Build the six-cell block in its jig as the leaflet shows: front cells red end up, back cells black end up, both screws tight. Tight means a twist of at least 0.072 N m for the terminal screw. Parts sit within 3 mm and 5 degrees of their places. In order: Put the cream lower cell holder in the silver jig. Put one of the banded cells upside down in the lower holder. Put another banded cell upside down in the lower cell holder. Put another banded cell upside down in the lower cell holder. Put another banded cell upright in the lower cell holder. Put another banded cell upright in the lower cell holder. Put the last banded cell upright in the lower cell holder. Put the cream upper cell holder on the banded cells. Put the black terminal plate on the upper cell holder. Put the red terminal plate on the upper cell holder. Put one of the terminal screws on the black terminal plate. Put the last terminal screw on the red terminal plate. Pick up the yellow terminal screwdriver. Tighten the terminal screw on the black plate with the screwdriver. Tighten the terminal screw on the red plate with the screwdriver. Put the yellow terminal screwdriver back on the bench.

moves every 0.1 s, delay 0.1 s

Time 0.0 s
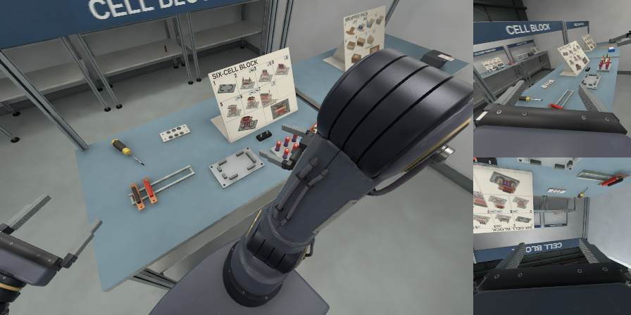C552 R526604348423516562438505422110e535531286 L412601293531508595589532468110e421536198

hold
B499495498
B495483493
L502499501 B491468486
R505501502 B488457481
B487454480
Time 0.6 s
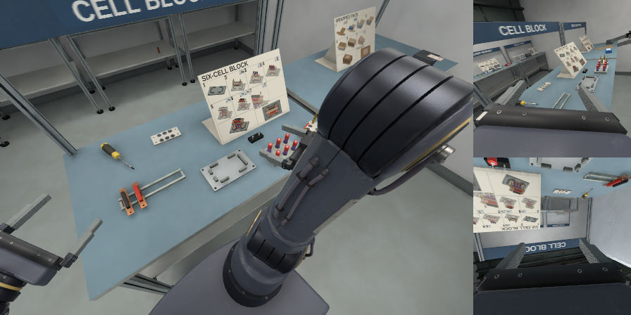C552 R526604348423516562438506422110e533531285 L413601294532507595589532468110e420536196

B488458482
B491468486
B496483493
B502491496
B509484493
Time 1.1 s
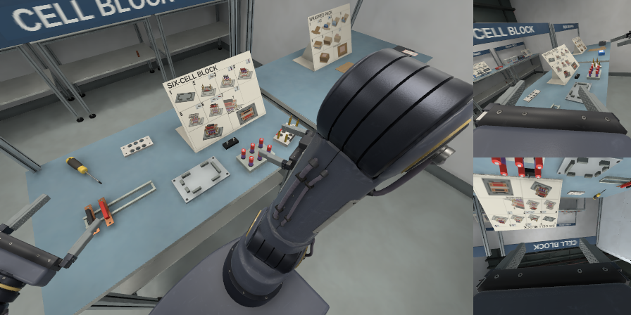C553 R525605347423516562438505422110e533531285 L412601293531508595589532468110e420536197

B516470488
B521459484
B523454482
B523455482
B520462484
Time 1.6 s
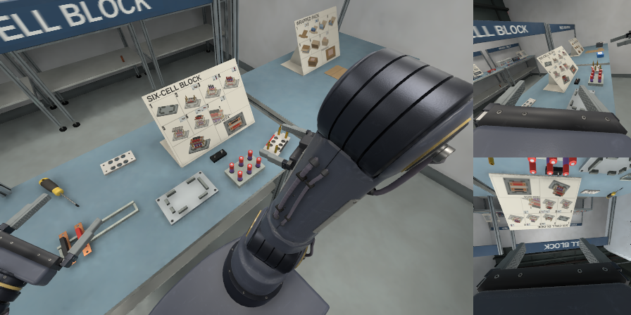C553 R526605348423516562438505422110e533531283 L412601294531508595589532468110e421536194

R500499498 L500500498 B513475489
B506489496
hold
hold
hold
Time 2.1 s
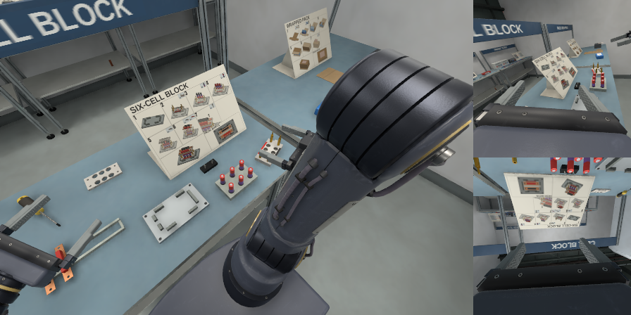C552 R526604347423516562438506422110e535531285 L412601293531508595589532468110e422536198

hold
R501508507503500489488 L500500500
R502516513507500478500
R503521516508499472500
R504523518507498469500
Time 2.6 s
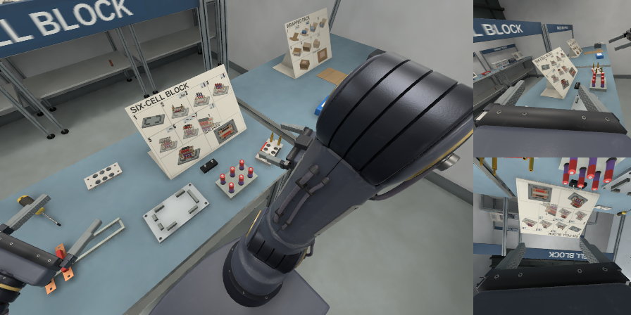C552 R526609352428528563441523423110e534531283 L412601293531508595589532468110e421536198

R505523520507496467500
R505523519506494467500
R505523518505492468500
R505522518504491469500
R505523518502490468500
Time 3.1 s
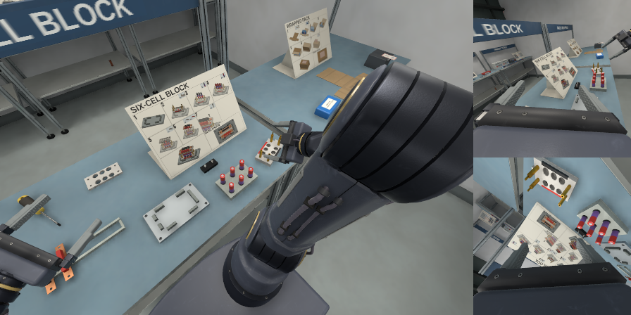C552 R529622362447559561477559423098e534530279 L412601293531508595589532468110e421536198

R505523517501488468500
R506522516499487470500
R506522517498486471500
R505519516497487475500
R504516513496488478500
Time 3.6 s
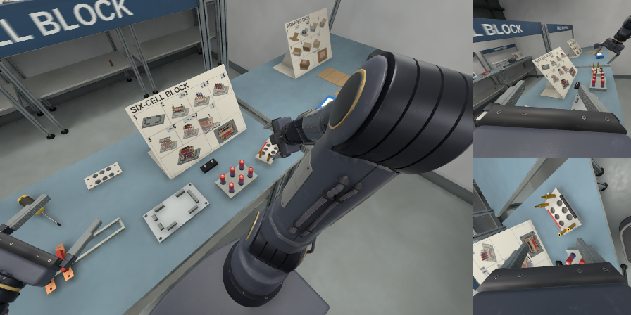C553 R531635372475583550532556424098e537531286 L412601293531508595589532468110e421536198

R505514510496488480500
R504513510496488482500
R504512510495489484500
R505512509494489484500
R505514510493487482500
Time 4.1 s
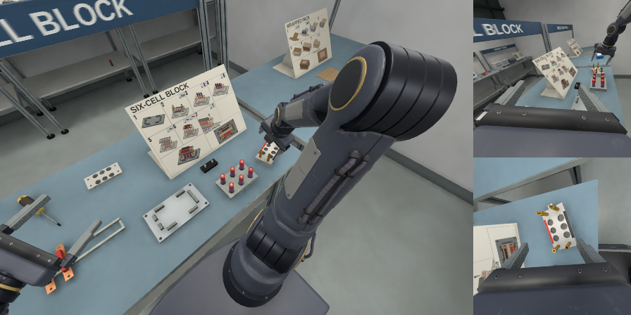C553 R533643378495592539564533431098e542534298 L412601293531508595589532468110e421536197

R505515512492486481500e524518533
R506513512492487483500
R506510510493489486500
R502505505496493491500
R501501501
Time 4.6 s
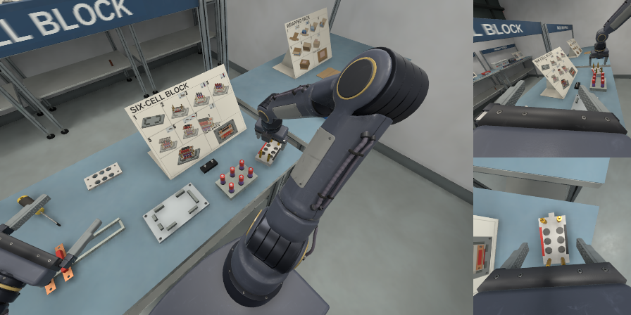C553 R535650385515595527584502446098e552543314 L412601293531508595589532468110e421536197

hold
hold
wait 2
R500499498
R500499497
hold
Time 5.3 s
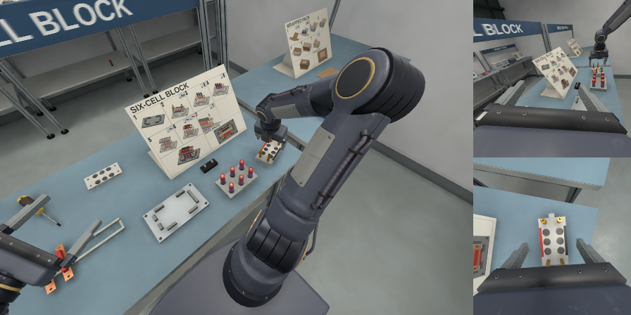C553 R535650385517595527585500447098e553543316 L412601293531508595589532468110e421536197

hold
hold
R501511499499500500500
R501523498
R501527498
R501525499
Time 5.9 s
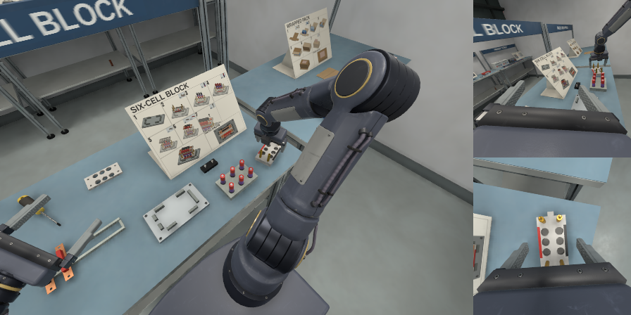C553 R536655384517595526585500447098e554546319 L412601293531508595589532468110e421536197

R500520499
R500514499
R500507499
hold
hold
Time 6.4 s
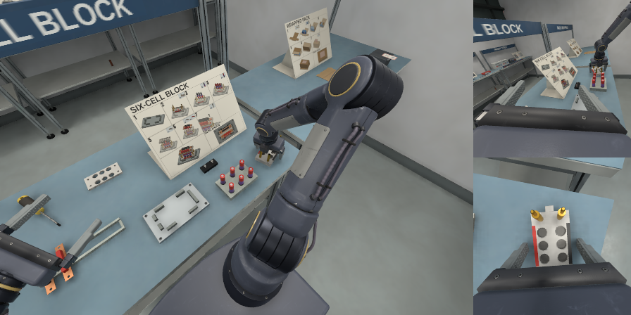C553 R536665384517595526585500447098e555551326 L412601293531508595589532468110e421536197

R500499499500500501460
R500499499500500501460
R501499499500500500460
R501499499500500500460
R500499499500500500460
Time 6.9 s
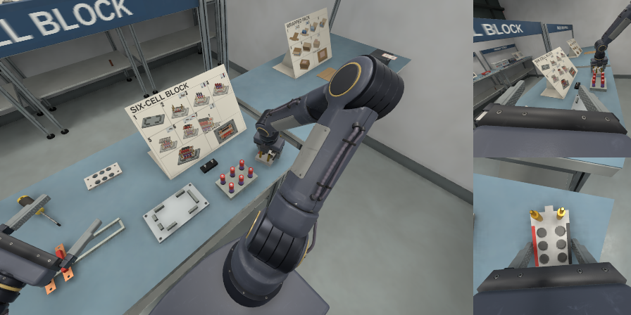C553 R536665384516595526585500447072e556551326 L412601293531508595589532468110e421536197

R500499499500500500490
R500499499501500500490
R500499499501500500490
hold
hold
hold
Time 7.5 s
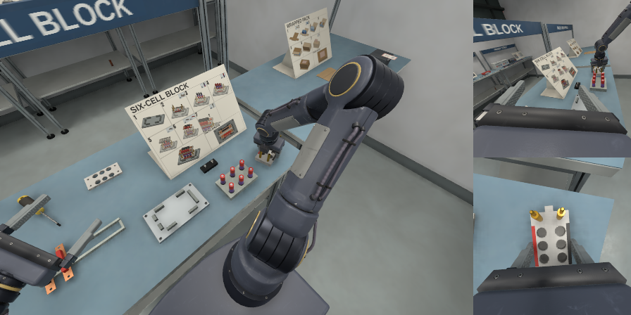C553 R536665384516595526585500447071e555550326 L412601293531508595589532468110e421536197

hold
R500488499
R499475497500498500500
R492466485496489498500
R483462473493479497500
R479461465491472497500 L500499498
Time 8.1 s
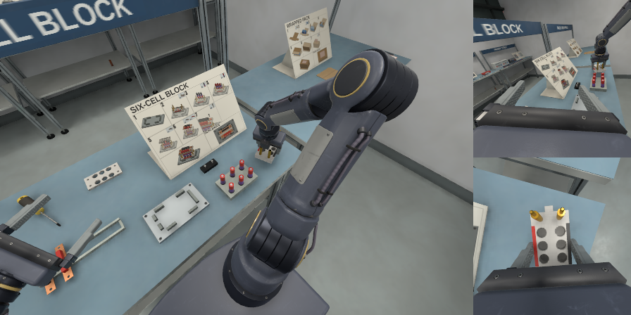C553 R533654380515596524590497457071e553545318 L412601293531508595589532468110e421536197

R476462461490468498500
R475463461491467499500
R475464461491467499500
R474467462492466499500e472488454
R473473464492467501500e481493462
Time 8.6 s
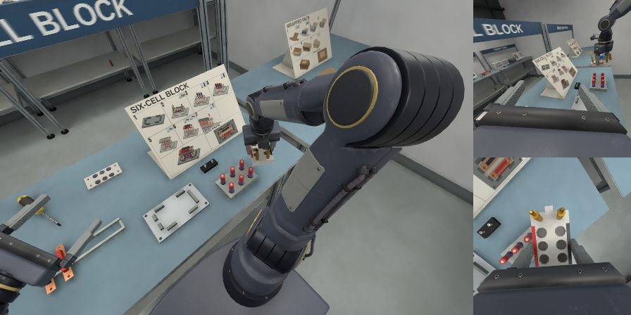C553 R520634360506599515598491517071e539532293 L412601293531508595589532468110e421536197

R471480467493467501500
R469487469494466502500
R467495471494466503500
R466500473494467503500
R464505476495467504500
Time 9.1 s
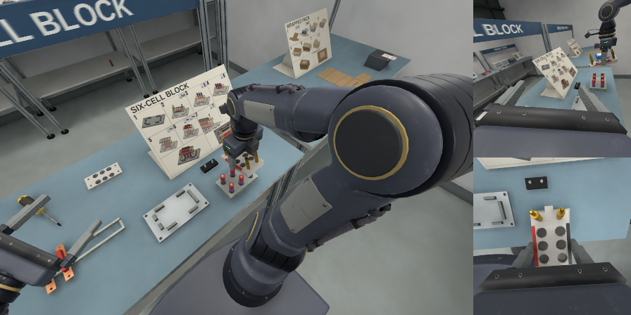C552 R503627343497600504569499573071e536531280 L412601293531508595589532468110e421536198

R463509477496467505500
R461513478497467505500
R460516479498467506500
R459520481498468507500
R459522482498468508500
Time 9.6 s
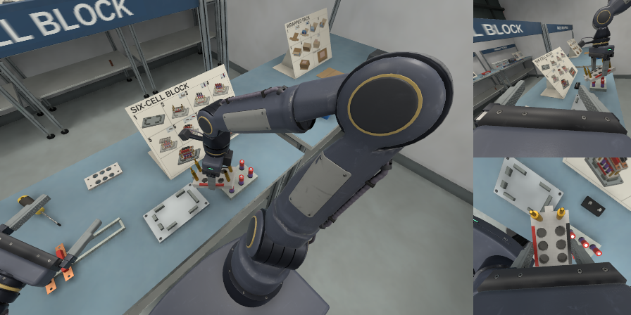C553 R481634331489599494512508599071e543534296 L412601293531508595589532468110e421536198

R457525483499468508500e496529574
R457526484500468509500
R455529484500468510500
R458529485501471510500
R466525487501476509500
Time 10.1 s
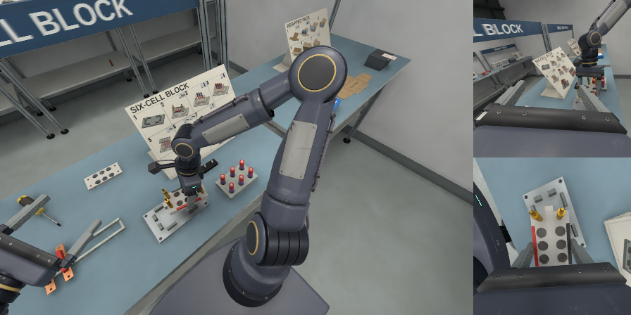C553 R457649322481597482451506587071e538550334 L412601293531508595589532468110e422536197

R475518491501483507500
R487510496501491504500
R497502499501497501500
hold
hold
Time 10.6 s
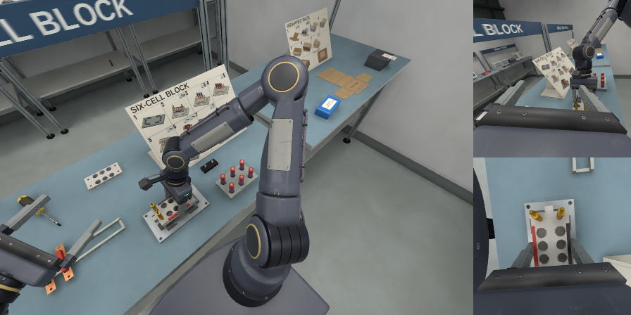C553 R448656319477595479433500574071e527560346 L412601293531508595589532468110e422536197

hold
hold
R501499500
R501499501
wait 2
R501499499
hold
R501500499
R501502499
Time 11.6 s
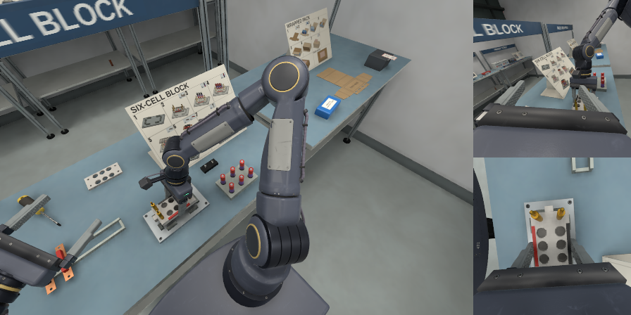C553 R448656319477595479433500574071e527560346 L412601293531508595589532468110e422536197

R501504499
R501505499
R501505499
R501505499
R500504499
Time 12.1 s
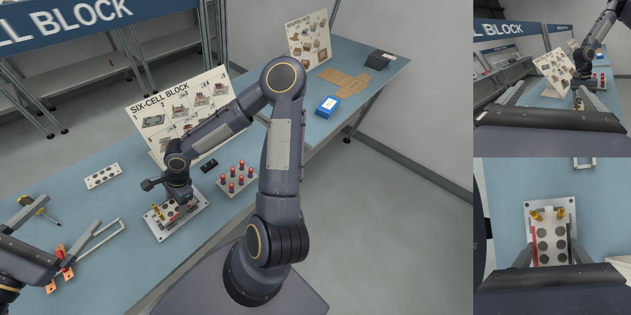C553 R448659319477595479433500574071e526561347 L412601293531508595589532468110e422536197

R500504499
R501504500
R501504500
R501503500
R501502500
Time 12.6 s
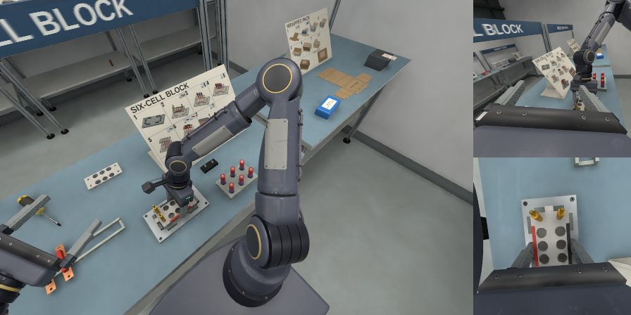C553 R448661319477595479433500574071e525562348 L412601293531508595589532468110e422536197

R501501500
hold
hold
R501499500
hold
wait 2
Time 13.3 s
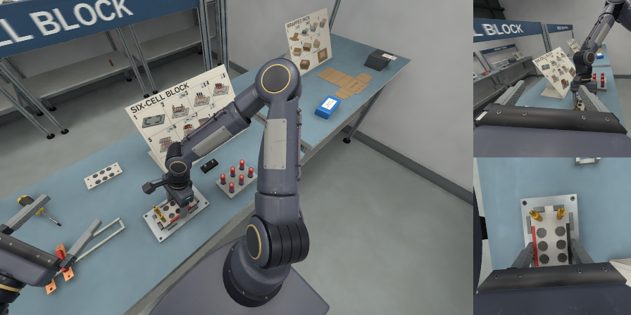C553 R448662319478595479433500574071e524562348 L412601293531508595589532468110e422536197

hold
hold
hold
hold
R501499499500500500512
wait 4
R500500500
hold
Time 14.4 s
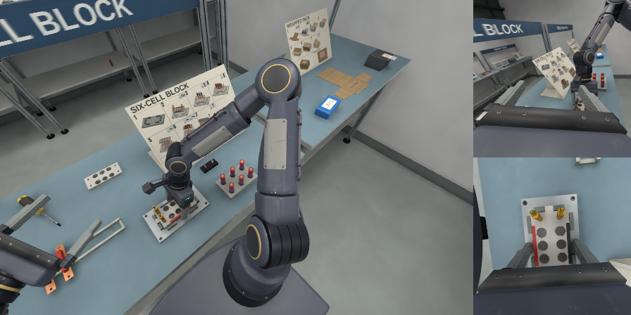C553 R448662319478595479433500574083e524562348 L412601293531508595589532468110e422536197

hold
R501498499
R501492499
R501483499
R501472500
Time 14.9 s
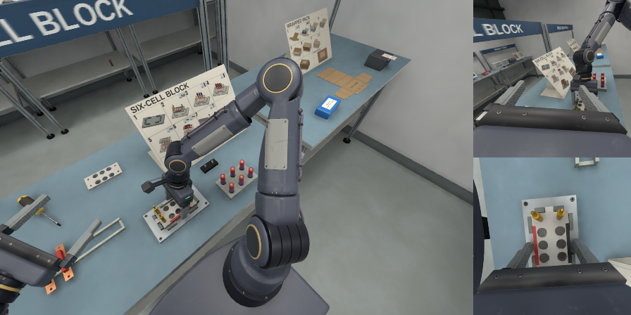C553 R448660319478595479432500574083e525562347 L412601293531508595589532468110e422536197

R505464501501500499500
R518462505505500495500
R533464510508500491460
R545471515510500489460
R551481517512500487460
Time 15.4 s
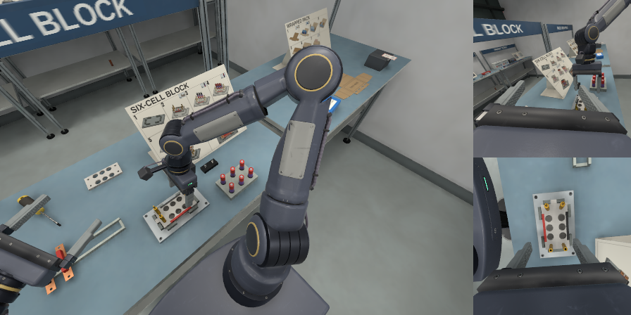C553 R458641323486598488433500574083e535550335 L412601293531508595589532468110e422536197

R555492518513500485460
R555501519513500485471
R551506518512500486500
R545509515510500488500
R537510512509500490500
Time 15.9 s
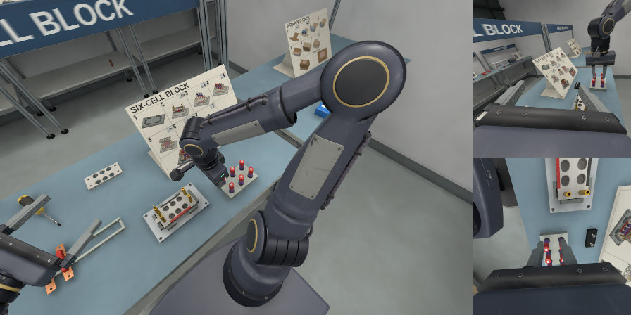C553 R486639333511599511433500574033e543539313 L412601293531508595589532468110e421536198

R527508509507500493500
R516504505504500496500
hold
hold
hold
R501509499e501507517 L508504504506503490460
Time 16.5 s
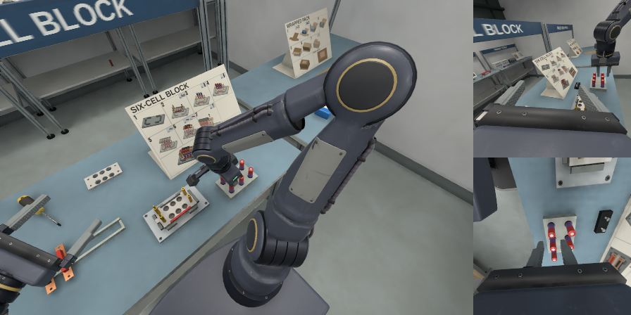C553 R496642336520596518433500574033e544537309 L412601293531508595589532468110e421536197

R502519499e500512529 L515509508511506480460
R501521500e497513528 L516512511513509476460
R500516500e496511522 L516511509513510477500
R500513499e496509518 L514509506511510480460
R501510499500500500467e496508513 L511507504509508485460
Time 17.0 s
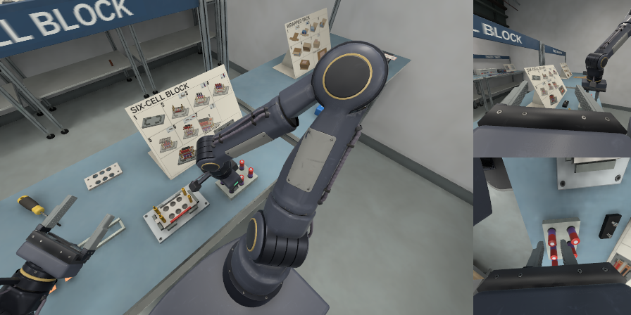C553 R496651336520596518433500574033e543543321 L419606297541479589591508460088e398546214

R501505499 L507503502505505492462
hold
hold
L501500499
hold
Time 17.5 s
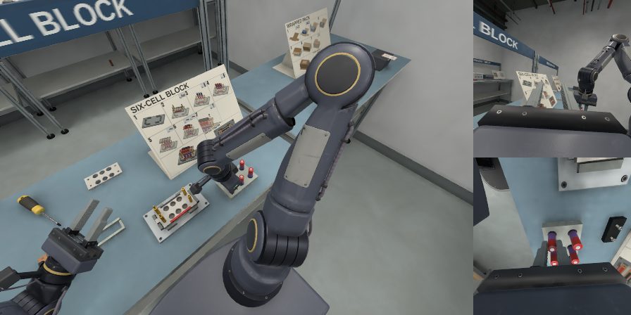C553 R496653336520596518433500574016e542544324 L422608299544466583588499453036e388555222

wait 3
R501500499
L501499499
hold
hold
R501491499
R500481499
R495471497496501501500 L501499498
R487466495491501503500
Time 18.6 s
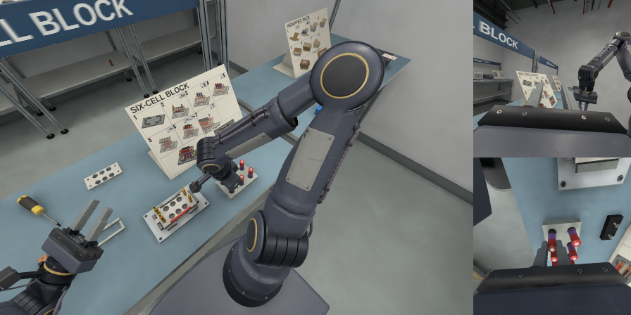C553 R496650335520596518433500574016e543542319 L422608299544466583588499453036e389555222

R473465490483502506500
R461464485475503510500
R456464483472503511500
R456466483472502511500e498521540
R455468483471503512500
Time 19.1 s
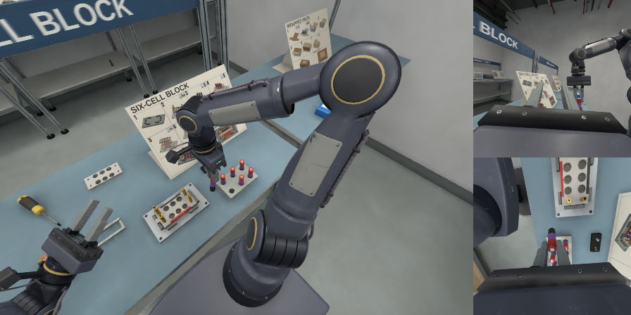C553 R480630330507598483435517574016e544541318 L422608299544466583588499453036e389555222

R456472484471503512500
R455474483470503512500
R456477484471503512500
R456479485471504512500
R456480485472504512500
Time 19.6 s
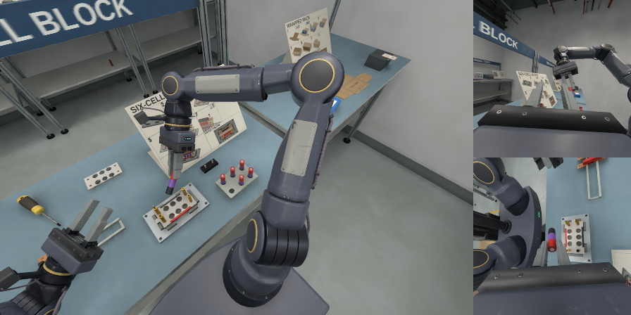C553 R455614321485574434431540561016e539557341 L422608299544466583588499453036e389555222

R458482486473503511500
R462484488475503510500
R469487491480503509500
R476490493484503507500
R487495495491502504500
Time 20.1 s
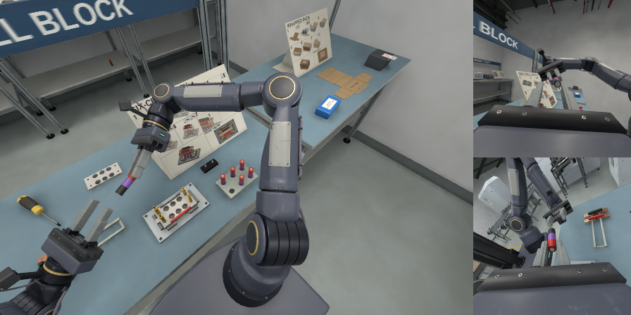C553 R434605315470532410425550543016e528576356 L422608298544466583588498453036e389555222

hold
hold
hold
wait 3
R500499498
hold
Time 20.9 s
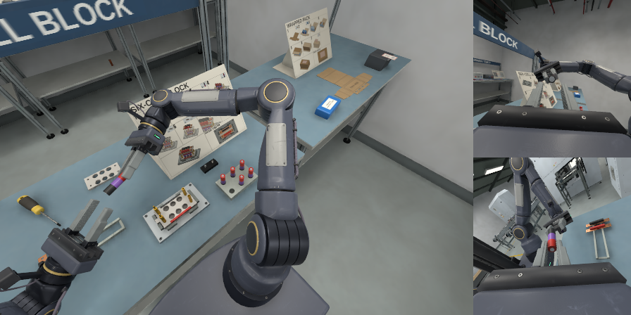C553 R430604314467524408424551540016e526580358 L422608298544466583588499453036e389555222

hold
hold
L506495509501500500500
L510490519
L511490520
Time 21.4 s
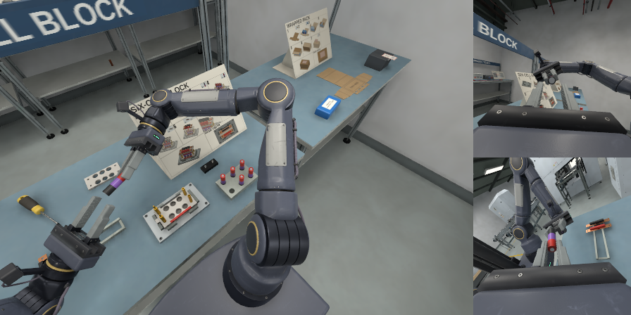C553 R430604314467524408424551540016e526580358 L424606302544465583588499453036e389555223

L509493514
R501500499 L505496507
hold
hold
L500499498500500500464
hold
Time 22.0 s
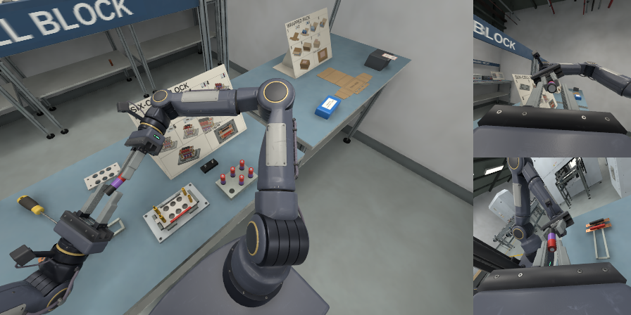C553 R430604314467524408424551540016e526580358 L426604307544465583588499453036e391554226

hold
hold
hold
hold
hold
hold
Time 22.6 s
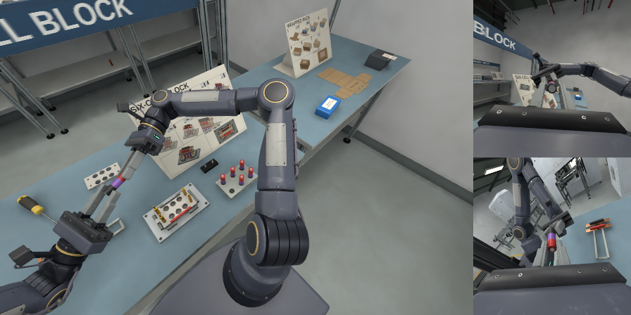C553 R430604314467524408424551540016e526580358 L426604307544465583588499453020e391553226

hold
hold
hold
hold
R501499499500500500516
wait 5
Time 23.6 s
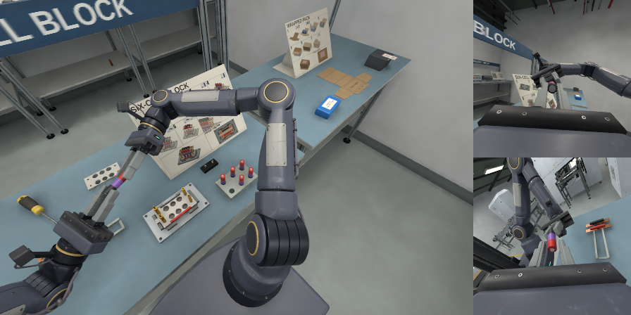C553 R430604314467524408424551540032e526580358 L426604307544465583588499453016e391553226

hold
hold
R504497510 L498502490499500500500
R511496520502500499500 L496504482496500502500
R526507520511499495500e515488493 L502500491487500507500
R541520518521497491500 L510496505477500512500
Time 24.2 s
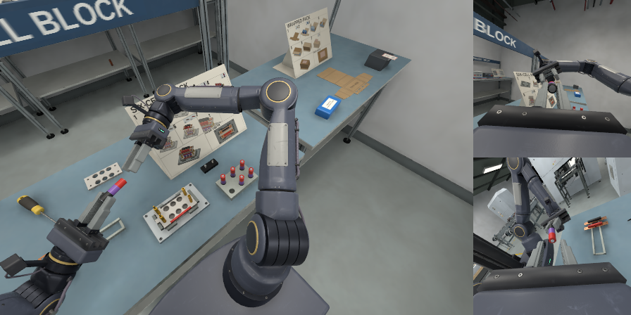C553 R434604320468527409425551542032e528579358 L425605302544471585588498453016e392552222

R551527516527496488500 L515495511472500514500
R554531515531496487500 L514498513471499514500
R553531514531496487500 L512508512472498514500
R554531516531496487500 L511517512471498514500
R552529516530496487500 L510525510472499514500
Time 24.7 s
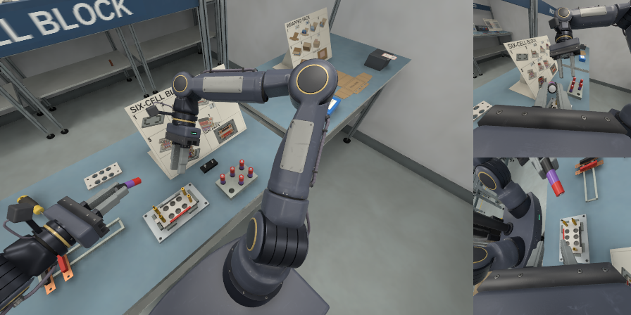C553 R461619329485575435432539562032e541561344 L432606309544529585589497455016e417536204

R549526515528497488500 L509529509474499513500
R546524514527497489500 L508533508476498512500e504496528
R545523514527497489500 L508537508477498512500e510494539
R545522515527497489500 L510541507476499512500
R544520514525497490500 L509543506476499512500
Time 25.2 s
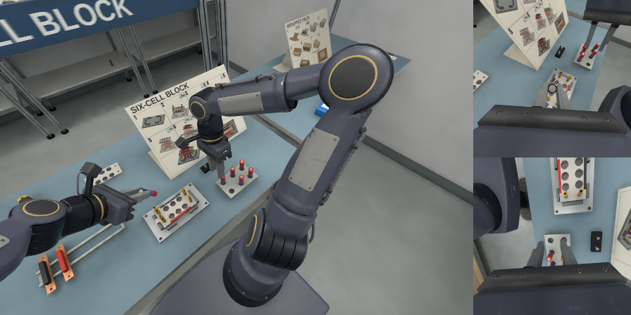C553 R487634338507598482434518573032e547543320 L437625315530574561591498458016e421534215

R541517513524497491500 L508543505477498512500
R534513510520498492500 L507537504481498511500
R524509507514499495500 L505526502486499508500
R511504503507500498500 L502513500
R503500499502500499500 L500503499
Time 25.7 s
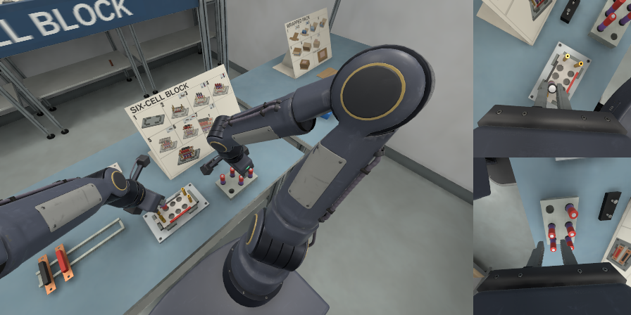C553 R505642344520596518433500574032e544535302 L440644318513594531592501460016e437535241

hold
hold
L501499498500500500500
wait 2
R499499499 L500499499
hold
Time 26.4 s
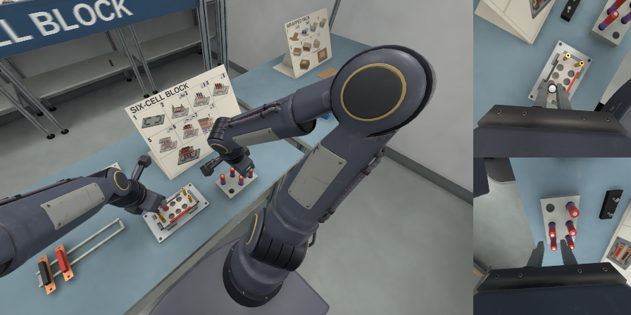C553 R505642344521596518433500574032e544535302 L440645318513594531592500460016e438536243

hold
hold
R501499498 L501500499
L501502500
L500504500
L500504500
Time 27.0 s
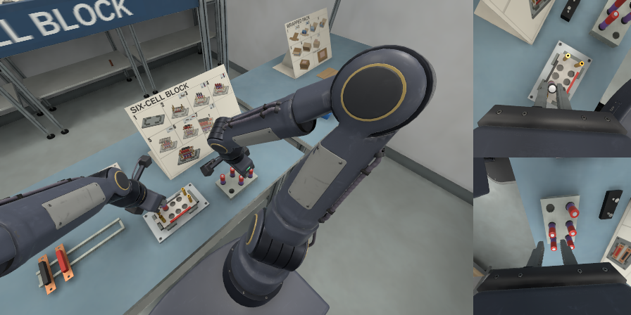C553 R505642343521596518433500574032e544535302 L441645318513594531592500460016e438536243

L500504499
L500505499
L500505499
L500504499
L501504499
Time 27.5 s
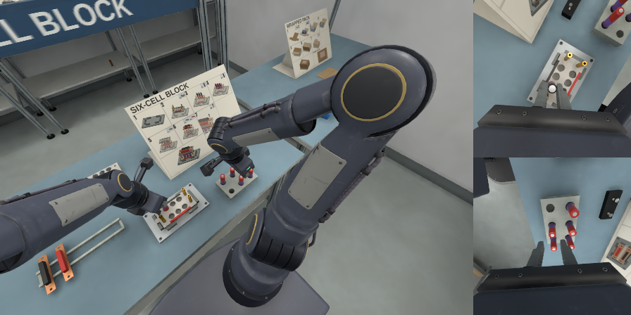C553 R505642344521596518433500574032e544535302 L440648318513594531592500460016e437537245

R500499499 L501504499
L501504499
L500503499500500499500
L500502499
L501502499
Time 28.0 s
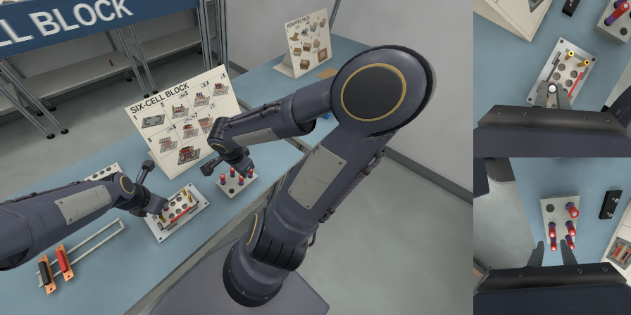C553 R505642344521596518433500574032e544535302 L440651318513594531592500460016e437538247

L501502499
hold
hold
L500499499
hold
hold
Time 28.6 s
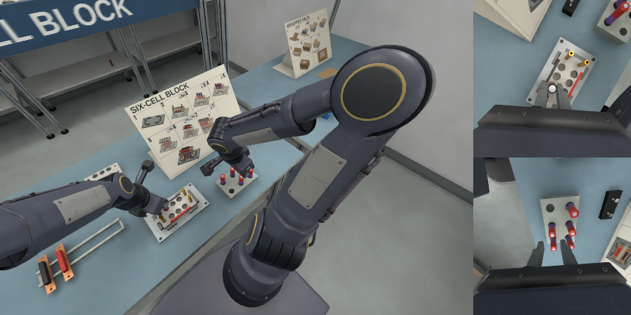C553 R505642344521596518433500574032e544535302 L440651318514594531592500460016e436538247

hold
L501500499500500500510
hold
hold
L500499499
hold
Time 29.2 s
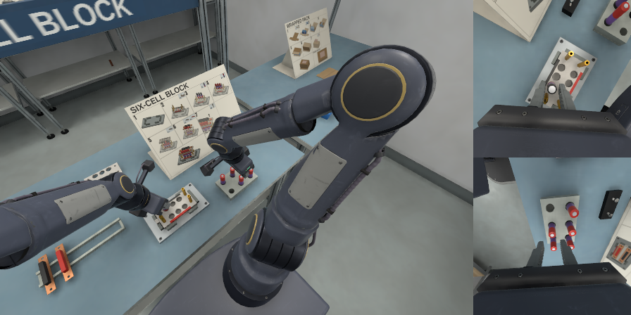C553 R505642344521596518433500574032e544535302 L440651318514594530592500460026e436538247

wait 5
L500500498
hold
hold
R500501499 L500498499
R499509498 L500491499
R499518498 L500482500501500500500
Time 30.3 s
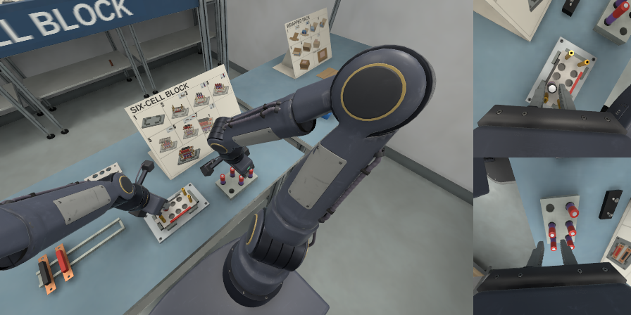C553 R505642344521596518433500574032e544535302 L440651318514594531592500460026e436538247

R500519499 L503474503505503496500
R500517499 L507469505510506491509
R499514498 L510470509516508485500
R499510498501500500467 L512474512520510482500e455507483
L511475513523511481500e454512487
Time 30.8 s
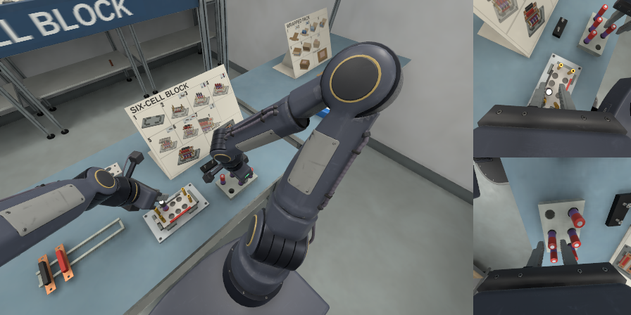C553 R505652343521596518433501574032e546541316 L443637321529586542588494453026e427536237

R501501499500500500500 L512476513524510482500
L512475512525509482500
L512474512525509481500
L510475511525508482500
L509476511524507484500
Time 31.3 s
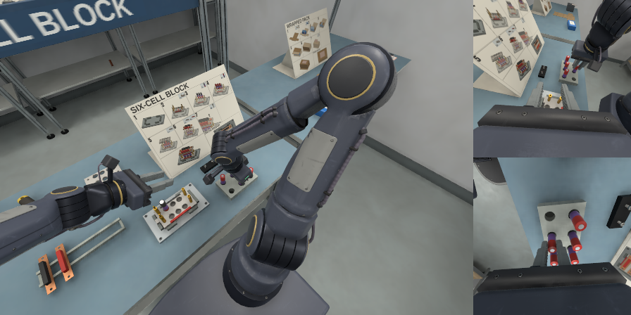C553 R505654343520596518433500574016e546542318 L450624328562547563574492434035e401546232

L507479508520505486500
L506483506516504489500
L504490503510502493500
hold
hold
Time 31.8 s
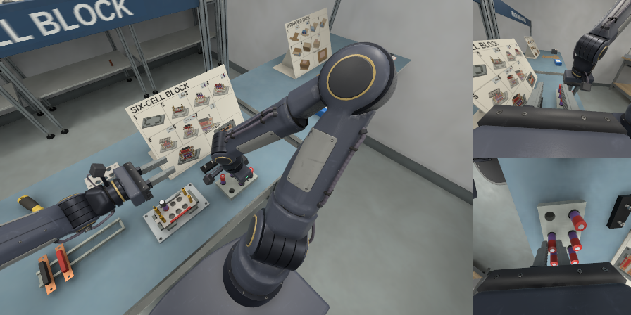C553 R505654343521596518433500574016e547542318 L453614333574510567567499426035e387561236

hold
L500500499
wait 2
R502500500
hold
R501500499
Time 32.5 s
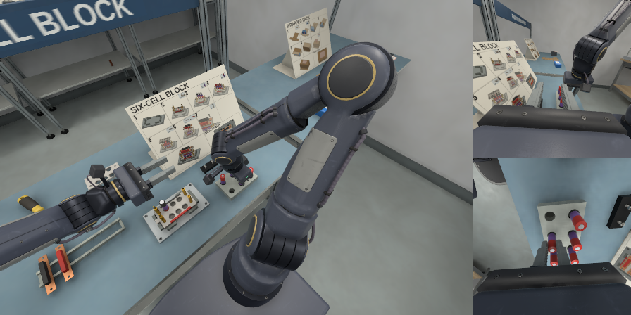C553 R505654344520596518433500574016e547542318 L453614333574509567567499426035e386561236

hold
hold
R501490499
R501480498499500501500
R499472495495500505500
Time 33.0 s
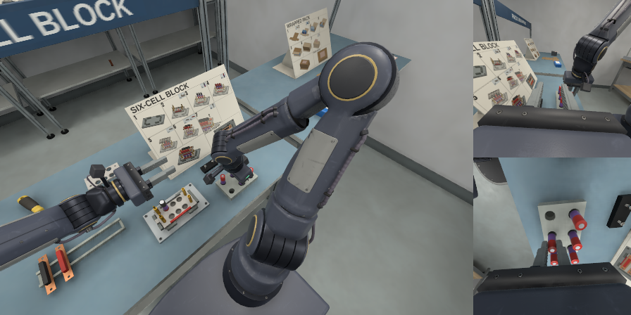C553 R505652343520596518433500574016e546541315 L453614333574509567567499426035e386561236

R496470491489500510500
R492474487484500517500
R489479485480500522500
R488481486478500525500
R487480487478500526500
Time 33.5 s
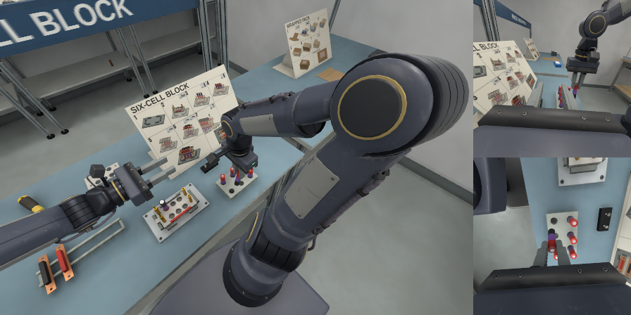C553 R502639338497600496433501574016e541532291 L453614333574508567567499426035e386561237

R484481489478500525500
R481483493478500524500
R479485497477500525500
R477487500478500524500
R475487503478500524500
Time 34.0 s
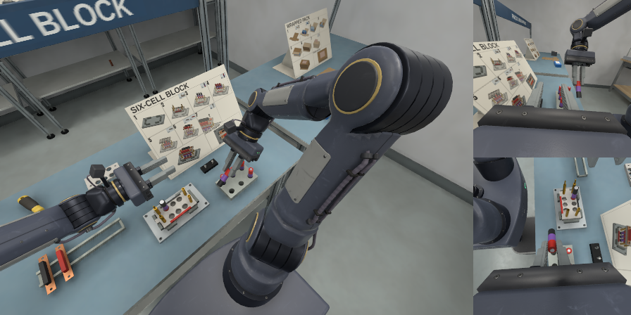C553 R492629334453577457433500574016e545536303 L453614333574509567567499426035e386561236

R474487506478500524500
R473488509478501524500
R471488511478501524500
R471489512479500523500e512549550
R473490513481500521500
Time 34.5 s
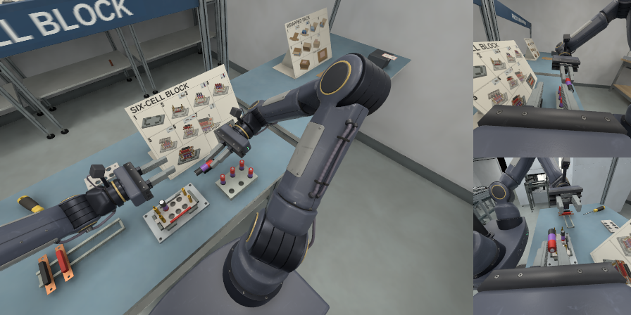C553 R477622339428524435433501574016e553554331 L453614333574509567567499426035e386561236

R478492512484501518500
R482494509487501514500
R490496504493500508500
R497498500
R500499498500501500500
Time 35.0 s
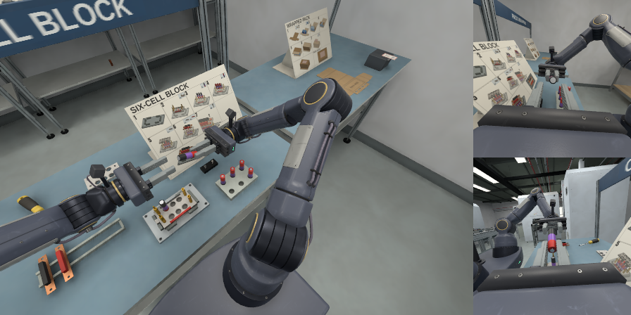C553 R466619345427484433432501574016e554574348 L453614333574509567567499426035e386561236

R500499498
hold
hold
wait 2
R499499498
hold
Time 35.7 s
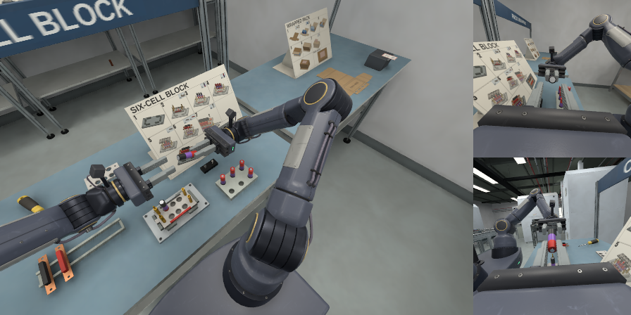C553 R466618345427484434433501574016e555574348 L453614333574509567567499426035e386561236

hold
hold
L509501507
L518502514500501500500
L519501515
L514501511
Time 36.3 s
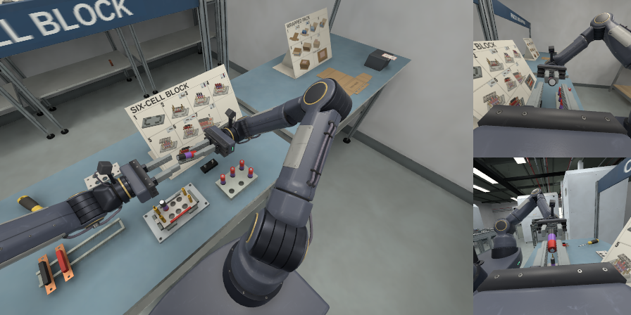C553 R466618345427484434433501574016e555574348 L457615336574509566567499425035e387563240

L508500505
hold
hold
L499499498500500500464
hold
hold
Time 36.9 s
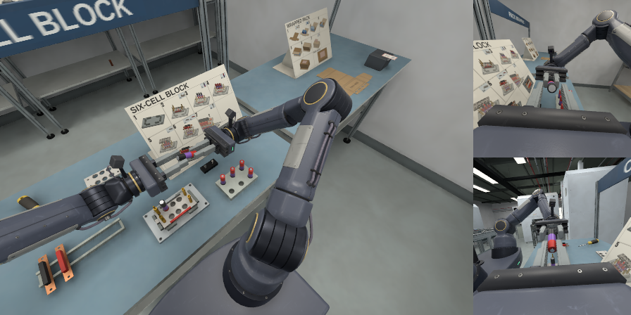C553 R466618345427484434433501574016e554574348 L461615339574509566567499425035e387564244

hold
hold
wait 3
R500499499500500500516
hold
hold
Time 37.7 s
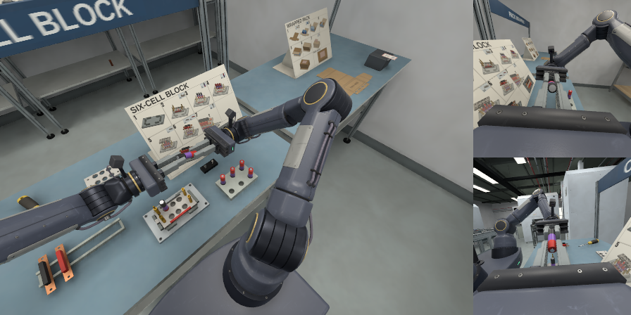C553 R466618345427484434433501574016e554574348 L461615340574509566567499425017e387564244

R500499498
hold
hold
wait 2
R508501506 L491498490499500501500
R516503512502500499500 L483498482496499504500
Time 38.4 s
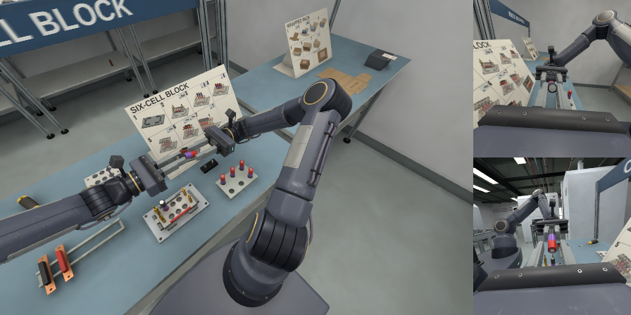C553 R466618345427484434433501574032e555574348 L460615339574509566566499425017e387564244

R521508510508500492500 L484503481487498511500
R523513505515500484500 L488510484479498518500
R522514500519500479500 L490515486476497521500
R521515498521500476500 L489521486475495523500
R521515498522499476500 L489528486476494523500
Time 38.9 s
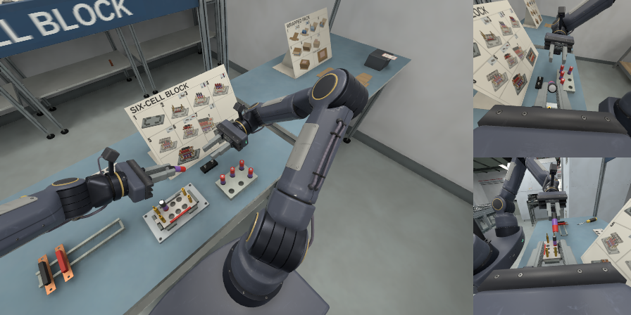C553 R478625349427519434433501574032e555565341 L452621331563549560570495429016e402547234

R521515499522499476500 L489534486476494523500
R521514499522500477500 L489537486477494522500
R522513499521500477500 L489537486479494520500
R523513500521500476500 L491532488483495517500
R524512500522500476500 L493525490487496514500
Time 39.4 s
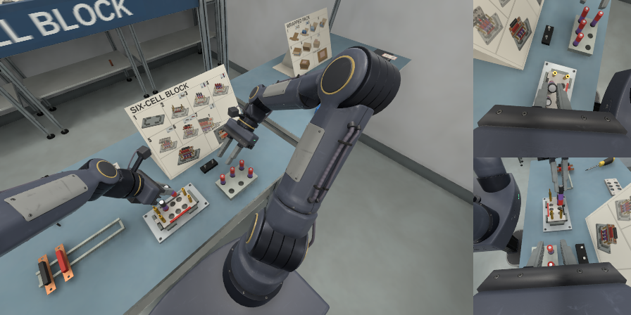C553 R490633349448572453433501574032e549546322 L446639324530589535579497439016e427537241

R524511500522500477500 L496514494493498508500
R524510501522500477500 L499504497
R524509501521500476500
R525508501521500476500 L501500498500500500500
R524507502520499478500
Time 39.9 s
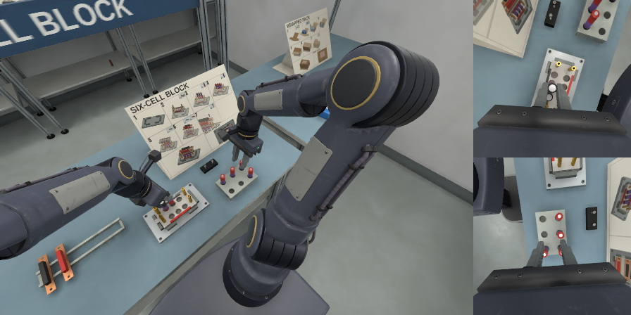C553 R504640350488599489433500575032e544536304 L445644322520594527581500442016e436538247

R522505502518499480500
R518504501516500483500
R513502500512500487500
R508501500507500492500
L500499499
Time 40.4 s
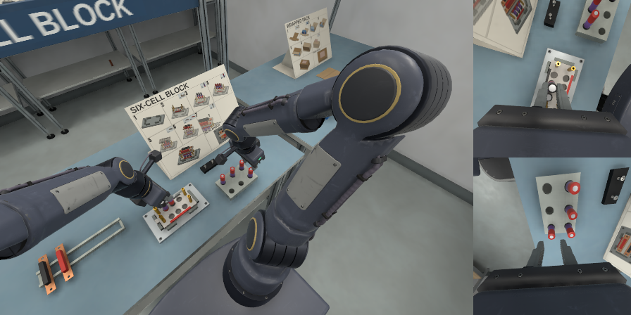C553 R513642351519597517433500574032e544534299 L445645322520594527581500442016e436538247

hold
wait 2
L500502499
L500504499
L500504499
L500504499
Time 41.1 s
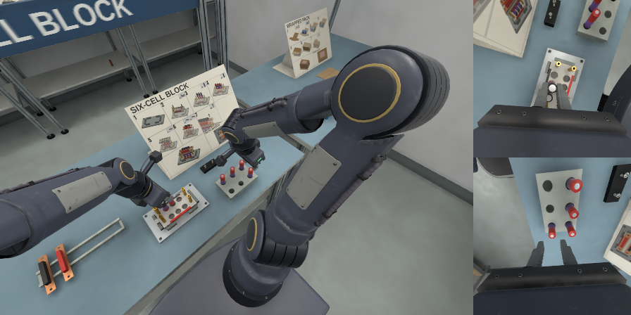C553 R513642351520596518433500574032e544535299 L445646322520594527581500442016e436538248

L500504498
L500505498
L500505499
L500505499
L500504499
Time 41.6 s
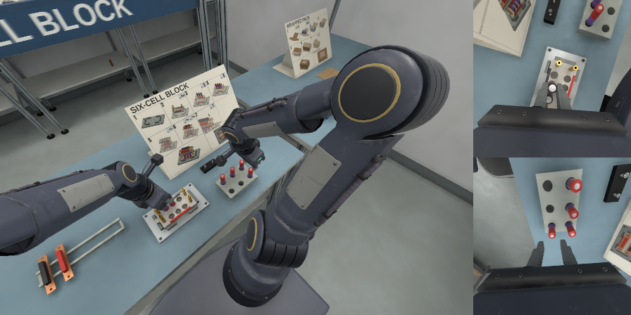C553 R513642351520596518433500574032e544535299 L445649322520594527581500442016e436539250

L500503499
L500503499
L500502499
L500502499
hold
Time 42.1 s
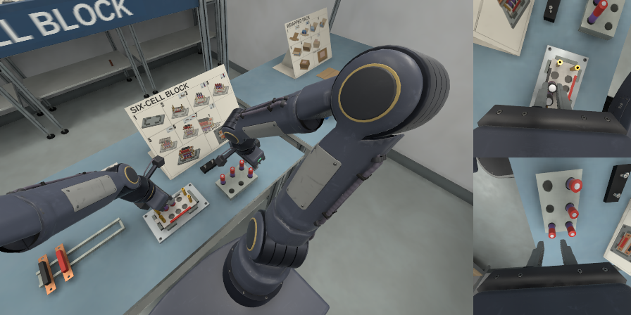C553 R513642351520596518433500574032e544535299 L445651322520594527581500442016e435540251

L500502498
hold
hold
L500499499
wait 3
L500499499501500500510
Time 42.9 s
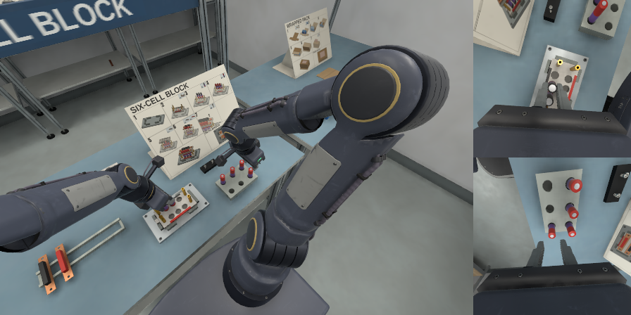C553 R513642351520596518433500574032e544535299 L445651322520594527581500442016e435540251

hold
hold
L500499499500500500500
hold
hold
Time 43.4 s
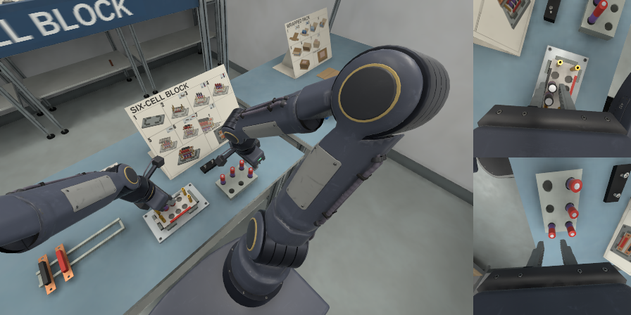C553 R513642351520596518433500574032e544535299 L445651322520594528581500442026e435540251

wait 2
R500509499 L500492498
R500518499501500500500 L501483499501500499500
R500520499 L503474502504501496500
R500517499 L505469504508502491509
R499513498 L507470508515504485500
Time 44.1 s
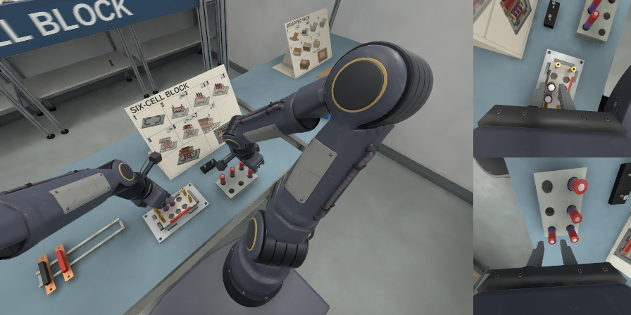C553 R513649352520596518433500574032e544536305 L445644323523593530581499441026e434538246

R499510498500500500467 L509474510520506481500
R500505499 L510475511522506479500
L510474511523505478500
L509474511523504479500
L508474510523504479500
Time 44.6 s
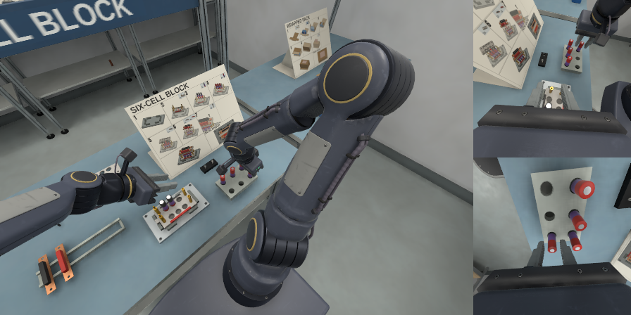C553 R514654351520596518433500574024e544538311 L451629329554564555574495433035e409543236

R500500499 L508474509522504480500
L506476508521503482500
L505479506518502485500
L504484504514502488500
L503491502508501493500
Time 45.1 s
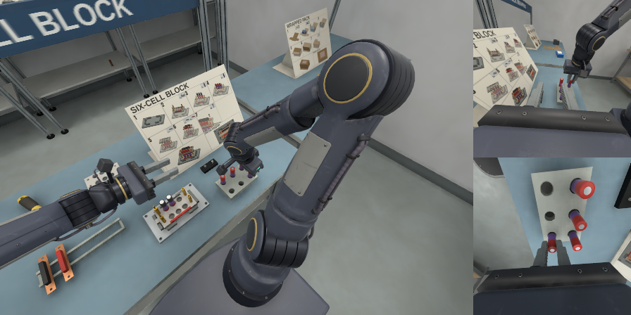C553 R514654351520596518433500574016e544538311 L454616334572518567568499427035e383564235

hold
hold
hold
R500490499
R500480498
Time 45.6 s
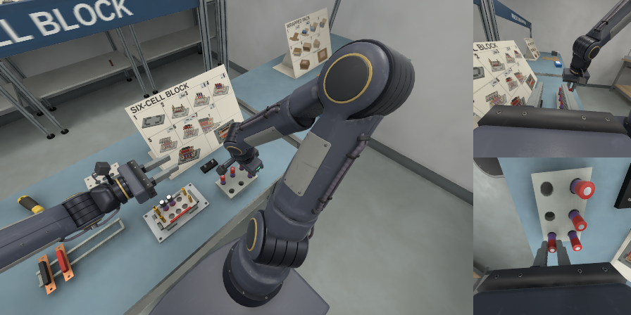C553 R514654351520596518433500574016e544538311 L455614335573509567568499426035e380569236

R498472494495500505500
R494470489489500511500
R490473485484500517500
R487479482480500522500
R484481481478500525500
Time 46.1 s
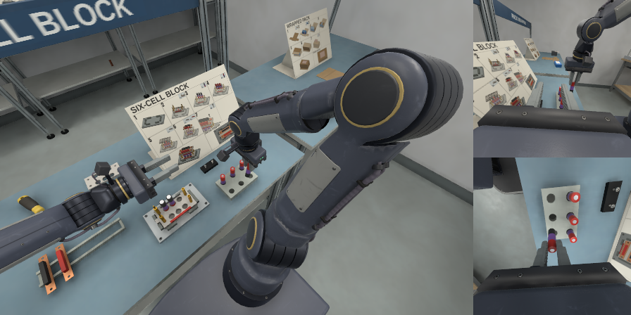C553 R511640347506600504433501574016e544534295 L455614335574509567567499426035e380570236

R483481482477500525500
R480481485477500525500
R477483489478500525500
R474485493477500525500
R472486497477500525500
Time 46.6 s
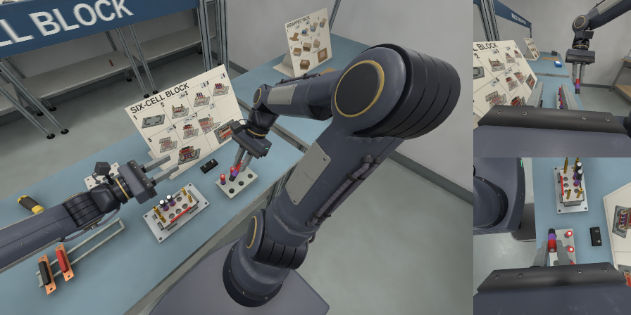C553 R501630339461585465433500574016e544535300 L455614335573509567568499426035e380569236

R470486500477500525500
R470487502478500524500
R469488505478501524500e509532550
R467488507478501524500
R468489509479500524500
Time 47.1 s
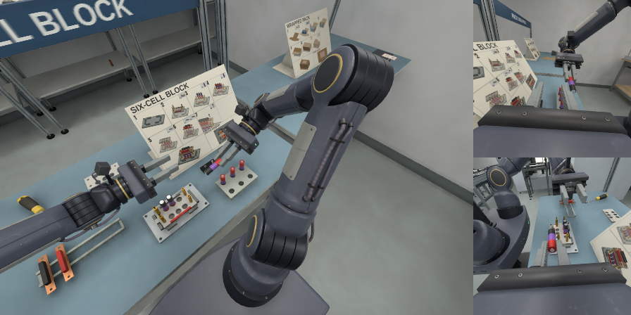C553 R484623340432537437433501574016e547547326 L455614335573509567568499426035e380569235

R469490510480500522500
R474491510483501518500
R480493507487501514500
R489496503493500508500
hold
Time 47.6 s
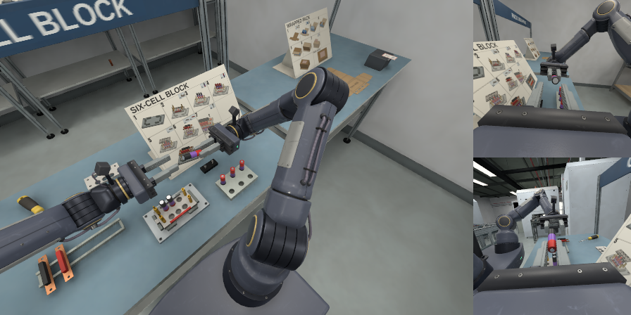C553 R469619346427487433433501574016e548567346 L455614334573509567568499426035e380569235

hold
hold
L509500507
L518501515501500499500
L519501515
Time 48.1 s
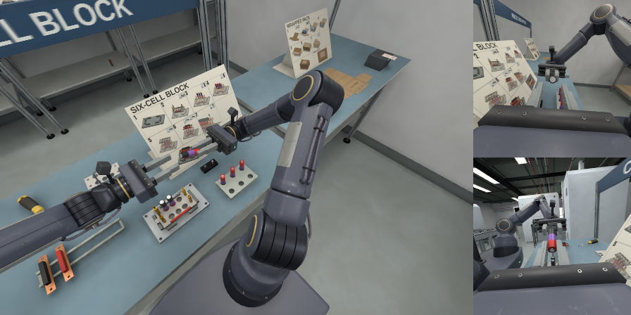C553 R468618346427484433432501574016e547569348 L456614336574509567567499426035e380570237

L514501511
L508500505
hold
hold
L499499499500500500464
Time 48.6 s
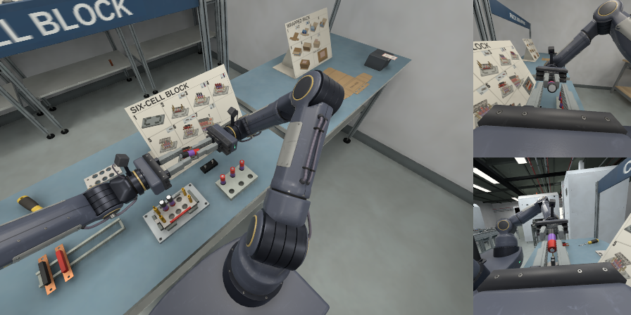C553 R468618346427484433432501574016e547569348 L463615341574508567567499426035e380575244

hold
hold
hold
hold
hold
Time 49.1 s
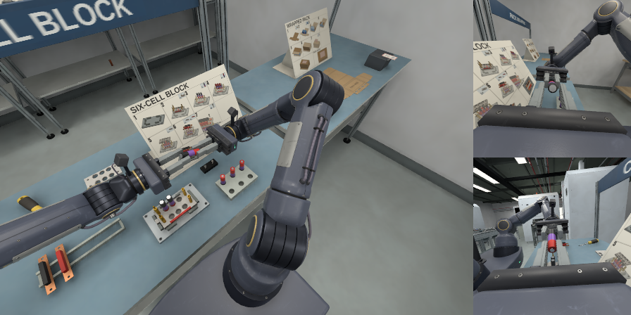C553 R468618346427484433432501574016e547569348 L463615342574508567567499426023e380575244

hold
hold
hold
hold
R500499498500500500516
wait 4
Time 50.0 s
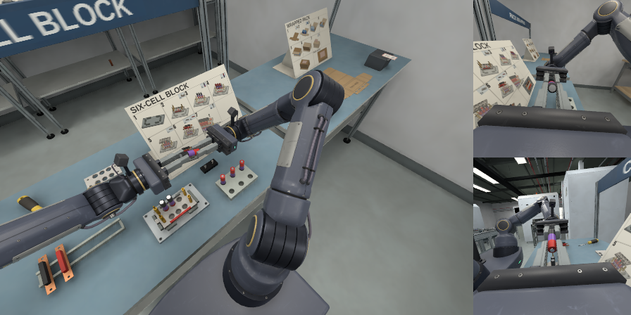C553 R468618346427484433433501574023e547569348 L463615341574508567567499426016e380575244

hold
L501499498
hold
hold
hold
R509501506 L491497490
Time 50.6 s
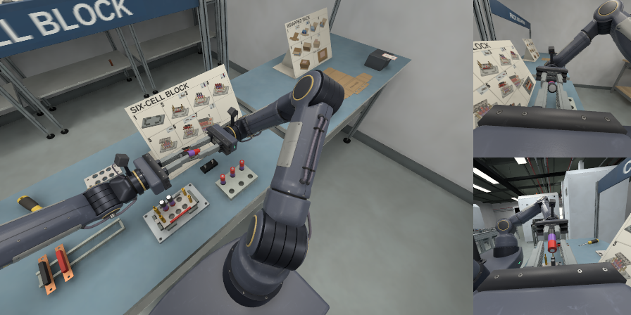C553 R468618346427484433432501574032e547569348 L463615341574508567567499426016e380575244

R517504513501501498500 L481496482499500501500
R516510508505502488500 L477498477493499506500
R512515500509504477500 L479502476487499511500
R510516494510506471500 L487507482482498515500
R509517492511508470500 L495513490479497518500
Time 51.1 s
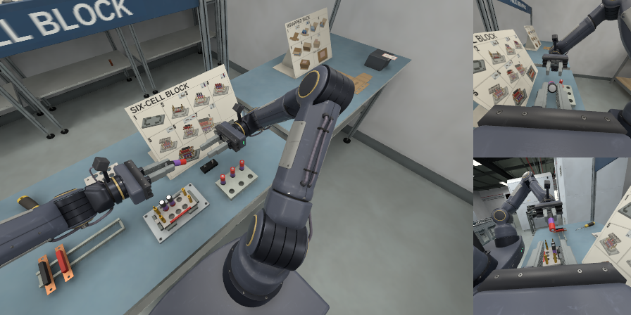C553 R475624350423508437437510577032e549563343 L453616332571526566569497427016e386560233

R509517493512509470500 L498519495478496520500
R509517494511510470500 L498524495478495520500
R510516494512512471500 L497529494478495521500
R511515494513513471500 L497533493478495521500
R511515494513514471500 L497535493480495519500
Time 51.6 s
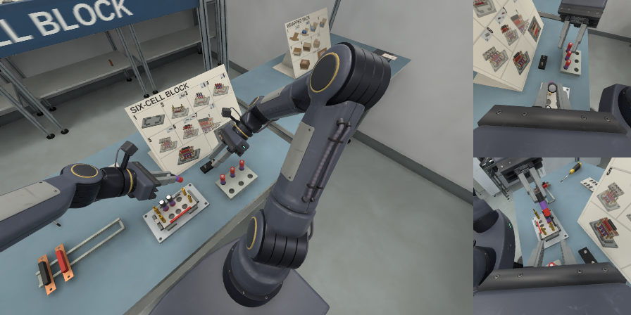C553 R480634346433562460464521591032e545544322 L451629329547573549575495435016e414540236

R511514495513514473500 L497533494483495517500
R512513495513515475500 L497529494485495515500
R512511496513515478500 L498525494488496512500
R509509498511512482500 L499525496492498508500
R506507499509509486500 L501518501496500504500
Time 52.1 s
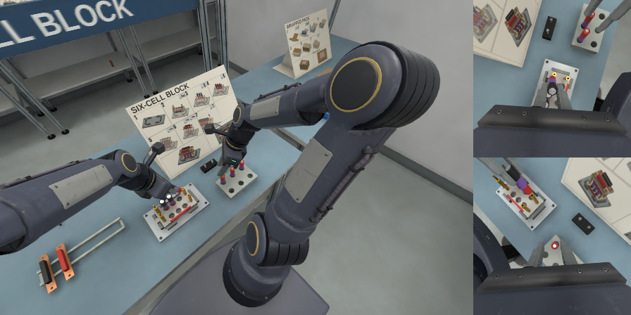C552 R486641345463593493498507600032e543535304 L449641327522593530581499442018e435538248

R504504500505506492500
R502499500502502498500
hold
L504499499
L504499499
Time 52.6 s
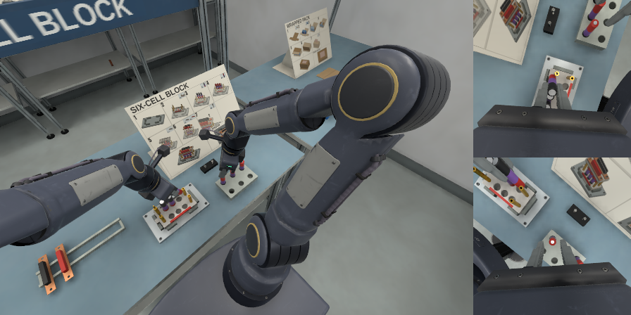C553 R488642344472596502505500600032e544535299 L449645326518594527581501442016e438539250

hold
hold
R501500499
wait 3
L504501499494501503500
L504502498487500508500
L503503498484500510500
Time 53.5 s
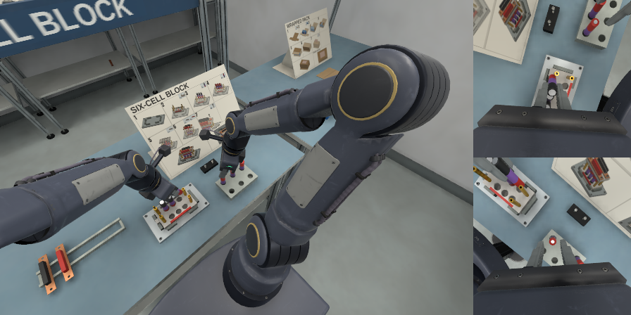C553 R488642344473596501505500600032e544535300 L449645326516596524581501442016e441539252

L501503498484500510500
L500502497485500510500
L500501497489500508500
L500501498494500505500
hold
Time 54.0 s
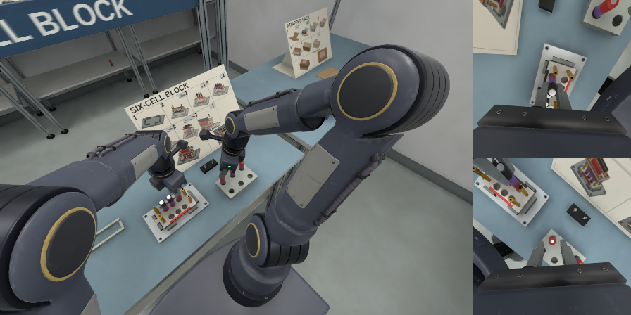C553 R488642344473596501505500600032e544535299 L449646326498600497581500442016e454545261

hold
L500499498
hold
L500502499
L500504499
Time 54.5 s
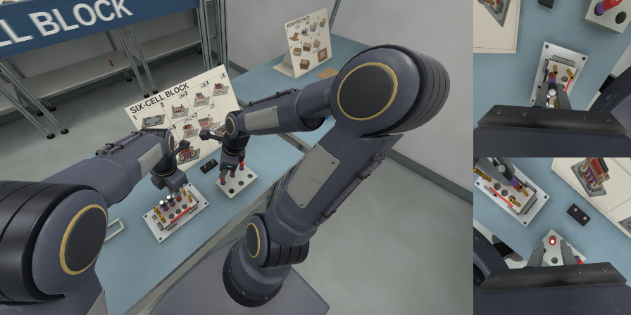C553 R488642344472596501505500600032e544535300 L450646326496600495581500442016e455546262

L500505498
L500505498
L499504499
L500504499
L500504499
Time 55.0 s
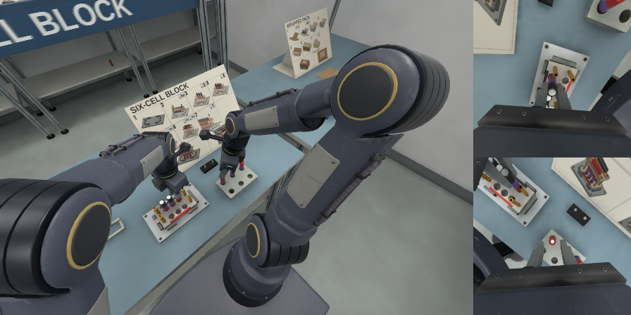C553 R488642344472596501505500600032e544535300 L449649326496600495581500442016e455547264

L500504499
L500505499500500499500
L500504498
L501503498
L501502499
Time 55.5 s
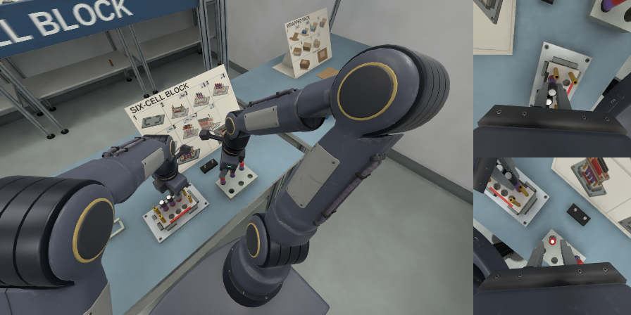C553 R488642344472596501505500600032e544535299 L449652326497600494581499442016e455548265

L501502499
hold
hold
L500499499500500500500
hold
hold
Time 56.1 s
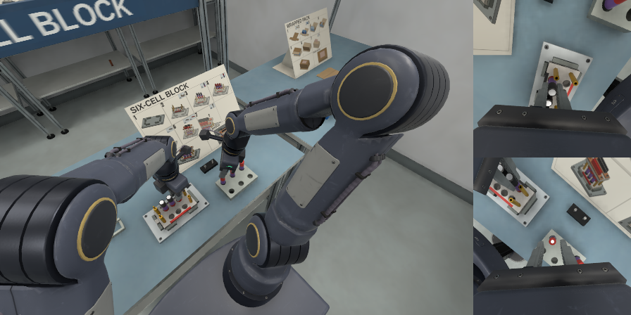C553 R488643344472596501505500600032e544535300 L449653326496600494581500442016e455548265

hold
L500499499500500500510
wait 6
L500500498
hold
hold
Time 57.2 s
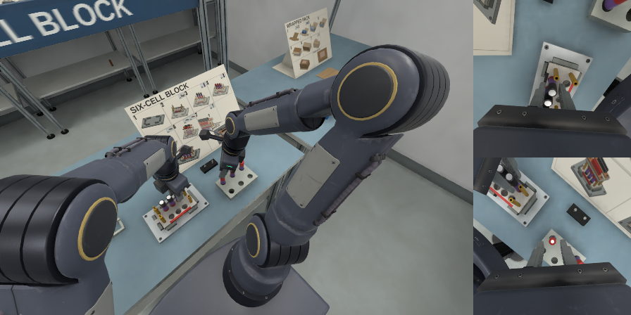C553 R488642344472596501505500600032e544535300 L449653326496600494581500442026e455548265

R500509498 L500491499
R500519498 L499482499501500499500
R500520499 L492473502501501499500
R500516499 L481470505502502498540
R500513499 L465479511503503496540
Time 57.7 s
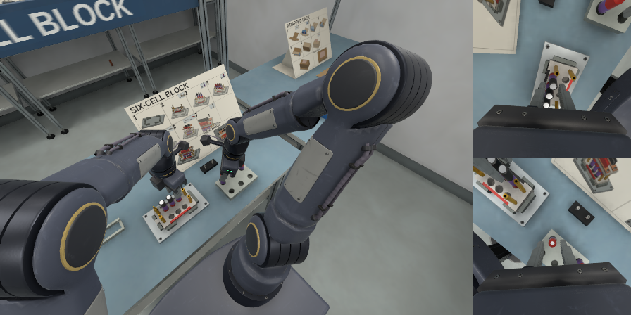C553 R488649344472596501505500600032e543536305 L448646326497600495581500441026e453546262

R500510498500500500467 L451491516504504495540
R500505499 L445498519505505495540
R500501499 L445500519506505495540
L445503518506505494535
L446507518506505495500
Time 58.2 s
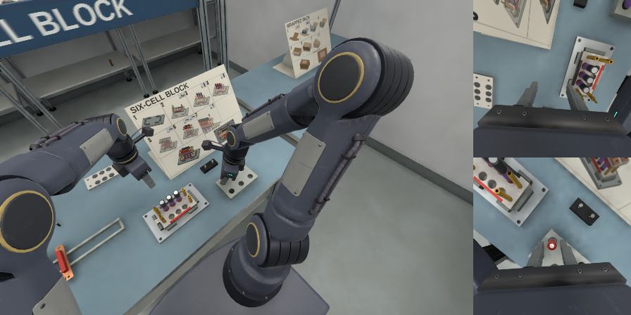C553 R488654344472596501504500600030e542537310 L423640335506600503576497435065e436548265

L445511518506505495500
L448513518506505495500
L447515518506505496500
L448516517506505496500
L452517516506504496500
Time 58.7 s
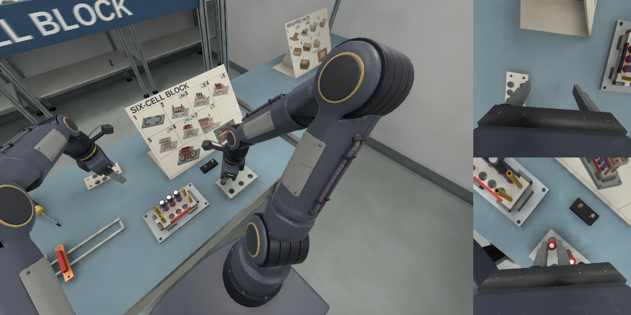C553 R488654344472596501504500600016e542537310 L393647346516598512569497427086e415563272

L455517515506504496500
L462515513505503497500
L472512510504502498500
L485506505
L496501500501500500500
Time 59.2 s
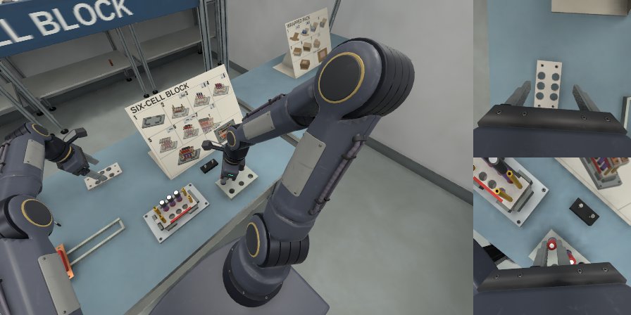C553 R488654344473596501504500600016e542537309 L371656354524595519563499423086e400590278

L500498499
hold
hold
R500490499
R500481498 L501499499
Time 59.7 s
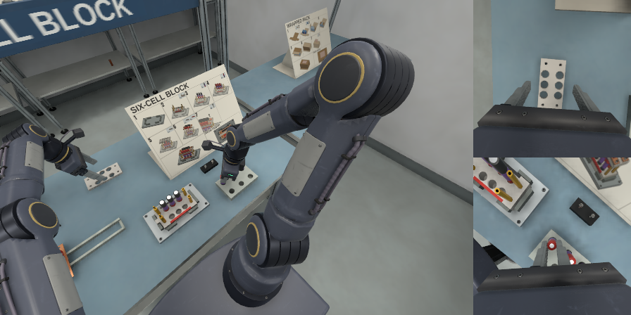C553 R488654344473596501504500600016e542537309 L369656355524595520563500423086e399593278

R498474490500497500500
R494472480500493499500
R489477464500487499500
R484485452500481499500
R475491450500478499500
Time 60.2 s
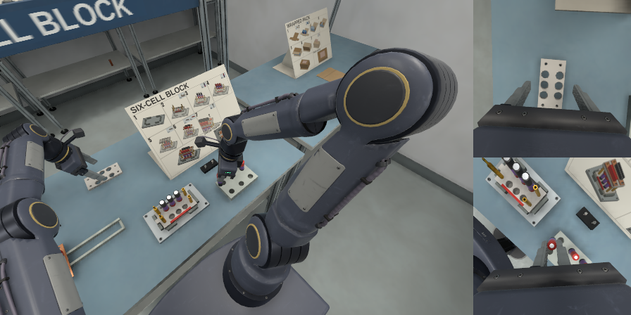C553 R485641336474596499494500600016e545534296 L369656355524595520563500423086e399593279

R465496456499477500500
R456502466499476500500
R450506475499477501500
R450508482499480501500
R454509487499482502500
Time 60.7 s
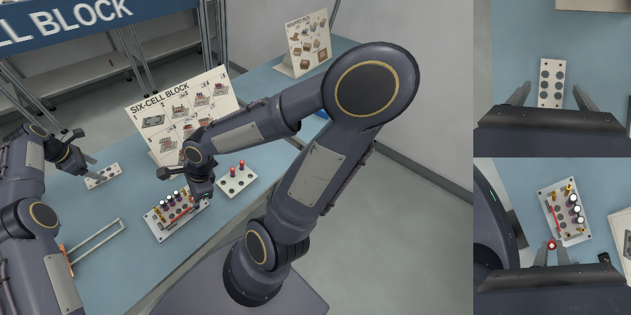C553 R465640315478597488452500588016e539536309 L369656355524595520563500423086e399593279

R462508492499486502500
R470507495500490501500
R483504497500494501500
R495501498
hold
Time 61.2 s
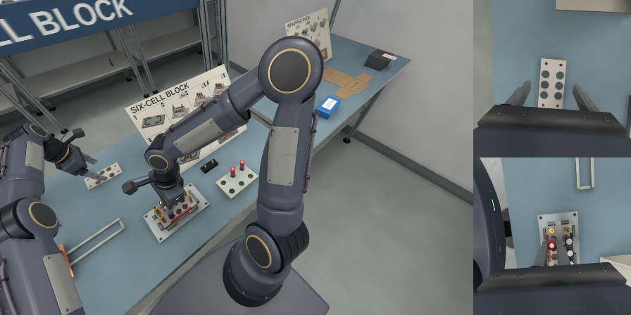C553 R447645311480596481433501574016e523543325 L369656355524595520563500423086e400592278

hold
hold
R501501500
R501503500
R501505499
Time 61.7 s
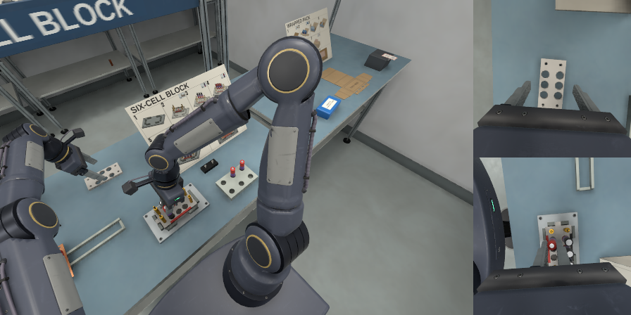C553 R447645311480596481433500574016e523543326 L369656355524595520563500423086e399593279

R501504499
R501504499
R501504499
R501504499
R500504499
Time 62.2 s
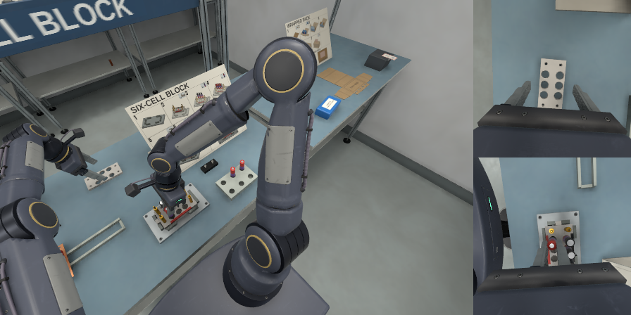C553 R447648311480596481433500574016e521543327 L369656355524595520563500423086e399593279

R501505499
R501504499
R501503499
R501503499
R501503499
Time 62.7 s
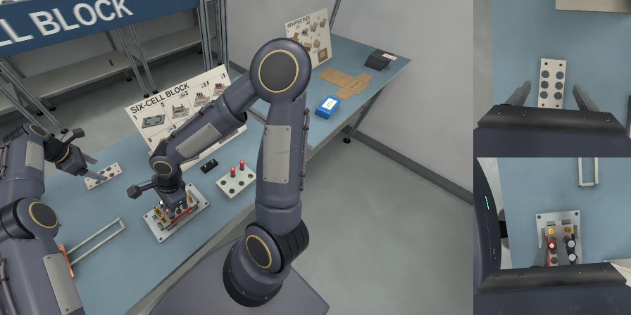C553 R447650311479596481433500574016e520544328 L369656355524595520563500423086e399593279

hold
R501501499
hold
hold
R500499499
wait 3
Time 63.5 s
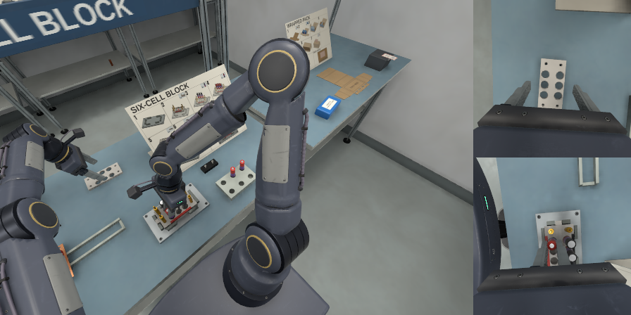C553 R447651311480596481433500574016e519544328 L369656355524595520563500423086e399593278

R501500499500500501510
hold
hold
hold
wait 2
R500490499
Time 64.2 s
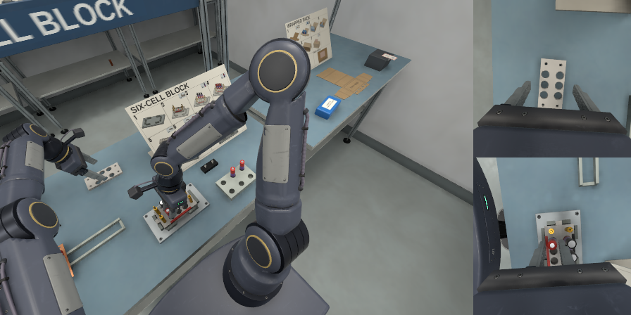C553 R447651311479596481433500574026e520544328 L369656355524595520563500423086e399593279

R502481500500501499506
R511478507501506499500
R521479516501512499500
R534487527501520498500
R543497534501526498500
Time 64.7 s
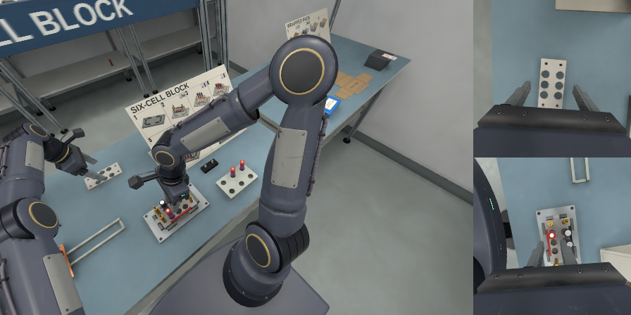C553 R452642315478596484440500580032e529540321 L369656355524595520563500423086e399592279

R546501538501528499500
R548501539500528499500
R547501538500528500500
R547501537501528500500
R544500535501526500500
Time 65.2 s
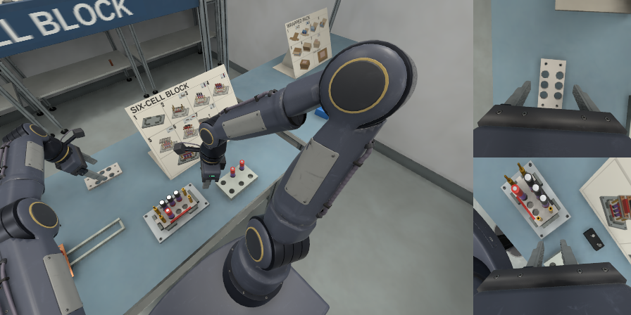C553 R477642335475597497488500599032e543536304 L369656355524595520563500423086e399593279

R539500531501523501500
R531500525501519502500
R524500519500515501500
R514500510500508500500
hold
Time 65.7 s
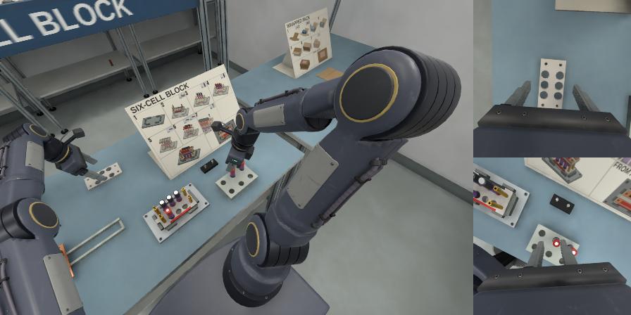C553 R496642351473596508529500596032e545534297 L369656355524595520563500423086e399593279

R500499499
hold
hold
hold
R500509499
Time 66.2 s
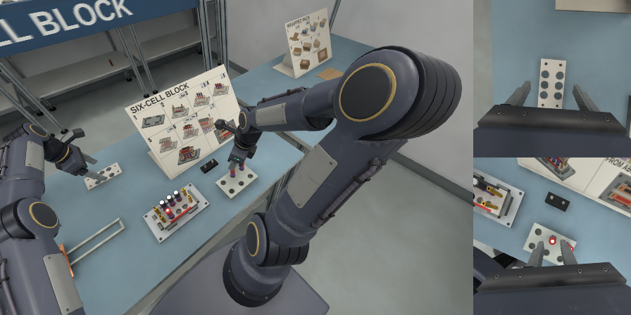C553 R497642352474596508530500595032e545534297 L369656355524595520563500423086e399593279

R500519499
R500520500
R500517499
R500513498
R501510498
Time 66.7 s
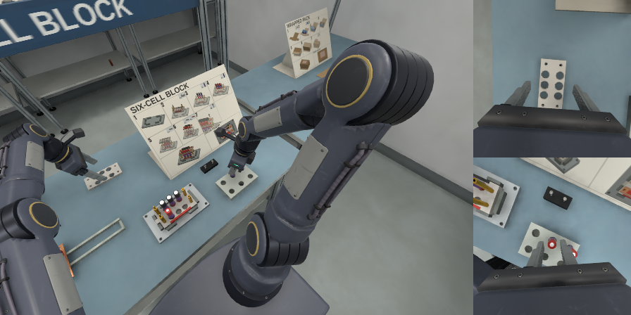C553 R497651352474596508530500595032e543536305 L369656355524595520563500423086e399593279

R501505499
hold
hold
R500499499500500500467
hold
hold
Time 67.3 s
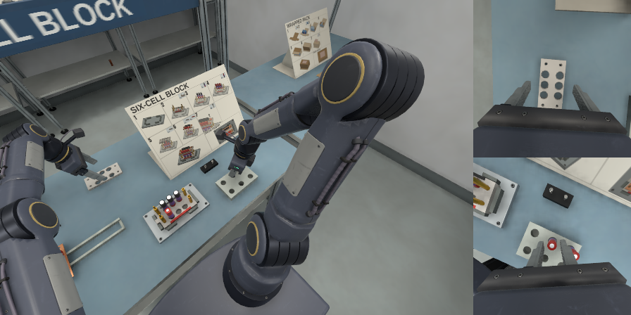C553 R497654352474596508530500595032e543537307 L369656355524595520563500423086e399593279

hold
hold
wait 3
R500490499
R500479499
R499468497501499500500
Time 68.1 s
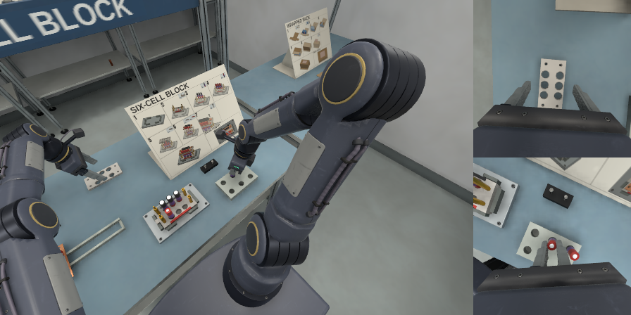C553 R497652352474596508530500595016e543536306 L369656355524595520563500423086e399593278

R495460494500496500500
R482461484500488499500
R468466473500479498500
R459475466500474497500
R456483464499471498500
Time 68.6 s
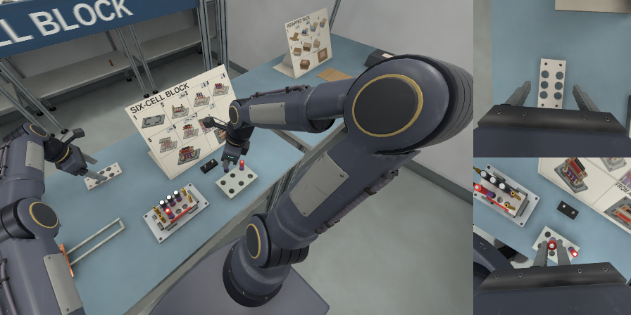C553 R489633346474597504513499599016e546534292 L369656355524595520563500423086e399593279

R454493461499469500500
R455501462499470501500
R456508462499470501500
R457515464499471502500
R463521469499476502500e470512544
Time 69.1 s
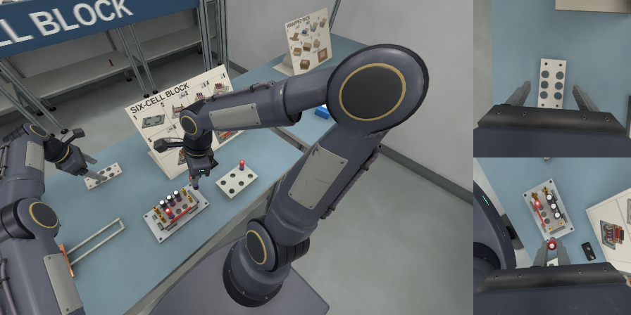C553 R465630326478597490458500591016e541536305 L369656355524595520563500423086e399593279

R472524475499482502500e471513539
R484526485499489502500
R494524493499495502500
R499514497
hold
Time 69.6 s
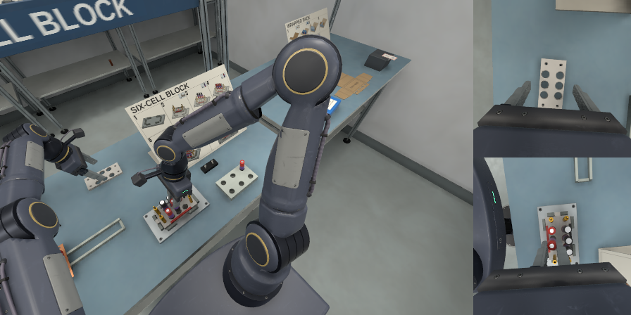C553 R452644315480596481433500574016e528541323 L369656355524595520563500423086e399592278

hold
hold
R500501500
R500503500
R500504500
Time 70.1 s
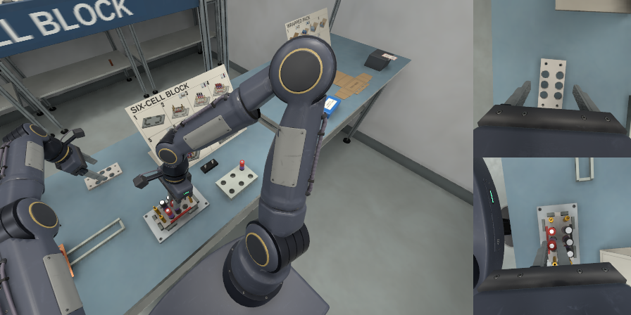C553 R452645315479596481433500574016e527542324 L369656355524595520563500423086e399593279

R500505499
R500505499
R501505499
R501505499
R500505499
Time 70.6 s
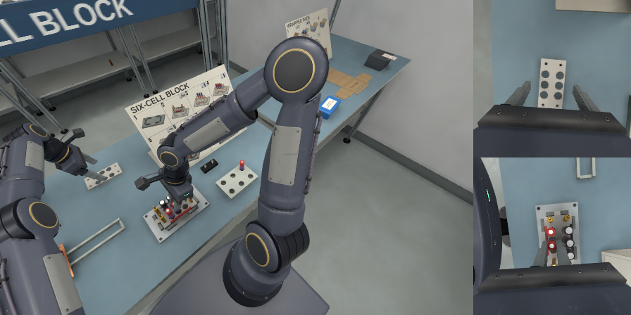C553 R452648315479596481433500574016e525543326 L369656355524595520563500423086e399593278

R500504499
R500503499
R501503499
R501503499
hold
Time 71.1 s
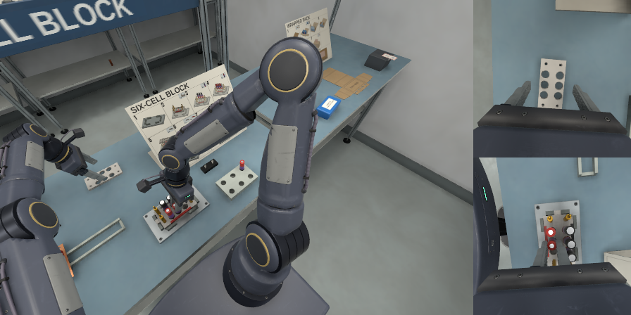C553 R452650315479596481433500574016e524544327 L369656355524595520563500423086e399593278

hold
R500499499
hold
hold
hold
R501500499500500500510
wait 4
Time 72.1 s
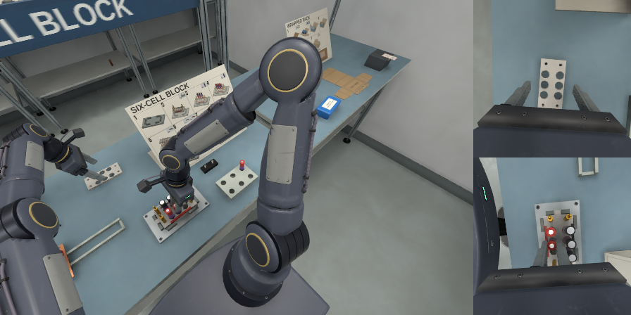C553 R452651315479596481433500574017e524544327 L369656355524595520563500423086e399593279

R500499499
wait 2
R500492499
R501483500
R508478505500504499500
R516478512501509499506
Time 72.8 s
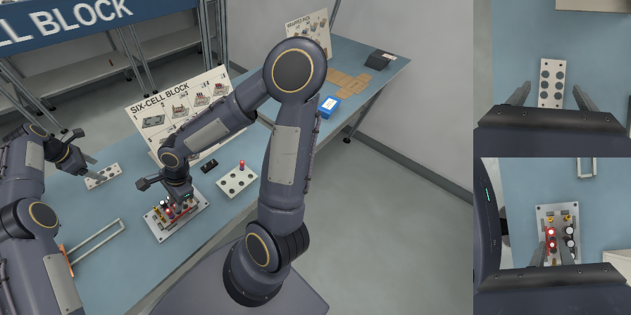C553 R452647315479596481433500574026e526542325 L369656355524595520563500423086e399593278

R528486522501515499500
R539496531501521498500
R543500535501524498500
R545501536501524499500
R544501536501524499500
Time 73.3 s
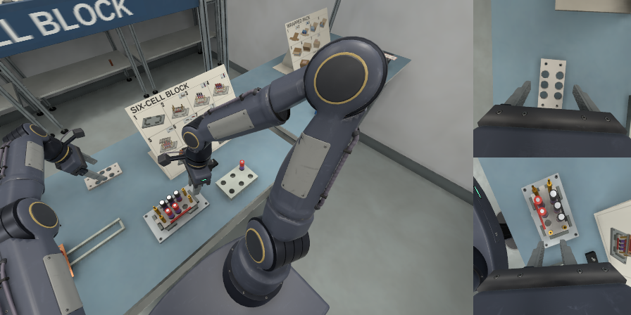C553 R468641329477597490460500591032e539537311 L369656355524595520563500423086e399593279

R544501535500524499500
R544500536500525500500
R543500535501524501500
R540500532501522501500
R534500527501518501500
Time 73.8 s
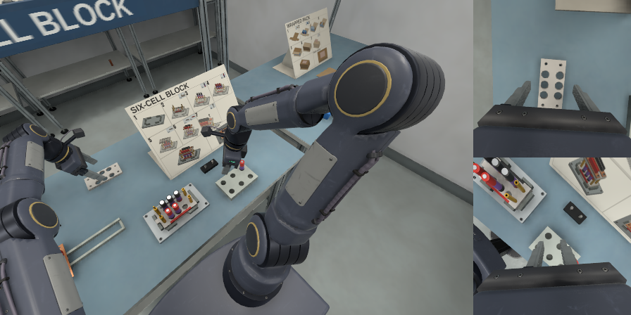C553 R492642349474597501505500600032e544535300 L369656355524595520563500423086e399593279

R528500522501515501500
R522500517500512501500
R513500509500507501500
hold
hold
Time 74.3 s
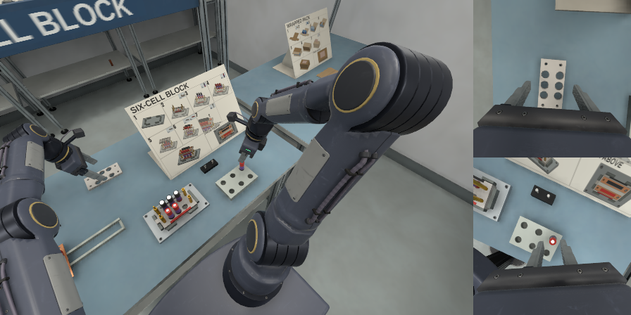C553 R506642360473596508531501595032e544535300 L369656355524595520563500423086e399593278

hold
hold
hold
R499499499
hold
hold
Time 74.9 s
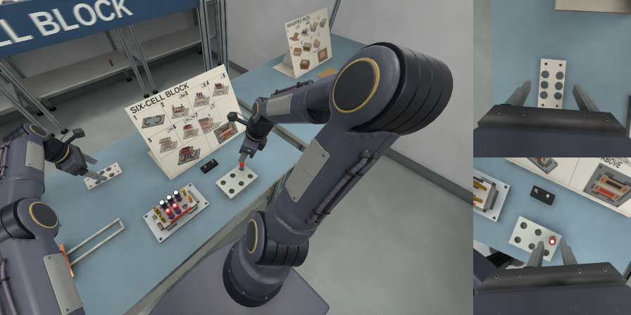C553 R506642360473596508531500595032e544535300 L369656355524595520563500423086e399593279

hold
R500509498
R500518498
R500520499
R500517499
R500513498
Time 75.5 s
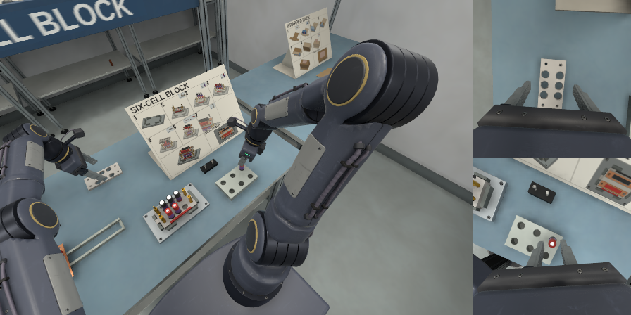C553 R506649360473596508531500595032e544536305 L369656355524595520563500423086e399593279

R501510498
R501505499
R500501499
hold
R500499499500500499467
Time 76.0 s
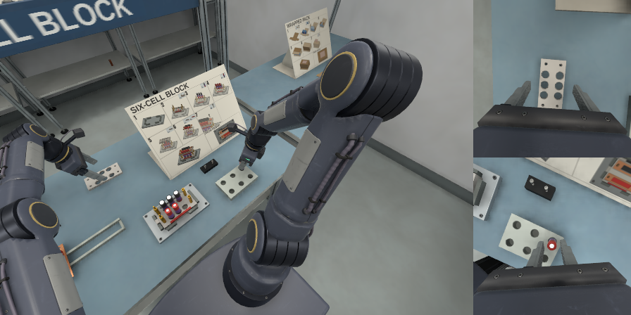C553 R506654360473596508531500595032e544537309 L369656355524595520563500423086e399593278

hold
hold
hold
hold
hold
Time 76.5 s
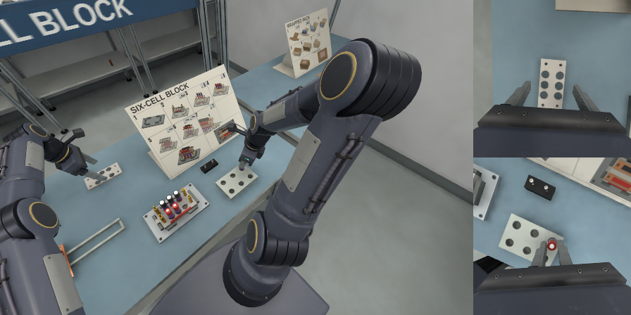C553 R506653360474596508531500595017e543537309 L369656355524595520563500423086e399593279

hold
hold
R500490498
R498480497500499500500
R491473492500495500500
R482471484500489499500
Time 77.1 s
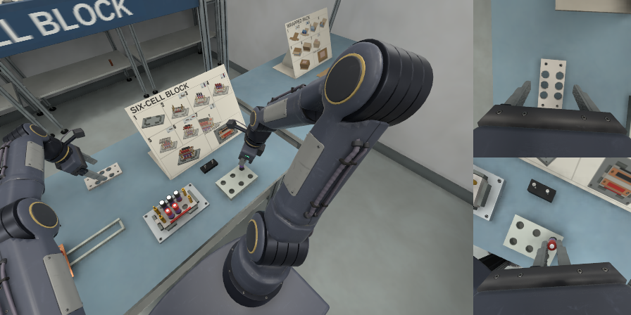C553 R505648359474596508529500596016e544536305 L369656355524595520563500423086e399593278

R470476474500482498500
R459481465500475498500
R455484461500472498500
R455485462499473499500
R454485461499472500500
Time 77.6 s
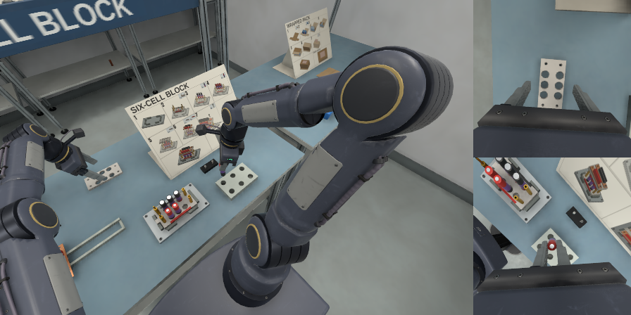C553 R485637344477597498488499599016e545535298 L369656355524595520563500423086e399593279

R454485461499472501500
R454488461499472502500
R457494463498474502500
R466510471498480502500e479509536
R475526478499485502500
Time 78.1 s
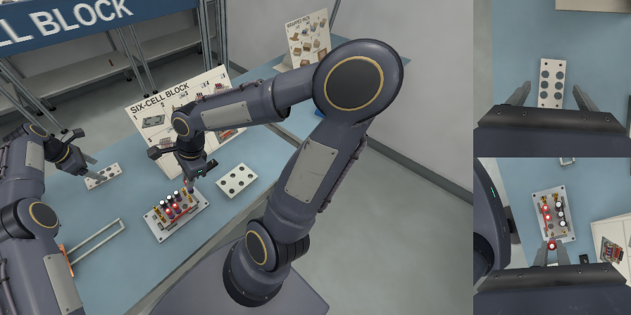C553 R461632324480597485442501581016e540536309 L369656355524595520563500423086e399593279

R486531488499492502500
R495527495500497501500
R500516498
hold
R501500499500500500500
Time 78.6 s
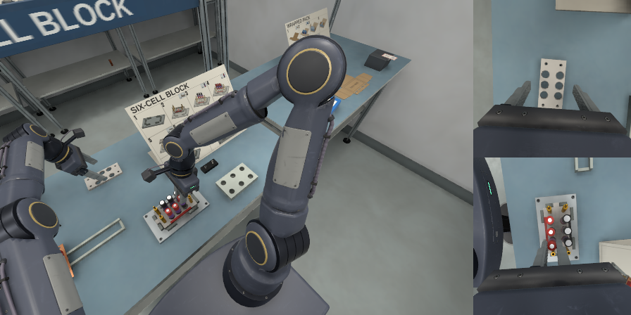C553 R456645319480596482433500574016e530541322 L369656355524595520563500423086e399593278

hold
hold
R501501500
R501504500
R500505499
R500505499
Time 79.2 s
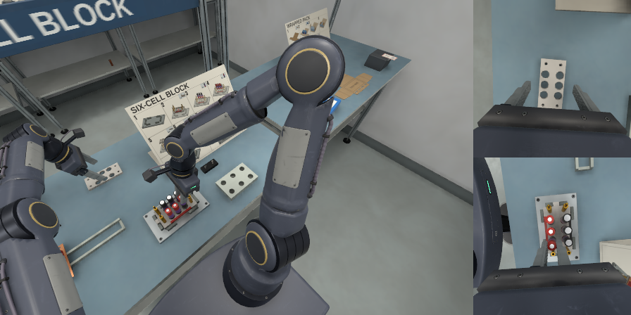C553 R456646320480596482433500574016e530541323 L369656355524595520563500423086e399593279

R501505499
R501505499
R500504499
R500504499
R500504499
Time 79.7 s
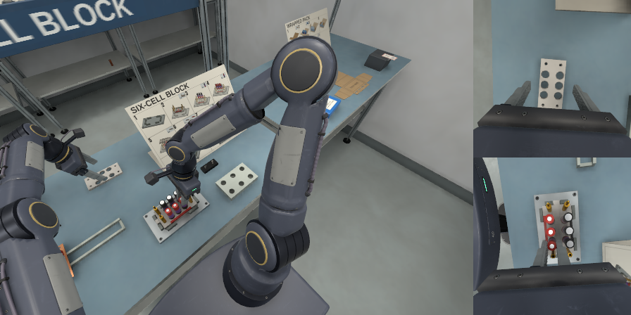C553 R456649319480596482433500574016e528542325 L369656355524595520563500423086e399593278

R500503499
R501503499
R501502499
hold
hold
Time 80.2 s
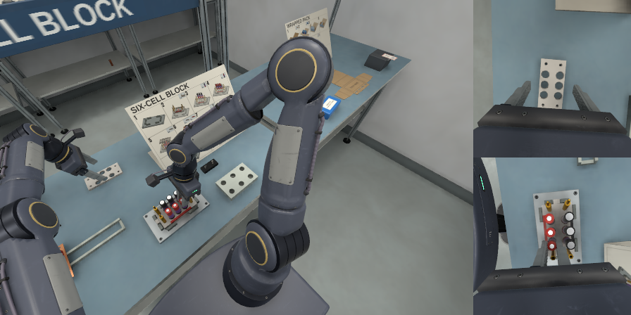C553 R456651319480596482433500574016e527543326 L369656355524595520563500423086e399593279

R500501499500500500510
hold
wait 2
R501499499
hold
hold
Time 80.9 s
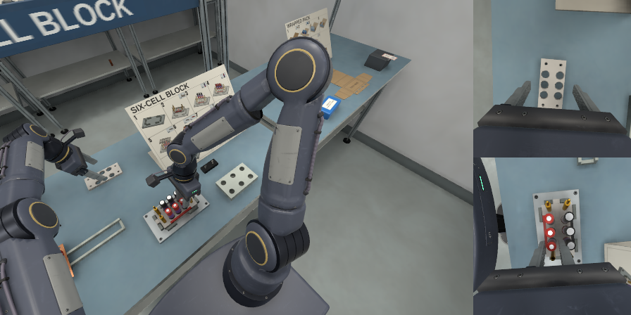C553 R456651319480596482433500574026e527543326 L369656355524595520563500423086e399593278

hold
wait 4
R501491499 L500511498
R501482501 L500523498
R503480509502500499500 L500523498
R506483520503500497497 L500516498500500500460
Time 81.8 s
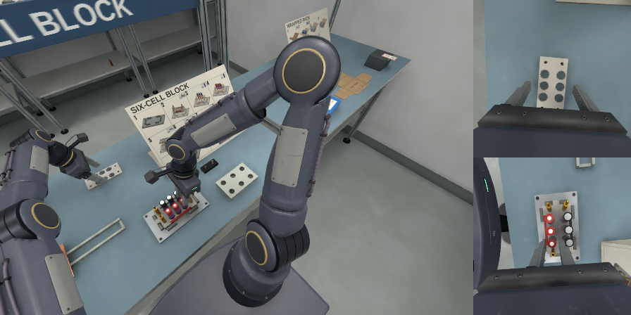C553 R457646320480596482433500574026e529542324 L369663355524595520563500423086e399594279

R511496535504500495500 L500508498500500500460
R515510547506500494500 L501502499500500500460
R517516553507500493500 L501500499500500500460
R516516552507500493500 L501499499500500500460
R515514547506500493500 L501499498500500500490
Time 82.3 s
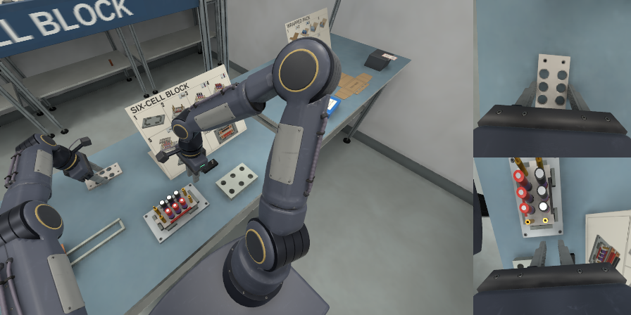C553 R464648343491599491433500574023e530543326 L369666354524595519563499423061e398597279

R513512542506500494500 L500499498500500500490
R511510533505500495500 L500499498500500500490
R509508526504500496500
R505504514503500498500
R501500504
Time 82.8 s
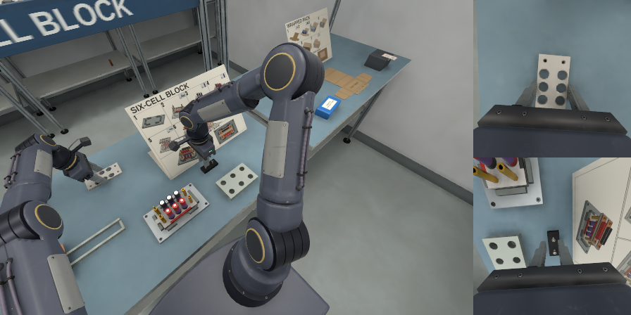C553 R470654363500600499433501574023e526548333 L369666354524595519563499423061e398597279

R500499499
hold
L501499499
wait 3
L501486498
L502472497
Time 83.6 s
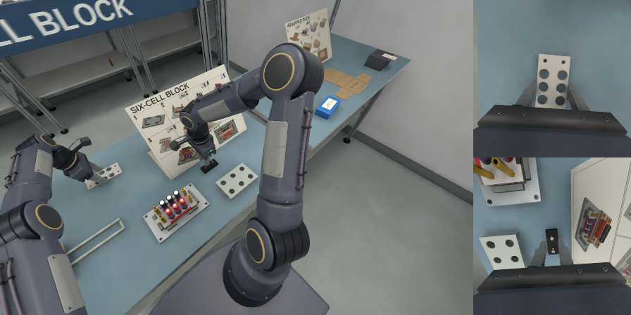C553 R470654363500600500433500574023e526549334 L369666354524595519563499423061e399597279

L512462493
L524460488
L537464483500499500500
L545475478
L549481476500499500500
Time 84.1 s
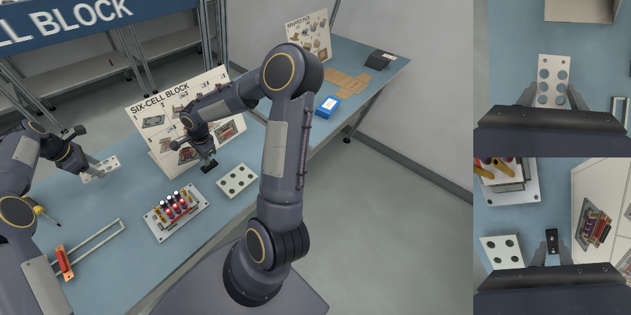C553 R470654363500600500433500574023e526549334 L379648350524595520564500423061e404574273

L550483476
L551486476
L552490475499499499500
L552494475
L552496475
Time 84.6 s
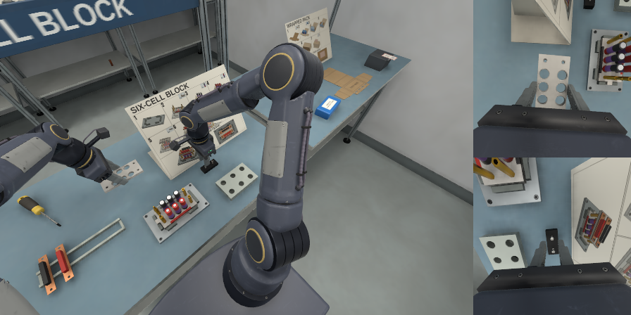C553 R470654363500600500433500574023e526549334 L407640338524595520565500424061e417550259

L553498475500499500500
L552500475
L550502476
L546503478
L540503481500499499500
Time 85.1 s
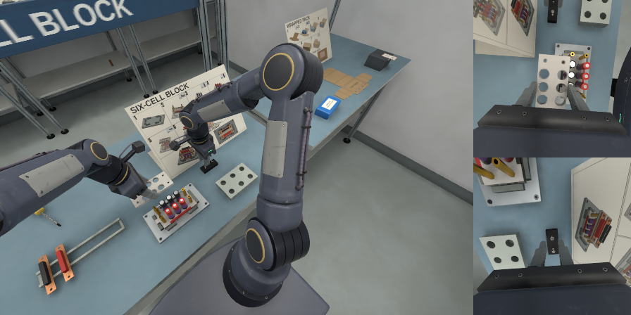C553 R469654363500600500433500574023e525549334 L435640325523595521567500425061e429540248

L530502485
L517501491
hold
L501499499
hold
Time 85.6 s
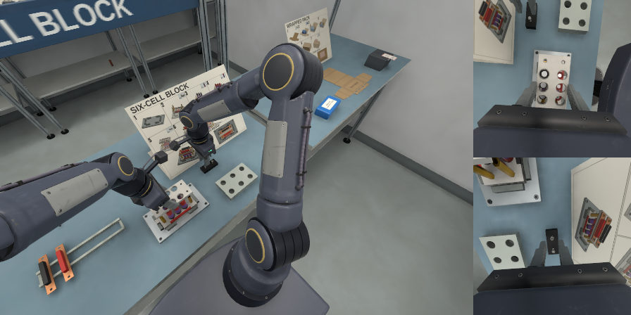C553 R469654363500600500433500574023e525549334 L449641319524595521567500426061e434537244

hold
L499501499
L499504499
L499505499500500501500
L499504499
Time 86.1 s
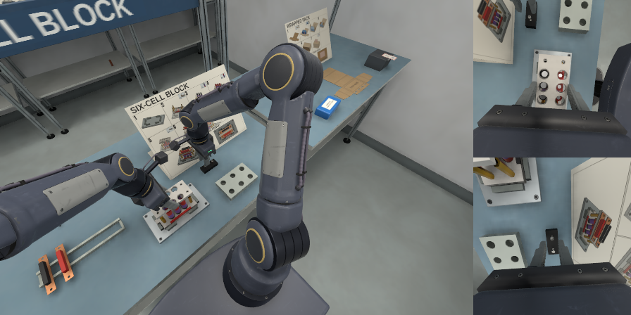C553 R469654363500600500433500574023e525549334 L448642319524595521567499426061e434537245

L500504498
L500504498
L500504499
L500505499
L500505499
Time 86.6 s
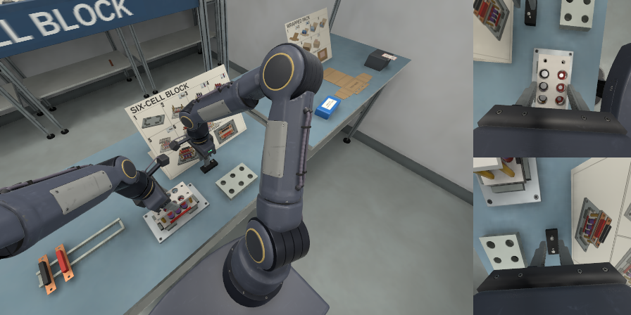C553 R469654363500600500433500574023e525549334 L448645319523595521567500426061e434538247

L500504498
L500504498
L500503499
L500502499
L500502499
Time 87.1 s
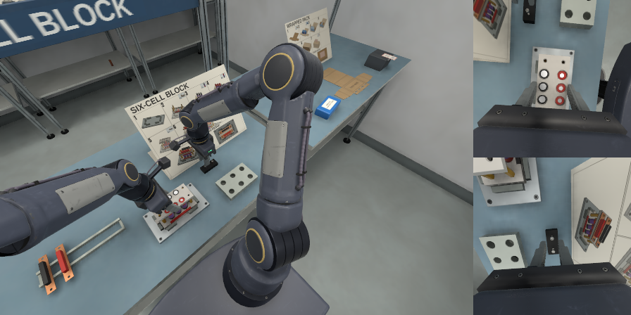C553 R469654363500600500433500574023e525549334 L448648319523595521567500426061e434539248

hold
hold
L500499499
hold
hold
hold
L500500499500500500511
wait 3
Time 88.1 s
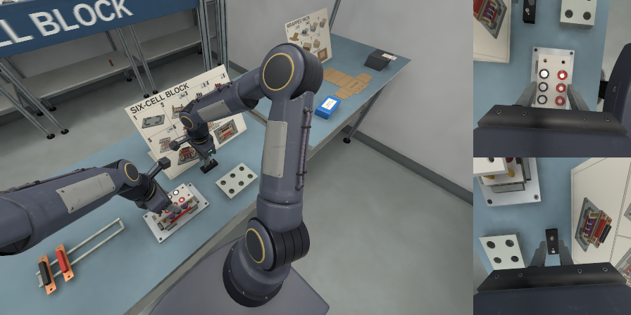C553 R469654363500600500433500574023e525549334 L448648319523595521567500426061e434539249

hold
hold
hold
hold
L500488498
L497479496501501501460
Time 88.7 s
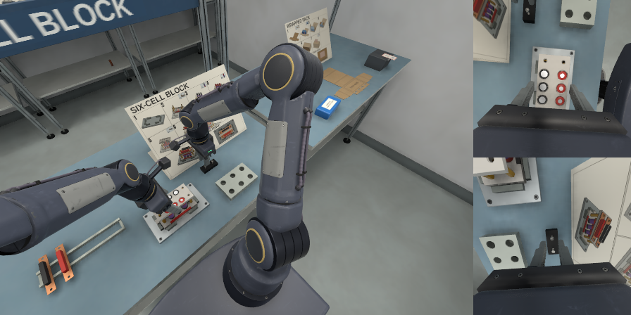C553 R469654363500600500433500574023e525549334 L448648319523595520567500426072e434539249

L481479488502509505500
L464484478504518509500
L453489473505523512500
L448493469505526514500
L447497468504527514500
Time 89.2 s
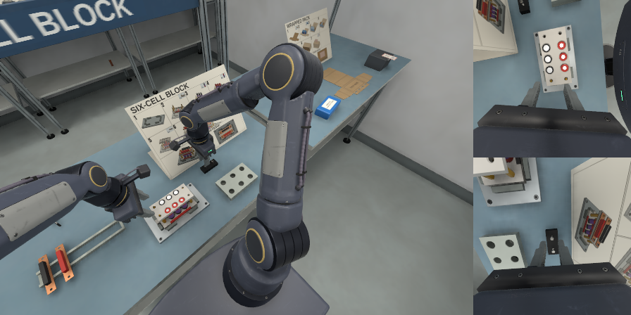C553 R469654363500600500433500574023e525549334 L432639310515596522543514411040e430535236

L446500468503527514500
L446504469502527515500
L448507469501526515500
L447509469500526515500
L447511469499527515500
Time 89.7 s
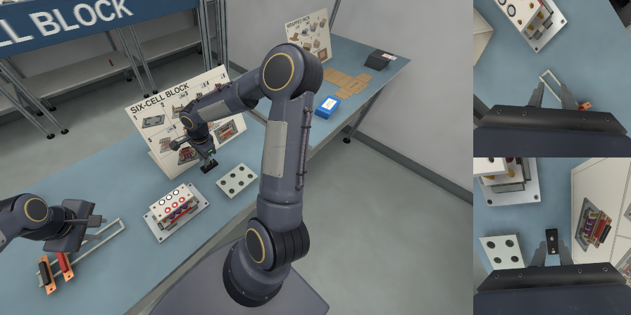C553 R469654363500600500433500574023e525549334 L402640293500597523489523403032e421534221

L447513470498527515500
L449514470498526514500
L451516470497525514500
L455515473497523513500
L463513478497519511500
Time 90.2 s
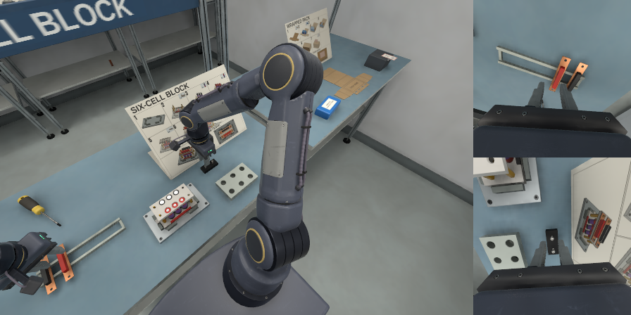C553 R469654363500600500433500574023e526549334 L374649277485596523439510421032e414537216

L471510483497514509500
L485504491498507505500
L496500497
hold
hold
L501500500
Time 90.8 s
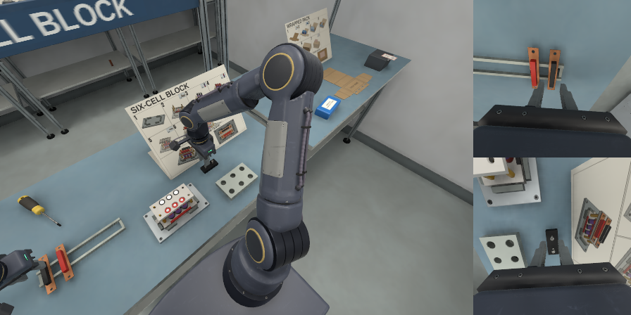C553 R469654363500600500433500574023e526549334 L364652271480595523426500433032e410539216

hold
L501506499
L501518499
L500523499501500500500
L500520499
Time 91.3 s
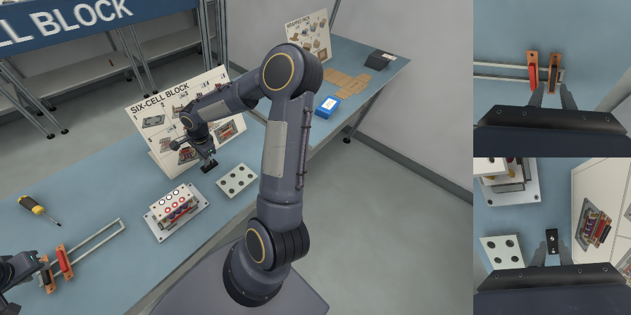C553 R469654363500600500433500574023e526549334 L364657271480595523426500433032e408540218

L500513498
hold
L501500499
hold
L501499500500500500468
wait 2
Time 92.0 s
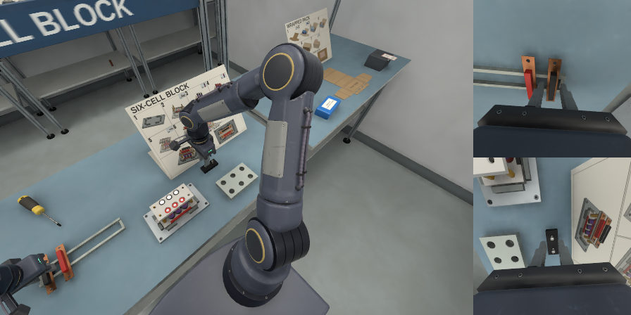C553 R469654363500600500433500574023e526549334 L364662271480595523426501433032e405542222

hold
hold
hold
hold
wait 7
L501486500
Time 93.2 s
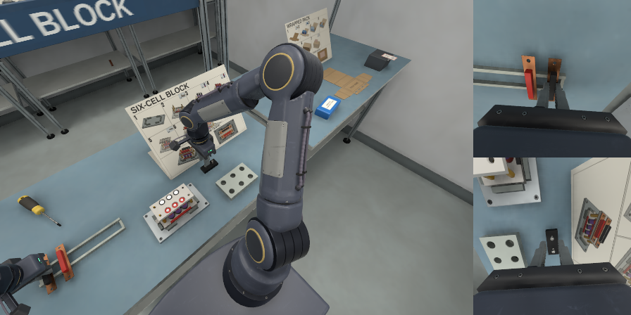C553 R469654363500600500433500574023e526549334 L364662271480595523426501432011e405542222

L503471501500502500500
L514462508499508500500
L527460516497515500500
L539468524496521499500
L548478530496526499500
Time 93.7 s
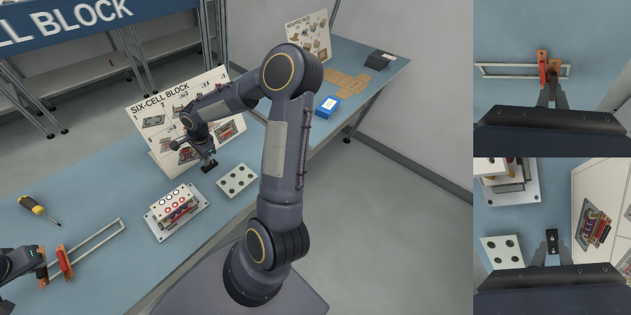C553 R469654363500600500433500574023e526549334 L370647275482596523419499442011e413538214

L552484532496528499500
L552486532497529498500
L552489532498529498500
L554493533499529498500
L553496533500529498500
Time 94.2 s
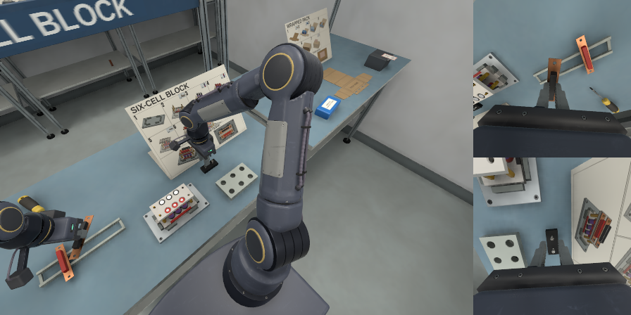C553 R469654363500600500433500574023e526549334 L397638292497597522400499491011e415536216

L553498532501529498500
L553500532502529498500
L553503531503529498500
L550504530504527498500
L546504528504525498500
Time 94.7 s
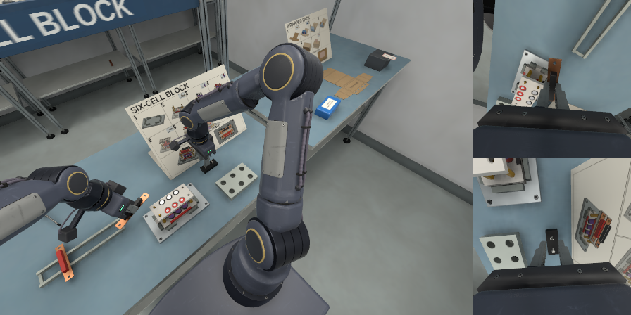C553 R469654363500600500433500574023e525549334 L427638310512597521411501546011e413540232

L540504524504522498500
L530503518504516498500
L516501509502508499500
hold
hold
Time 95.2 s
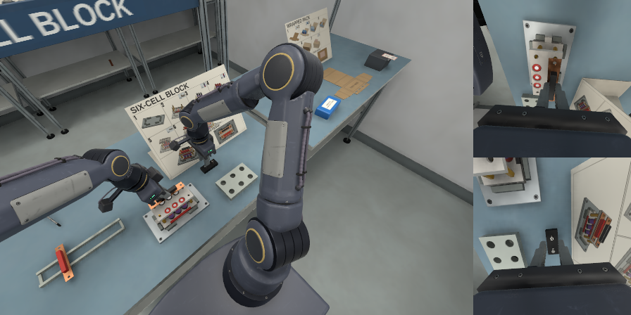C553 R469654363500600500433500574023e525549334 L446640322522595520432500574011e412545245

L499499499
hold
L500502499
L500504499501501500500
L500505499
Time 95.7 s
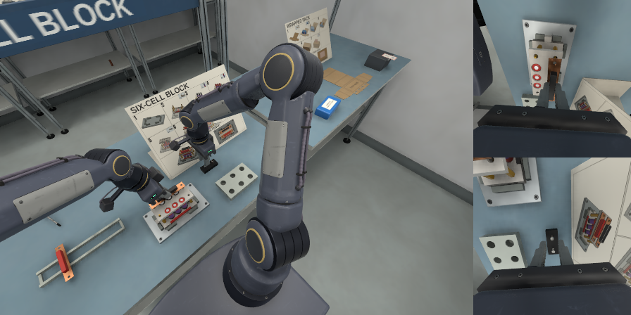C553 R469654363500600500433500574023e525549334 L446641322522595520433500574011e412545245

L500504499500500500500
L500504499
L500505499
L500505498
L500504498
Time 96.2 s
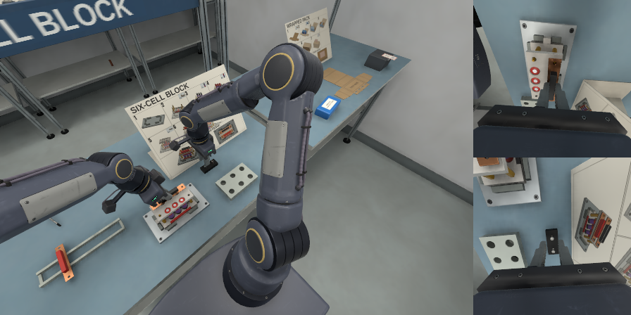C553 R469654363500600500433500574023e525549334 L445644322522595520433500574011e412546247

L500503499
hold
L500501499
hold
hold
L500499499
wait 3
L500500499500500500510
hold
hold
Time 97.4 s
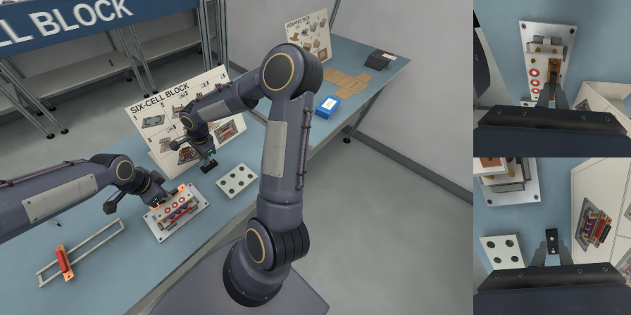C553 R469654363500600500433500574023e525549334 L445645322523595520433500574011e411546247

hold
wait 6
L500499498
hold
hold
L500489499
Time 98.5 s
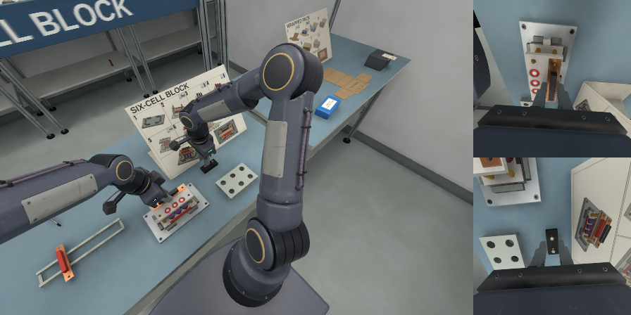C553 R469654363500600500433500574023e525549334 L445645322523595520433500574021e411546247

L497481497500498500511
L483484488498489501500
L466492478496479501500
L454501471496472502500
L448508468496468502500
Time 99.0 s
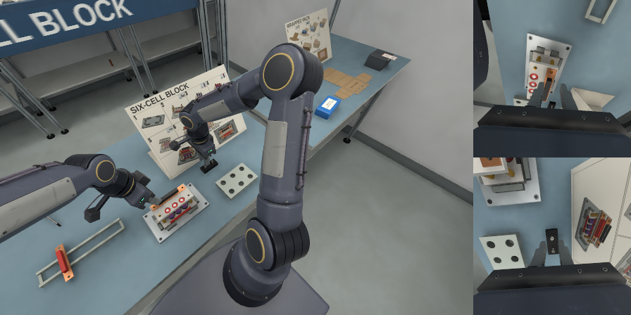C553 R469654363500600500433500574023e525549334 L435639316517596521418502558032e412542239

L445511466497466502500
L446512466498467502500
L445512466499466502500
L445511467500466502500
L445510467501466502500
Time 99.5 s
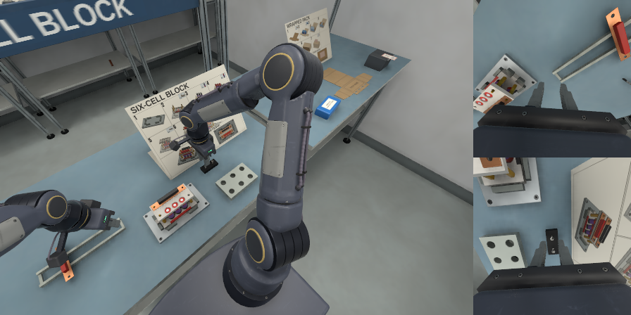C553 R469654363500600500433500574023e526549334 L405645298499597523400500497032e414538226

L446511466502467502500
L452510470503470502500
L456509472504472502500
L463507477504477502500
L472505482503483502500
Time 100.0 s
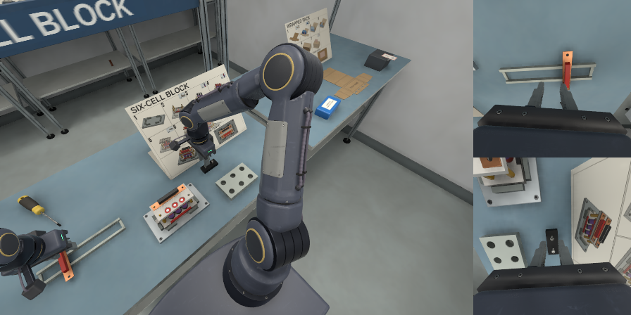C553 R469654363500600500433500574023e526549334 L378651282483596523419500442032e413538221

L486502491502491501500
L496500497
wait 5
L501499500
hold
L501500500
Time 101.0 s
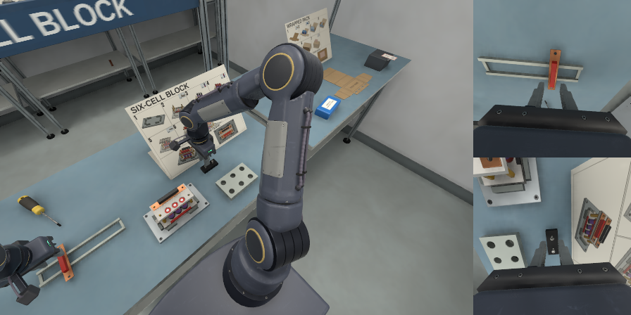C553 R469654363500600500433500574023e526549334 L372652279480595523426501433032e413538221

hold
hold
L501511498
L500523498
L500523499
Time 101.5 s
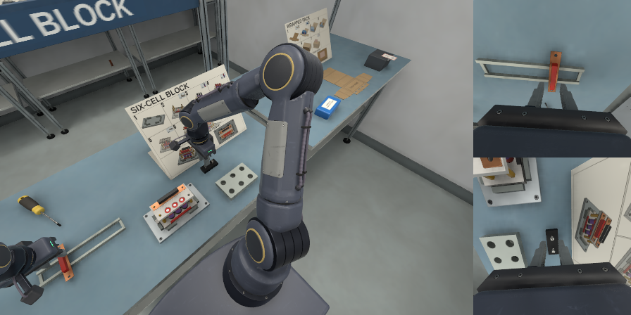C553 R469654363500600500433500574023e525549334 L372656279480595523426501433032e412539222

L500516499
L501508498
hold
hold
L500499500500500500468
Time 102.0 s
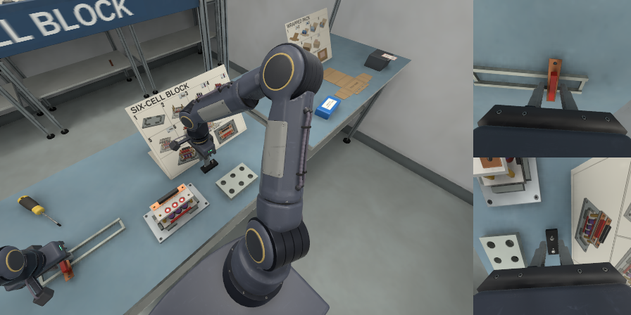C553 R469654363500600500433500574023e526549334 L372662278480595523426501433032e408541228

hold
hold
hold
hold
hold
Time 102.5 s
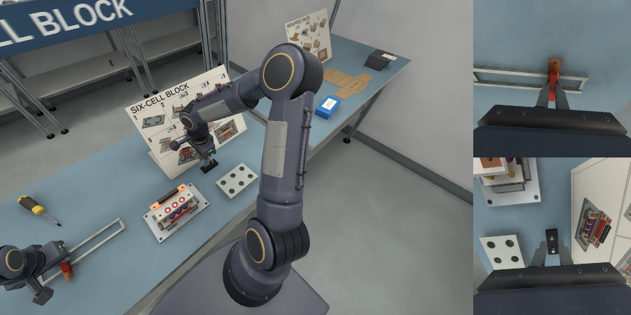C553 R469654363500600500433500574023e526549334 L372662278480595523426501433011e408541228

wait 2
L502487500500501500500
L507475502499504500500
L522470509498512500500
L538470517496521499500
L547472521496526499500
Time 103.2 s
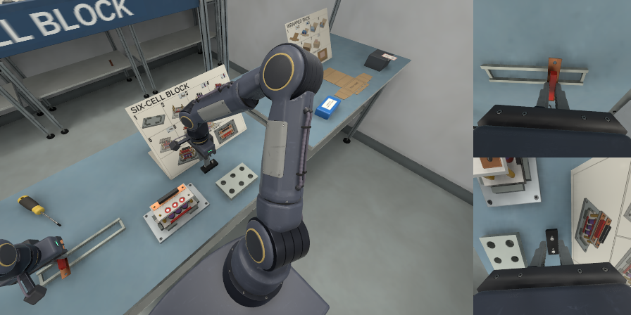C553 R470654363500600500433500574023e526549334 L377653281482595524420500440011e413538222

L550473523496528499500
L552474524497529498500
L552476524498529498500
L553479524499530498500
L554483524499531498500
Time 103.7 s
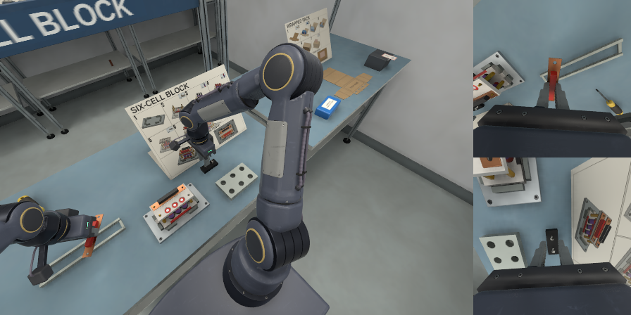C553 R469654363500600500433500574023e525549334 L403639293496597523401498488011e417536217

L556486526501532498500
L557489526502532497500
L555493525503531497500
L554497524504530498500
L548503522504526498500
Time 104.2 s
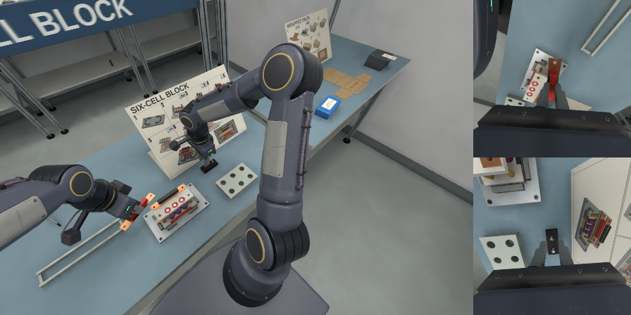C553 R469654363500600500433500574023e525549334 L434632307513597521412502547011e417537227

L540509518504522498500
L525517511503514498500
L510520504502506499500
L502513499
L500505498
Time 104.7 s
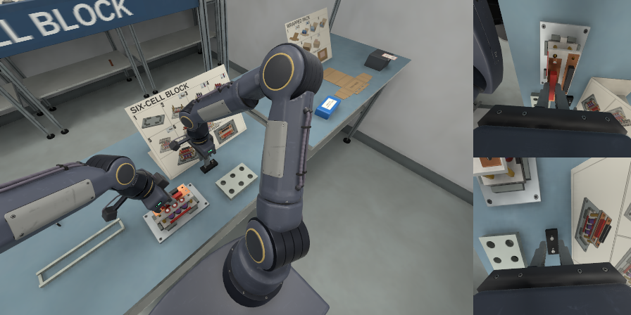C553 R469654363500600500433500574023e525549334 L451639315523595520433500574011e416541241

hold
hold
L500499499
hold
hold
L499499498
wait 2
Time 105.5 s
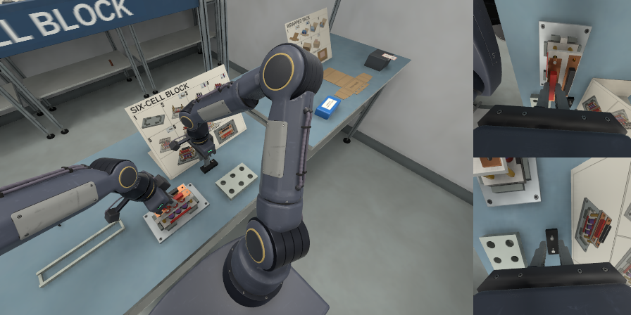C553 R469654363500600500433500574023e525549334 L451640315523595521433500574011e416541241

L500499499
hold
L500500499
L501503499
L501505499
L500505499
L500504499
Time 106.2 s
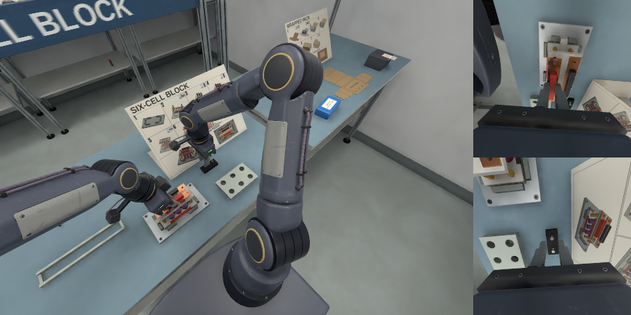C553 R469654363500600500433500574023e525549334 L451642315523595521433500574011e415542242

L500504499
L500504499
L500504498500501500500
L500503498
L500502499
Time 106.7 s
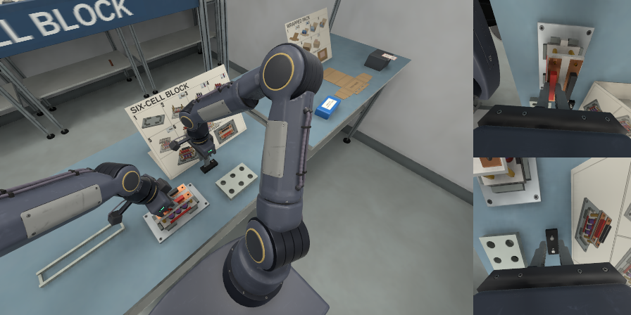C553 R469654363500600500433500574023e525549334 L451644315523595520433500574011e415543244

L500501499
hold
hold
L500501499500500500510
hold
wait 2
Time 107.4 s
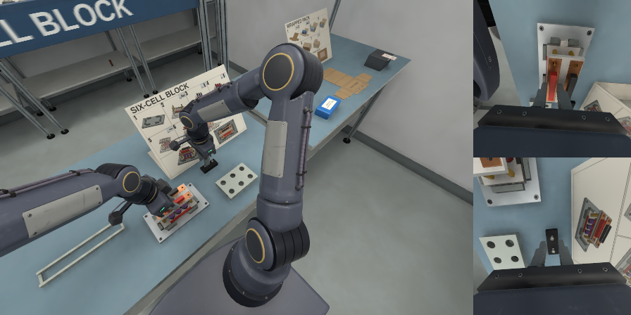C553 R469654363500600500433500574023e525549334 L451645315523595520433500574021e415543244

hold
hold
R500508498 L501489499
R500517498 L498479499501500501535
R500517499 L482478499501504504500
R500512499500500500476 L464482500502509507500
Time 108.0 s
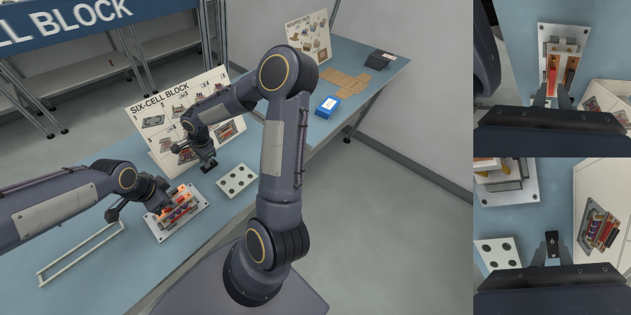C553 R469659363500600500433500574023e524550336 L450639315522595521434499575021e415542242

R499506499 L449489501502513509500
L441495500502515511500
L438498500502516512500
L437499501502517513500
L437501501501517513500
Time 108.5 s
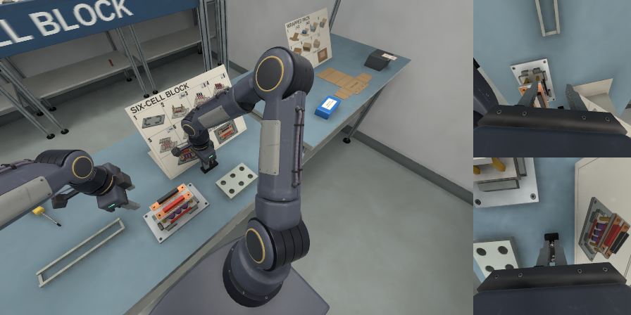C553 R469662363500600500433500574008e523552338 L420635316509598520458485589056e409543235

L438503501501516513500
L439505500500516512500
L440507500499516512500
L439509501499516513500
L440510501499515512500
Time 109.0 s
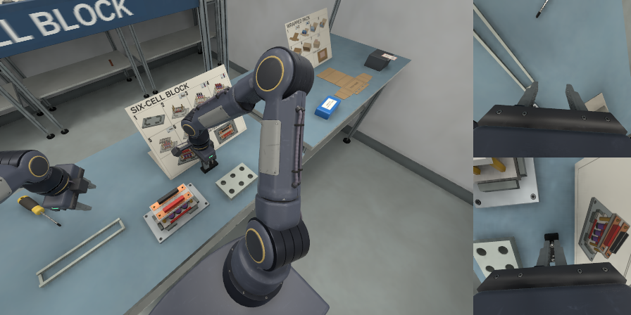C553 R469662363500600500433500574008e523552337 L386638317493598520492480598056e401548235

L438511501498515512500
L440511501497515512500
L440513501496516513500
L441514501496516512500
L442514501496515512500
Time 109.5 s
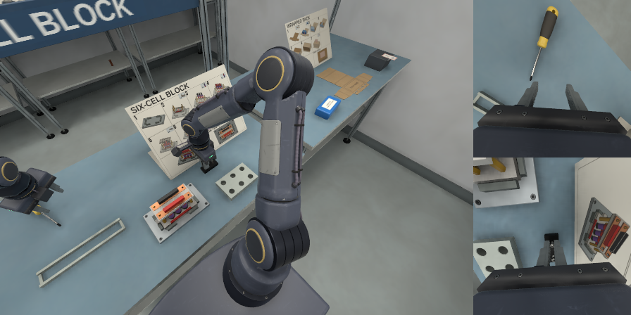C553 R469661363500600500433500574008e523551337 L352645318477596518525488596056e391557239

L445513501496514511500
L457511501497511509500
L469508501498508507500
L484504501499504504500
L495501501
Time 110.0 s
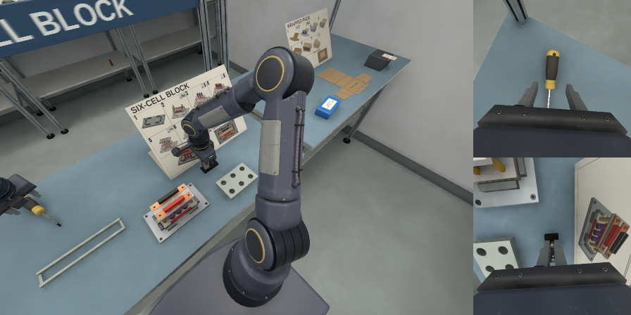C553 R469661363500600500433500574008e523551337 L328652319466592518546500589056e383569243

hold
hold
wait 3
L502499500
hold
hold
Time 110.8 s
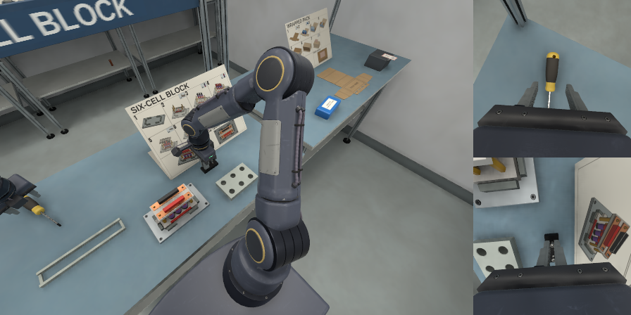C553 R469661363500600500433500574008e523551337 L328652319465592518546500589056e383570244

hold
R501489499
R500478497
R494473483
R486473468
R481474457
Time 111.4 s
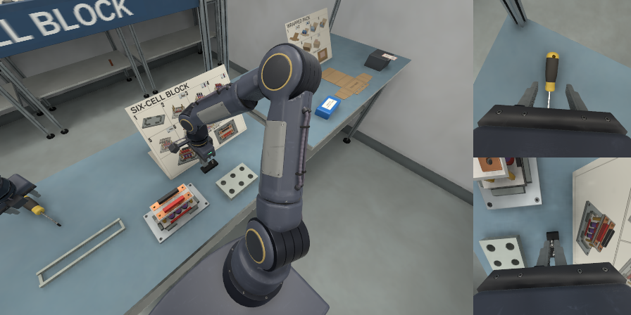C553 R468654360500600500433500574008e525548333 L328652319465592518546500589056e383570243

R481477453
R482480455
R484483462
R486486468
R490489476
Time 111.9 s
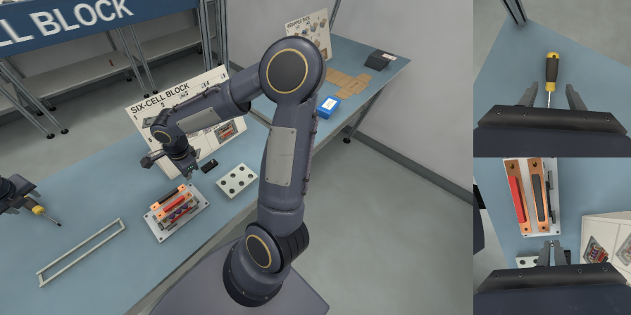C553 R458642337500600501433500574008e523542324 L328652319465592518546500589056e383570244

R495493487
R499498496
hold
hold
hold
hold
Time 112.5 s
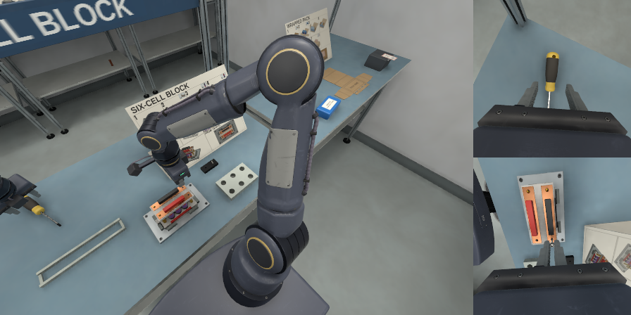C553 R455639331500600500433500574008e522541323 L328652319465592518546500589056e383570244

R501500499
R501502499
R501504500501500500500
R501505500501500501500
R501504499501500501500
R502504499
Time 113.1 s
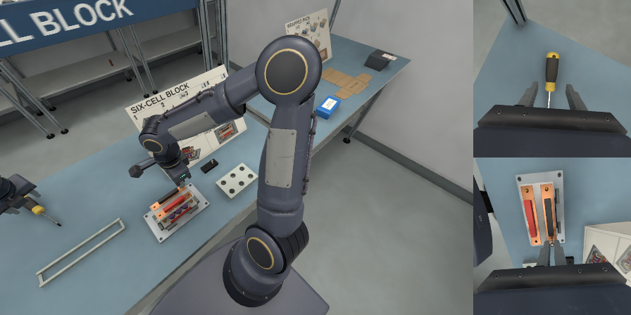C553 R455641331500600501433499574008e522541323 L328652319465592518546500589056e383570244

R501505499
R501505500
R501504500
R501504499
R501504499
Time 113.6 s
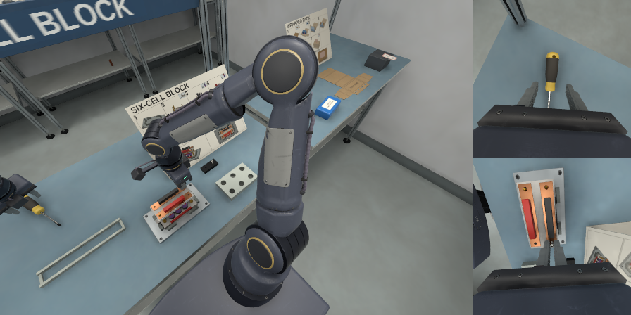C553 R455644331499600501433499574008e521542324 L328652319465592518546500589056e383570244

R501503500
R501502500
R501502499
hold
hold
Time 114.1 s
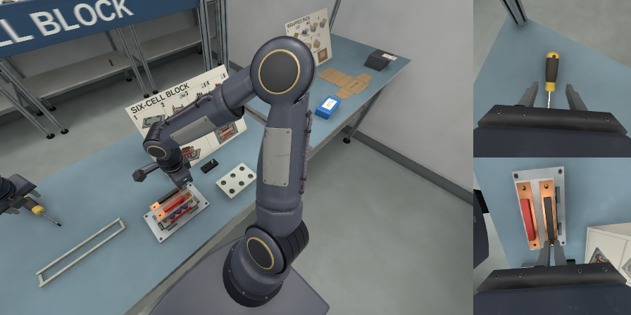C553 R455646331499600501433499574008e520542325 L328652319465592518546500589056e383570244

R500500499500500500510
hold
hold
hold
R501500500
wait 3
R501490499
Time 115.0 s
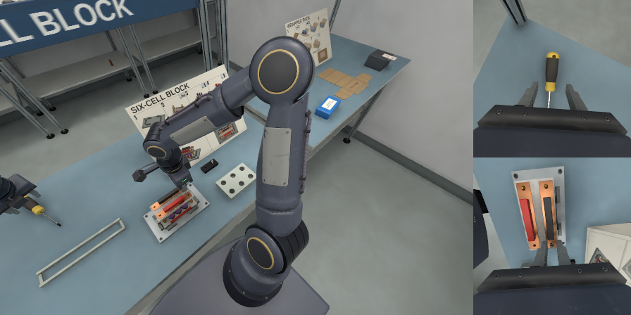C553 R455646331499600501433499574018e520542325 L328652319465592518546500589056e383570244

R502482501500500500506
R508485512
R514493525
R520505536
R524515541
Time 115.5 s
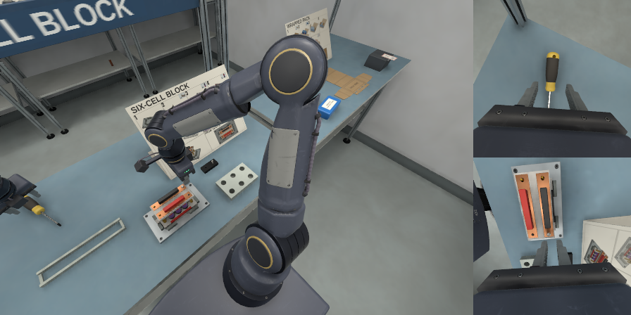C553 R458640337500600501433499574018e525541323 L328652319465592518546500589056e383570244

R525519544
R525519544500500500500
R523517539
R520514534500500499500
R516511527
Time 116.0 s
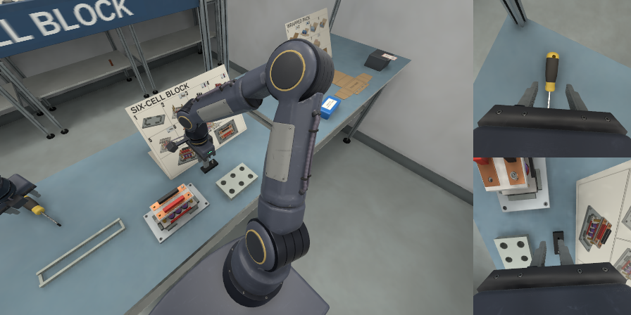C553 R471650359499600500433499574024e528545329 L328652319465592518546500589056e383570244

R512509521500500500500
R507505511
hold
hold
hold
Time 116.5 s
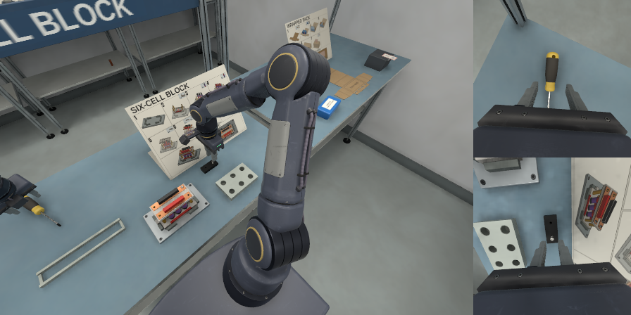C553 R476654369500600500433500574024e528548333 L328652319465592518546500589056e383570243

R500508499
R500516499
R500517499
R500513499
R501506499
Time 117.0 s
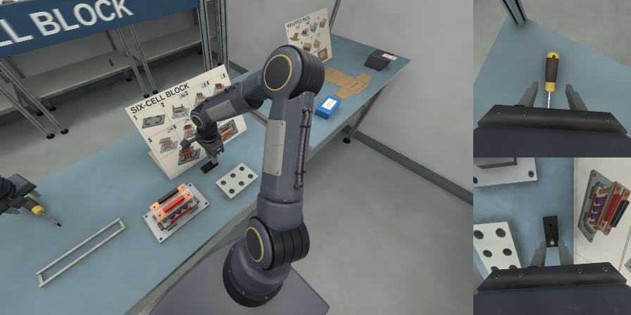C553 R476660369500600500433500574024e527551336 L328652319465592518546500589056e383570244

R501501499
hold
R500499499500500500476
hold
hold
hold
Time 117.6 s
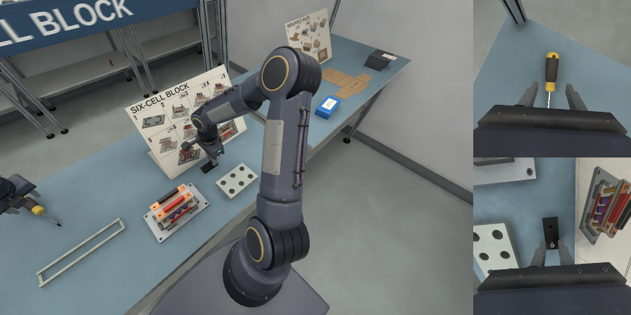C553 R476661369500600500433500574024e526551337 L328652319465592518546500589056e383570244

hold
hold
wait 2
R501489499
R500479496
R495475482
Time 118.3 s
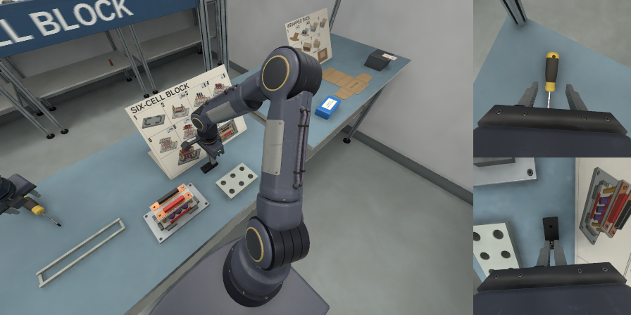C553 R476660369500600500433500574008e527550336 L328652319465592518546500589056e383570243

R489476467
R486479456
R484482449
R484483448
R485483449
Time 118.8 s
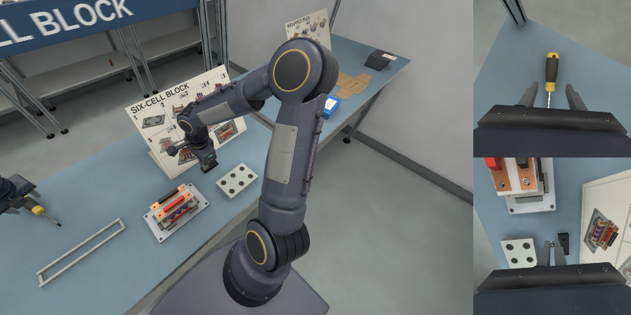C553 R470648351500600501433500574008e528543325 L328652319465592518546500589056e383570244

R486485454
R487487460
R490490468
R493492474
R497495485
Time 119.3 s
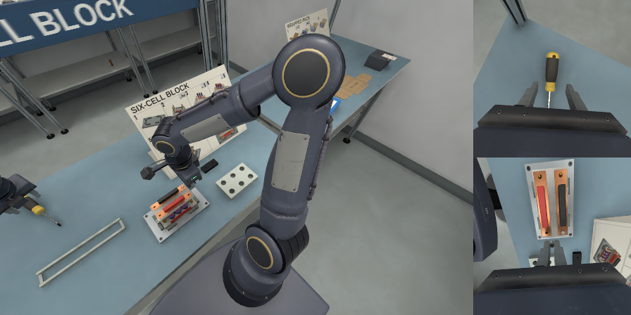C553 R462640328500600500433500574008e527539319 L328652319465592518546500589056e383570244

hold
R500500499
hold
hold
R501502500
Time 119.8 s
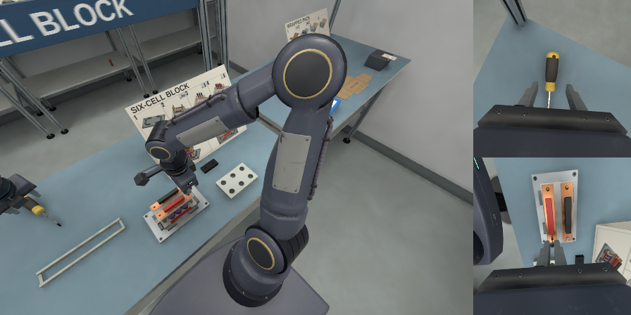C553 R461639324500600500433500574008e527538318 L328652319465592518546500589056e383570244

R500504500499500500500e498503507
R500505499
R501505500
R501505499
R501505499
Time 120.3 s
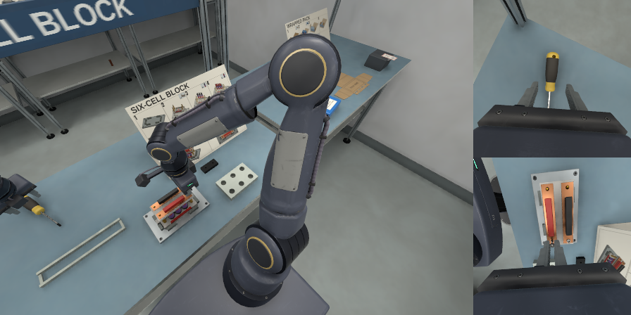C553 R461642324500600499433501574008e526539320 L328652319465592518546500589056e383570244

R501505500
R501505500
R501504499
R500503499
R500503500
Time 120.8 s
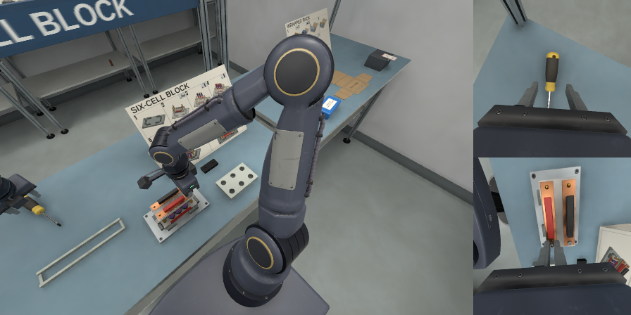C553 R461645324500600499433501574008e525540321 L328652319465592518546500589056e383570244

R501502500
R501501499
R501499499
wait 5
R501500499500500500510
hold
hold
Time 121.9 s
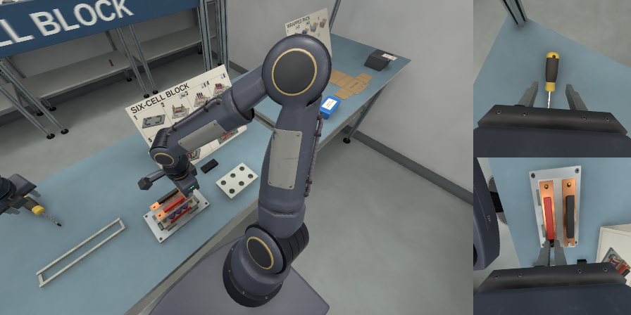C553 R461645324500600499433501574008e524540322 L328652319465592518546500589056e383570244

hold
hold
hold
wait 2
R501489500 L500510499
R500478500499500501538 L500521498
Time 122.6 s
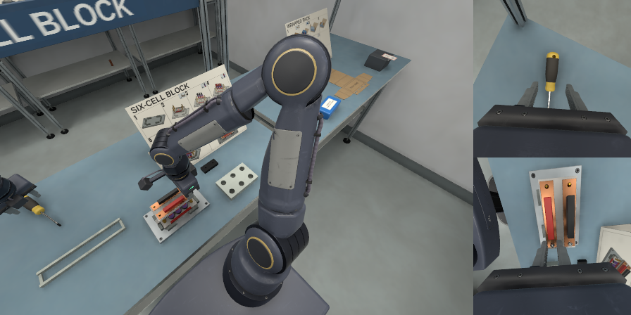C553 R461645324501600499433501574018e524540322 L328652319465592519546500589056e383570244

R495466502494502504500 L501525498
R490458505487504508500 L501522499
R486453509480506511500 L501518499
R482448511475507514500 L500513499500500500460
R480447512473507515500 L500506500500500500460
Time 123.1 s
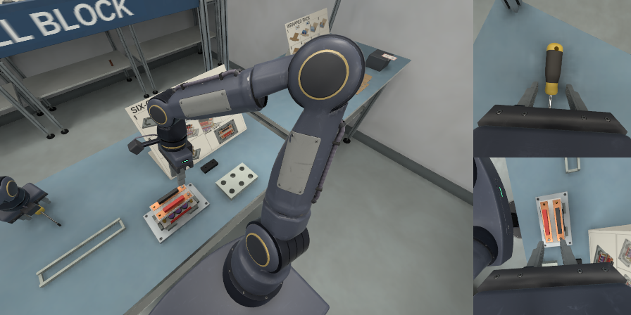C553 R456623327486596476438510578039e533538317 L328664319465592518546500589056e381575246

R480446512473506514500 L501501499500500500460
R481445512472506513500
R481446512472506513500 L501499499500500500460
R483449512473505512500 L501499499500500500460
R486455510477504510500
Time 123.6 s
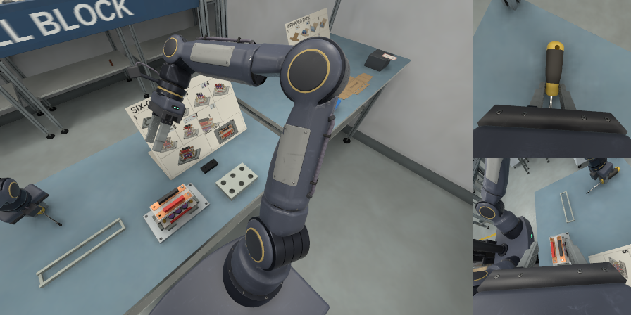C553 R445594334460566437441534573056e533543324 L328666319465592518546500589027e381576246

R488462509480503508500
R491471507484502506500
R495484504491501503500 L500499500
hold
R500499498
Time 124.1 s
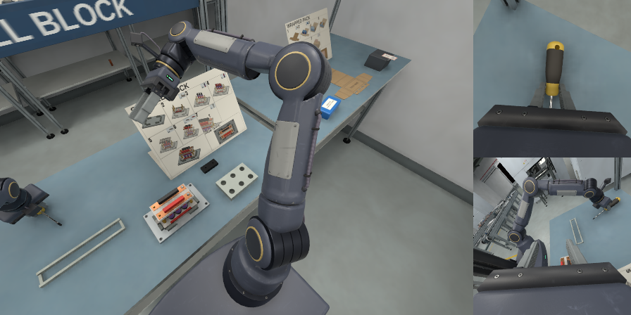C553 R440579338451543424439546565056e530548332 L328666319466592518546500589026e381576246

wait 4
L500499498
hold
hold
hold
L501488499
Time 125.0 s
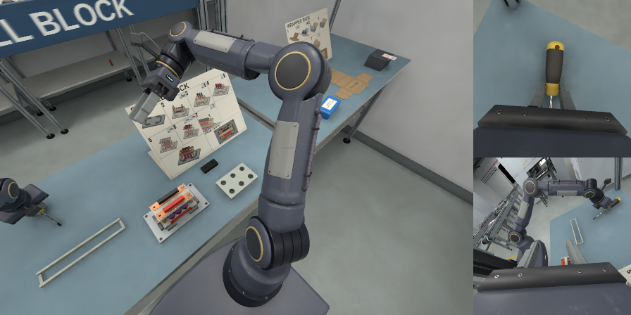C553 R440579338451542424439546565056e530548333 L327666319466592518546500589026e381576246

L504476499501502501500
L518468500502509504500
L534466500504515506500
L544465500504519508500
L547466500504521510500
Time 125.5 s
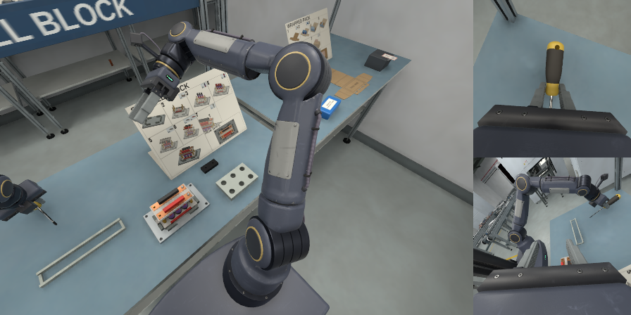C553 R440579338451542424439546565056e530548333 L335653319463589526557500582026e385565240

L549467500504521512500
L550467500504521513500
L550466500504521513500
L548467499504519513500
L549466499504519515500
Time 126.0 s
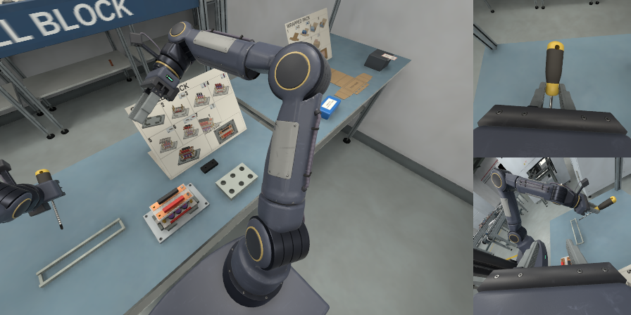C553 R440579338451542424439546565056e529548333 L361635319459577548583511554026e401546227

L549466499504519516500
L548467499504517517500
L549467500504516518500
L550465500503516519500
L548466499503515519500
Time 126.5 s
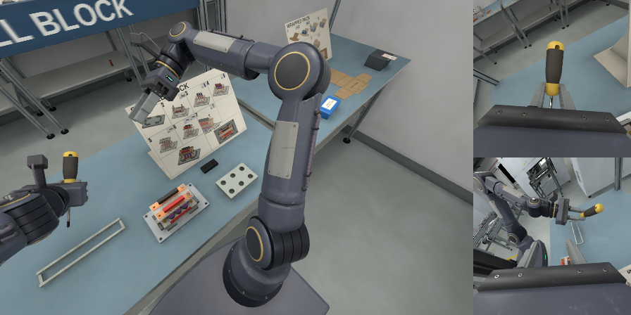C553 R440579338451542424439546565056e529548333 L389616319457559568590536525026e415536215

L549466499504514519500
L549466499504514520500
L543469498503511519500
L539472498503509517500
L533477499503508514500
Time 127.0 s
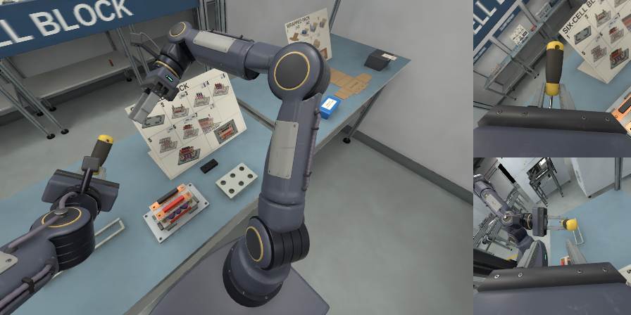C553 R440579338451542424439546565056e529548333 L415598319458539582574566506026e422534206

L525483499503506511500
L513490499
L504496499500501502500
hold
hold
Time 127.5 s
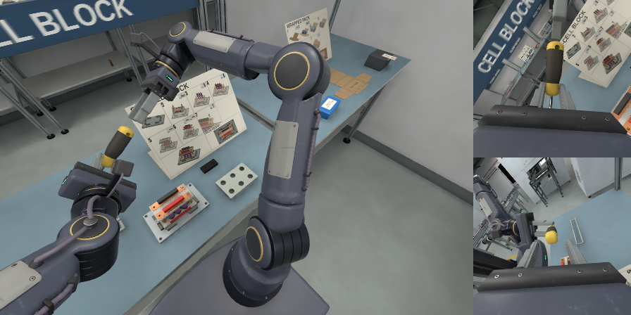C553 R440579338451542424439546565056e529548333 L426591319460529587563578503026e424534205

R495504491
R489508483
R487510478
R487510478
R488510479
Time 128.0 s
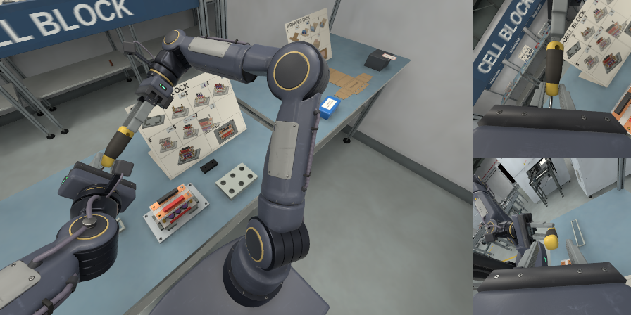C553 R436582333451542424439546565056e528547332 L425591319460529587563578503026e424534205

R489509481500500500500
R491507484
R494505488
R497503493
hold
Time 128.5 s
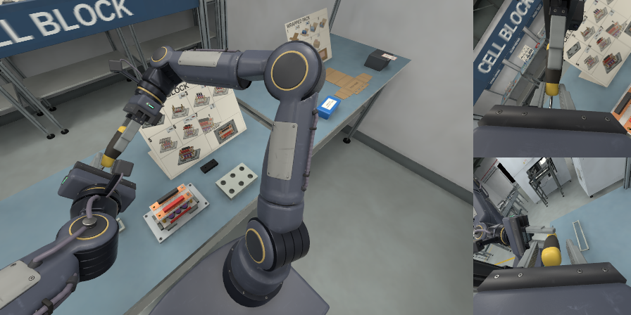C553 R430587323451542424439546564056e527547332 L425591319460529587563578503026e424534205

hold
R501499499500500500460
R501499499500500500460
R501499499500500500460
R500499499500500500460
R500499499500500500461
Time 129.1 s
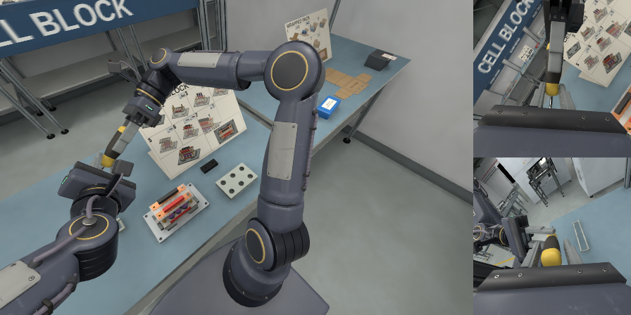C553 R430587323451542424439547564038e527547332 L425591319460529587563578503026e424534205

hold
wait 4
L501500498501500500526
hold
L501499499500500500500
L501499499
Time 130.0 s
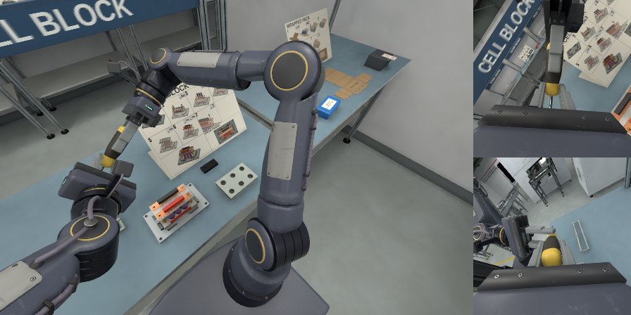C553 R430587323451543424439546564028e527547332 L425591319460529587563578503026e424534205

hold
hold
hold
hold
R496503508 L504497490
R493506517502499501500 L507495480500499499500
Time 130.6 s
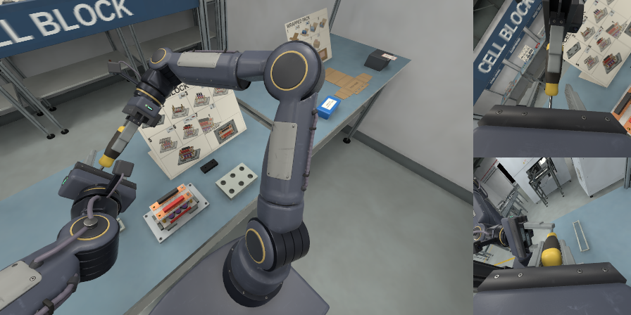C553 R430587323451542424439547564028e527547332 L426591318460529587563578503052e424534205

R498507515510495504500 L503498471499497493500
R505506509519491508500 L494505465498494485500
R510505503524488510500 L483515464498489478500
R513505500526485510500 L474523467497485473500
R514506499525483509500 L470525469497483471500
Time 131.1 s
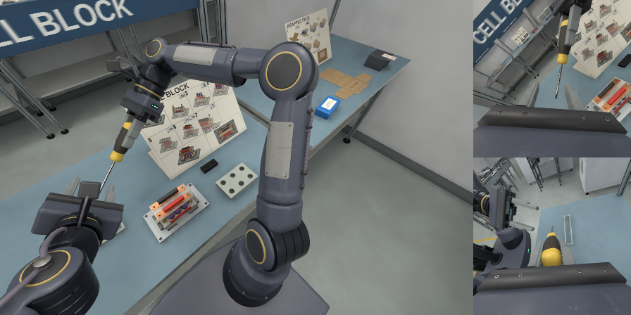C553 R431591330456558432425519564028e524548334 L422595302459542581580559511052e428536187

R514505499524482508500 L470525469497482472500
R515504499525481507500 L470526467497480473500
R515504499523480506500 L472525468497479475500
R515504499523478505500 L470525467496476475500
R515503500522478504500 L471524468496475477500
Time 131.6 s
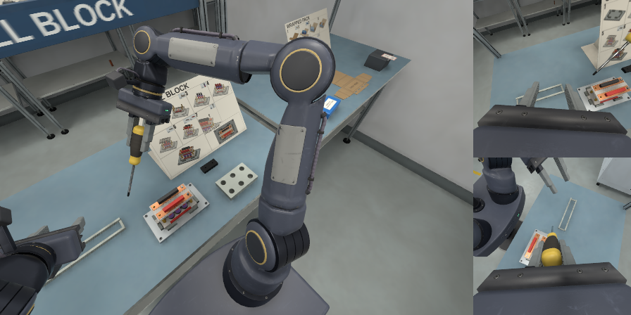C553 R439594330469581450407484532028e528543327 L405609285460567562590514542052e434540176

R515503500521477503500 L471524467496474478500
R515503500520476501500 L471524467495474480500
R515503500519476499500 L472524467495473482500
R515502500519475498500 L472524467495471483500
R516502500518474497500 L473522469495472486500
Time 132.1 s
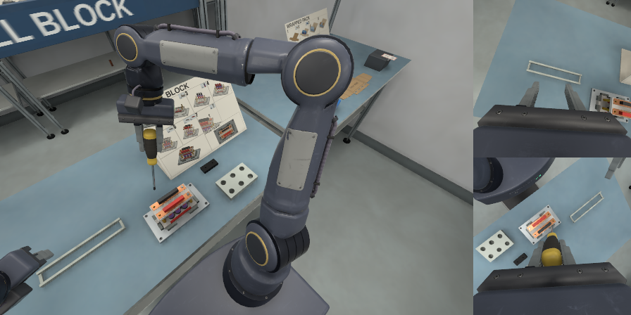C553 R447597330484595475405479479028e530540321 L388623267466587537558488581052e435538179

R515503500516474496500 L476519472495475489500
R514505500514476495500 L480515476495479491500
R512509500512479495500 L485512481496483494500
R509516500508486496500 L493506490498491497500
R506520499504492498500
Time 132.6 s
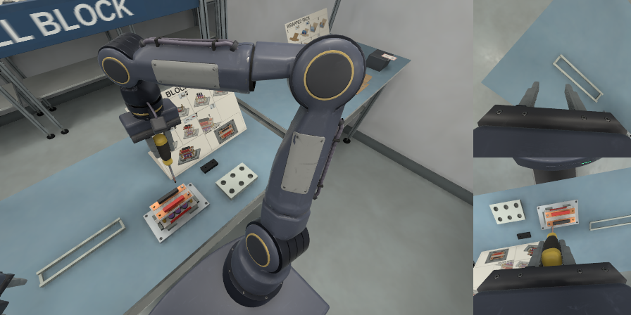C553 R454601331498600498423497436028e532539318 L377632254472594517519488597052e431536188

R503513499501497499500
hold
R501499499
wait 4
L501500500
hold
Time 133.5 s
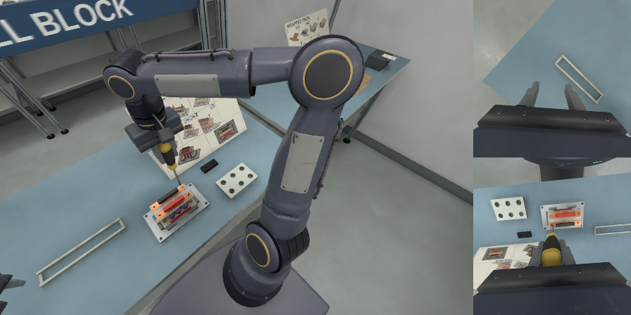C553 R455605331500600500426500433028e531539318 L377632254472595517518488598052e430535189

hold
hold
R502503500 L501499499
R502506500501500500500
R502505499
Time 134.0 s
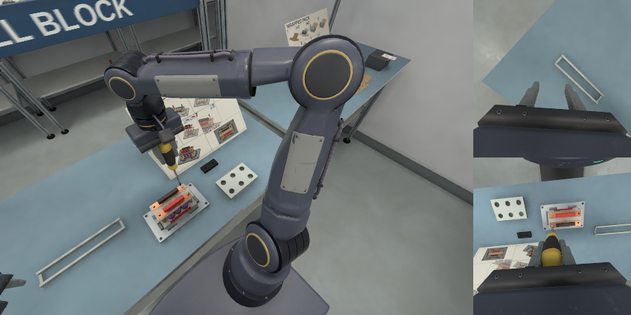C553 R455606331500600500426500433028e532539318 L377632254472595517518488598052e430535189

R501503499
R501502500
R501502500
R501502499
R501502499
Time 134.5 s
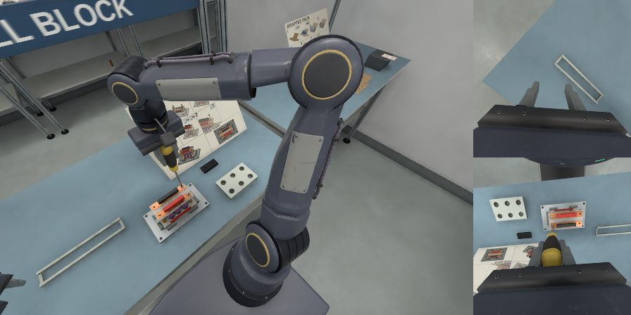C553 R455608331500600500426500433028e531539318 L377632254472595517518488598052e430535189

hold
R501503500
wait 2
R501502500500510500500
R501502500500523500500
R501502499500536501500
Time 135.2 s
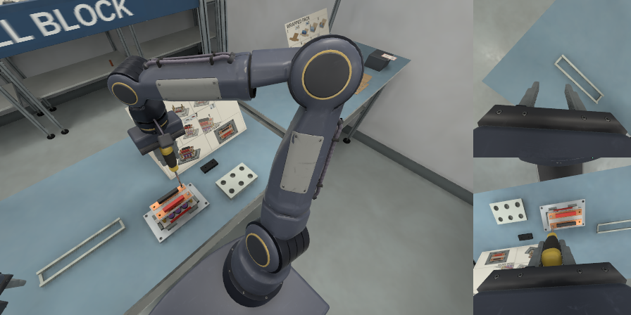C552 R455608331500600500419500441028e531539318 L377632254472595517518488598052e430535189

R501501499501545501500
R501501499500550500500
R501501500500551500500
R501501499500551500500
R501501499500551500500
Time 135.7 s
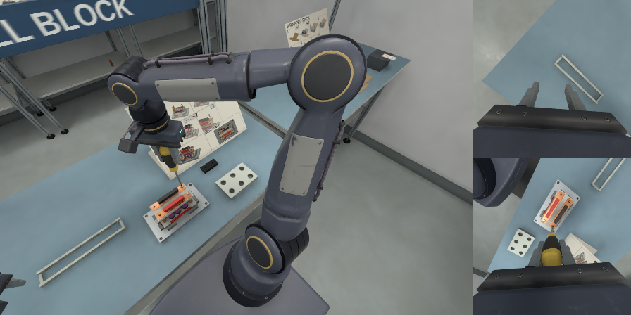C553 R455608331500600500403500525028e531538316 L377632254472595517518488598052e430535189

R501501499500551500500
R501501499500551500500
R501501499500552500500
R501501499500552500500
R501501500500550500500
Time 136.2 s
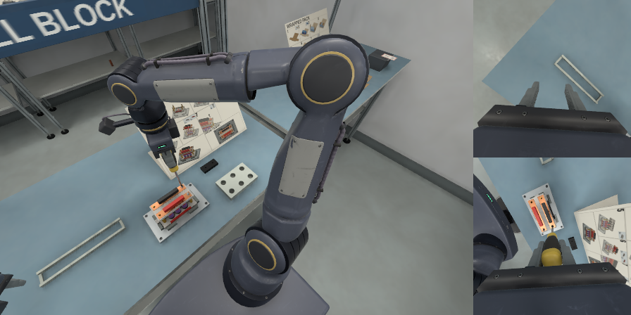C553 R455608331500600500466500594028e530537314 L377632254472595517518488598052e430535189

R501501500500550500500
R501501500500551500500
R501501499500552500500
R501501499500551500500
R501501500500551500500
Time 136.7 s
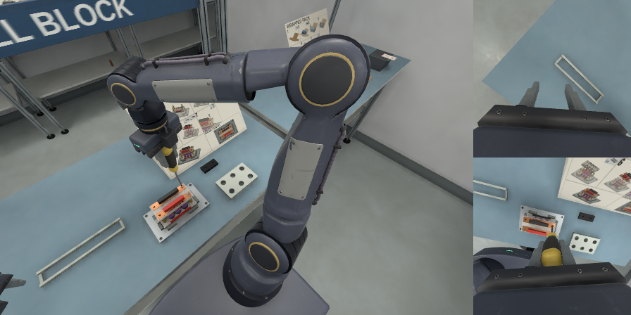C553 R455608331500600500557500582028e530536312 L377632254472595517518488598052e430535189

R501501500499552500500
R501501500499552500500
R501501499500551500500
R501501499500551500500
R501501499500551500500
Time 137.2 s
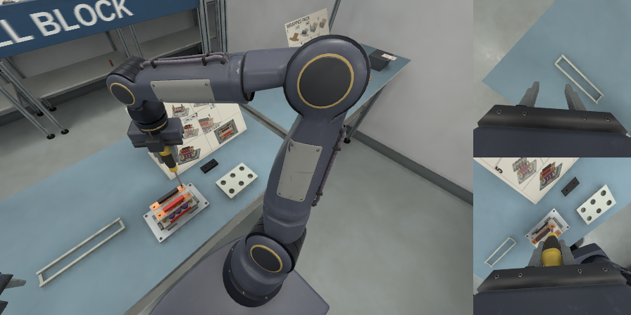C553 R455608331500600500600500499028e529535311 L377632254472595517518488598052e430535189

R501501499499550501500
R502501500499551501500
R501501499500546501500
R501498499500528500500
R501495499500505500500
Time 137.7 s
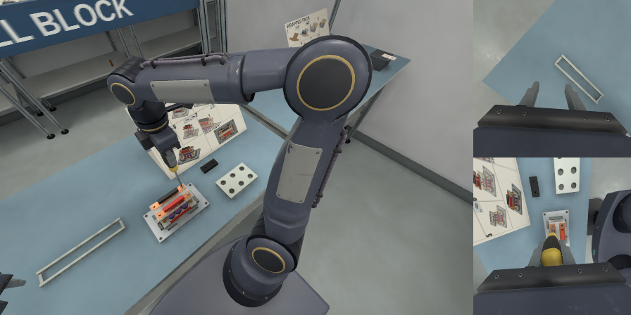C553 R455608331500600501562501422028e529535309 L377632254472595517518488598052e430535189

R501495499500491500500
R501497499500481500500
R501499499500466500500
R501499499500453500500e502502506
R501499499500447500500
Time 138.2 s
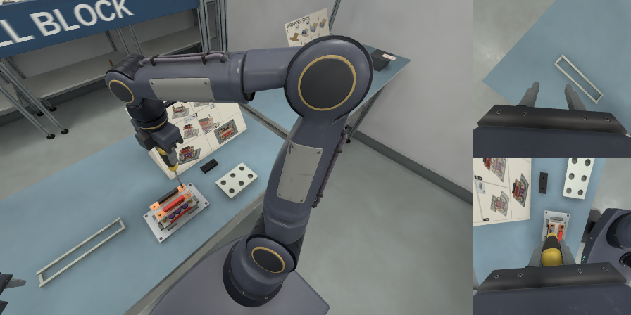C553 R455607331500600500587500451028e529535309 L377632254472595517518488598052e430535189

R501499500500446500500
R500499499500446500500
R501499499500446500500
R501499499500447500500
R502499499500446500500
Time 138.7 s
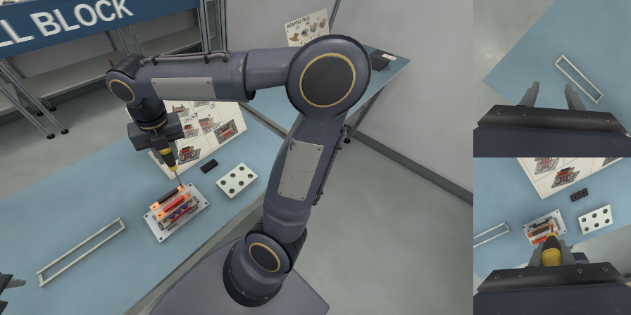C553 R455607331500600500587501549028e530536311 L377632254472595517518488598052e430535189

R502499499500446500500
R502499499501445500500
R501500499501446500500
R501500499500445499500
R501499499500446499500
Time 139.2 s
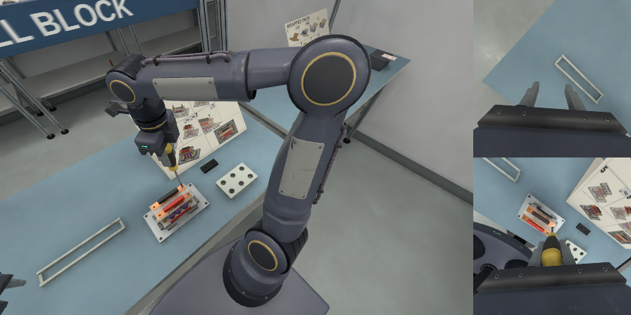C553 R455607331500600500502500600028e530536313 L377632254472595517518488598052e430535189

R501499500500446500500
R501499499500445500500
R502499500500445500500
R501499500500446500500
R501500500500446500500
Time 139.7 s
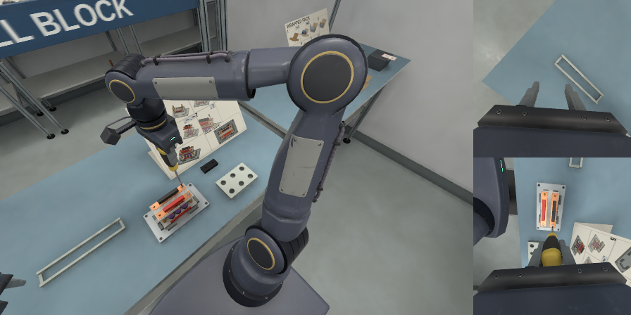C553 R455607331501600500415501553028e530537315 L377632254472595517518488598052e430535189

R501499499500445500500
R501499499500447501500
R501499500500447501500
R501500500500449500500e502504507
R501502499501468500500
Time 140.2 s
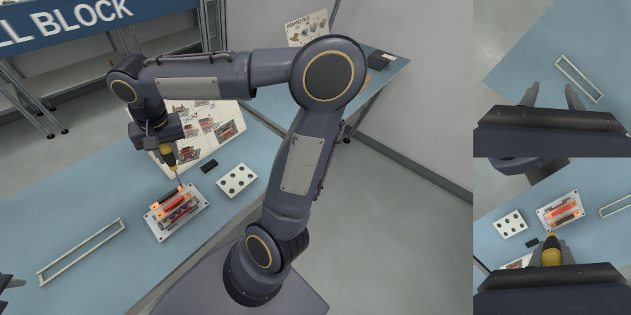C553 R455607331500600500411500455028e531538316 L377632254472595517518488598052e430535189

R501504499500490500500
R501503499
hold
hold
R501501499501511500500
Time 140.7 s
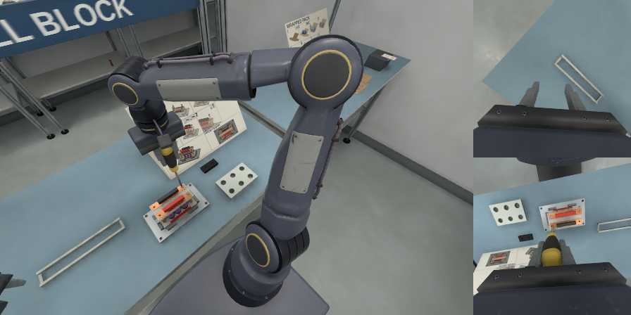C553 R455608331500600500421500439028e531539318 L377632254472595517518488598052e430535189

R501502499501523500500
R501502499500537501500
R501502500500549501500
R501502499500554500500
R501502499500555500500
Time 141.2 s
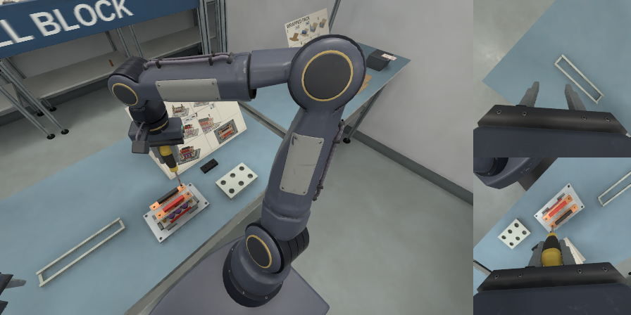C552 R455608331500600500400500498028e531538317 L377632254472595517518488598052e430535189

R501502499500554500500
R501502499500555500500
R501502499500555500500
R501502499500554500500
R501502500500555500500
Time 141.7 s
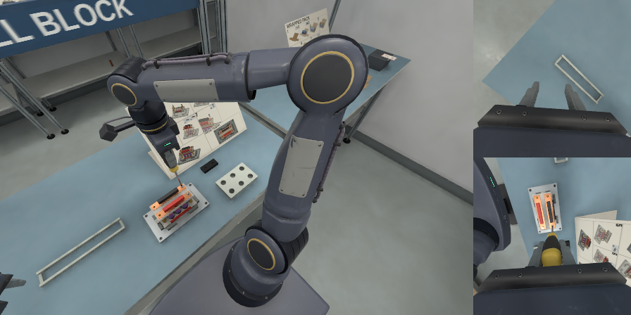C552 R455608331500600500447500585028e530537314 L377632254472595517518488598052e430535189

R501502500500554500500
R501502500500556500500
R501502499500555500500
R501502499500555500500
R501502500499556500500
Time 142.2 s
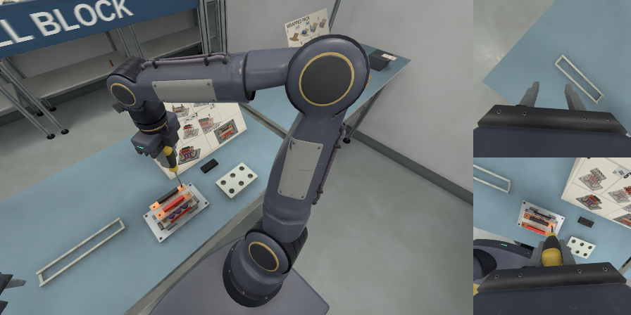C552 R455608331500600500546500589028e530536312 L377632254472595517518488598052e430535189

R501502500499554500500
R501502499500554500500
R501502499500554500500
R501502500499554501500
R501502500499555501500
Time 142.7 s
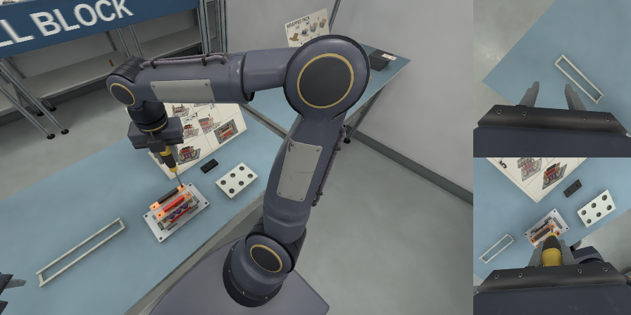C552 R455609331500600500600500506028e529535311 L377632254472595517518488598052e430535189

R501502499500555500500
R501502499500556500500
R501501499500551501500
R501499499500529501500
R501496499499506501500
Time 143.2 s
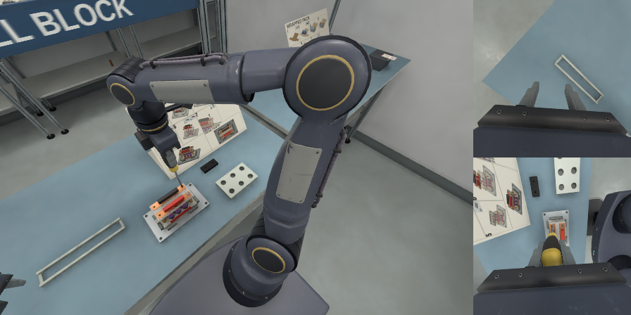C553 R455609331500600501563501422028e528535309 L377632254472595517518488598052e430535189

R501495499499491500500
R501496499500481500500
R501499500500467500500
R501499499500453500500
R500499499500448500500
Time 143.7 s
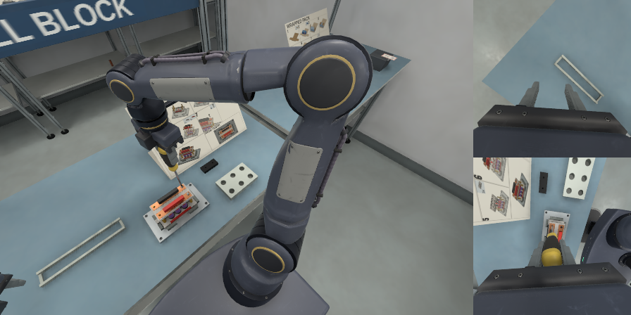C553 R455607331500600500587500450028e529535309 L377632254472595517518488598052e430535189

R501499499500445500500
R501500499500446500500
R501499499500446500500
R501499499500446500500e502502506
R502499499500447500500
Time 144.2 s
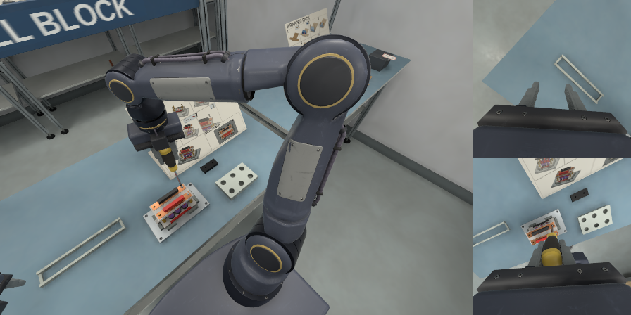C553 R455607331500600499586500550028e529535311 L377632254472595517518488598052e430535189

R502500499500447500500
R501499499501447500500
R501499499501446500500
R502499499500447500500
R502499500500447500500
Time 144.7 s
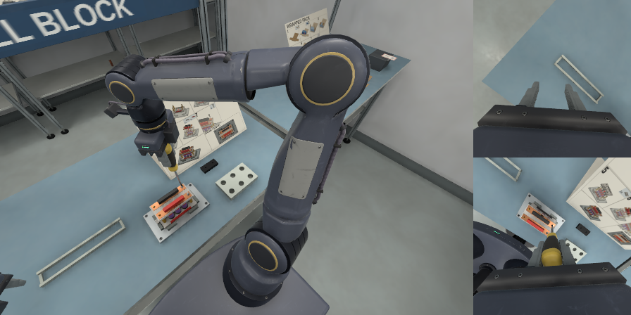C553 R455607331500600500501500600028e530536313 L377632254472595517518488598052e430535189

R501499500500447500500
R501500499500446500500
R501500499500447500500
R501499499500446500500
R501499500501446500500
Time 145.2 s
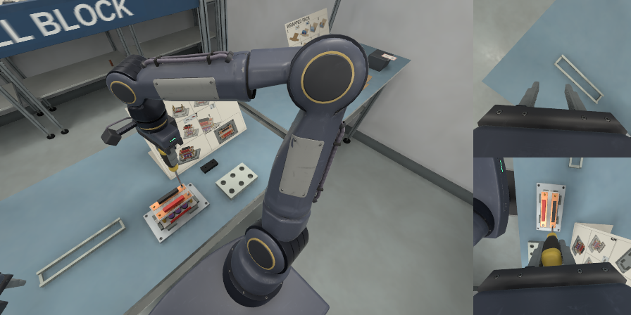C553 R455608331500600500415501553028e531537314 L377632254472595517518488598052e430535189

R501499500501447500500
R501499500500446500500
R501499500500446500500
R501500499500451500500e502504507
R501502499500469500500
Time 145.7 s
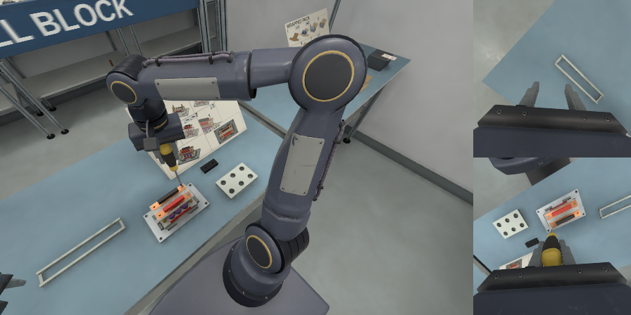C553 R455607331500600501411500455028e531538316 L377632254472595517518488598052e430535189

R501504500500489500500
R501503499
hold
hold
R501501500500511500500
R501502500500524500500
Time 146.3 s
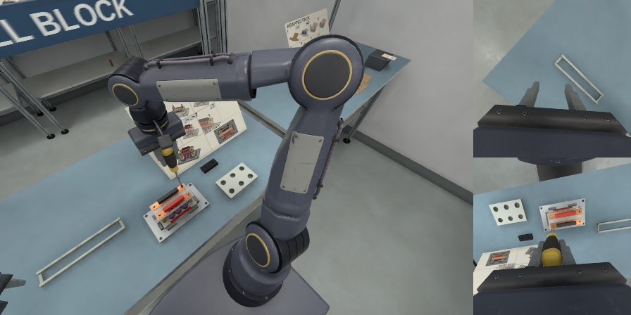C553 R455609331500600500421500439028e531539318 L377632254472595517518488598052e430535189

R501502499500538500500
R501502499500549500500
R501502499501553500500
R501502499500554500500
R501502499500556501500
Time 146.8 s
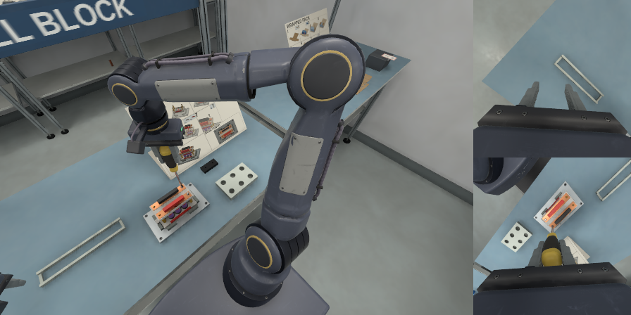C552 R455609331501600500400500507028e531538316 L377632254472595517518488598052e430535189

R501502499500555500500
R501502499500555500500
R501502499500555500500
R501502500500555500500
R501502500500555500500
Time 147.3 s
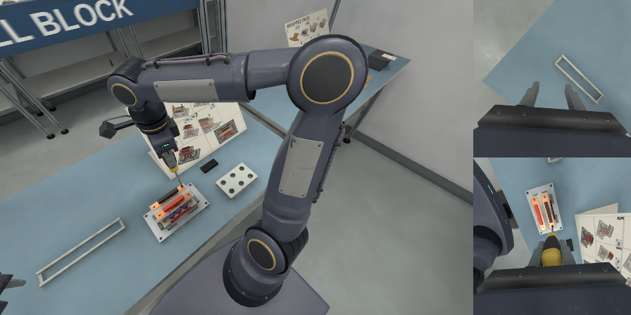C552 R455609331500600500456500590028e530537314 L377632254472595517518488598052e430535189

R501502500500554500500
R501502499500556500500
R501502499500556500500
R501502500500555500500
R501502500499554500500
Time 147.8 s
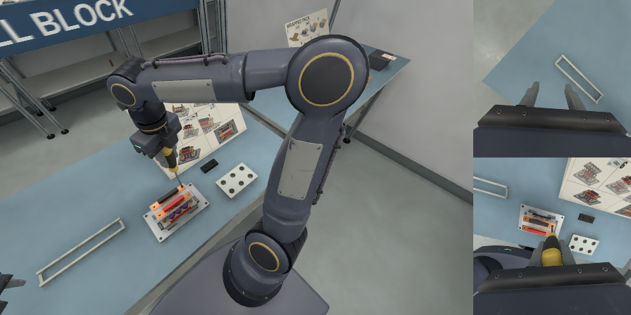C552 R455609331500600500555500584028e529536312 L377632254472595517518488598052e430535189

R501502500499555500500
R501502499500556500500
R501502499500554500500
R501502499500555501500
R502502500500556501500
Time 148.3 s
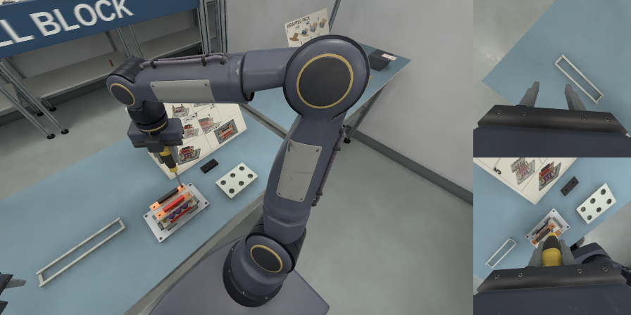C552 R454609331500600500600500497028e529535310 L377632254472595517518488598052e430535189

R501502500499555501500
R501501500499550500500
R501499499500529500500
R501496498500507500500
R501495499500492501500
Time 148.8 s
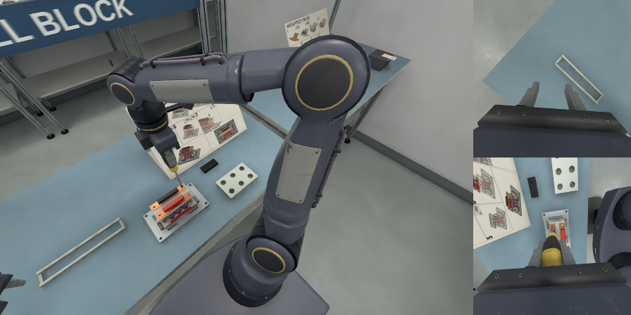C553 R455609331500600500562500421028e528535309 L377632254472595517518488598052e430535189

R501497499500481501500
R501499499500466500500
R501499499500453499500
R501499499500448500500
R501499499500446500500
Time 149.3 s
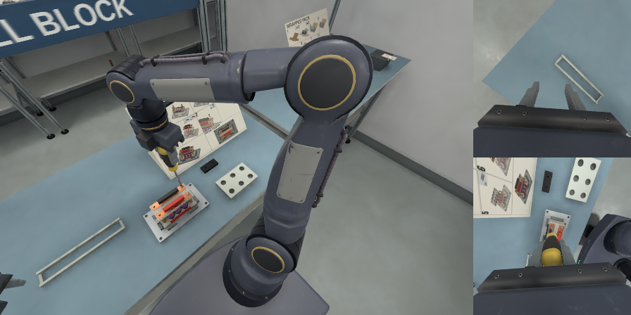C553 R455608331500600500592500460028e529535309 L377632254472595517518488598052e430535189

R501499499500446500500
R501499499500446500500
R501499499500447500500
R501499499501446500500
R501500499501446500500
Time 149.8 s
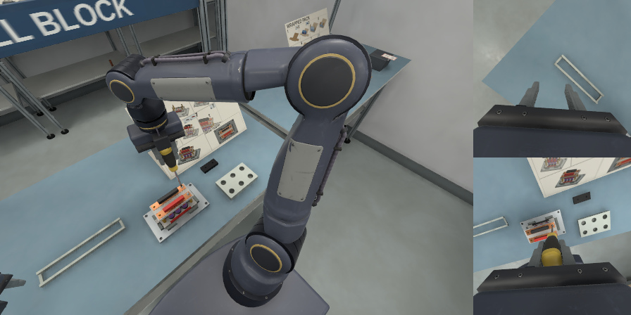C553 R455607331500600499581500558028e529535311 L377632254472595517518488598052e430535189

R502500499500447500500e502502507
R502499499500445500500
R502499500500446500500
R501499499500445500500
R501499500500445500500
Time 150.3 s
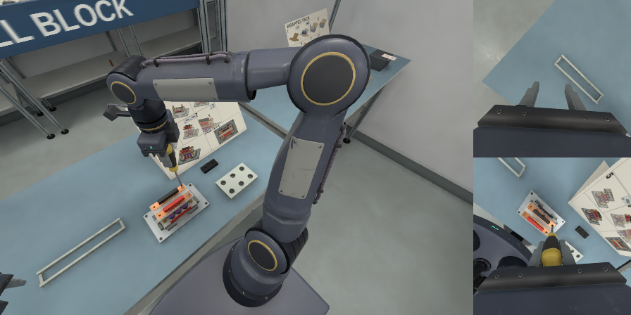C553 R455608331500600500492500600028e530536313 L377632254472595517518488598052e430535189

R501499500501446500500
R501499500501446500500
R501499499500445500500
R501499499500446500500
R501500500500446500500
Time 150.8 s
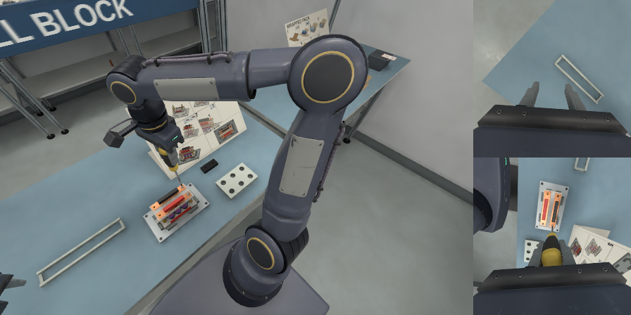C553 R455608331500600500410500544028e531537315 L377632254472595517518488598052e430535189

R501500500500446500500
R501499500500445500500
R501499499501450500500
R501502499501468500500
R501505499500489500500
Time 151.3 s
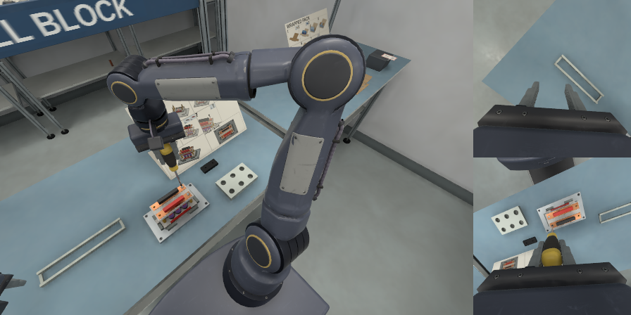C553 R455608331500600501415501448028e531538317 L377632254472595517518488598052e430535189

hold
hold
R501501500500511501500
R501502500500523501500
R501502499501537500500
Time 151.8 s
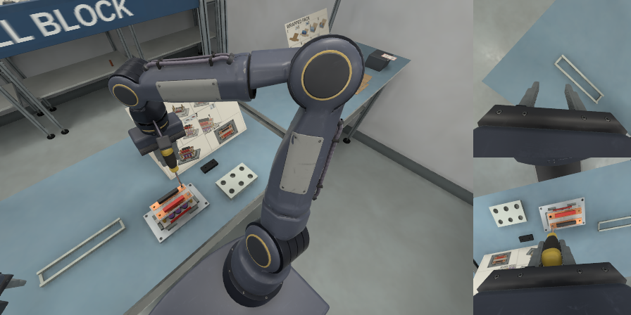C552 R455609331500600500417500445028e531538317 L377632254472595517518488598052e430535189

R501502499500549500500
R501502499500554500500
R501502499500555500500
R501502499500555500500
R501502499500556500500
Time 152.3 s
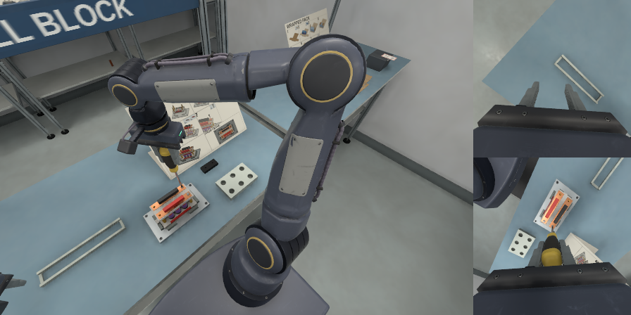C552 R455609331500600500404500528028e530537315 L377632254472595517518488598052e430535189

R501502499500555500500
R501502499500555500500
R501502499500556500500
R501502500500555500500
R501502500500554500500
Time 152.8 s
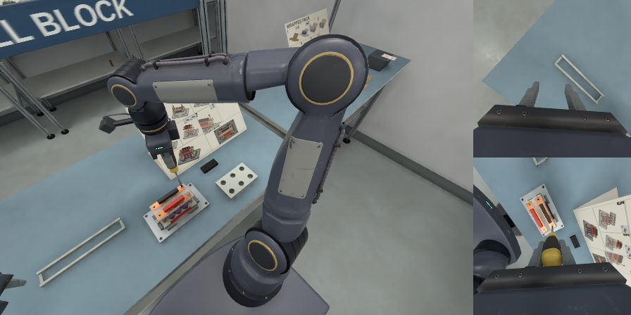C552 R455609331500600500476500597028e530536313 L377632254472595517518488598052e430535189

R501502500500556500500
R501502499500555500500
R501502500500556500500
R501502500499554500500
R501502500499555500500
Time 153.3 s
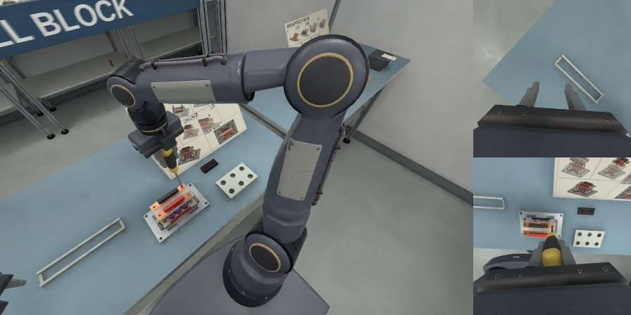C552 R455609331500600500571500570028e529536311 L377632254472595517518488598052e430535189

R501502499500555500500
R502502499500556500500
R502502499500555501500
R501502499500554501500
R501502499499554500500
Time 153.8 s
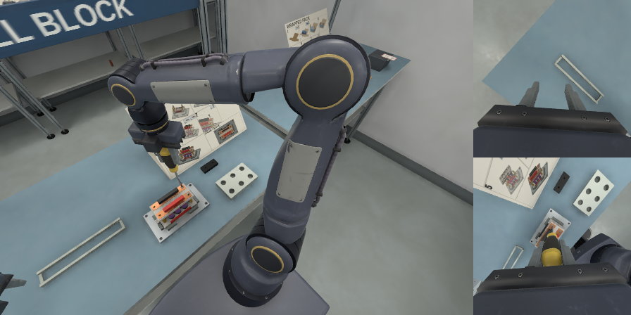C552 R455609331500600500597500475028e529535310 L377632254472595517518488598052e430535189

R501501500499551500500
R501499499500531501500
R501496499500506501500
R501495499500491500500
R501497499500482500500
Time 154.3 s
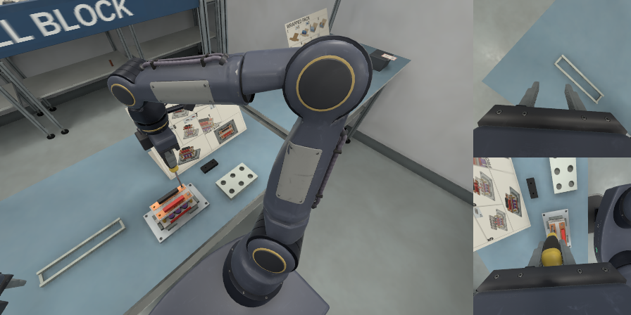C553 R455608331500600500562501421028e529534308 L377632254472595517518488598052e430535189

R501499499500467500500
R501499499500453500500
R501499499500447500500
R501499499500446500500e501503506
R501499499500445500500
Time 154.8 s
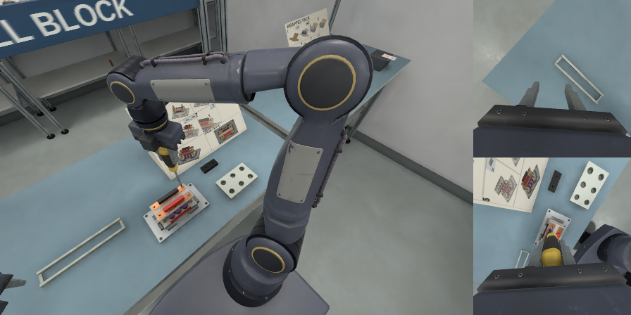C553 R455608331499600500598501478028e529535309 L377632254472595517518488598052e430535189

R501499499500445500500
R501499499500446500500
R501499499501446500500
R501499499501446500500
R502500499500446500500
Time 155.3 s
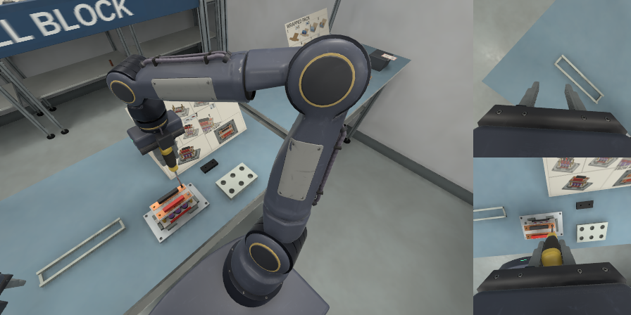C553 R455608331500600500568500573028e530536311 L377632254472595517518488598052e430535189

R502500499500446499500
R501499500500447500500
R501499500500445500500
R501499499501446500500
R501499499501446500500
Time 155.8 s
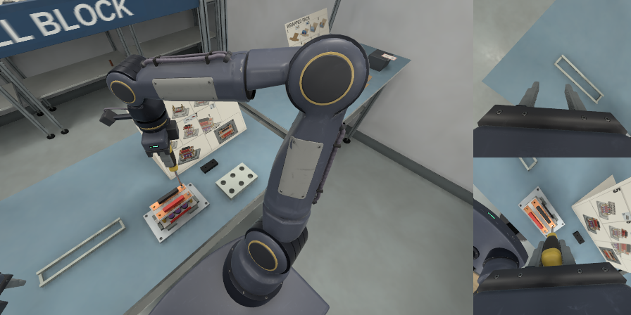C553 R455608331500600499472501596028e530536313 L377632254472595517518488598052e430535189

R502499500500447500500
R502499500500446500500
R501499499500447500500
R501500499500446500500
R501499500500446500500
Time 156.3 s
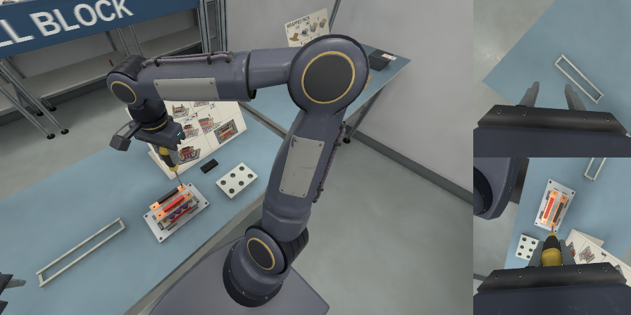C553 R455608331500600500403500525028e531537315 L377632254472595517518488598052e430535189

R501499500500445500500
R500500500500450500500
R501503499500469500500
R501504499500489500500e501502504
R501503499e501502503
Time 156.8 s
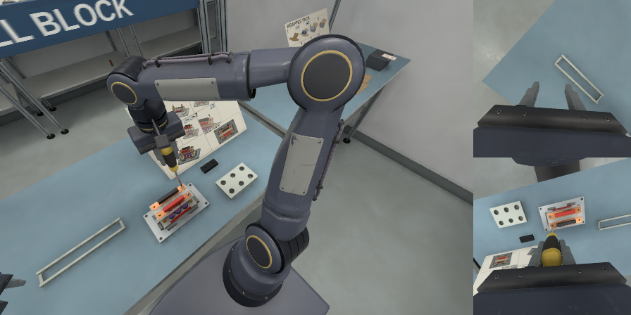C553 R455608331500600500419500441028e531538317 L377632254472595517518488598052e430535189

Re501501501
hold
hold
R501501499500511500500
R501502499500524500500
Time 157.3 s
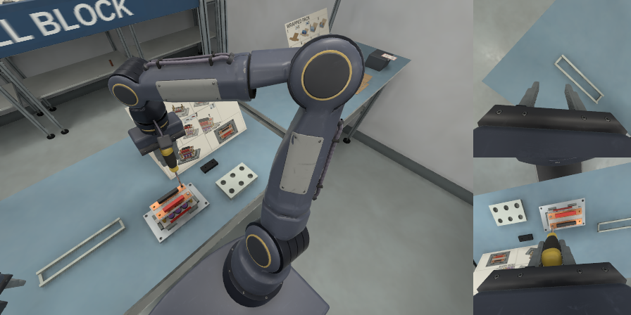C553 R455609331500600500419500441028e531538317 L377632254472595517518488598052e430535189

R501502499500537500500
R501502499500549501500
R501502499500554500500
R501502499500556500500
R501502499500555500500
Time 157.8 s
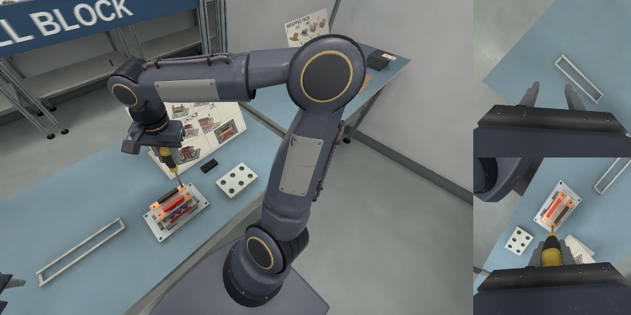C552 R455609331500600500402500518028e530537316 L377632254472595517518488598052e430535189

R501502499500555500500
R501502499500555500500
R501502499500555500500
R501502500500556500500
R501502500500555500500
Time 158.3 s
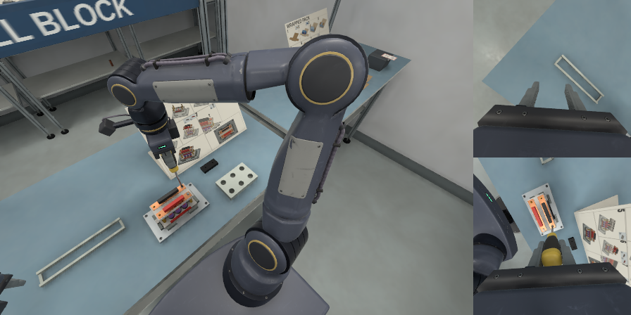C552 R455609331500600500465500594028e530536313 L377632254472595517518488598052e430535189

R501502499500556500500
R501502499500555500500
R501502500500555500500
R501502500499554500500
R501502500499555500500
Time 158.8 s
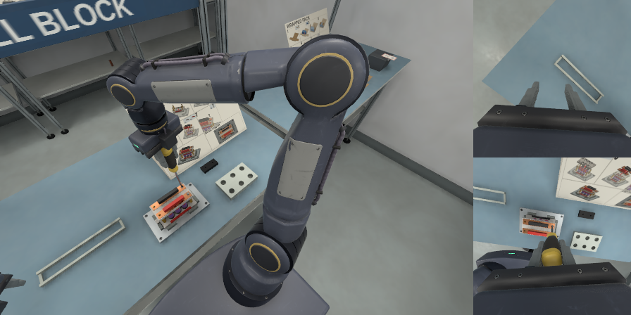C552 R455609331500600500563500578028e529536312 L377632254472595517518488598052e430535189

R501502499500555500500
R501502499500555500500
R502502499500556501500
R502502499500555501500
R501502500499554501500
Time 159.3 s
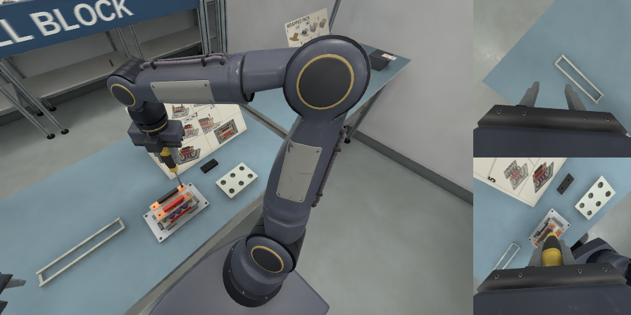C552 R455609331500600501599500485028e529535310 L377632254472595517518488598052e430535189

R501502500499554500500
R501501499500551500500
R501499499500531501500
R501496499500506501500
R501495499500491500500
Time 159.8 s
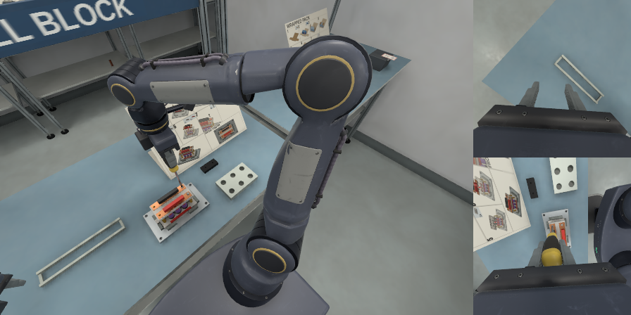C553 R455609331500600500561500421028e528534308 L377632254472595517518488598052e430535189

R501496499500481500500
R501499499500467500500
R501499499500454500500
R501499499500447500500
R501499499500446500500
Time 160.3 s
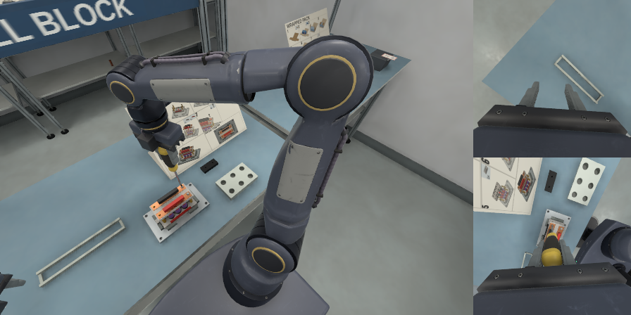C553 R455608331500600500595500468028e529535309 L377632254472595517518488598052e430535189

R501500499500446500500
R501500499500445500500
R501499499500445500500
R501499499501445500500
R501499499501447500500e501502507
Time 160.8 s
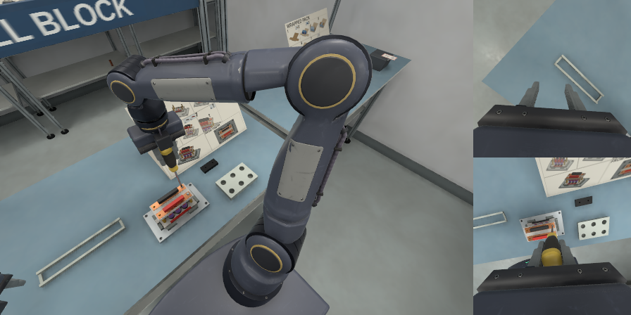C553 R455608331500600499576501565028e529535310 L377632254472595517518488598052e430535189

R501499500500446499500
R501499500500446499500
R501499499500445500500
R502499499500446500500
R502500499500447500500
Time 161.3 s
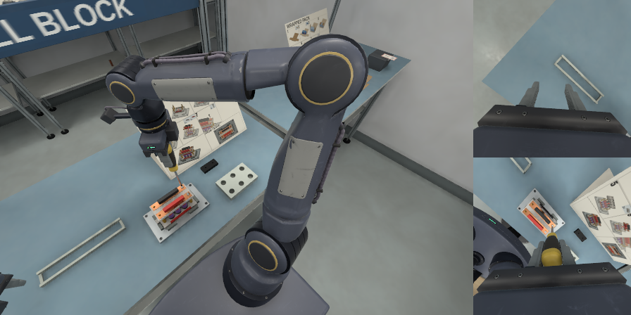C553 R455608331500600500482500598028e530536313 L377632254472595517518488598052e430535189

R502500499500446500500
R501499499500446500500
R501499500500446500500
R501499500500447500500
R501499500500447501500
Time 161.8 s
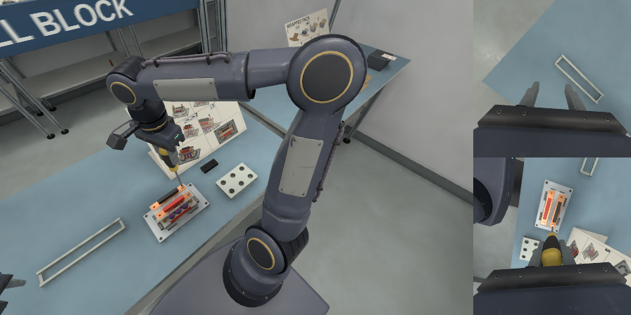C553 R455608331501600500406501534028e530537315 L377632254472595517518488598052e430535189

R501499500500447501500
R501499499501445500500
R501500499501450500500
R501502500500470500500
R501504500500489500500
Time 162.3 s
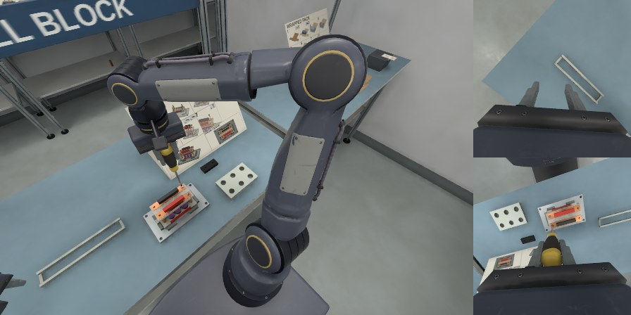C553 R455608331500600501418500443028e531538316 L377632254472595517518488598052e430535189

R501503499
hold
hold
R501502500500511500500
R501502500500524500500
R501502499500538500500
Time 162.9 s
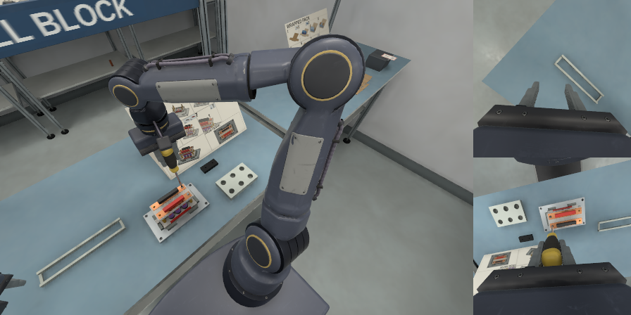C552 R455609331500600500417500445028e531538317 L377632254472595517518488598052e430535189

R501502499501549500500
R501502499500553500500
R501502500500555501500
R501502499500556500500
R501502499500555500500
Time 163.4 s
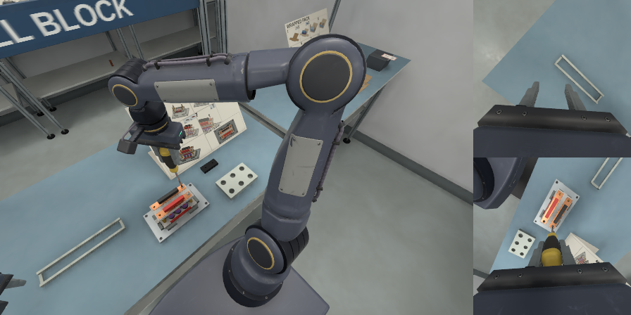C552 R455609331500600500404500529028e530537315 L377632254472595517518488598052e430535189

R501502499500555500500
R501502499500555500500
R501502499500556500500
R501502499500555500500
R501502499500555500500
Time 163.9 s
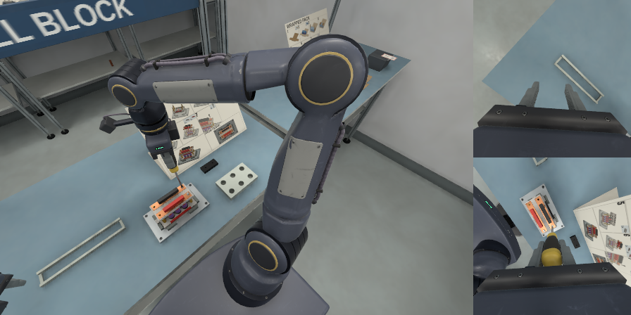C552 R455609331500600500476500597028e530536313 L377632254472595517518488598052e430535189

R501502500500556500500
R501502500499554500500
R501502500499554500500
R501502499500556500500
R501502499500555500500
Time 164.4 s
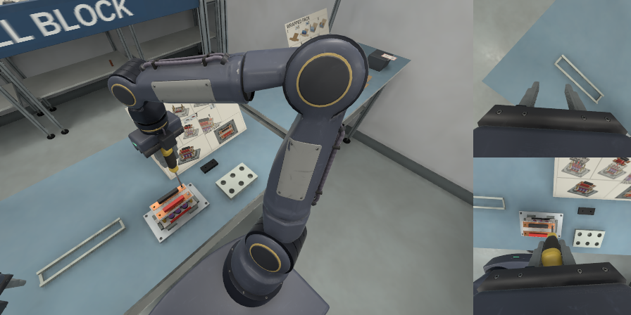C552 R454609331500600500571500570028e529535311 L377632254472595517518488598052e430535189

R501502499500555500500
R501502499500554501500
R502502499500555501500
R501502500499555501500
R501502500499556501500
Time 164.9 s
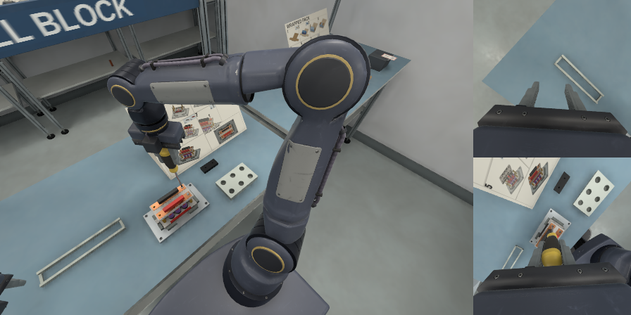C552 R455609331500600501597500475028e528535309 L377632254472595517518488598052e430535189

R501502499500551500500
R501499499500529500500
R501496499500507501500
R501495499500491501500
R501496499500481500500
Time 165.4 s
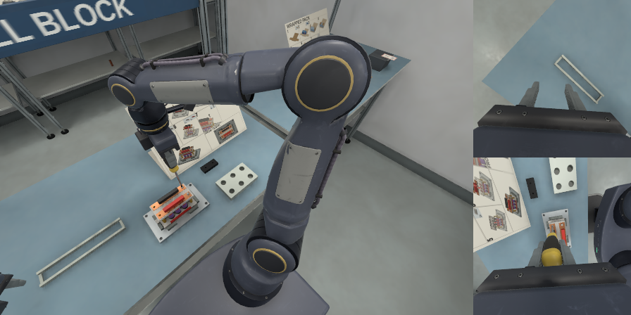C553 R455609331500600500561500421028e528534308 L377632254472595517518488598052e430535189

R501499499500467500500
R501500499500453500500
R501499499500447500500
R501499499500447499500
R501499499500446499500
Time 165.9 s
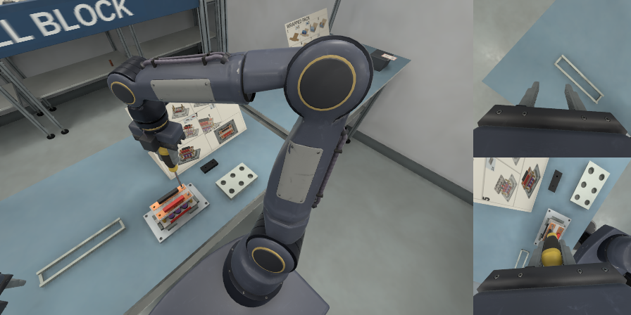C553 R455608331499600500598501479028e529535309 L377632254472595517518488598052e430535189

R501499499500447500500
R501499499500446501500
R501499499500445500500
R501499499501446500500e502503506
R501499499500445500500
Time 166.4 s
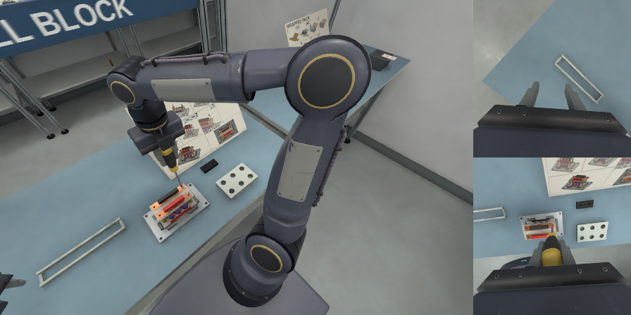C553 R455608331500600499569500572028e529535311 L377632254472595517518488598052e430535189

R502500500500447500500
R502499499500446500500
R502499499501446500500
R501499500501447500500
R501499500500445500500
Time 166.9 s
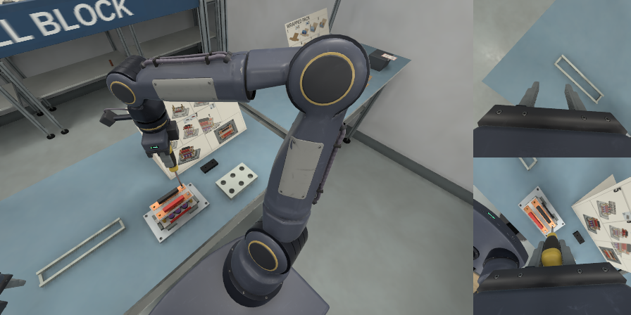C553 R455608331500600500473500596028e530536313 L377632254472595517518488598052e430535189

R501499499500445500500
R501500499500445500500
R501500500500446500500
R501499500500447500500
R501499499501446500500
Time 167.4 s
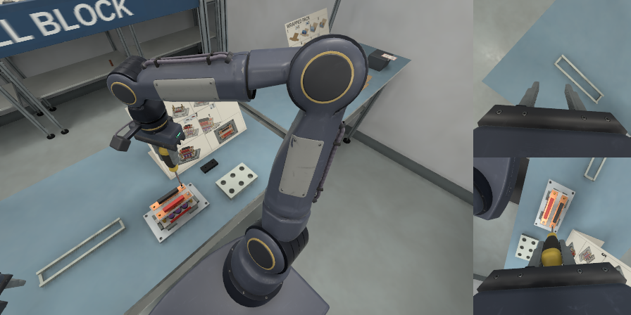C553 R455608331500600500403500525028e531537315 L377632254472595517518488598052e430535189

R501499499501446500500
R501500500500450500500
R501502500500469500500
R501504499500490500500
R501503499
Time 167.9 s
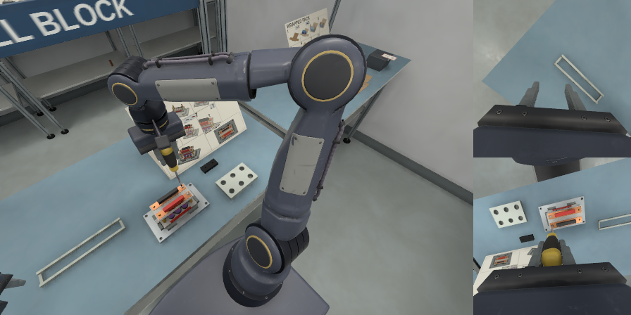C553 R455608331500600501419500441028e531538316 L377632254472595517518488598052e430535189

hold
R501501500
hold
R501501500500502500500
R501502500500511500500
R501502499500522501500
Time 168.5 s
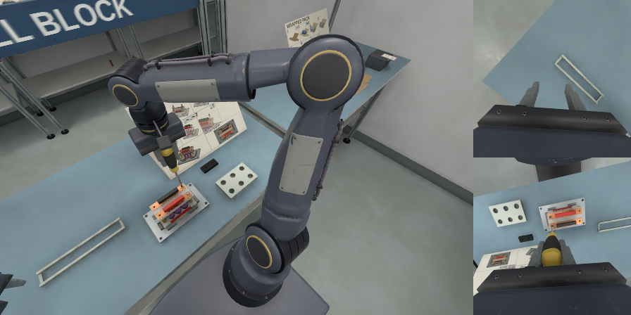C552 R455609331500600500418500443028e531538317 L377632254472595517518488598052e430535189

R501502499501535501500
R501502499501546500500
R501502500500551500500
R501502500500553500500
R501502499500552500500
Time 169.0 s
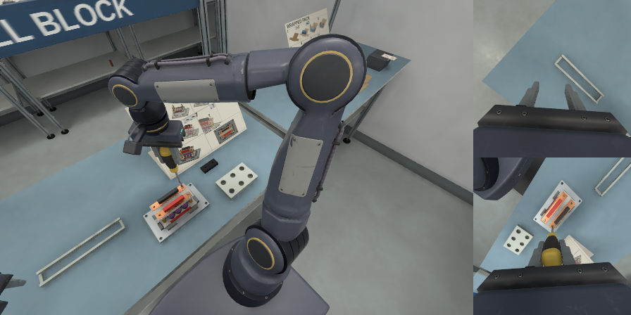C552 R455609331500600500401500516028e530537315 L377632254472595517518488598052e430535189

R501502499500551500500
R501502499500552500500
R501502499500552500500
R501502499500552500500
R501502499500552500500
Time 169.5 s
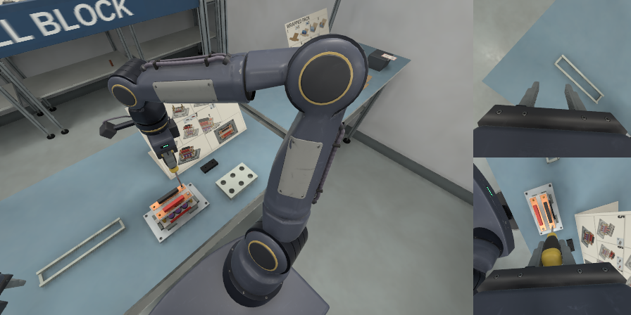C552 R455609331500600500457500590028e530536313 L377632254472595517518488598052e430535189

R501502499500553500500
R501502499500551500500
R501502500499551500500
R501502500499551500500
R501502499500539500500
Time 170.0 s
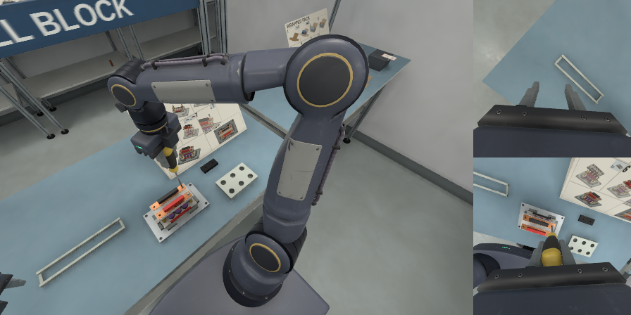C552 R455609331500600500551500586028e529536312 L377632254472595517518488598052e430535189

R502502499500525500500
R502502499500520500500
R501502499500520500500
R501502499499519500500
R501502499499519500500
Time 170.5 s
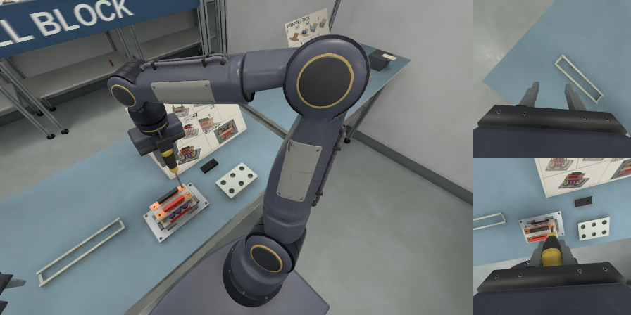C552 R455609331500600500584500554028e529535311 L377632254472595517518488598052e430535189

R501502499500519500500
R501502499500519500500
R501502499499519500500
R501502499499518500500
R502502499500512500500
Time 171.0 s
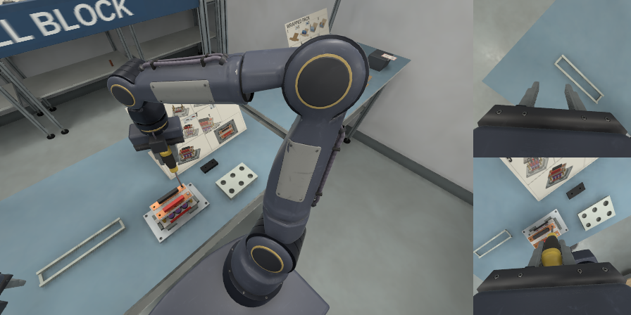C552 R454609331500600500597500523028e528535310 L377632254472595517518488598052e430535189

hold
hold
R501502499499501500500
hold
hold
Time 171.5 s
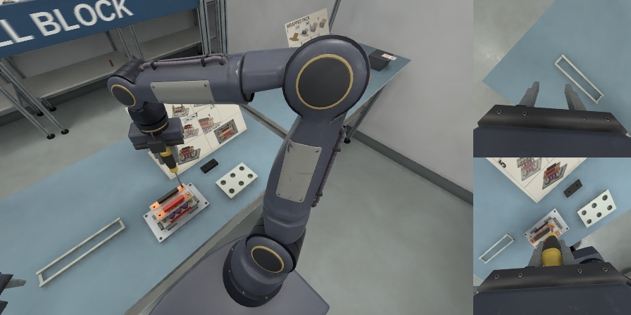C552 R455609331500600500599500517028e528535310 L377632254472595517518488598052e430535189

R501495499500497500500
R501488499500491500500
R502487498500475500500
R503492497500460500500
R503496497500454500500
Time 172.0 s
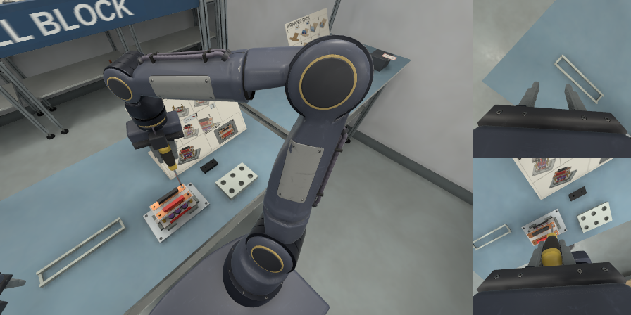C553 R455606331500600500590500544028e529535310 L377632254472595517518488598052e430535189

R504498497500453500500
R505498495500453500500
R506498494500453500500
R506498494500452500500
R506498494500452500500
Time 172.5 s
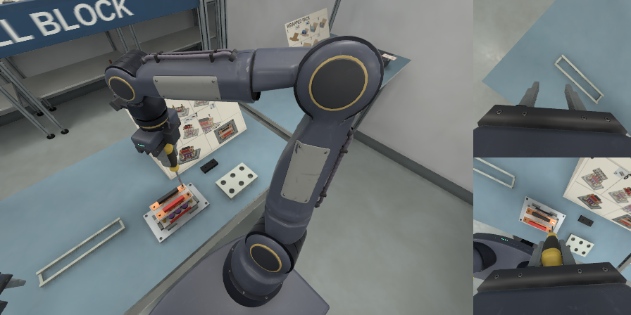C553 R457605328500600500521500598028e532535309 L377632254472595517518488598052e430535189

R506499494500453500500
R506500494501453500500
R506500494501453500500
R506499494500452500500
R505500495500453499500
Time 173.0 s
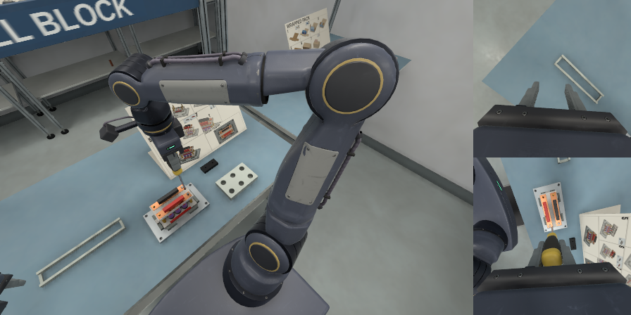C553 R460605325500600500436500577028e535535308 L377632254472595517518488598052e430535189

R504500496500452500500
R503501498500453500500
R503501498500453500500
R502501499500453500500
R501501500500452500500
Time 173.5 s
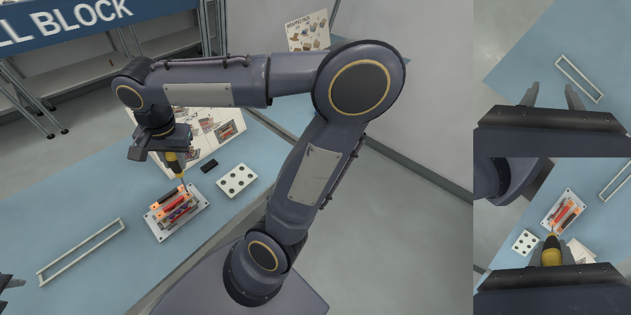C553 R461605324500600500400500496028e536535307 L377632254472595517518488598052e430535189

R500500500500453500500
R500500499500456500500
R501499499500473500500
hold
R501499500500499501500
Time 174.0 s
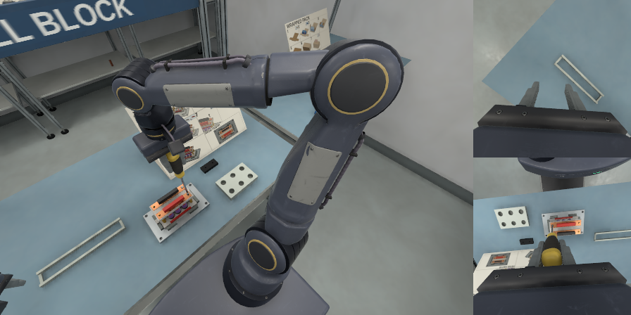C553 R461606324501600500426500433028e536535308 L377632254472595517518488598052e430535189

hold
hold
R501502499
R501504499
R501503499
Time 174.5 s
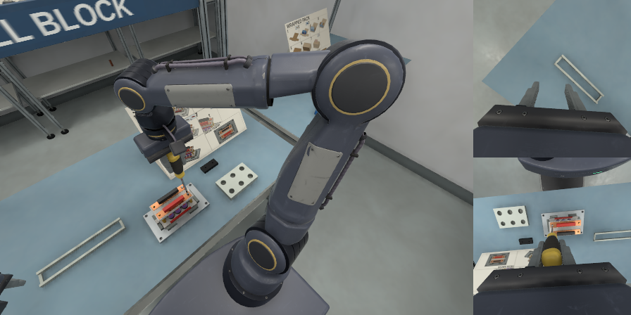C553 R461606324500600500426500433028e537535308 L377632254472595517518488598052e430535189

R501502499
R501502499
R501502500
R501502500
R500502499
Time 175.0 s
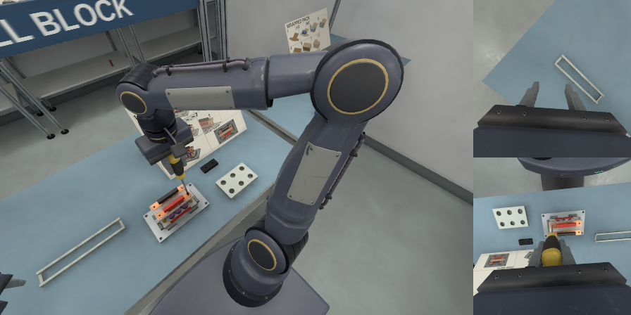C553 R461608324500600500426500433028e536535308 L377632254472595517518488598052e430535189

hold
hold
R501502500
hold
R501502499500501500500
R500502499500510500500
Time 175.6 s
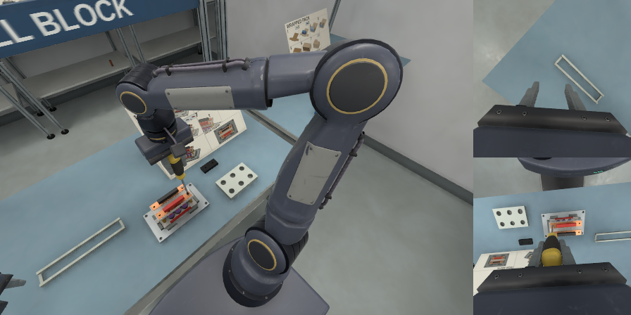C552 R461608324500600500426500433028e536535308 L377632254472595517518488598052e430535189

R501502499500522500500
R501502499500535501500
R501501499500545501500
R500501499500550500500
R500501499500551500500
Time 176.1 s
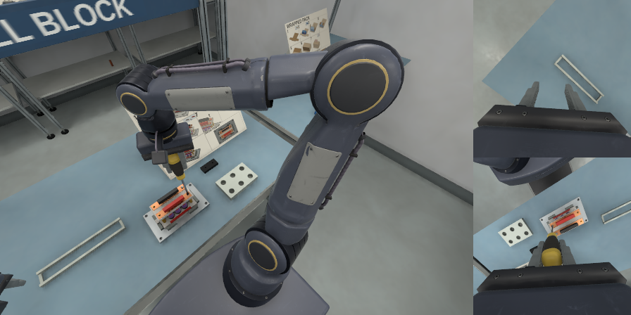C552 R461608324500600500403500476028e536535308 L377632254472595517518488598052e430535189

R500501500500551500500
R501501500500551501500
R501501500500551501500
R501501499500551500500
R500501499500551500500
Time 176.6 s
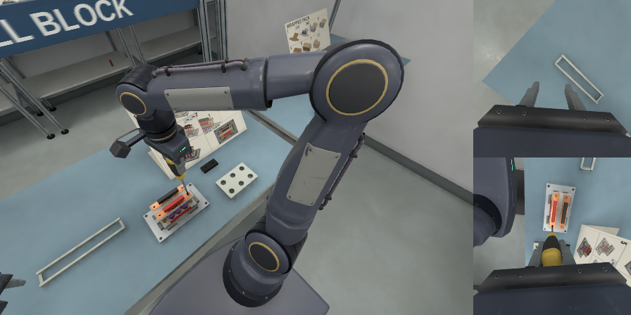C552 R461608324500600500425500566028e536535307 L377632254472595517518488598052e430535189

R500501499500550500500
R501501500500550500500
R501501500500551501500
R501501500500551500500
R500501500500551500500
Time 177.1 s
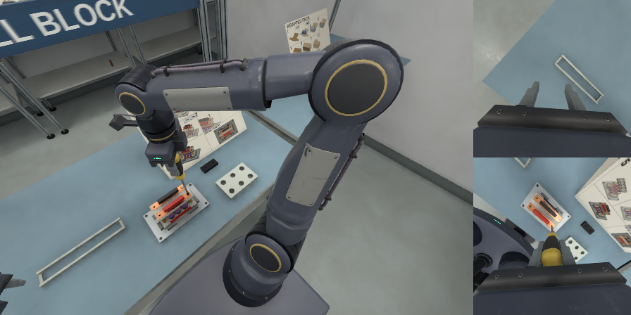C552 R461608324500600500511500599028e536535307 L377632254472595517518488598052e430535189

R501501500500551500500
R501501500500551501500
R501501500500551500500
R501501500500550500500
R501501499500551500500
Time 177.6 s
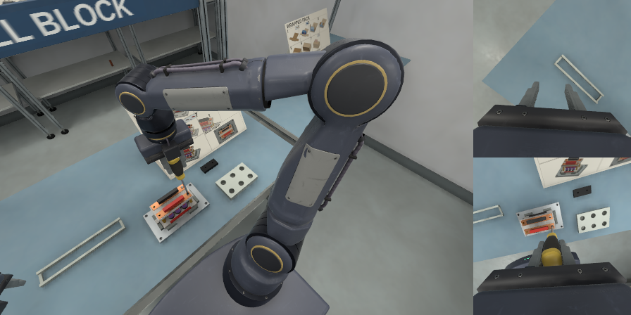C552 R460608324500600500588500548028e535535306 L377632254472595517518488598052e430535189

R501501499501550500500
R501501500500550500500
R502501500500550501500
R502501500500551501500
R501501499500547500500
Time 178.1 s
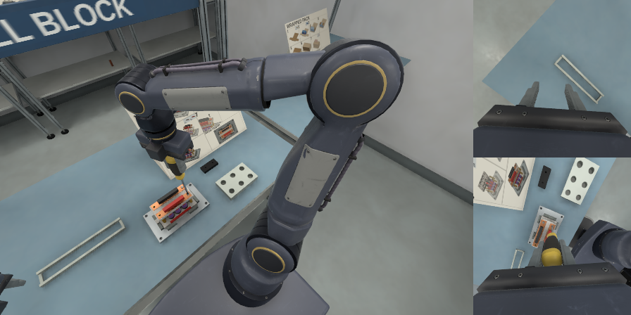C552 R461608325500600500590500456028e535534306 L377632254472595517518488598052e430535189

R501498499500527500500
R501495499500505500500
R501495499500490500500
R501497500500481500500
R501498500500467500500
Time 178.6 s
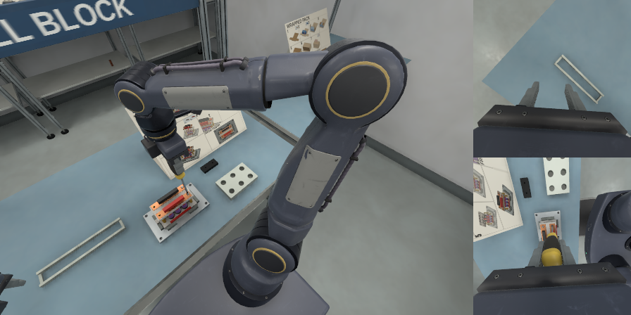C553 R461607324500600500569500427028e535534305 L377632254472595517518488598052e430535189

R500499499500453500500
R500499499500448500500
R500499499500446500500
R501500499500445500500
R501500499500447500500
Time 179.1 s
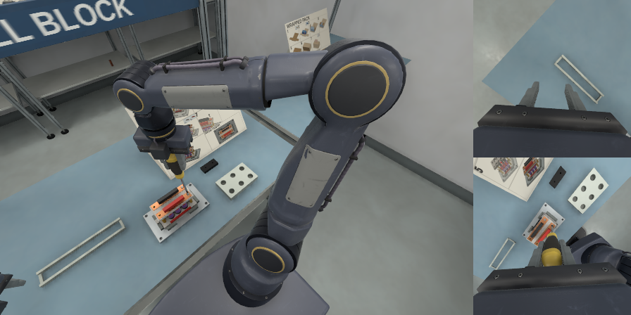C553 R461607324500600500600500504028e535534306 L377632254472595517518488598052e430535189

R501499499500447500500
R501499499500445500500
R501499499500446500500
R501499500501447500500
R501499499501447500500
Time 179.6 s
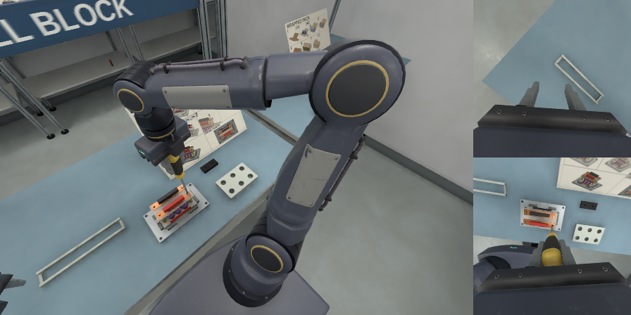C553 R461607324500600500548500588028e536535306 L377632254472595517518488598052e430535189

R501499499500446500500
R502500499500446500500
R502500499500446500500
R501499499500445500500
R501499500500445500500
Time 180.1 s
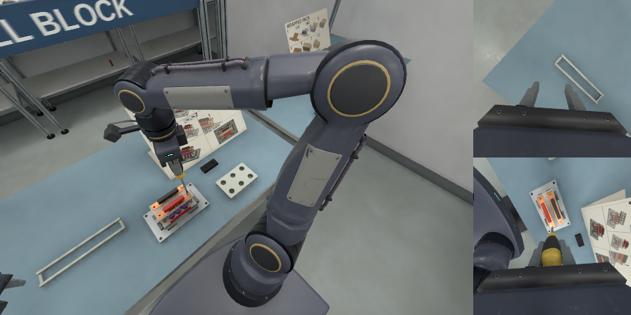C553 R461607324500600500450500587028e536535306 L377632254472595517518488598052e430535189

R501499500500445500500
R501499499501446500500
R501499499501446500500e502501504
R501499500500446500500
R502500500500446500500
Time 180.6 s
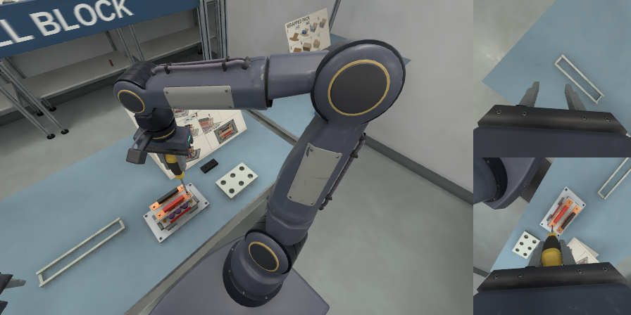C552 R461607324500600500400500501028e536535308 L377632254472595517518488598052e430535189

R501500499500449500500
R501502499500468500500
R501504500500490500500
R501504500
hold
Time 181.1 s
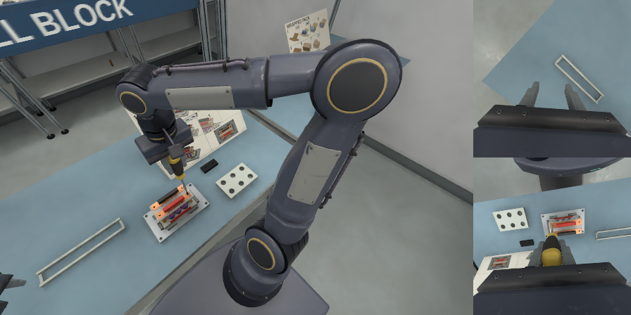C553 R461608324500600500423500437028e536536309 L377632254472595517518488598052e430535189

hold
R501501499500511500500
R501502499500523500500
R501502499500537500500
R501502499500549500500
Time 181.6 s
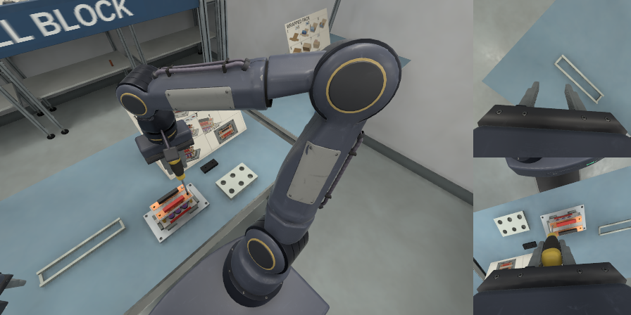C552 R461609324500600500413500450028e536535309 L377632254472595517518488598052e430535189

R501502499500554500500
R501502499500555500500
R501502499500555500500
R501502500500555500500
R500502500500555500500
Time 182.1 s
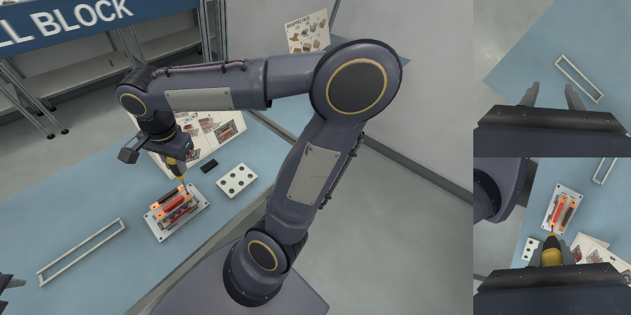C552 R461609324500600500410500544028e536535308 L377632254472595517518488598052e430535189

R500502500500555500500
R501502500500555501500
R501502500500555501500
R501502500500555500500
R500502500500555500500
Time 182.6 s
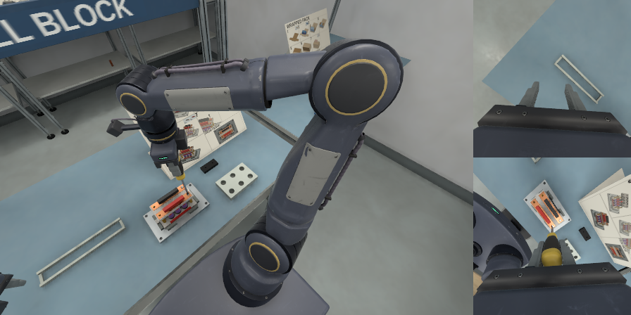C552 R461609324500600500492500600028e536535307 L377632254472595517518488598052e430535189

R501502500500555500500
R501502500500554500500
R501502500500554500500
R501502500500555500500
R501502500500555500500
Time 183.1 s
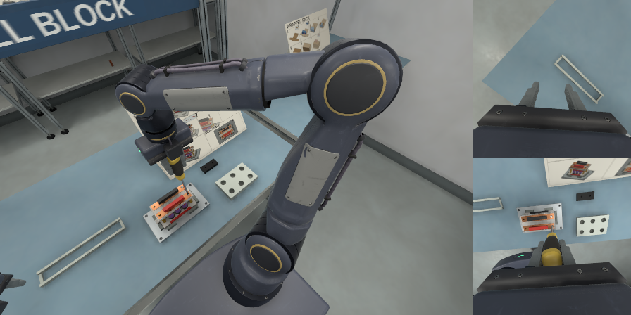C552 R460609324500600500581500558028e535535307 L377632254472595517518488598052e430535189

R501502499500556500500
R501502499500555500500
R502502500500554501500
R502502500500555501500
R501501499500551500500
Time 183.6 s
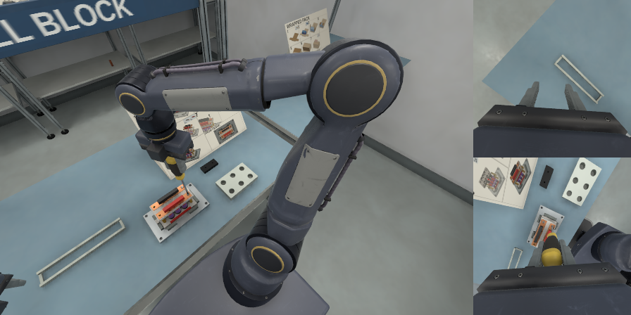C552 R461609325500600500591500460028e535534306 L377632254472595517518488598052e430535189

R501499499500529500500
R501496499500506500500
R501495500500492500500
R501497500500481500500
R501499499500466500500
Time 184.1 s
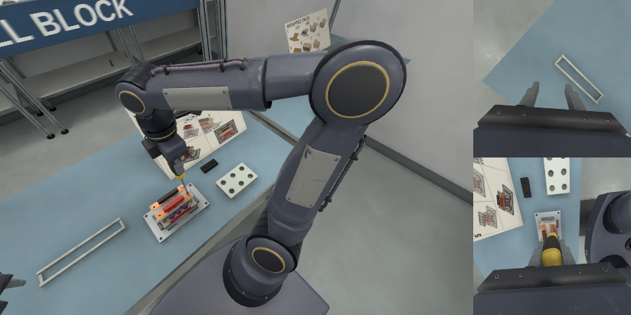C553 R461608324500600500569500427028e535534306 L377632254472595517518488598052e430535189

R500499499500454500500
R500499499500448500500
R501499499500446500500
R501499499500446500500
R501499499500447500500
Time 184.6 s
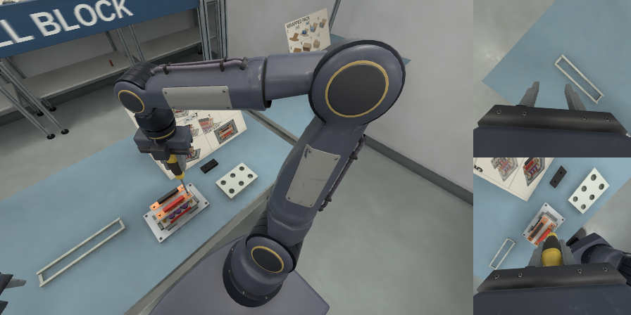C553 R461607324500600500600500505028e536534306 L377632254472595517518488598052e430535189

R501500499500446500500
R501500499500447500500
R501499499501445500500
R501499499501446500500
R501499499500447500500
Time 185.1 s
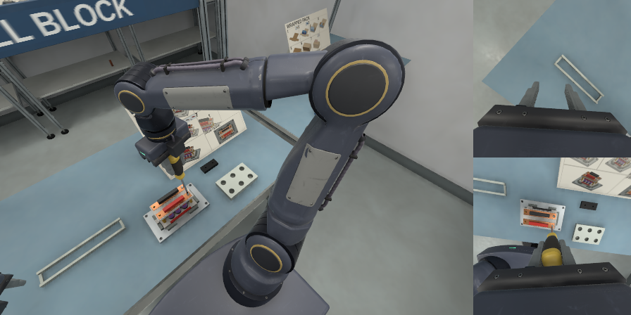C553 R461607324500600500547500588028e536535306 L377632254472595517518488598052e430535189

R501499499500447500500
R501499500500445500500
R501500499500446500500
R501500499500445500500
R502499500501446500500
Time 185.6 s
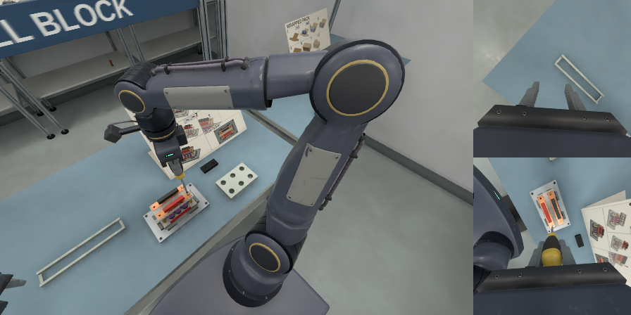C553 R461607324500600500449500586028e536535307 L377632254472595517518488598052e430535189

R501499500501446500500
R501499499500446500500
R501499500500447500500
R501499500500445500500
R501499500500447500500
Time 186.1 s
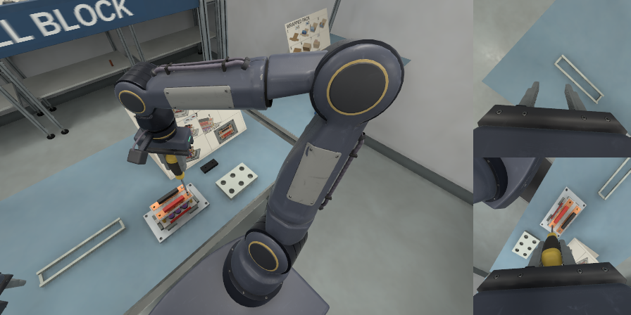C553 R461607324500600500400500500028e536535307 L377632254472595517518488598052e430535189

R501500499500450500500
R501503499500470500500
R501505500501488500500
R501503500
hold
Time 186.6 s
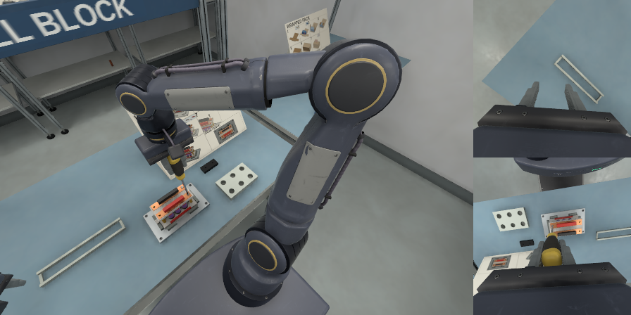C553 R461609324500600500423500436028e536535308 L377632254472595517518488598052e430535189

hold
R501501499500511500500
R501502499500524501500
R501502499500538501500
R501502499500549500500
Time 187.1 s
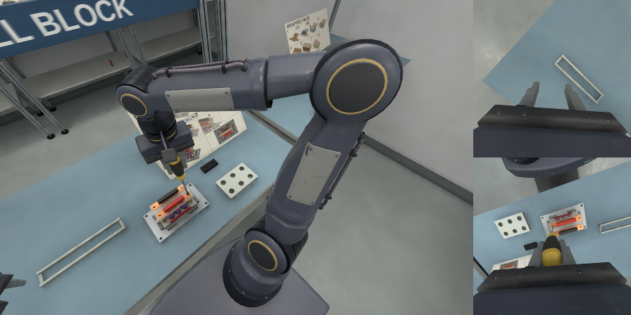C552 R461609324500600501410500456028e536535308 L377632254472595517518488598052e430535189

R500502500500554500500
R500502500500556501500
R501502500500556501500
R501502499500556501500
R500502500500555500500
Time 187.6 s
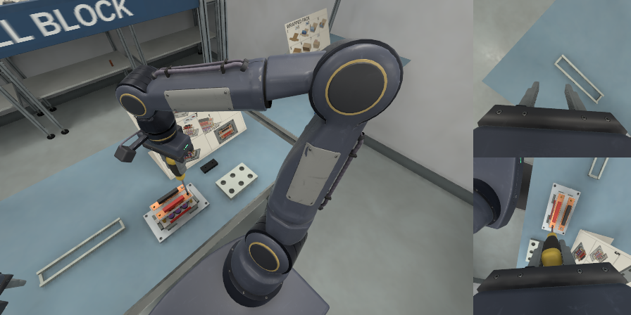C552 R461609324500600500415500553028e536535307 L377632254472595517518488598052e430535189

R500502500500555500500
R501502500500555501500
R501502500500555501500
R500502500500554500500
R500502500500555500500
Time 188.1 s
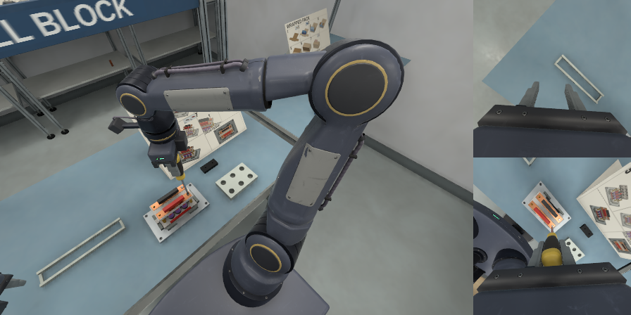C552 R461609324500600500503500600028e535535307 L377632254472595517518488598052e430535189

R501502500500555500500
R501502500500556501500
R501502500500554500500
R501502500500555500500
R501502500500555500500
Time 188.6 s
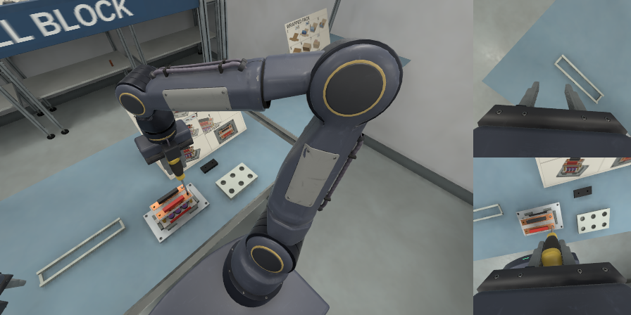C552 R460609324500600500587500549028e535535306 L377632254472595517518488598052e430535189

R501502500500556500500
R501502499500556500500
R502502499501555500500
R502502499500555501500
R502502500500552501500
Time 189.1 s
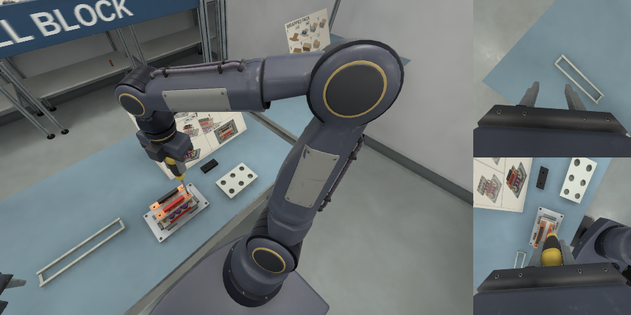C552 R461609324500600500587500451028e535534306 L377632254472595517518488598052e430535189

R501499500500530500500
R501496500500506500500
R501495499500492500500
R501497499500482500500
R501499499500467500500
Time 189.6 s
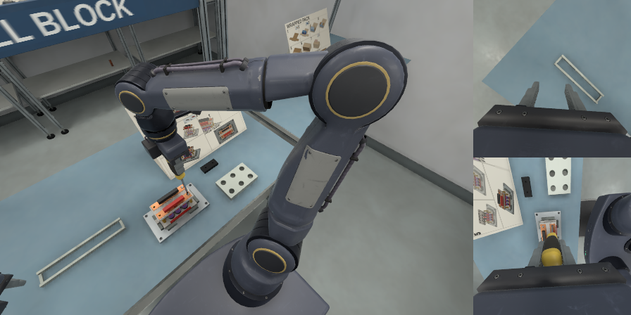C553 R461608324500600500571500430028e535534305 L377632254472595517518488598052e430535189

R500499499500453500500
R500499499500447500500
R501499500500446500500
R501499499500447500500
R501499499500445500500
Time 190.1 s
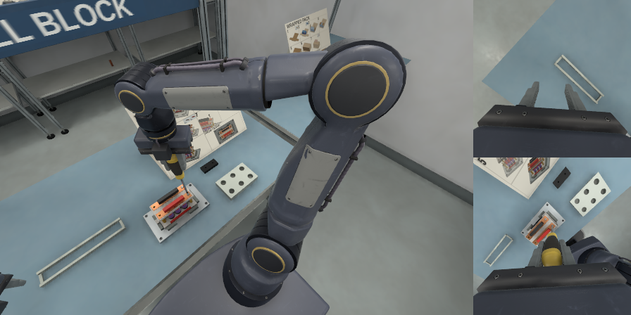C553 R461608324500600500599500513028e535534306 L377632254472595517518488598052e430535189

R501500499501445500500
R501500499501447500500
R501499499500447499500
R501499499500446499500
R501499499500445500500
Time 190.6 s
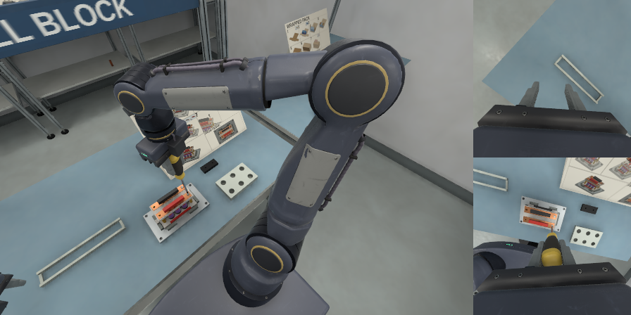C553 R461608324500600500539500592028e535535306 L377632254472595517518488598052e430535189

R501499499500447500500
R501499499500446500500
R501500500500446500500
R501500500500446500500
R502499499500445500500
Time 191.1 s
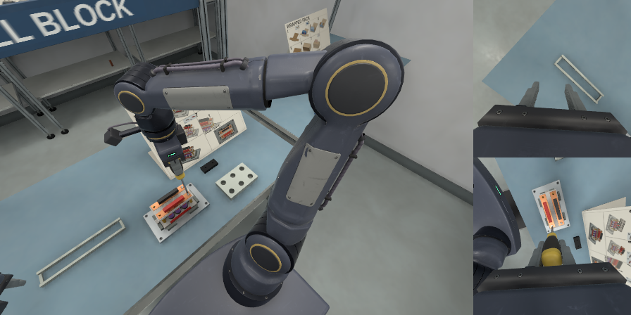C553 R461608324500600500442500581028e536535307 L377632254472595517518488598052e430535189

R502499499500445500500
R501499499500446500500
R501499500500446500500
R501499500500446500500
R501500500500447500500
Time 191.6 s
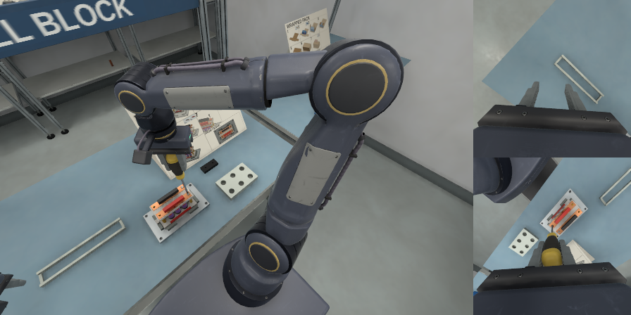C553 R461608324500600500400500490028e536535307 L377632254472595517518488598052e430535189

R501500500500450500500
R501502499500469501500
R501505499500489501500
hold
R501501500500500500500
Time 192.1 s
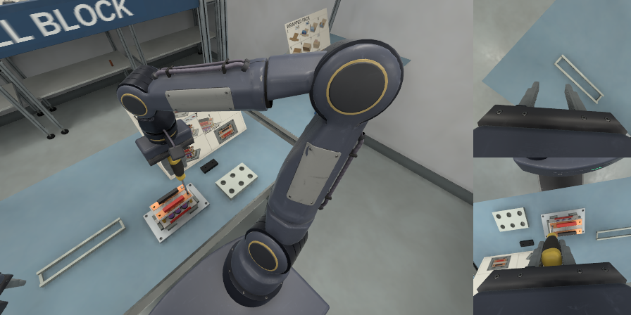C552 R461609324500600500422500437028e536535308 L377632254472595517518488598052e430535189

hold
hold
R501501499500511500500
R501502499500524500500
R501502499500538500500
R501502499500549500500
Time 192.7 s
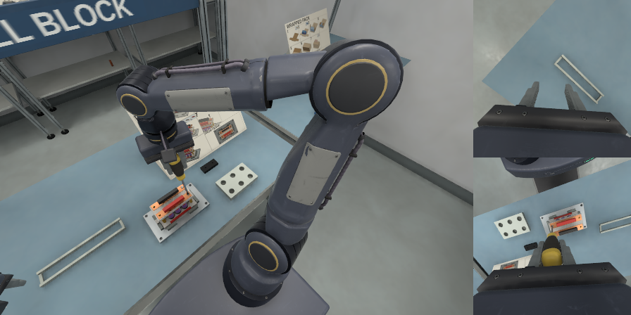C552 R461609324500600500409500458028e536535308 L377632254472595517518488598052e430535189

R501502499500553500500
R501502500500554500500
R501502500500555500500
R501502500500556500500
R501502500500556500500
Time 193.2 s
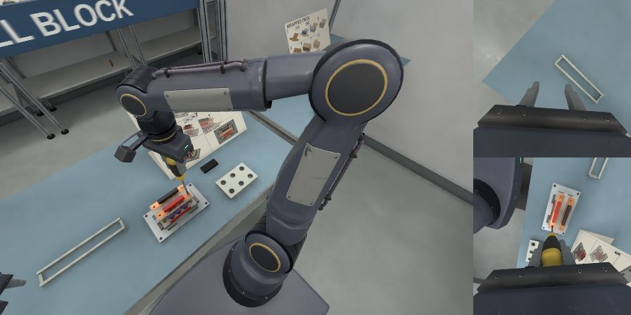C552 R461609324500600500415500553028e536535307 L377632254472595517518488598052e430535189

R500502499500555500500
R500502500500554500500
R501502500500556500500
R501502500500555501500
R501502500500555501500
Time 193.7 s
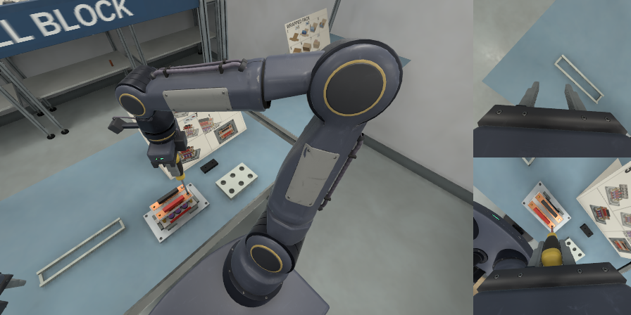C552 R461609324500600500503500600028e535535307 L377632254472595517518488598052e430535189

R501502500500555500500
R500502500500555500500
R501502500500554500500
R501502500500556500500
R501502500500556501500
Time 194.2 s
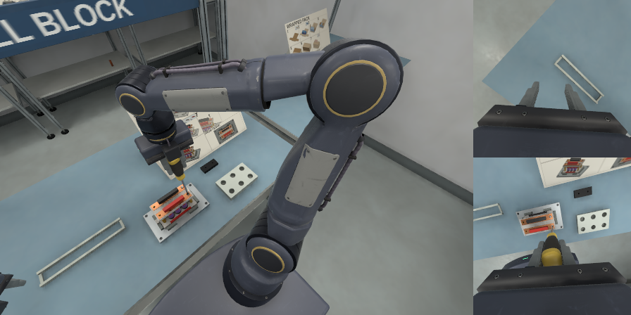C552 R461609324500600500588500548028e535534306 L377632254472595517518488598052e430535189

R501502500500554501500
R501502500500556500500
R501502500500555500500
R501502499500554500500
R502501499500552501500
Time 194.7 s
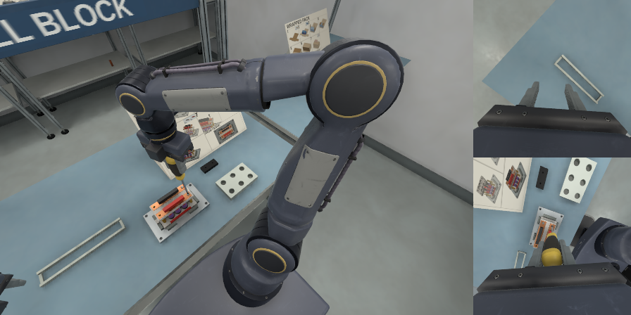C552 R461609325500600500587500450028e535534306 L377632254472595517518488598052e430535189

R501499499500530501500
R501496500500507500500
R501495500500491500500
R501497499500481500500
R501499499500467500500
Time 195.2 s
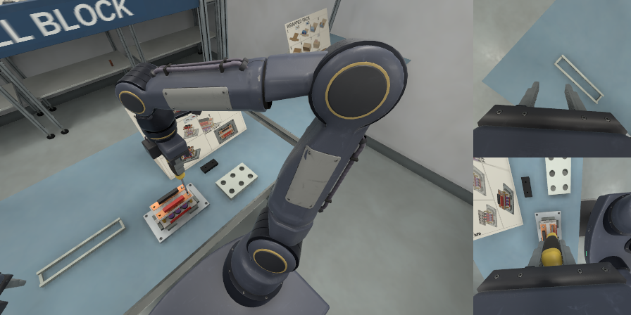C553 R461608325500600500571500430028e535534305 L377632254472595517518488598052e430535189

R500499499500454500500
R501499499500447500500
R501499499500446500500
R501499499500446500500
R501500499500446500500
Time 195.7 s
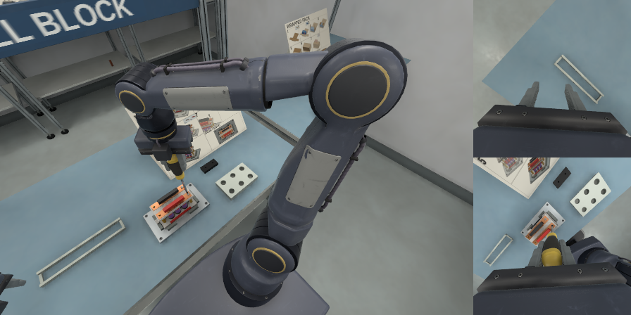C553 R461608324500600500599500513028e535534305 L377632254472595517518488598052e430535189

R501500499501446500500
R501499499501445500500
R501499499500446499500
R501499499500447499500
R501499500500447500500
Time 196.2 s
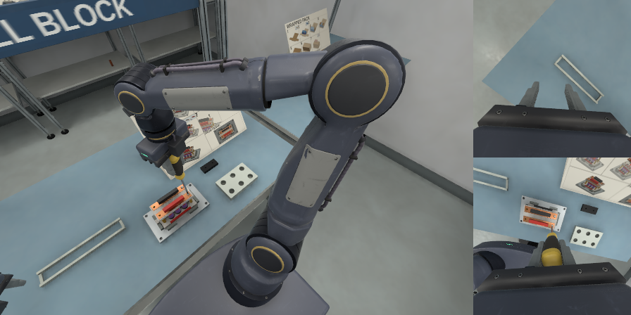C553 R461608324500600500539500592028e535534306 L377632254472595517518488598052e430535189

R501499499500447500500
R501499499500445500500
R501500500500447500500
R501500499500445500500
R501499499500446500500
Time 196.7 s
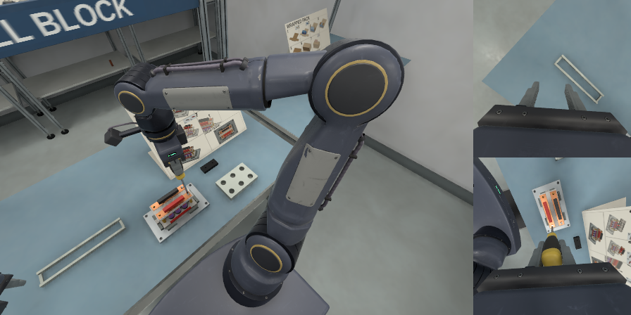C553 R461608324500600500442500581028e536535307 L377632254472595517518488598052e430535189

R501499499500446500500
R501499500500445500500
R502499500500446500500e503502504
R501499500500446501500
R501500500500447500500
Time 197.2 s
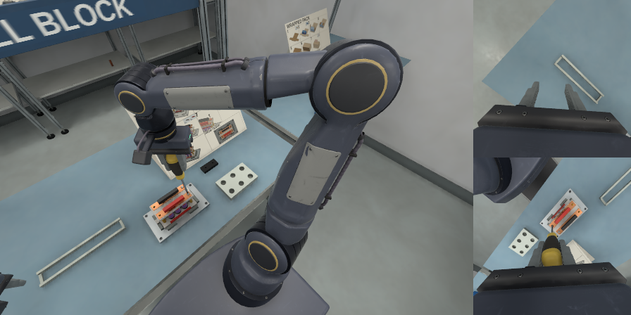C553 R461608324500600500400500490028e536535308 L377632254472595517518488598052e430535189

R501500499500450500500
R501502499500469500500
R501504499
R501503500
R501501500500500500500
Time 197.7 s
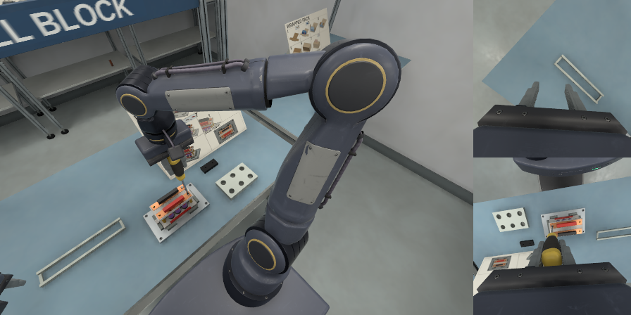C553 R461609324500600500422500437028e536535309 L377632254472595517518488598052e430535189

hold
hold
R501501499500511500500
R501502499500523500500
R501502499500537500500
R501502499500548501500
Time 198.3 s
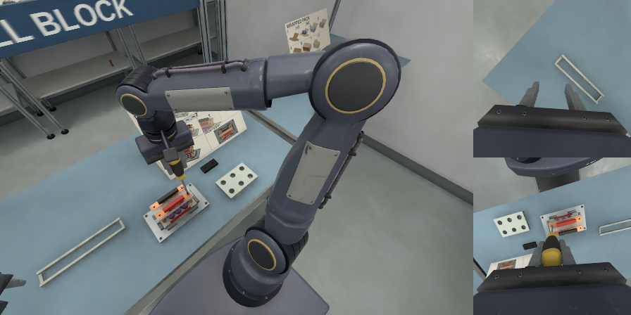C552 R461609324500600500413500451028e536535309 L377632254472595517518488598052e430535189

R501502499500554501500
R501502499500555500500
R500502500500555500500
R500502500500555500500
R501502500500555500500
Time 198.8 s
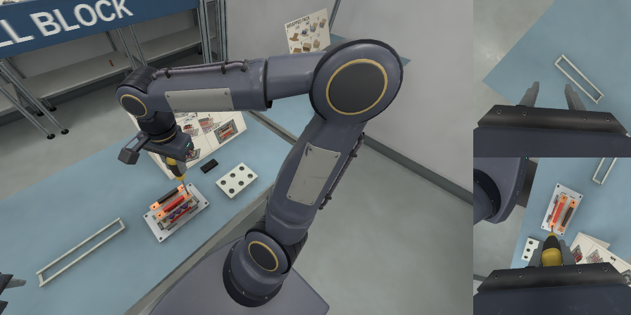C552 R461609324500600500410500544028e536535308 L377632254472595517518488598052e430535189

R501502500500555501500
R501502500500555501500
R500502500500553500500
R500502500500539500500
R501502500500526500500
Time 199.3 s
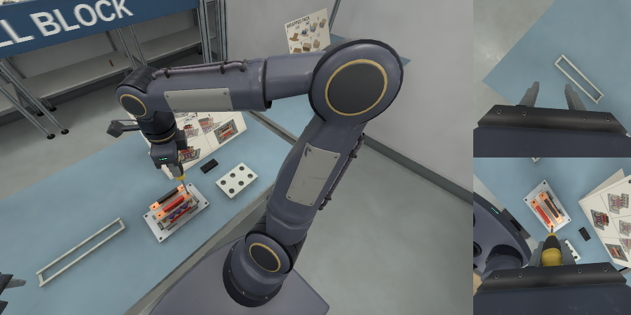C552 R461609324500600500491500600028e535535307 L377632254472595517518488598052e430535189

R501502499500520500500
R501502500500519500500
R501502500500519500500
R501502500500521501500
R501502499500534501500
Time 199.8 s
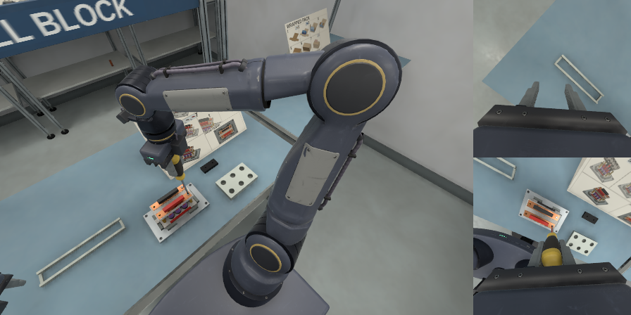C552 R460609324500600500532500595028e535535307 L377632254472595517518488598052e430535189

R501502500500547500500
R501502500500554500500
R501502500500555500500
R501502500500555500500
R501502500500556501500
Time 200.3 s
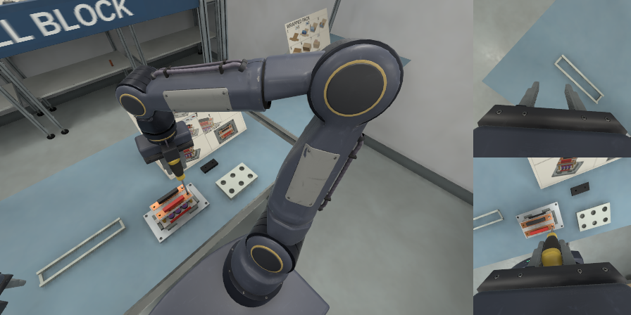C552 R461609324500600500592500540028e535535306 L377632254472595517518488598052e430535189

R501502500500556501500
R501502500500555500500
R501502500500555500500
R501501499500551501500
R502499499500530501500
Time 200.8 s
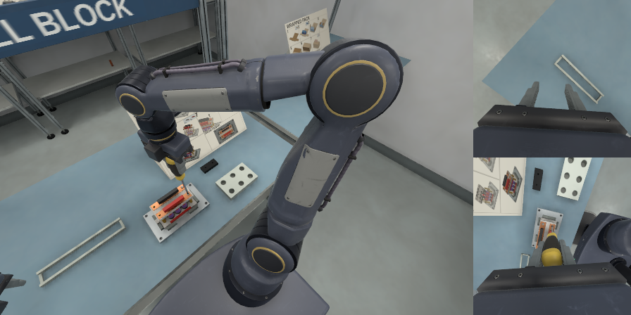C552 R461609325500600500581500442028e535534306 L377632254472595517518488598052e430535189

R501496500500506500500
R501495500500492500500
R500497499500482500500
R501499499500466500500
R501499499500453500500
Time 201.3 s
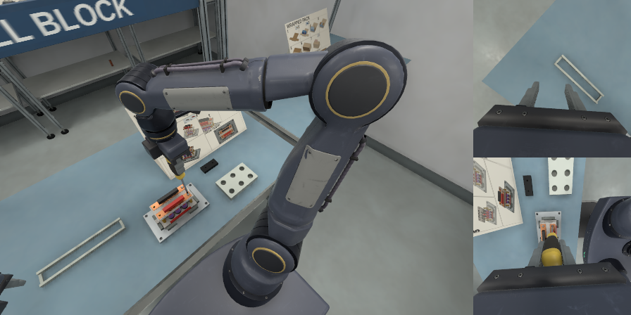C553 R461608324500600500574500433028e535534305 L377632254472595517518488598052e430535189

R501499499500448500500
R501499499500447500500
R501499499500446500500
R501499499501445500500
R501500499501445500500
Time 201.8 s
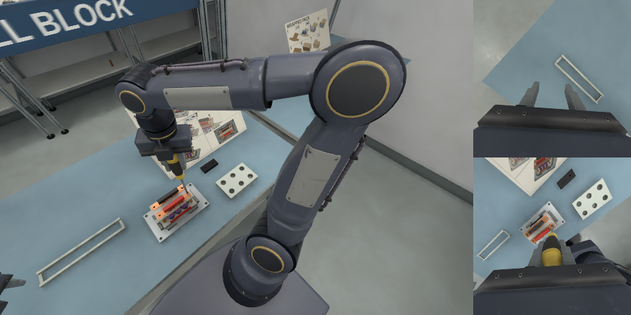C553 R461608324500600500597500523028e536534306 L377632254472595517518488598052e430535189

R500500499500447499500
R501499499500446499500
R501499499500447500500
R501499499500447500500
R501499500500446500500
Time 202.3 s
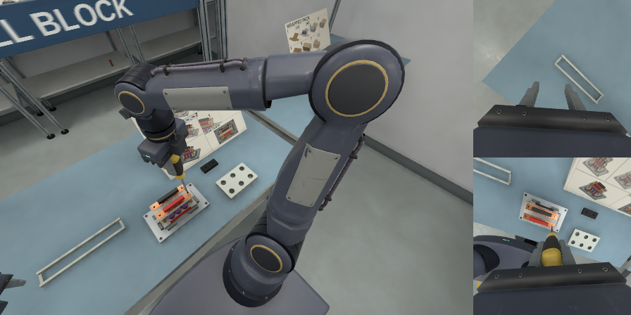C553 R461608324500600500529500596028e536535306 L377632254472595517518488598052e430535189

R501499500500445500500
R501500499500447500500
R502500499500445500500
R501499499500445500500
R501499500501447500500
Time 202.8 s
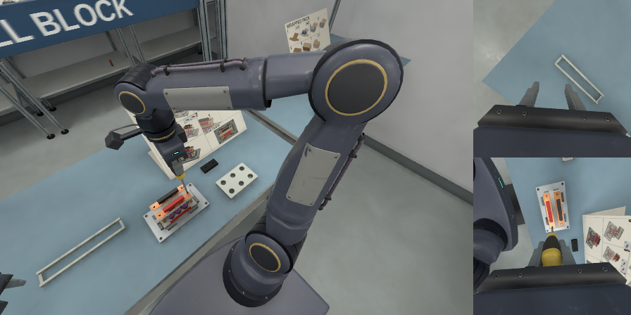C553 R461608324500600500432500574028e536535307 L377632254472595517518488598052e430535189

R501499500500446500500
R501499499500445500500
R501499499500446500500
R502499500500445500500
R501500500500450500500
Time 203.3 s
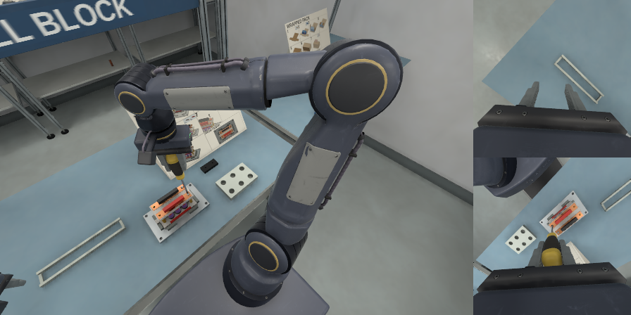C553 R461608324500600500402500480028e536535308 L377632254472595517518488598052e430535189

R501503500500469501500
R501505499
R501503499500498500500
hold
hold
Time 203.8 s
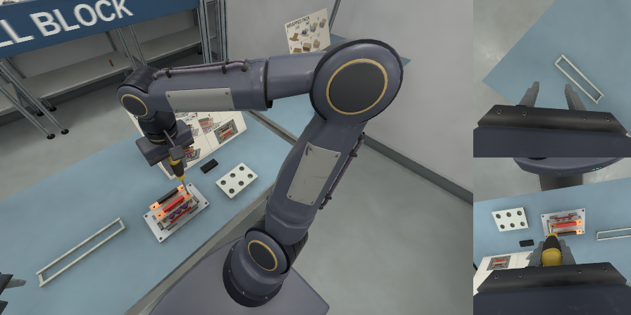C552 R461609324500600500423500436028e536535308 L377632254472595517518488598052e430535189

R501501500500511500500
R501502500500524500500
R501502499500538500500
R501502499500549500500
R501502499500554500500
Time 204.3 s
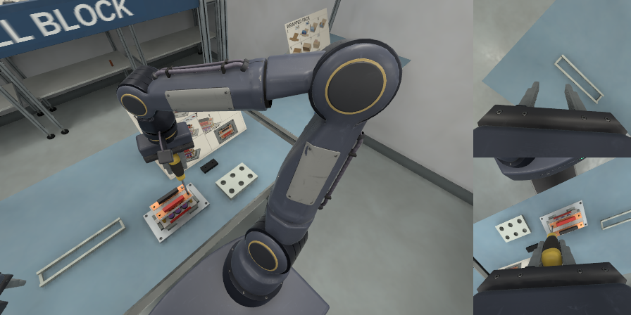C552 R461609324500600500406500465028e536535308 L377632254472595517518488598052e430535189

R501502499500554500500
R501502499500555500500
R501502500500556500500
R501502500500556500500
R501502500500555500500
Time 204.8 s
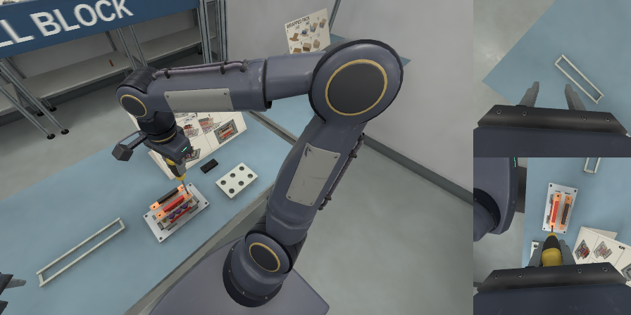C552 R461609324500600500421500562028e536535307 L377632254472595517518488598052e430535189

R501502499500555500500
R501502500500555500500
R501502500500555500500
R501502500500555500500
R501502500500555500500
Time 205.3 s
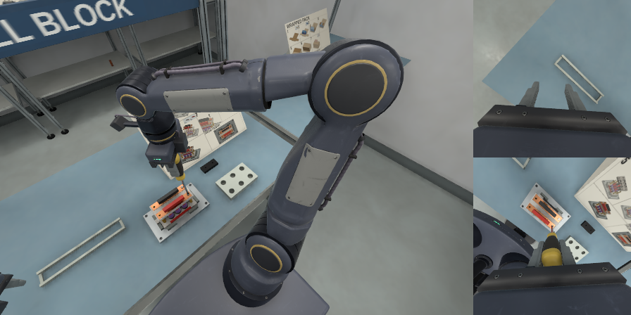C552 R461609324500600500513500599028e535535307 L377632254472595517518488598052e430535189

R501502500500556500500
R501502500500556500500
R501502500500555500500
R501502500500555500500
R501502500500555500500
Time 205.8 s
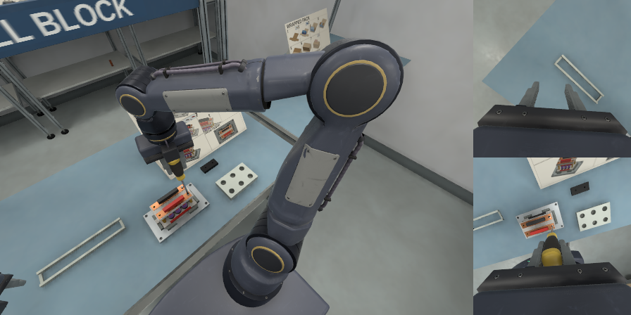C552 R461609324500600500592500539028e535534306 L377632254472595517518488598052e430535189

R501502500500556501500
R501502500500555501500
R501502500500555500500
R501501499500552500500
R501499499500530500500
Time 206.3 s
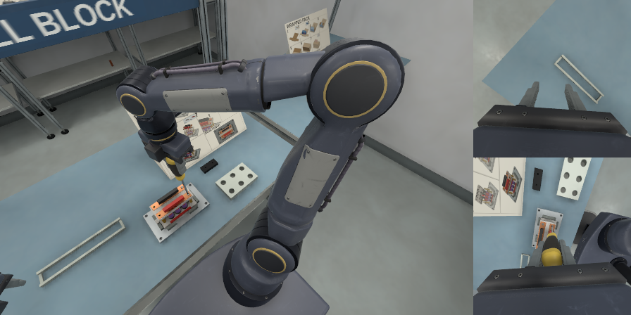C552 R461609325500600500581500441028e535534306 L377632254472595517518488598052e430535189

R501496499500507500500
R501495500500491500500
R501497499500482500500
R501499499500467500500
R501499499500453500500
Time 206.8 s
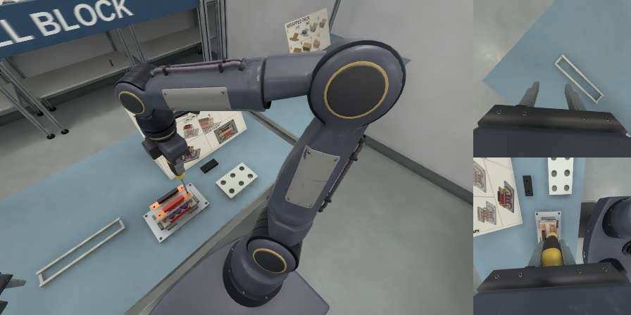C553 R461608324500600500574500433028e535534305 L377632254472595517518488598052e430535189

R501499500500447500500
R501499500500446500500
R501499499500445500500
R501499499500446500500
R501500499500446500500
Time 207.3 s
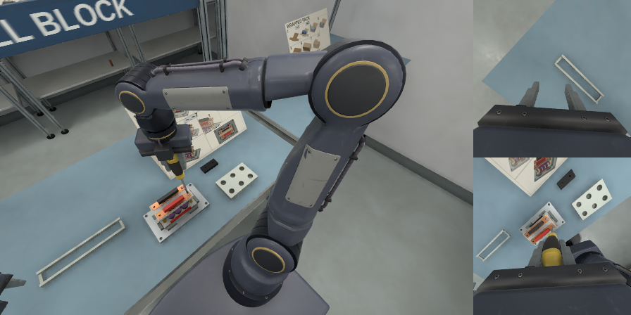C553 R461608324500600500597500523028e535534306 L377632254472595517518488598052e430535189

R501500499500446500500
R501499499500445500500
R501499499501446500500
R501499499501447500500
R501499499500446500500
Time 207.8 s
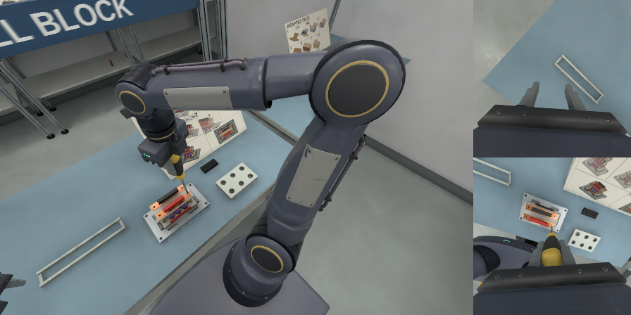C553 R461608324500600500530500595028e536535306 L377632254472595517518488598052e430535189

R501500499500446500500
R501500499500446500500
R501499499500445500500
R501499499501445500500
R501499500501447500500
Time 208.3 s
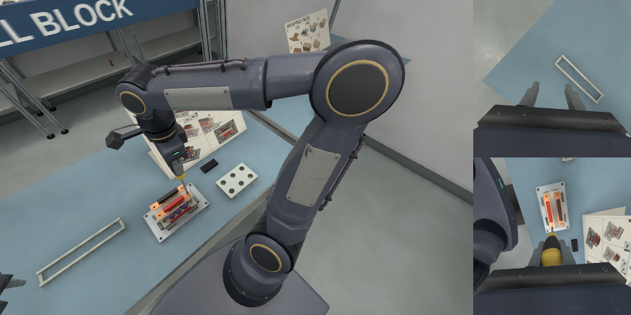C553 R461608324500600500433500574028e536535307 L377632254472595517518488598052e430535189

R502499500500447500500
R501499500500447500500
R501500500500447500500
R501500499500445500500
R501500499500450500500
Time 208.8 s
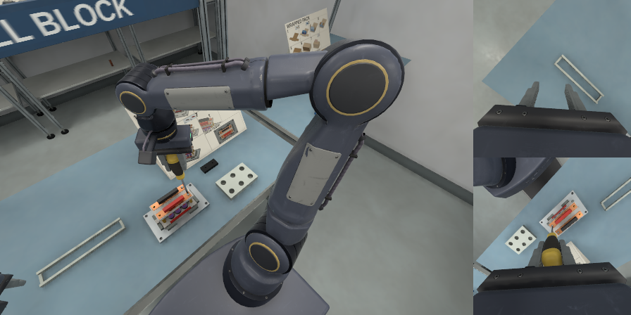C553 R461608324500600500402500481028e536535307 L377632254472595517518488598052e430535189

R501502500501469500500
R501504500
R501503499500498500500
hold
hold
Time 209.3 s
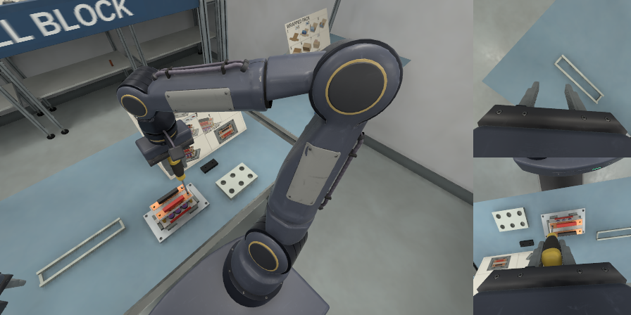C552 R461609324500600500423500437028e536535308 L377632254472595517518488598052e430535189

R501501500500511500500
R501502500500524500500
R501502499500537500500
R501502499500547500500
R501502499500551500500
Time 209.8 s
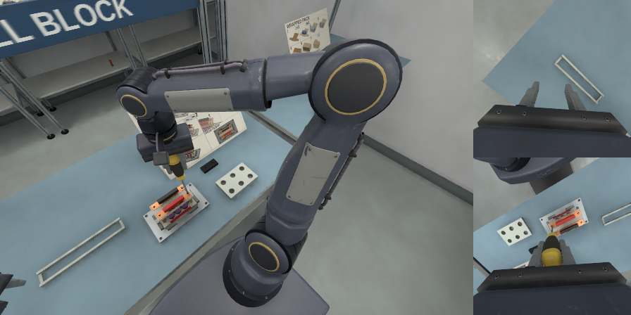C552 R461609324500600500403500474028e536535308 L377632254472595517518488598052e430535189

R501502499500552500500
R501502499500552500500
R501502500500554501500
R501502500500553500500
R500502500500553500500
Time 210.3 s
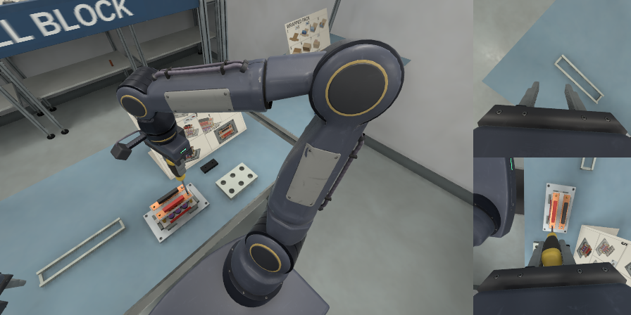C552 R461609324500600500424500565028e536535307 L377632254472595517518488598052e430535189

R500502500500554500500
R501502500500552500500
R501502500500553501500
R501502499500554501500
R501502500500553500500
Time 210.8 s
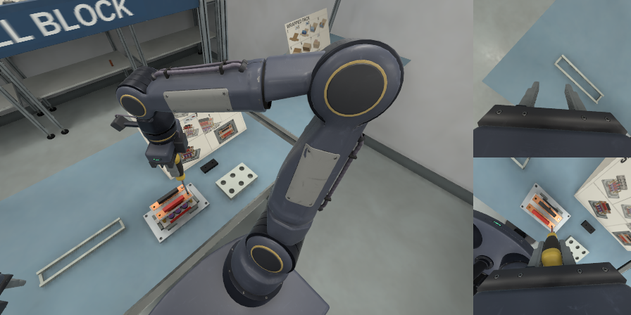C552 R461609324500600500514500599028e535535306 L377632254472595517518488598052e430535189

R500502500500550500500
R501502500500538500500
R501502500500526500500
R501502500500520500500
R501502500500519500500
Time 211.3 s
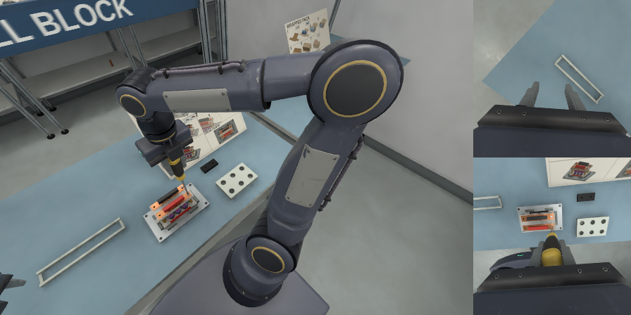C552 R461609324500600500575500566028e535534306 L377632254472595517518488598052e430535189

R501502500500519500500
R501502499500519500500
R501502499500520500500
R501502500500519500500
R501502500500519500500
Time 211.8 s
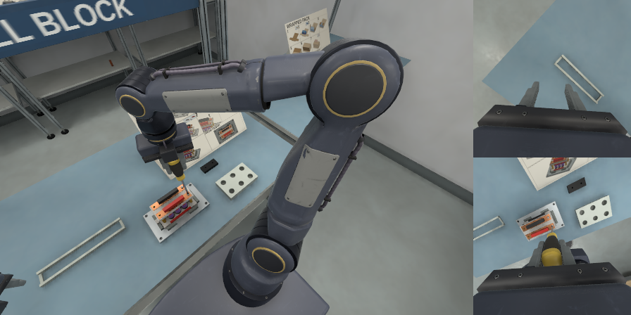C552 R461609324500600500593500536028e535534306 L377632254472595517518488598052e430535189

R501502500500518500500
R501502500500512501500
hold
hold
R501502499500507500500
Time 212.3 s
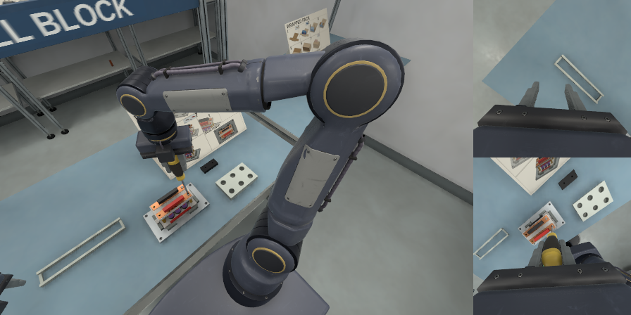C552 R461609324500600500599500517028e535534306 L377632254472595517518488598052e430535189

R501502499500512500500
R501502500500509500500
hold
hold
R501498499500497500500 L510492509502510504504
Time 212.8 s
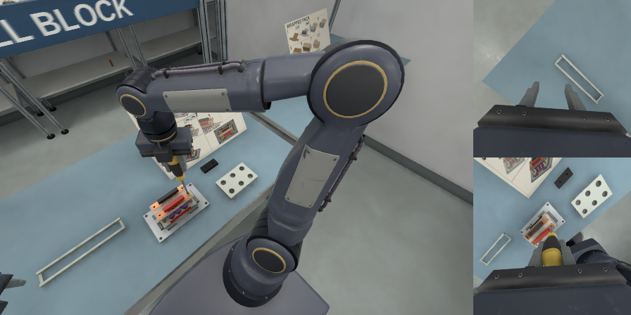C552 R461609324500600500600500506028e535534306 L377632254472595517518488598052e430535189

R501493499500494500500 L521483520504520508500
R500482499499494501500 L528477526505525512500
R498475499497493502500 L530476528505528514500
R492479499493485506500 L530476528505529516500
R487488498490476509500 L530476529505528517500
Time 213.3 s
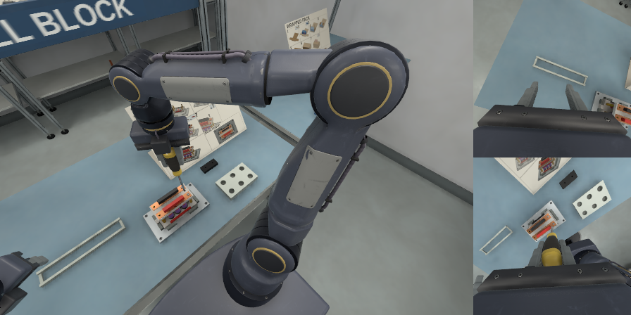C552 R459602324497600496598503520028e536534305 L389622267465586537559490580056e435538180

R484492498489473512500 L530475529505526518500
R483493498489472514500 L531474530504526520500
R484493498490472516500 L531475529504525521500
R485494498491472518500 L531475528504524522500
R484493499492473519500 L532474528503523524500
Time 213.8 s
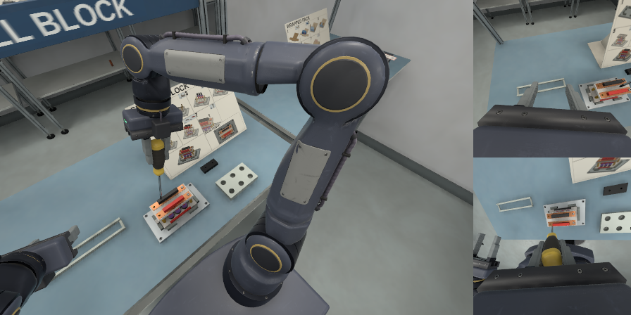C553 R450597323481594471571534561028e533535308 L406608283460568562589514542056e436541174

R484492499493474520500 L531474528503521525500
R484492498494474522500e495505515 L531473529504519527500
R484492498494475524500 L531473528504518527500
R485492499495477525500 L530475525503516526500
R484492498496478526500 L527478523503513524500
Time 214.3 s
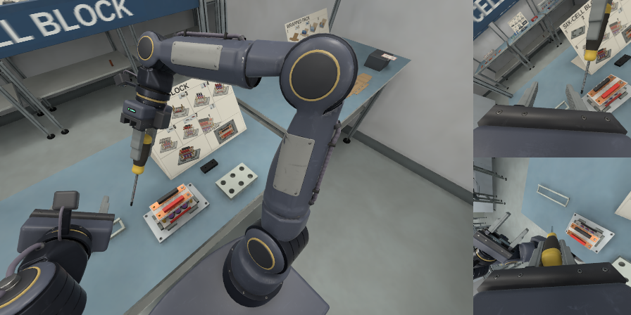C553 R441594323465577446516561578028e530537315 L423594298459544580581557511056e432539180

R484491498497480527500 L522481518503510520500
R485491499498482527500 L517485513502507516500
R487491499499484527500 L510491506501504509500
R488492499499486526500 L503497501
R489493498499489523500
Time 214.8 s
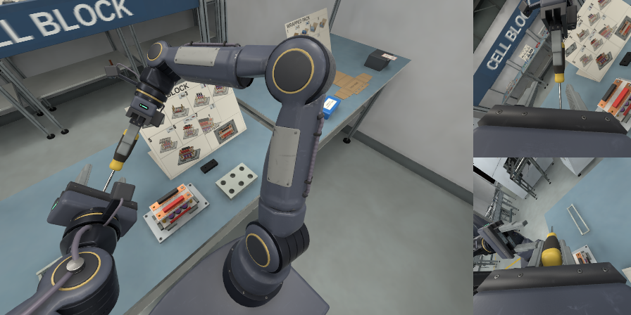C553 R433589323454553429457557570028e526542324 L432587306460529587563578503056e428536190

R492494499500492518500
R496496499500496510500 L500500499
hold
hold
hold
hold
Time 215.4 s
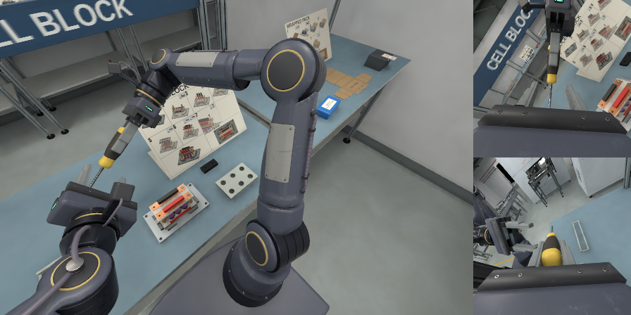C553 R430587323451543424440546565028e525544329 L432587306460529587563578503056e428536190

hold
hold
L500500498
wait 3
L496503508
L491506517
R500500500 L489508522
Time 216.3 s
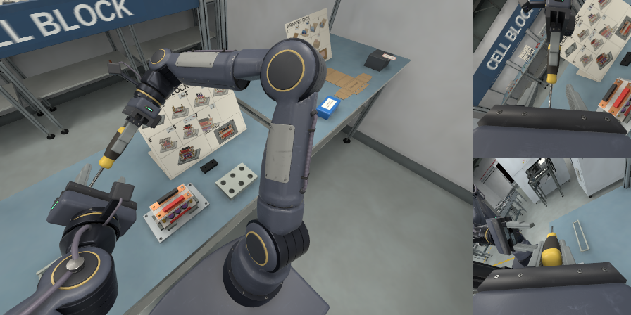C552 R430587323451543424440546565028e525544329 L431587307460529587563578503056e427535192

L490507521
L492505517
L495504511
L497502506
hold
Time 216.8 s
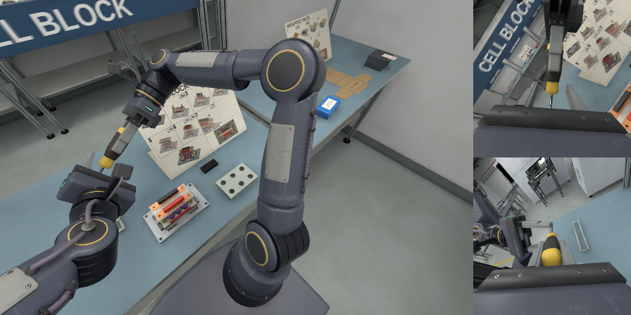C553 R430587323451543424440546565028e525544329 L426591317460529587563578503056e423534204

hold
L501499498500500500460
L501499499500500500460
L501499499500500500460
L500500499500500500460
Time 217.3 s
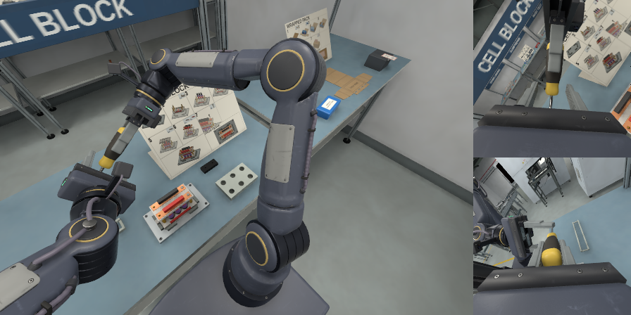C553 R430587323451543424440546565028e525544329 L425591318460529587563578503054e423534205

L500499499501500500461
hold
L500499499500500500500
hold
hold
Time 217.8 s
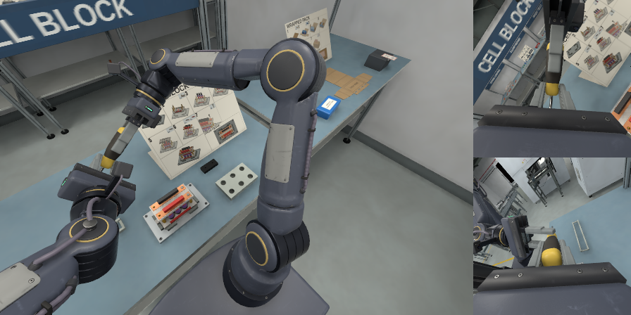C553 R430587323451543424440546565028e525544329 L425591318460529587563578503026e423534205

hold
hold
R501499498500499500523
hold
hold
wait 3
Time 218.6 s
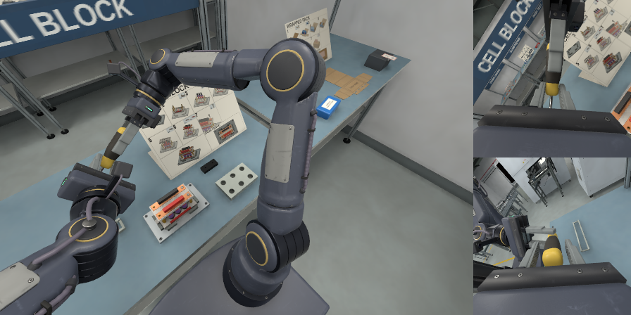C553 R430587322451543424439546565051e525545329 L425591318460529587563578503026e423534205

hold
hold
R505496506 L497503491
R510492514 L490509484500500499500
R517489522501501499500 L480515482500498496500
R524490528502503496500 L470521484498495491500
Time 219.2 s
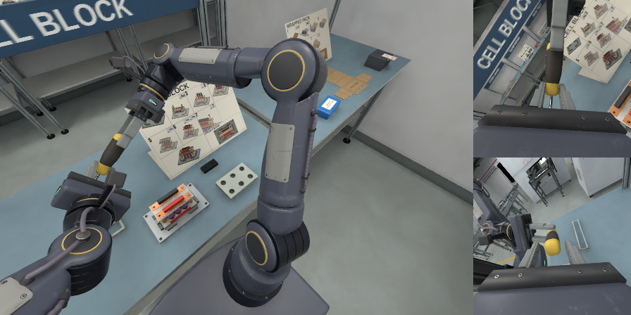C553 R433585327451543424440546565051e525545329 L422594314460530587564577503026e424534202

R533505527506507489500 L460527492497492484500
R540522522510511481500 L452531501496489479500
R543530519512515478500 L448533504496486477500
R544532518513517478500 L449533504496484478500
R544532518514518479500 L449532503496483479500
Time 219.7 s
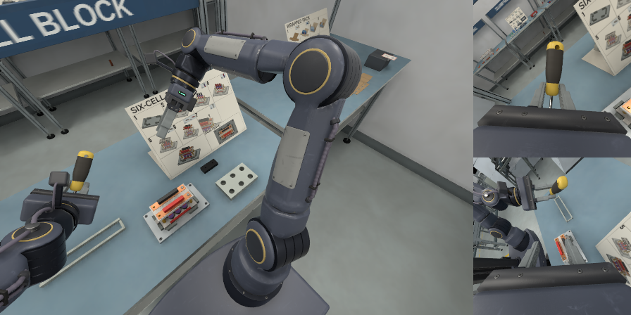C553 R453594341454567442469548582051e533540321 L397611313458550576585550514026e421535204

R544532518514518480500 L449532503496483479500
R544531518514519482500 L450531504496482480500e476511528
R546531519515521483500 L449532504496480481500e472515529
R544529519516521485500 L451531503496480483500
R544529519516521486500 L451531503496479484500
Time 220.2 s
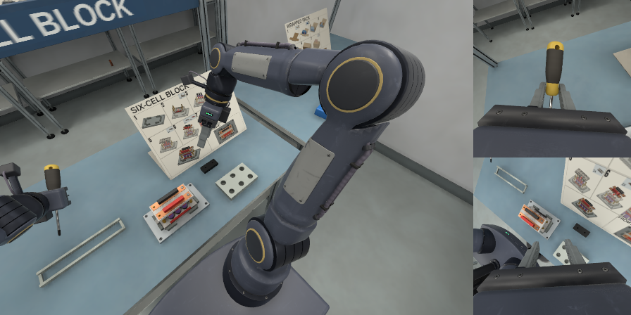C553 R478612351467592480517527595051e542536305 L368629315458572556588518543026e408540219

R545529519517522487500 L450531503496478484500
R544527518517522489500 L450530503495478486500
R541524516516520491500 L451530503495477487500
R537521515515518493500 L452531504495477488500
R529517512513515495500 L458530503496479491500
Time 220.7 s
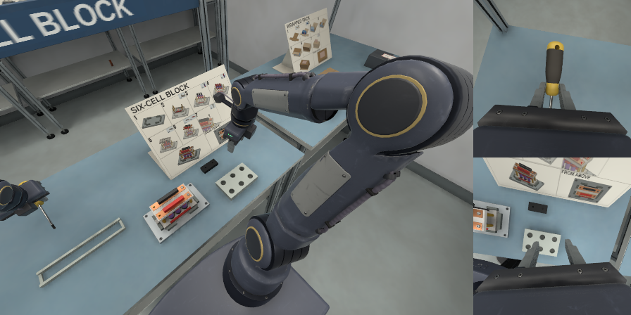C553 R501627362487597519556491582051e547534293 L340648318463588531564501576026e390556234

R522512508510511496500 L467528502497483494500
R512506504506506498500 L481526501498490497500
R505501501 L491524500499495499500
L498512500
L500503499
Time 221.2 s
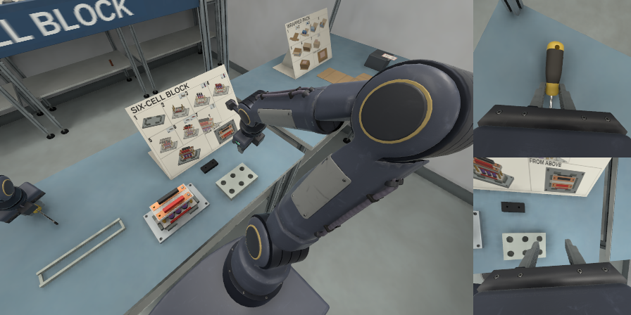C553 R509632365495594532566479572051e547534290 L327663319466592519546499589026e382573246

R500500499
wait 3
L501498500
hold
L501498500
hold
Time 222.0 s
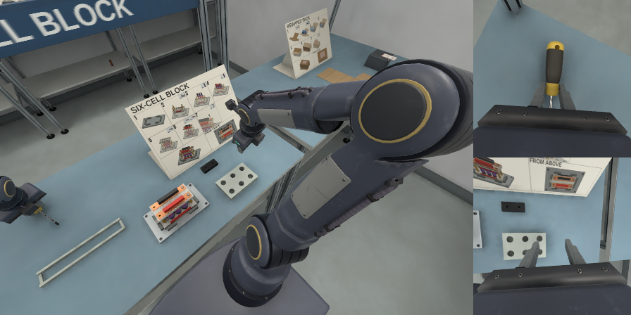C553 R509632365495595532566479572051e547534290 L327663319465592519546499589026e382574246

hold
L501501499
L501503499
L501504499
L501503499
L501503499
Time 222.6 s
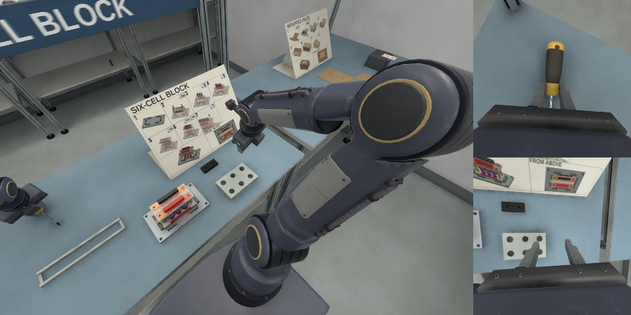C553 R509632365495595532566479572051e547534290 L327664319465592519546499589026e382574247

L500503499
L500502499
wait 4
L501500499
hold
hold
L501501499499500500520
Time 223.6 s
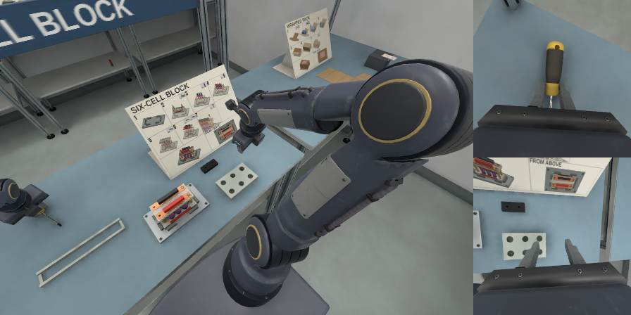C553 R509632365495595532566479572051e547534290 L327665319465592519546499589026e381575247

hold
hold
hold
hold
L500499500
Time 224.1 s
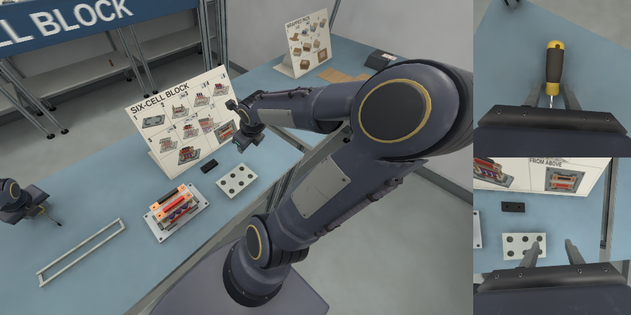C553 R509632365495595532566479572051e547534290 L327666319465592518546500589046e381575247

hold
hold
hold
L501489499
L501477499
L503463497
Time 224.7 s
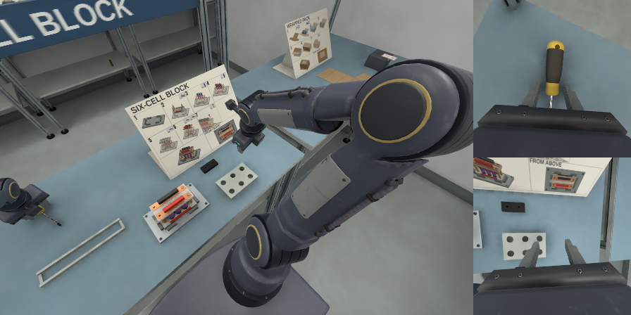C553 R509632365495595532566479572051e547534290 L327664319465592518546500589046e382574247

L506453494
L512452489
L515455486
L514462487
L512471490
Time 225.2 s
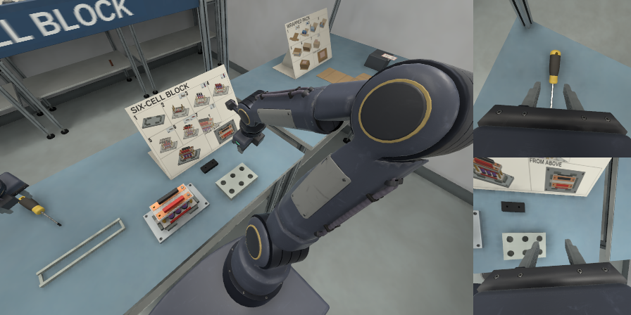C553 R509632365495595532566479572051e547534290 L332641315465592518546500589046e387561239

L507484494
hold
hold
hold
L500499499
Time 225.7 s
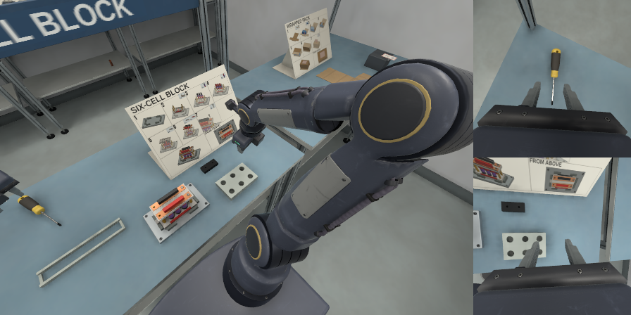C553 R509632365495595532566479572051e547534290 L335633312465592518546500589046e390556235

hold
hold
hold
hold
hold
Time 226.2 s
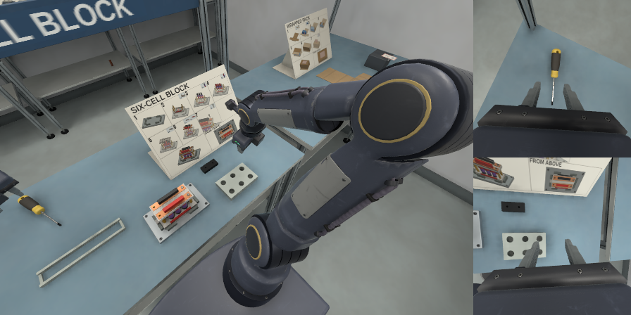C553 R509632365495595532566479572051e547534290 L335633312465592518546500589046e390557235

hold
hold
hold
hold
hold
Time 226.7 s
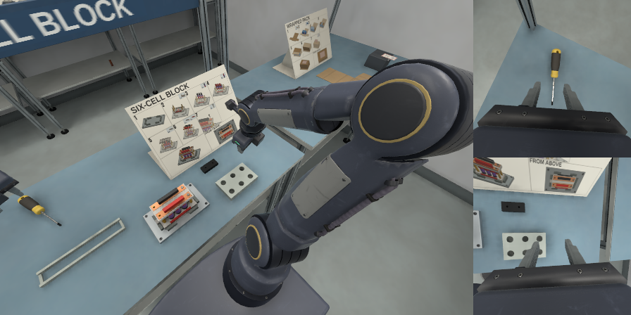C553 R509632365495595532566479572051e547534290 L335633312465592518546500589046e390557235

done
